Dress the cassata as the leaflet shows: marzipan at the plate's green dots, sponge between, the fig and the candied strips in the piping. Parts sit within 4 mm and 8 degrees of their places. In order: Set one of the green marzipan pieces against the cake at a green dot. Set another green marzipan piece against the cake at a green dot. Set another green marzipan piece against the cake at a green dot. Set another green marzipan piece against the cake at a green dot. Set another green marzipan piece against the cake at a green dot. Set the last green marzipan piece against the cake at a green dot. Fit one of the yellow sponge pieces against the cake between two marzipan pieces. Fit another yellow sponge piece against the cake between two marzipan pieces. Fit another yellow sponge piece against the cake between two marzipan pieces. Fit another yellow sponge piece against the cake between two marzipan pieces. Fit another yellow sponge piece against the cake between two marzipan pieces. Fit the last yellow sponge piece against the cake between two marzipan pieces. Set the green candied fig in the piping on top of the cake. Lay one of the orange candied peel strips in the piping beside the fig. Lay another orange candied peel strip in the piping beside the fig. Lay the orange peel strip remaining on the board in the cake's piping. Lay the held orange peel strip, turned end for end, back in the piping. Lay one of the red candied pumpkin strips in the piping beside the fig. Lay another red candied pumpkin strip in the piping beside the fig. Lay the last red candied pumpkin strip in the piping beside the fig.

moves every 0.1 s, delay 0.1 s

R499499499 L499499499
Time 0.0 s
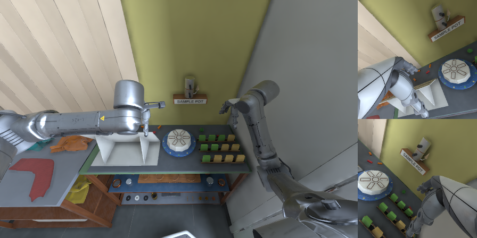C540 R568603367500600500477500597104t509490633i525612635m507613635r489613631e600623299 L467593346500600500523500403104t509510633i525388635m507387635r489387631e388558296

B501503497
B505510491
B511519482
L496500499 B517528473
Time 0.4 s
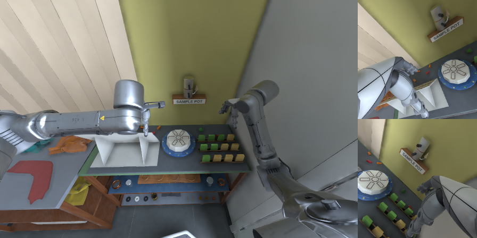C540 R567603368500600500477500597104t509490633i525612635m507613635r489613631e599623300 L467593346500600500523500403104t509510633i525388635m507387635r489387631e387558296

R496499500 B521537465
B525544458
B529549452
B532553448
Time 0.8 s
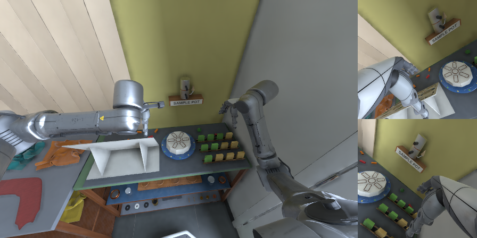C540 R567603368500600500477500597104t509490633i525612635m507613635r489613631e600623301 L467593346500600500523500403104t509510633i525388635m507387635r489387631e389558293

B533555446
B533556445
B533556446
B531553449
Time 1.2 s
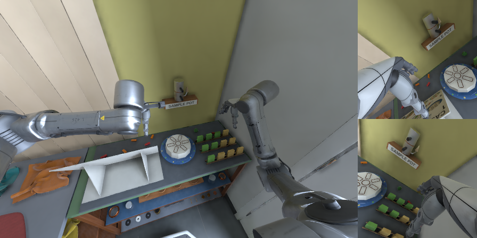C540 R568603368500600500477500597104t509490633i525612635m507613635r489613631e601623300 L467593346500600500523500403104t509510633i525388635m507387635r489387631e390558293

B529549453
B525542459
B520536465
B515528473
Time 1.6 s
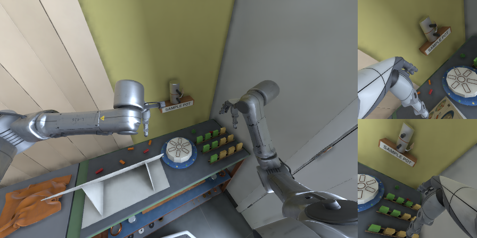C540 R568603367500600500477500597104t509490633i525612635m507613635r489613631e601623299 L468593345500600500523500403104t509510633i525388635m507387635r489387631e389558296

B511519482
B505509491
hold
hold
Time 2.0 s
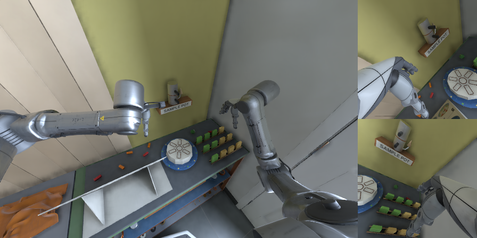C540 R568603367500600500477500597104t509490633i525612635m507613635r489613631e601623299 L468593345500600500523500403104t509510633i525388635m507387635r489387631e389558296

hold
hold
hold
hold
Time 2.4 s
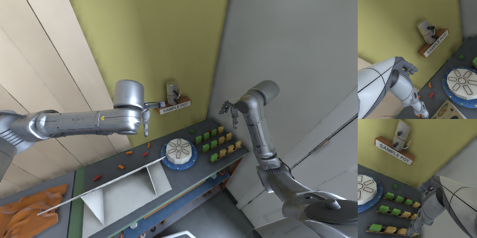C540 R568603368500600500477500597104t509490633i525612635m507613635r489613631e599623299 L467593346500600500523500403104t509510633i525388635m507387635r489387631e388558297

hold
hold
R500500498 L500500498
R499505499e499505501 L499505499e500506500
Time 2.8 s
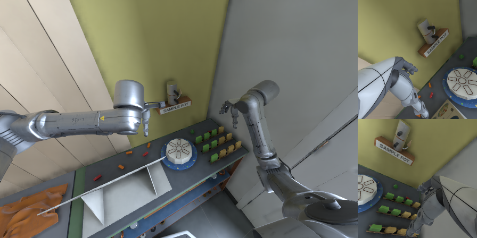C540 R568603367500600500477500597104t509490633i525612635m507613635r489613631e599623299 L467593345500600500523500403104t509510633i525388635m507387635r489387631e388558297

R499512499e499513502 L499513499e500514500
R499519499e500520501 L499520499e500521500
R499524499e500523498 L499524499e500525500
R500525499e500523497 L499525499e500525499
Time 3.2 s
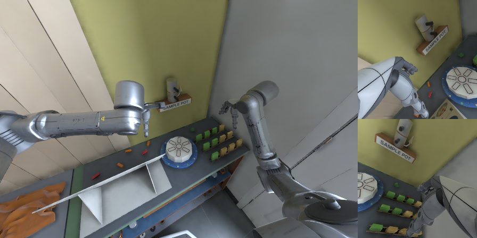C540 R568604368500600500477500597104t509490633i525612635m507613635r489613631e600622299 L467594346500600500523500403104t509510633i525388635m507387635r489387631e388557296

R500521498e499521500 L500521498e500522500
R499520498e499521501 L500520498e500522500
R499519499e500520501 L499520498e500522500
R500519499e500520501 L499520499e500522500
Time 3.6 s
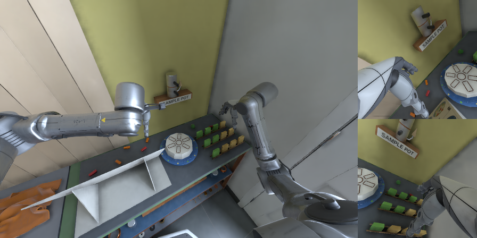C540 R568605368500600500477500597104t509490633i525612635m507613635r489613631e600622298 L467595346500600500523500403104t509510633i525388635m507387635r489387631e388558297

R500515499e499518504 L499516499e500518500
R499509498e499513506 L500509499e500512501
hold
hold
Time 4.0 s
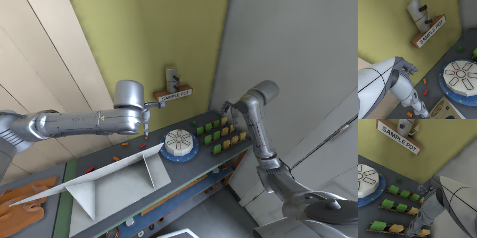C540 R568603367500600500477500597104t509490633i525612635m507613635r489613631e600622299 L467593346500600500523500403104t509510633i525388635m507387635r489387631e388558296

L499499498
L499500498
hold
hold
Rr500491501
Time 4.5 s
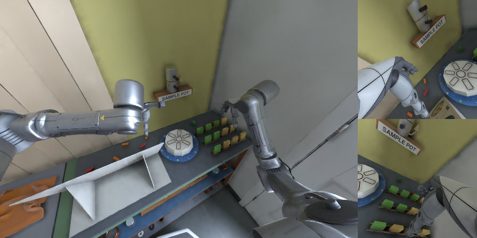C540 R568603367500600500477500597104t509490633i525612635m507613635r489613631e600623299 L467593346500600500523500403104t509510633i525388635m507387635r489387631e388558297

Rr499460495
Ri501500500r500434467
Rr500446446
Rr502475452
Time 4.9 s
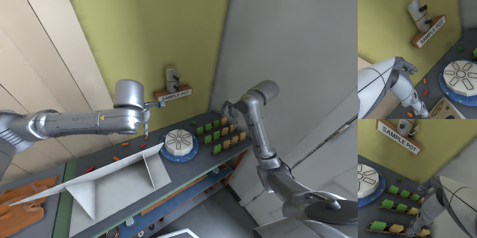C540 R568603367500600500477500597104t509490633i525612635m507613635r488554611e600623300 L467593346500600500523500403104t509510633i525388635m507387635r489387631e388558297

Rr501496474
hold
Rr500500496
R499501501t501505501i500496501m500497500
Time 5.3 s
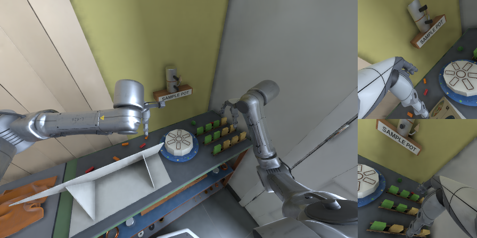C540 R568603367500600500477500597104t509490633i526612635m507613635r489543573e600623299 L467593346500600500523500403104t509510633i525388635m507387635r489387631e388558297

R497504505500499500500t501509501i500493501m500493500e505498498
R494511511500497500500t502511500i500490500m500490500e513494496
R491519518500494500500t502510500i500490500m500489500e520491495
R489526524501493500500t502509500i500491499m500489500e515493497
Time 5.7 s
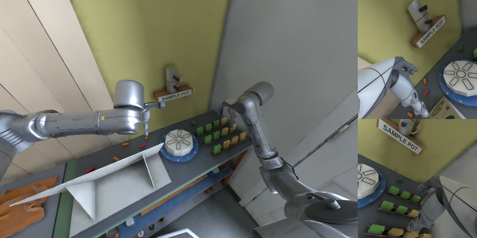C540 R566607372500600499474501597086t510501634i526602636m506604635r489543572e602622299 L467593346500600500523500403104t509510633i525388635m507387635r489387631e388558297

R488530529501492500500t502509500i500491500m500490500e502499500
R486532531501492501500t502510500i500490500m500490500
R485532532501492501500t502511500i500490500m500490500
R486531530501492500500t502510500i500489500m500489500
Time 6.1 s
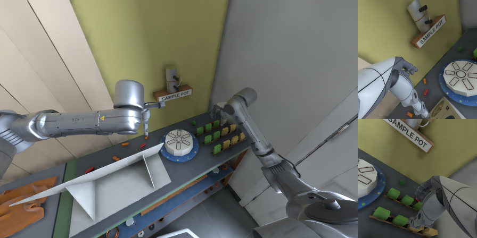C540 R561620385500600499463501593061t512512634i526590636m506591635r489543572e604620299 L467593346500600500523500403104t509510633i525388635m507387635r489387631e388558297

R487528527502493500500t502509500i500489500m500489500
R490522521502494500500t501509500i500489500m500489500
R493514513t501509500i500494500m500490500
R496507506501498501500t501507500i500494500m500495500
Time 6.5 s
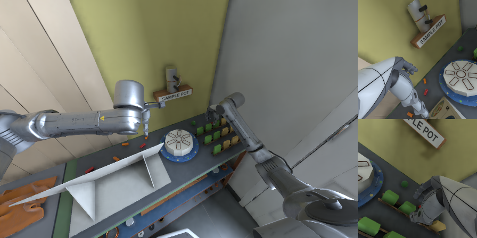C540 R556632396501600499453501589036t514524634i526576636m506576635r489543572e600620303 L467593345500600500523500403104t509510633i525388635m507387635r489387631e388558296

Rt500502500m500496500
R499499499501500500500t500499500i500499500m500499500
R499499499t500507499i499496499m500495499r500500498
Rt500501500i500499500m500499500r500500499
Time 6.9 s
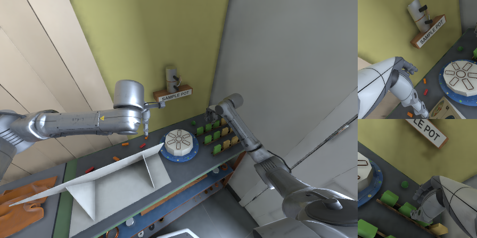C540 R555633397500600500453500588028t515528634i526572636m506572635r489543572e599620303 L467593345500600500523500403104t509510633i525388635m507387635r489387631e388558296

Rt500502500i500498500m500499500
Rt500498500i500501500m500502500r500500501
Rt500499500
Ri500501500
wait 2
R499497498
hold
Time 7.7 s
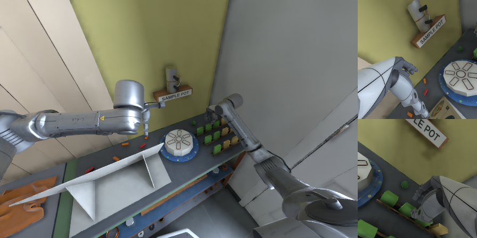C540 R555633397500600500453500588025t515530634i525571635m506571635r489543571e599620303 L467593346500600500523500403104t509510633i525388635m507387635r489387631e388558296

hold
hold
R499503499
R499507499
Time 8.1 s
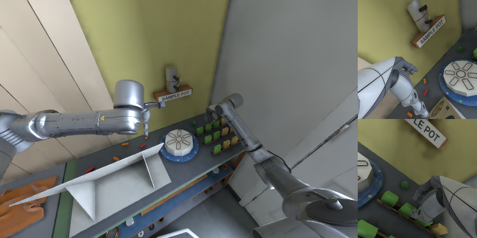C540 R555633397500600500453500588025t515530634i525571635m506571635r489543571e599620303 L467593346500600500523500403104t509510633i525388635m507387635r489387631e388558296

R499513499
R499516500
R499514500
R499509499
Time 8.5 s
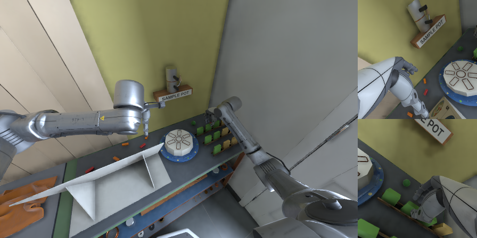C540 R555638397500600500453500588025t515530634i525571635m506571635r489543571e598622301 L467593346500600500523500403104t509510633i525388635m507387635r489387631e388558296

R499504498
hold
R500499499
Rt500501500i500498500m500499500
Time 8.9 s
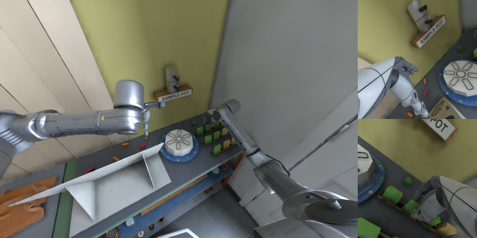C540 R555641397500600500453500588025t515530634i525571635m506571635r489543571e598623300 L467593346500600500523500403104t509510633i525388635m507387635r489387631e388558296

Rt501504500i500495500m500496500
hold
Ri500495500m500496500
Rt500503500i500495500m500496500
Ri500495500m500496500
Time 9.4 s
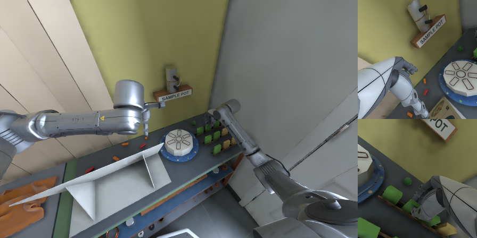C540 R555641397500600500453500588017t516534634i525566635m506567635r489543571e598623300 L467593346500600500523500403104t509510633i525388635m507387635r489387631e388558296

Rt500503501i500495500m500496501
Rt500503501i500498500m500496501
Rt500498500i500500499m500495500
Rt500503499i500497499m500498499
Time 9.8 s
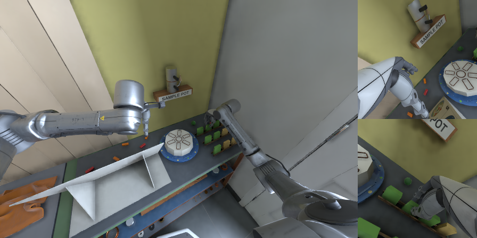C540 R555641397500600500453500588011t516535635i526562636m506563636r489543571e598623300 L467593346500600500523500403104t509510633i525388635m507387635r489387631e388558297

Rt501510497i499494498m500497497r500500499
Rt502517495i499492498m500495497r500500497
Rt502520493i498491497m500492496
R499497499t502519494i498490497r500500497
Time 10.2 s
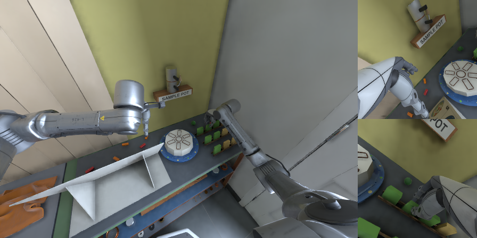C540 R555641397500600500453500588009t516536634i526561635m507561635r489543570e598623300 L467593346500600500523500403104t509510633i525388635m507387635r489387631e388558296

R499492499t502518494r500500497
R500483499500499500500t502518494r500500497
R500471498500492500500t502518494r500500497
R498461497500484500500t502518494r500501497
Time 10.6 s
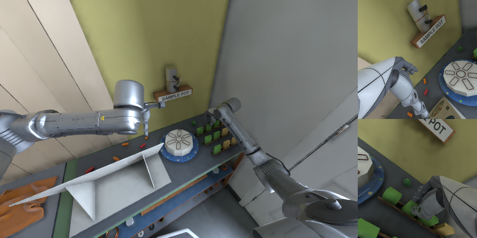C540 R555638397500600500452500588008t516537634i526560636m507561635r489543566e598622301 L467593345500600500523500403104t509510633i525388635m507387635r489387631e388558296

R491461488500477500500t502518494r500501497
R483467477500471500500t502518494r500501497
R475480467500470500500t502518494r500501498
R468491460499471501500t502518494e498500501
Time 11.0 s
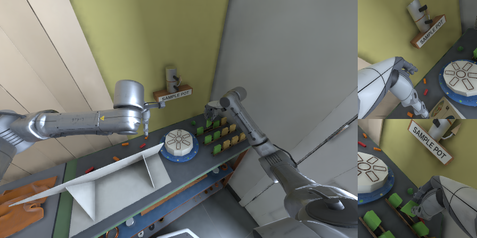C540 R551623392501600501426500568008t516537634i526560636m507561635r489544562e604613307 L467593345500600500523500403104t509510633i525388635m507387635r489387631e388558296

R466497456499471501500t502518494i497490496m499492497r500502499
R466498456499472500500t502518494
R469499460499474500500t502518494
R473499465499478501500t502518494
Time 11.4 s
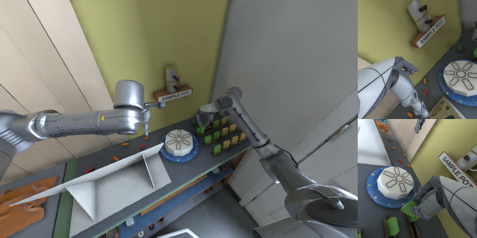C540 R537621374501600501405500531008t516537634i525560636m507561635r489546561e604614306 L467593346500600500523500403104t509510633i525388635m507387635r489387631e388558296

R480499475499484501500t502518494
R488499484499490500500t502518494
R494499492499495500500t502518494
R498499497t502518494
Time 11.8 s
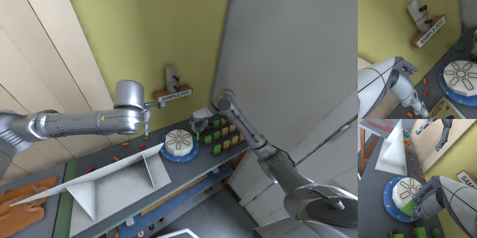C540 R529621363500600501400500506008t516537634i525560636m507561635r489547561e602614307 L467593346500600500523500403104t509510633i525388635m507387635r489387631e388558297

R499499498499500501500t502518494m499493497
Rt502518494
Rt502518494
Rt502518494
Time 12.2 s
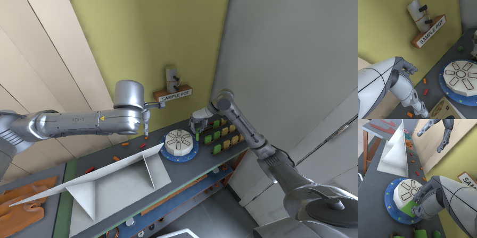C540 R529621363500600500400500505008t516537634i525560636m506561635r489547561e602614307 L467593346500600500523500403104t509510633i525388635m507387635r489387631e388558296

Rt502518494m500493497
Rt502518494
R500500499t502518494
R499505500500500499500t502518494
R498512500t502518494
R498522500499500499500t501518494e493510495
R497529501498500498500t501518495
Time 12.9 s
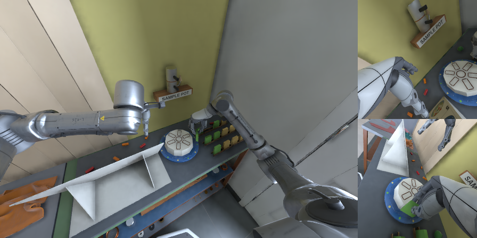C540 R528624363500600500400500505008t516537634i525560636m507561636r489547561e602615306 L467593346500600500523500403104t509510633i525388635m507387635r489387631e388558297

R493526500t501518495i498489496
R490517500t501518494
R492511499t501518494
R496508499t501518494
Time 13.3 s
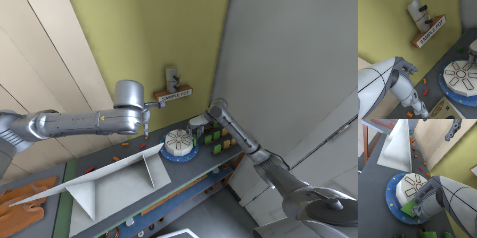C540 R526634363502600497400502505008t516537635i525560636m507561636r489547561e598619304 L467593346500600500523500403104t509510633i525388635m507387635r489387631e388558296

R498504499t501518494
Rt501518494
R500499499t501518494
Rt501518494
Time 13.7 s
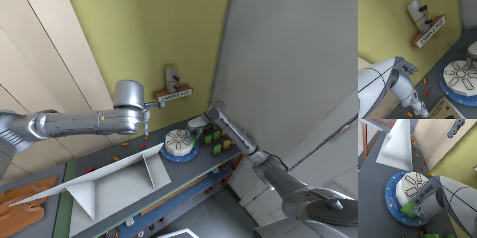C540 R525638364502600498400502505008t516537635i525561636m507561636r489547561e598620303 L467593346500600500523500403104t509510633i525388635m507387635r489387631e388558297

Rt501513496i499492497m500495498
Rt500505499i500497499m500498499
Rt500499500i500501500m500501500
hold
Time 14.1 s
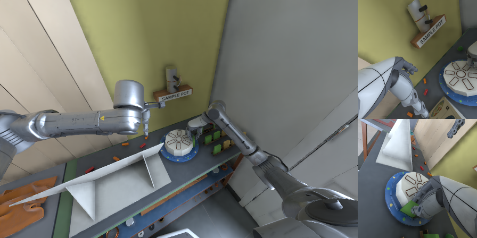C540 R525638364502600498400502505008t516537635i526561636m507561636r489547561e598620303 L467593346500600500523500403104t509510633i525388635m507387635r489387631e388558297

Ri499501500m500501500
Rt500499500
Rt500497500i500503500m500503500
Rt499494499i500507499m500506499r500499503
Rt499494499i500508499m500508499r500499506
Rt500497500r500499506
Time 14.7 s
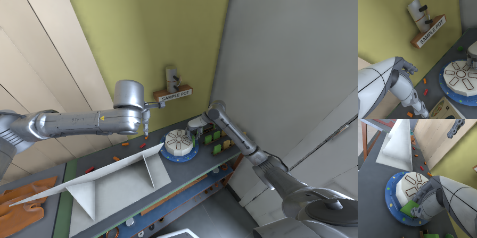C540 R525638364502600498400502505015t516533635i525564636m507565636r489547561e598620303 L467593346500600500523500403104t509510633i525388635m507387635r489387631e388558297

Rr500499506
Rt500501500r500498505
R499498499
R499493499
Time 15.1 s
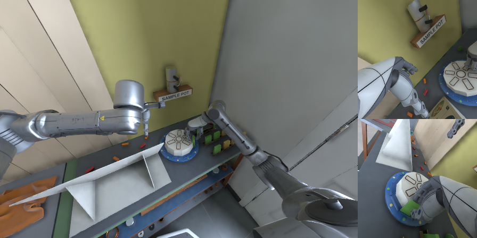C540 R525638364502600498400502505026t515529634i525571635m507572635r489544569e598620303 L467593346500600500523500403104t509510633i525388635m507387635r489387631e388558297

R501487500500501500500r500500501
R508483506500506500500
R517484514500513500500
R527490523501519500500
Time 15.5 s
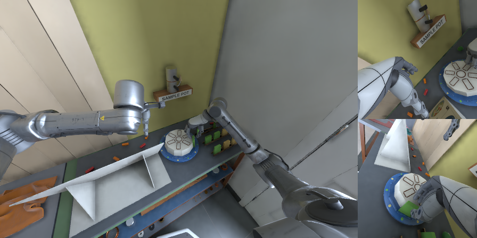C540 R526633365502600498400502509025t515530634i525571635m507572635r489543571e599619305 L467593346500600500523500403104t509510633i525388635m507387635r489387631e388558297

R535497530501522500500
R538501533501523500500e506500496
R538502534501524500500e503501497
R538502533501524500500
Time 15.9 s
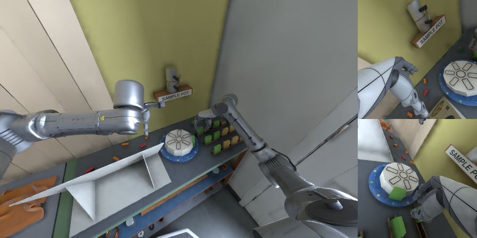C540 R540631378501600498408502540025t515530634i525571635m507572635r489544571e603617303 L467593346500600500523500403104t509510633i525388635m507387635r489387631e388558297

R538501533502524499500
R539501534502524499500
R537501533502524499500
R533501529502521499500
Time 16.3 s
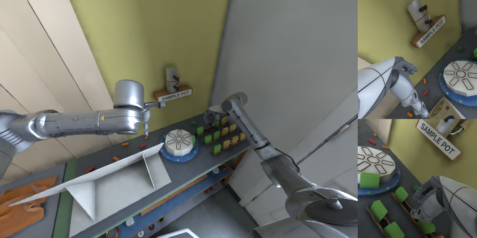C540 R555632391500600498425501566025t515530634i525571635m507572635r489544571e604616303 L467593346500600500523500403104t509510633i525388635m507387635r489387631e388558296

R528500524502518499500
R520500518502513499500
R511500510501508499500
R505499504501504499500
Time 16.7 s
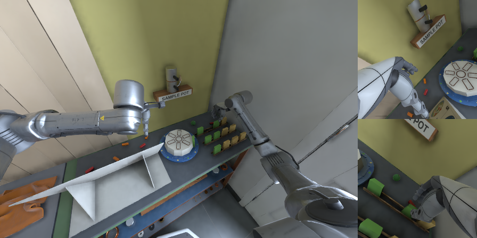C540 R569633404499600499448500585025t515530634i525571635m507572635r489544571e604614305 L467593345500600500523500403104t509510633i525388635m507387635r489387631e388558296

hold
hold
hold
hold
R499503499
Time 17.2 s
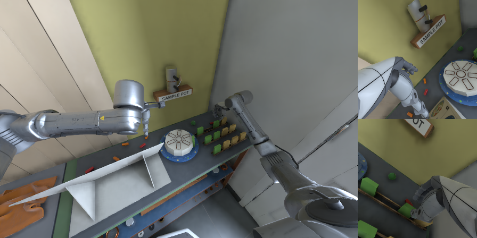C540 R571633406500600500453500588025t515530634i525571635m507572635r489544571e604614306 L467593345500600500523500403104t509510633i525388635m507387635r489387631e388558296

R499507499
R499513499
R499517500
R500515499
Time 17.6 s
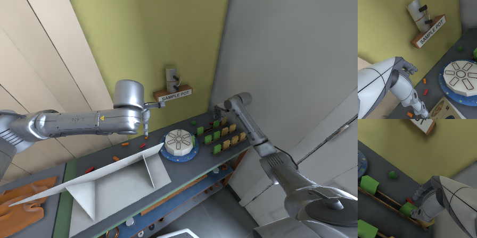C540 R571636406500600500452500588025t515530634i525571635m507572635r489544571e603615305 L467593345500600500523500403104t509510633i525388635m507387635r489387631e388558296

R500509499
hold
R499500499
Rt500502500i500499500m500499500
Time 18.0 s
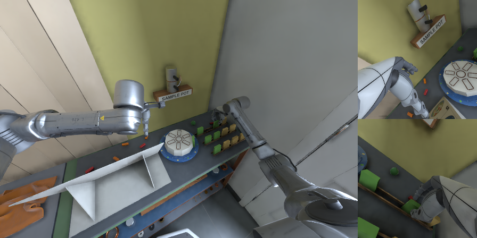C540 R571641406500600500452500588025t515530634i525571635m507572635r489544571e603617304 L467593345500600500523500403104t509510633i525388635m507387635r489387631e388558296

Rt501505500i500496500m500496500
Rm500496500
Rt501504500i500496500m500495500
Rt501504500i500496500m500495500
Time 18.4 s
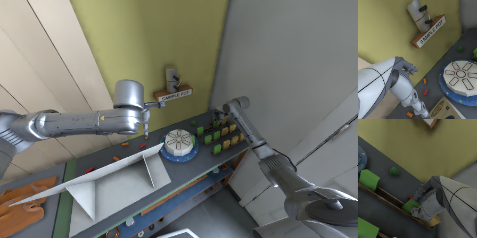C540 R571642406500600500452500588017t516534634i525568635m507568635r489544571e603617304 L467593345500600500523500403104t509510633i525388635m507387635r489387631e388558296

Ri500496500m500495500
Rt501504500i500496500m500495500
Rt500499500i500495500m500501500
Rt500501500i501500500m500499500
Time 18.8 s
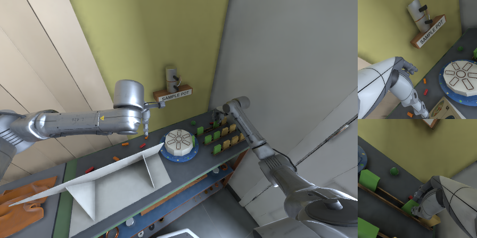C540 R571642406500600500452500588011t516537635i525564636m507563636r489544571e603617304 L467593345500600500523500403104t509510633i525388635m507387635r489387631e388558296

Rt501508498i500498499m500496498r500500499
Rt502515495i499495498m500493497r500500497
Rt502518494i498492497m499492496
Rt502516494r500500497
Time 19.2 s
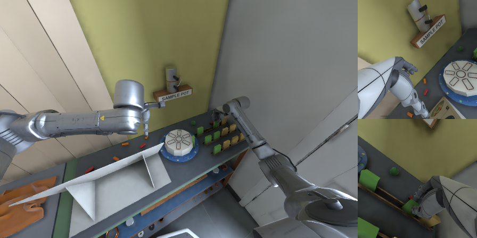C540 R571642406500600500452500588008t517538634i526563635m507563635r489544569e603617304 L467593345500600500523500403104t509510633i525388635m507387635r489387631e388558296

R499497498t501516495i498491497m499491497r500500497
R499492498t501516495r500500497
R500485499500499500500t501516495r500500497
R500476499500492500500t501517494i499492497r500501497
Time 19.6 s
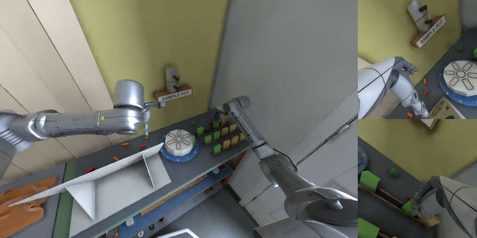C540 R571640406500600500452500588008t517538634i525563635m506562635r489544566e603617304 L467593345500600500523500403104t509510633i525388635m507387635r489387631e388558296

R499469499500484500500t501517494r500501497
R496466498500477500500t501517494r500501497e505475519
R493468497500472500500t501517494e502474521
R486475494500469500500t501517494r500501498e498476521
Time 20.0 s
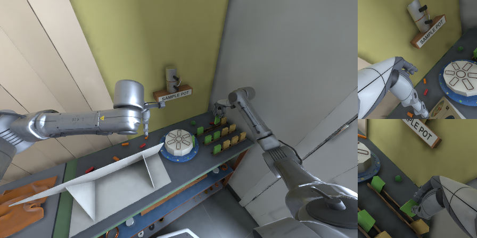C540 R570627406500600500430500572008t517538634i525563635m506562636r489545562e606609309 L467593345500600500523500403104t509510633i525388635m507387635r489387631e388558296

R478483491500468500500t501517494
R470491488499468500500t501517494r500502499
R465496486499468500500t501517494m500492496
R464498486499468501500t501517494
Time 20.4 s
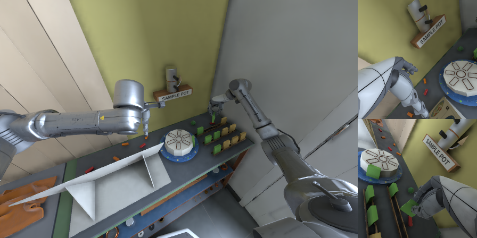C540 R559622402501600500405501532008t517538634i525563635m506562636r489546560e604601316 L467593345500600500523500403104t509510633i525388635m507387635r489387631e388558296

R464498486499468501500t501517494
R463498485500468500500t501517494
R463498485500469500500t501517494e475485519
R462498485499468500500t501517494e480474521
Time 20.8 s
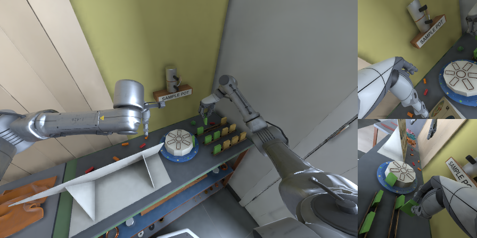C540 R544622396500600501401500484008t517538634i525562635m507562635r489547560e595596323 L467593345500600500523500403104t509510633i525388635m507387635r489387631e388558296

R463498486499468500500t501517494e481468522
R465498486500469500500t501517494e479468521
R465498485500469500500t501517494e475468520
R468498486500472500500t501517494e472471519
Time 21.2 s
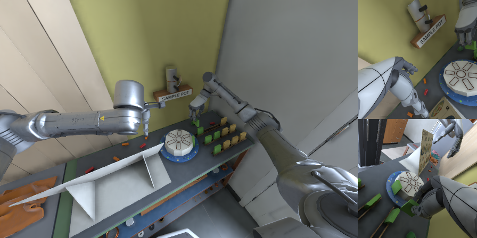C540 R528622390501600501420501440008t517538634i525562635m507562635r489547560e588585331 L467593345500600500523500403104t509510633i525388635m507387635r489387631e388558296

R471498489499476501500t501517494e470475515
R480498492499483501500t501517494e475482511
R488498494500489500500t501517494e483489506
R495498496t501517494
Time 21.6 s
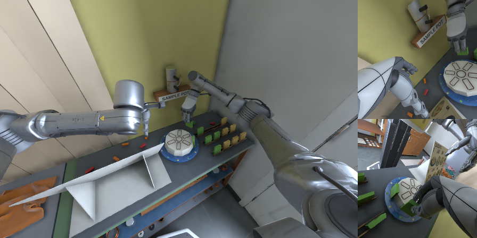C540 R518622386500600500443500418008t517538634i525562635m507562635r489547560e578575337 L467593345500600500523500403104t509510633i525388635m507387635r489387631e388558296

R499498498500499500500t501517494
Rt501517494
Rt501517494
Rt501517494
Rt501517494
Rt501517494
Rt501517494
R499500498t501517494
R499505498t501517494
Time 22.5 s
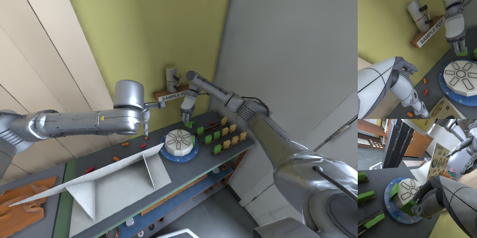C540 R517622385500600500445500416008t517538634i525562635m507562635r489547560e577574338 L467593345500600500523500403104t509510633i525388635m507387635r489387631e388558296

R500512499500499500500t501517494
R500522499501498501500t501517494
R498529497501498501500t501517494
R496525494501498500500t501517494
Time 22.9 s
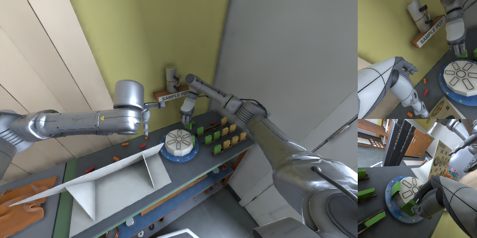C540 R517627386499600500447500415008t517538634i525562635m507562635r489547560e576576337 L467593345500600500523500403104t509510633i525388635m507387635r489387631e388558296

R495516492t501517494
R496511492t501517494
R498508495t501517494
R499504498t501517494
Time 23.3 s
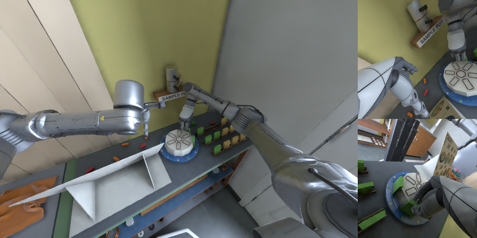C540 R515637383500600501448501415008t517538634i525562635m507562635r489547560e575582336 L467593345500600500523500403104t509510633i525388635m507387635r489387631e388558296

Rt501517494
Rt501517494
Rt501517494
Rt500513496i499494498m499494497
Rt500504499i500498499m500498499
Rt500499500i500501500m500501500
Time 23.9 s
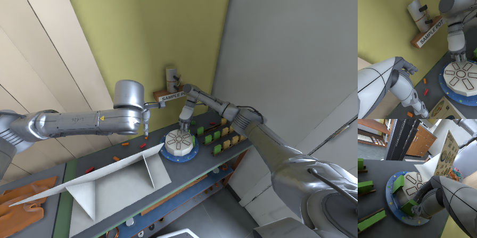C540 R515638383499600501448501415008t516538634i525563635m507562635r489547560e575582336 L467593345500600500523500403104t509510633i525388635m507387635r489387631e388558296

hold
Ri500501500m500501500
Rt500499500i500501500
Rt500497500i500503500m500503500
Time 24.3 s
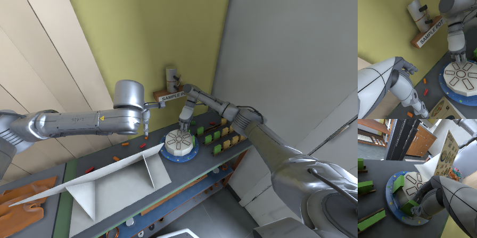C540 R515638383499600501448501415012t516536634i526564635m507564636r489547560e575582336 L467593345500600500523500403104t509510633i525388635m507387635r489387631e388558296

Rt499493500i500506500m500507500r500498503
Rt499495500i500506500r500497507
R500499498r500497507
Rr500499506
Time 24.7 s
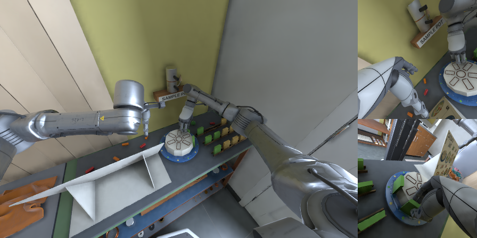C540 R515638383499600501448501415024t515530635i526570635m507571636r489544565e575582336 L467593345500600500523500403104t509510633i525388635m507387635r489387631e388558296

Rr500500504
R500498499r500500503
R500492499
R502485497500498500500r500500501
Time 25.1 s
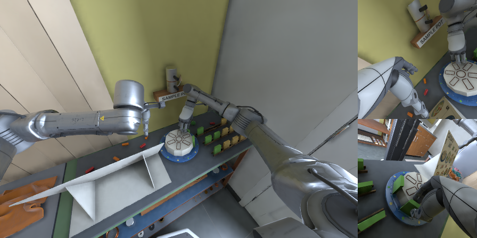C540 R515637383499600501448501415025t515530635i526571635m507571636r489544570e575582336 L467593345500600500523500403104t509510633i525388635m507387635r489387631e388558296

R510483491500491500500e506487503
R521485484500483500500e515480503
R533490476499477500500e525475501
R541496469499473500500e532472498
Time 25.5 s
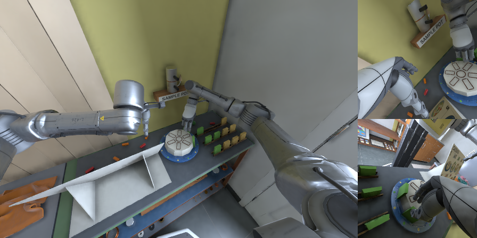C540 R521631378499600502464501407025t515530635i526571635m507571636r489544571e580577336 L467593345500600500523500403104t509510633i525388635m507387635r489387631e388558296

R544499467499471499500e532471495
R545501466499471499500e531471493
R544502467499471499500e528472492
R544503467498471499500e526479490
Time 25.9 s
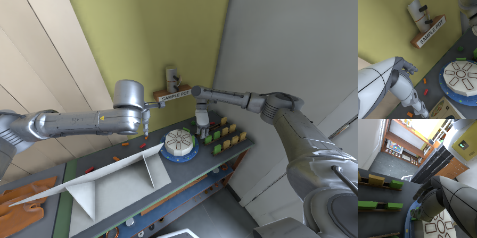C540 R540631365499600502507502400025t515530635i526571635m507571636r489544571e596564334 L467593345500600500523500403104t509510633i525388635m507387635r489387631e388558296

R540502470498474499500e524482489
R533502474499478499500e518482491
R523501481499484499500e513488493
R514499488499491499500e507494496
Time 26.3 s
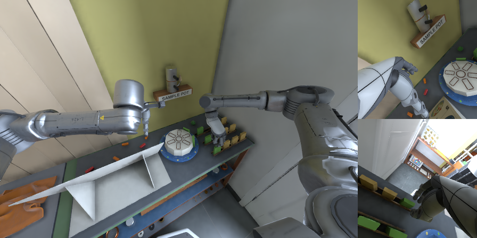C540 R555633354499600501540501408025t515530635i526571635m507571636r489544571e608554329 L467593345500600500523500403104t509510633i525388635m507387635r489387631e388558296

R507499494499496499500e502498499
Re498503501
hold
hold
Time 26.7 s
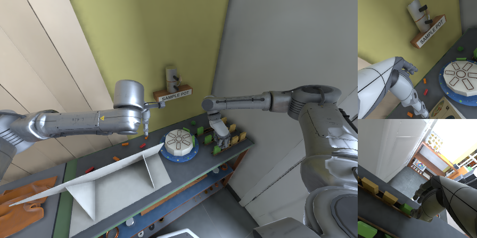C540 R559633351500600500547500412025t515530635i526571635m507571636r489544571e611553327 L467593346500600500523500403104t509510633i525388635m507387635r489387631e388558296

hold
R500503499
R500508499501499500500
R500514500
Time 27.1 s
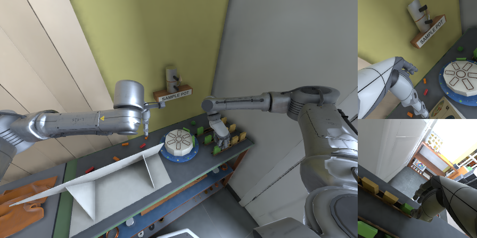C540 R559634351500600500547500412025t515530635i526571635m507571636r489544571e611554327 L467593345500600500523500403104t509510633i525388635m507387635r489387631e388558296

R499517500
R499514499
R499509498
R500504499
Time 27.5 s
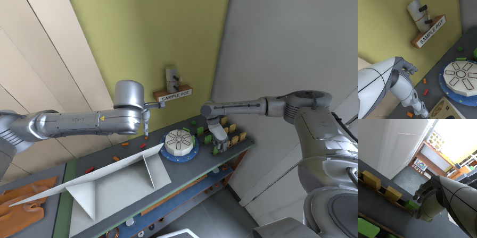C540 R559641351500600500548500412025t515530635i526571635m507571636r489544571e610558328 L467593345500600500523500403104t509510633i525388635m507387635r489387631e388558296

hold
R499499499500500500500
Rt500503500i500499500m500497500
Rt501506500i500496500m500494500
Ri500496500m500494500
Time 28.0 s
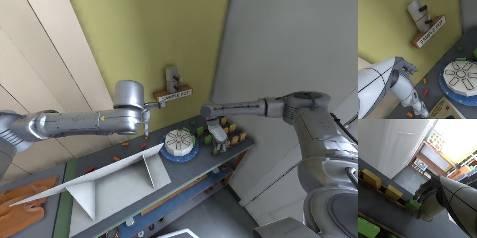C540 R559642352500600500548500412024t515531635i526571635m507571636r489544571e609559328 L467593345500600500523500403104t509510633i525388635m507387635r489387631e388558296

Rt501505500i500495500m500494499
Rt501505500i500495500m500494499
Rt501505500i500495500m500494500
Rt500500499i500495500m499500500
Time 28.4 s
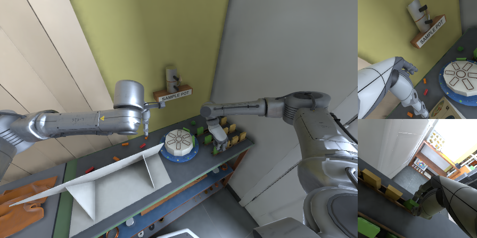C540 R559642352500600500548500412012t516537635i526565635m507564636r489544571e609559328 L467593345500600500523500403104t509510633i525388635m507387635r489387631e388558296

R500499499t501505498i500499499m500498498
Rt501513496i499497498m500495497r500500498
Rt502519494i498495497m500492496r500500497
Rt502519494i498492498m499491496r500500497
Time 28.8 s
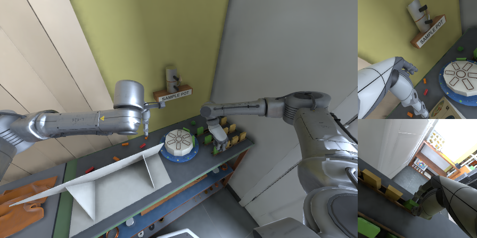C540 R559642352500600500548500412010t516537634i526563635m507563635r489544571e609559328 L467593345500600500523500403104t509510633i525388635m507387635r489387631e388558296

R499498499t502517494m499490496r500500497
R499492499t501517494i499491497r500500497
R499484499500501500500t501517494r500500497
R500473499500508500500t501517494i499492497r500501497e503484499
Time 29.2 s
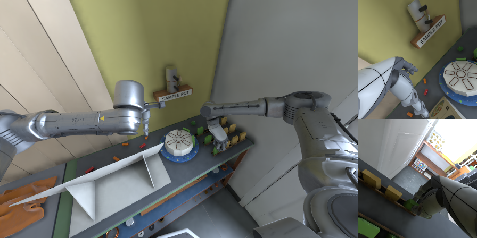C540 R559641352500600500548500412008t517539634i525563635m507563635r489544566e609558328 L467593345500600500523500403104t509510633i525388635m507387635r489387631e388558296

R498465499500516500500t501517494r500501497e505479498
R491464500500524500500t501517494r500501497
R482468502500530500500t501517494r500501497
R469478505499533500500t501517494
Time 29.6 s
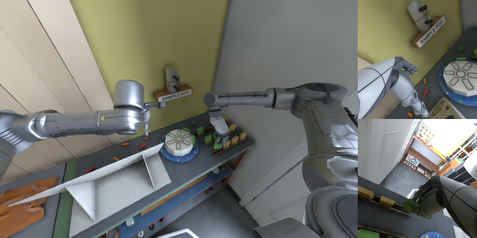C540 R558627352500600501527501404008t517539634i526563635m507563636r489545562e612550326 L467593345500600500523500403104t509510633i525388635m507387635r489387631e388558296

R457489506499533501500t501517494r500501499
R450496507500533501500t501517494e482503512
R448498508500533501500t501517494e482503511
R448499508500533501500t501517494e482503511
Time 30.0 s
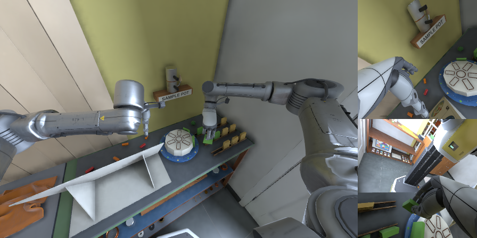C540 R544622354500600500484500401008t517539634i526563635m507563636r489546560e608549329 L467593345500600500523500403104t509510633i525388635m507387635r489387631e388558296

R448499508500533501500t501517494e484502508
R448499507501533501500t501517494
R449499507501533501500t501517494
R448499508501533502500t501517494
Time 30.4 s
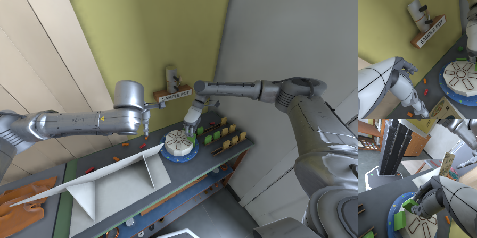C540 R519622359501600500434501424008t517539634i526563635m507563636r489546560e601549333 L467593345500600500523500403104t509510633i525388635m507387635r489387631e388558296

R448499508501533502500t501517494e482496508
R448499507501533501500t501517494e477489509
R449499508501533501500t501517494e474487509
R454499506501529502500t501517494e474487508
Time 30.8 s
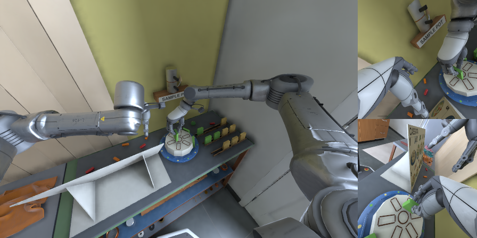C540 R496622363502600499406501465008t517539634i526563635m507563636r489546560e592546336 L467593345500600500523500403104t509510633i525388635m507387635r489387631e388558296

R462498505502524502500t501517494e474486507
R474499502502517501500t501517494e480492505
R484499500501510501500t501517494e488498503
R492499499501505501500t501517494
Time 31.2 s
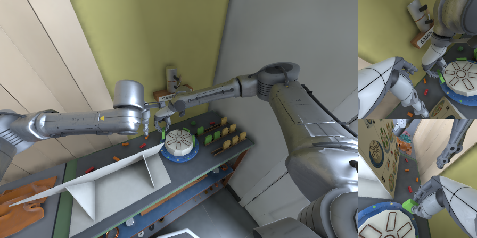C540 R480621365501600499400501501008t517539634i526563635m507563636r489546560e582540339 L467593345500600500523500403104t509510633i525388635m507387635r489387631e388558296

R498500499501502501500t501517494
Rt500517494
Rt500517494
Rt500517494
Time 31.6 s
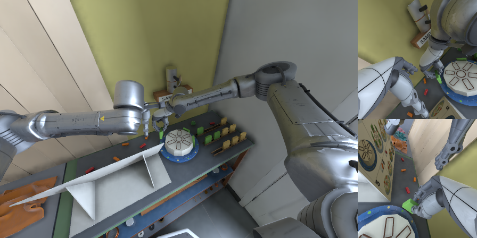C540 R478622365500600500400500505008t517539634i526563635m507563636r489546560e581540339 L467593345500600500523500403104t509510633i525388635m507387635r489387631e388558296

Rt500517494
Rt500517494
Rt500516494
Rt500516494
Rt500516494
R500502499t500517494
R500507499500499501500t500517494
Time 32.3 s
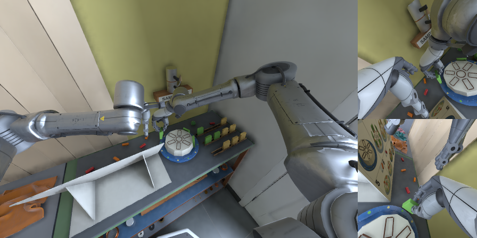C540 R478622365500600500400500505008t517539634i526563635m507562635r489546560e581540339 L467593345500600500523500403104t509510633i525388635m507387635r489387631e388558296

R501517499500498502500t500516494
R502527499500498502500t500516494
R505528499500498502500t500516494
R509521498t500516495
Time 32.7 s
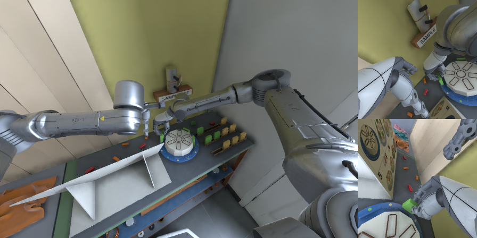C540 R479631366498600500400498502008t517539634i526563635m507562635r489546560e581546340 L467593345500600500523500403104t509510633i525388635m507387635r489387631e388558296

R509514498500499501500t500516495
R505510498t500516495e499506501
R502506498t500517494
Rt500517494
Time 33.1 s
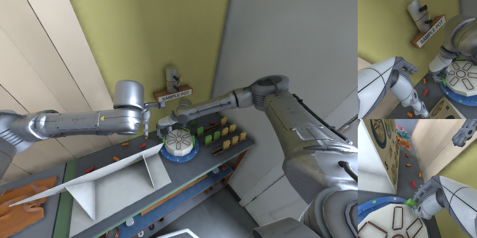C540 R481637366496600499400496501008t517538634i526563635m507562635r489546560e583550339 L467593345500600500523500403104t509510633i525388635m507387635r489387631e388558296

R500500499t500517494
Rt500516494
Rt500516494
Rt500516494
Rt500516495
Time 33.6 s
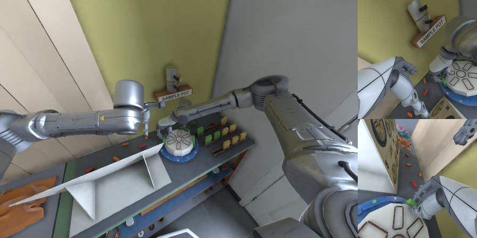C540 R481638366496600499400496501008t517539634i526563635m507562635r489546560e583551339 L467593345500600500523500403104t509510633i525388635m507387635r489387631e388558296

R501499498t500516495
Rt500516495
Rt500516494
Rt500517494
Rt500517494
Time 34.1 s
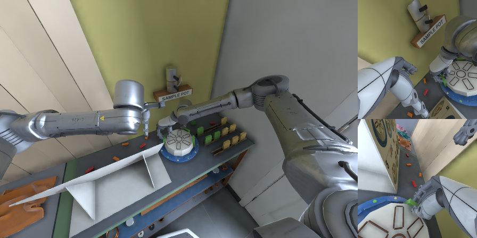C540 R482638365496600499400496501008t517539634i526563635m507562635r489546560e583551339 L467593345500600500523500403104t509510633i525388635m507387635r489387631e388558296

Rt500512496i499494498m499493496
Rt500504499i500498499m500497499
Rt500499500i500501500m500501500
hold
Ri500501500m500501500
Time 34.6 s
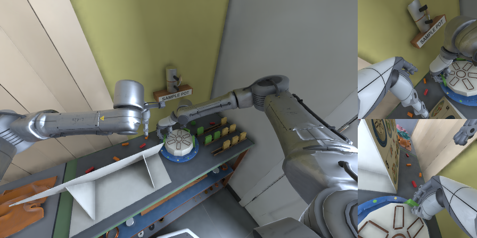C540 R482638365496600499400496501011t516537634i526564635m507564636r489546560e583551339 L467593345500600500523500403104t509510633i525388635m507387635r489387631e388558296

R500499499t500500499i500501500m500501500
Rt500498500i500503500m500503500
Rt499493500i500506500m500507500r500499503
Rr500498506
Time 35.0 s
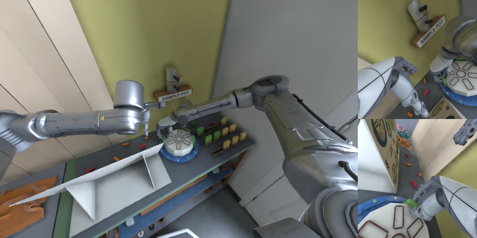C540 R482638366496600499400496501015t516535634i526566635m507566636r489546561e583551339 L467593345500600500523500403104t509510633i525388635m507387635r489387631e388558296

Rt499496500r500497507
Rr500499506
Rr500500505
Rr500500503
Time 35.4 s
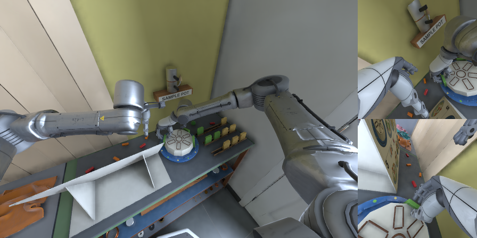C540 R482638366496600499400496501025t515530634i526571635m507571636r489543569e583551339 L467593345500600500523500403104t509510633i525388635m507387635r489387631e388558296

R500493498
R501487499501499500500
R507484500501491499500
R515485500500483499500
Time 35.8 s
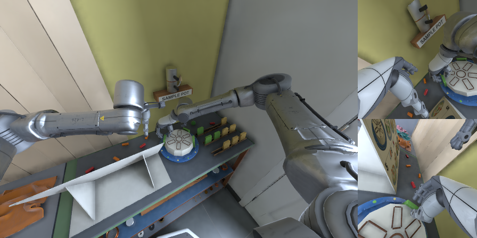C540 R482634366497600500400497499025t515530634i526571635m507571636r489543571e584549339 L467593345500600500523500403104t509510633i525388635m507387635r489387631e388558296

R524490500499476499500
R532495500499470499500
R535498500499468500500
R536499501499468500500e498515500
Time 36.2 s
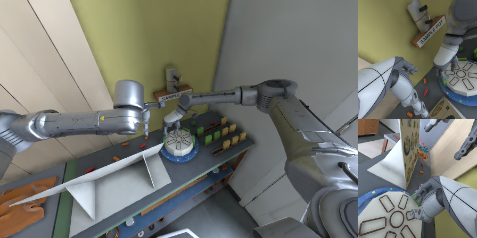C540 R492631366498600500406498467025t515530634i526571635m507571636r489543571e588553338 L467593345500600500523500403104t509510633i525388635m507387635r489387631e388558296

R536500501500469499500e496507501
R536500501500469499500
R536499501500468498500
R536499501500468498500
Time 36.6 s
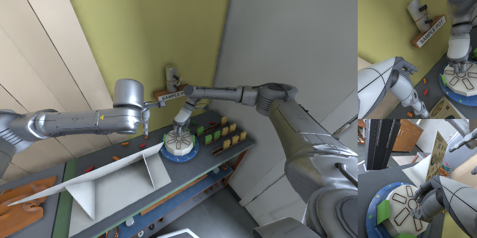C540 R508630367498600499431498427025t515530634i526571635m507571636r489543571e589556337 L467592345500600500523500403104t509510633i525388635m507387635r489387631e388558296

R537500501500469498500e489501504
R536499501500469498500e491499503
R536499501500468498500e493500502
R537501501500468498500e498501500
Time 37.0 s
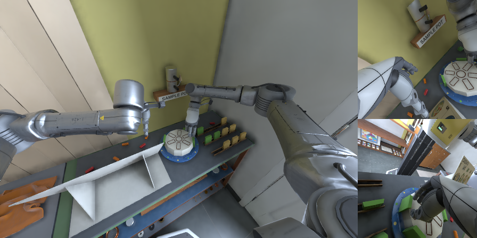C540 R526631368499600500479499402025t515530634i526571635m507571636r489543571e588557338 L467593345500600500523500403104t509510633i525388635m507387635r489387631e388558296

R537502501500469499500
R536502501501469499500
R533502501501471498500e503494499
R529502500500475498500e501486500
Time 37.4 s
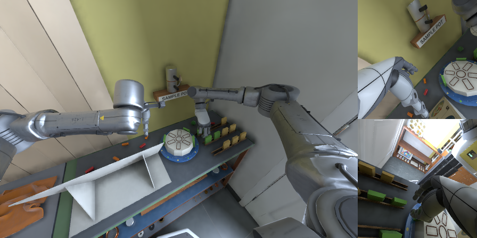C540 R541632369499600500525500403025t515530634i526571635m507571636r489543571e591557337 L467593345500600500523500403104t509510633i525388635m507387635r489387631e388558296

R520501500500482499500e501489500
R512500500501489499500
R506499499500495499500
hold
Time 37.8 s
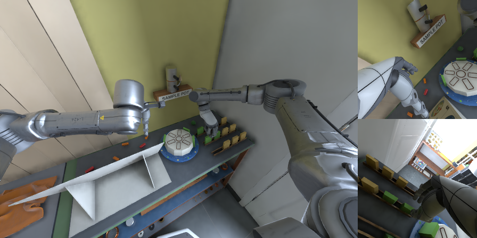C540 R549632370499600500546501411025t515530634i526571635m507571636r489543571e593552336 L467593345500600500523500403104t509510633i525388635m507387635r489387631e388558296

hold
hold
hold
R499503499
R499508499501499500500
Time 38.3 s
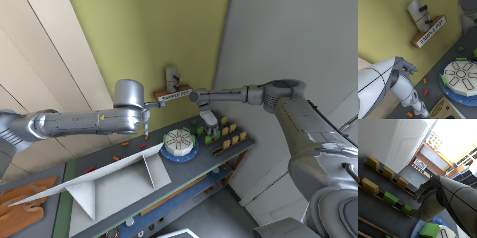C540 R549633370500600500547500412025t515530634i526571635m507571636r489543571e593552336 L467593345500600500523500403104t509510633i525388635m507387635r489387631e388558296

R500514499
R500517499
R500514499
R499509499
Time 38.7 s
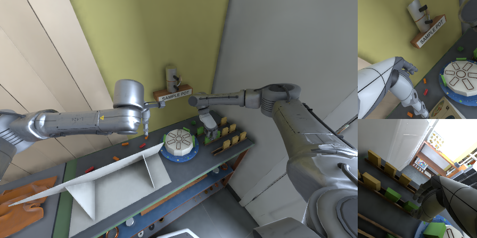C540 R549640370500600500548500412025t515530634i526571635m507571636r489543571e592556336 L467593345500600500523500403104t509510633i525388635m507387635r489387631e388558296

R499504499
hold
hold
Rt500502500i500499500m500497499
Rt501505500i500496500m500494499
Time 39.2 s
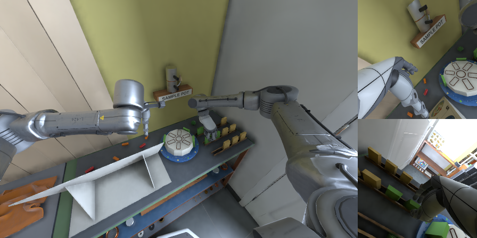C540 R549641370500600500548500412025t515530634i526571635m507571636r489543571e592558336 L467593345500600500523500403104t509510633i525388635m507387635r489387631e388558296

Ri500496500
Rt501504500i500495500m500495500
Rt501504500i500495500m500496500
Rt501504500i500495500m500496500
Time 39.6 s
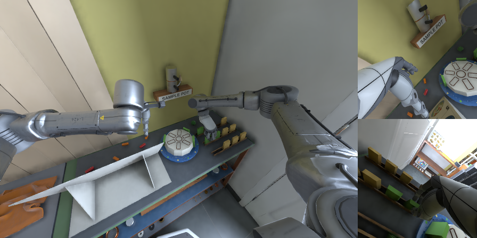C540 R549641370500600500548500412015t516535634i526567635m507565635r489543571e592558336 L467593345500600500523500403104t509510633i525388635m507387635r489387631e388558296

Rt501504500i500495500m500498500
Rt500501500i499499500m499500500
Rt501507498i499497499m499497499r500500499
Rt501514495i498494497m499494497r500500497
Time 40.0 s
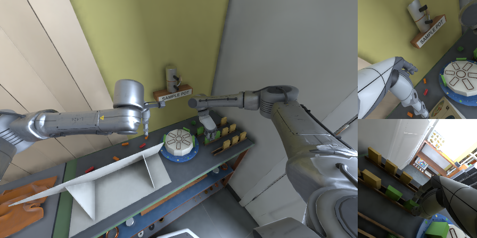C540 R549641370500600500548500412011t516536635i526563636m507563636r489543571e592558336 L467593345500600500523500403104t509510633i525388635m507387635r489387631e388558296

Rt502518494i499492497m500492496
Rt501516494m500492496r500500497
Rt501516495i499491497m500492497r500500497
Rt501516495i498491497r500500497
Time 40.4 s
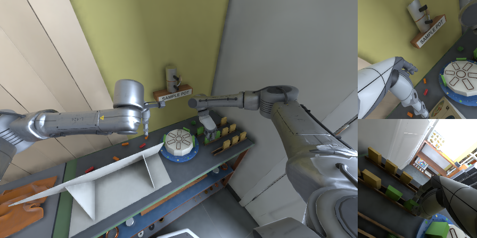C540 R549641370500600500548500412008t517538634i526563635m507563635r489543568e592558336 L467593345500600500523500403104t509510633i525388635m507387635r489387631e388558296

Rt501516495r500501497
R500498499t501516494r500501497
R500493499t501516494r500501497
R500485499500501500500t501516494r500501497
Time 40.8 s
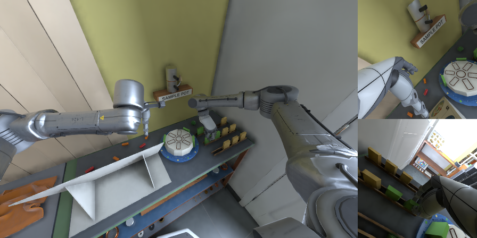C540 R549641370500600500548500412008t517538634i526563635m507563635r489544564e592558336 L467593345500600500523500403104t509510633i525388635m507387635r489387631e388558296

R499473499499505500500t501516495m499491496
R497464498499510499500t501516495r500501499e500481501
R488462494498517499500t501516495r500502499e496481503
R476465490496523499500t501516494e491485503
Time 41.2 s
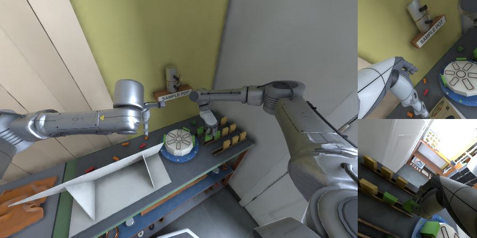C540 R549631370501600500541500409008t517538634i526563635m507562635r489545561e593552336 L467593345500600500523500403104t509510633i525388635m507387635r489387631e388558296

R465477486496524499500t501516494
R457492482496522500500t500516494
R452498481496521501500t500516495
R452499480496521501500t500516495e484503504
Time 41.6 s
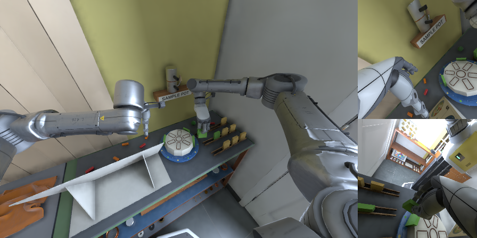C540 R535621364501600495509495401008t517538634i526563635m507562635r489547560e590548337 L467593345500600500523500403104t509510633i525388635m507387635r489387631e388558296

R452499480497521501500t500516495
R453499480497521501500t500516495
R453500479497521502500t500516495e490507503
R454500480497521502500t500516494e490504503
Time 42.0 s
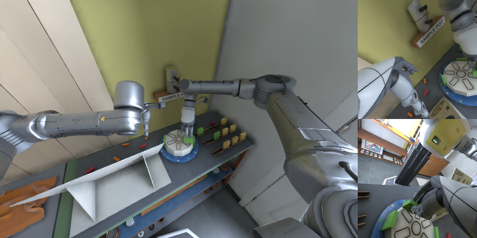C540 R514622356499599490477490403008t517538634i526563635m507562635r489547560e584550339 L467594345500600500523500403104t509510633i525388635m507387635r489387631e388558296

R458499482497519502500t500516494e491505503
R464499484498516503500t500516494e493503503
R474501488499512503500t500516495
R484501493499507502500t500516495
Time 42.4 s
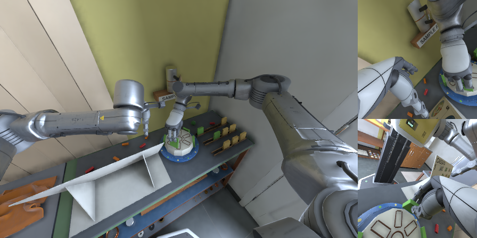C540 R498621349495599487454486412008t517538634i526563635m507562635r489547560e581549340 L467593345500600500523500403104t509510633i525388635m507387635r489387631e388558296

R493501496499503501500t500516495
R498500498t499516495
Rt499516495
Rt499516494
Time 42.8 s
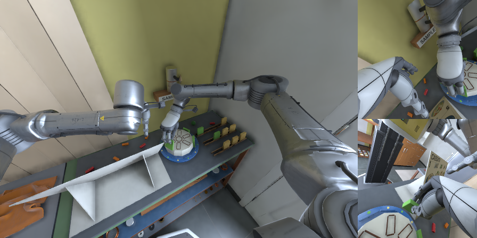C540 R492622346492599487447484417008t517538634i526563635m507562635r489547560e580550340 L467593345500600500523500403104t509510633i525388635m507387635r489387631e388558296

Rt499516494
Rt499516494
Rt499515495
Rt499515495
R500500499t499515495
R500506498501500500500t499515495
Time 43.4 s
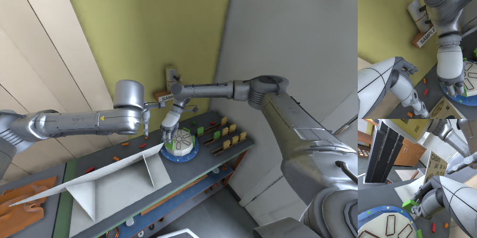C540 R492622346492599487447484417008t517538634i526563635m507562635r489547560e580550340 L467593345500600500523500403104t509510633i525388635m507387635r489387631e388558296

R500513497502499500500t499515495
R499520497504499499500t499515495
R498524496506499497500t499515495
R499523497506499496500t499515495e491503502
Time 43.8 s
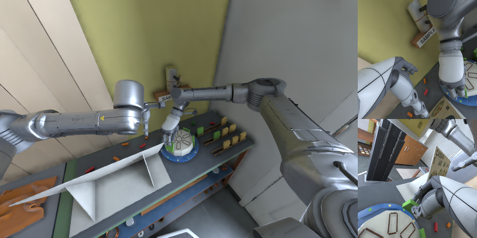C540 R492628346493599489447487416008t517538634i526562635m507562635r489547560e580553340 L467593345500600500523500403104t509510633i525388635m507387635r489387631e388558296

R500518498506499497500t498515495
R500512499504500498500t498515495
R500508499t498515495
R500504499t498515495
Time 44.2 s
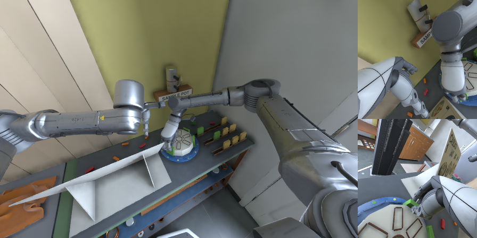C540 R492636346497600497448496415008t517538634i526562635m507562635r489547560e577554341 L467593345500600500523500403104t509510633i525388635m507387635r489387631e388558296

Rt498515495
Rt498515495i499492497
Rt498515495
Rt498512496i499494498m499494497
Rt499504499i499498499m500498499
Rt500499500i499500500m500501500
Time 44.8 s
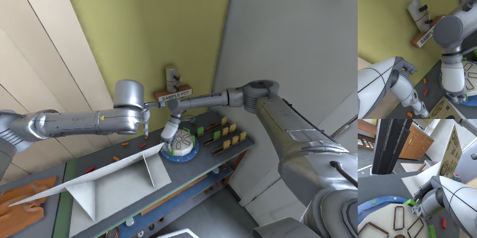C540 R492638346497600497448496415008t516538634i526562635m507562635r489547560e577555341 L467593345500600500523500403104t509510633i525388635m507387635r489387631e388558296

Ri500501500
Ri500501500m500501500
Rt500500499i500501500m500501500
Rt500498500i500503500m500503500
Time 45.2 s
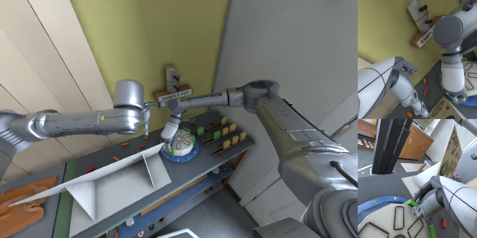C540 R492638346497600497448496415012t516536634i526564635m507564635r489547560e577555341 L467593345500600500523500403104t509510633i525388635m507387635r489387631e388558296

Rt499493500i500507500m500507500r500498503
Ri500506500r500497507
Rt499496500r500497507
Rr500499506
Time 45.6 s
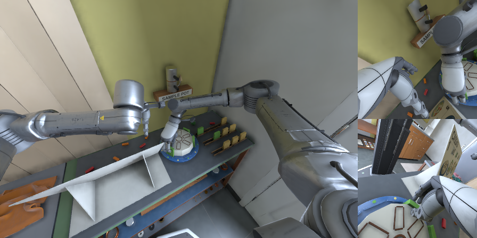C540 R492638346497600497448496415021t515532634i526569635m507569635r489546562e577555341 L467593345500600500523500403104t509510633i525388635m507387635r489387631e388558296

Rt500501500r500500504
Rr500500503
R500493498
R503486499500499500500
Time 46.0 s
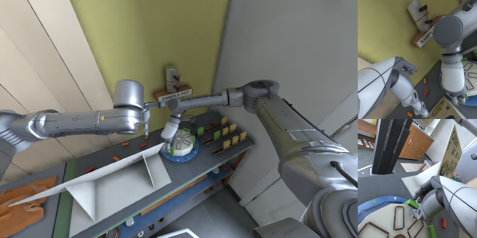C540 R492638346497600497448496415025t515530634i526571635m507571636r489544570e577555341 L467593345500600500523500403104t509510633i525388635m507387635r489387631e388558296

R514483505501493500500r500500501
R526485510501487500500e506493499
R538491516500483499500e507496499
R547497520500481499500e509500498
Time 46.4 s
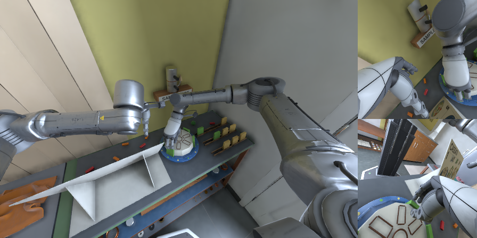C540 R496632348497600498454497411024t515531634i526571635m507571636r489544571e580551340 L467593345500600500523500403104t509510633i525388635m507387635r489387631e388558296

R550500520500480499500e509501498
R550499521501480499500e509501498
R550500521501480498500e507501499
R551500521501479498500e507501499
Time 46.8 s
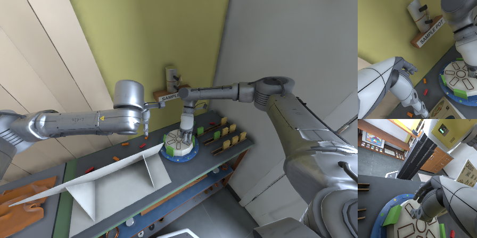C540 R516631356498600498481497402024t515531634i526571635m507571636r489544571e586551338 L467593345500600500523500403104t509510633i525388635m507387635r489387631e388558296

R550501520501479499500e507501498
R550502520501480499500e508502498
R550503520501480498500e506502499
R550502521501480498500
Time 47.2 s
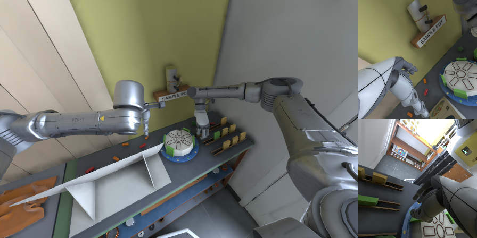C540 R540632367498600499515499401024t515531634i526571635m507571636r489544571e591551337 L467593345500600500523500403104t509510633i525388635m507387635r489387631e388558296

R546501520501482499500
R541501516502484499500
R530500511502488499500
R518500506501492499500
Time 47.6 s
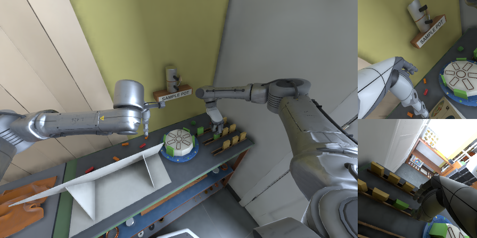C540 R558633376499600499538500408024t515531634i526571635m507571636r489544571e596551335 L467593345500600500523500403104t509510633i525388635m507387635r489387631e388558296

R508500502
hold
hold
hold
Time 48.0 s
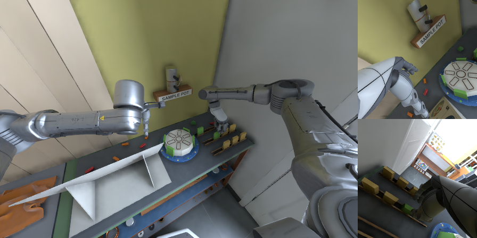C540 R565633378499600500547501412024t515531634i526571635m507571636r489544571e598551334 L467593345500600500523500403104t509510633i525388635m507387635r489387631e388558296

hold
R499502499500499499500
R499507500
R499513500e492508503
R499517500e490509504
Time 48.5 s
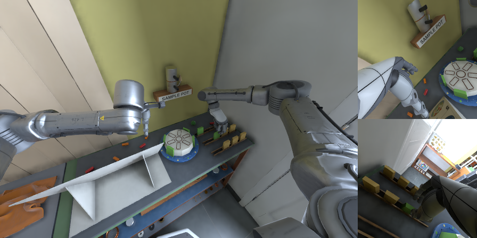C540 R565635379500600500548500412024t515531634i526571635m507571636r489544571e597552335 L467593345500600500523500403104t509510633i525388635m507387635r489387631e388558296

R499514499
R499509498
R500504498
hold
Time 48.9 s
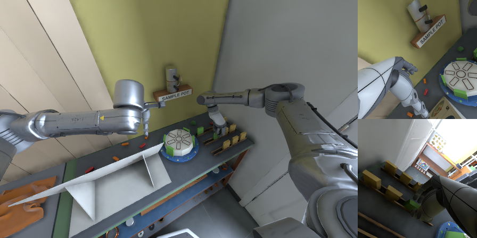C540 R565641379500600500548500412024t515531634i526571635m507571636r489544571e595555335 L467593345500600500523500403104t509510633i525388635m507387635r489387631e388558296

hold
Rt500501500i500498500m500498500
Rt501504500i500495500m500494500
Ri500495500
Rt501504500i500495500m500494500
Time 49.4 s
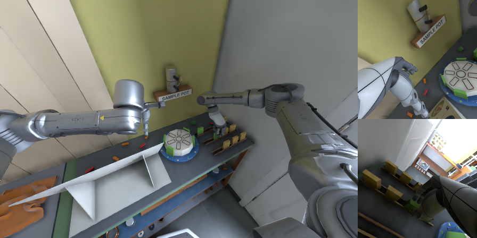C540 R565641379500600500548500412019t516533634i526568636m507568636r489544571e595555335 L467593345500600500523500403104t509510633i525388635m507387635r489387631e388558296

Rt501504500i500495500m500494500
R499499499i500495500m500494500
Rt500499500i500494500m500499499
Rt500502500i500499500m500498499
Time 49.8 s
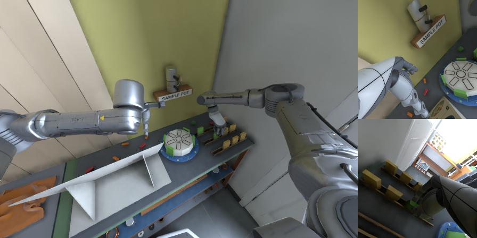C540 R565641379500600500548500412011t516535635i526562636m507562636r489544571e595555335 L467593345500600500523500403104t509510633i525388635m507387635r489387631e388558296

Rt501509498i499497499m500496498r500500499
Rt502516495i499495497m499493497r500500497
Rt502519494i498492497m499491496
Rt502517494r500500497
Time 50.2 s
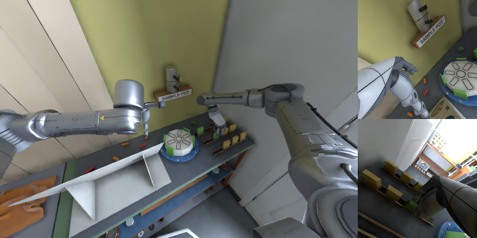C540 R565641379500600500548500412009t516537634i526562636m507562635r489544569e595555335 L467593345500600500523500403104t509510633i525388635m507387635r489387631e388558296

Rt501517495i498491497m499490496r500500497
Rt501517495r500500497
Rt501517495r500500497
Rt501517494r500501497
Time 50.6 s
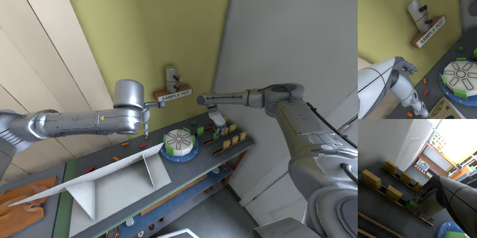C540 R565641379500600500548500412008t516537634i525561636m506561636r489544566e595556335 L467593345500600500523500403104t509510633i525388635m507387635r489387631e388558296

Rt501517494r500501497
Rt501517494r500501497
R498499499t501517494
Rt501517494r500501498
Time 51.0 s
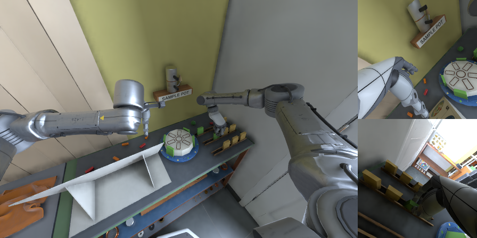C540 R565641379500600500548500412008t516537634i525562636m506561636r489545562e595556335 L467593345500600500523500403104t509510633i525388635m507387635r489387631e388558296

Rt501517494
Rt501517494r500501499
Rt501517494
R499495499t501517494
R499488499t501517494
R500480499502505501500t500517494
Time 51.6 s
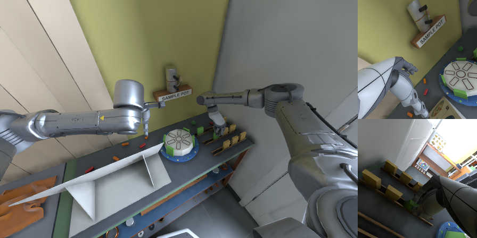C540 R565641379500600500548500412008t516537634i525562636m506561636r489546560e594555336 L467593345500600500523500403104t509510633i525388635m507387635r489387631e388558296

R500473498505515503500t500517494
R500471497509523503500t500517495
R498471497511528503500t500516494
R493475497512530502500t500516494e520481488
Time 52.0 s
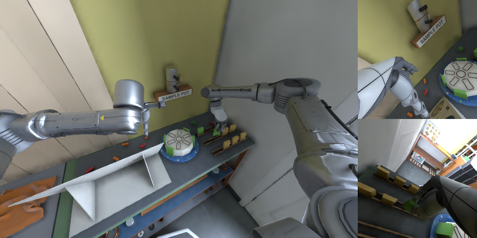C540 R564631379498600508530508405008t516537634i525562636m506561636r489546560e602549332 L467593345500600500523500403104t509510633i525388635m507387635r489387631e388558296

R487481498512531501500t500517494e515484490
R480486499512532500500t500516495e510489493
R475492499511532499500t500516495e504494497
R471496500510532498500t500516495e496494502
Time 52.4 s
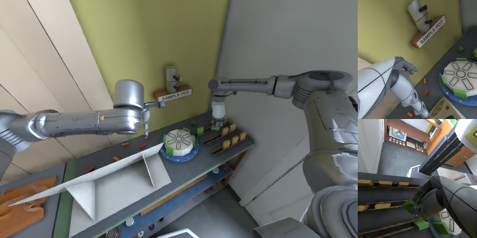C540 R559623379505596526484527405008t516537634i525562636m506561636r489546560e609542328 L467593345500600500523500403104t509510633i525388635m507387635r489387631e388558296

R468498502509532497500t500517495
R465499503508533496500t499517495
R465499503506533497500t499517495
R465499503503533498500t499516494
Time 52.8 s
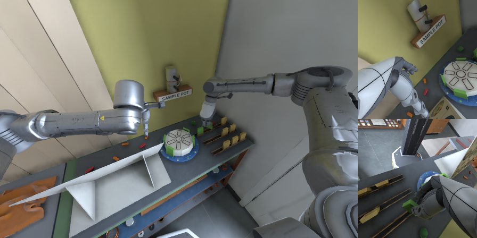C540 R549622381523592532449539424008t516537634i525561636m506561636r489546560e606539329 L467593345500600500523500403104t509510633i525388635m507387635r489387631e388558296

R466499504501533499500t499516494m500490495
R466499505501533501500t499516494e477500511
R466499505501533503500t499516495e481499508
R467498504500534505500t499516495e484502507
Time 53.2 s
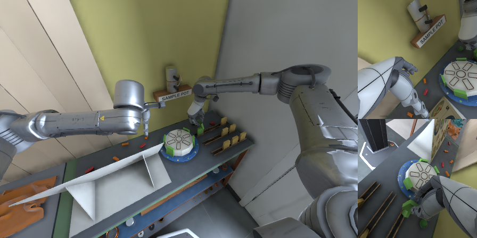C540 R535622382539590519420544459008t516537634i525561636m506561636r489546560e597539334 L467593345500600500523500403104t509510633i525388635m507387635r489387631e388558296

R469498504500534507500t499516495e487503506
R470499505501533508500t499517495e490501504
R471499505502532509500t499517495e495503502
R471499504503532510500t499517494e498504501
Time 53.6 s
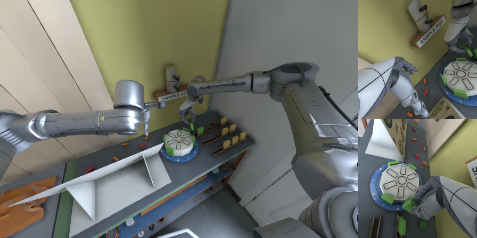C540 R521621383537593498407537504008t516537634i525561636m507561636r489546560e592539336 L467593345500600500523500403104t509510633i525388635m507387635r489387631e388558296

R471499502505532511500t499517494e499504501
R472499502507532511500t499517494
R472500501508531510500t498516494
R472500501508530510500t498516494
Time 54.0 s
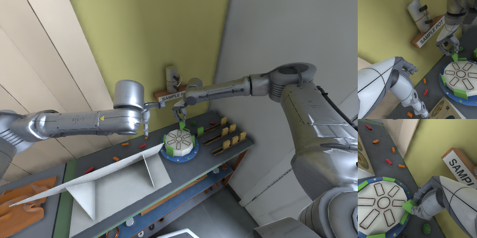C540 R506621385517598489419521555008t516537634i525561636m507561636r489546560e592540336 L467593345500600500523500403104t509510633i525388635m507387635r489387631e388558296

R472500501509529509500t498516494
R477500500509524507500t498517495
R484500499507516504500t498516495
R491500499504509502500t498516495
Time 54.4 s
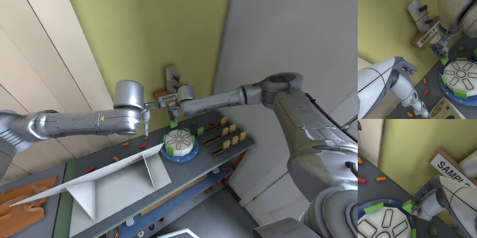C540 R494621387502600497447504585008t516537634i525561636m507561635r489546560e589548338 L467593345500600500523500403104t509510633i525388635m507387635r489387631e388558296

R497500499502504501500t498517494
R500499499t498517494i499492497
Rt498517494
Rt498516495
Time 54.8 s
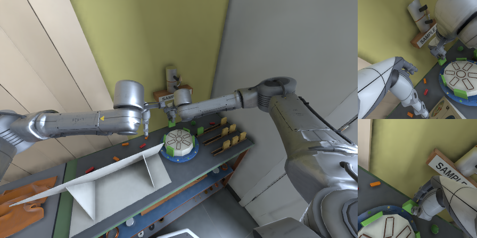C540 R492622387500600500455500589008t516537634i526561636m507561636r489546560e587551338 L467593345500600500523500403104t509510633i525388635m507387635r489387631e388558296

Rt498516495
Rt498516494
Rt498517494
Rt498517494
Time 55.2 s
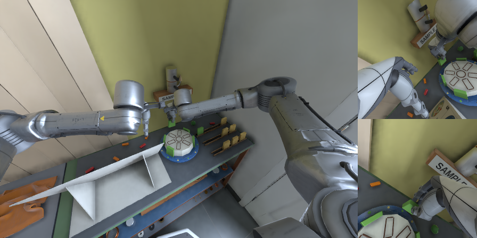C540 R492622387500600500455500589008t516536634i526561635m507561635r489546560e588551338 L467593345500600500523500403104t509510633i525388635m507387635r489387631e388558296

Rt498517495
Rt498516495
Rt498517495
R501499498t498517494
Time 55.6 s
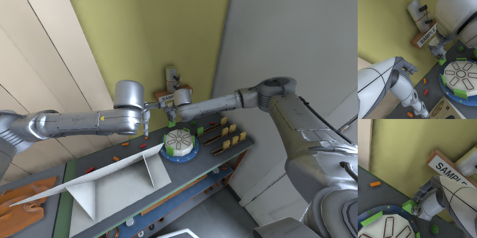C540 R492622387500600500454500589008t516536634i526561635m507561635r489546560e587551338 L467593345500600500523500403104t509510633i525388635m507387635r489387631e388558296

Rt498517494
R500499499t498517494
Rt498516494
R500500499t498516495
R500505499t498516495
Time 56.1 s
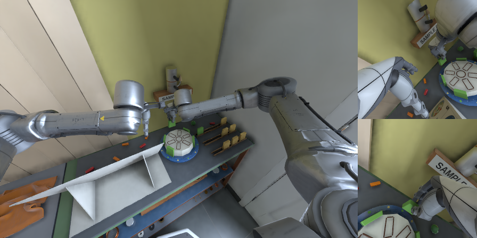C540 R492622387500600500454500589008t516537634i526561635m507561636r489546560e588551338 L467593345500600500523500403104t509510633i525388635m507387635r489387631e388558296

R500512498501499500500t498517495
R499522498501498500500t498517494
R500529498502498500500t498517494e497519500
R502526495t498517494
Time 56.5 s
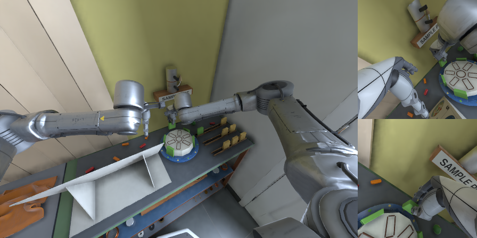C540 R492626387500600501454499589008t516536634i526561635m507560635r489546560e587555338 L467593345500600500523500403104t509510633i525388635m507387635r489387631e388558296

R503517492501499501500t497516495
R503511492t497516495
R502508495t497516495
R501504498t497517494
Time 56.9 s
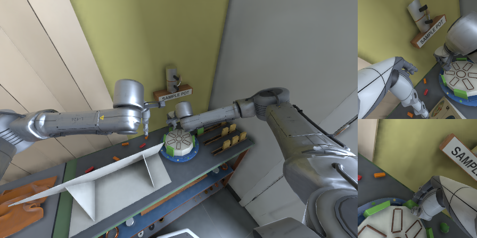C540 R493636384499600503452497588008t516536634i526561635m507560635r489546560e588561337 L467593345500600500523500403104t509510633i525388635m507387635r489387631e388558296

R500501499t497517494
Rt497517494
Rt497517494
Rt498513496i498494498m500493496
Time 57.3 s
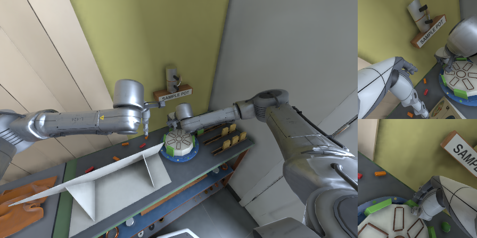C540 R493637384499600503452497588008t516536634i526561635m507560635r489546560e589562337 L467593345500600500523500403104t509510633i525388635m507387635r489387631e388558296

Rt499504499i499498499m500498499
Rt500499500i500501500m500501500
hold
Ri500501500m500501500
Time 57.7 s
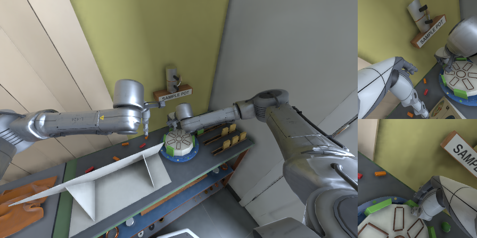C540 R493637384499600503452497588010t516535634i526562635m507561636r489546560e589562337 L467593345500600500523500403104t509510633i525388635m507387635r489387631e388558296

Rt500499500i500501500
Rt500497500i500503500m500503500
Rt499493500i500508500m500508500r500499503
Rm500508500r500498506
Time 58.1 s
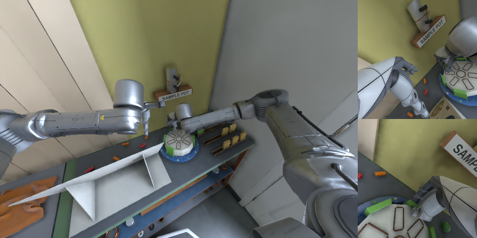C540 R493637384499600503452497588014t516533634i526563635m507563636r489546560e589562337 L467593345500600500523500403104t509510633i525388635m507387635r489387631e388558296

Rt500498500r500497507
Rt500501500r500499506
Rt500502500r500500505
R500498499
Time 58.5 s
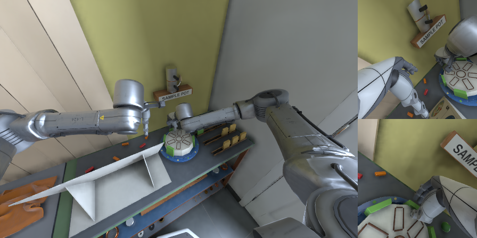C540 R493637384499600503452497588026t515529634i526571636m507571636r489543568e589562337 L467593345500600500523500403104t509510633i525388635m507387635r489387631e388558296

R500492499r500500502
R503486499
R516484500
R532485502
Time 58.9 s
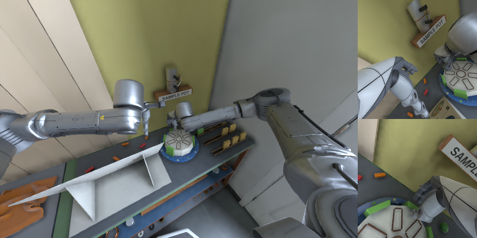C540 R493634384499600503452497587025t515530634i526571636m507571636r489544571e590560337 L467593345500600500523500403104t509510633i525388635m507387635r489387631e388558296

R545491503499501500500e531485488
R552497504
R554500504499500499500
R554501504498500499500
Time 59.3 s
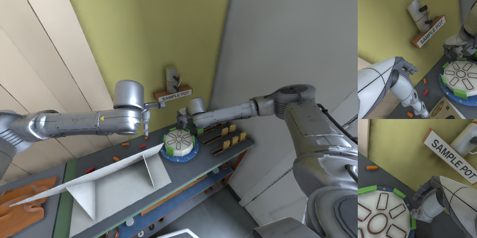C540 R511631386499600502453498588025t515530634i526571636m507571636r489544571e604555331 L467593345500600500523500403104t509510633i525388635m507387635r489387631e388558296

R550501504
R546503503e524491483 Le500502500
R534503502
R520501502
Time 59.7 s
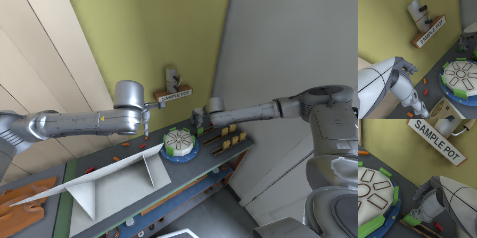C540 R531632388500600500452500588025t515530634i526571636m507571636r489544571e618551322 L467593345500600500523500403104t509510633i525388635m507387635r489387631e388558296

R509500500
R502500499
hold
hold
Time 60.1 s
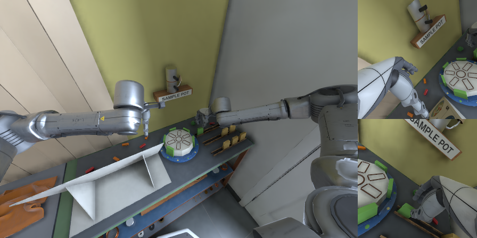C540 R539633389500600500452500588025t515530634i526571636m507571636r489544571e621550320 L467593345500600500523500403104t509510633i525388635m507387635r489387631e388558296

hold
hold
hold
R498498499
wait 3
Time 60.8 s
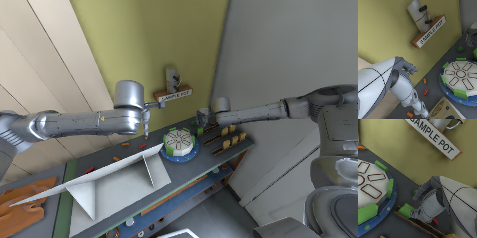C540 R539633389500600500453500588025t515530634i526571636m507571636r489544571e620550320 L467593345500600500523500403104t509510633i525388635m507387635r489387631e388558296

R499503498
R499508498
R499513499
R498517499500500500500
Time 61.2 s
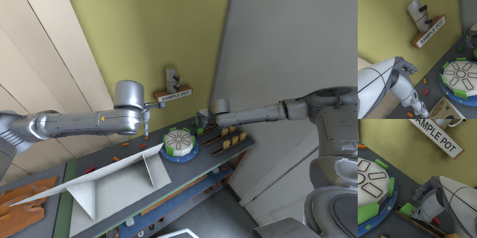C540 R539636389500600500453500588025t515530634i526571636m507571636r489544571e620551321 L467593345500600500523500403104t509510633i525388635m507387635r489387631e388558296

R499515499
R499509499
R499504498
hold
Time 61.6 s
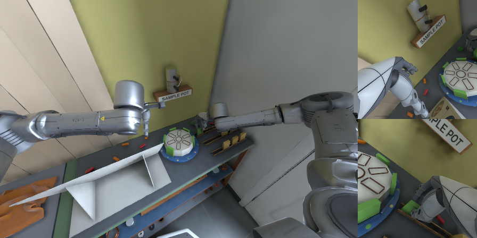C540 R538642389500600500453500588025t515530634i526571636m507571636r489544571e619556321 L467593345500600500523500403104t509510633i525388635m507387635r489387631e388558296

hold
Rt500502500i500498500m500498500
Rt501505500i500495500m500494500
Rt501505500i500495500
Rt501505500i500494500m500494500
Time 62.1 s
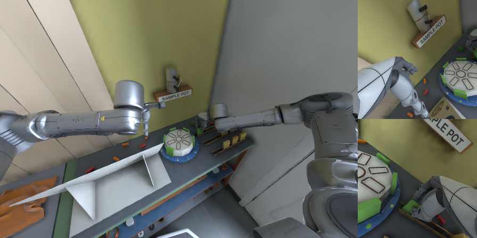C540 R538642389500600500453500588021t515532634i526569636m507569636r489544571e619556321 L467593345500600500523500403104t509510633i525388635m507387635r489387631e388558296

Rt501504500i500494500m500494500
Rt501504500i500494500m500494500
Rt500499500i500494500m500499500
Rt501507498i499497499m500497498
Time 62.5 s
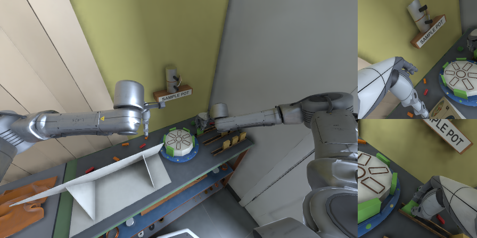C540 R538642389500600500453500588010t516535635i526562636m507562636r489544571e619556321 L467593345500600500523500403104t509510633i525388635m507387635r489387631e388558296

Rt502514495i498495497m499494496r500500497
Rt502520493i498494496m499492496
Rt502518494i498493497r500500497
R499497499t502517494i499491497r500500497
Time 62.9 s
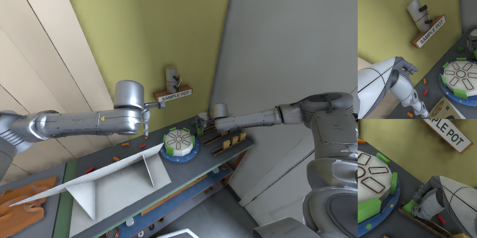C540 R538642389500600500453500588008t516537634i525562635m506561635r489544569e619556321 L467593345500600500523500403104t509510633i525388635m507387635r489387631e388558296

R499492499t501517494r500500497
R500485499t501517495r500500497
R500473498t501517494r500501497e500480500 Le500501500
R498462496t501517494r500501497
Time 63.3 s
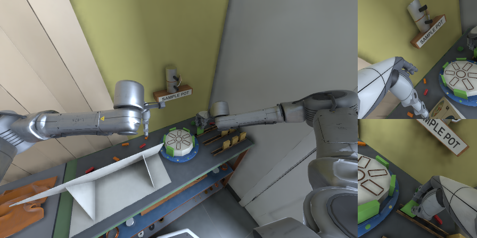C540 R539638389500600500453500588008t516537634i526561635m506561635r489544565e620554321 L467593345500600500523500403104t509510633i525388635m507387635r489387631e388558296

R493460487t501517494r500501497
R487465476499501500500t501517494
R482479465t501517494r500501498
R478493457t501517494
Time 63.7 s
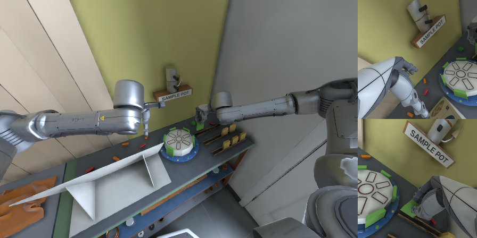C540 R535622382500600500453500589008t516537634i526561635m506561635r489545561e622544319 L467593345500600500523500403104t509510633i525388635m507387635r489387631e388558296

R476499454t501517494r500501499e496504504
R475500454t501517494
R475499454500501500500t501517494
R476500454t501517494
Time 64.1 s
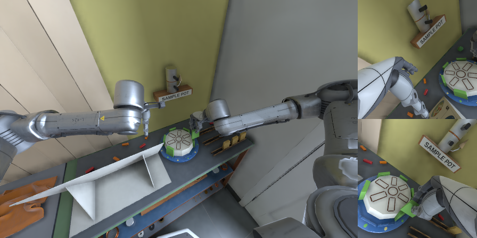C540 R525622362500600500454500589008t516537634i526561635m506561635r489546560e621546319 L467593346500600500523500403104t509510633i525388635m507387635r489387631e388558296

R478500457t501517494
R479500461t501517495e484508514
R485499472t501517495
R491499482499500499500t501517495
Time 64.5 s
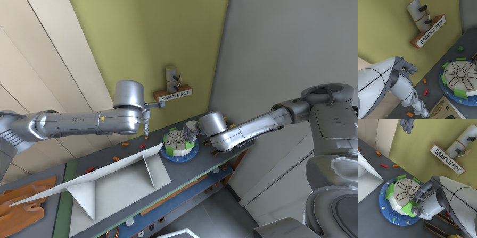C540 R516621345499600501455499589008t516537634i526561635m506561635r489546560e616551324 L467593346500600500523500403104t509510633i525388635m507387635r489387631e388558297

R496500491t501517494
Rt501517494
R499499499t501517494
Rt501517494
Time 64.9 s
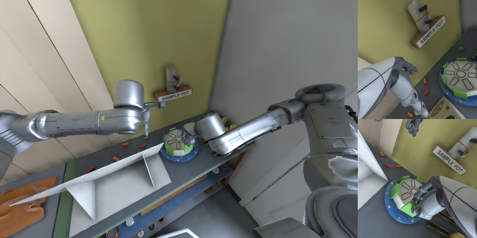C540 R515621342500600500455500589008t516537634i526561635m506561635r489546560e613552326 L467593346500600500523500403104t509510633i525388635m507387635r489387631e388558297

Rt501517494i497491497
Rt501517494
Rt501517494
Rt501517494
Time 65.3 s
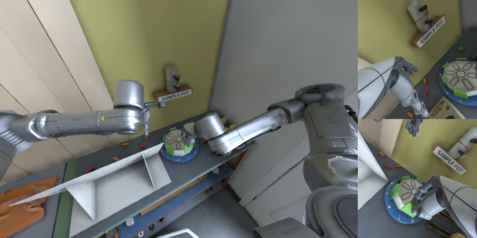C540 R514621342500600500455500589008t516537634i525562636m506561635r489546560e613552326 L467593346500600500523500403104t509510633i525388635m507387635r489387631e388558297

Rt500517494
Rt500517494
R500502499t500517494
R500508499500499500500t500517494
R499518499t500517494
R499527501499498500500t500517494
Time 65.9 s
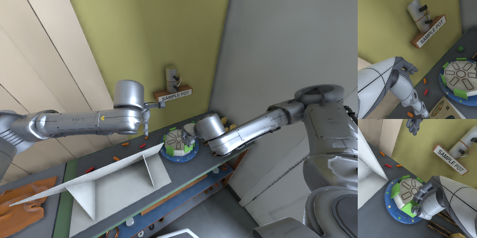C540 R515623342500600499454501589008t516538634i525562636m506561635r489546560e614553326 L467593346500600500523500403104t509510633i525388635m507387635r489387631e388558297

R498529503t500517494
R496522507500499500500t500517494
R495514507t500517494
R497510503t500517494e495503503
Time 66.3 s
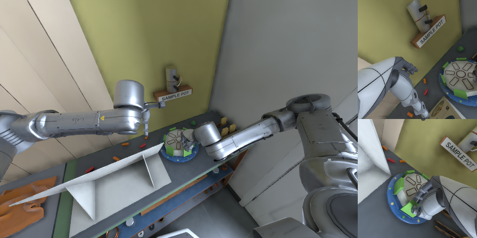C540 R514634343500600498452502588008t516538634i525562636m506561635r489546560e612561326 L467593346500600500523500403104t509510633i525388635m507387635r489387631e388558296

R499506500t499517494e496501502
Rt499517494e500502500
R500500499t499517494m500493497
Rt499517494
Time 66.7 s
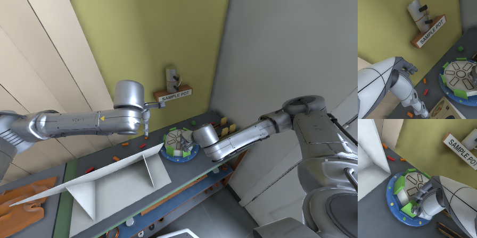C540 R513638345500600498452502588008t516538634i525562636m506561635r489546560e611563327 L467593346500600500523500403104t509510633i525388635m507387635r489387631e388558297

Rt499517494
Rt499517494
Rt499517494
R500499500t499517494
Rt499517494
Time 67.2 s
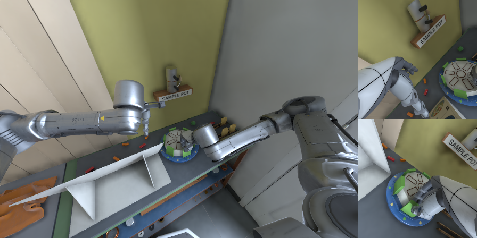C540 R513638345500600499452501588008t516538634i525562636m507561635r489546560e611563327 L467593346500600500523500403104t509510633i525388635m507387635r489387631e388558297

Rt499517494
R500499499t499517494
Rt498517494
Rt499513496i499493498m500495498
Rt499504499i500498499m500498499
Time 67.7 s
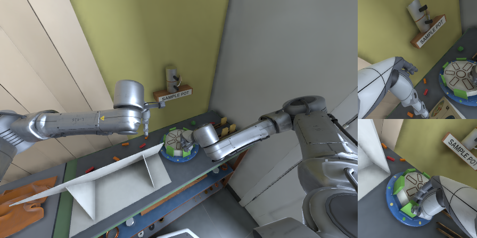C540 R513638345500600498452501588008t516538634i525562636m507562635r489546560e611563326 L467593346500600500523500403104t509510633i525388635m507387635r489387631e388558297

Rt500499500i500501500m500501500
hold
Ri500501500m500501500
Rt500499500i500501500m500501500
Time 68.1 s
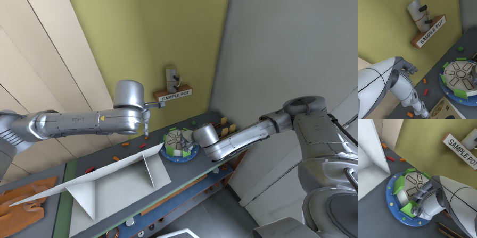C540 R513638345500600499452501588011t516536635i525563636m507563636r489546560e611563326 L467593346500600500523500403104t509510633i525388635m507387635r489387631e388558297

Rt500497500i500503500m500503500
Rt499493499i500508499m500508499r500499503
Rt499494500r500498506
Rt500497500i500505500m500505500r500498508
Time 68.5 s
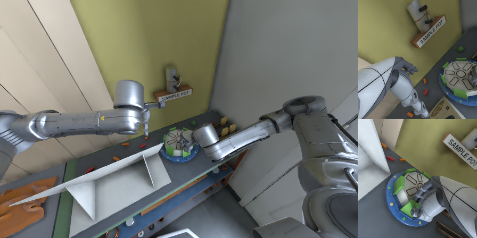C540 R513638345500600499452501588021t515531634i525568635m507569635r489545562e611563326 L467593346500600500523500403104t509510633i525388635m507387635r489387631e388558297

R500498499r500499506
R500493499t500501500r500499505
R502486500
R512483506
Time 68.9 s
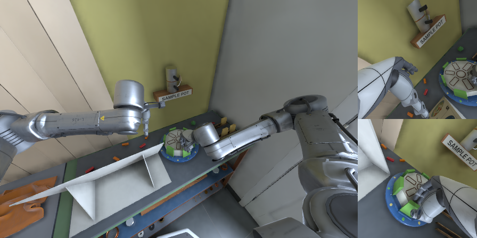C540 R513636345500600499452501588026t515530634i525572636m507572635r489543570e611562326 L467593346500600500523500403104t509510633i525388635m507387635r489387631e388558296

R525485514
R536491521
R542496525e529479477
R544499526e527482476
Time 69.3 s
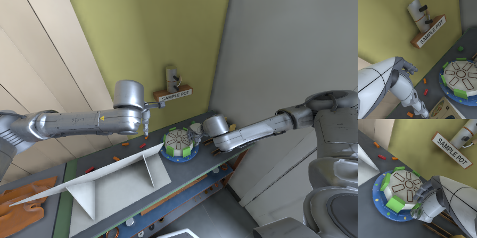C540 R525631353500600498452502588026t515530634i525572636m507572635r489543571e620554320 L467593346500600500523500403104t509510633i525388635m507387635r489387631e388558297

R545500527501500500500e522484477
R545501527
R545501527
R545501527
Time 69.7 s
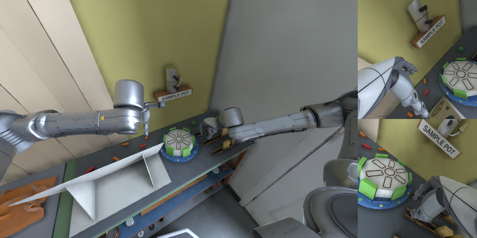C540 R545632365500600499452501588026t515530634i525572636m507572635r489543571e631546310 L467593346500600500523500403104t509510633i525388635m507387635r489387631e388558297

R545500527
R544500526501501500500
R544500526
R541500525e500489498
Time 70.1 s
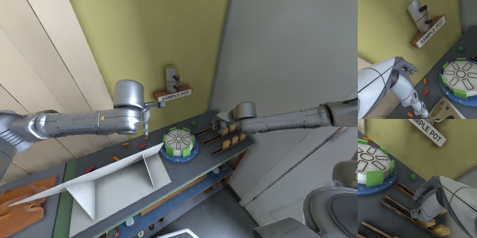C540 R565633378500600499452501588026t515530634i525572636m507572635r489543571e636542303 L467593346500600500523500403104t509510633i525388635m507387635r489387631e388558297

R537499523
R527499516
R516499509
R507498503
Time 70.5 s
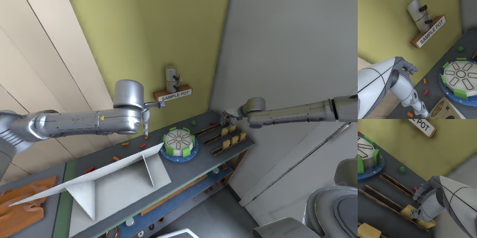C540 R579633387500600499452500588026t515530634i525572636m507572635r489543571e636538302 L467593346500600500523500403104t509510633i525388635m507387635r489387631e388558296

hold
hold
R499499499
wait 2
R499503499
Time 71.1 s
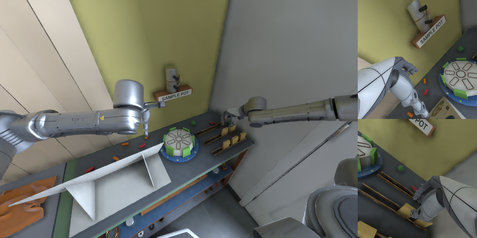C540 R581633388500600500452500588026t515530634i525572636m507572635r489543571e636538302 L467593346500600500523500403104t509510633i525388635m507387635r489387631e388558296

R499508498
R500513499
R500517499
R499515499
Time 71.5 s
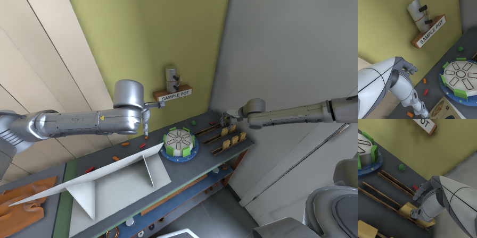C540 R581637388500600499453501588026t515530634i525572636m507572635r489543571e636540303 L467593346500600500523500403104t509510633i525388635m507387635r489387631e388558296

R499510499
R500504498501500500500
hold
hold
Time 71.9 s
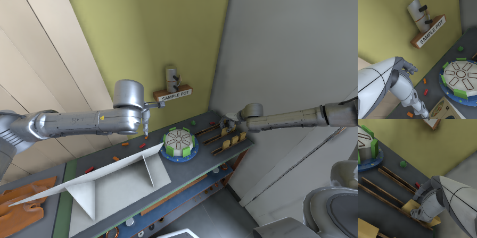C540 R580642388500600500452500588026t515530634i525572636m507572635r489543571e636544304 L467593345500600500523500403104t509510633i525388635m507387635r489387631e388558296

Rt500502500i500498500m500498500
Rt501505500i500495500m500495500
Ri500495500m500495500
Rt501504500i500494500m500495500
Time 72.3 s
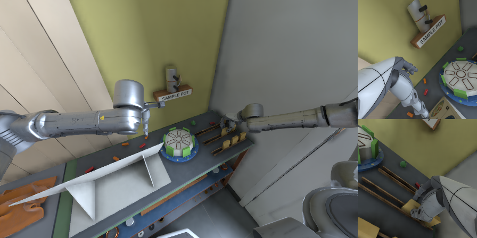C540 R581642388500600500452500588023t515531634i525571636m507571635r489543571e636544304 L467593346500600500523500403104t509510633i525388635m507387635r489387631e388558296

Rt501504500i500494500m500495500
Rt501504500i500494500m500495500
Rt501504500i500494500m500494500
Rt500503499i500498499m500498499
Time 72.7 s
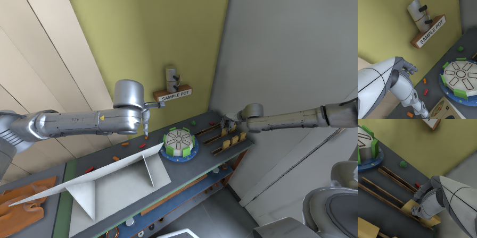C540 R581642388500600500452500588011t516536635i526563636m507563636r489543571e636544304 L467593346500600500523500403104t509510633i525388635m507387635r489387631e388558296

Rt501510497i499496498m499496498r500501499
Rt502517494i498493497m499494496r500500497
Rt502518494i498492497m499493496r500500497
Rt502518494i498490497m500492496r500500497
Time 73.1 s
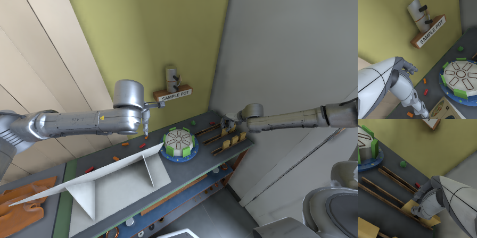C540 R581642388500600500452500588009t516537634i525562636m507562635r489544570e636544303 L467593346500600500523500403104t509510633i525388635m507387635r489387631e388558296

Rt501517494r500500497
Rt501517495r500500497
Rt501517494m499492497r500501497
R499498499t501517494r500501497
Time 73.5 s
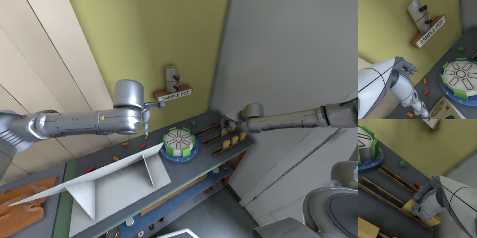C540 R581642388500600500452500588008t516538634i525561636m507562635r489544566e636544304 L467593346500600500523500403104t509510633i525388635m507387635r489387631e388558296

R499493499t501517494r500501497
R499485499500499500500t501517494r500501497
R500474499500493500500t501517494
R499467498500486500500t501517494r500501499
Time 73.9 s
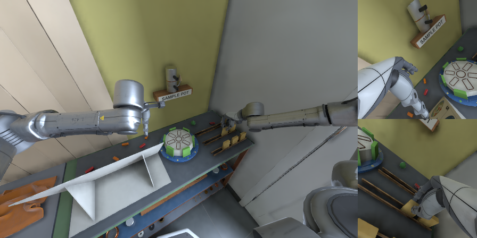C540 R580639388500600500452500588008t516538634i525561636m507562635r489545562e636542303 L467593346500600500523500403104t509510633i525388635m507387635r489387631e388558296

R495469498500483500500t501517494r500501499
R492474498500482499500t501517494
R489477497499480499500t501517494e493490506
R476483494499476499500t501517494e496507508
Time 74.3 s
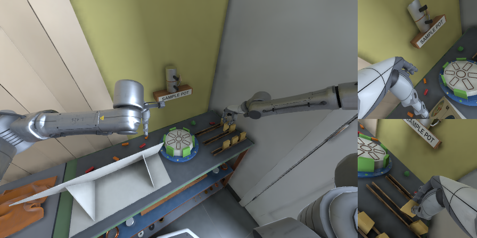C540 R580626388500600501433499574008t516538634i525561636m507562635r489546560e632528304 L467593346500600500523500403104t509510633i525388635m507387635r489387631e388558297

R462490490499471500500t501517494
R453495489499468500500t501517494
R449497489499467500500t501517494
R448498488499468500500t501517494
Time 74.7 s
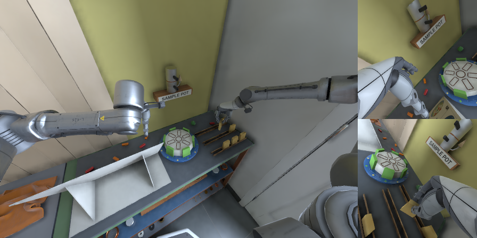C540 R565622385500600501409500541008t516538634i525561636m507562635r489546560e629532309 L467593346500600500523500403104t509510633i525388635m507387635r489387631e388558297

R449498488499468500500t501517494e471515531
R450499489500468500500t501517494e467515532
R450499489500469500500t501517494e463514532
R455499489499472500500t501517494e464515528
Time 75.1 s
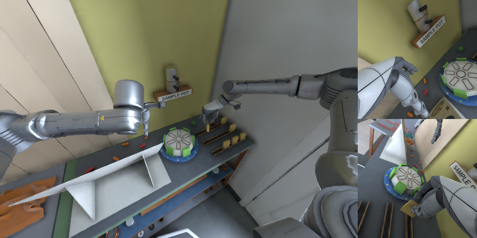C540 R544622380500600501400500493008t516538634i525561636m507562635r489546560e618538321 L467593345500600500523500403104t509510633i525388635m507387635r489387631e388558296

R462498491499476500500t501517494e466511523
R473499493500483500500t500517494
R483498496500490500500t500517494
R492499497499495500500t500517494
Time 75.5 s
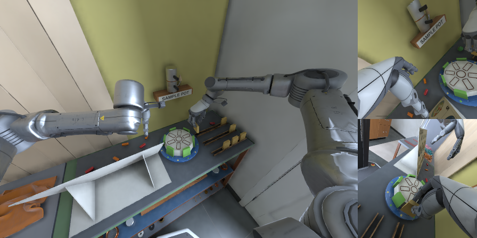C540 R528621376500600501409500458008t516538634i525561636m507562635r489546560e606542330 L467593345500600500523500403104t509510633i525388635m507387635r489387631e388558296

Rt500517494
Rt500517494
Rt500517494
Rt500517494
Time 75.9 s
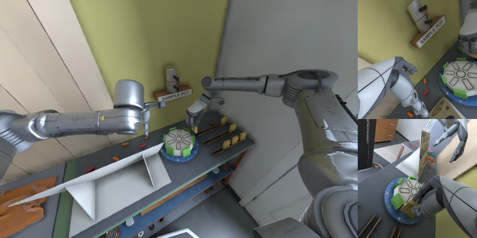C540 R526621376500600500411500454008t516538634i525561636m507562635r489546560e603543331 L467593345500600500523500403104t509510633i525388635m507387635r489387631e388558296

Rt500517494
Rt500517494m499493497
Rt500517494
Rt500517494
R499503499t500517494
R499510499t500517494
R499520499t500517494
R498529499499500500500t500517494
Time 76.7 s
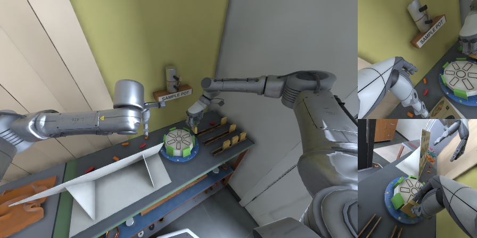C540 R526624376500600499411500454008t516538634i525562636m506562635r489546560e603544332 L467593345500600500523500403104t509510633i525388635m507387635r489387631e388558296

R495527497t499517494
R491518496t499517494e490511506
R492512495t499517494e491506504
R496508496t499517494e495505503
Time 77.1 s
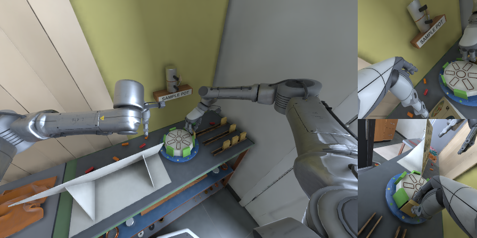C540 R524635375500600498411499454008t516538634i525562636m506562635r489546560e600551333 L467593345500600500523500403104t509510633i525388635m507387635r489387631e388558296

R498504498t499517494
R499501499t499517494
Rt499517494m500493497
Rt499517494
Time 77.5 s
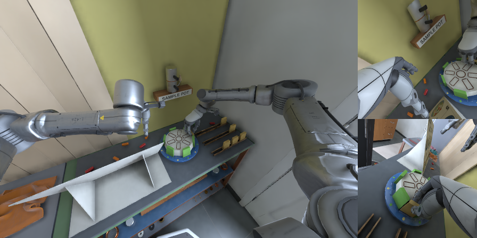C540 R523637375500600498411499454008t516537634i525561636m506562635r489546560e599551334 L467593345500600500523500403104t509510633i525388635m507387635r489387631e388558296

Rt499515495i499493497m500494497
Rt499506498i500497499m500498499
Rt500500499i500501500m499500500
Rt500499500m499501500
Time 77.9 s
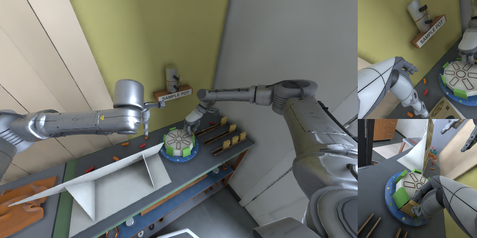C540 R523637375500600498411499454009t516536634i525561636m507562635r489546560e599551334 L467593345500600500523500403104t509510633i525388635m507387635r489387631e388558296

Ri500502500m500501500
Rm500502500
Rt500499500i500504501m500503500
Rt499495500i500510501m500507500r500499502
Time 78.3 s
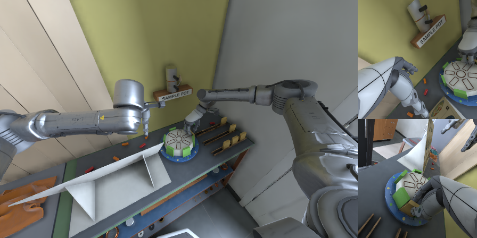C540 R523637375500600498411499454012t516534635i525561635m506563635r489546560e599551334 L467593345500600500523500403104t509510633i525388635m507387635r489387631e388558296

Rt499493499i500514500m500508500r500499506
Rt499495499i501515500m501508500r500497507
Rt500499500i501511500r500498507
Rt500502500r500499505
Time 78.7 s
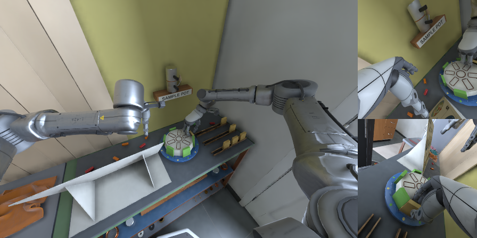C540 R523637375500600498411499454029t515528634i525574635m507572635r489544567e599551334 L467593345500600500523500403104t509510633i525388635m507387635r489387631e388558296

hold
Rt500501500i500500501m500501501r500500502
Ri500498500
Ri500497500m500500501
Ri500496500
Ri500496500
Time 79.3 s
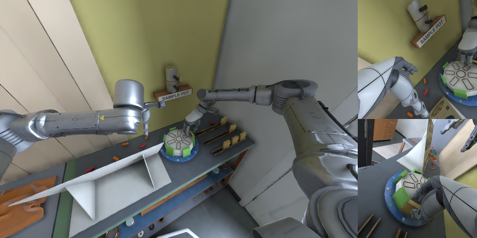C540 R523637375500600498411499454028t515530634i526575635m507572635r489543571e599551334 L467593345500600500523500403104t509510633i525388635m507387635r489387631e388558296

Rm500500501
R500495499
R501489499
R508484498500493500500m500499499
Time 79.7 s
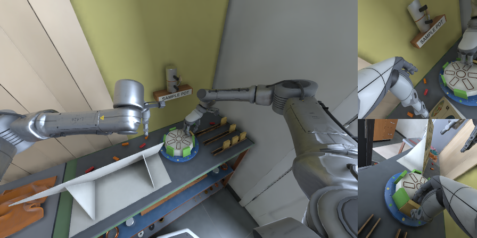C540 R523637375500600498411499454026t515530634i526571635m507572636r489543571e599551334 L467593345500600500523500403104t509510633i525388635m507387635r489387631e388558296

R517483497500485500500m500499499
R530489496500477500500e499500500
R541496495500471500500e499502501
R547500494500469499500e501504501
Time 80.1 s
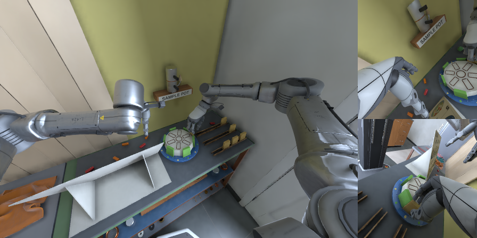C540 R530631374500600499423499437025t515530634i526571635m507571635r489543571e601549333 L467593345500600500523500403104t509510633i525388635m507387635r489387631e388558296

R548501494500468499500e501505500
R548501494500468499500e502504499
R549501494500468499500e503501499
R549501494500468499500
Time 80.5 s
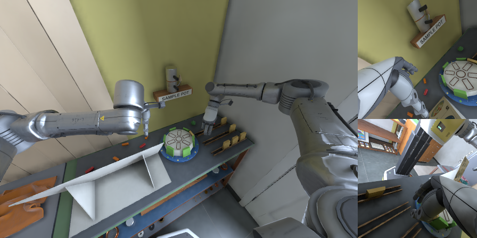C540 R548632372499600500455500411025t515530634i526571635m507571635r489543571e604550331 L467593345500600500523500403104t509510633i525388635m507387635r489387631e388558296

R548501494500468499500
R548501494500468499500
R548500494500468498500
R544500494500471498500e512496492
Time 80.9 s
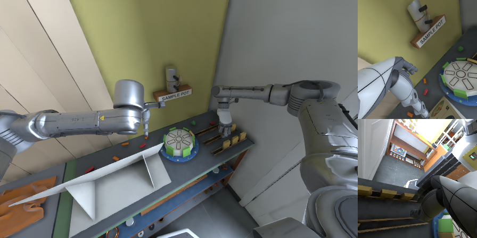C540 R572632370499600500508500400025t515530634i526571635m507571635r489543571e610550328 L467593345500600500523500403104t509510633i525388635m507387635r489387631e388558296

R537500495500476499500
R526500496500482499500
R516500497500488499500
R508499498500494499500
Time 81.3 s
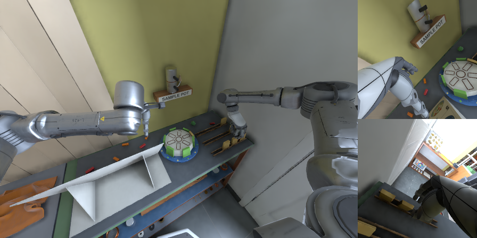C540 R588634369499600500543500410025t515530634i526571635m507571635r489543571e616549324 L467594345500600500523500403104t509510633i525388635m507387635r489387631e388559296

hold
hold
hold
hold
R500503499
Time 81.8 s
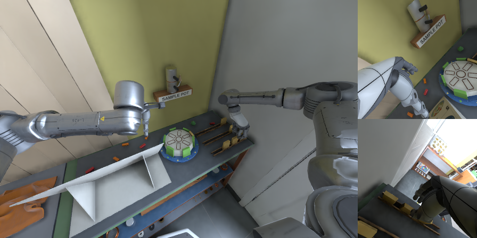C540 R591634369500600500547500412025t515530634i526571635m507571635r489543571e617548323 L467594345500600500523500403104t509510633i525388635m507387635r489387631e388558296

R500507499
R500513499
R500517500501499500500
R500514500
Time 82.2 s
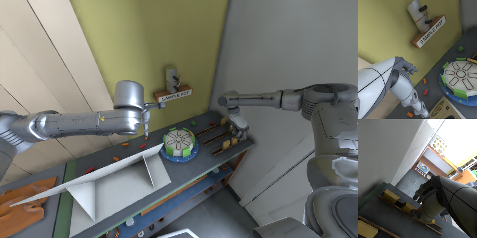C540 R591637369500600500547500412025t515530634i526571635m507571635r489543571e616551323 L467594345500600500523500403104t509510633i525388635m507387635r489387631e388558296

R499509498
R499504498
hold
hold
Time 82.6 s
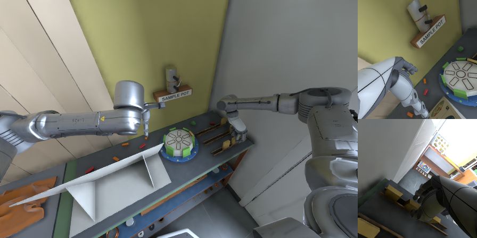C540 R591642369500600500548500412025t515530634i526571635m507571635r489543571e616553324 L467594345500600500523500403104t509510633i525388635m507387635r489387631e388558296

Rt500501500i500499500m500498500
Rt501504500i500496500m500495500
hold
Rt501504500i500496500m500495500
Rt501503500i500496500m500495500
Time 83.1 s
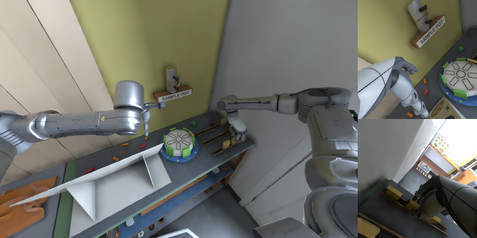C540 R591642369500600500548500412018t516533634i526568635m507567635r489543571e616553324 L467594345500600500523500403104t509510633i525388635m507387635r489387631e388558296

Rt501503500i500496500m500495500
Rt501503500i500496500m500495500
Rt500499500i500495500m500499500
Ri500495500m500500499
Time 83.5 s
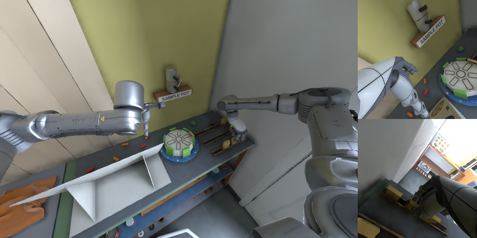C540 R591642369500600500548500412011t516535634i526563635m507562636r489543571e616553324 L467594345500600500523500403104t509510633i525388635m507387635r489387631e388558296

Rt500503499i500499500m500497499
Rt501512497i499498499m499494498r500500498
Rt502518495i499496498m499492497r500500497
Rt502519494i498493497m499491496r500500497
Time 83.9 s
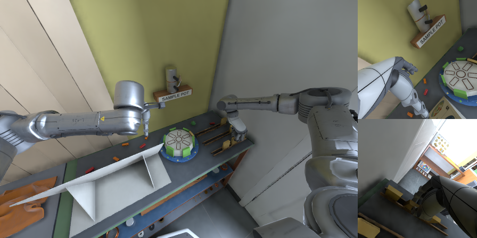C540 R591642369500600500548500412010t516535634i526562636m507561635r489543571e616553324 L467594345500600500523500403104t509510633i525388635m507387635r489387631e388558296

R499497499t502517495r500500497
R499492499t501516495i498492497m500490496r500500497
R499485499501502500500t501516495i499492497r500500497
R500475498504507502500t501516495r500501497
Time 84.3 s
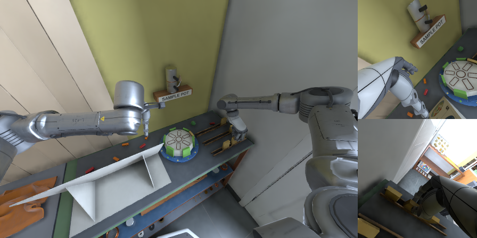C540 R591640369500600500548500412008t516537634i525562635m507561636r489543566e616553323 L467594345500600500523500403104t509510633i525388635m507387635r489387631e388558296

R499467497508513504500t501516494r500501497e514477488
R495466497512520504500t501516494r500501497e516476485
R487468497514526504500t501516494
R475477498514528503500t501516495m498490495r500501498
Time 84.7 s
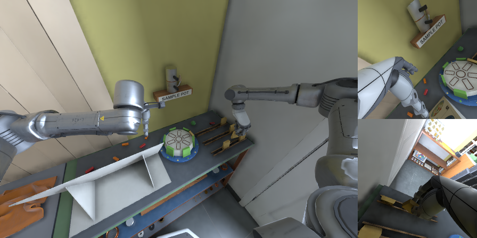C540 R589627369497599515526516405008t516537634i526562635m508561636r489545562e623543318 L467593345500600500523500403104t509510633i525388635m507387635r489387631e388558296

R464487500514529502500t501516495
R455495502513530500500t501516495r500502499
R450498502511530499500t501516495
R447499502509530499500t501516495e482502517
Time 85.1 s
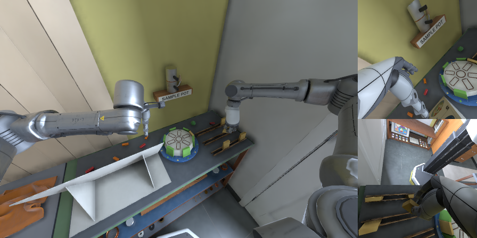C540 R576622370506594533488534407008t516537634i526562635m506561636r489546561e625540315 L467593346500600500523500403104t509510633i525388635m507387635r489387631e388558297

R445499502507531499500t501516495e476501521
R445499503504532499500t501516495
R445499505502532500500t501516495
R445499506500532502500t501516495
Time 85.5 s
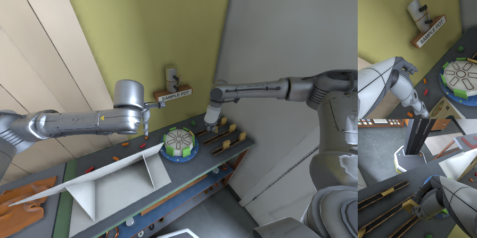C540 R551622372528590534445544429008t516537634i526562635m506561636r489547560e616540323 L467593346500600500523500403104t509510633i525388635m507387635r489387631e388558297

R446499505499532503500t500516495
R447499505498531505500t500516495e469506518
R448498505498531507500t500516495e472505515
R450498505498531509500t500516495e476506512
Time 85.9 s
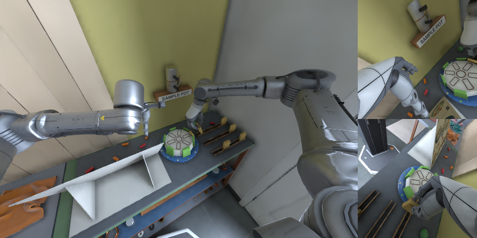C540 R531622374536591518419540457008t516537634i526562635m506561636r489547560e602543332 L467593345500600500523500403104t509510633i525388635m507387635r489387631e388558296

R451499505499531511500t500516495m500490495
R452500505500530512500t500516495
R453499505501530513500t500516495
R454499504502530514500t500516495
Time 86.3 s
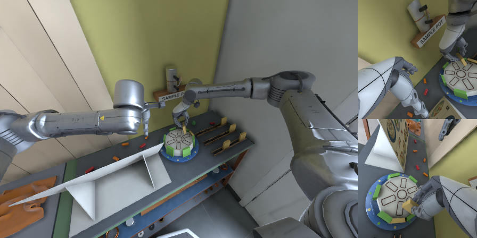C540 R509621376527596500404527498008t516537634i525562635m507561636r489547560e594545336 L467593345500600500523500403104t509510633i525388635m507387635r489387631e388558296

R456500503504529514500t500516495
R460501502505525512500t500516495
R465500500505521510500t500516495
R475500500504515508500t500516495
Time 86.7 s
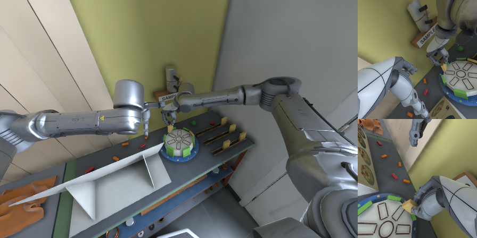C540 R488621378507600497410507543008t516537634i525562635m507561636r489547560e589550338 L467593345500600500523500403104t509510633i525388635m507387635r489387631e388558296

R485500499503510505500t500516495
Rt500516495e496506501
R498499499501501501500t499516495
R500499499501500501500t499516495
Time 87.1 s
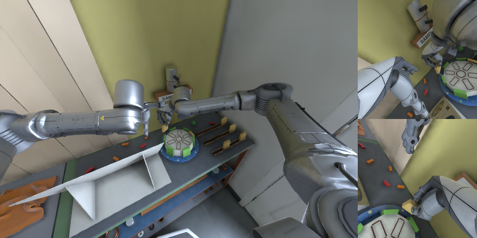C540 R482621378501600500416501554008t516537634i525561635m507561636r489547560e587556338 L467593345500600500523500403104t509510633i525388635m507387635r489387631e388558296

R500500499t499516495i499493498
Rt499516495
R500499499t499516495
Rt499516495
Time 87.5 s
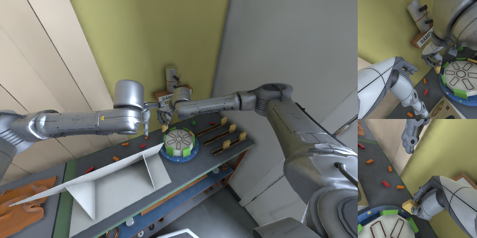C540 R482621378500600500416500554008t516537634i526562635m507561636r489547560e587556338 L467593345500600500523500403104t509510633i525388635m507387635r489387631e388558296

Rt499516495i498493497
R500500499t499516495
R500505499t499516495
R500512499501499500500t499516495
R500522498502497501500t499516495
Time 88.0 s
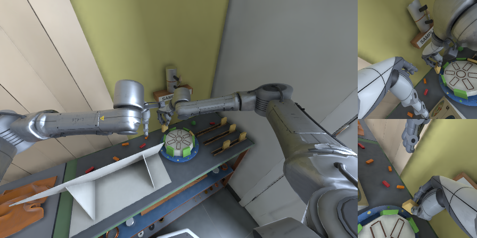C540 R482623378500600500416500554008t516537634i525562635m507561636r489547560e587557338 L467593345500600500523500403104t509510633i525388635m507387635r489387631e388558296

R501529497502496501500t499516495
R505526496501497501500t499516495
R507518494t499516495
R506512495t499516495m499490494
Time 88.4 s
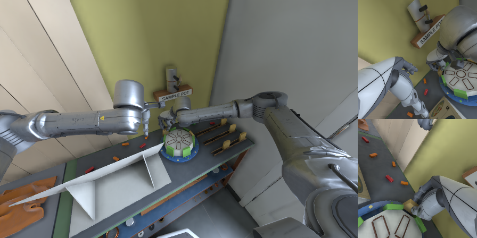C540 R483633377499600502414498550008t516537634i525562635m507561636r489547560e588565337 L467593345500600500523500403104t509510633i525388635m507387635r489387631e388558296

R503508497t499516495
R501504498t499516495
Rt499516495
Rt498516495
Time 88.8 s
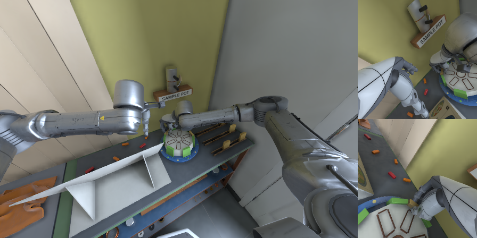C540 R484637377498600502414497550008t516537634i525562635m506560635r489547560e590568336 L467593345500600500523500403104t509510633i525388635m507387635r489387631e388558297

Rt498516495
Rt498516495m500490495
R500498499t498516495
R500495499501500500500t498516495
R501495498t498516495i499494498
Rt498516495
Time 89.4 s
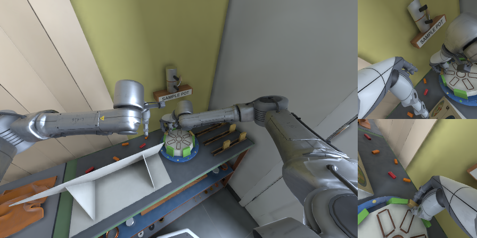C540 R484637376499600503414497550008t516537634i525561635m507560635r489547560e590567336 L467593345500600500523500403104t509510633i525388635m507387635r489387631e388558296

R501500498t498516495
R500502498t498516495
R500503499t498516495
R500503499t498516495
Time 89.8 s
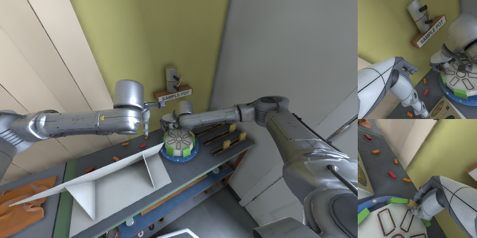C540 R485637376498600503414497550008t516537634i525561635m507560635r489547560e590568336 L467593345500600500523500403104t509510633i525388635m507387635r489387631e388558296

Rt498516495
Rt498516495
Rt498516495
Rt498516495
Rt498512496i500495498m499493496
Rt499504499i500498500m500497499
Rt500499500i500501500m500501500
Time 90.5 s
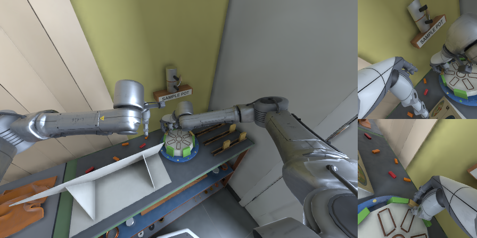C540 R485637376498600503414497550009t516536634i526562635m507561635r489547560e590568336 L467593345500600500523500403104t509510633i525388635m507387635r489387631e388558296

hold
Rt500499500i499501500
Rt500499500m500500499
Rt499497500i500503500m500503500
R500500499t499493500i500507500m500509500r500499503
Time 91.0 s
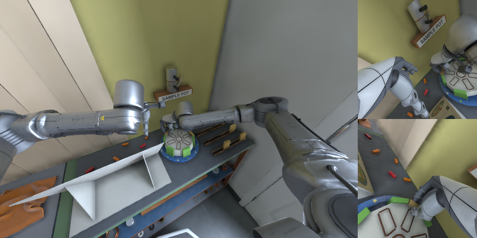C540 R485638376498600503414497550012t516535634i525564636m508562635r489547560e590568336 L467593345500600500523500403104t509510633i525388635m507387635r489387631e388558296

Rt499492500m500509500r500499506
Rt499493500i500504500m499505500r500499506
Ri501502500r500499506
Rr500498505
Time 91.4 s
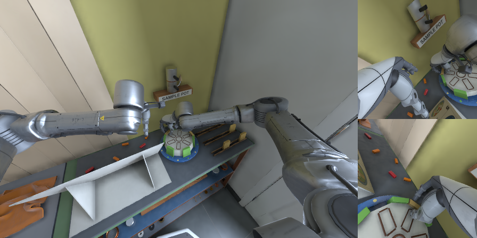C540 R485638376498600503414497550027t515528634i525570636m507571635r489546566e590568336 L467593345500600500523500403104t509510633i525388635m507387635r489387631e388558296

R500498499
R500493499r500499502e498492502
R502487499t500502500
R512483503500502500500t501503500
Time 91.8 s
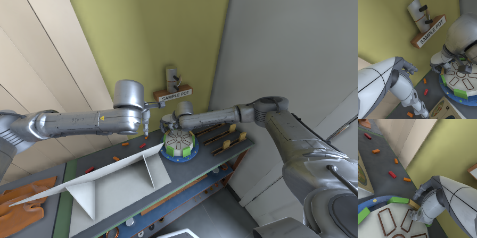C540 R485638376498600503414497550029t514526634i526571636m507571635r489544571e590567336 L467593345500600500523500403104t509510633i525388635m507387635r489387631e388558296

R525484508499505500500t501504500
R537490512499506500500
R544496515500507500500
R547500517500507500500
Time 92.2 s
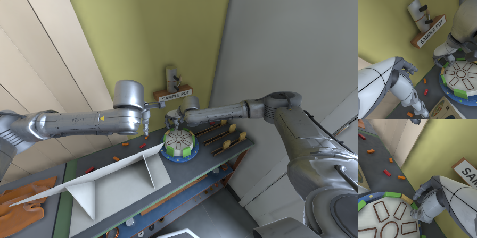C540 R495631380498600503417497555026t515530634i526571636m507571635r489543571e598562334 L467593345500600500523500403104t509510633i525388635m507387635r489387631e388558296

R548500517499507499500
R548500516499507499500e522490488
R547500516500508499500e519489489
R547501516500508500500
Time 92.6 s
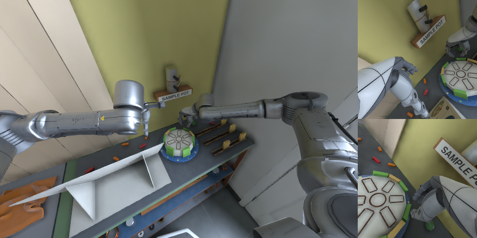C540 R513631387499600502422498563025t515530634i526571636m507571635r489543571e610559327 L467593345500600500523500403104t509510633i525388635m507387635r489387631e388558296

R548500517500507500500
R547500517500507500500
R547500517499507499500
R547500517499508499500
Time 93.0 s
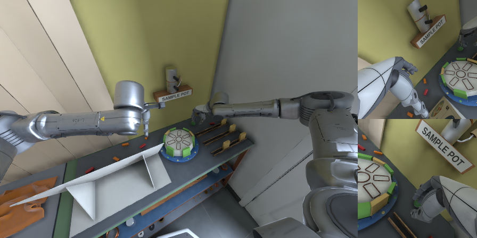C540 R536633396499600502431498572025t515530634i526571636m507571635r489543571e619555321 L467594345500600500523500403104t509510633i525388635m507387635r489387631e388559296

R546499516500508500500
R547500516500507499500e508494494
R547500516500507499500e506493495
R546499517500507500500e504496496
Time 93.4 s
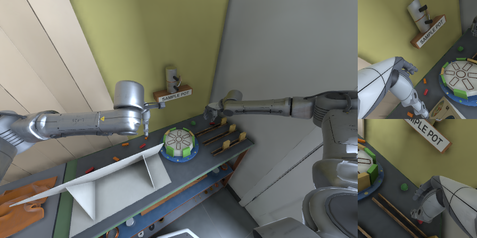C540 R555633403499600501439499579025t515530634i526571636m507571635r489543571e624552317 L467594345500600500523500403104t509510633i525388635m507387635r489387631e388559296

R547499516500507499500e502498498
R543499515500507499500
R537499513500507499500
R527499509500505499500
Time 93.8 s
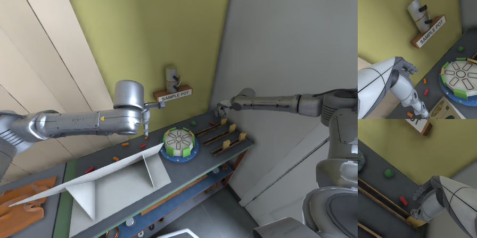C540 R578633411500600500448500586025t515530634i526571636m507571635r489543571e626550315 L467593345500600500523500403104t509510633i525388635m507387635r489387631e388558296

R516499505
R507499501
hold
R499498499500501500500
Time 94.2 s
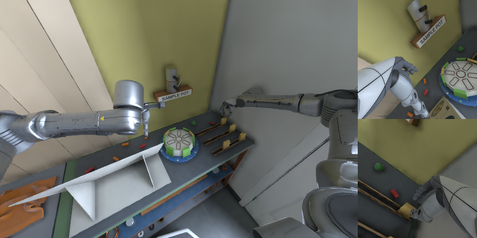C540 R586633415500600500452500588025t515530634i526571636m507571635r489543571e626551315 L467593345500600500523500403104t509510633i525388635m507387635r489387631e388558296

hold
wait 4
R499498498
hold
hold
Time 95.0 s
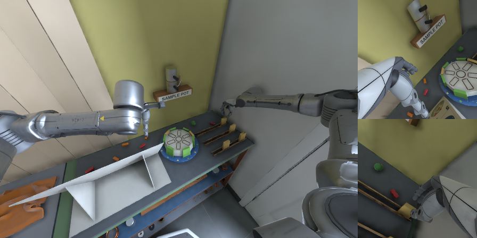C540 R586633415500600500453500588025t515530634i526571636m507571635r489543571e626551315 L467593345500600500523500403104t509510633i525388635m507387635r489387631e388558296

R499502498
R498507498
R498513498
R499517499
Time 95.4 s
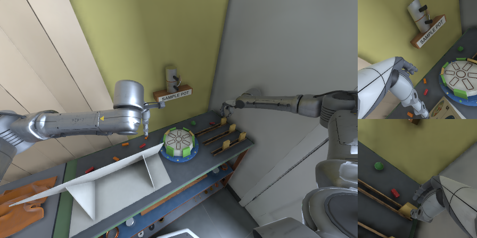C540 R586636414500600500453500588025t515530634i526571636m507571635r489543571e626552315 L467593345500600500523500403104t509510633i525388635m507387635r489387631e388558296

R499515499
R499509499
R499503498
R499500498
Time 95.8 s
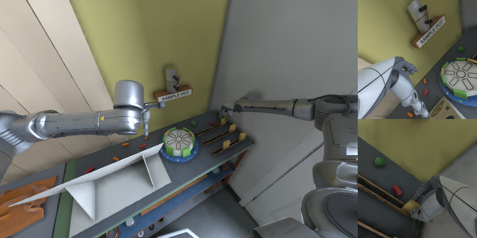C540 R586642414500600499453500588025t515530634i526571636m507571635r489543571e625555316 L467593345500600500523500403104t509510633i525388635m507387635r489387631e388558296

hold
Rt500501500i500498500m500499500
Rt501504500i500494500m500496500
Rm500496500
Rt501504500i500494500m500496500
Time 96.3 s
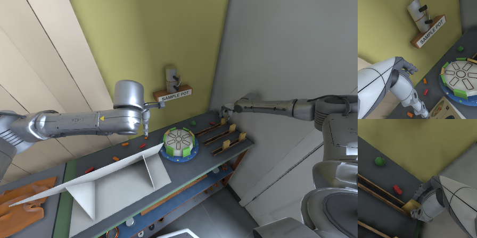C540 R586642414500600500453500588022t515531634i526569636m507570635r489543571e625556316 L467593345500600500523500403104t509510633i525388635m507387635r489387631e388558296

Rt501503500i500494500m500496500
Rt501503500i500494499m500496500
Rt501503500i500494499m500495500
Rt500499500i499499500m500495500
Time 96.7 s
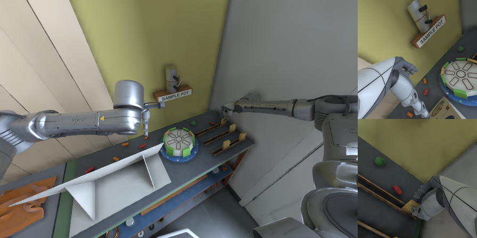C540 R586642414500600500453500588012t516535634i526562636m507565635r489543571e625556316 L467593345500600500523500403104t509510633i525388635m507387635r489387631e388558296

Rm500495500
Rt501506499i499497499m500499499
Rt502514497i499494498m500498498r500500498
Rt502519494i499492497m500495497r500500497
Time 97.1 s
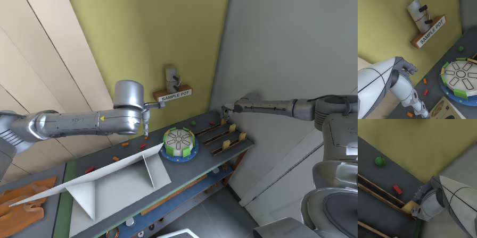C540 R586642415500600500453500588011t516534634i525561636m507561636r489543571e625556316 L467593345500600500523500403104t509510633i525388635m507387635r489387631e388558296

Rt502518494i498491496m499493496r500500497
R499497499t502517494i498490496m499491496r500500497
R499492499t502517494r500500497e497495503
R499484498t502517495m500492497r500500497
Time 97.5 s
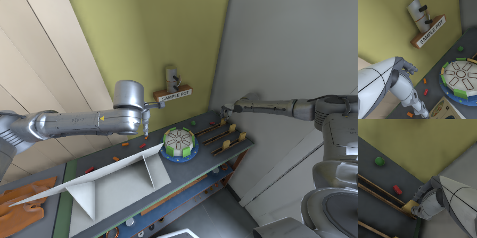C540 R586642414500600500453500588008t516537634i526561635m507562635r489543568e625556316 L467593345500600500523500403104t509510633i525388635m507387635r489387631e388558296

R499471498501499500500t502517495r500501497
R497460496t502517494r500501497
R488460487500498500500t502517494r500501497
R478467477499497500500t502517494m499492496r500501497
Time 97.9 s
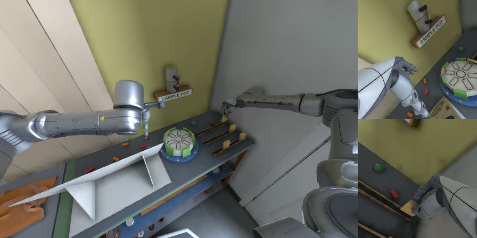C540 R586633414500600501452499588008t516537634i526560635m507561635r489544564e627549314 L467593345500600500523500403104t509510633i525388635m507387635r489387631e388558296

R470481469499497500500t502517494
R465493464500496500500t502517494r500501499
R463500461500495500500t502517494r500501499
R462500461499494500500t502517494e503498496
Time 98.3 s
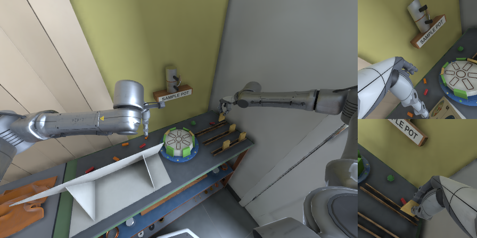C540 R574622402500600501448500585008t516537634i526560635m507561635r489545561e632544309 L467593345500600500523500403104t509510633i525388635m507387635r489387631e388558296

R462500461499494501500t502517494e501498498
R463499461499493501500t502517494e501502499
R463499461499492500500t502517494e500504501
R462500462500491500500t502517494e499505503
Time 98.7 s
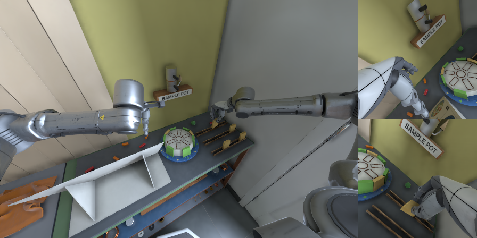C540 R558621385500600501440500580008t516537634i526560635m507561635r489546560e634543306 L467593346500600500523500403104t509510633i525388635m507387635r489387631e388558296

R462500462500490501500t502517495e495506506
R463499462499489501500t502517495
R464500462499489500500t502517494
R463500462499488500500t502518494
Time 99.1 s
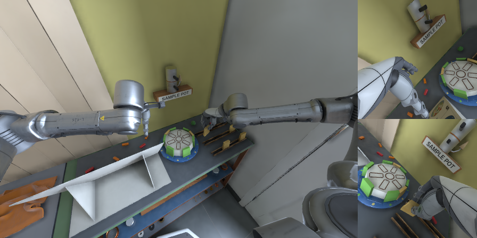C540 R544622371500600501431499572008t516537634i526560635m507561635r489546560e633545307 L467593346500600500523500403104t509510633i525388635m507387635r489387631e388558296

R466499464499488500500t502518494
R470499469500490500500t502517494
R478499477500493500500t502517494
R487499486499495501500t502517494
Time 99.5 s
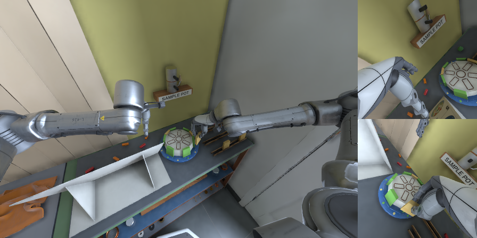C540 R529622355501600501419500559008t516537634i526560635m507561635r489546560e630549312 L467593346500600500523500403104t509510633i525388635m507387635r489387631e388558297

R494499493t502518494
R498500497500499500500t502518494
Rt502517494
Rt502517494
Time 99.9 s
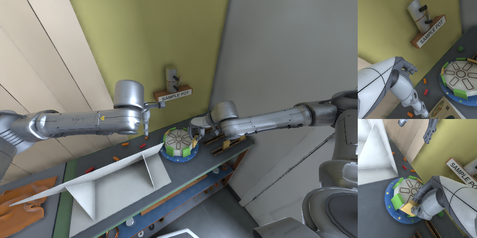C540 R524622350500600500416500554008t516537634i526560635m507561635r489546560e628549313 L467593346500600500523500403104t509510633i525388635m507387635r489387631e388558297

Rt502518494
Rt502518494
Rt502518494
Rt502517494
R499500499t502517494
R499504499499501500500t502518494
R499511500499501499500t502518494
R498522501499502498500t502518494
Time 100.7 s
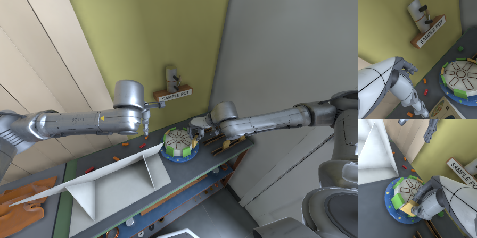C540 R524622350500600500416500554008t516537634i526560635m507561635r489546560e628550313 L467593346500600500523500403104t509510633i525388635m507387635r489387631e388558297

R496529503498502497500t502518494e490518510
R494525504t502518494e486517512
R492517505500501499500t502518494e488514510
R494511502t502518494
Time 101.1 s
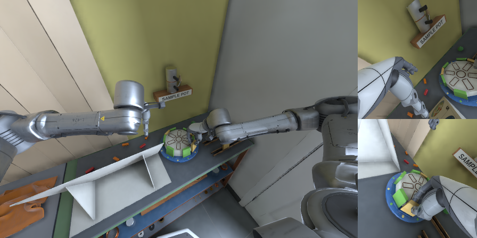C540 R523634352503600497417504556008t516537634i526560635m507561635r489546560e624557317 L467593346500600500523500403104t509510633i525388635m507387635r489387631e388558296

R496507500t502518494
R498504499t502518494
Rt502518494
Rt502518494
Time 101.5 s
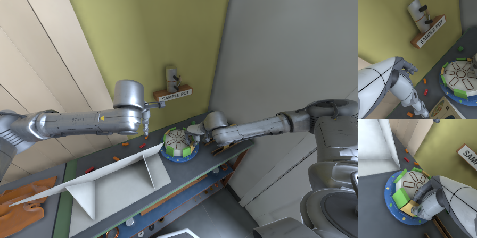C540 R521638353504600497418505557008t516537634i526560635m507561635r489546560e623560318 L467593346500600500523500403104t509510633i525388635m507387635r489387631e388558297

Rt502518494
Rt501514496i498493498m500494498
Rt500505499i499498499m500498499
Rt500500499i500501500m500501500
Rt500500499
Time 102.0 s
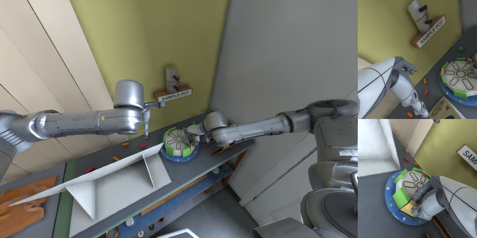C540 R521638353504600497418504557009t516535635i525560635m507561635r489546560e623560318 L467593346500600500523500403104t509510633i525388635m507387635r489387631e388558297

Ri500502500m500501500
Rt500501500m500502500
Rt500498500i501505500m500504500
Rt499494500i501512501m500509500r500499503
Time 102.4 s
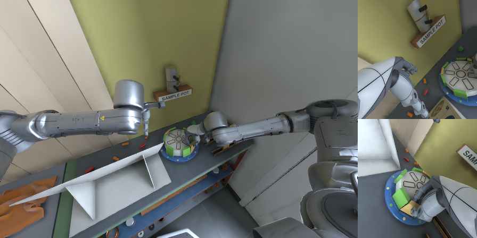C540 R521638353504600497418504557012t516534634i525560635m507563635r489546560e623560318 L467593346500600500523500403104t509510633i525388635m507387635r489387631e388558297

Rt499493500i501514501r500498506
Rt500497500i500514501m500508501r500498508
R500499499t500501500i500510501r500498507
R500494499r500499505
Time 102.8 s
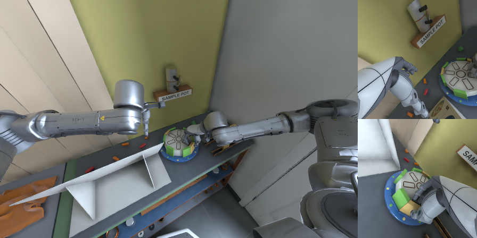C540 R521637353503600497418504557027t515528634i526571635m507571635r489544566e623560318 L467593346500600500523500403104t509510633i525388635m507387635r489387631e388558297

R501488499499499500500i500503501m500501500
R508484498499490500500i500496500m500499500
R517485496499481500500i500494500m500498500
R526490494498475501500r500500501
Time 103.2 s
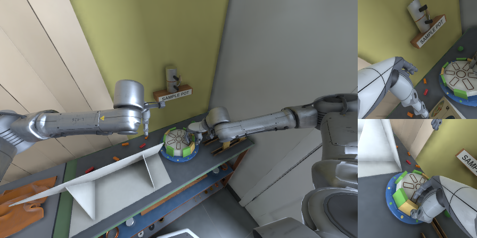C540 R524633352504600497412505548028t515530634i526575636m507573635r489543571e624555317 L467593346500600500523500403104t509510633i525388635m507387635r489387631e388558296

R531496495497473501500
R533499496498473501500i500499500
R533499496498473501500e504491494
R534499495497471500500e505504495
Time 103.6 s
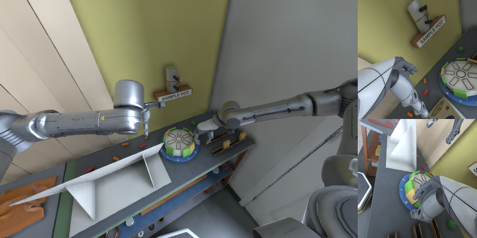C540 R538631351504600496401504509026t515530634i526572636m507571635r489543572e627540313 L467593346500600500523500403104t509510633i525388635m507387635r489387631e388558297

R536499495496468500500
R537499497496467499500
R537499500496467499500
R538500502496467498500
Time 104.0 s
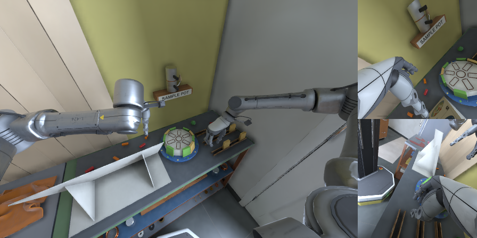C540 R554631350505600495407503463025t515530634i526571636m507571635r489543572e630542311 L467592346500600500523500403104t509510633i525388635m507387635r489387631e388558297

R538501504496468498500
R537501507496468497500e486507515
R536501509497467497500e483506518
R536500512498467496500
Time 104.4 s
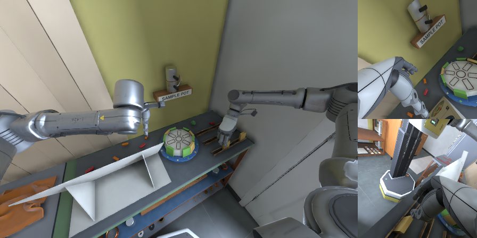C540 R571632353510599494436501423025t515530634i526571636m507571635r489543572e627546314 L467593346500600500523500403104t509510633i525388635m507387635r489387631e388558296

R535500514498467496500e483506516
R533500517498467496500e481503517
R532501519499467495500e482505516
R531501521500467495500e485506513
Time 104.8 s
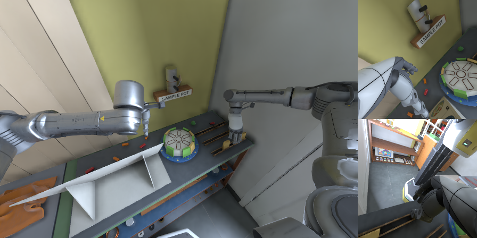C540 R584633359514599497474501403025t515530634i526571636m507571635r489543572e621547320 L467593345500600500523500403104t509510633i525388635m507387635r489387631e388558296

R530500523500467495500
R528500522500468496500
R525500521501471496500
R520500518501476496500
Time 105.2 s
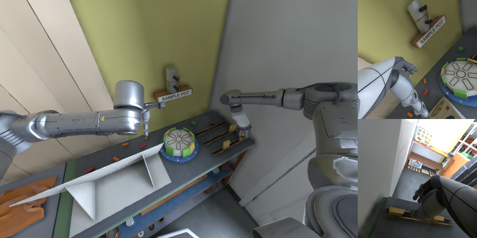C540 R598633369518598504522500403025t515530634i526571636m507571635r489543572e617549323 L467593345500600500523500403104t509510633i525388635m507387635r489387631e388558296

R513499512501483497500
R507499506501490498500
hold
R500499499
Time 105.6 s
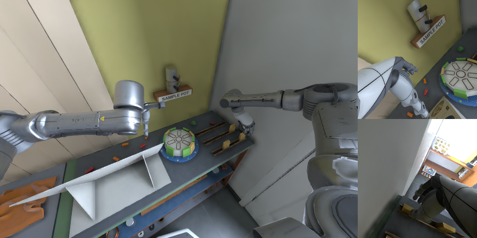C540 R604634376519598510548500412025t515530634i526571636m507571635r489543572e617550323 L467593345500600500523500403104t509510633i525388635m507387635r489387631e388558296

hold
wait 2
R500502500
R502507501
R503513501
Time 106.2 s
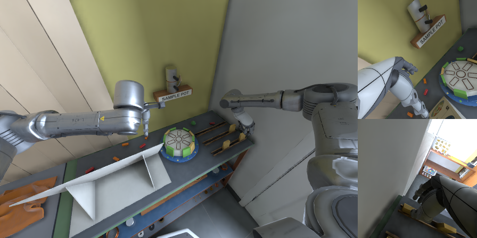C540 R604634376520598510548500412025t515530634i526571636m507571635r489543572e617550323 L467593345500600500523500403104t509510633i525388635m507387635r489387631e388558296

R504517501
R503515501
R502509500
R500503499e495502504
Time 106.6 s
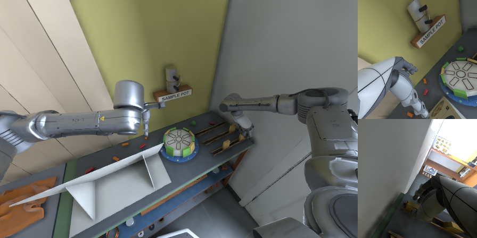C540 R606641377520598510548500412025t515530634i526571636m507571635r489543572e615554324 L467593345500600500523500403104t509510633i525388635m507387635r489387631e388558296

hold
hold
Rt500501500i500497500m500498500
Rt501504500i500494500m500495500
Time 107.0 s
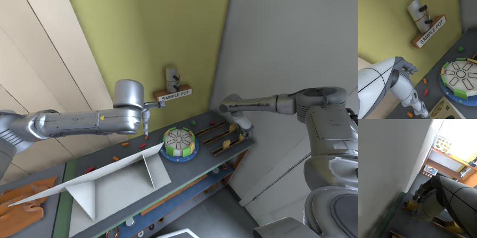C540 R606642377520597510548500412025t515530634i526571636m507571635r489543572e615554324 L467593345500600500523500403104t509510633i525388635m507387635r489387631e388558296

Ri500494500m500495500
Rt501504500i500494500m500495500
Rt501504500i500494500m500495500
Rt501504500i500494500m500495500
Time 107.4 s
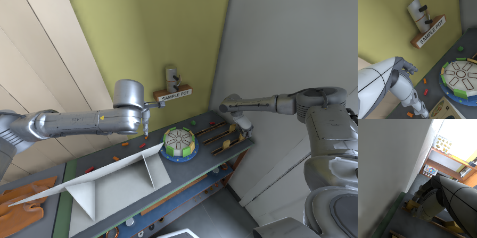C540 R606642377520597510548500412015t516534634i526565636m507566635r489543572e615554324 L467593345500600500523500403104t509510633i525388635m507387635r489387631e388558296

Rt500501500i500493499m500495500
Rt500503499i499497499m500499499
Rt501511497i498495498m500497498r500501498
Rt502518494i498494497m500495497r500500497
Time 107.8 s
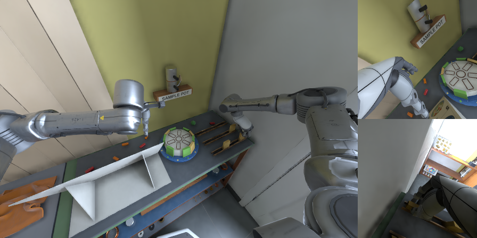C540 R606642377520597510548500412011t516534635i526560636m507562636r489543572e615554324 L467593345500600500523500403104t509510633i525388635m507387635r489387631e388558296

Rt502518494i498492497m499493497r500500497
Rt502517494i498490496m499492496r500500497
Rt501516495i498489496r500500497
Rt501516495r500500497
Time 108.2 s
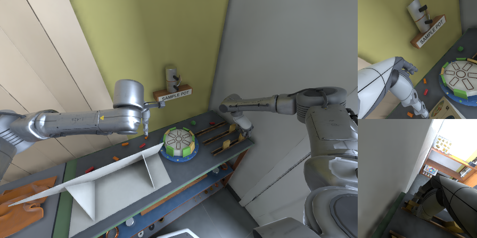C540 R606642377520597510548500412008t516537634i526561636m506562635r489544568e615554324 L467593345500600500523500403104t509510633i525388635m507387635r489387631e388558296

Rt501516495m500492497r500500497
R499497499t501517495r500501497
R499491499t501517495r500501497
R499483499t501517495r500501497
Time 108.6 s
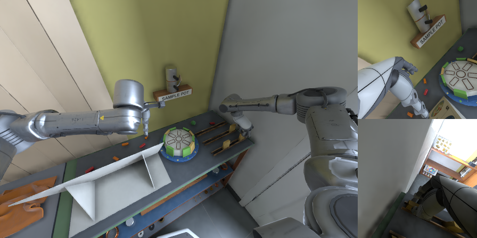C540 R606642377520597510548500412008t516537634i526561636m507562635r489544564e615553324 L467593345500600500523500403104t509510633i525388635m507387635r489387631e388558296

R499470499t501517494r500501498
R496459498500502500500t501517494
R481461495500504500500t501517494r500502499e495481503
R465470492500506500500t501516494e485480510
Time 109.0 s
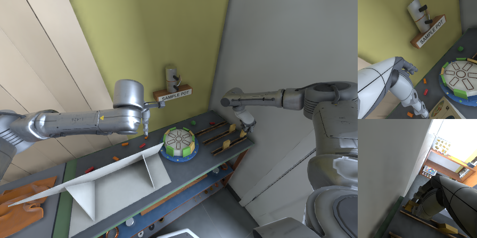C540 R606630377520597511547500412008t516537634i526561636m507562635r489545561e617547323 L467593345500600500523500403104t509510633i525388635m507387635r489387631e388558296

R453483491500507499500t501516494m499492496e477485515
R447494490499508500500t501516495e473495518
R445499490499509500500t501516495e468494519
R445500490500510500500t501516495e469496517
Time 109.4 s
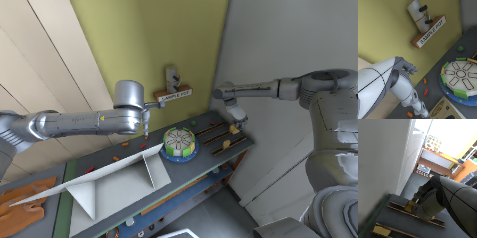C540 R588622374521597509538500407008t516537634i526561636m507562635r489547560e610541327 L467593345500600500523500403104t509510633i525388635m507387635r489387631e388558296

R446499489500511501500t501517495e471502516
R446499488499513501500t501517495e470504515
R445499489499515501500t501517495e469504514
R445499490500516501500t501517494e469506514
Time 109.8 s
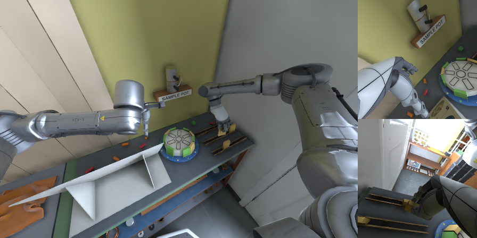C540 R564622369523597505522500402008t516537634i526560636m507562635r489547560e598539333 L467593345500600500523500403104t509510633i525388635m507387635r489387631e388558296

R445499490500517500500t501517494e469506512
R445500489500519501500t501517494e472508510
R445500489500521501500t501516494e472506509
R446500489500522501500t501516494e476509507
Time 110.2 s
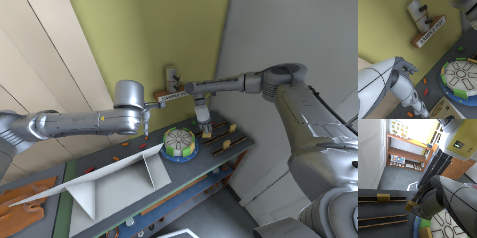C540 R541622365523597500496501400008t516537634i526560636m507562635r489547560e586541338 L467593345500600500523500403104t509510633i525388635m507387635r489387631e388558296

R446499489500523501500t501516495
R447500489500525501500t501516495
R447499490500527501500t501516495
R447500489500528502500t501517495i498491497e485503503
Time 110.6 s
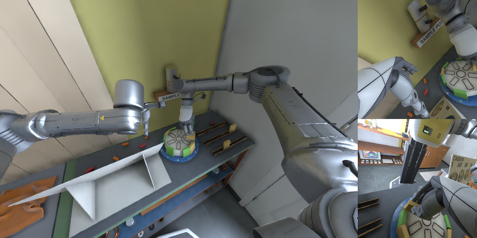C540 R520621360522597493467501406008t516537634i526560636m507562635r489547560e577543340 L467593345500600500523500403104t509510633i525388635m507387635r489387631e388558296

R446500489500529502500t501517495e484499503
R447500489500530501500t501517495e486498502
R453499491501528501500t501516494i497490496e490497501
R461500492501524502500t501516494e492497501
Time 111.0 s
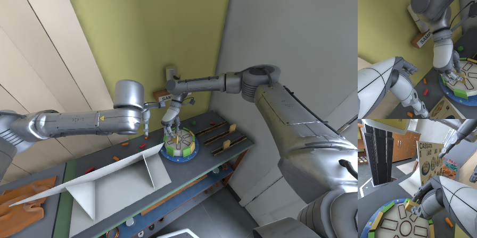C540 R494622355517597483427501432008t516537634i526561636m507562635r489547560e571542341 L467593345500600500523500403104t509510633i525388635m507387635r489387631e388558296

R473500494500517502500t501516494
R483499496500511502500t501516495
R492500497t501516495
Rt501516495
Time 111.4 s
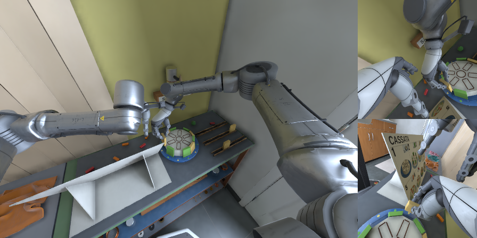C540 R481622353511597480412500453008t516537634i526561636m507562635r489547560e568540341 L467593345500600500523500403104t509510633i525388635m507387635r489387631e388558296

Rt501517495
R500499499t500517495
Rt500517495
Rt500517495
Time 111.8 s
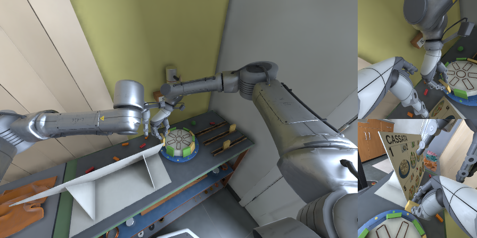C540 R481622353510597480411500454008t516537634i525560636m507562635r489547560e569540341 L467593345500600500523500403104t509510633i525388635m507387635r489387631e388558296

Rt500517495
Rt500517494
Rt500517494
Rt500517494
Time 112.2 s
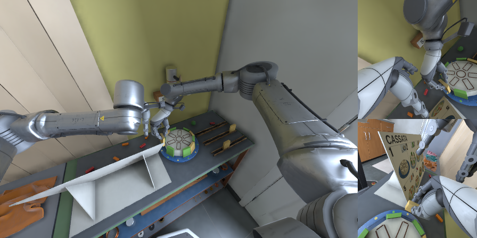C540 R481622353510597480411500454008t516537634i526561636m507562635r489547560e569540341 L467593345500600500523500403104t509510633i525388635m507387635r489387631e388558296

R501500499t500516494
Rt500516495
Rt500516495
R501499499t500516495
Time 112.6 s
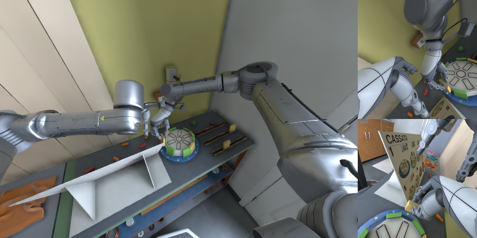C540 R481622353510597480411500454008t516537634i526561636m507562635r489547560e569541341 L467593345500600500523500403104t509510633i525388635m507387635r489387631e388558296

Rt500517495
Rt500517494
R500502499t500517494
R500508499500501499500t500517494
R500517499t499516495
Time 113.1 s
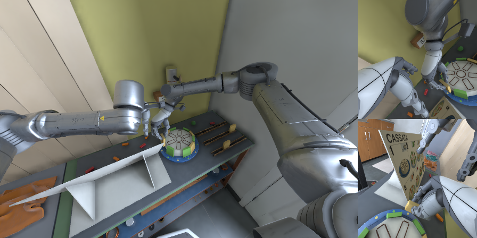C540 R481623353510597480411500454008t516537634i526561636m507562635r489547560e569541342 L467593345500600500523500403104t509510633i525388635m507387635r489387631e388558296

R501526499499501500500t499516495e494520502
R503528500t499516495e493521503
R507521503t499517494e499518501
R508514503500500500500t499517494i499491497e500513501
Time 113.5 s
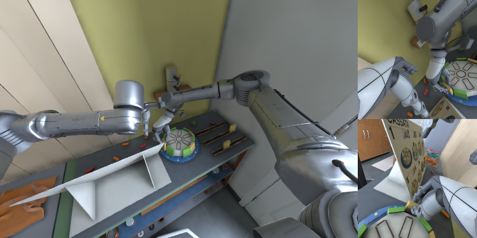C540 R482634353511597478411500455008t516537634i525561636m507562635r489547560e567547342 L467593345500600500523500403104t509510633i525388635m507387635r489387631e388558296

R506509501t499517494e499509500
R502506499t499516495e497506501
Rt499516495
Rt499516495
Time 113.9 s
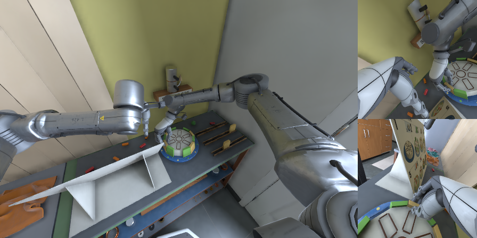C540 R483637354510597478410500455008t516537634i527561636m507562635r489547560e568550342 L467593345500600500523500403104t509510633i525388635m507387635r489387631e388558297

Rt499517494
Rt499517494
R500499499t499516495
Rt499516495
Rt499516494
Rt499517494m500493497
Rt499517494
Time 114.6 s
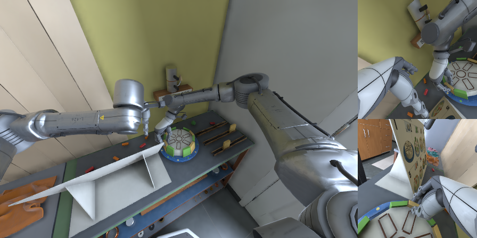C540 R483637354511597478410500455008t516537634i527560636m507562635r489547560e568550342 L467593345500600500523500403104t509510633i525388635m507387635r489387631e388558296

Rt499517494
Rt499517495m499493497
Rt499516495
Rt499512497i498493498m499495498
Rt500503499i499498499m500498499
Rt500499500i500501500m501500500
Rm501501500
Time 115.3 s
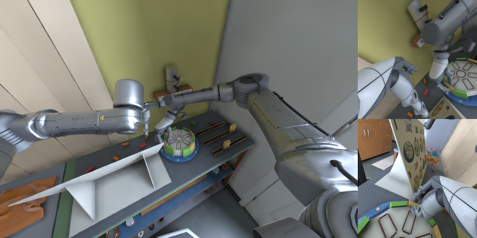C540 R483637354510597478410500455009t516536634i526561636m507562635r489547560e568550342 L467593345500600500523500403104t509510633i525388635m507387635r489387631e388558296

Ri500501500
Rt500500499i500501500m500501500
Rt500497500i500504500m500503500
Rt499493499i500508499m499509499r500498503
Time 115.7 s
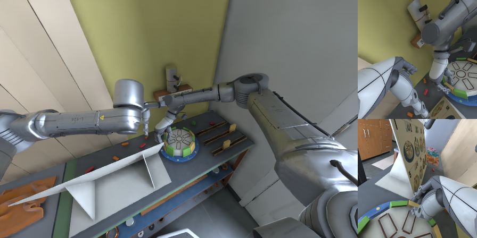C540 R484637354511597478410500455012t516535634i527563636m508564636r489547560e568550342 L467593345500600500523500403104t509510633i525388635m507387635r489387631e388558296

Rt499494500i499508499m499507499r500499505
Rt499497500m499504500r500499506
R500498499t500501500r500499506
R500494499r500499505
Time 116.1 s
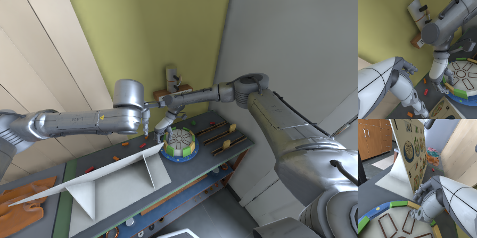C540 R483637354511597478410500455026t515529634i526571635m507571635r489545565e568550342 L467593345500600500523500403104t509510633i525388635m507387635r489387631e388558296

R503489499500499500500t500501500r500498504
R512485499502493501500
R523484499504486502500
R536490501505480503500e518498497
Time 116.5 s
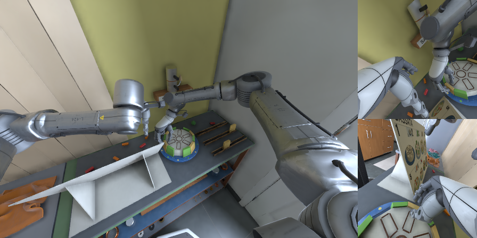C540 R486633354511597480413500451025t515530634i526571635m507571635r489543571e570548342 L467593345500600500523500403104t509510633i525388635m507387635r489387631e389558296

R547497501505477504500e524502496
R551499502505476505500e528503494
R552499502504475505500e526501493
R552500501504475505500e524502494
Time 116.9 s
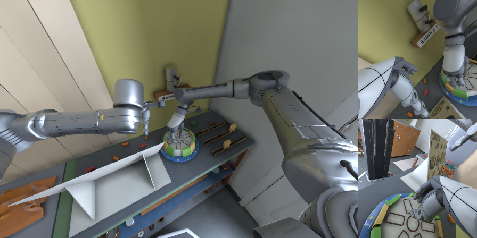C540 R504631356509599491433499426025t515530634i526571635m507571635r489543571e582546340 L467592345500600500523500403104t509510633i525388635m507387635r489387631e388558296

R552500501504475505500e525501492
R552501501503475505500
R552500502502475505500
R552501503501476506500e522502490
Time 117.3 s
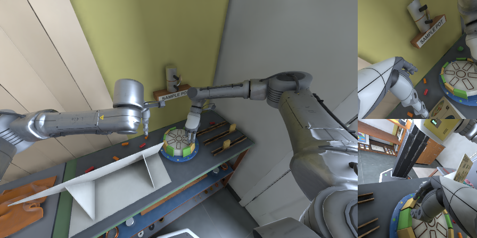C540 R523631357502600499461500408025t515530634i526571635m507571635r489543571e595546335 L467592345500600500523500403104t509510633i525388635m507387635r489387631e388558296

R552502502501476506500e520502491
R552503503501475506500e520504490
R552503503500475506500e517503491
R552502503499475506500e516501490
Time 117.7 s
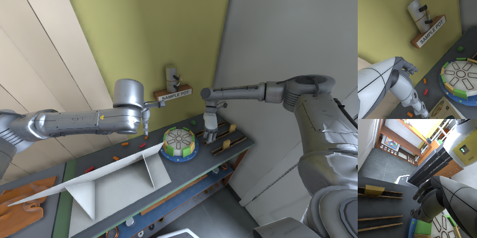C540 R549632359490600500501500400025t515530634i526571635m507571635r489543571e606547330 L467593345500600500523500403104t509510633i525388635m507387635r489387631e388558296

R550501503499476505500e515504491
R545500503499479504500e512501492
R536501502499483504500
R525500501499488502500
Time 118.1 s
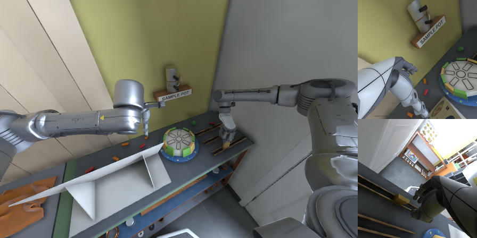C540 R570633361482598493536500407025t515530634i526571635m507571635r489543571e614547325 L467593345500600500523500403104t509510633i525388635m507387635r489387631e388558296

R515500500499493501500
R506500499499496500500
R501499499
hold
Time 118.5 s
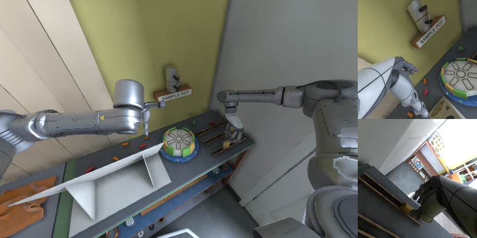C540 R577633361479597489547500412025t515530634i526571635m507571635r489543571e616547323 L467593345500600500523500403104t509510633i525388635m507387635r489387631e388558296

hold
hold
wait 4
R498502498501500500500
R496507498
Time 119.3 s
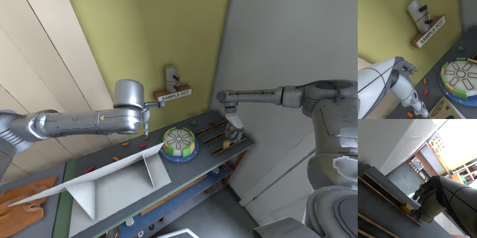C540 R577633361480597489548500412025t515530634i526571635m507571635r489543571e616547323 L467593345500600500523500403104t509510633i525388635m507387635r489387631e388558296

R496513497
R496517497
R496514497
R497509497
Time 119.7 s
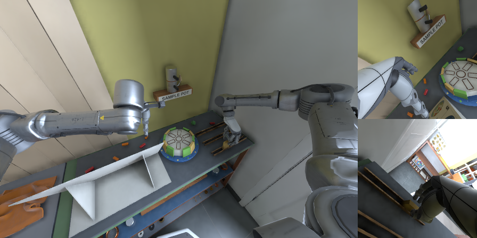C540 R576640361480597489548500412025t515530634i526571635m507571635r489543571e615550324 L467593345500600500523500403104t509510633i525388635m507387635r489387631e388558296

hold
R499500499
R499499499i500499500m500498500
Rt501504500i500496500m500495500
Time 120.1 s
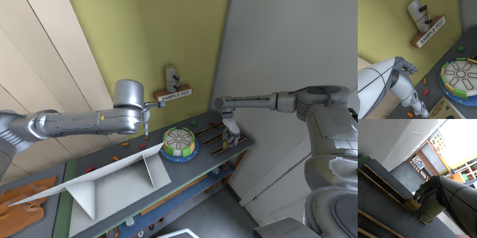C540 R575642360480597490548500412025t515530634i526571635m507571635r489543571e615552325 L467593345500600500523500403104t509510633i525388635m507387635r489387631e388558296

Rm500495500
Ri500496500m500495500
Rt500503500i500496500m500495500
Ri500496500m500495500
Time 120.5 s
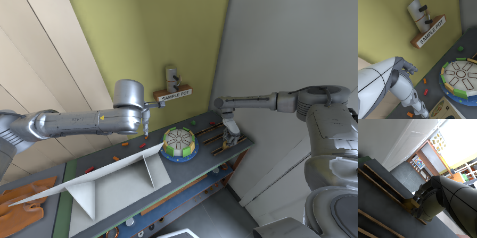C540 R575642360480597490548500412016t516534634i526567635m507565635r489543571e615552325 L467593345500600500523500403104t509510633i525388635m507387635r489387631e388558296

Rt500503500i500496500m500495500
Rt500501500i500496500m500499499
Rt500499500i500495500m500500499
Rt500503499i500499499m500498499
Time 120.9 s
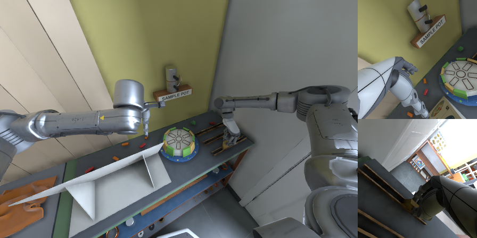C540 R575642360480597490548500412012t516534634i526563636m507562635r489543571e615552325 L467593345500600500523500403104t509510633i525388635m507387635r489387631e388558296

Rt501510497i499497498m500494498r500501498
Rt502517495i498495498m500492497r500500497
Rt502518495i498493498m499491497r500500497
R500498499t501516495m499491496r500500497
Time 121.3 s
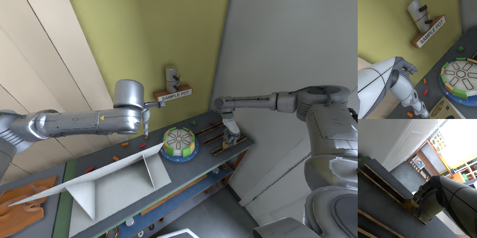C540 R575642360480597490548500412009t516536634i525562635m507561635r489543569e615552325 L467593345500600500523500403104t509510633i525388635m507387635r489387631e388558296

R499493499t501515495i499492497r500500497
R499485499t501515495r500500497
R499472499500502500500t501515495r500501497e501486499
R497462498500505500500t501515495r500501497e502480498
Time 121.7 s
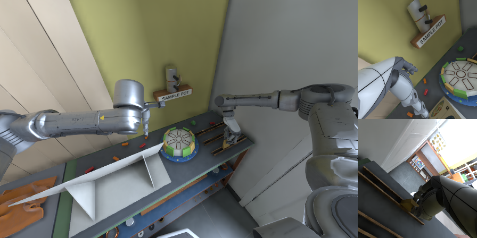C540 R575637360480597490547500412008t516537634i526562635m507561635r489543565e615551324 L467593345500600500523500403104t509510633i525388635m507387635r489387631e388558296

R486461494500508500500t501515495r500501497e501481498
R472466490500510500500t501515495e496485502
R461480488499510500500t501515495r500501498e490492506
R453492486499510500500t501515495
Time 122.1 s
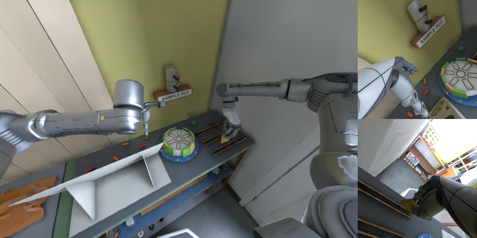C540 R567622358479598493536501407008t516537634i526562635m507561635r489545562e617542323 L467593345500600500523500403104t509510633i525388635m507387635r489387631e388558297

R450498485499509500500t501515495r500502499
R450499485500509501500t501515495
R450499484500509501500t501515495e481504513
R450499483499509501500t501515495i499493497e478503514
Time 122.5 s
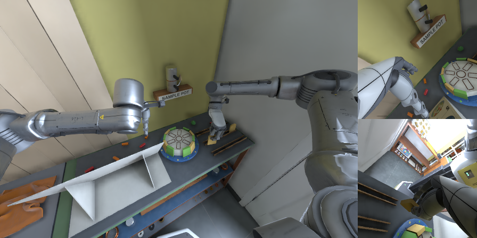C540 R546621352479598496522501403008t516537634i526562635m507561635r489547560e611541327 L467592345500600500523500403104t509510633i525388635m507387635r489387631e388558296

R449499484499509501500t501515495e476502514
R449499485500509501500t501515495
R449499485500509501500t501515495i498493498
R450499484500509501500t501515495e475506512
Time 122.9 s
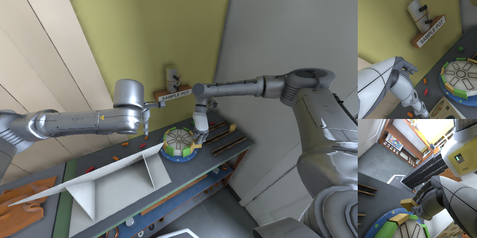C540 R524621345479598498509500400008t516537634i526562635m507561635r489547560e601542332 L467593345500600500523500403104t509510633i525388635m507387635r489387631e388558296

R454499485500509501500t500515495m499490495e474501511
R459499487500508501500t500515495
R470500490500505501500t500515495
R482499493500503501500t500515495
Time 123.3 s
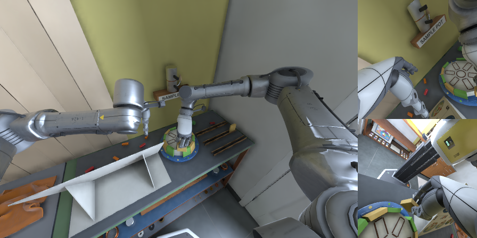C540 R506621340479598501497500400008t516537634i525562635m506560635r489547560e591542337 L467592345500600500523500403104t509510633i525388635m507387635r489387631e388558297

R492499496t500515495
Rt500515495
Rt500515495
Rt500515495
Rt500515495
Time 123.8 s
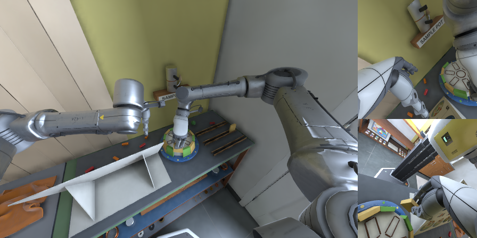C540 R502621339478598501495500400008t516537634i525562635m506560635r489547560e588543338 L467592345500600500523500403104t509510633i525388635m507387635r489387631e388558296

Rt500515495
Rt500515495
Rt500515495
Rt500514495
Rt499514495
R500500499t499515495
Rt499515495
Rt499515495
Rt499515495
Rt499515495
Rt499515495
R500502499t499515495
R500508499501499500500t499515495
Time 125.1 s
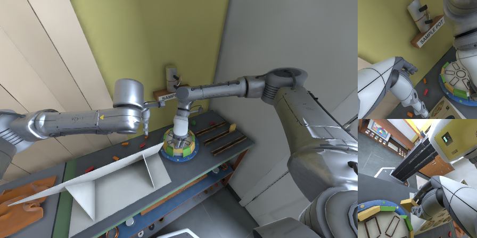C540 R503621339478598501495500400008t516537634i525562635m506560635r489547560e588543338 L467592345500600500523500403104t509510633i525388635m507387635r489387631e388558296

R500517499501497500500t499515495
R501527499501495501500t499515495e491516504
R501528502501496501500t499514495
R501521507501498500500t498514495
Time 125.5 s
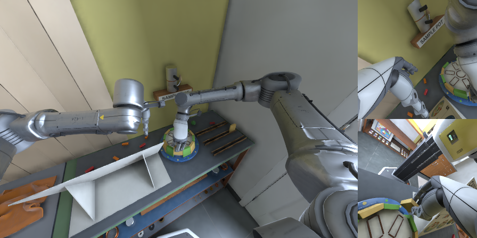C540 R503629339477597501500500400008t516537634i525562635m506560635r489547560e587548338 L467592345500600500523500403104t509510633i525388635m507387635r489387631e388558297

R500514507t498514495
R500509504t498515495
R500506501t498515495
Rt498515495
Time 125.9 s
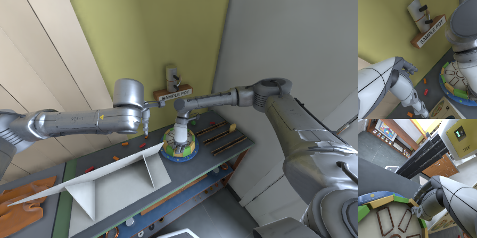C540 R503636342477597500502501400008t516536633i525562635m506560635r489547560e584552339 L467592345500600500523500403104t509510633i525388635m507387635r489387631e388558296

Rt498515495
Rt498515496i499494498
Rt498515496
Rt499508498i500497499m500495498
Rt500500499i500499500m500499500
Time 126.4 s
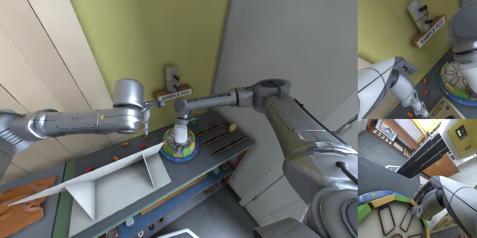C540 R503637342477597501501501400009t516536634i525562635m506560635r489547560e584553339 L467592345500600500523500403104t509510633i525388635m507387635r489387631e388558296

Ri500501500m500501500
Rt500500499
Rt500500499i500501500m500501500
Rt500499500i500502500m500501500
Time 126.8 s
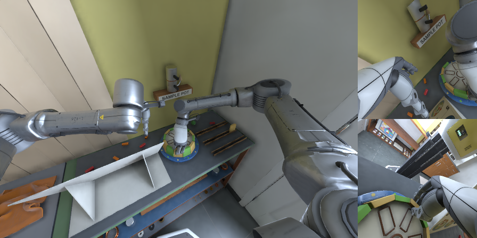C540 R503637342477597501501501400012t516534633i525563635m506561635r489547560e584553339 L467592345500600500523500403104t509510633i525388635m507387635r489387631e388558296

Rt499495501i500506500m500506500
Rt499494501i500507500m500510500r500498505
Rt499496501m500508500
Rt500499500r500499506
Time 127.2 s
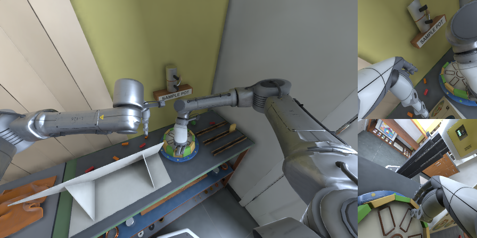C540 R503637342477597501501501400024t515529634i525569635m506569635r489545563e584553339 L467592345500600500523500403104t509510633i525388635m507387635r489387631e388558296

R500496499t500501500i500501500r500499506
R500489499t500502500r500499505
R508484503500498499500
R521483510500496497500r500499502e504489500
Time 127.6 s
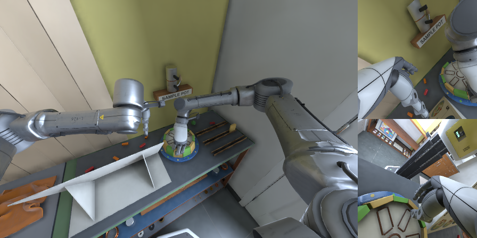C540 R503634342477597501502501400025t515530634i526571635m506571635r489544570e585552339 L467592345500600500523500403104t509510633i525388635m507387635r489387631e388558296

R532488518500494495500e504488499
R541494523500493493500
R545499526501494492500
R547501526501494492500
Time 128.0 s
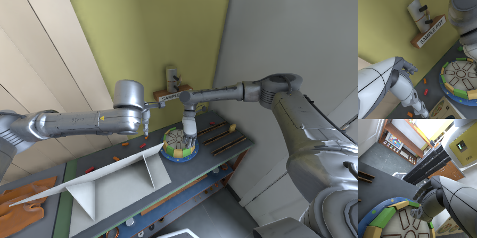C540 R518631351485599499511501401025t515530634i525571635m506571635r489543571e589548338 L467593345500600500523500403104t509510633i525388635m507387635r489387631e388558296

R547501526501493493500e504499499
R547501526501493493500e502496499
R546501526502493492500
R547501526502493492500
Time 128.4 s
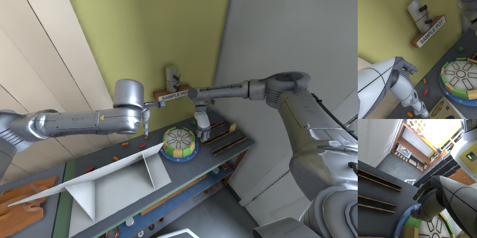C540 R539631363494600499521501402025t515530634i525571635m506571635r489543571e592546336 L467593345500600500523500403104t509510633i525388635m507387635r489387631e388558296

R547501526502493492500
R547501525502493492500e499501500
R546501525503493492500
R546500526503493492500
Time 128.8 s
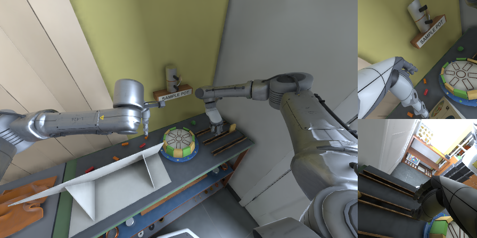C540 R560632375504600501531500405024t515530634i525571635m506571635r489543571e594547335 L467593345500600500523500403104t509510633i525388635m507387635r489387631e388558296

R547501525503493493500
R547501525503493493500e498506500
R545500524504493493500e496504502
R542500523504493493500
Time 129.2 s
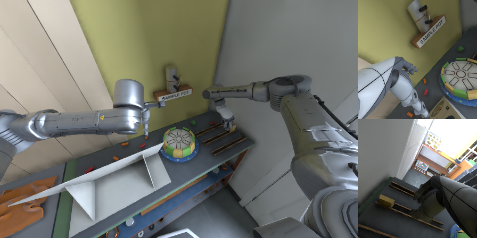C540 R578633385512599505539500408024t515530634i525571635m506571635r489543571e595549335 L467593345500600500523500403104t509510633i525388635m507387635r489387631e388558296

R534500519503494494500
R523499512502496495500
R513499506502498497500
hold
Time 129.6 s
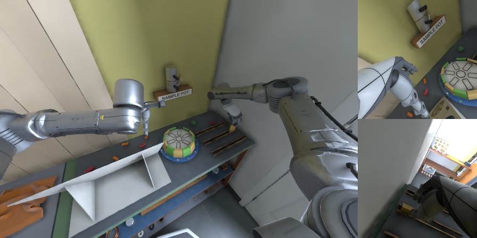C540 R594633394519598509547499412024t515530634i525571635m506571635r489543571e595551335 L467592345500600500523500403104t509510633i525388635m507387635r489387631e388558296

hold
hold
hold
hold
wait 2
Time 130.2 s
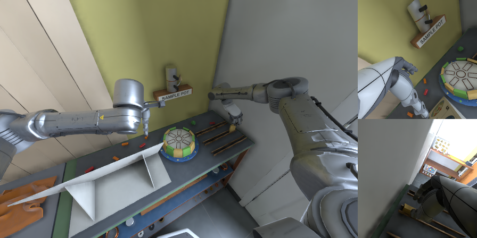C540 R595633395520598511547500412024t515530634i525571635m506571635r489543571e595551335 L467592345500600500523500403104t509510633i525388635m507387635r489387631e388558296

R499498498
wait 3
R499502499
R500507499
R502513500
R503517500
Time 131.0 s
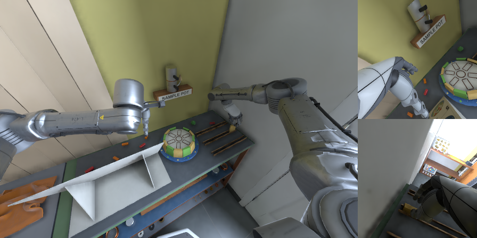C540 R595634395520598510547500412024t515530634i525571635m506571635r489543571e595552335 L467592345500600500523500403104t509510633i525388635m507387635r489387631e388558296

R502515500500499499500
R501509500
R500503499501500500500
hold
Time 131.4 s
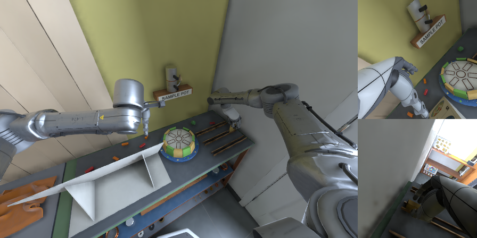C540 R596641396520597510548499412024t515530634i525571635m506571635r489543571e593557336 L467592345500600500523500403104t509510633i525388635m507387635r489387631e388558296

R500498498
Rt500502500i500498500m500498500
Rt501505500i500495500m500495500
Rt501505500i500495500
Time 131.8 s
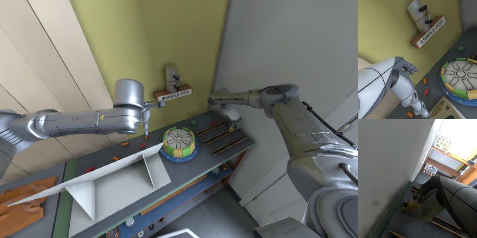C540 R596641396520597511548500412024t515531634i525571635m506571635r489543571e593557336 L467592345500600500523500403104t509510633i525388635m507387635r489387631e388558296

Rt501505500i500495500m500495500
Rt501504500i500495500m500495500
Rt501504500i500495500m500495500
Rt500499500i500494500m501500500
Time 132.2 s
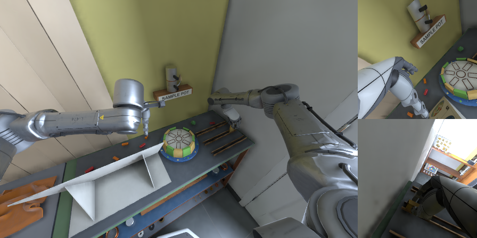C540 R596641396520597511548500412012t516536634i526564636m506565636r489543571e593557336 L467592345500600500523500403104t509510633i525388635m507387635r489387631e388558296

Rt501506498i499497499m500498499r500500499
Rt501514495i499496497m500495497r500500497
Rt502520493i498494497m499492496
Rt502517494r500500497
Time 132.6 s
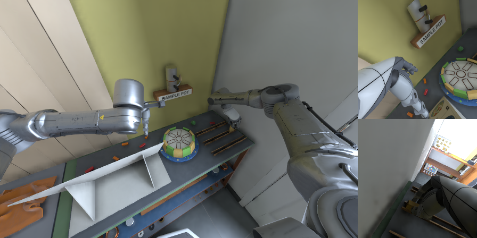C540 R596641396520597511548500412010t516537634i526562636m507563635r489543570e593557336 L467592345500600500523500403104t509510633i525388635m507387635r489387631e388558296

R499497498t501516495i498492497r500500497
R499491498t501515495i499491497r500500497
R499484499501500500500t501515495r500500497
R500473498507503503500t501515495r500501497e514478495 Le500500500
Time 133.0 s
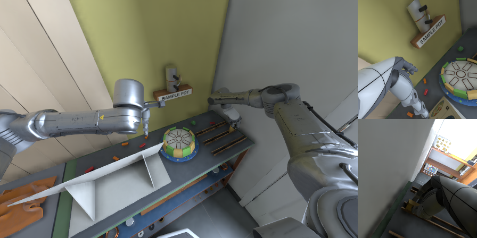C540 R596641396520597511548500412008t517539634i525563635m506563635r489543567e594556336 L467592345500600500523500403104t509510633i525388635m507387635r489387631e388558296

R498463496513507506500t501515495r500501497
R492462494518513508500t501515495r500501497
R482468493522519509500t501515495r500501498
R469480494521523507500t501515495r500501498
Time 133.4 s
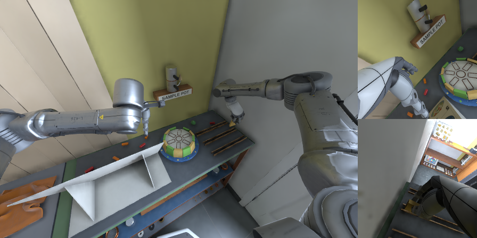C540 R594626395515595527537519409008t517539634i526563635m506563635r489544562e606543330 L467592345500600500523500403104t509510633i525388635m507387635r489387631e388557296

R460491495519526504500t501515495r500501499
R455498496515529502500t501515495r500502499e491495505
R454499496512531501500t500515495
R456499496509532500500t500515495
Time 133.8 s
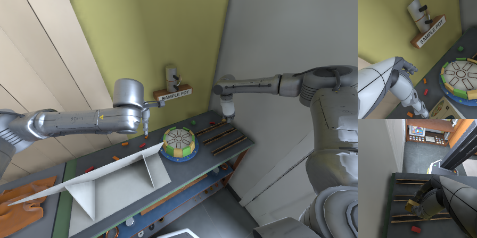C540 R579621394524585546500548412008t517539634i526563635m506563635r489546560e609538327 L467592346500600500523500403104t509510633i525388635m507387635r489387631e388557296

R459499497506532500500t500515495
R461499499503532500500t500515495
R463499499501532500500t500515495
R466499499499533501500t500515495e469506514
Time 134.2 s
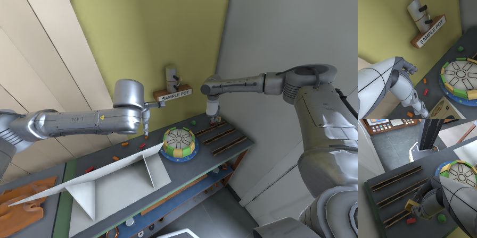C540 R562621393546581537460556427008t517539634i526563635m506563635r489547560e599540333 L467593345500600500523500403104t509510633i525388635m507387635r489387631e388558296

R468498500498533503500t500515495e472504511
R470498500498533504500t500515495
R473498500498532504500t500515495
R475499500499531505500t500515495
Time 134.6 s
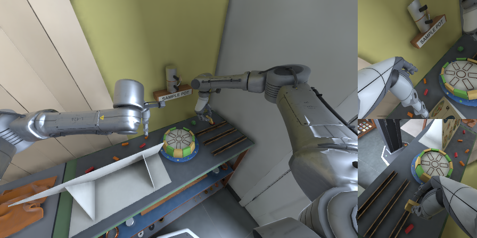C540 R548621392556583508428553455008t517539634i526563635m506563635r489547560e589542337 L467593345500600500523500403104t509510633i525388635m507387635r489387631e388558296

R476498500499532507500t500515495
R477498500499532508500t500515495e498503501
R479499500500532508500t500515495e503500499
R480498499502532508500t500515495e510497497
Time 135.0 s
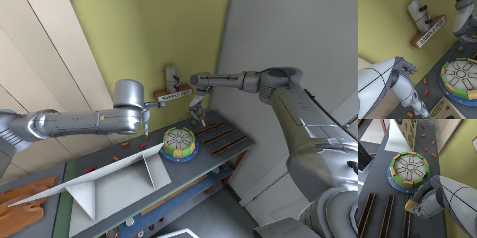C540 R537621392545587480411545494008t517539634i526563635m506563635r489547560e586543338 L467593345500600500523500403104t509510633i525388635m507387635r489387631e388558296

R480498498503531508500t500515495
R481498498504532509500t499515495
R482499498505532509500t499515495
R483499497505532508500t499515495e515488492
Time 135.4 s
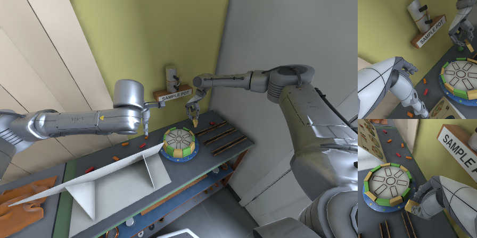C540 R527621391521592466414534539008t517539634i526563635m506563635r489547560e593541336 L467593345500600500523500403104t509510633i525388635m507387635r489387631e388558296

R482499496506532507500t499515495m500493497
R482499496508531506500t499515495
R482499494508531506500t499515495e510498495
R481499493509531505500t499515495e512517497
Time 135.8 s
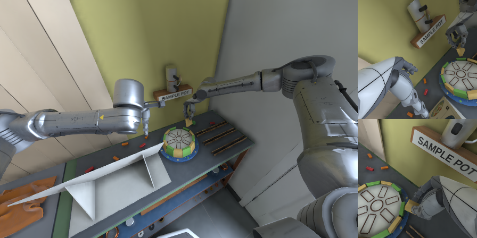C540 R518621391496595470441521577008t517539634i526563635m507563635r489547560e598534332 L467592345500600500523500403104t509510633i525388635m507387635r489387631e388557296

R481500493509531504500t499515495e507528501
R481500494510530503500t499515495e497529505
R481500494510528502500t499515495e488524508
R485499495508521502500t499515495
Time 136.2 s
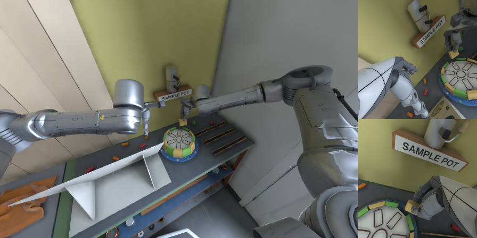C540 R510621390481597486477510597008t517539634i526562635m507563635r489547560e601542332 L467593345500600500523500403104t509510633i525388635m507387635r489387631e388558296

R490498496505514501500t499515495
Rt499515495
R499500498501502499500t499515495i498491496
Rt499515495
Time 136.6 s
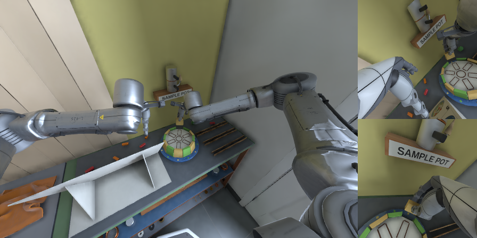C540 R505621389477597501505500600008t517539634i526562635m507563635r489547560e597547335 L467592345500600500523500403104t509510633i525388635m507387635r489387631e388557296

Rt499515495
R500499499500499500500t499515495i498491497
Rt499515495
Rt499515495
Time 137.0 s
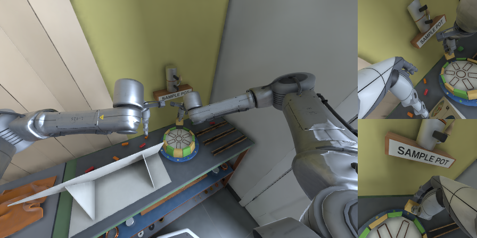C540 R505621389478597502506500600008t517538634i526562635m507563635r489547560e597547335 L467592345500600500523500403104t509510633i525388635m507387635r489387631e388557296

Rt499515495
Rt498515495
Rt498515495
R500499499t498515495
Rt498515495
Rt498515495
Rt498515495
Rt498515495
R500499499t498515495
R500503499t498515495
R500508498501500500500t498515495
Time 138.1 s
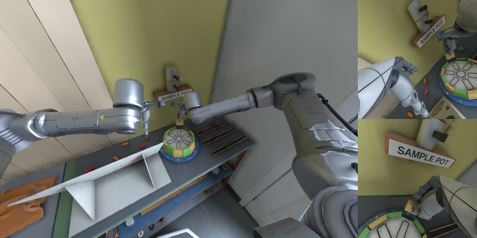C540 R505621389478597501505500600008t517539634i525563635m507563635r489547560e597547335 L467592345500600500523500403104t509510633i525388635m507387635r489387631e388557296

R500517498502501500500t498515495
R500527499503501500500t498515495
R500529496503500501500t498515495e498523500
R499521491503500501500t498515495e498517500
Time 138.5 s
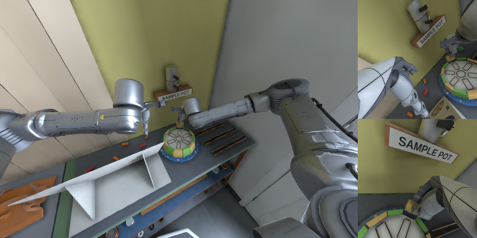C540 R505627389478597503506498600008t517538634i525562635m507563635r489547560e596553335 L467592345500600500523500403104t509510633i525388635m507387635r489387631e388557297

R499514490t497515495
R500511493t497515495
R500506497t497515495
Rt497515495
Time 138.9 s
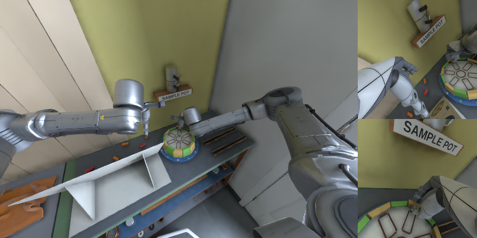C540 R505637386477597506506495600008t517538634i525562635m507563635r489547560e596559335 L467593345500600500523500403104t509510633i525388635m507387635r489387631e388557296

R500502499t497514495
Rt497514495
Rt497514495
R500500499t497514495
R500497499t497514495
R500496499t497514495
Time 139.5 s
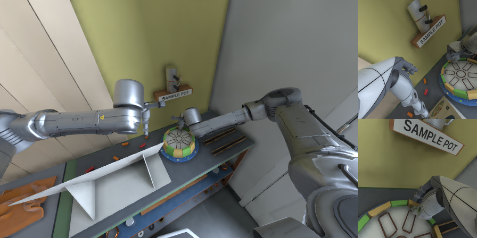C540 R505637387477597506506495600008t517539634i525562635m507563635r489547560e596559335 L467593346500600500523500403104t509510633i525388635m507387635r489387631e388558297

R499496498t497515495
R499498497t497515495
R500501498t497515495
R500503498t497515495
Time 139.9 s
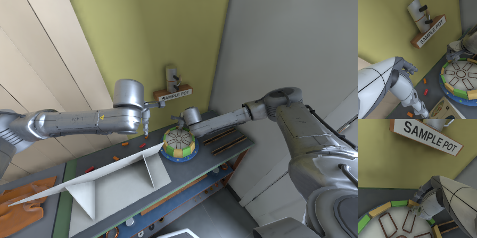C540 R505636386477597506506495600008t517538634i525562635m507563635r489547560e596559335 L467593345500600500523500403104t509510633i525388635m507387635r489387631e388558296

R500503499t497515495
R500502499t496515495
Rt496515495
Rt496515495
Rt496515495
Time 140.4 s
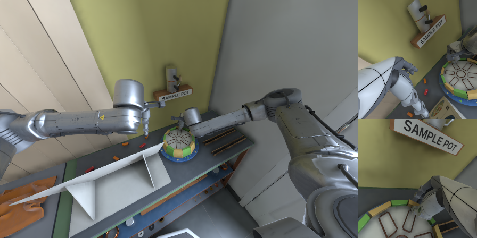C540 R505637386477597506506495600008t517538634i525562635m507563635r489547560e596560335 L467593346500600500523500403104t509510633i525388635m507387635r489387631e388558297

Rt496515495
R500499499t496515495
Rt496515495
Rt496515495
Rt496515495
Rt496513496i499492498m500494498
Rt498506498i499497499m500497499
Rt500499500i500500499m499500500
Ri500501500m500501500
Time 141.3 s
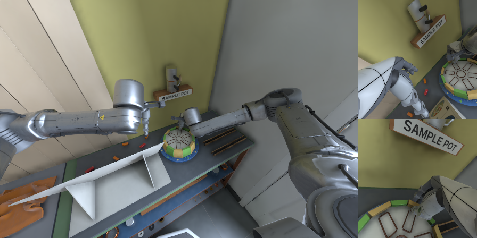C540 R505637386477597506506495600009t516538634i525563635m507563635r489547560e596560334 L467593345500600500523500403104t509510633i525388635m507387635r489387631e388558296

Ri500501500
Rt500500499i500501500m500501500
Rt500499500i500502500m500502500
Rt499494500i500506500m500506500r500499502
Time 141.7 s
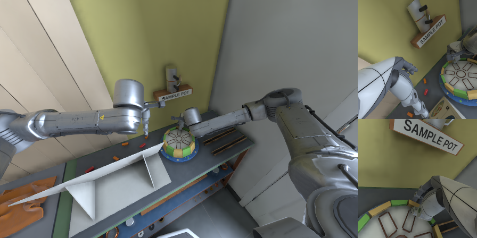C540 R505637386477597506506495600012t516536634i525564635m507565635r489547560e597560334 L467593345500600500523500403104t509510633i525388635m507387635r489387631e388557296

Ri500506500r500498505
Rm500504500r500499506
Ri500502500r500499506
R500496499r500499505
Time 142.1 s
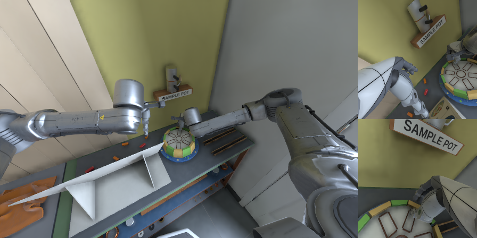C540 R505637386477597506506495600024t515531634i525570635m507570635r489545565e596560334 L467593345500600500523500403104t509510633i525388635m507387635r489387631e388558296

R500491499i500501500m500501500r500498504
R506486505499501498500t499496500i500504500m500504500r500499503
R515484513498503495500t499493500i500508500m500508500
R525489522498504493500t498490500i500510500m500510500
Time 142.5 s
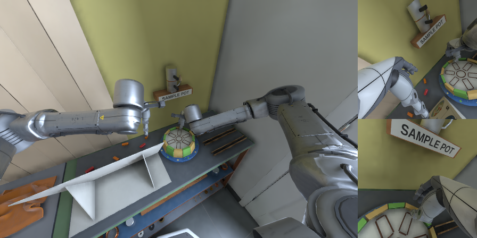C540 R507633388479598506507496600029t515528634i525573635m507573635r489543571e597557334 L467593345500600500523500403104t509510633i525388635m507387635r489387631e388558296

R533496529498505492500e499486501
R537500533497505492500e498487502
R537500533497505492500e496491502
R535502531498505492500
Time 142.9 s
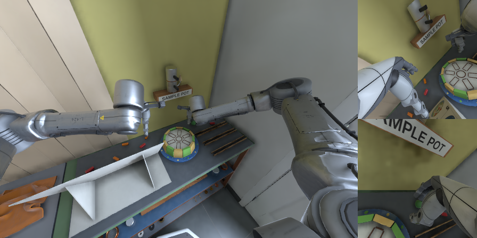C540 R522632401491600502514499599046t514520634i526582635m507582635r489544571e597551334 L467593345500600500523500403104t509510633i525388635m507387635r489387631e388558296

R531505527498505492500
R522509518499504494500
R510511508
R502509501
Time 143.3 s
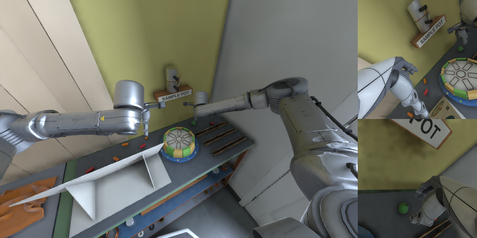C540 R534636412500600499520501598046t514520634i526582635m507582635r489544571e596551335 L467593345500600500523500403104t509510633i525388635m507387635r489387631e388558296

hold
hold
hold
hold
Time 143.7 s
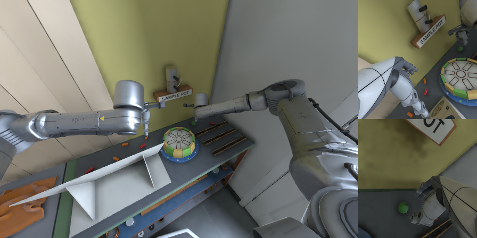C540 R534638412500600500520500598046t514520634i526582635m507582635r489544571e595553335 L467593345500600500523500403104t509510633i525388635m507387635r489387631e388558296

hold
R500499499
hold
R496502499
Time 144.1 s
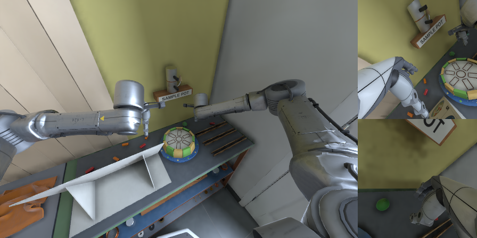C540 R534638412500600500520500598046t514520634i526582635m507582635r489544571e595553335 L467593345500600500523500403104t509510633i525388635m507387635r489387631e388558296

R491507500
R488513501
R487518501e481513507
R492520500
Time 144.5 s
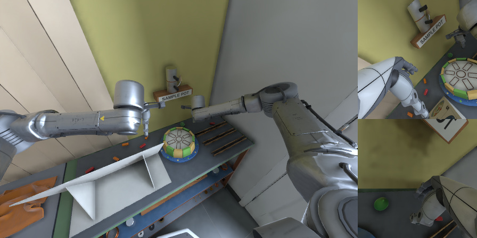C540 R531641412500600500520500598046t514520634i526582635m507582635r489544571e592556336 L467593345500600500523500403104t509510633i525388635m507387635r489387631e388558296

R497518499500500500500
R500515499
R500512498
R500507499
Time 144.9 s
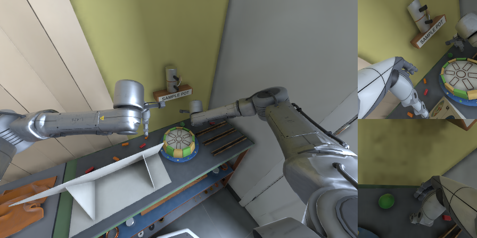C540 R529650413500600499520501598046t514520634i526582635m507582635r489544571e588560337 L467593345500600500523500403104t509510633i525388635m507387635r489387631e388558296

hold
hold
Rt500502500m500499500
Rt501505500i500496500m500495500
Rt501505500
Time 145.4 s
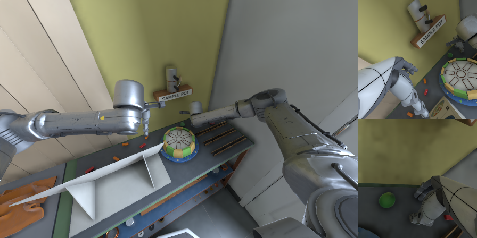C540 R529651413500600500520500598045t514521634i526582635m507582635r489544571e588562337 L467593345500600500523500403104t509510633i525388635m507387635r489387631e388558296

Rt501504500i500495500m500495500
Rt501503500i500496500m500495500
Rt500503500i500496500m500495500
Rt500503500i500496500m500495500
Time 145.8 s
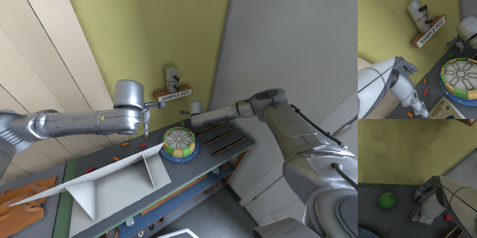C540 R529651413500600500520500598033t515526634i525576635m507574635r489544571e588562337 L467593345500600500523500403104t509510633i525388635m507387635r489387631e388558296

Rt501503500i500496500m500495500
Rt501503500i500496500m500495500
Rt501503500i500496500m500495500
Rt501503500i500496500m500495500
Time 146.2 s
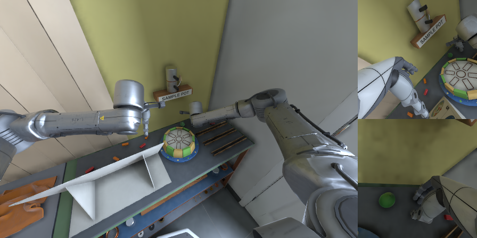C540 R529651413500600500520500598024t515529634i525571635m507568635r489544571e588562337 L467593345500600500523500403104t509510633i525388635m507387635r489387631e388558296

Rt501504500i500495500m500495500
Ri500495500m500495500
Rt501503500i500495500m500495500
Rt501503500i500495500m500494500
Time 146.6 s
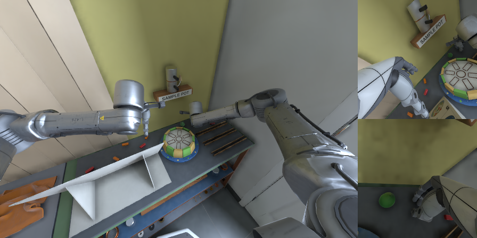C540 R529651413500600500520500598015t516533634i526566635m507563636r489544571e588562337 L467593345500600500523500403104t509510633i525388635m507387635r489387631e388558296

Rt501504501i500495500m500494500
Ri500495500
Rt501504500i500495500
Rt501506500i500495500
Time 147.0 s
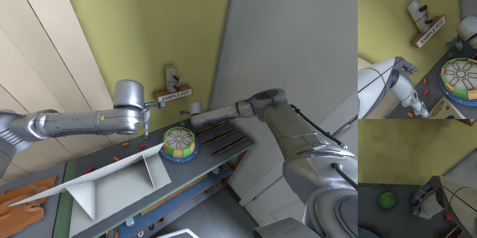C540 R529651413500600500520500598004t516537635i526559636m507555636r489544571e588562337 L467593345500600500523500403104t509510633i525388635m507387635r489387631e388558296

Rt501506500
Rt501505500
Rt500503499i500498499m500499499
Rt501507497i499496498m500497498r500500499
Rt501510496i498495498m499495497r500500497
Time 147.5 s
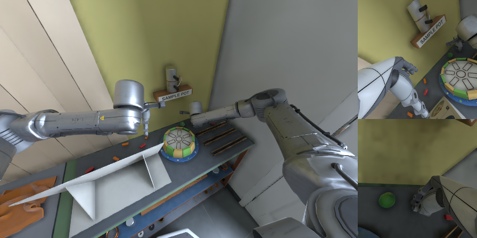C540 R529651413500600500520500598000t517543634i526555635m507555635r489544571e588562337 L467593345500600500523500403104t509510633i525388635m507387635r489387631e388558296

R500495499t501511496i498495498m499495498r500500497
R499489498t501510497r500500497
R497480498500496500500t500504498i500500499m501502500r500500499
R494472498500491500500t498489501i502514502m501516502r500500502e503482501
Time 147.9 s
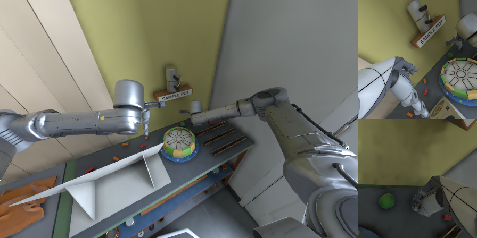C540 R528649412500600500519500598000t518545634i525555635m506552634r489544568e589561337 L467593345500600500523500403104t509510633i525388635m507387635r489387631e388558296

R483470496500484500500t496476501i501520501m501526502r500500504e501480501
R470473494500477500500t496475501i501523501m500522501e495483503
R467480494500477500500i499515499m500515500e491487504
R471487495500480500500i499508499m500506499
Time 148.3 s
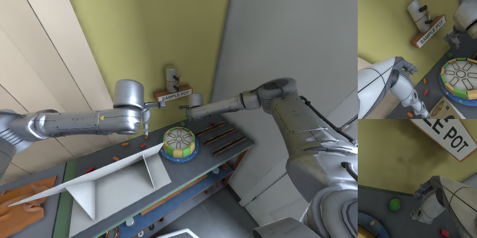C540 R519637411500600500492500600039t514523635i527577636m507578636r489544571e590552337 L467593345500600500523500403104t509510633i525388635m507387635r489387631e388558296

R481496496500487500500
R493506497
R499507498500499501500
R500503499
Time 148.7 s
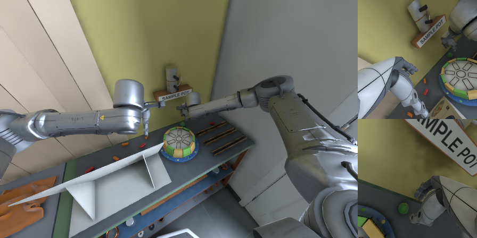C540 R513636410501600500477500597046t513519634i526582635m507582635r489544571e587551338 L467593345500600500523500403104t509510633i525388635m507387635r489387631e388558296

hold
hold
hold
R497503498
R493508498
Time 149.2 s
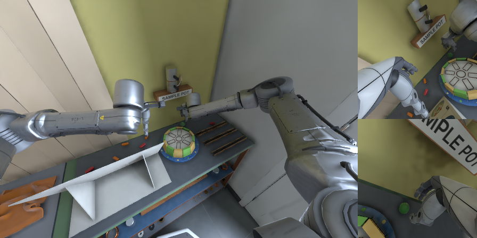C540 R513637410500600500477500597047t513519634i526582635m507582635r489544571e588552338 L467593345500600500523500403104t509510633i525388635m507387635r489387631e388558296

R492515498
R493519498
R496520498
R498517498
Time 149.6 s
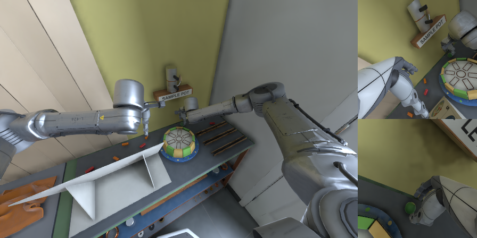C540 R510645410500600500476500597047t513519634i526582635m507582635r489544571e585557339 L467593345500600500523500403104t509510633i525388635m507387635r489387631e388558296

R500514498
R500511499e493506501
R500506499e493503502
Re496503501
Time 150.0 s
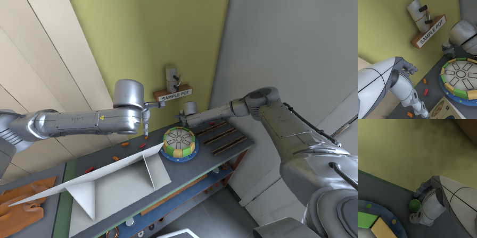C540 R509651409500600500476500597047t513519634i526582635m507582635r489544571e583561339 L467593345500600500523500403104t509510633i525388635m507387635r489387631e388558296

hold
Rt501505500i500496500m500497500
Rt501506500i500495500m500495500
Rt501506500i500495500
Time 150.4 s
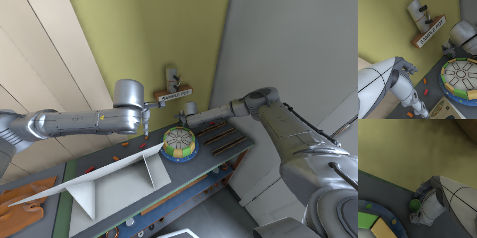C540 R509651410500600500477500597042t514522634i526580635m507580635r489544571e583562339 L467593345500600500523500403104t509510633i525388635m507387635r489387631e388558296

Rt501505500i500495500m500495500
Rt501504500i500495500m500495500
Rt501504500i500495500m500495500
Rt500501500i500499500m500499500
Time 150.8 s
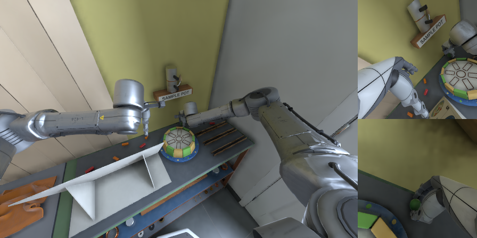C540 R509651410500600500477500597031t515526635i526574636m507574636r489544571e583562339 L467593345500600500523500403104t509510633i525388635m507387635r489387631e388558296

Rt500505499i499498499m500499499r500500499
Rt501510498i499496499m499497499r500500497
Rt501512497i499494499m499495498
Rt501511497r500500497
Rt501512497i499493498m500494498r500500497
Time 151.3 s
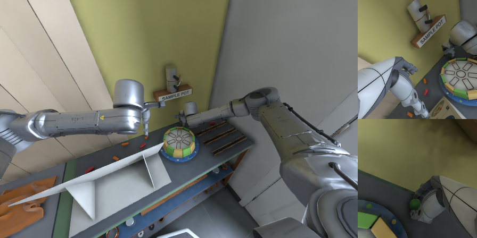C540 R509651410500600500477500597030t515528634i525574636m507574635r489544569e583562339 L467593345500600500523500403104t509510633i525388635m507387635r489387631e388558296

Rt501511497r500500497
Rt500511497r500500497
Rt500512498r500501497
R500495499t500512498r500501497
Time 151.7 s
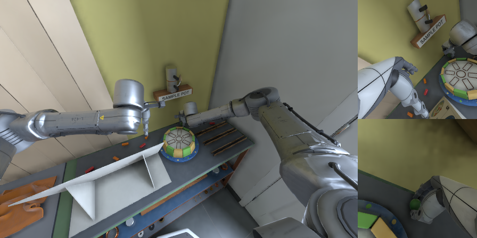C540 R509651410500600500477500597029t515528634i525573635m506573635r489544565e583562339 L467593345500600500523500403104t509510633i525388635m507387635r489387631e388558296

R500488499t500512498r500501497
R500476498t500512497
R499462496t500512497r500501498
R497457487t500512497m500495499
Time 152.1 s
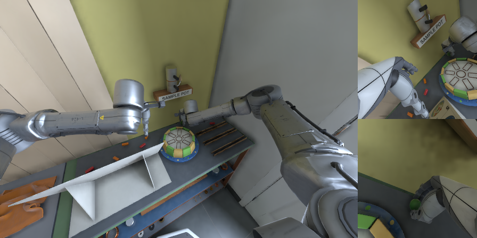C540 R510646409500600500477500597029t515528634i525573635m506573635r489545562e584558339 L467593345500600500523500403104t509510633i525388635m507387635r489387631e388558296

R496459473t500512497r499501499e510471497 Le500500500
R494469460t500512497e511476496
R493481451t500512497e510485496
R492491446t500512497
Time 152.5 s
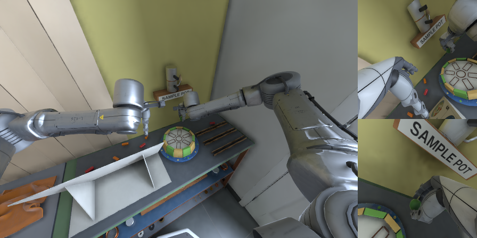C540 R508629399500600501477499597029t515528634i525573635m506573635r489546560e590546337 L467592345500600500523500403104t509510633i525388635m507387635r489387631e388557296

R491498444t500512497
R492501446t500512497
R492502449t499512497e499502501
R494505459t499512497
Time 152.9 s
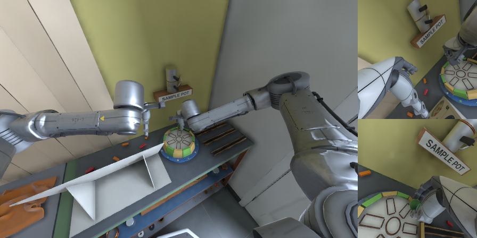C540 R505628376500600501477499597029t515528634i525573635m506573635r488546560e594547336 L467593345500600500523500403104t509510633i525388635m507387635r489387631e388558296

R496509475t499512497
R498509488t499512497
R499504496t499512497
Rt499512497
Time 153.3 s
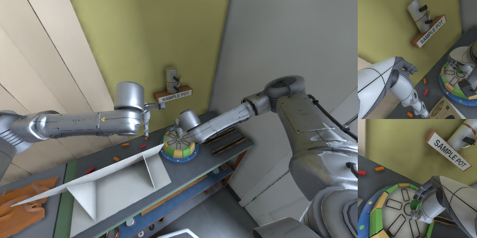C540 R503632365500600501477499597029t515528634i525573635m506573635r488546560e594550336 L467594346500600500523500403104t509510633i525388635m507387635r489387631e388558296

Rt499512497
Rt499512497
Rt499512497
Rt499512497i500494499
Rt499512497
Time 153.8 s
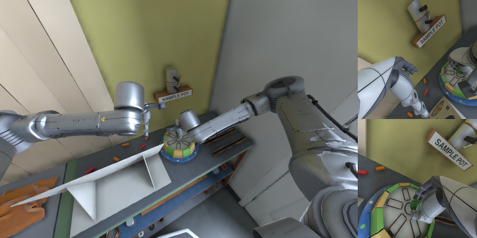C540 R503632364500600500477500597029t515528634i525573635m506573635r488546560e593550336 L467594345500600500523500403104t509510633i525388635m507387635r489387631e388558296

Rt498512497
R500503498t498512497
R499509498t498512497
R499513498t498512497
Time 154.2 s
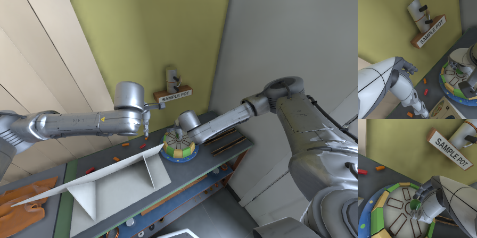C540 R503634364500600500477500597029t515528634i526573635m507573635r488546560e593551336 L467594345500600500523500403104t509510633i525388635m507387635r489387631e388558296

R500512498t498512497
R500507499t499506499i499497499m500497499
R500502499t500499500i500499500m500499500
Ri500501500m500501500
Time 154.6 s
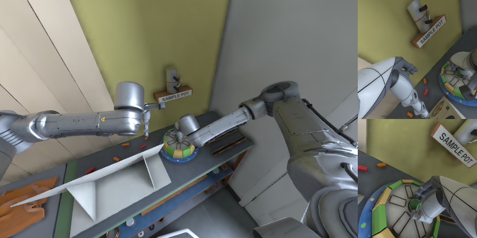C540 R503638364500600500476500597029t515528634i526573635m507573635r488546560e593555336 L467594345500600500523500403104t509510633i525388635m507387635r489387631e388558296

hold
Rt500500499i500501500m500502500
Rt500499500i500502500
Rt499495500i500505500m500505500r500500501
Rt499494500i500506500m500505500r500498505
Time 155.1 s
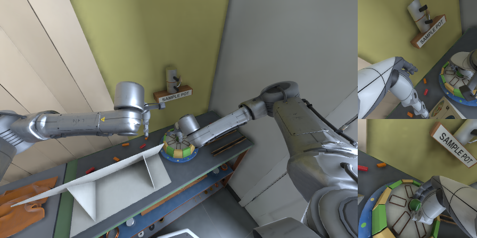C540 R503638364500600500477500597033t515526634i526575636m507575636r488546560e593555336 L467594345500600500523500403104t509510633i525388635m507387635r489387631e388558296

Rt499496500r501499506
Ri499502500r501499506
Rr500499506
Rr500499505
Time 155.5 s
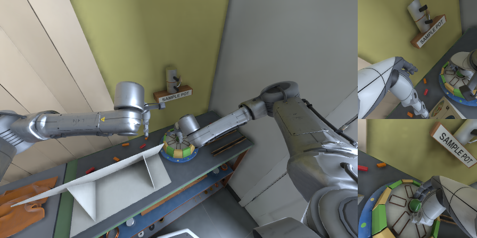C540 R503638364500600500477500597044t514521634i526581636m507580636r489545566e593555336 L467594345500600500523500403104t509510633i525388635m507387635r489387631e388558296

hold
hold
R500493499
R501485499
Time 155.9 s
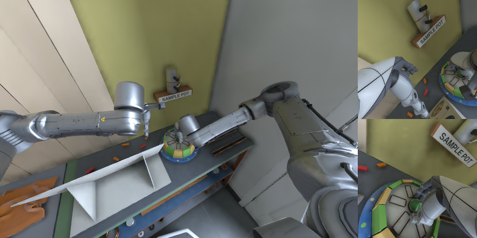C540 R503638364500600500477500597044t514520634i525581636m507580636r489544571e593555336 L467594345500600500523500403104t509510633i525388635m507387635r489387631e388558296

R504474499e504480498 Le500500500
R509464499e509473495
R518459499e519469490
R526459498e526468485
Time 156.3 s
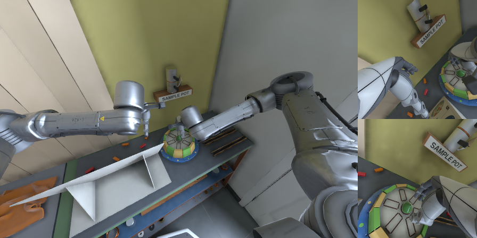C540 R505627364500600500477500597044t514520634i525581636m507580636r489544571e596546335 L467594345500600500523500403104t509510633i525388635m507387635r489387631e388557296

R531459498
R532460499
R532460499
R532460499
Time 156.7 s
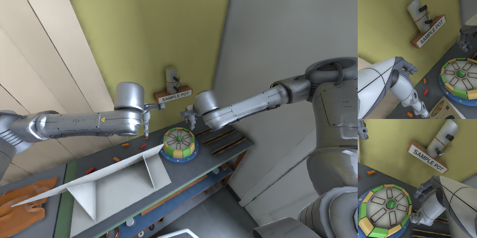C540 R518610364500600501477499597044t514521634i525581636m507580636r489544571e609534327 L467594345500600500523500403104t509510633i525388635m507387635r489387631e388558296

R531460499
R531459499e523476470
R531460498e523477468
R531460499
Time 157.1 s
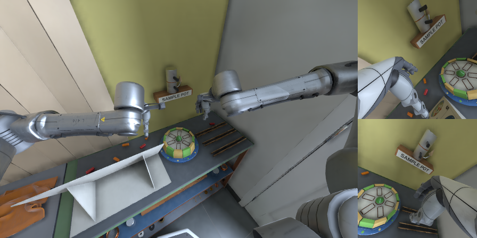C540 R534591364500600500476499597044t514521634i525581636m507580636r489544571e622523313 L467594346500600500523500403104t509510633i525388635m507387635r489387631e388558296

R529463499
R526467499
R518475499
R510484499
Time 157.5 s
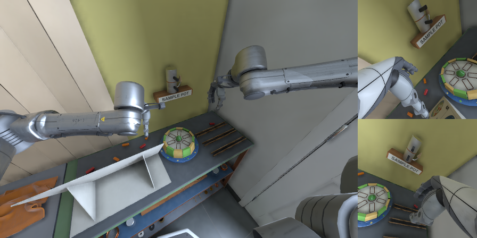C540 R546576364499600500476500597044t514521634i525581636m507580636r489544571e632517299 L467594346500600500523500403104t509510633i525388635m507387635r489387631e388558297

R504493499
hold
hold
hold
Lm500501500
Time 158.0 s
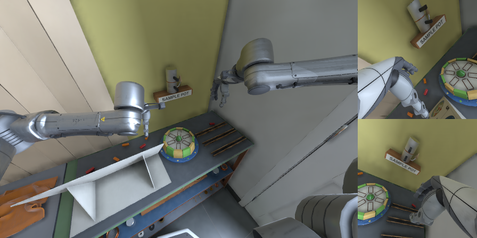C540 R548573364500600500477500597044t514521634i525581636m507580636r489544571e633516297 L467594346500600500523500403104t509510633i525388635m507387635r489387631e388558296

Li497500500m499516499r500509501
Li494500500m498543486r499540495
Li493500500m500558462r500566467
Li495500500m501544450r500554446
Li497500500m502520462r502525453
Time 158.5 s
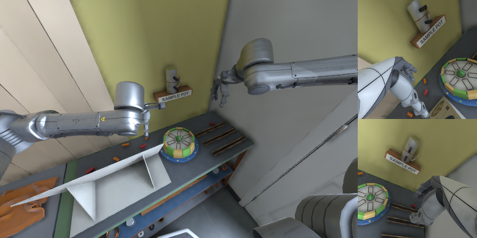C540 R548573364500600500477500597044t514521634i525581636m507580636r489544571e633516297 L467594346500600500523500403084t509510633i519388634m505433619r487432623e388558296

Lr501503474
Lm500501495
Lr500500495
L496502500t501495501i500503501
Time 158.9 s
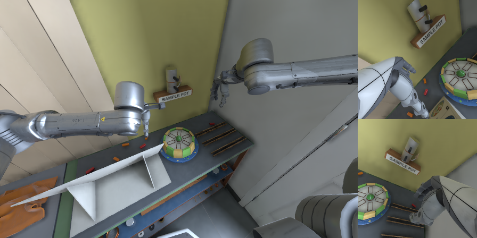C540 R548573364500600500477500597044t514521634i525581636m507580636r489544571e633516297 L467594346500600500523500403073t509510633i516389635m506453581r489456574e388558296

L492506501t501491501i500507501
L483513504t502489500i500509500
L473523508t502490500i500510500
L465529511t502491500i500509500
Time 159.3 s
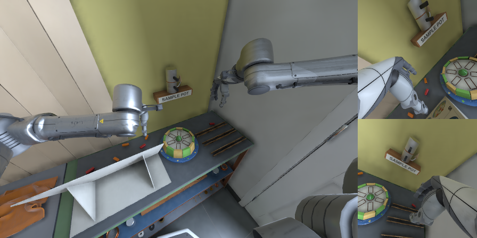C540 R548573364500600500477500597044t514521634i525581636m507580636r489544571e633516297 L465596346500600500523500403063t510503634i516395636m506453580r489456571e385560294

L461533511t502490500i500510500
L460534512t502490500i500511500
L460534512t502489500i500510500
L460534512t502490500i500510500e482512476
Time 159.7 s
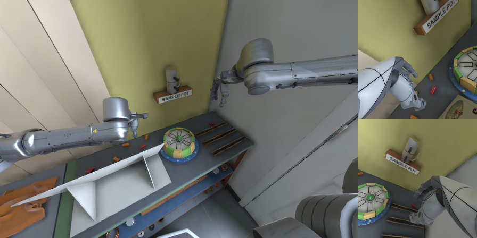C540 R548573364500600500477500597044t514521634i525581636m507580636r489544571e633516297 L448612352500600499523499403041t512489634i516410636m506453580r489456571e375568284

L460534513t502491500i500510500
L460534513t501493500i500511500
R500499499 L460535512t501493500i500511499
L462534512t501492500i499506499
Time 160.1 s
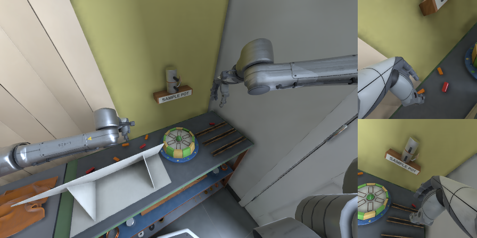C540 R548573364500600500477500597044t514521634i525581636m507580636r489544571e633516297 L430627358500600499523499403023t514477634i517422636m506453580r489456571e369573274

L466534511t500498500i500502500
L475530507t500492498i501511498m500500499r500500499e499511493
L487522503t500501500i500501500m500499500r501500500
L496512501t500498500i499501500r500500501
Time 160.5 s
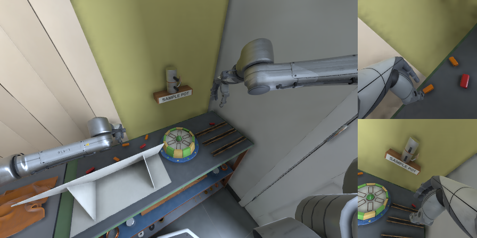C540 R548573364500600500477500597044t514521634i525581636m507580636r489544571e634516297 L416642363500600499523499403013t515471634i517430635m506453580r489456571e367578268

Lt500498500i500502500r500500501
L500500499t501481495i503519494m500500497r500500498
Lt500500501i500499501m500501500r500500499
Lt499504502
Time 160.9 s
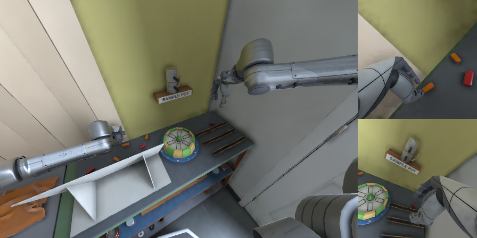C540 R548573364500600500477500597044t514521634i525581636m507580636r489544571e634516297 L415646363500600500523500403003t516464633i518438634m507452579r489456571e367580268

Li498488503m500500502r500500501
hold
hold
hold
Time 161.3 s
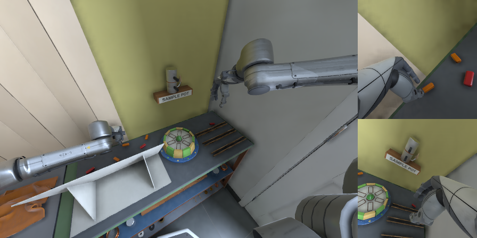C540 R548573364500600500477500597044t514521634i525581636m507580636r489544571e634516297 L415645363500600500523500403010t515468635i517431635m507453581r489456571e367580268

hold
L500498499
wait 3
L503503499
L506507500
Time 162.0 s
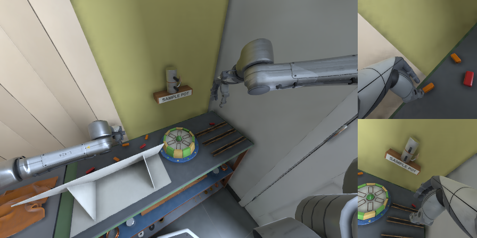C540 R548573364500600500477500597044t514521634i525581636m507580636r489544571e634516297 L415645363500600500523500403010t515468635i517431635m507453581r489456571e367580268

L506513500
L505516500
L503514500
L501510499
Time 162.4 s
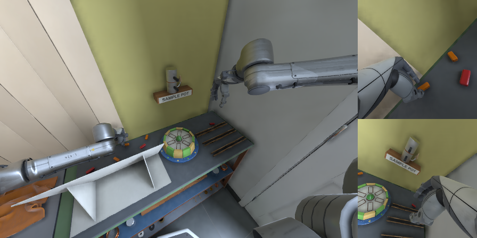C540 R548573364500600500477500597044t514521634i525581636m507580636r489544571e633516297 L417651364500600500523500403010t515468635i517431635m507453581r489456571e369584269

L500505499
L500501499
hold
Lt501496500i500501500
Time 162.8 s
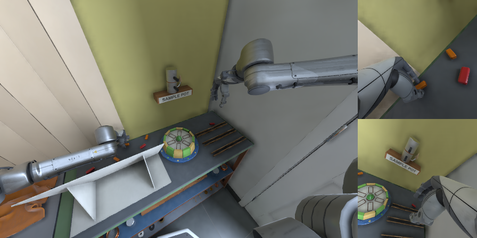C540 R548573364500600500477500597044t514521634i525581636m507580636r489544571e634516297 L417654364500600500523500403010t515468635i517431635m507453581r489456571e370586269

Lt501493500i500505500
hold
Lt501494500i500505500
Lt500496499i500504499m500500499
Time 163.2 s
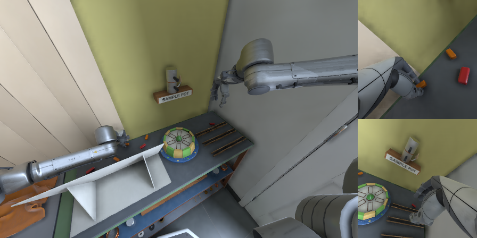C540 R548573364500600500477500597044t514521634i525581636m507580636r489544571e634516297 L417654364500600500523500403004t516463635i517434636m507453581r489456571e370586269

Lt501491497i502509497m500500497r500500498
Lt501486495i502514495m500500496r500500497
Lt501485494r500500497
Lt501484495i502514495m500500497r500500497
Lt501484495m500500497r500500497
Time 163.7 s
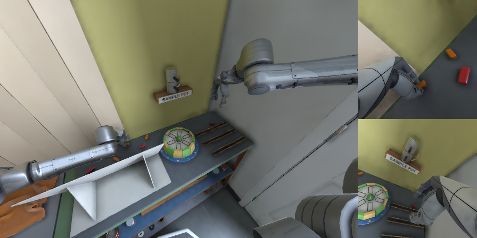C540 R548573364500600500477500597044t514521634i525581636m507580636r489544571e634516297 L417654364500600500523500403002t516462634i517435635m507452577r489456568e370586269

Lt501485495m500500497r500500497
Lt501485495m500500497r500499497
Lt501485495m500500497r500499497
L500498499t501485495m500500497r500499497
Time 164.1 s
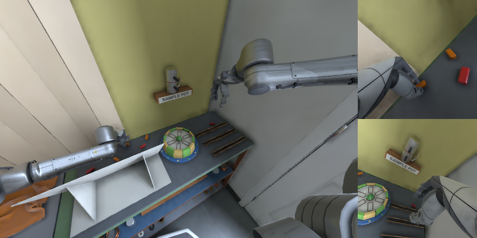C540 R548573364500600500477500597044t514521634i525581636m507580636r489544571e634516297 L417654364500600500523500403002t516462634i517435635m507452574r489456564e370586269

L500493499t501485495m500500497
L500486499500501500500t501485495m500500497r500499498
L505478500500508500500t501485495m500500497
L511473501500516500500t501485495m500499498r500499499e494476505
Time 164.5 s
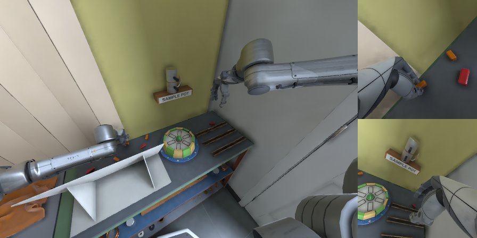C540 R548573364500600500477500597044t514521634i525581636m507580636r489544571e634516297 L418651364500600500522500403002t516462634i517435635m507452570r489455561e369584269

L526476502500523500500t501485495
L540482504500528500500t501485495
L547487506500530500500t501485495
L548488507500529499500t501485495
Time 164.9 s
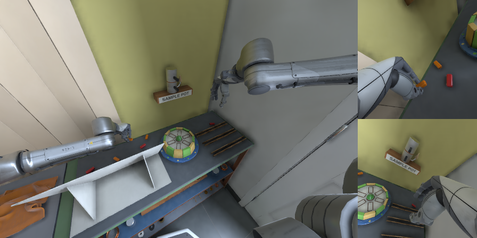C540 R548573364500600500477500597044t514521634i525581636m507580636r489544571e634516297 L429641366499600500490500401003t516462634i517435635m507451568r489454560e369576273

L549487506500529499500t501485495e519481529
L549486506500529499500t501485495e522476531
L549486506500529499500t501485495
L549486506500529499500t501485495
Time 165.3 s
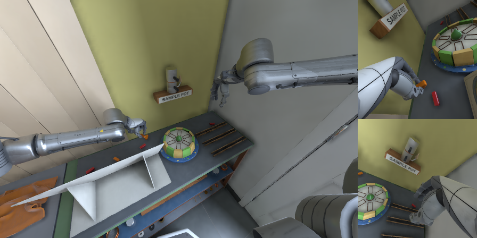C540 R548573364500600500477500597044t514521634i525581636m507580636r489544571e634516297 L450636369499600500448500415003t516462634i517435635m507451568r489454560e376568284

L549486506500529500500t501485495
L549486506500529500500t501485495
L549488506499529500500t501485495i503515495
L550491506500529500500t501485495
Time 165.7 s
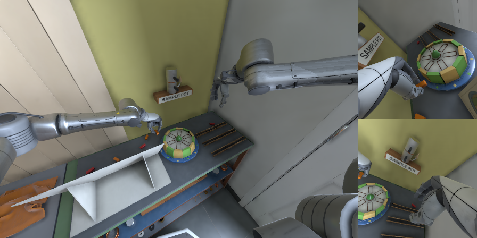C540 R548574364500600500477500597044t514521634i525581636m507580636r489544571e633516296 L469632372499600500419500441003t516462634i517435635m507451568r489454560e390559298

L550493506500529499500t501485495
L548497505500528499500t501485495
L541503504500524500500t501485495
L532509503500519500500t501485495
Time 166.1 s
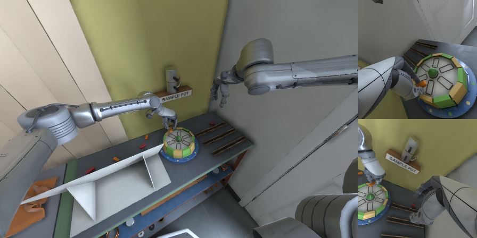C540 R548574364500600500477500597044t514521634i525581636m507580636r489544571e633516296 L490628375500600500402500481003t516462634i518435636m507451568r489454560e412562309

L518512501501511500500t501485495
L506512499501504500500t501485495
L500507498t501485495
Lt501485495
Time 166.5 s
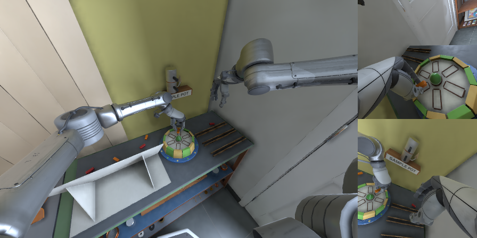C540 R548574364500600500477500597044t514521634i525581636m507580636r489544571e633516296 L502634377500600500400500505003t516462634i518435636m507451568r489454560e425567312

Lt501485495
Lt501485495
Lt501485495
hold
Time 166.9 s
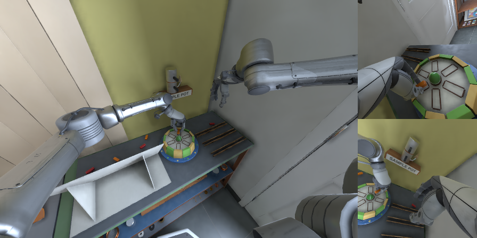C540 R548573364500600500477500597044t514521634i525581636m507580636r489544571e633516296 L502634377500600500400500505003t516462634i518435636m507451568r489454560e426568312

hold
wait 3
L498498498
hold
L499499499
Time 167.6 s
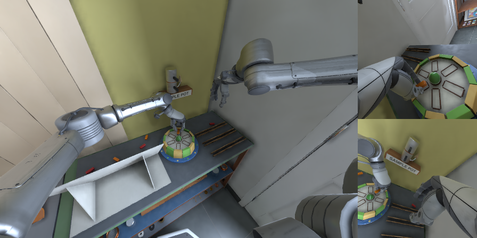C540 R548574364500600500477500597044t514521634i525581636m507580636r489544571e633516296 L502634376500600500400500505003t516462634i518435636m507451568r489454560e425568312

hold
hold
L500502499
L500505500500499500500
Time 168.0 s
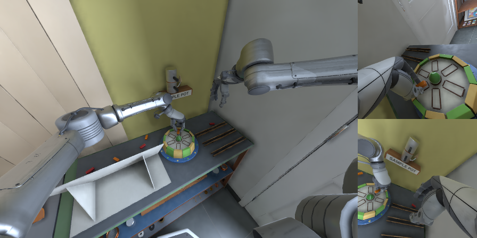C540 R548573364500600500477500597044t514521634i525581636m507580636r489544571e633516296 L502634377500600500400500505003t516462634i518435636m507451568r489454560e425568312

L500506501
L500506502500499500500
L501505501
L502503499501499500500
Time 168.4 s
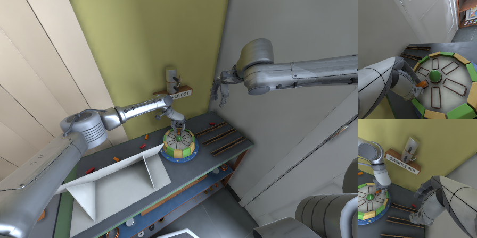C540 R548573364500600500477500597044t514521634i525581636m507580636r489544571e633516296 L503638378500600499400500504003t516462634i518435636m507451568r489454560e427570312

L502502499
L501502499
hold
L499500498t502489497i501511497
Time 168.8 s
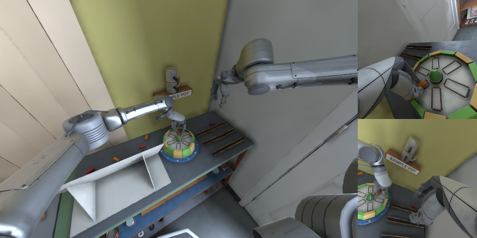C540 R548573364500600500477500597044t514521634i525581636m507580636r489544571e633516296 L504639378500600500400500503003t516462634i518435636m507451568r489454560e429571312

Lt501496499i500504499
L499500499t500501500i500499500
Le506499502
Li500499500
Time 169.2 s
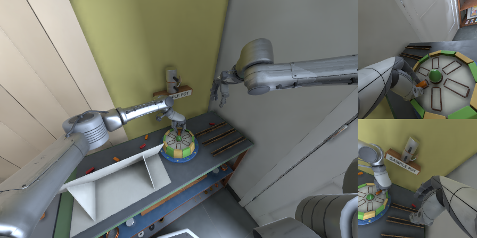C540 R548573364500600500477500597044t514521634i525581636m507580636r489544571e633516297 L503639378500600500400500503005t516464635i518434636m507451568r489454560e428571312

Lt500501500i500499500
Lt500503500i500496500
Lt500504500i500495500
Li500495500
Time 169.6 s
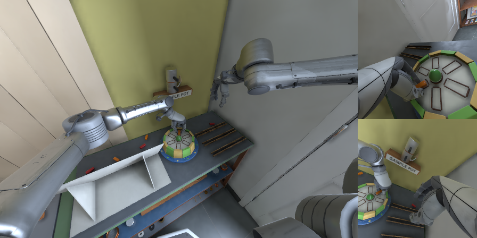C540 R548573364500600500477500597044t514521634i525581636m507580636r489544571e633516296 L503639378500600500400500503007t516465635i518432635m507451568r489454560e429570312

hold
Lt500502499
Li499498500
Lt500501500i498498500m500502512r500503511
Li499499500
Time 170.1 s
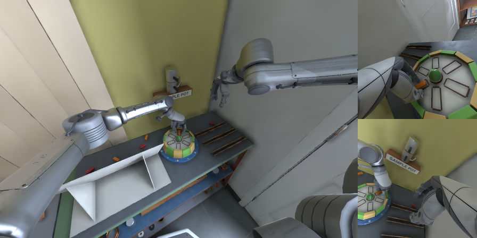C540 R548573364500600500477500597044t514521634i525581636m507580636r489544571e633516296 L503639378500600500400500503012t515468634i518429635m507451568r489454560e429570312

Lt500494499i500505499m500501508r500501507
L499498498t501488497i501511497m500499498r500499498
L499492498t501487496i502513496m500500496r500500497
L498484498500502500500t500491497r500500497
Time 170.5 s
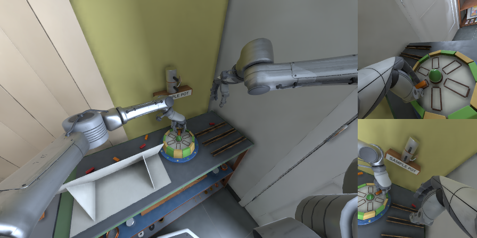C540 R548573364500600500477500597044t514521634i525581636m507580636r489544571e633516296 L503639378500600500400500503007t516466633i517431635m507453579r489457570e428570312

L492476496500510500500t500492498i501508498m500500497r500500497
L484473491500519500500t500492498m500500497
L470481485500526500500t500492498m500500497r500499497
L457491479499530500500t500491498i501509498m500500497r500499497e490496499
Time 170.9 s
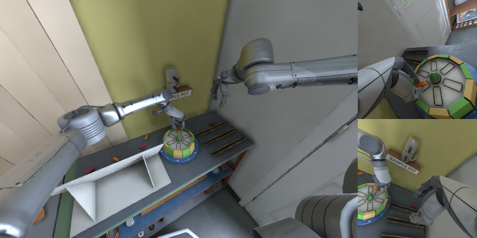C540 R548573364500600500477500597044t514521634i525581636m507580636r489544571e633516296 L500630376500600501402500518002t517462633i517434634m507453573r489456565e427566313

L449499476499531500500t500494498i501507498m500500497r500499497e485499497
L448503476499531500500t499496499i500504499m500500497r500499497e486503496
L449506476499532501500t499498500i500502500m500499498e488503496
L451508475499532501500t500499500i500501500m500499500r500499500e488504496
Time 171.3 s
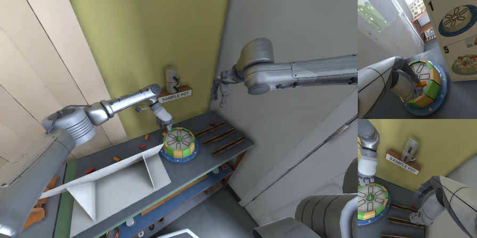C540 R548573364500600500477500597044t514521634i525581636m507580636r489544571e633516296 L483629368501600502416500554002t517462633i517434634m507453570r489455562e418566310

L451509476498531501500t499500500i500499500m500500503r500500503e487503495
L449511476498531501500t500499500i500501500m500500504r500501504e485502494
L449510476499531501500i500501500m500500504r500501504
L449509476499531501500t499500500m499500504r500501503e480497492
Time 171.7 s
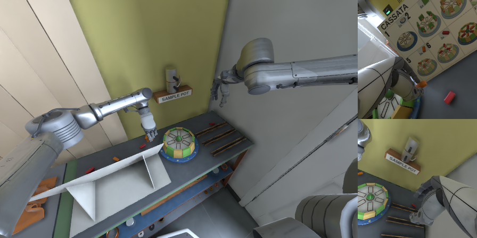C540 R548573364500600500477500597044t514521634i525581636m507580636r489544571e633516296 L459633357501600501455500589005t516463634i517433635m507453571r489455563e409566307

L450509475499531501500i500501500m499500504r500501503e479483492
L450508475499531501500e477480490
L450506476500530501500m500500502r500500502e477482490
L450507476499530501500t500503500i500499500m500500502e476483487
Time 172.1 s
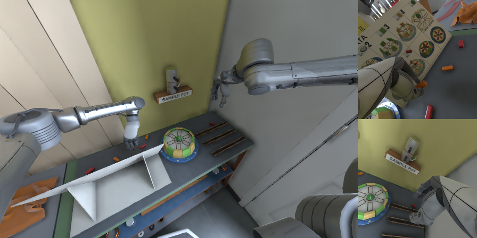C540 R548574364500600500477500597044t514521634i525581636m507580636r489544571e633516296 L437638347501600501501499600005t516464634i517433635m507453576r489456567e397561302

L454508478499527501500r500500502e478489486
L462511482500523501500e481498487
L476513488500515501500t499502500i499499500m500500502r500501503
L489513493499507501500m500500502
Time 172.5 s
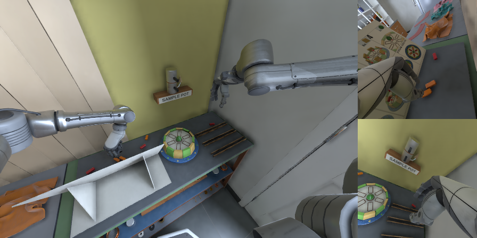C540 R548574364500600500477500597044t514521634i525581636m507580636r489544571e634516297 L418642338501600501540499592008t516467634i517432635m507453578r489456569e386556296

L497507498m500500502
hold
hold
L499499498
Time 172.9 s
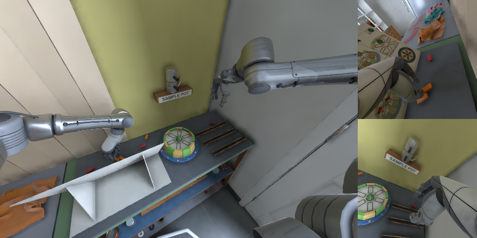C540 R548573364500600500477500597044t514521634i525581636m507580636r489544571e633516296 L416645337500600499546500589010t516468634i516431635m507453580r489457572e385557295

hold
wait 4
L500500499
hold
hold
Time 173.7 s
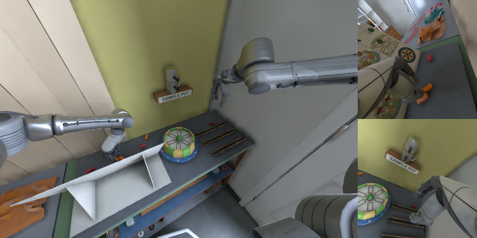C540 R548573364500600500477500597044t514521634i525581636m507580636r489544571e633516296 L416645337500600500545500589010t516468634i516431635m507453580r489457572e385557295

hold
L497503500
L495507501
L495513501501499500500
L496516501
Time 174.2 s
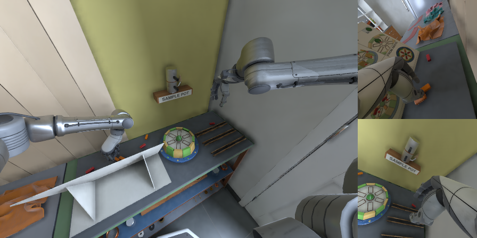C540 R548573364500600500477500597044t514521634i525581636m507580636r489544571e633516296 L414647337500600500545500589010t516468634i516431635m507453580r489457572e386558295

L497515500
L499510499
L500510497t500499501i500503500
Li501505500
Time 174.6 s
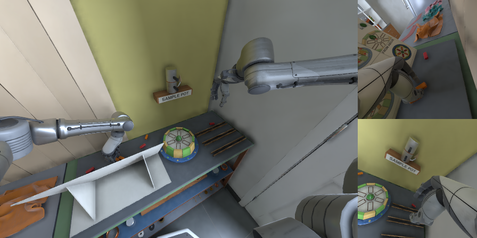C540 R548573364500600500477500597044t514521634i525581636m507580636r489544571e633516297 L413651339500600501545499589008t516466633i516431635m507453580r489457572e386561295

hold
Lt500499501i500505500
Lt500499501i500505500
Lt500498501i500503500
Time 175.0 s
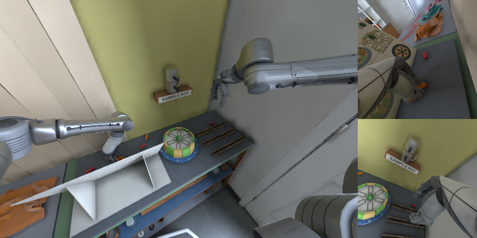C540 R548573365500600500477500597044t514521634i525581636m507580636r489544571e633516297 L413651339500600502544498590003t516464634i517436636m507453580r489457572e385561295

Lt500497501i500499500
Lt501496500
Lt501495500
Lt501495500
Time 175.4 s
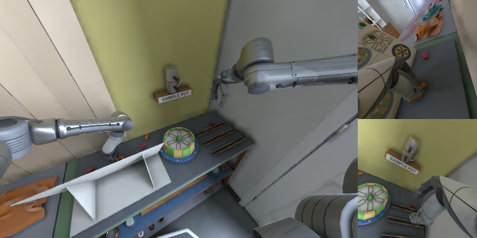C540 R548573365500600500477500597044t514521634i525581636m507580636r489544571e633516297 L413651339500600502544498590002t516463634i517436636m507453580r489457572e385561295

Lt501495500
Lt501494500
L502510494t501493500
Lt501493500
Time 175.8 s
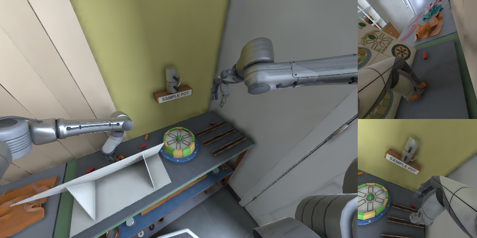C540 R548573364500600500477500597044t514521634i525581636m507580636r489544571e633516297 L413651339500600502544498590001t517461635i517436636m507453580r489457572e386561295

Lt501491497i501507498r500500499
Lt501488495i502514496m500500497r500500497
Lt501488495i502515495
Lt502485495i503516495m500500496r500500497
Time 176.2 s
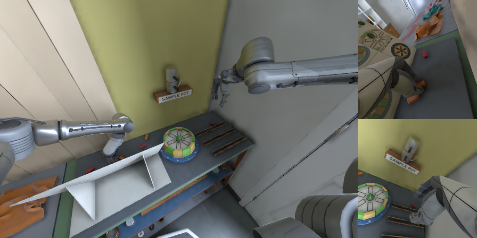C540 R548573364500600500477500597044t514521634i525581636m507580636r489544571e633516296 L413653338500600501545500589001t517461635i517435636m507453578r489457570e386563295

Lt502483495m500500497r500500497
Lt502482495i503517495m500500497r500500497
Lt502481494i502519494m500500497r500500497
L499497499t502481494m500500497r500499497
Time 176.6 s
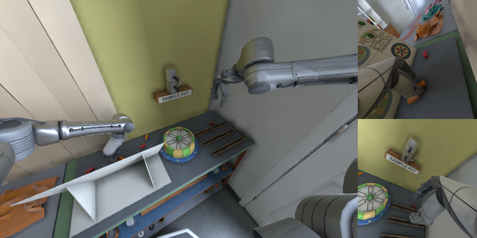C540 R548573364500600500477500597044t514521634i525581636m507580636r489544571e633516296 L413653338500600500545500589001t516461635i518435636m507452575r489457566e386563295

L500491499t503481494m500500497r500499497
L504481500500497500500t502481493m500500497r500499497
L511472502500492500500t502481493m500500497r500499498e504485504
L523472506500487500500t502481493m500500497r500499498e513486511
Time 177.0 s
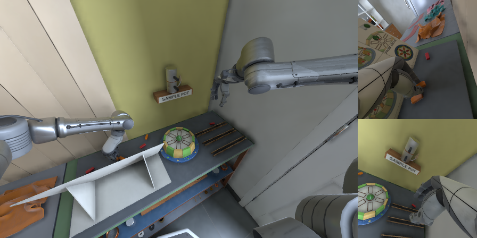C540 R548573364500600500477500597044t514521634i525581636m507580636r489544571e634516296 L415648338500600500541500591002t516461635i517435637m507452571r489456562e386560295

L538479510500485500500t502481494m500499497r500499499
L547486512499484500500t502481494r499498499
L549489513499484499500t502481494
L549490512500484499500t502481494e532501518
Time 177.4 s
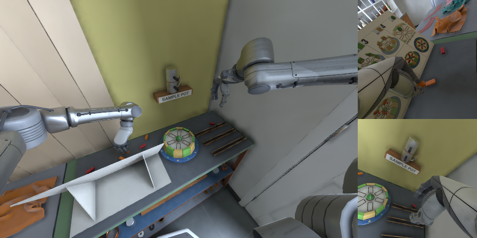C540 R548573364500600500477500597044t514521634i525581636m507580636r489544571e633516296 L432639343499600500520500598002t516461635i517435637m507451568r489454560e394557301

L549489512501484499500t502481493e533499517
L548488512500484500500t502481493e534501515
L548486512500484499500t502481493e534500514
L547485512501484499500t502481494
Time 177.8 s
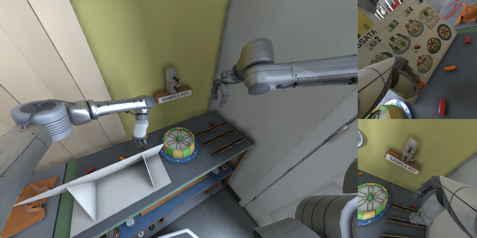C540 R548573364500600500477500597044t514521634i525581636m507580636r489544571e633516296 L454635349499600499495501600002t516461635i517435637m507451568r488453560e408557308

L547484512501484499500t502481494
L548487512501484499500t502481494
L549491512501484499500t502481494e537500509
L546498511501485500500t502481494e539503508
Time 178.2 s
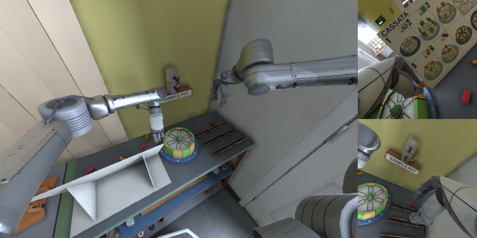C540 R548574364500600500477500597044t514521634i525581636m507580636r489544571e633516296 L475629355500600500471500596002t516461635i517435637m507451568r488453560e421557312

L540506510501487500500t502481494e538508506
L528512507501490499500t502481494
L513513503t502481493
L502511500501499499500t502481493
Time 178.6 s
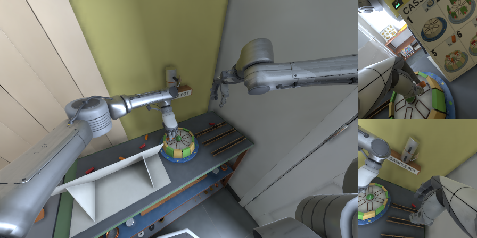C540 R548573364500600500477500597044t514521634i525581636m507580636r489544571e633516296 L490632359499600499455500589002t516461635i517435637m507451568r488453560e435558315

L499505499t502481494
Lt502481494
Lt502481494
Lt502481494
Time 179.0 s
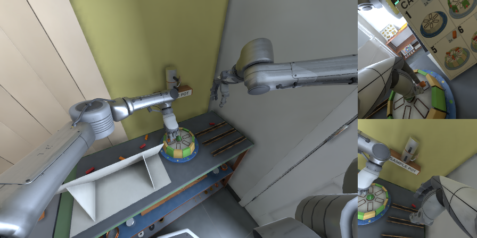C540 R548573364500600500477500597044t514521634i525581636m507580636r489544571e633516296 L491634359500600500455500589002t516461635i517435637m507451568r488453560e437561315

Lt502481494
Lt502481494
Lt502481494
Lt502481494
Lt502481494
Lt502481494
L499499498t502481494
Lt502481494
Lt502481494
Lt502481494
Lt502481494
L499499498t501481494
L499501498t501481494
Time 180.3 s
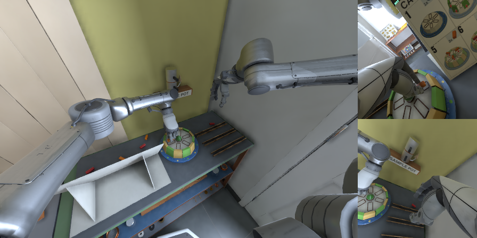C540 R548573364500600500477500597044t514521634i525581636m507580636r489544571e633516296 L491634359500600500455500589002t516461636i517435637m507451568r488453560e436561315

L500504497t501481494
L500506497t501481494
L500506498t501481494
L500505498t501481494
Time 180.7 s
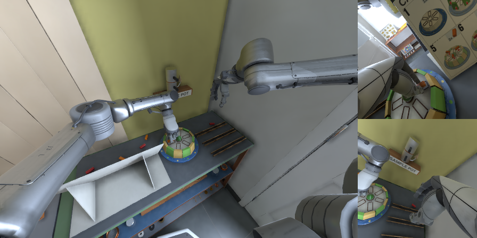C540 R548573364500600500477500597044t514521634i525581636m507580636r489544571e633516296 L491637359500600500455500589002t516461636i517435637m507451568r488453560e437562315

L501504496t501481494
L501503496t501481494
L500502497t501481494
L500501498t501481494i503520493
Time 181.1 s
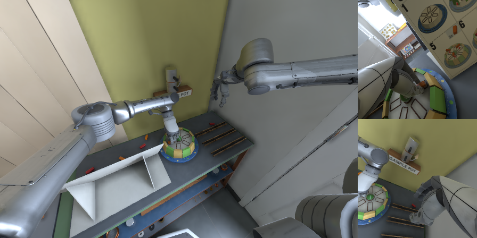C540 R548573364500600500477500597044t514521634i525581636m507580636r489544571e633516296 L491639358500600500455500589002t516461636i517435637m507451568r488453560e437563314

Lt501486495i503515495
Lt500495499i501505499
Lt500501500i500499500
hold
Li500499500
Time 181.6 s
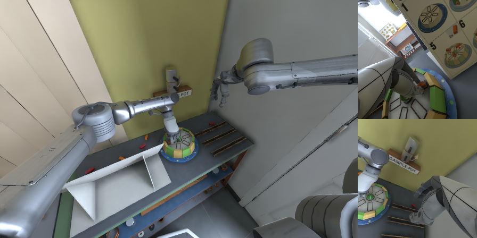C540 R548573364500600500477500597044t514521634i525581636m507580636r489544571e633516297 L491639359500600500455500589003t516463636i517435637m507451568r488453560e437564314

Lt500501500i500499500
Lt499503500i499497500
Lt499507499i499494499m500501503r500501503
Lt499508498i499493498m500501505r501503507
Lm500501508r501503507
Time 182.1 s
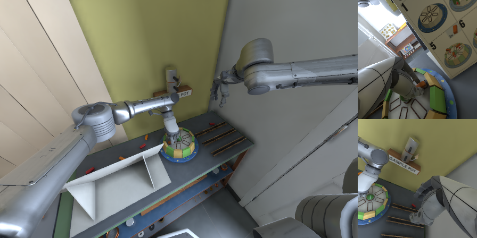C540 R548573364500600500477500597044t514521634i525581636m507580636r489544571e633516297 L491639358500600500455500589008t516466635i516431636m507451568r488453561e437564314

Li500499500m500500505r500502506
Lt500498500i500503500m500499504r500500504
Li500505500m500500502r500500503
Li500505500m500500502
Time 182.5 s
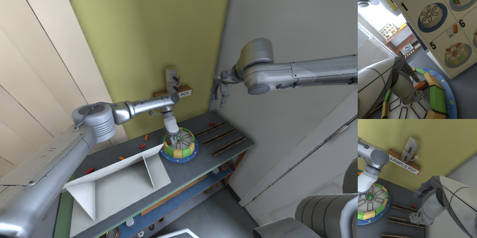C540 R548573364500600500477500597044t514521634i525581636m507580636r489544571e633516296 L492639358500600500455500589015t515471634i516427635m507452575r489457569e437564314

Lt500498500i500502500m499500502
Lm499500502
Lm500500502
Lm500500502
Lm500500502
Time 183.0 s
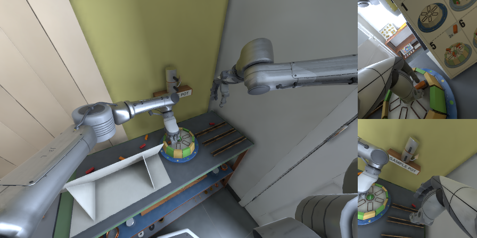C540 R548573364500600500477500597044t514521634i525581636m507580636r489544571e633516296 L492639358500600500455500589010t516468634i516430635m507453578r489456571e437564314

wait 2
L499492498
L498484498500499500500
L494474497500491500500e484483501
L488468495500482500500e465475497
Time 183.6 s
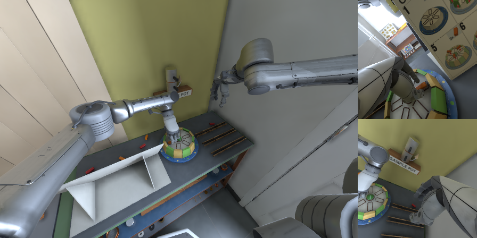C540 R548573364500600500477500597044t514521634i525581636m507580636r489544571e633516296 L492637358500600500455500589010t516468634i516430635m507453580r489456571e436562314

L474466491500475500500
L462468487500470499500
L455470484500468499500
L454471483499468499500e434472468
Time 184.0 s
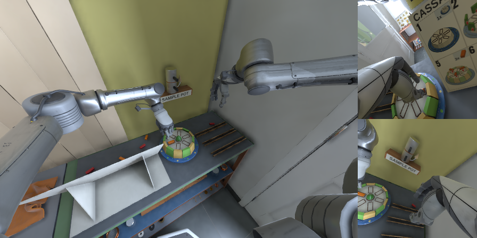C540 R548574364500600500476500597044t514521634i525581636m507580636r489544571e633516296 L481623355499600501426499568010t516468634i516430635m507453580r489456571e412550310

L454471484499468499500
L455472484500469499500
L454472484500469499500e451471455
L454472485499469499500e458471453
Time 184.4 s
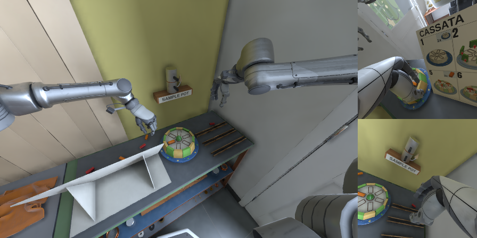C540 R548573364500600500477500597044t514521634i525581636m507580636r489544571e633516296 L462610349499600501403499526010t516468634i516430635m507453580r489456571e385537293

L454472485499469499500e464472451
L455473484500469500500e469472449
L456472484500469500500e474474448
L456472484500469500500e479476448
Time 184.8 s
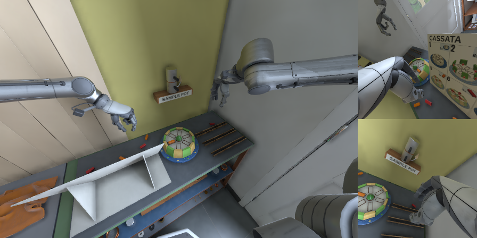C540 R548573364500600500477500597044t514521634i525581636m507580636r489544571e634516296 L442598342500600500402500478010t516468634i516430635m507453580r489456571e368523271

L455473485500469500500e483480448
L455472485500470500500e486484449
L456472485499470500500e489489451
L457473485499470500500e491494454
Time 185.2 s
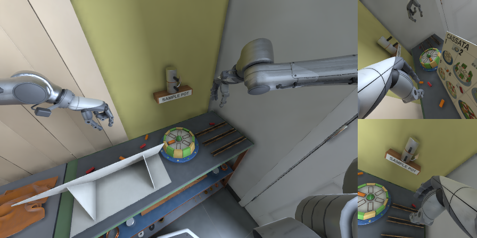C540 R548573364500600500477500597044t514521634i525581636m507580636r489544571e634516297 L422586336500600501423501436010t516468634i516430635m507453580r489456571e360514246

L461476487500472501500e493498461
L467479489500477501500
L477486492500484501500
L487492495500490501500
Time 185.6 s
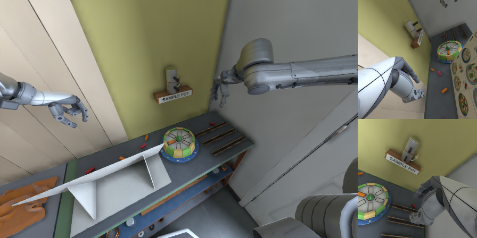C540 R548573365500600500477500597044t514521634i525581636m507580636r489544571e634516297 L407577331501600501452501412010t516468634i516430635m507453580r489456571e357513228

L494496498
hold
L501499499499500500500
hold
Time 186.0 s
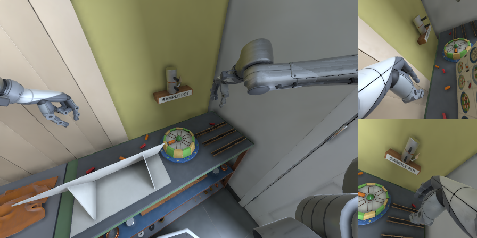C540 R548573365500600500477500597044t514521634i525581636m507580636r489544571e634516297 L402574329500600501464501407010t516468634i516430635m507453580r489456571e357514225

hold
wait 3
L501499500
hold
hold
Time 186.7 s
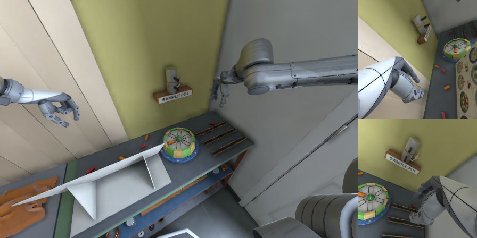C540 R548573365500600500477500597044t514521634i525581636m507580636r489544571e634516297 L402573329500600500464500407010t516468634i516430635m507453580r489456571e357513225

hold
Rt500499500i500502500
Rt499493501i499509502m499490494
Rt497482501i495520501m499476478
Rt496475500i494526499m500469458
Rt497477498i494521497m501479454
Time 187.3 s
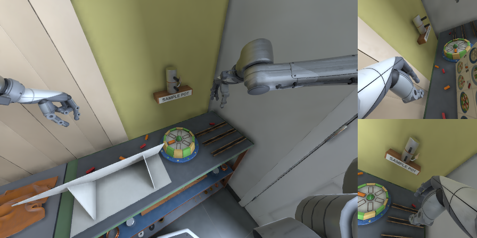C540 R548573365500600500477500597051t512513635i524591637m506567627r489544571e634516297 L402573329500600500464500407010t516468634i516430635m507453580r489456571e357513225

Ri495511497m501493471
Rm501499489
Rm500500497
hold
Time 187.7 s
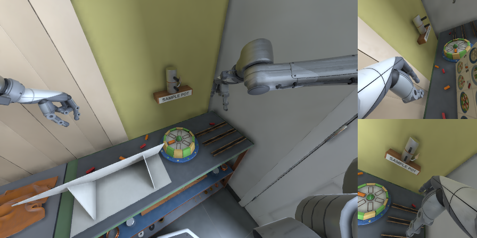C540 R548573365500600500477500597072t509490633i517611635m507547582r489544571e634516297 L402573329500600500464500407010t516468634i516430635m507453580r489456571e357513225

R497501499500499500500t501505501i500497501
R492505501500497500500t501509501i500493501
R483511503500493500500t502511500i500491500
R472519505500489500500t502510500i500491500
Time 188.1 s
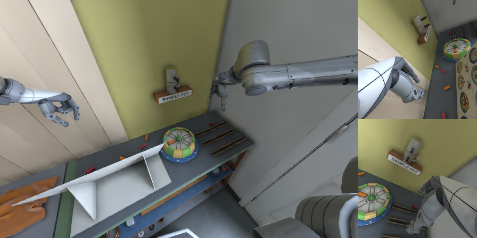C540 R545575365500600500473500596062t510497634i516604636m507547581r489544571e633516299 L402573329500600500464500407010t516468634i516430635m507453580r489456571e357513225

R463525506500486500500t502509500i500491500
R457528507500484500500t502509500i500490500e474509534
R455530507500483501500t502510500i500490499e471511534
R455530507501483501500t502510500i500491499e469515534
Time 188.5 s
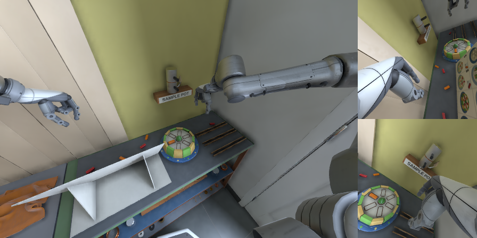C540 R528586368501600499453501588044t512509634i516592636m507547581r489544571e624519311 L402573329500600500464500407010t516468634i516430635m507453580r489456571e357513225

R456530507501483501500t502510500i500491500 L501499498
R456529508501482501500t502509500i500490500
R455530508501482501500t501508500i500490500
R455530508500483501500t501507500i500489500
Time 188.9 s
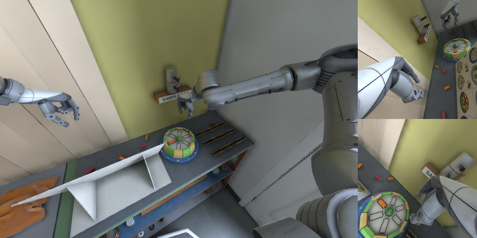C540 R509600372501600500431501572026t514521634i516580635m507547581r489544571e610526325 L402573329500600500464500407010t516468634i516430635m507453580r489456571e357513225

R455530508500483501500t501507500i500496500e459517525
R455530507501483501500t501508500i500496500e458515522
R455529507501483501500t501503500i500496500
R456529508501483501500t501503500
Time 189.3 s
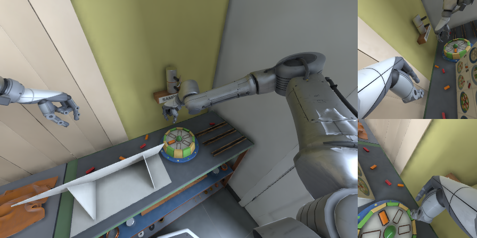C540 R491612375501600499416502555015t515529634i517573635m507547580r489544571e592533335 L402574329500600500464500407010t516468634i516430635m507453580r489456571e357513225

R456529509501482501500t500502499i500496499m500500499
R456529509501482501500t500499500i500499500m500500499
R455529509501483501500t500499500i500499500
R455529509501484501500t500504499i500495499m500500499r500500499
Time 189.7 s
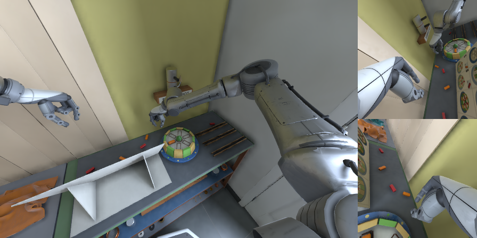C540 R469628379501600499404502527010t515531634i517569635m507547580r489544571e570540341 L402574329500600500464500407010t516468634i516430635m507453580r489456571e357513225

R458529508501484501500t500500501i499500500m500500501r500499500
R463529507501485501500t500501500i500499500m500500501
R473526504501489501500t500499501i500503501r500500501
R486520500501495501500i500502500
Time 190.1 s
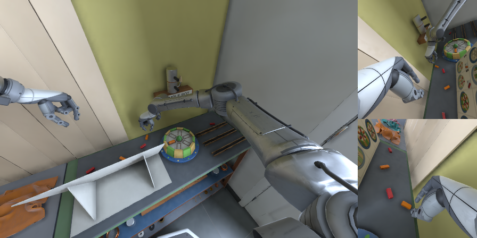C540 R451641382501600499400501504009t516532634i517567635m507547580r489543571e549557342 L402574329500600500464500407010t516468634i516430635m507453580r489456571e357513225

R496512499501498500500
hold
hold
hold
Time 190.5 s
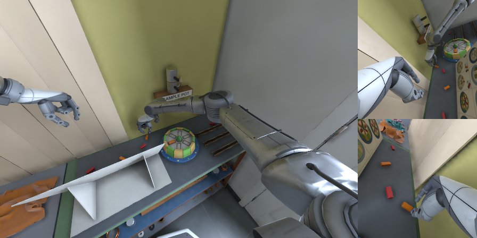C540 R449646382501600500400501500010t515532634i517569635m507547580r489543572e543564340 L402573329500600500464500407010t516468634i516430635m507453580r489456571e357513225

hold
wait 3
R503498499
hold
hold
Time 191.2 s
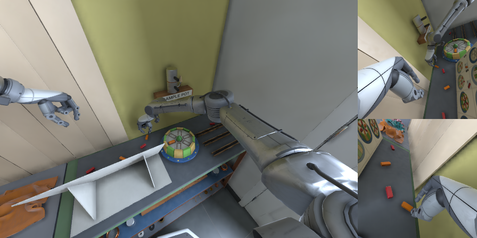C540 R449645383501600500400501501010t515532634i517569635m507547580r489543572e543564340 L402574329500600500464500407010t516468634i516430635m507453580r489456571e357513225

hold
R501503496
R501507493
R501512492500500501500
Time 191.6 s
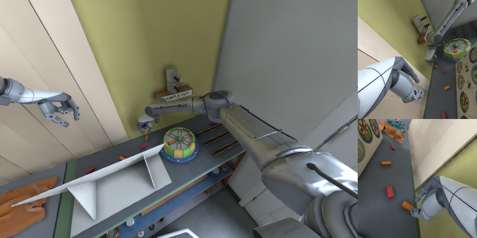C540 R449646382501600500400501501010t515532634i517569635m507547580r489543572e544564340 L402574329500600500464500407010t516468634i516430635m507453580r489456571e357513225

R501515494e495510498
R501514496
R501509498
R501505498
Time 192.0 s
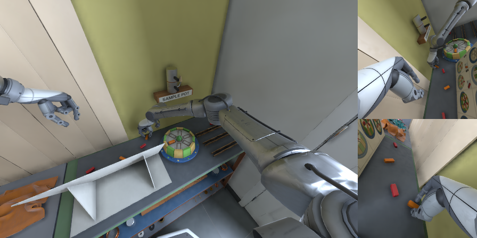C540 R449652380500600500400500501010t515532634i517569635m507547580r489543572e543567340 L402573329500600500464500407010t516468634i516430635m507453580r489456571e357513225

hold
R502499499
Rt500502500i499500500
Rt501505500i500496500
Rt501505500
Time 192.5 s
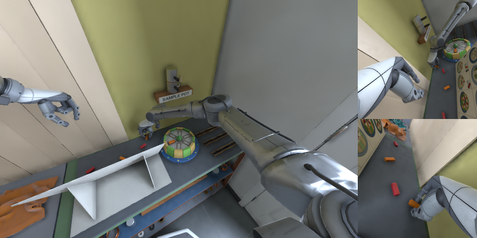C540 R449654380500600500400500501009t516533634i516569635m507547580r489543572e543568340 L402573329500600500464500407010t516468634i516430635m507453580r489456571e357513225

Rt501506500i500496500
Rt501506499i500496500
Rt500504499i500498500
Rt501508497i501493497m500500498r500500498
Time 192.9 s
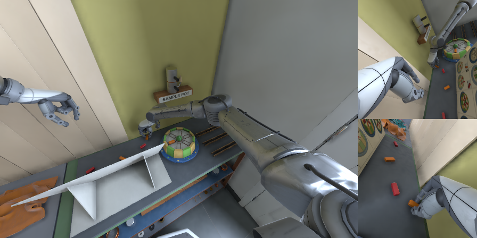C540 R449653380500600500400500501004t516536635i517565636m507547580r489543572e543568340 L402573329500600500464500407010t516468634i516430635m507453580r489456571e357513225

Rt501513496i502488496m500500496r500500497
Rt501515495i502486495r500500497
Rt501515495i502487496m500500497r500500497
Rt501515495m500500497r500500497
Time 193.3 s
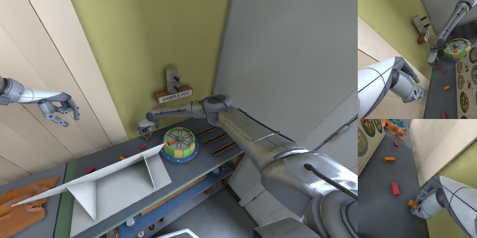C540 R449654380500600500400500501003t516537634i517564635m507547577r489544569e543568340 L402573329500600500464500407010t516468634i516430635m507453580r489456571e357513225

Rt501515495m500500497r500500497
Rt501515495m500500497r500500497
R501498499t501514495m500500497r500501497
R501492499t501514496m500500497r500501497
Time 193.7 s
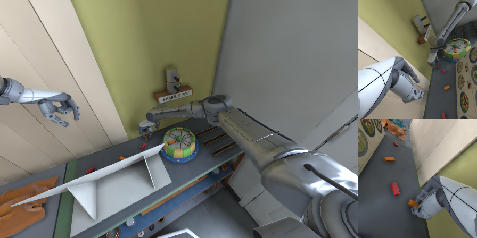C540 R449654380500600500400500501002t516537634i517564635m507547573r489544565e543568340 L402573329500600500464500407010t516468634i516430635m507453580r489456571e357513225

R502483498500499500500t501514496m500500497r500501497
R508472496500494500500t501514496i502486495m500500497r500501498
R515463495500487500500t501514495m500501497
R527461491500482500500t501514495r500502499e524485504
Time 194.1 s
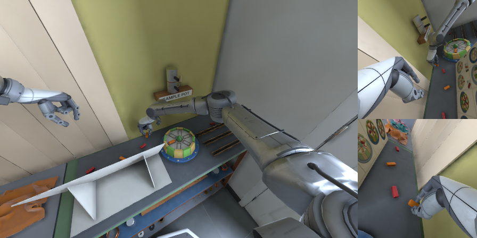C540 R451645379500600501400500494002t516538634i517564635m507548569r489545561e546565341 L402573329500600500464500407010t516468634i516430635m507453580r489456571e358513225

R538464487499480500500t501514495e530483504
R545470485499480500500t501514496
R549477483499480500500t501514496
R552486482498479499500t501514496
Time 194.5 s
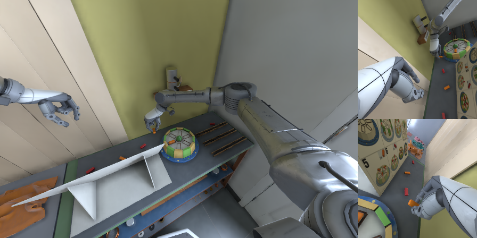C540 R467631374499600501406500466003t516537634i517564635m507548568r489547560e561557342 L402574329500600500464500407010t516468634i516430635m507453580r489456571e357513225

R553492482498479499500t501514495
R553496482499480499500t501514495e532500495
R554498482499480499500t501514495e531498494
R554499482498480499500t501514496e529500493
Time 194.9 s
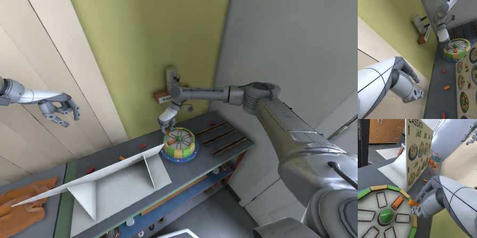C540 R490628367500600502421501439003t516537634i517564635m507548568r489547560e578557341 L402574329500600500464500407010t516468634i516430635m507453580r489456571e357513225

R553501482498480499500t501514496e527501492
R548504484499482499500t501514496e524500492
R541509486499485499500t501514495
R526513491498490499500t501514495
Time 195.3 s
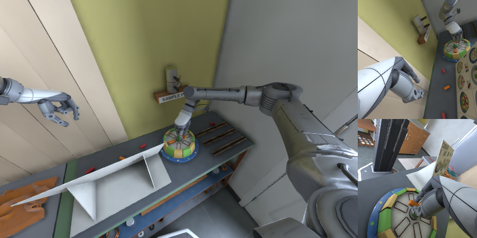C540 R511629360499600501440501420003t516537634i517564635m507548568r489547560e592555337 L402573329500600500464500407010t516468634i516430635m507453580r489456571e357513225

R511513496t500514495
R503509498t500514496
R501503499500499499500t500514496
Rt500514496
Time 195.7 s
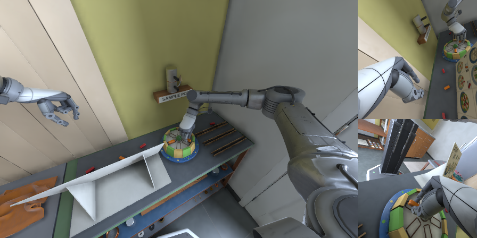C540 R516633358500600499446500416003t516537634i517564635m507548568r489547560e595558336 L402573329500600500464500407010t516468634i516430635m507453580r489456571e357513225

Rt500514495
Rt500514495
R501499499t500514495
Rt500514496
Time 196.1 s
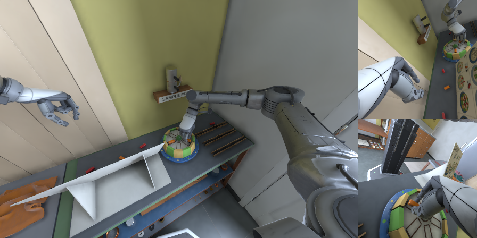C540 R516634358501600500446500416003t516537634i517564635m507548568r489547560e595558336 L402573329500600500464500407010t516468634i516430635m507453580r489456571e357513225

Rt500514496
Rt500514496
Rt500514495
Rt500514495
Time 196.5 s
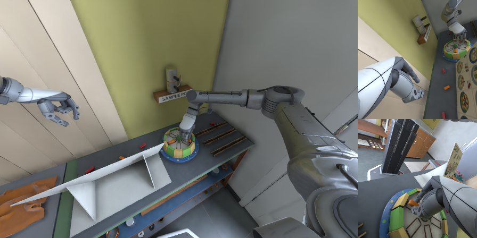C540 R516633358501600500446500416003t516537634i517564635m507548568r489547560e595558336 L402573329500600500464500407010t516468634i516430635m507453580r489456571e357513225

R500500499t500514495
Rt500514496
Rt500514496
Rt500514496
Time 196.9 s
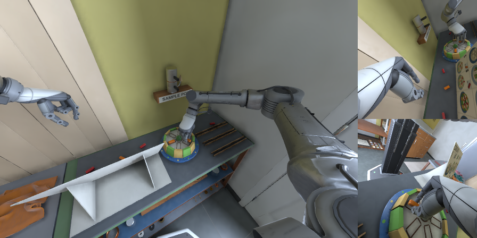C540 R516634358501600500446500416003t516537634i517564635m507548568r489547560e594558336 L402573329500600500464500407010t516468634i516430635m507453580r489456571e357513225

Rt500514496
R500501499t500514496
R500504500t500514495
R499506500t500514495
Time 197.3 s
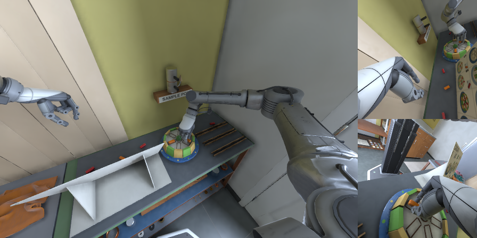C540 R515634358501600500446500416003t516537634i517564635m507548568r489547560e594558336 L402573329500600500464500407010t516468634i516430635m507453580r489456571e357513225

R499506500500499501500t500514495
R499505499t500514496
R498505498t500514496
R498504497t500514496
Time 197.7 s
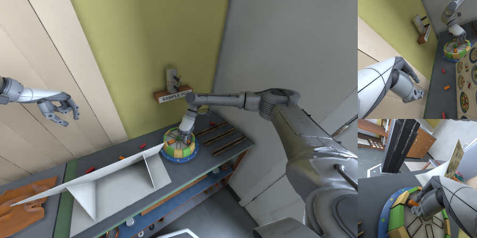C540 R515637359500600499447499415003t516537634i517564635m507548568r489547560e593560336 L402573329500600500464500407010t516468634i516430635m507453580r489456571e357513225

R499502497t500514496
R500501498t500514496
R501501499t500514495
R501501499t500507498i501493498
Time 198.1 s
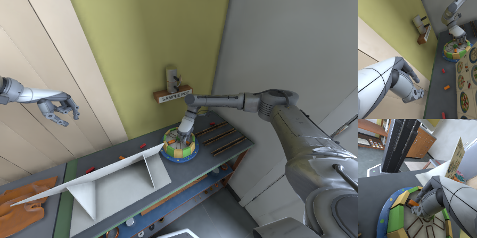C540 R514638358500600499447499415003t516537634i517564635m507548568r489547560e593561336 L402573329500600500464500407010t516468634i516430635m507453580r489456571e357513225

Rt500499500i500499500
Ri500501500
hold
Rt500499500i500501500
Ri500501500
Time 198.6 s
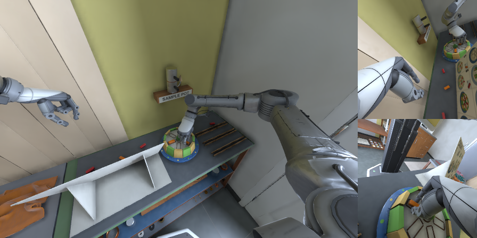C540 R514639358500600500447500415005t516536634i517566635m507548568r489547560e593561336 L402573329500600500464500407010t516468634i516430635m507453580r489456571e357513225

Rt499496500i499503500
Rt499496500i499504500
Rt499495500
Ri500503500
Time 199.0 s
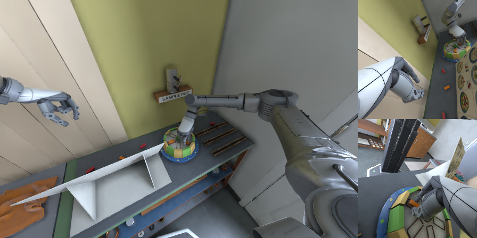C540 R514639358500600500447500415007t516535634i517567635m507548568r489547560e593561336 L402573329500600500464500407010t516468634i516430635m507453580r489456571e357513225

hold
hold
Rm500499512r500496511
Rt500504499i500497499
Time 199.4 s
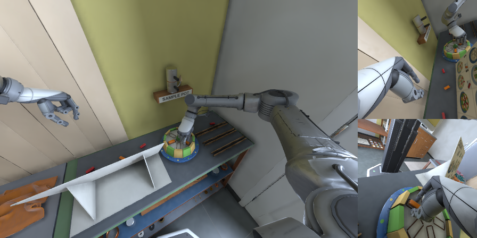C540 R514639358500600500447500415011t515532634i517570635m507548568r489547560e593561336 L402573329500600500464500407010t516468634i516430635m507453580r489456571e357513225

Rt501509498i501491498m500500507r500498506
R501496499t501515496i502487496m500500497r500501497
R501488499t501511497m500500496r500500497
R502478500500505500500t500509498i501492498m500500497r500500497e505486499
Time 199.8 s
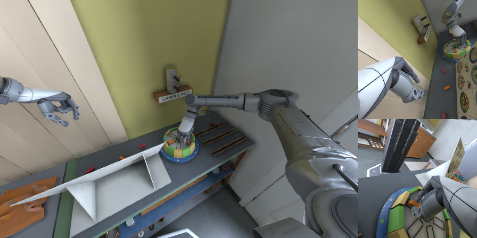C540 R514638358500600499447500415003t516537633i517565634m507547576r489544567e593561336 L402573329500600500464500407010t516468634i516430635m507453580r489456571e357513225

R504469500500515500500t500508498i501493498m500500497r500500497e516477495
R510463500500524500500t500507498i501494499m500500497
R518460501500529500500t500504499i501496499m500500497r500501497
R524458503500533500500t500502500i500498500m500500497
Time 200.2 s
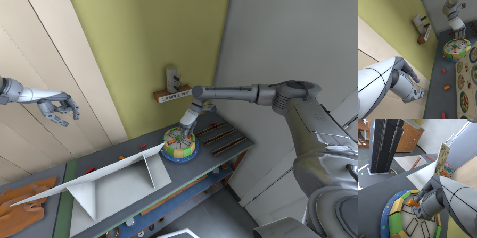C540 R517624358501600500427500432003t516537633i517566634m507547572r489544564e601552333 L402573329500600500464500407010t516468634i516430635m507453580r489456571e357513224

R526459504500534501500t499500500i499499500m500501498r500501499
R526459504500534501500t499499500i499500500m500500501r500501501e536467470
R526459504500533501500t500501500i500499500m499500503r500500502
R526459503500533500500t500501500m499499504r500500503
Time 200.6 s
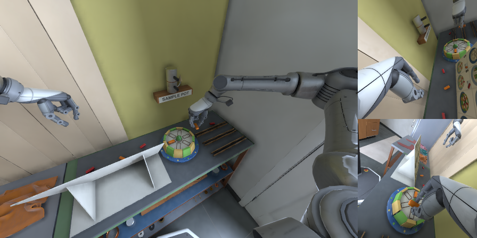C540 R528606361500600500403500478005t516536634i517566635m507548571r489545563e618538321 L402573329500600500464500407010t516468634i516430635m507453580r489456571e357513225

R526459503500534500500i500499500m500500504r500499503
R525459503500534501500i500499500m500500503r500499503
R525459503500533501500m500500503
R524462503500531500500r500500502
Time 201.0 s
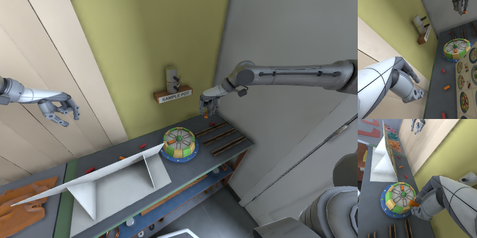C540 R539588363500600500404500529005t516536634i517567635m507547575r489544567e631527306 L402573329500600500464500407010t516468634i516430635m507453580r489456571e357513225

R522466503500529500500m500500502
R517473502500523500500t500500501
R511482501500515500500r500500501
R506490501500508500500t500501500m500500501
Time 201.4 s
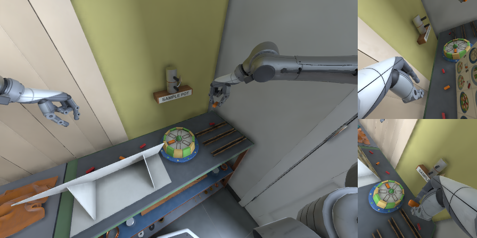C540 R547576364500600500421499561005t516536634i517567635m507547577r489544569e637522295 L402573329500600500464500407010t516468634i516430635m507453580r489456571e357513225

R502496500
Rt500502499
R500499498500500499500
hold
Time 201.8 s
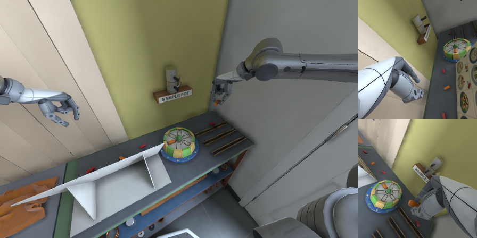C540 R548573365499600500425499566005t516536634i517567635m507547578r489544569e638521294 L402573329500600500464500407010t516468634i516430635m507453580r489456571e357513225

hold
L501502499501504500500
L503506500501510500500
L505513501500519500500
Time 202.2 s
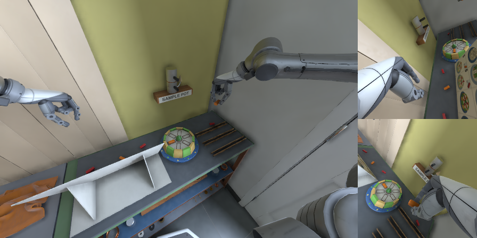C540 R548573365500600500425500566004t516536634i517567635m507547578r489544569e637521294 L402574329500600501460501409010t516468634i516430635m507453580r489456571e357513225

L506518501500526500500
L507521502500530500500
L508522502500532500500e503503530
L508522502500533500500
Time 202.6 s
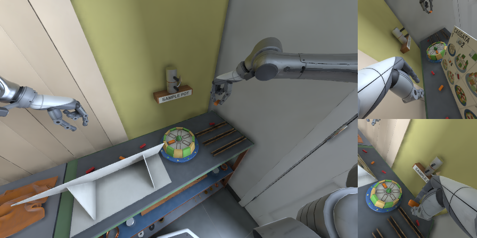C540 R548573365500600500425500566004t516536634i517567635m507547578r489544569e638521294 L405583331500600500427500432010t516468634i516430635m507453580r489456571e357515232

Rr500500501 L508522502500532500500
L508522501499532500500
L507522502500533500500
L507522502500533500500e509516539
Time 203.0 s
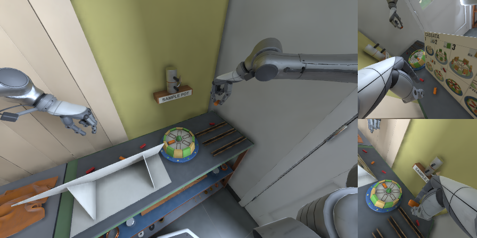C540 R548573365500600500425500566004t516536634i517567635m507547578r489544570e638521294 L409593332500600500403500475010t516468634i516430635m507453580r489456571e358520246

L508523502500533500500e512515540
L508522502500532501500
L508523501500532501500
L508522502500533501500
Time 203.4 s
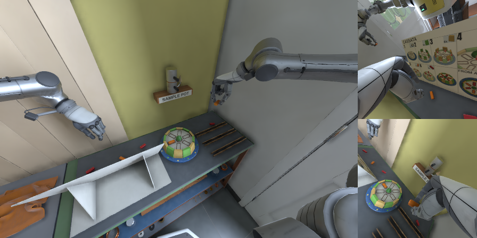C540 R548573365500600500425500566004t516536634i517567635m507547578r489544570e638521293 L412603333500600501403500524010t516468634i516430635m507453580r489456571e362527261

L507522502500533501500e519517536
L508522502500532501500e521517536
L508522502500532501500e522517534
L508523502500532501500e522517530
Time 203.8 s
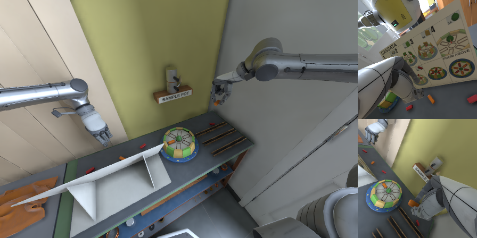C540 R548573364500600500425500566004t516536634i517567635m507547578r489544570e638521293 L415613334501600500426500568010t516468634i516430635m507453580r489456571e369535276

L507523502500533501500e523517529
L507522502500532501500e523515526
L508522502501532501500
L507522501501533501500
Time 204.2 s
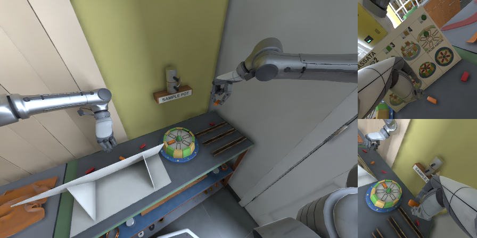C540 R548573364500600500425500566004t516536634i517567635m507547578r489544570e637521293 L419624335501600500468501595010t516468634i516430635m507453580r489456571e378542287

L507522501501533501500
L507523502501533501500e520514517
L507523502501532501500e519512516
L507523502501529501500e516513512
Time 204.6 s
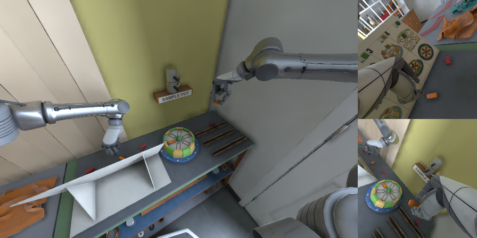C540 R548573364500600500425500566004t516536634i517567635m507547578r489544570e637521293 L422634336501600499517500598010t516468634i516430635m507453580r489456571e385548295

L506524501501526501500e513515509
Re498499502 L503522500501517501500e511514506
L500515500501508501500
L500507500
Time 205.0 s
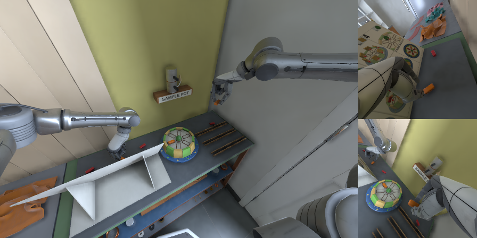C540 R548573364500600500425500566004t516536634i517567635m507547578r489544570e637521293 L424644337500600499548501588010t516468634i516430635m507453580r489456571e391554299

hold
hold
L499499499501500500500
hold
hold
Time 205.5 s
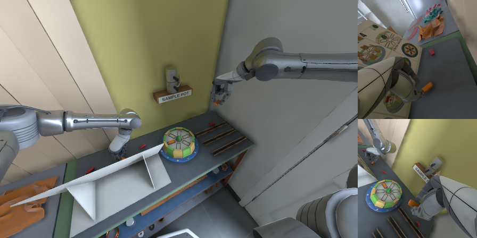C540 R548573364500600500425500566004t516536634i517567635m507547578r489544570e637520293 L424645337500600500549500587010t516468634i516430635m507453580r489456571e391555299

hold
hold
L498500498
hold
hold
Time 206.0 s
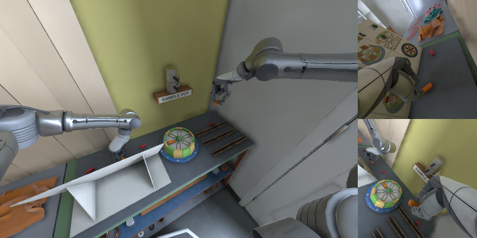C540 R548573364500600500425500566004t516536634i517567635m507547578r489544570e637520293 L424645337500600500549500587010t516468634i516430635m507453580r489456571e391555299

hold
L497502500500498500500
L494506501500496500500
L493512501500495499500
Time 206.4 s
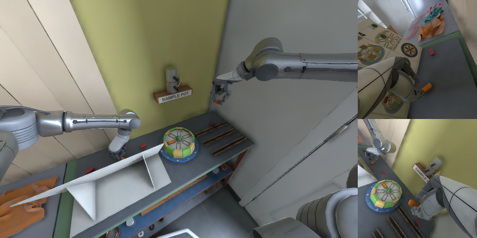C540 R548573364500600500425500566004t516536634i517567635m507547578r489544570e637520293 L423646338500600500547500588010t516468634i516430635m507453580r489456571e391555299

L493516501500495499500
L495515500
L498511499501499500500
L500505499
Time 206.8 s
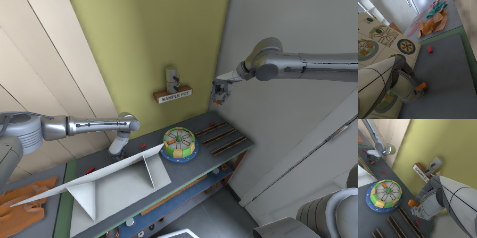C540 R548573364500600500425500566004t516536634i517567635m507547578r489544570e637520293 L421653338501600500542500591010t516468634i516430635m507453580r489456571e391560298

hold
hold
Lt500498500i500503500
Lt501496500i501504500
hold
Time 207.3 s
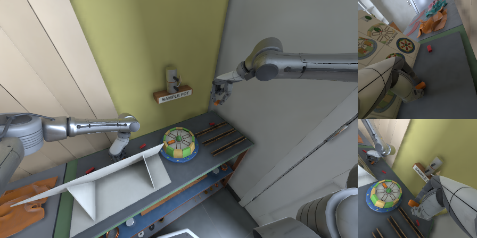C540 R548573364500600500425500566004t516536634i517567635m507547578r489544570e637520293 L421653338500600500542500591009t516467634i516431635m507453580r489456571e391561299

Lt501496500i501505500
Li500504500
Lt500501500i500501500
Lt500496499i500505498m500500499
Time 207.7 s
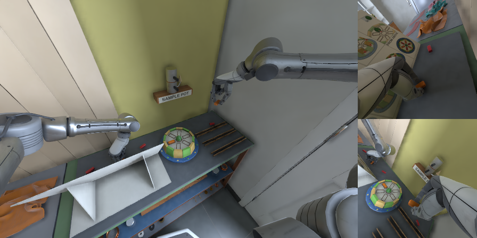C540 R548573364500600500425500566004t516536634i517567635m507547578r489544570e637520293 L421653338500600500542500591005t516464634i517434636m507453580r489456571e391561299

Lt501490497i501510496m500500496r500500497
Lt501486495i502513495
Lt501486495m500500497r500500497
Lt501486496i502512496m500500497r500500497
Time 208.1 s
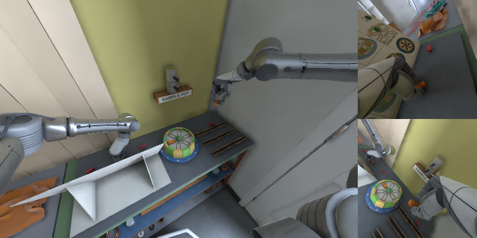C540 R548573364500600500425500566004t516536634i517567635m507547578r489544570e637520293 L421654338501600500542499591003t516463634i517436635m507452577r489456569e391561298

Lt501487496m500500497r500500497
Lt501487496m500500497r500500497
Lt501487496m500500497r500499497
Lt501487496m500500497r500499497
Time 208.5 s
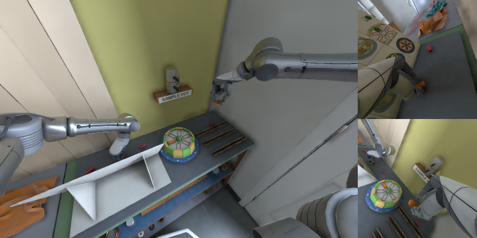C540 R548573364500600500425500566004t516536634i517567635m507547578r489544570e637520293 L421654338501600500542499591003t516463634i517436635m507452573r489456565e391561299

L499496499t501487496m500500497r500499497
L500489499t501487496m500500497r500499498
L503481500500495500500t501487496m500500497
L507474502500486500500t501487496m500499497r500498499e503486503
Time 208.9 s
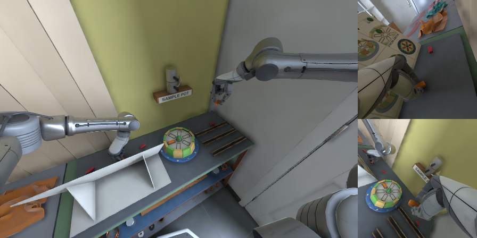C540 R548573364500600500425500566004t516536634i517567635m507547578r489544570e637520293 L421651338500600500541499591003t516463634i517436635m507452570r489455561e391560298

L518474508500478500500t501487496
L532481514499473500500t501487496
L542486519499470500500t501487496
L546487521500469500500t501487496e529501516
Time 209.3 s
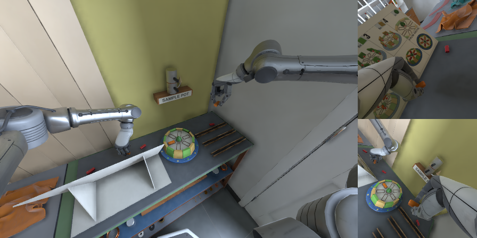C540 R548575364500600500425500566004t516536634i517567635m507547578r489544570e637521293 L430643342500600500513500599003t516463634i517436635m507451567r489453560e395557301

L546487520501470500500t501487496
L545485520501470499500t501487496
L545484520501469499500t500487496
L545485520501469499500t500487496e521497509
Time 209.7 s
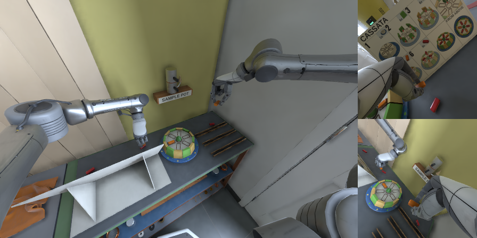C540 R548574364500600500425500566004t516536634i517567635m507547578r489544570e637520293 L452636353499600500461500592003t516463634i517436635m507451567r489453560e405557307

L545487520501470499500t500487496e520496508
L546488520501470499500t500487496e519497507
L546490520501470499500t500487496e520497507
L547491521501470499500t500487496e519497505
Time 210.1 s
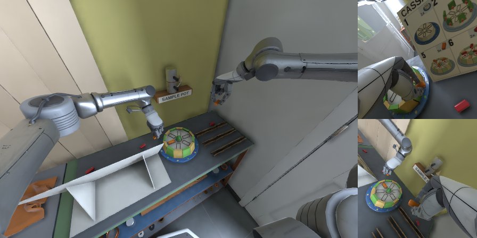C540 R548573364500600500425500566004t516536634i517567635m507547578r489544570e637520293 L473630362499600499424500565003t516463634i517436635m507451567r489453560e414554310

L547494521502469499500t500487496e518498505
L546497521502469499500t500487496e520495505
L543501519502472499500t500487496e521496505
L536506516502477499500t500487496e520500504
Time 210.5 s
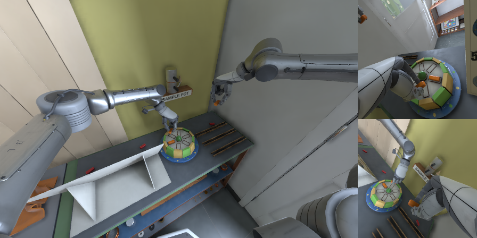C540 R548574364500600500425500566004t516536634i517567635m507547578r489544570e637521293 L493629372499600499403499525003t516463634i517436635m507451567r489453560e423552313

L525512510502484499500t500487496e517506503
L512513505502492499500t500487496
L503511500501497499500t500487496
L499505499t500487496
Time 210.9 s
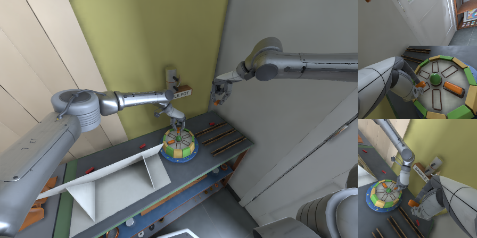C540 R548573364500600500425500566004t516536634i517567635m507547578r489544570e637520293 L502633376500600499400500505003t516463634i517436635m507451567r489453560e430552314

Lt500487496
Lt500487496
L499499498501500500500t500487496
Lt500487496
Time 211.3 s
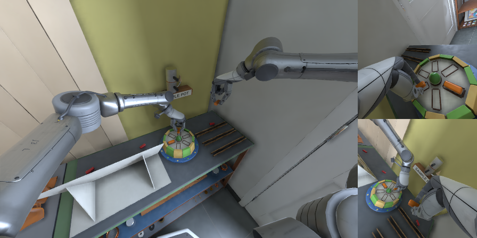C540 R548573364500600500425500566004t516536634i517567635m507547578r489544570e637520293 L502634377500600499400500505003t516463634i517436635m507451567r489453560e430553314

Lt500487496
Lt500487496
Lt500487496
L500500499t500487496
L500503499500501500500t500487496
L500505499t500487496
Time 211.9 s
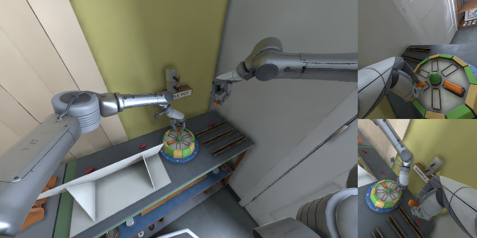C540 R548573364500600500425500566004t516536634i517567635m507547578r489544570e637520293 L502634377500600500400500505003t516463634i517436635m507451567r489453560e430553314

L500506499500501500500t500487496
L500505498t500487496
L501504499501501500500t500487496
L502503499t500487496
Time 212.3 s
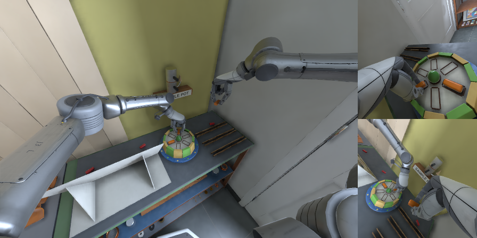C540 R548573364500600500425500566004t516536634i517567635m507547578r489544570e637520293 L503637377500600500400500506003t516463634i517436635m507451567r489453560e431556314

L502502499500500500500t500487496
L500501499t500487496
L500501498t500487496
Lt500493498i501506498
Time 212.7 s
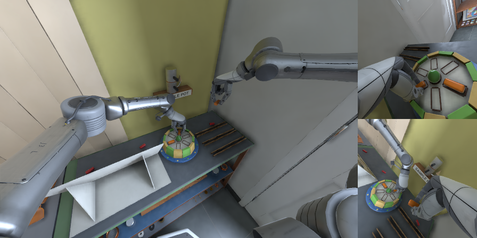C540 R548573364500600500425500566004t516536634i517567635m507547578r489544570e637520293 L503639377500600500400500507003t516463634i517436635m507451567r489453560e432557314

Lt500499500i500499500
Lt500501500
hold
Lt500501500i500500499
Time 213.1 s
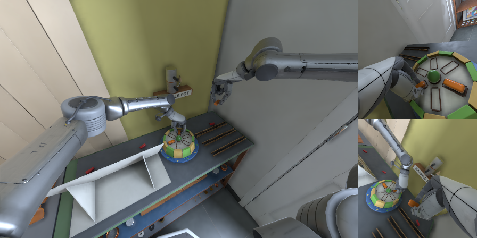C540 R548573364500600500425500566004t516536634i517567635m507547578r489544570e637520293 L504639377500600500400500507005t516464634i517434635m507451567r489453560e432557315

Lt500501500i500499500
Lt499505500i499495500m500500501
L499499499t499507500i499494501m500500502r500502505
Lt499507500i499494500m500502507
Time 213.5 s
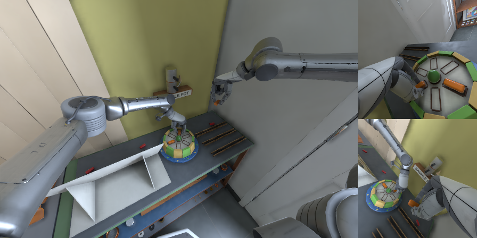C540 R548573364500600500425500566004t516536634i517567635m507547578r489544570e637520293 L504639377500600500400500507008t516466634i517433635m507451567r489453560e432558315

Lt500503500i500496500m500502509r500501506
Li500497500m500501505r500501506
Lt500499501i500498501m500500502
L499499498t500499500m500500502r500501503
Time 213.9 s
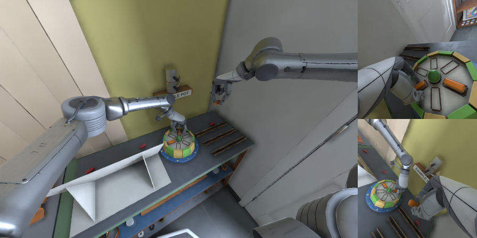C540 R548573364500600500425500566004t516536634i517567635m507547578r489544570e637520293 L504639377500600500400500507016t515472634i516427635m507453576r489455568e432558315

Lm500500505r500501502
Lt500497500i500502500
Rt500504499i500494499 L499496498t500503500i500499500
Rt500509498i501490497m500500498r500500497 L499490498i500498500
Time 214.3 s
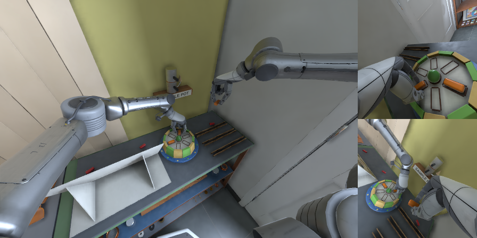C540 R548573364500600500425500566004t516536634i517567635m507547578r489544570e637520293 L504639377500600500400500507014t515470634i516426636m507453580r489457571e432558315

Rt501514496i502485495m500500497 L495481497500502500500i500498500e498488500
Rt501514496m500500497r500500497 L487472493500504500500
Rt501514496m500500497r500500497 L475474487500506500500t501496500i500505500
Rt501514496m500500497r500500497 L462485482500507500500t501495500i500506500
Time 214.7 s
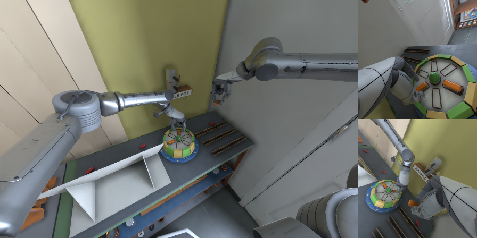C540 R548573364500600500425500566002t516537634i517564635m507547576r489544568e637520293 L502633376500600500400500509019t515474634i516425636m507453580r489457571e428552314

Rt501514496m500500497r500501497 L453496478499508500500t501495500e462496491
Rt501514496m500500497r500501497 L450500477499508500500t500496500i500505499m500500499e462498489
Rt501514496m500500497r500501497 L451502477499508500500t500501500i500501500m499500500e463502486
Rt501514495m500500497r500501497 L452504477499508500500t500500499i500502500e465505485
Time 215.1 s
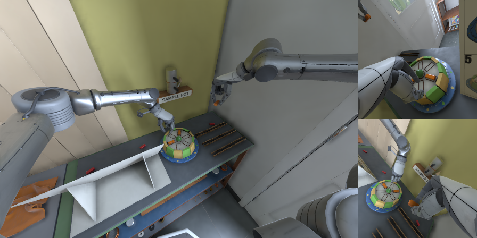C540 R548574364500600500425500566002t516538634i517564635m507547572r489545563e637520293 L483629368500600501402500521010t516468634i517431636m507453580r489457571e411548309

Rt501514495m500501497 L452505478499508500500t500501500i500499500e468503483
Rt501514495r500501499 L452507477499507500500t500499501e470504485
Rt500513496 L451508477499507500500t500500501e471505484
Rt500513496 L451508478499508500500e473507483
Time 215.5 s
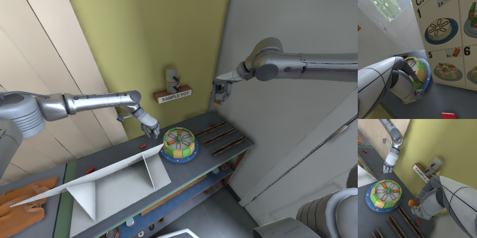C540 R548573364500600500425500566003t516538634i517564635m507548568r489546560e637520293 L462631358500600501405500532010t515469634i517431635m506453580r489457571e395548301

Rt500513496 L451508477499508500500e475505483
Rt500514496 L452508477499508501500
Rt500514496 L452507477499508501500
Rt500514496 L452506477500507500500e477504480
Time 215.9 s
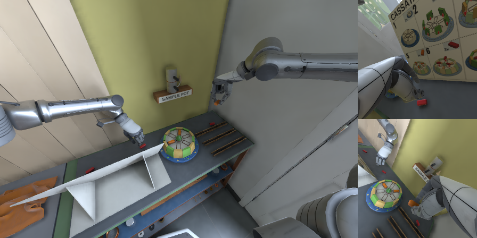C540 R548573364500600500425500566003t516537634i517564635m507548568r489546560e637520293 L444633350500600501409500541010t515468635i517431635m506453580r489457571e382549292

Rt500514495 L451506477500507500500e479502480
Rt500514495 L451505477499508501500e483501482
Rt500514495 L452505477499508501500e484502482
Rt500513496 L452505478499508500500e486501482
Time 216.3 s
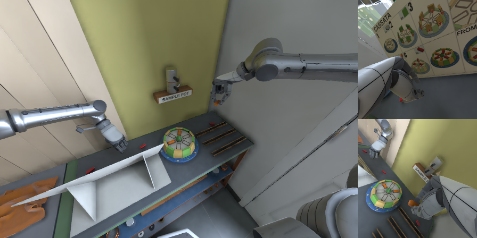C540 R548573364500600500425500566003t516538634i517564635m507548568r489546560e637520293 L421637339500600501415500553010t515468635i517431635m506453580r489457571e372549282

Rt500513496 L452505478499508500500
Rt500513496 L452505477499507501500
Rt500513496 L454505479500507501500
Rt500513496 L457508480500507501500e492502488
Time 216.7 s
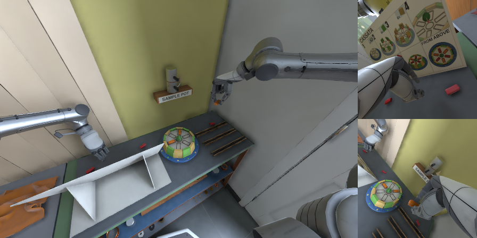C540 R548573364500600500425500566003t516537634i517564635m507548568r489546560e637520293 L400639329501600500422500562010t515468635i517431635m506453580r489457571e365549273

Rt500513496 L468511485500505501500
Rt500513496 L484513492
Rt500513496 L494511497499501501500
Rt500513496
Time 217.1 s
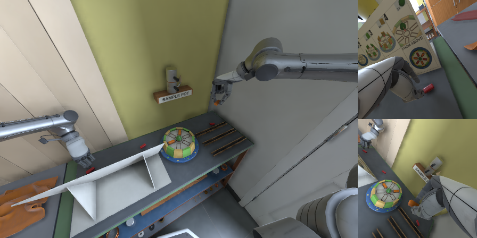C540 R548573365500600500425500566003t516537634i517564635m507548568r489546560e638520293 L387643323500600501426500567010t515468635i517431635m506453580r489457571e362551268

Rt500513496
Rt500513496
Rt500513496 L500499498
Rt500513496
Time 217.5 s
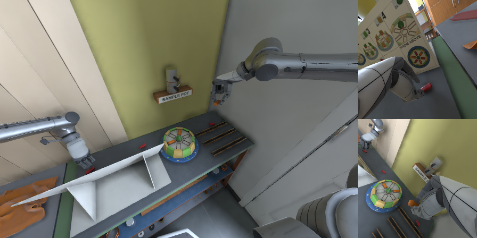C540 R548573364500600500425500566003t516537634i517564635m507548568r489546560e637520293 L386645323500600500427500568010t515468635i517431635m506453580r489457571e363552269

Rt500513496
Rt500513496
Rt500513496
Rt500513496
Rt500513496
Rt500513496 L501499499
Rt500513496
Rt500513496
Rt500513496
Rt500513496
R500498498t500513496
R500492498t500513496
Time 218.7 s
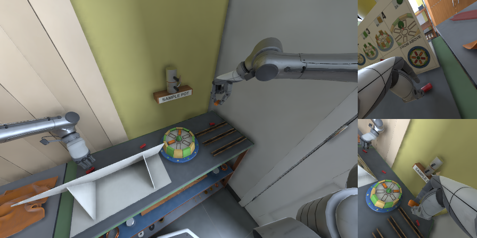C540 R548573364500600500425500566003t516537634i517564635m507548568r489546560e637520293 L386645323500600500427500568010t515468635i517431635m506453580r489457571e363552269

R499486499500502500500t500513496
R494486498500511500500t500513496
R489494496500521500500t500513496
R482516495500527500500t500513496
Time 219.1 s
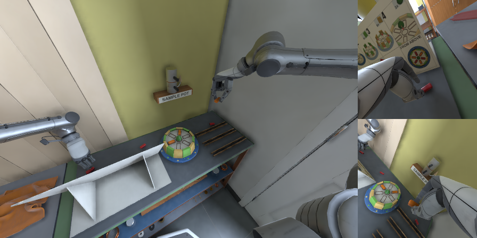C540 R548570364500600500428500569003t516537634i517564635m507548568r489546560e637519293 L386645323500600500427500568010t515468635i517431635m506453580r489457571e362552269

R476537494500528500500t500513496
R473547494500528500500t499513496
R473548493501528500500t499513496
R473548492501528500500t499513496e463524548
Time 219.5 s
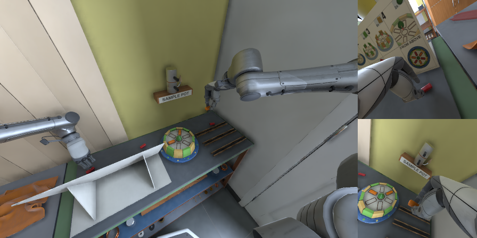C540 R538582362500600499466501594003t516537634i517564635m507548568r489546560e630524305 L386645323500600500427500568010t515468635i517431635m506453580r489457571e363552269

R473549492501528500500t499513496e456527549
R474549493500528499500t499513496e450532547
R474549493500528499500t499513496e445536543
R473549493500528499500t499513496e443537538
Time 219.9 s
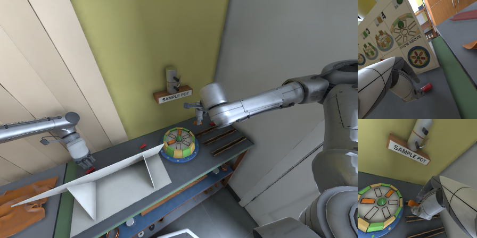C540 R526603359499600499508501600003t516537634i517564635m507548568r489546560e613536325 L386645323500600500427500568010t515468635i517431635m506453580r489457571e363552269

R474549492500528499500t499513496
R478547493500524499500t499513496
R484542494500518499500t499513496
R492532496501510500500t499513495
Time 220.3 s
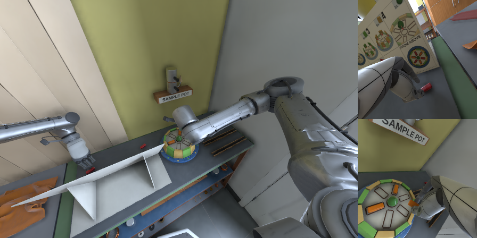C540 R517622357500600499543501590003t516537634i517564635m507548568r489546560e590553337 L387645323500600500427500568010t515468635i517431635m506453580r489457571e363552268

R498520498501504500500t499513495e490514502
R500509499t499513496
Rt499513496
R501500499t499513496 L501499500
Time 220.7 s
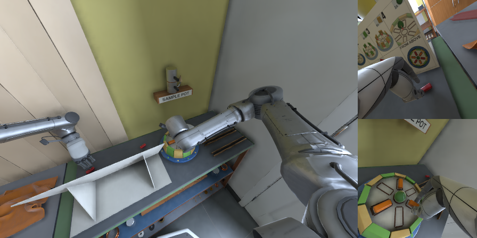C540 R513634356500600500555500583003t516537634i517564635m507548568r489546560e584560339 L386645323500600500427500568010t515468635i517431635m506453580r489457571e363552268

Rt499513496
Rt499513496
Rt499513496
Rt499513496i502486495
Rt499513496
Rt499513496
Rt499513496
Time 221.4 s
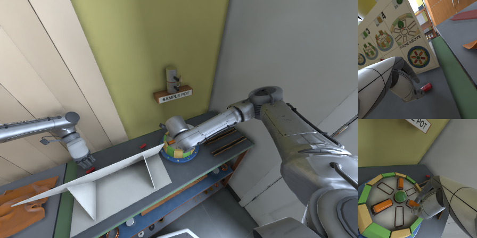C540 R513634356500600500555500584003t516537634i517564635m507548568r489546560e584560339 L387645323500600500427500568010t515468635i517431635m506453580r489457571e363552268

Rt499513496
R502499500t499513496
Rt499513496
Rt499513496
Rt499513496
Rt499513496
R501501499t499513496
R502504500t499513496
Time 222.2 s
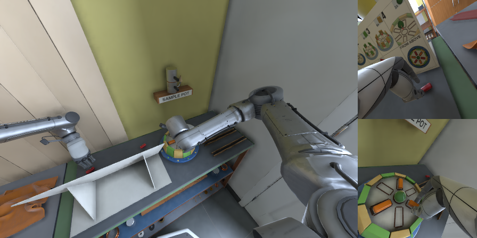C540 R513634356500600500555500584003t516537634i517564635m507548568r489546560e584560339 L387645323500600500427500568010t515468635i517431635m506453580r489457571e363552268

R503505501500501500500t499513496
R504505501t499513496
R504505501500501501500t499513496
R503504501t499513496
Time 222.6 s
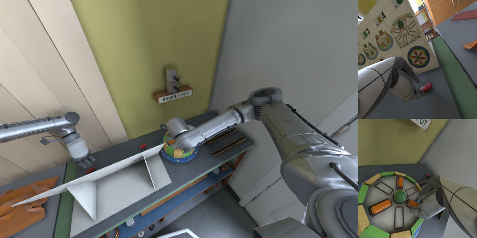C540 R514636357500600500556500583003t516537634i517564635m507548568r489546560e585561339 L387645323500600500427500568010t515468635i517431635m506453580r489457571e363552268

R503503501t499513496
R502503500t499513496
R502502500t499513496
Rt499513496
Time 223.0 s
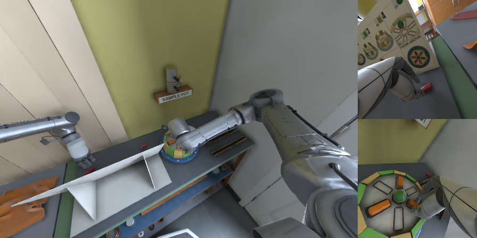C540 R515639358500600500556500583003t516537634i517564635m507548568r489546560e586563338 L387645323500600500427500568010t515468635i517431635m506453580r489457571e363552268

R501501499t499507498i501493498
Rt500501500i500501500
Rt500499500 L501499499
Ri500501500
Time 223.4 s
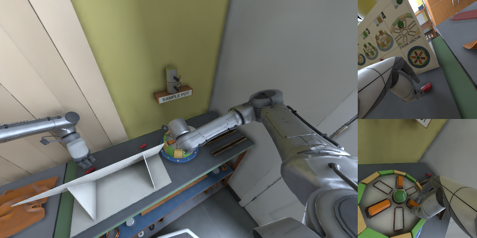C540 R515639358500600500556500583004t516536634i517565635m507548568r489546560e586563338 L387645323500600500427500568010t515468635i517431635m506453580r489457571e363552269

Rt500499500
Rt500499500i500501500
Rt499494500i499505500m500500501
Rt499492500i499508500m500499505r500498505
Rt498491500i499509500r500499506
Ri500507501m499499508r500499506
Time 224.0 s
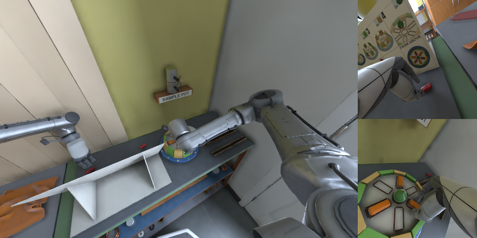C540 R515639358500600500556500583011t515531634i516570635m507548570r489546561e586563338 L387645323500600500427500568010t515468635i517431635m506453580r489457571e363552268

Ri500505501r500499506
Rt500499500m500500506r500498505
R501500500t500502500i500501500
Rt501509499i501494499m500500501r499500500
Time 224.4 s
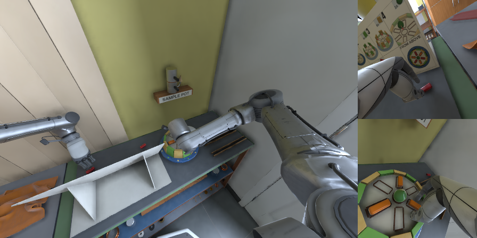C540 R515639358500600500556500583019t514526634i517575635m507547579r489543571e586563338 L387645323500600500427500568010t515468635i517431635m506453580r489457571e363552269

Rt501514497i501488497m500500497r500500497
Rt501514497i501487497
R501496499t500507498i501493498
R501490499t499498500i500503501m500500501r500500501
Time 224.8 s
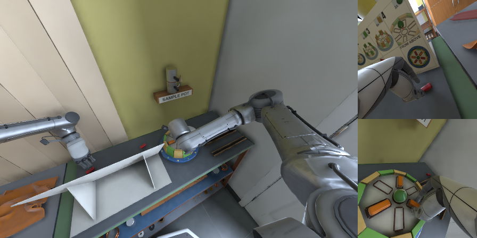C540 R515639358500600500556500583003t516537632i517566633m507547577r489543568e586563338 L387645323500600500427500568010t515468635i517431635m506453580r489457571e363552268

R504481502500498500500t498490502i499509502m500500502r500500503
R509473507500493500500t498487502i499511502m500500502e512477498
R518475516500490500500t500501500i499500500m500500502
R528486527500488500500t501512498i501490498m500500499r500501498
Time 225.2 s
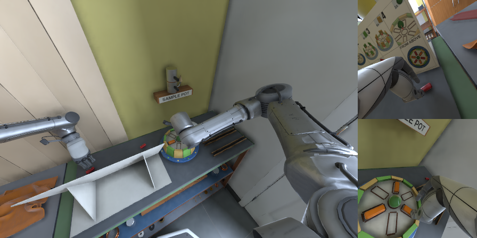C540 R517630360500600500550500587018t515527634i517575635m507547578r489543571e589557338 L387645323500600500427500568010t515468635i517431635m506453580r489457571e363552268

R535497533500487500500t501505500i500498500m500501502r500500501
R538504535500487500500t500499501i500500501r500500501e536492483
R537508536501487501500t499499501i499501501m499500501r500500501e533494483
R536510535501487501500t500507498i500493498m500500497r500501498e529497484
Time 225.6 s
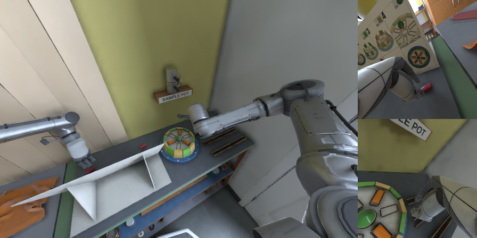C540 R532630375500600499533501595009t516533634i517571635m507547580r489543571e604551331 L386645323500600500427500568010t515468635i517431635m506453580r489457571e363552268

R536512534501487500500t500499500i500499500m499500500r500500501e524501486
R536511535501487501500m500500501r500500501e521500487
R537511534501488501500i499503501
R537510535501488501500
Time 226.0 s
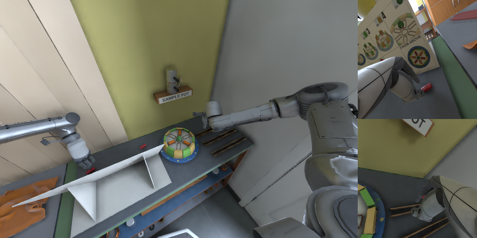C540 R547636391500600499513501599008t516534634i517569635m507547580r489544571e615550325 L386646323500600500427500568010t515468635i517431635m506453580r489457571e363552269

R536508535501487501500
R537508535501487500500
R535509533501488500500
R530511529501490501500e495504504
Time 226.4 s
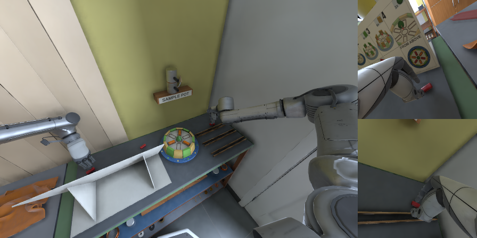C540 R562640407501600499494501600009t516533634i516570635m507547580r489544571e619551322 L386646323500600500427500568010t515468635i517431635m506453580r489457571e363552269

R522512521501493501500e493505507
R511512511501496500500
R504509503
R502504500501500500500
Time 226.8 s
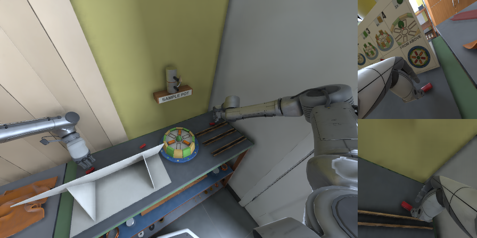C540 R570645414500600499484501599009t516533634i516570635m507547580r489544571e617551323 L386645323500600500427500568010t515468635i517431635m506453580r489457571e363552268

hold
hold
hold
hold
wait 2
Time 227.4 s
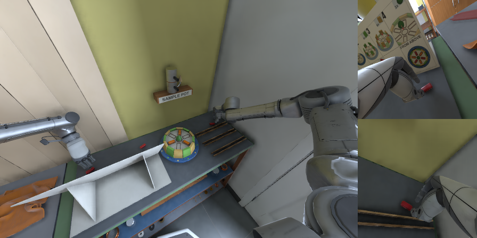C540 R570645415500600500484500599009t516533634i516570635m507547580r489544571e617553323 L386645323500600500427500568010t515468635i517431635m506453580r489457571e363552268

R498499498
hold
hold
hold
R497502499
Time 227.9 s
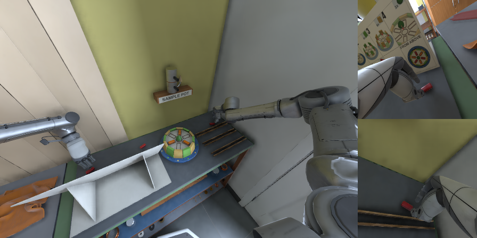C540 R570645414500600500484500599009t516533634i516570635m507547580r489544571e617553323 L386645323500600500427500568010t515468635i517431635m506453580r489457571e363552268

R493506499
R492512499
R492516499
R496515499
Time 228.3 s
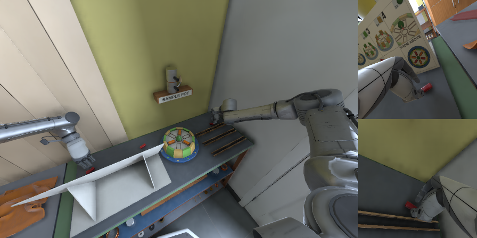C540 R568649414500600500484500599009t516533634i516570635m507547580r489544571e616556324 L386645323500600500427500568010t515468635i517431635m506453580r489457571e363552268

R499511498
R500505498
hold
R500499499
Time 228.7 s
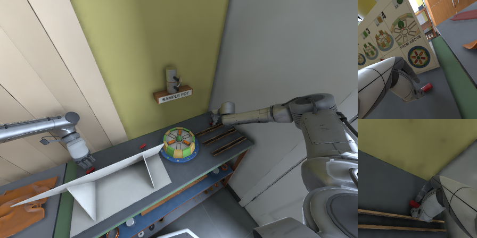C540 R566654414500600500484500599009t516533634i516570635m507547580r489544571e615560324 L386645323500600500427500568010t515468635i517431635m506453580r489457571e363552268

Rt500501500i500499500
Rt501504500i501496500
hold
Rt500504500i500496500
Rt500503500i500496500
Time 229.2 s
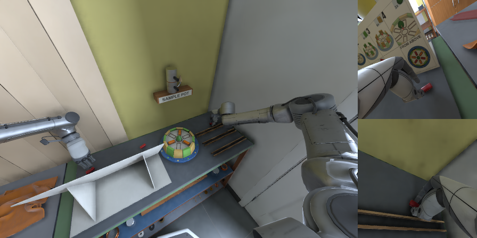C540 R566654414500600500484500599005t516536634i517567635m507547580r489544571e615560324 L386645323500600500427500568010t515468635i517431635m506453580r489457571e363552268

Rt500499500i500499500
Rt500504498i501495498r500500499
Rt501510497i502490497m500500497r500500497
Rt501514496i502487496
Rt501513496m500500496r500500497
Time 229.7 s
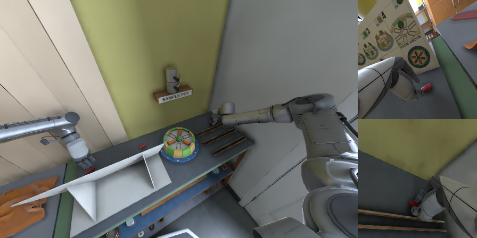C540 R566654414500600500484500599003t516537634i517565635m507547578r489544569e615560324 L386645323500600500427500568010t515468635i517431635m506453580r489457571e363552268

Rt501513496m500500497r500500497
Rt501513496i502487495m500500497r500500497
Rt501513496m500500497r500500497
R500498499t501513496m500500497r500501497
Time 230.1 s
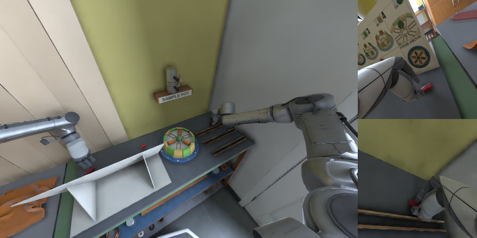C540 R566654414500600500484500599002t516537634i517564635m507547574r489544566e615560324 L386645323500600500427500568010t515468635i517431635m506453580r489457571e363552268

R500492499t501513496m500500497r500501497
R499485498500499500500t501513496i501488496m500500497r500501497
R494475493500497500500t501513496m500500497
R486469486500496500500t501513496m500501497r500501498e503476499
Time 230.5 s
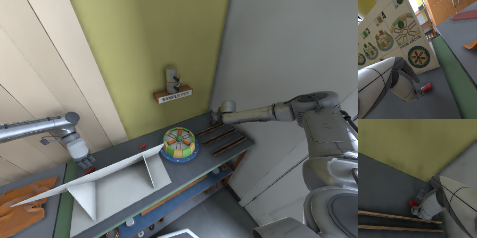C540 R566649414500600500483500599002t516537634i517564635m507547571r489545562e615558324 L386645323500600500427500568010t515468635i517431635m506453580r489457571e363552268

R476473477500495500500t501513496
R466482470499494500500t501513496r500501499
R462487466499493500500t501513496
R461488465499493500500t501513496
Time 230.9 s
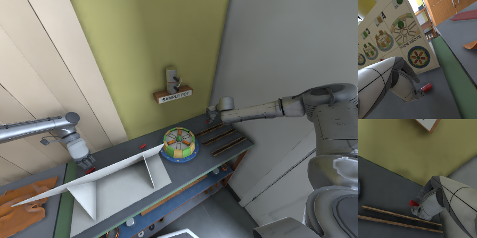C540 R556640406500600500476500597003t516537634i517564635m507548568r489546560e618550322 L386645323500600500427500568010t515468635i517431635m506453580r489457571e363552268

R462486466500494500500t501513496
R462485466500494500500t501513496e493494505
R463484466499494500500t501513496e490491507
R463483466499494500500t501513496e491492507
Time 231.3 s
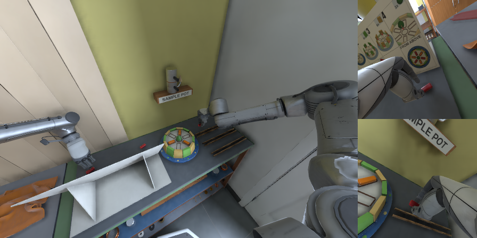C540 R540634391500600501467499594003t516538634i517565635m507548568r489546560e618548322 L386645323500600500427500568010t515468635i517431635m506453580r489457571e363552268

R462486466499493500500t501513496e487498509
R462492466499493500500t501513496e485501511
R466501469499494500500t500513496e483506512
R471508473499496501500t500513496e485512511
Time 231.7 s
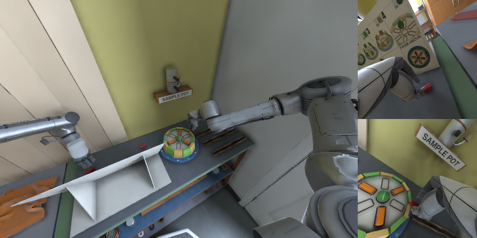C540 R523629376500600500458500591003t516538634i517565635m507548568r489546560e614546326 L386645323500600500427500568010t515468635i517431635m506453580r489457571e363552268

R482513483500497501500t500513496e488513508
R494513493t500513496e494511505
R500508497t500513496e498509502
R501502499t500513496e499503502
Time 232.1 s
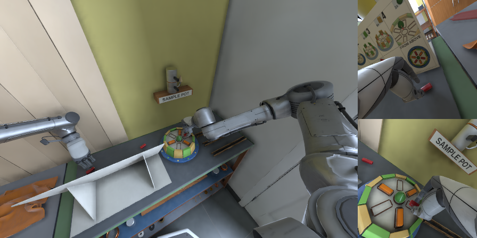C540 R515634368500600500454500589003t516538634i517565635m507548568r489546560e609551329 L387645323500600500427500568010t515468635i517431635m506453580r489457571e363552268

Rt500513496e498499502
Rt500513496
Rt500513496
Rt500513496
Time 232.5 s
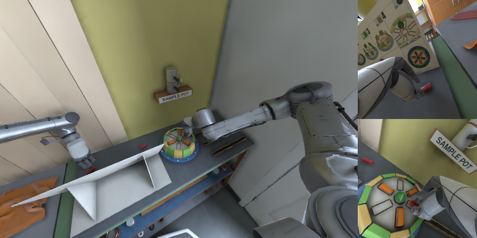C540 R515634368500600500454500589003t516538634i517565635m507548568r489546560e609552329 L387645323500600500427500568010t515468635i517431635m506453580r489457571e363552268

Rt500513496
Rt500513496
Rt500513496
Rt500513496
Rt500513496
R501499499t500513496
Rt500513496
Rt500513496
Rt500513496
R501499500t500513496
R501501500t500513496
R500504500t500513496
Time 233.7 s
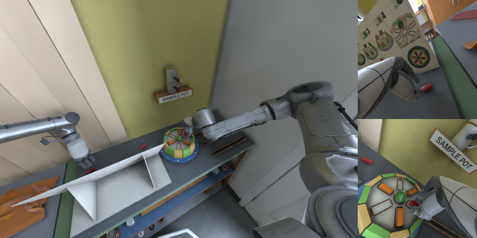C540 R515634369500600500454500589003t516538634i517565635m507548568r489546560e609552329 L386645323500600500427500568010t515468635i517431635m506453580r489457571e363552268

R500506500t500513496
R500506501t500513496
R500505501t500513496
R500504501t500513496
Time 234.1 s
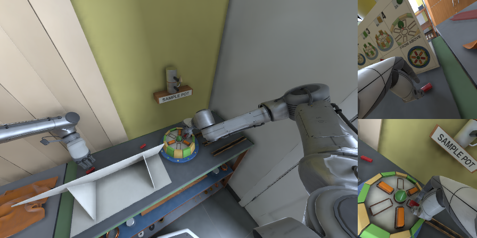C540 R515637369500600500454500589003t516538634i517565635m507548568r489546560e609553329 L386645323500600500427500568010t515468635i517431635m506453580r489457571e363552268

R500503502t500513496
R500503502t500513496
R500502500t499513496
R501501499t499513496
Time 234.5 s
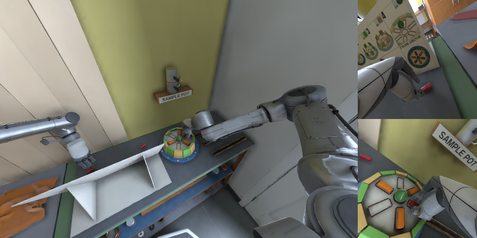C540 R515639370500600500454500589003t516538634i517565635m507548568r489546560e608555329 L386645323500600500427500568010t515468635i517431635m506453580r489457571e363552268

R501500499t500507498i501494498
Rt500501500i500499500
Rt500499500i500501500
hold
Rt500499500i500501500
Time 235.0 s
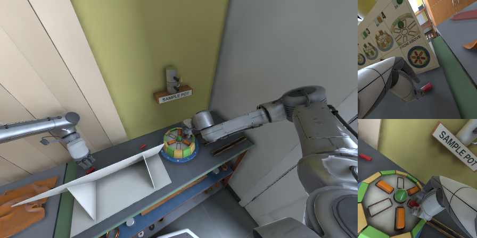C540 R515639370500600500454500589005t516536634i517566635m507548568r489546560e608555329 L386645323500600500427500568010t515468635i517431635m506453580r489457571e363552268

Rt500499500
Rt499495500i499505500m500500501r500500501
Rt499493500i500507500m500499505r500498505
Rm500499504r500499506
Ri500502500m500499508r500499506
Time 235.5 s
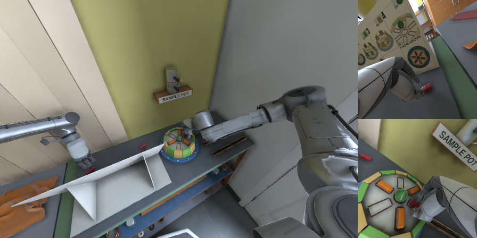C540 R515639370500600500454500589012t515531634i516571635m507548570r489546562e608555329 L386645323500600500427500568010t515468635i517431635m506453580r489457571e363552268

Rr500499506
Rm500500506
Rr500499503
hold
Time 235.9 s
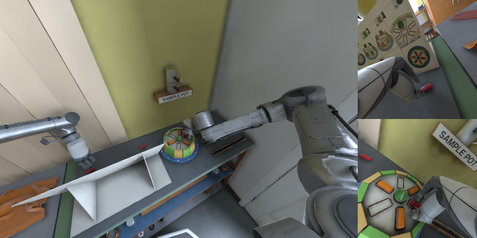C540 R515639370500600500454500589015t515529634i517573635m507547578r489544570e608555329 L386645323500600500427500568010t515468635i517431635m506453580r489457571e363552268

hold
R501494499t500497500i500503500m499500501
R501487499
R506476499500502500500
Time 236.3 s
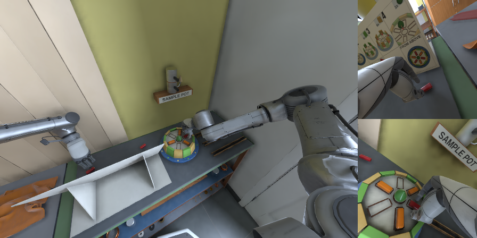C540 R515638370500600500454500589018t515527634i517575635m507547580r489543571e608555329 L386645323500600500427500568010t515468635i517431635m506453580r489457571e363552268

R513470499500503500500t500502500i499499500
R528477499500504500500i500499500
R542487499500505499500t500507499i500494499m500500498r500500499e527484480
R549493499499506500500t500501500i500498500m501500500r500500501e528487476
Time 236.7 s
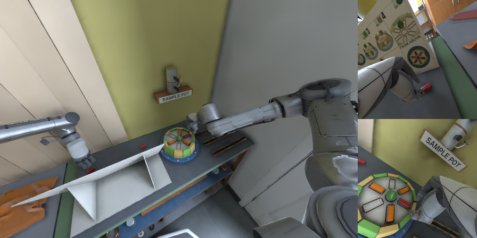C540 R521628370500600500458499591017t515527634i516575635m506547580r489543571e615548325 L387645323500600500427500568010t515468635i517431635m506453580r489457571e363552268

R549494499499506500500t500503500i500497500r500501500e529487474
R549496499500505500500t500507499i500493499m500500498r500501498e526490473
R548496499500505500500t499500500i500499500m499500501r500499500e525490472
R549495499500506499500t499496500i499502500r500499501e524489471
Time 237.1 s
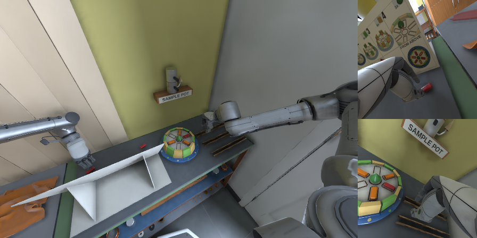C540 R545626370500600500467500594008t516534633i517569635m507547578r489544570e628542313 L386645323500600500427500568010t515468635i517431635m506453580r489457571e363552269

R548495499500505499500t499495501e519489473
R545496499500505500500
R539496499500505500500
R528497499
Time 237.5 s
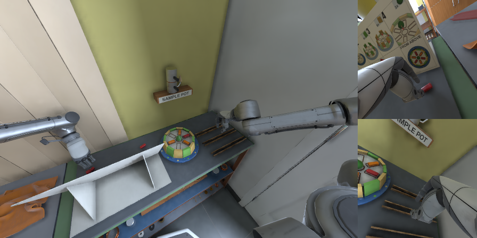C540 R563624371500600500473500596014t515529634i516572635m506547581r489543571e638537300 L386645323500600500427500568010t515468635i517431635m506453580r489457571e363552269

R516498499499502500500
R507499499
hold
R500499499
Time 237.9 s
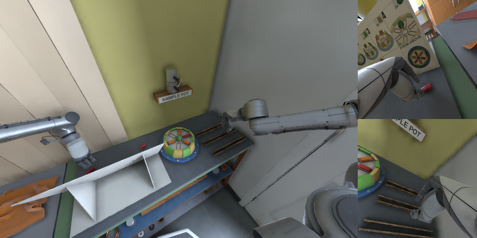C540 R572623371500600499477500597014t515529634i516572635m506547581r489543571e641535295 L386645323500600500427500568010t515468635i517431635m506453580r489457571e363552269

hold
L500500498
L499503497
L498507495500499500500
L497512494
L497516494
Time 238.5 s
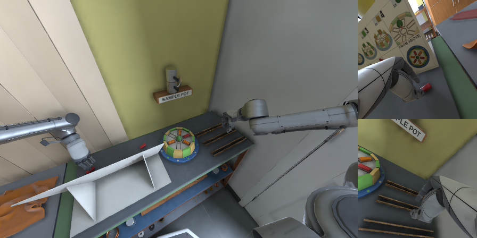C540 R572623371500600499477501597014t515529634i516572635m506547581r489543571e641535295 L386647322500600500426500567010t515468635i517431635m506453580r489457571e362553268

L499515496
L500511498
L500505499
hold
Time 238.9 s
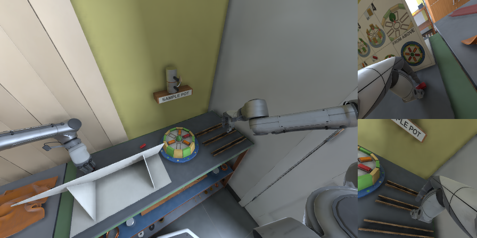C540 R572623371500600499477501597014t515529634i516572635m506547581r489543571e641535295 L385653321500600500426500567010t515468635i517431635m506453580r489457571e363557268

hold
Lt501495500i500502500
Lt501494500i500504500
Lt501494500i500504500
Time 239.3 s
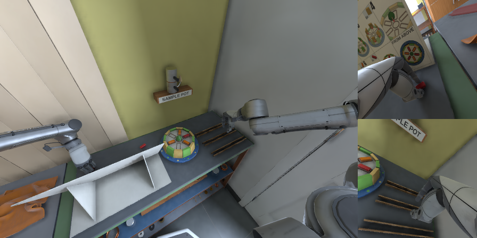C540 R572623371500600499477501597014t515529634i516572635m506547581r489543571e641535295 L385653321500600500426500567009t516467635i517432635m506453580r489457571e362557268

Lt501495500i500504500
Lt500496499i500503499
Lt501491497i501508497m500500497r500499498
Lt501486495i502513495r500500497
Lt501486495i502513496m501500496r500500497
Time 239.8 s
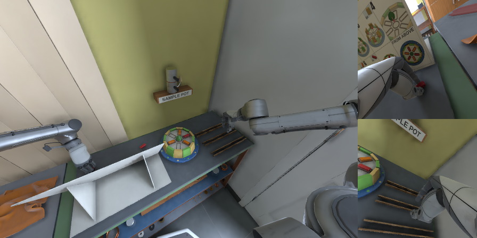C540 R572623371500600499477501597014t515529634i516572635m506547581r489543571e641535295 L385653321500600500426500567003t516463635i517434635m506453580r489457571e362557268

Lt501486495i502513496m501500497r500500497
Lt501486496m500500497r500500497
Lt501487495i502514495m500500497r500500497
Lt501487495m500500497r500500497
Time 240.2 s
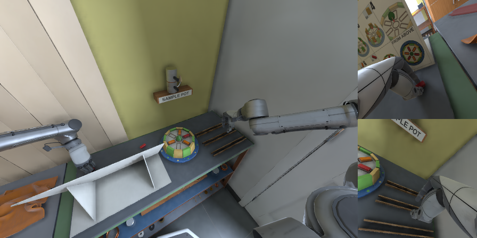C540 R572623371500600499477501597014t515529634i516572635m506547581r489543571e641535295 L385653321500600500426500567002t517462634i517435635m507453576r489456567e362557268

Lt501486495m500500497r500499497
L500495499t501486496m500500497r500499497
L500489499t501486496i502513496m500500497r500499497
L505480501501498500500t501486496m500500497r500499498e500488501
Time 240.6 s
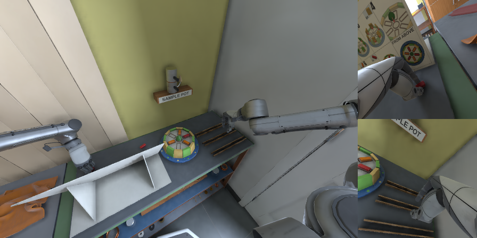C540 R572623371500600499477501597014t515529634i516572635m506547581r489543571e641535295 L385653321500600500426500567002t516462634i517435635m507452572r489456563e362556268

L515472503500494500500t501486496m500499497e499483500
L528473506500492500500t500486495r500498499e501487502
L541482509500492499500t500486495e505494510
L549489512500492499500t500486495e509497514
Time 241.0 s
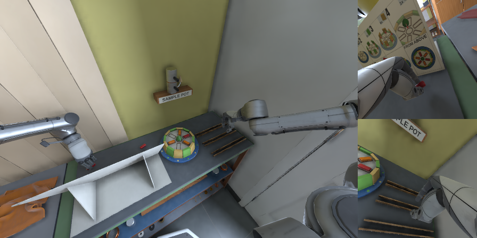C540 R572623371500600499477501597014t515529634i516572635m506547581r489543571e641535295 L392643323499600500421499562003t516462634i517435635m507451568r489454561e362550267

L552492512500492499500t500486495e511499518
L553493512500492499500t500487496i502514495e513499519
L552493512500491499500t500487496e514499520
L551492512501491499500t500487496e514499519
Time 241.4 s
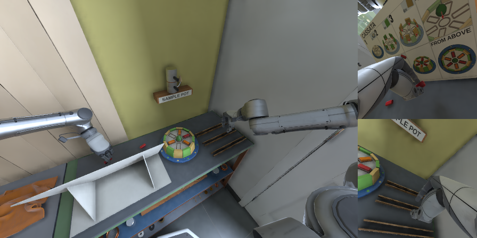C540 R572623371500600499477501597014t515529634i516572635m506547581r489543571e641535295 L414639328500600500414500552002t517462634i517435635m507451568r489453560e366548274

L551492512501492500500t500486496e517499522
L552492512501492500500t500486496e518499521
L551492512501491499500t500486495e520499523
L550490512501492499500t500486495e522497523
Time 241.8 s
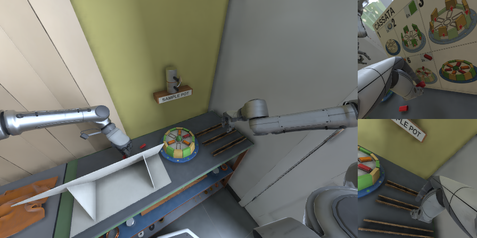C540 R572623371500600499477501597014t515529634i516572635m506547581r489543571e641535295 L437636334499600500408499540003t516462634i517435635m507451568r489453560e373547283

L551488512501492499500t500486495e524495523
L551488512501491499500t500486496e525494522
L551488512501491499500t500486496e527494522
L550490512501492499500t500486496e529496522
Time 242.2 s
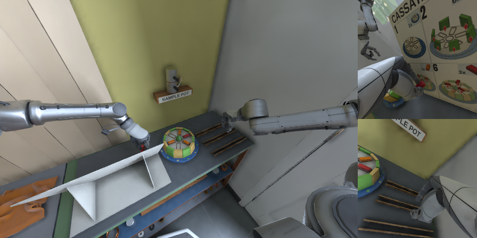C540 R572623371500600499477501597014t515529634i516572635m506547581r489543571e640535294 L459631340499600500404499528003t516462634i517435635m507451568r489453560e383543292

L551492512501492499500t500486495e532496522
L551495512501491499500t500486495e536494522
L551497512501491499500t500486495e538496521
L549501512501492499500t500486495e540499520
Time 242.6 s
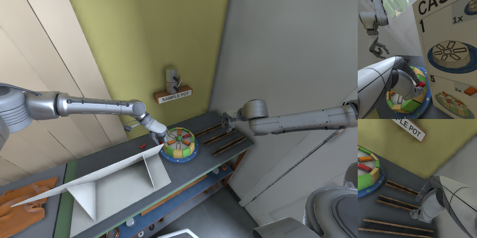C540 R572624371500600499477501597014t515529634i516572635m506547581r489543571e640535295 L481628346500600499401500516003t516462634i517435635m507451568r489453560e397540302

L545506511501493499500t500486496e539500517
L532511508501495499500t500486496
L516513504502497500500t500486496
L504511500t500486495
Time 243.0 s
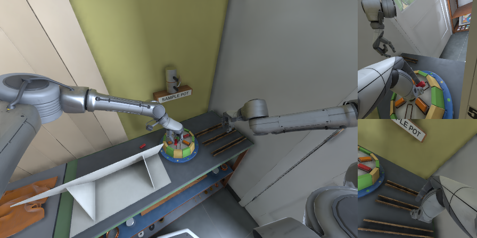C540 R571623371500600499477501597014t515529634i516572635m506547581r489543571e640535294 L500631351500600499400500506003t516462634i517435635m507451568r489453560e412540309

L500505499501500499500t500486495
Lt500486495
Lt499486495
Lt499486496
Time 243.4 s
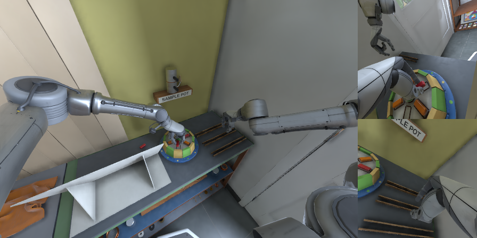C540 R571623370500600499477501597014t515529634i516572635m506547581r489543571e640535295 L501634351500600500400500505003t516462634i517435635m507451568r489453560e414541310

Lt499486496
Lt499486496
Lt499486495
Lt499486495
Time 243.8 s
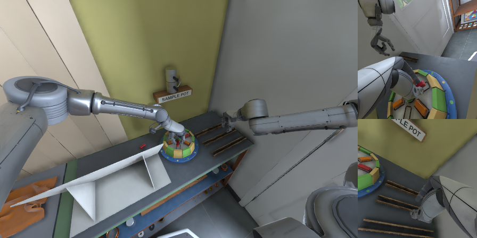C540 R571623370500600499477501597014t515529634i516572635m506547581r489543571e640535294 L501634351500600500400500505003t516462634i517435635m507451568r489453560e414541310

Lt499486495
Lt499486495
L498499498t499486495
Lt499486495
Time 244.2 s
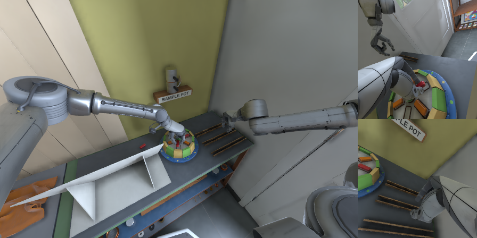C540 R571623370500600499477501597014t515529634i516572635m506547581r489543571e640535294 L501634351500600500400500505003t516462634i517435635m507451568r489453560e414541310

L499499499t499486496
Lt499486496
Lt499486496
Lt499486495
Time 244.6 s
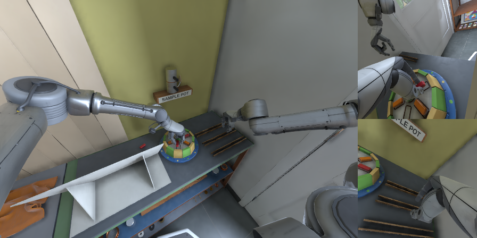C540 R571623371500600499477501597014t515529634i516572635m506547581r489543571e640535294 L501634351500600500400500505003t516462634i517435635m507451568r489453560e413542310

L500502498t499486495
L500506498t499486495
L500507498t499486495
L500506499t499486495
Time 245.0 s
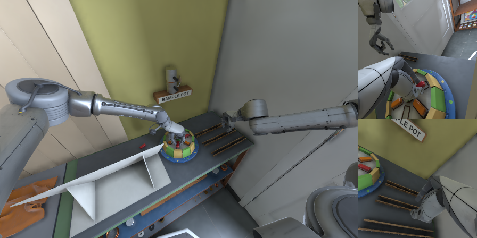C540 R571623371500600499477501597014t515529634i516572635m506547581r489543571e640535295 L501636351500600500400500505003t516462634i517435635m507451568r489453560e414543310

L501505499t499486496
L501505499t499486496
L501504499t499486496
L501502499t499486495
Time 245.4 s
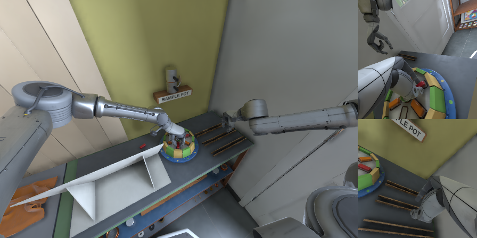C540 R571623370500600499477501597014t515529634i516572635m506547581r489543571e640535294 L502638351500600500400500505003t516462634i517435635m507451568r489453560e415545311

L500501499t499486495
L500501499t499489497i502510497
Lt500496499i501503499
Lt500501500i500499500
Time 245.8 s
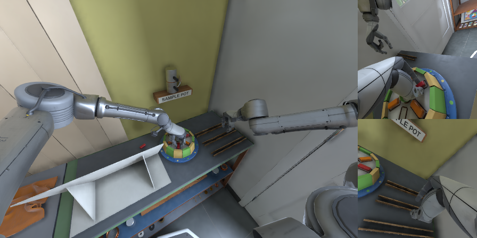C540 R571623371500600499477501597014t515529634i516572635m506547581r489543571e640535295 L502639352500600500400500505003t516463634i517435635m507451568r489453560e415546311

hold
Lt500501500i499500500
Lt500501500i500499500
Lt500503500i500497500
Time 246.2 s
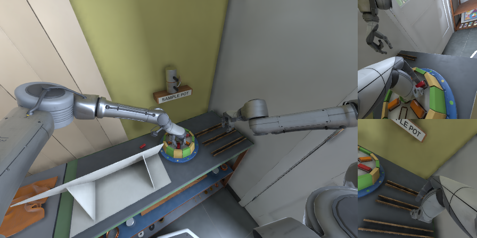C540 R571623371500600499477501597014t515529634i516572635m506547581r489543571e640535295 L502639352500600500400500505005t516464634i517433635m507451568r489453560e415546311

Lt499509500i500493500m500501503r500501503
Lt498510500i499491500m500500505r500503506
Lt498510500i499492500m500501508r500503507
Li499494500r500502507
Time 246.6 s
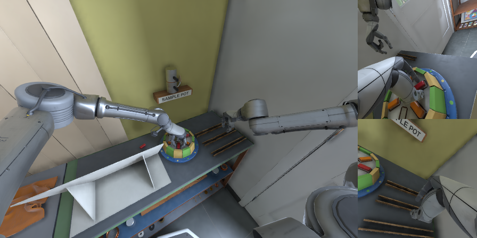C540 R571623371500600499477501597014t515529634i516572635m506547581r489543571e640535295 L502639352500600500400500505014t515470634i517428635m507452571r489455563e415546311

Lt500502500i500498500m499501507r500501506
Lt500497500r500500503
Lt501491499i501507499m500500501r500499500
Lt501485497i501512498m500500497r500500497
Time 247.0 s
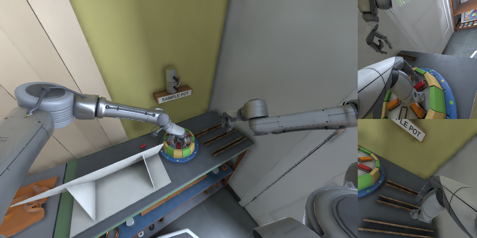C540 R571623371500600499477501597014t515529634i516572635m506547581r489543571e640535295 L502639352500600500400500505019t515474634i516423635m506453579r489457571e415546311

L499498499t501486497i501513498
L499492499t500496499i501504499m500500499
L498485499500501500500t498509501i500494501m500500502r500500502
L493476500500506500500t497514502i499489502r500500503e495494498
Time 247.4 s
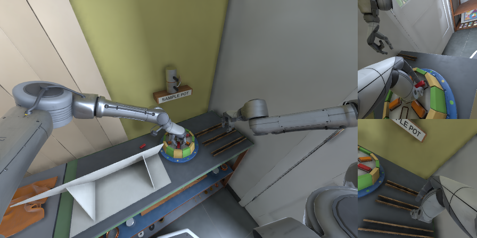C540 R571623370500600499477501597014t515529634i516572635m506547581r489543571e640535294 L502637351500600500400500505004t516463632i518433634m507453576r489457568e415545311

L484471502500511500500t499504502i498496502m500500503
L468479505500514500500t500498501i499502501
L454492509500516500500i500505500
L448498511499516500500t500496499i500504499e484518494
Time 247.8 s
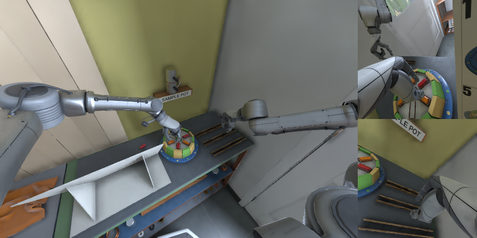C540 R571624371500600499477501597014t515529634i516572635m506547581r489543571e640535295 L492629354500600501402500522013t515469634i516427636m507454579r489457571e408544309

L448501510499516500500t501491498i501508498m500499499r500500498e489514496
L449504510500516500500t499500500i500502500m500499501r500499500
L449509509499516501500t500497499i501505499m500500499r500500499
L450515510499516501500t500493498i501509498m500500497r500500497
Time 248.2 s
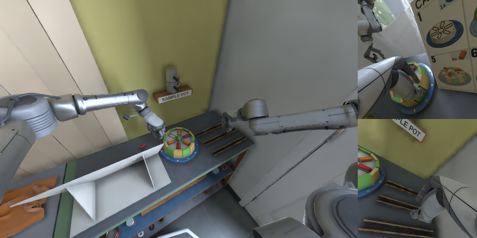C540 R571623371500600499477501597014t515529634i516572635m506547581r489543571e640535294 L470629358501600501411500545006t516465633i517432635m507453580r489456570e401551305

L453520510500516501500t499503501i499498501m500500501r500500501e509518503
L459525507500514501500r500500502e513519506
L467526505500511501500e514520505
L479522503500507501500i500498500
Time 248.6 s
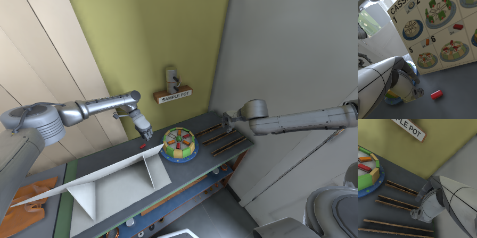C540 R572623370500600499477501597014t515529634i516572635m506547581r489543571e640534294 L451639362501600500422501563008t516467634i516432636m507453580r489456571e403558305

L491515501500504501500
L497509498
hold
L499499499
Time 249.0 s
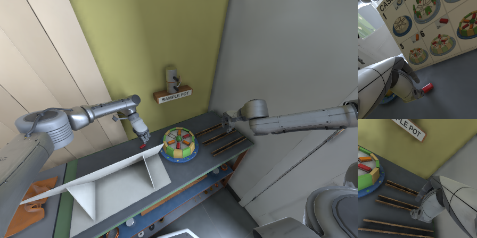C540 R572624370500600499477501597014t515529634i516572635m506547581r489543571e640535294 L447645363501600500426501567010t515468634i517431635m507453581r489456571e406564306

hold
hold
L498503496
L496507494500499500500
L495513494
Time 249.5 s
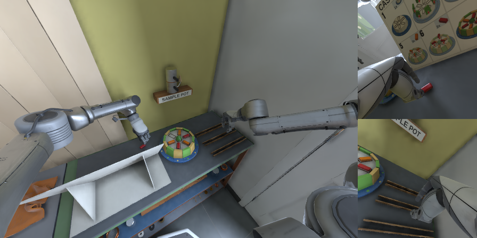C540 R571624370500600499477501597014t515529634i516572635m506547581r489543571e640535294 L447646363500600500426500567010t515468634i517431635m507453581r489456571e405564306

L496517494
L498515496
L499510498
L499505498
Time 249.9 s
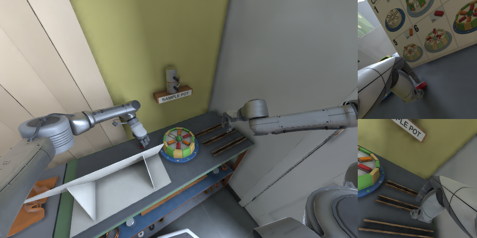C540 R572623370500600499477501597014t515529634i516572635m506547581r489543571e640535294 L446652361500600500425501566010t515468634i517431635m507453581r489456571e405568305

hold
hold
Lt501497500i500501500
Lt501494500i500505500
hold
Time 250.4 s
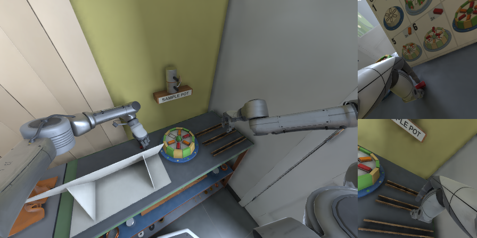C540 R572623370500600499477501597014t515529634i516572635m506547581r489543571e640535294 L446654361500600500425500566009t516468634i517432635m507453581r489456571e405569305

Lt501495500i501505500
Lt500497499i500503499
Lt500492497i501508497m500500497r500500498
Lt501487495i502513495r500500497
Lt501486495i502514495m500500496r500500497
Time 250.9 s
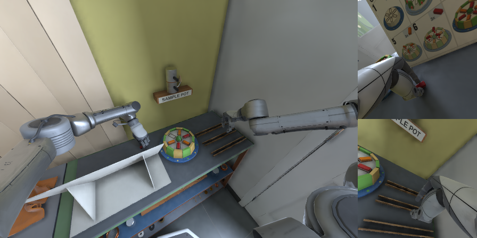C540 R572623370500600499477501597014t515529634i516572635m506547581r489543571e640535294 L446654361500600500425500566003t516464634i517435635m507453580r489456571e405569305

Lt501486496m500500497r500500497
Lt501486496m500500497r500500497
Lt501486496m500500497r500500497
Lt501486496m500500497r500500497
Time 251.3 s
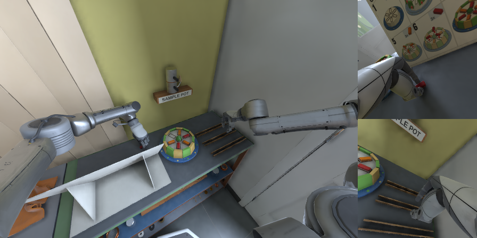C540 R572623370500600499477501597014t515529634i516572635m506547581r489543571e640535294 L446654361500600500425500566002t516463634i517436635m507452576r489456567e405569305

Lt501486496m500500497r500499497
L500497499t501486496m500500497r500499497
L500491499t501486496m500500497
L500485498502498502500t501486496m500500497r500499498e496487502
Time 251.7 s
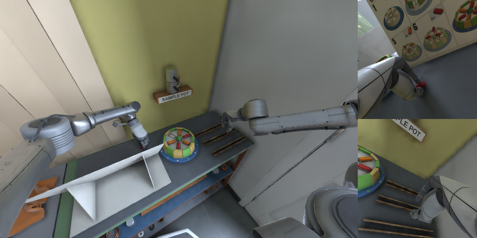C540 R572623370500600499477501597014t515529634i516572635m506547581r489543571e640535294 L446653361500600500425500566002t516463634i517436635m507452572r489456563e405569305

L502480498506491507500t501486495m500500497
L506476498510484513500t501486495m500499498r500499499
L512475498510478516500t501486495r500499499
L519477499509474516500t501486496
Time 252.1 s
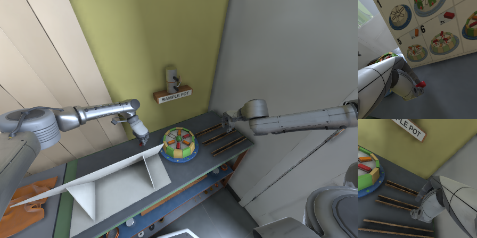C540 R572623370500600499477501597014t515529634i516572635m506547581r489543571e641535294 L447645361488599507418486556003t516463634i517436635m507452568r489454561e398558303

L525479502507472515500t501486496e516461508
L529480505505470514500t501486496
L532480507503469510500t501486496
L533480507502468506500t501486495
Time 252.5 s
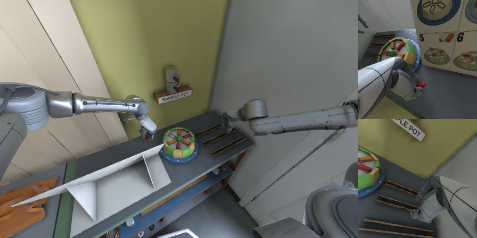C540 R572624371500600499477501597014t515529634i516572635m506547581r489543571e640535295 L456636363461592506409461516003t516463634i517436635m507451568r489454560e403542306

L532483506501467500500t501486495e525484507
L532486506502467495500t501486495e519488505
L531490507504468490500t501486496e510491502
L530495506507470487500t501486496e505490500
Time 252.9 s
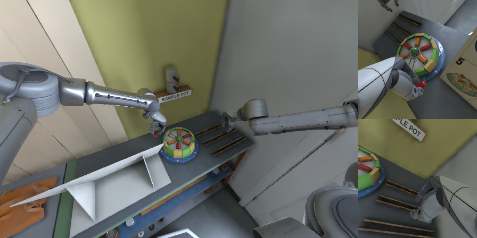C540 R571623370500600499477501597014t515529634i516572635m506547581r489543571e640535294 L470629366461591487414459470003t516463634i517436635m507451568r489454560e414533309

L527499505510471486500t501486496e501490498
L526499503512473485500t501486496e490506498
L525504500513476486500t501486495e478532498
L523510499513479487500t501486495
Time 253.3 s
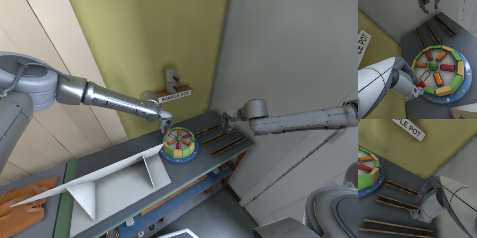C540 R571623370500600499477501597014t515529634i516572635m506547581r489543571e640535294 L484628369485598488430481431003t516463634i517436635m507451568r489454560e413530308

L515513500510485491500t501486495
L506514500506493495500t501486496
L502510499t501486496
L499504499501499499500t501486496
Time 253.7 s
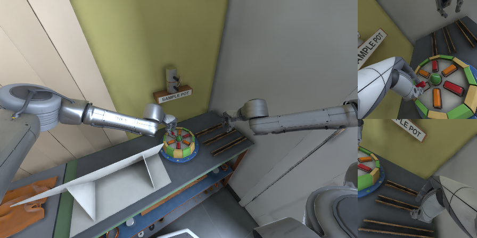C540 R571623370500600499477501597014t515529634i516572635m506547581r489543571e640535294 L492633370499600500446499416003t516463634i517436635m507451568r489454560e407547308

Lt501486495
Lt501486495
Lt501486495
Lt501486496
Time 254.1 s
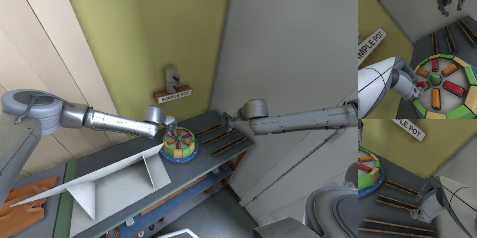C540 R571623371500600499477501597014t515529634i516572635m506547581r489543571e640535294 L492634370500600500447500415003t516463634i517436635m507451568r489454560e406549308

Lt501486496
Lt501486496
Lt501486495i502513496
L500502499500501500500t501486495
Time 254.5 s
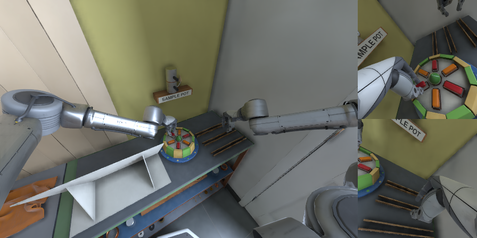C540 R571623371500600499477501597014t515529634i516572635m506547581r489543571e640535294 L492634370500600500447500415003t516463634i517436635m507451568r489454560e406549308

L500505499t501486495
L500506500500501500500t500487496
L500506500500501500500t500487496
L500505501t500487496
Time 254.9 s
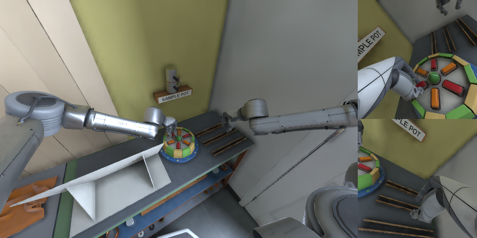C540 R571623371500600499477501597014t515529634i516572635m506547581r489543571e640535294 L492636370500600500446500416003t517462634i517435635m507451568r489454560e407551308

L500504501t500487496
L500503501t500487496
L500502500t500487496
L499501500t500487495
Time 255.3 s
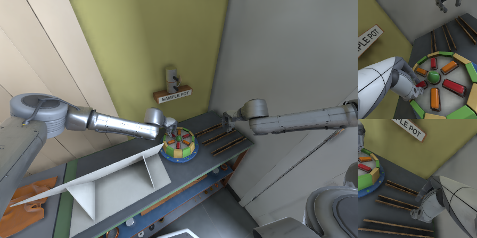C540 R571623371500600499477501597014t515529634i516572635m506547581r489543571e640535294 L493638371500600500445500416003t516462634i517435635m507451568r489454560e408552308

L499501499t500489497i502511497
Lt500496499i501504499
Lt500501500i500499500
hold
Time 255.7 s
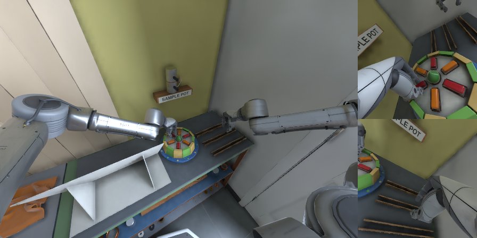C540 R571623371500600499477501597014t515529634i516572635m506547581r489543571e640535295 L493639371500600500445500416003t516463634i517435636m507451568r489454560e408553308

Lt500501500
Li500499500
Lt500502500i500497500
Lt499507500i499492500m500500502r500501503
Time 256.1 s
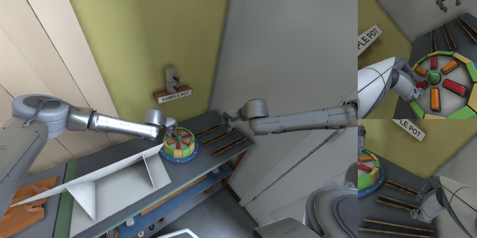C540 R571623371500600499477501597014t515529634i516572635m506547581r489543571e640535295 L493639371500600500445500416006t516464634i517434635m507451568r489454560e408553308

Lt499508500i499491500m500499504r500501506
Li499491500m500501505r500501506
Lt500502500i499494500m499502508r500501506
Lr500501505
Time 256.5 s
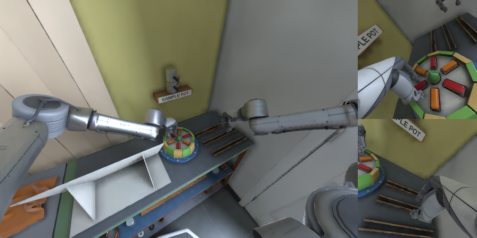C540 R571623371500600499477501597014t515529634i516572635m506547581r489543571e640535295 L493639371500600500445500416017t515472634i516426635m507451572r489455565e408553308

Li500501500m499501506r500501504
Lt501495500i501503500m500500503
Lt501490498i501509499m500499499r500500498
L499499499t501487497i501511498m500500498r500500497
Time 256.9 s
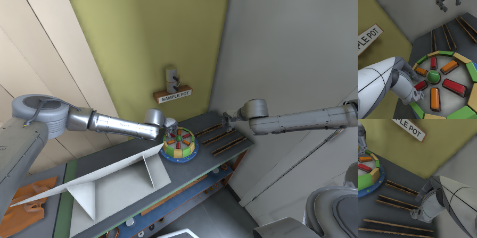C540 R571623371500600499477501597014t515529634i516572635m506547581r489543571e640535294 L492639371500600500445500416016t515471634i516424635m506454579r489456571e408553308

L499493499t500494498i501506498m500500498r500500498
L500484498t499504501i500498501m500500501r500500501
L501471494t498513502i499491502m500500502r500500503e501476500
L503461488t497516502i499487502m500500502e498466498
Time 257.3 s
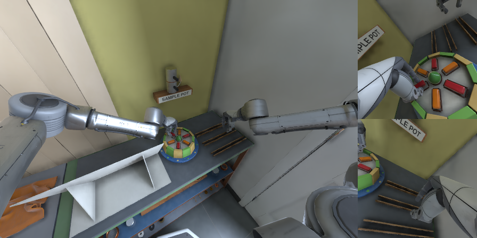C540 R571623370500600499477501597014t515529634i516572635m506547581r489543571e640535294 L492636371500600500445500416005t516463633i518431634m507453577r489456568e407551308

L506459476t497516500i499487500m500500502e496468496
L509463463t498513500i500488500e493473494
L509467460t498512500i500489500e494476494
L509470462t498511500i500489500e497478495
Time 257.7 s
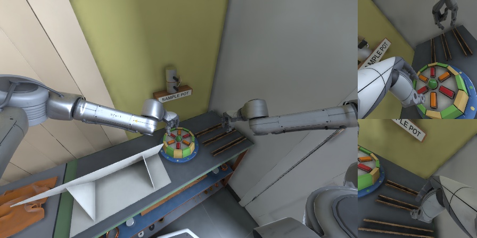C540 R571623370500600499477501597014t515529634i516572635m506547581r489543571e640535294 L495622364500600501445501416029t513480634i516417635m507453580r489456571e404538306

L508477471t498511500i500489500e500483497
L505486481t498511500i500490500e500488498
L502493491t498511500i500490500
L500498496t498510500i500490500
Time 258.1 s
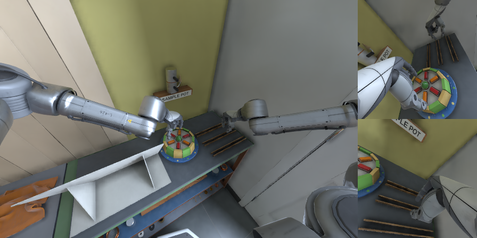C540 R571624371500600499477501597014t515529634i516572635m506547581r489543571e640535295 L499610350500600501445501416053t511497634i516401636m507453580r489456571e403531304

Lt499510499i500490499
hold
hold
L499499499
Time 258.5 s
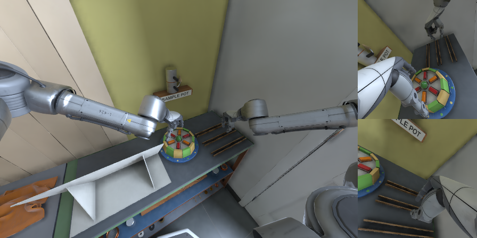C540 R571623371500600499477501597014t515529634i516572635m506547581r489543571e640535295 L499610349500600500445500416072t509509633i516389635m507453580r489456571e403530304

hold
hold
L498502503t501496501i500501501
L496506509t501493501i500504501
L493513517t502490501i500508501
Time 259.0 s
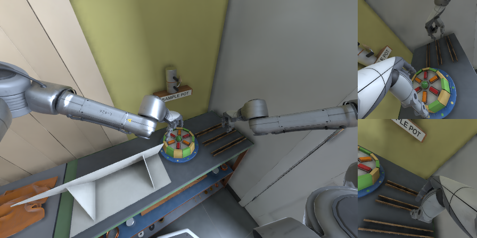C540 R571623371500600499477501597014t515529634i516572635m506547581r489543571e640535295 L499610350500600500445500416072t509509633i516390635m507453580r489456571e403530304

L490520526t502490500i500510500
L487524532t502490500i500510500
L486526534t502491500i500509500e505518505
L487525532501499499500t502490500i500509500e509516506
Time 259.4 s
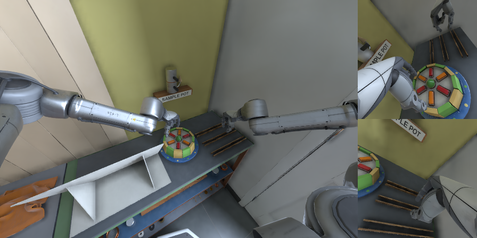C540 R571623371500600499477501597014t515529634i516572635m506547581r489543571e640535295 L494620362499600499445499417050t511495634i516403636m507453580r489456571e404537305

L489523528t502490500i500510500e507518505
L493518517t502490500i500510500
L496512507t502490500i500510500
L498506501t502492500i500510499
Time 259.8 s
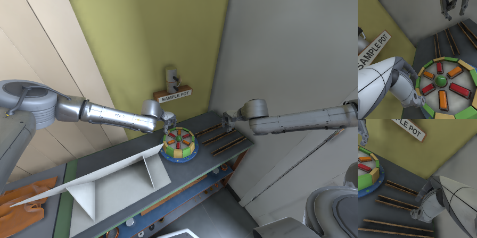C540 R571623370500600499477501597014t515529634i516572635m506547581r489543571e640535294 L490629373500600500446500416032t513483634i516416636m507453580r489456571e406543307

Lt501493500i500510499
Lt501493500i500506500
Lt501492500i499504500
Lt501497500i500504500
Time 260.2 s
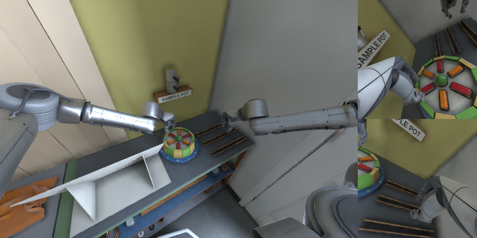C540 R571623371500600499477501597014t515529634i516572635m506547581r489543571e640535294 L490630373500600500446500416017t515473634i517426635m507453580r489456571e406545308

Lt501497500i500505500
Lt500498499i500504499
Lt501492498i501507498m500500498r500500498
L500500498t500499500i500501500m500499500r500501500
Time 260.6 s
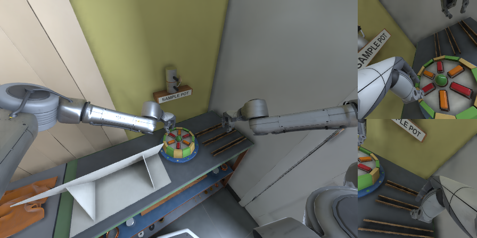C540 R571623370500600499477501597014t515529634i516572635m506547581r489543571e640535294 L490630373500600500446500416010t515469634i517431635m507453580r489456571e406545307

L501503497t499500500i500501500
L503507497t500496499i501505499m500500498r500500499
L504513497t500502500i500499500m500500501r500500501
L504517496t500497500i500502500m500501500r500499500
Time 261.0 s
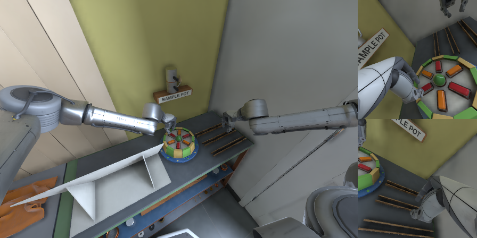C540 R571623371500600499477501597014t515529634i516572635m506547581r489543571e640535294 L491633373500600500446500416004t516465633i518435634m507453578r489457570e407547308

L502514497t499503501i498496501m500500502r500500501
L501510498500500500500t500499500i500501500
Lt499503501i499497501
L499501498
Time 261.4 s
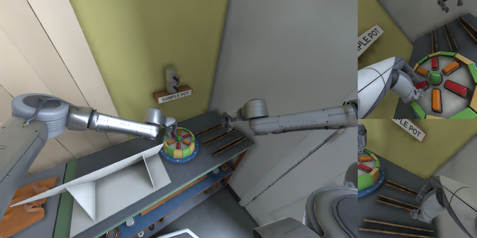C540 R571623370500600499477501597014t515529634i516572635m506547581r489543571e640535294 L493639372500600500446500416007t516466634i517433635m507453580r489457571e408552308

hold
L499499499t500497500i500503500
Lt501494500i501506500
Li501506500
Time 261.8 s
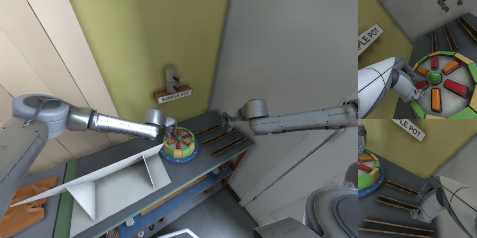C540 R571623371500600499477501597014t515529634i516572635m506547581r489543571e640535294 L492639372500600500446500416008t516467634i516433636m507453580r489457571e408553308

Lt500498500
L499498499t501495498i501506498m500500499
L499497499t501489496i502511496m500500497r500500497
L500496499t501485495i502514495m500500496
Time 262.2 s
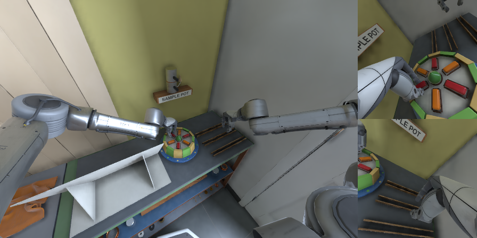C540 R571623371500600499477501597014t515529634i516572635m506547581r489543571e640535294 L492638372500600500446500416004t516465634i517436636m507453580r489457571e408553308

Lt501486496r500500497
Lt501486496i502514495m500500497r500500497
L499499498t501486496m500500497r500500497
Lt501486496m500500497r500500497
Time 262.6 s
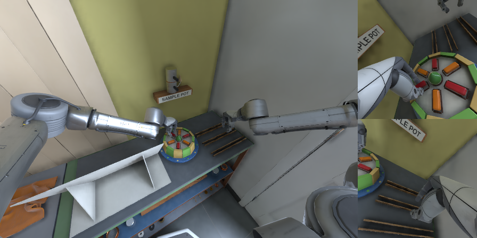C540 R571623371500600499477501597014t515529634i516572635m506547581r489543571e640535294 L493638372500600500446500416003t516464634i517436635m507453575r489457567e408552308

Lt501486496m500500497r500499497
Lt501486496m500500497r500499497
Lt501487496m500500497r500499497
Lt501487496m500500497r500499498
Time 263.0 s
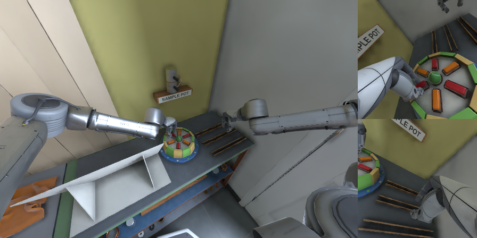C540 R571623371500600499477501597014t515529634i516572635m506547581r489543571e640535294 L492638372500600500446500416003t516464634i517436636m507453572r489456563e408552308

Lt501486496m500500497
L497500498500499500500t501486496m500499498r500498499
L497501498500498500500t501487496
L498501498t501487496m500499499
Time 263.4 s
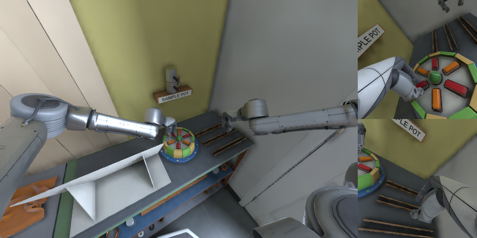C540 R571623371500600499477501597014t515529634i516572635m506547581r489543571e640535294 L492638372500600500447500415003t516464634i517436636m507452568r489454561e407552308

L499501498t501487496
L499501499t501486496
L500501499t501486496
Lt501486496
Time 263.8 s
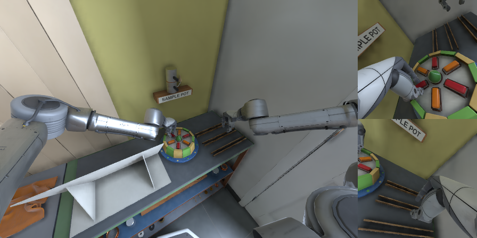C540 R571623371500600499477501597014t515529634i516572635m506547581r489543571e640535295 L492639372500600500447500415004t516464634i517437635m507451568r489453560e407553308

Lt501486495
Lt501486495
Lt501486495
Lt501486496
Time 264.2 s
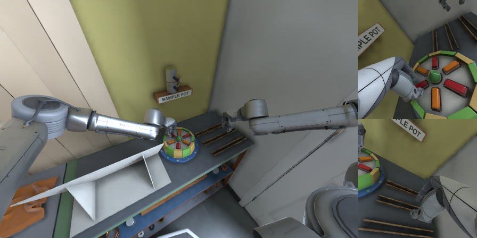C540 R571623371500600499477501597014t515529634i516572635m506547581r489543571e640535295 L492639372500600500447500415004t516464634i517437635m507451568r489453560e407553308

hold
hold
Lt501493498i501507498
Lt500500499i500500501
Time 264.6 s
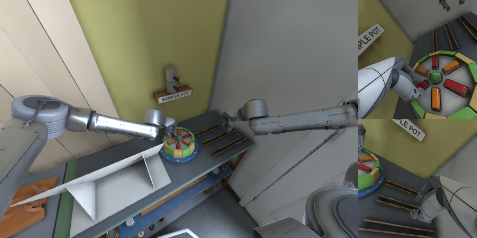C540 R571623371500600499477501597014t515529634i516572635m506547581r489543571e640535295 L492639372500600500447500415004t516464634i517437635m507451568r489453560e407553308

Lt500501500i500499500
hold
Li500498500
Lt500500499i500498500
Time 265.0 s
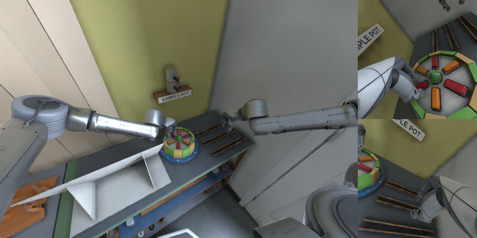C540 R571623371500600499477501597014t515529634i516572635m506547581r489543571e640535295 L492639372500600500447500415007t516467634i517436635m507451568r489453560e407553308

Lt499504499i499493500m500500501
Lt499506500i499490500m500500502r500502505
Li499489500m500502508r500503507
Lt500501500i499491500m500501505r500503507
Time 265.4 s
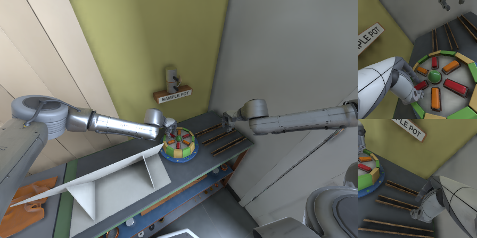C540 R571623371500600499477501597014t515529634i516572635m506547581r489543571e640535295 L492639372500600500447500415014t515471634i517429635m507451569r489455563e407554308

Lm499501507r500501506
Lt500499500m499500506
Li499499501
Li500501501
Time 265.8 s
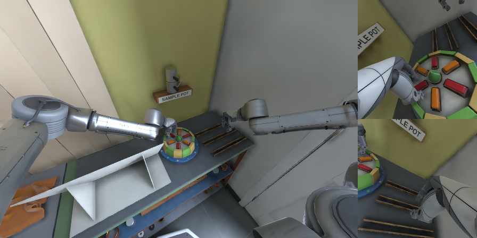C540 R571623371500600499477501597014t515529634i516572635m506547581r489543571e640535294 L492639372500600500447500415017t515471634i516423635m507453577r489457570e407554308

Li500499500
L499500499t500493499i501506499m500500499r500500499
L499496499t501494499
L499489499t499500500i500503500m500500501r499500500
L500478497500503500500t498509501i499496501r500500501e500478500
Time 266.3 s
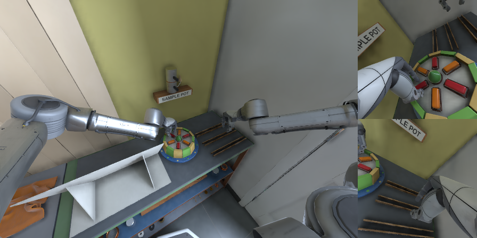C540 R571623371500600499477501597014t515529634i516572635m506547581r489543571e640535294 L492638372500600500447500415009t516466633i517427635m507453578r489456570e407553308

L501466492500509500500t497514501i499491501e500464499
L502459483500514500500t498514500i500489500e498455496
L505460470500517500500t498513500i500488500
L506465463500517500500t498512500i500489500
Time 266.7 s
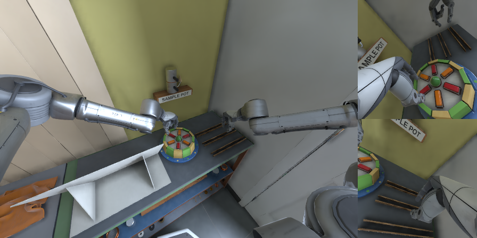C540 R571623370500600499477501597014t515529634i516572635m506547581r489543571e640535294 L493624367500600501435500424030t513481634i516417636m507453580r489456571e406540307

L506467464499516500500t498511500i500489500
L505474470499514500500t498511500i500489500
L504483479499510500500t498511500i500489500
L501491488499505500500t498511500i500490500
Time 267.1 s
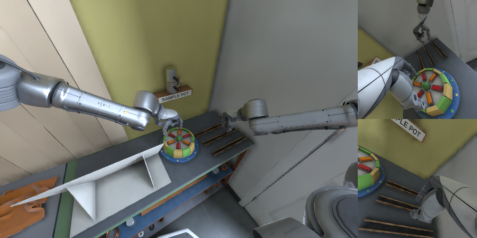C540 R571623371500600499477501597014t515529634i516572635m506547581r489543571e640535295 L495612354500600501421501439049t511494634i516404636m507453580r489456571e403524302

L500496495t498510499i500490499
Lt498509499i500492499
Li500495499
hold
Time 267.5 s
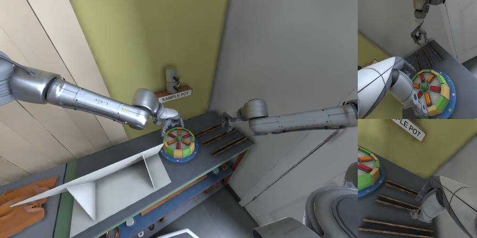C540 R571623371500600499477501597014t515529634i516572635m506547581r489543571e640535295 L496610352500600500418500442071t509508633i516389635m506453580r489456571e403521301

hold
L499499498
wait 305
Rt500498500i500503501
Rt499494500i500506501
Rt499491500i500509500
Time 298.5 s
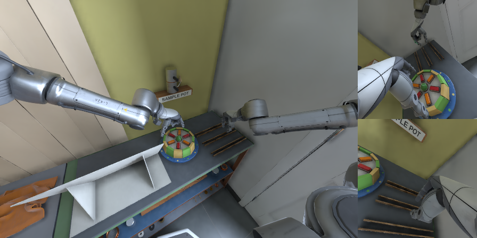C540 R571623371500600499477501597015t515529634i516573635m506547581r489543571e640535295 L496610352500600500418500442073t509510633i516388634m506453580r489456571e403521301

Rt498489500i500510500
Rt498489500i500511500
Rt498489500i500511500
Rt498489500i500511500
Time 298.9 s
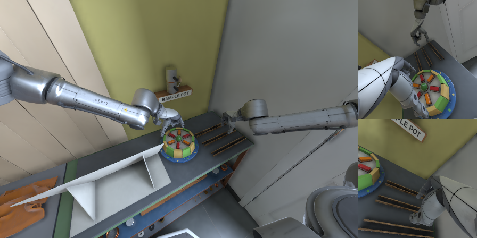C540 R571623371500600499477501597033t513517634i516585636m506547581r489543571e640535295 L496610352500600500418500442073t509510633i516388634m506453580r489456571e403521301

Rt498489499i500511499
Rt498489499i500511499
Rt498490500i500511500
Rt498490500i500510500
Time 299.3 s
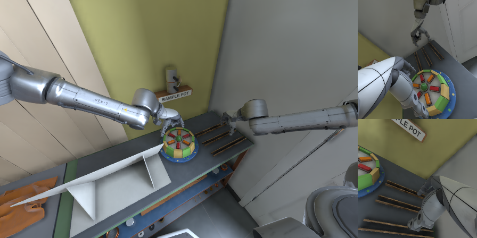C540 R571623371500600499477501597054t511503634i516599635m506547581r489543571e640535295 L496610352500600500418500442073t509510633i516388634m507453580r489456571e403521301

Rt499491499i500509499
Ri500505499
hold
hold
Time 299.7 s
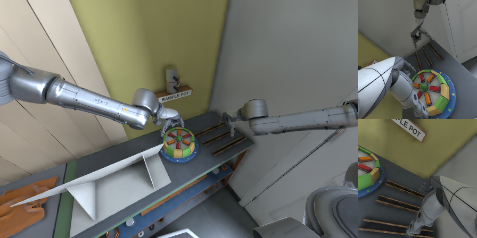C540 R571623371500600499477501597072t509491633i516612634m506547581r489543571e640535295 L496610352500600500418500442073t509510633i516388634m506453580r489456571e403521301

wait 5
R498499498
hold
hold
hold
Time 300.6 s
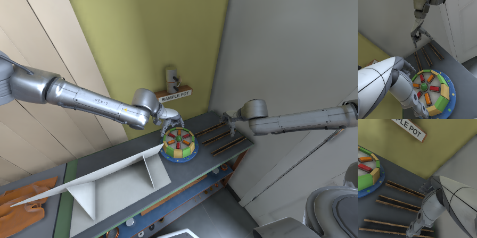C540 R571623370500600499477501597073t509490633i516612634m506547581r489543571e640535295 L496610352500600500418500442073t509510633i516388634m507453580r489456571e403521301

hold
hold
hold
hold
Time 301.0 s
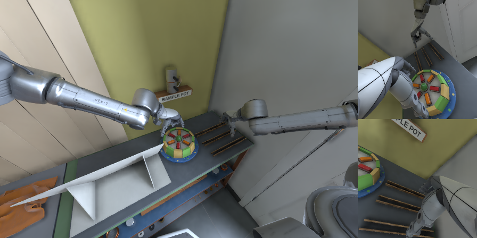C540 R571623370500600499477501597073t509490633i516612634m506547581r489543571e640535295 L496610352500600500418500442073t509510633i516388634m506453580r489456571e403521301

hold
hold
hold
hold
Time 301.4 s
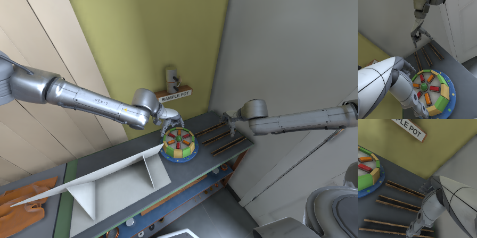C540 R571623370500600499477501597073t509490633i516612634m506547581r489543571e640535295 L496610352500600500418500442073t509510633i516388634m506453580r489456571e403521301

done
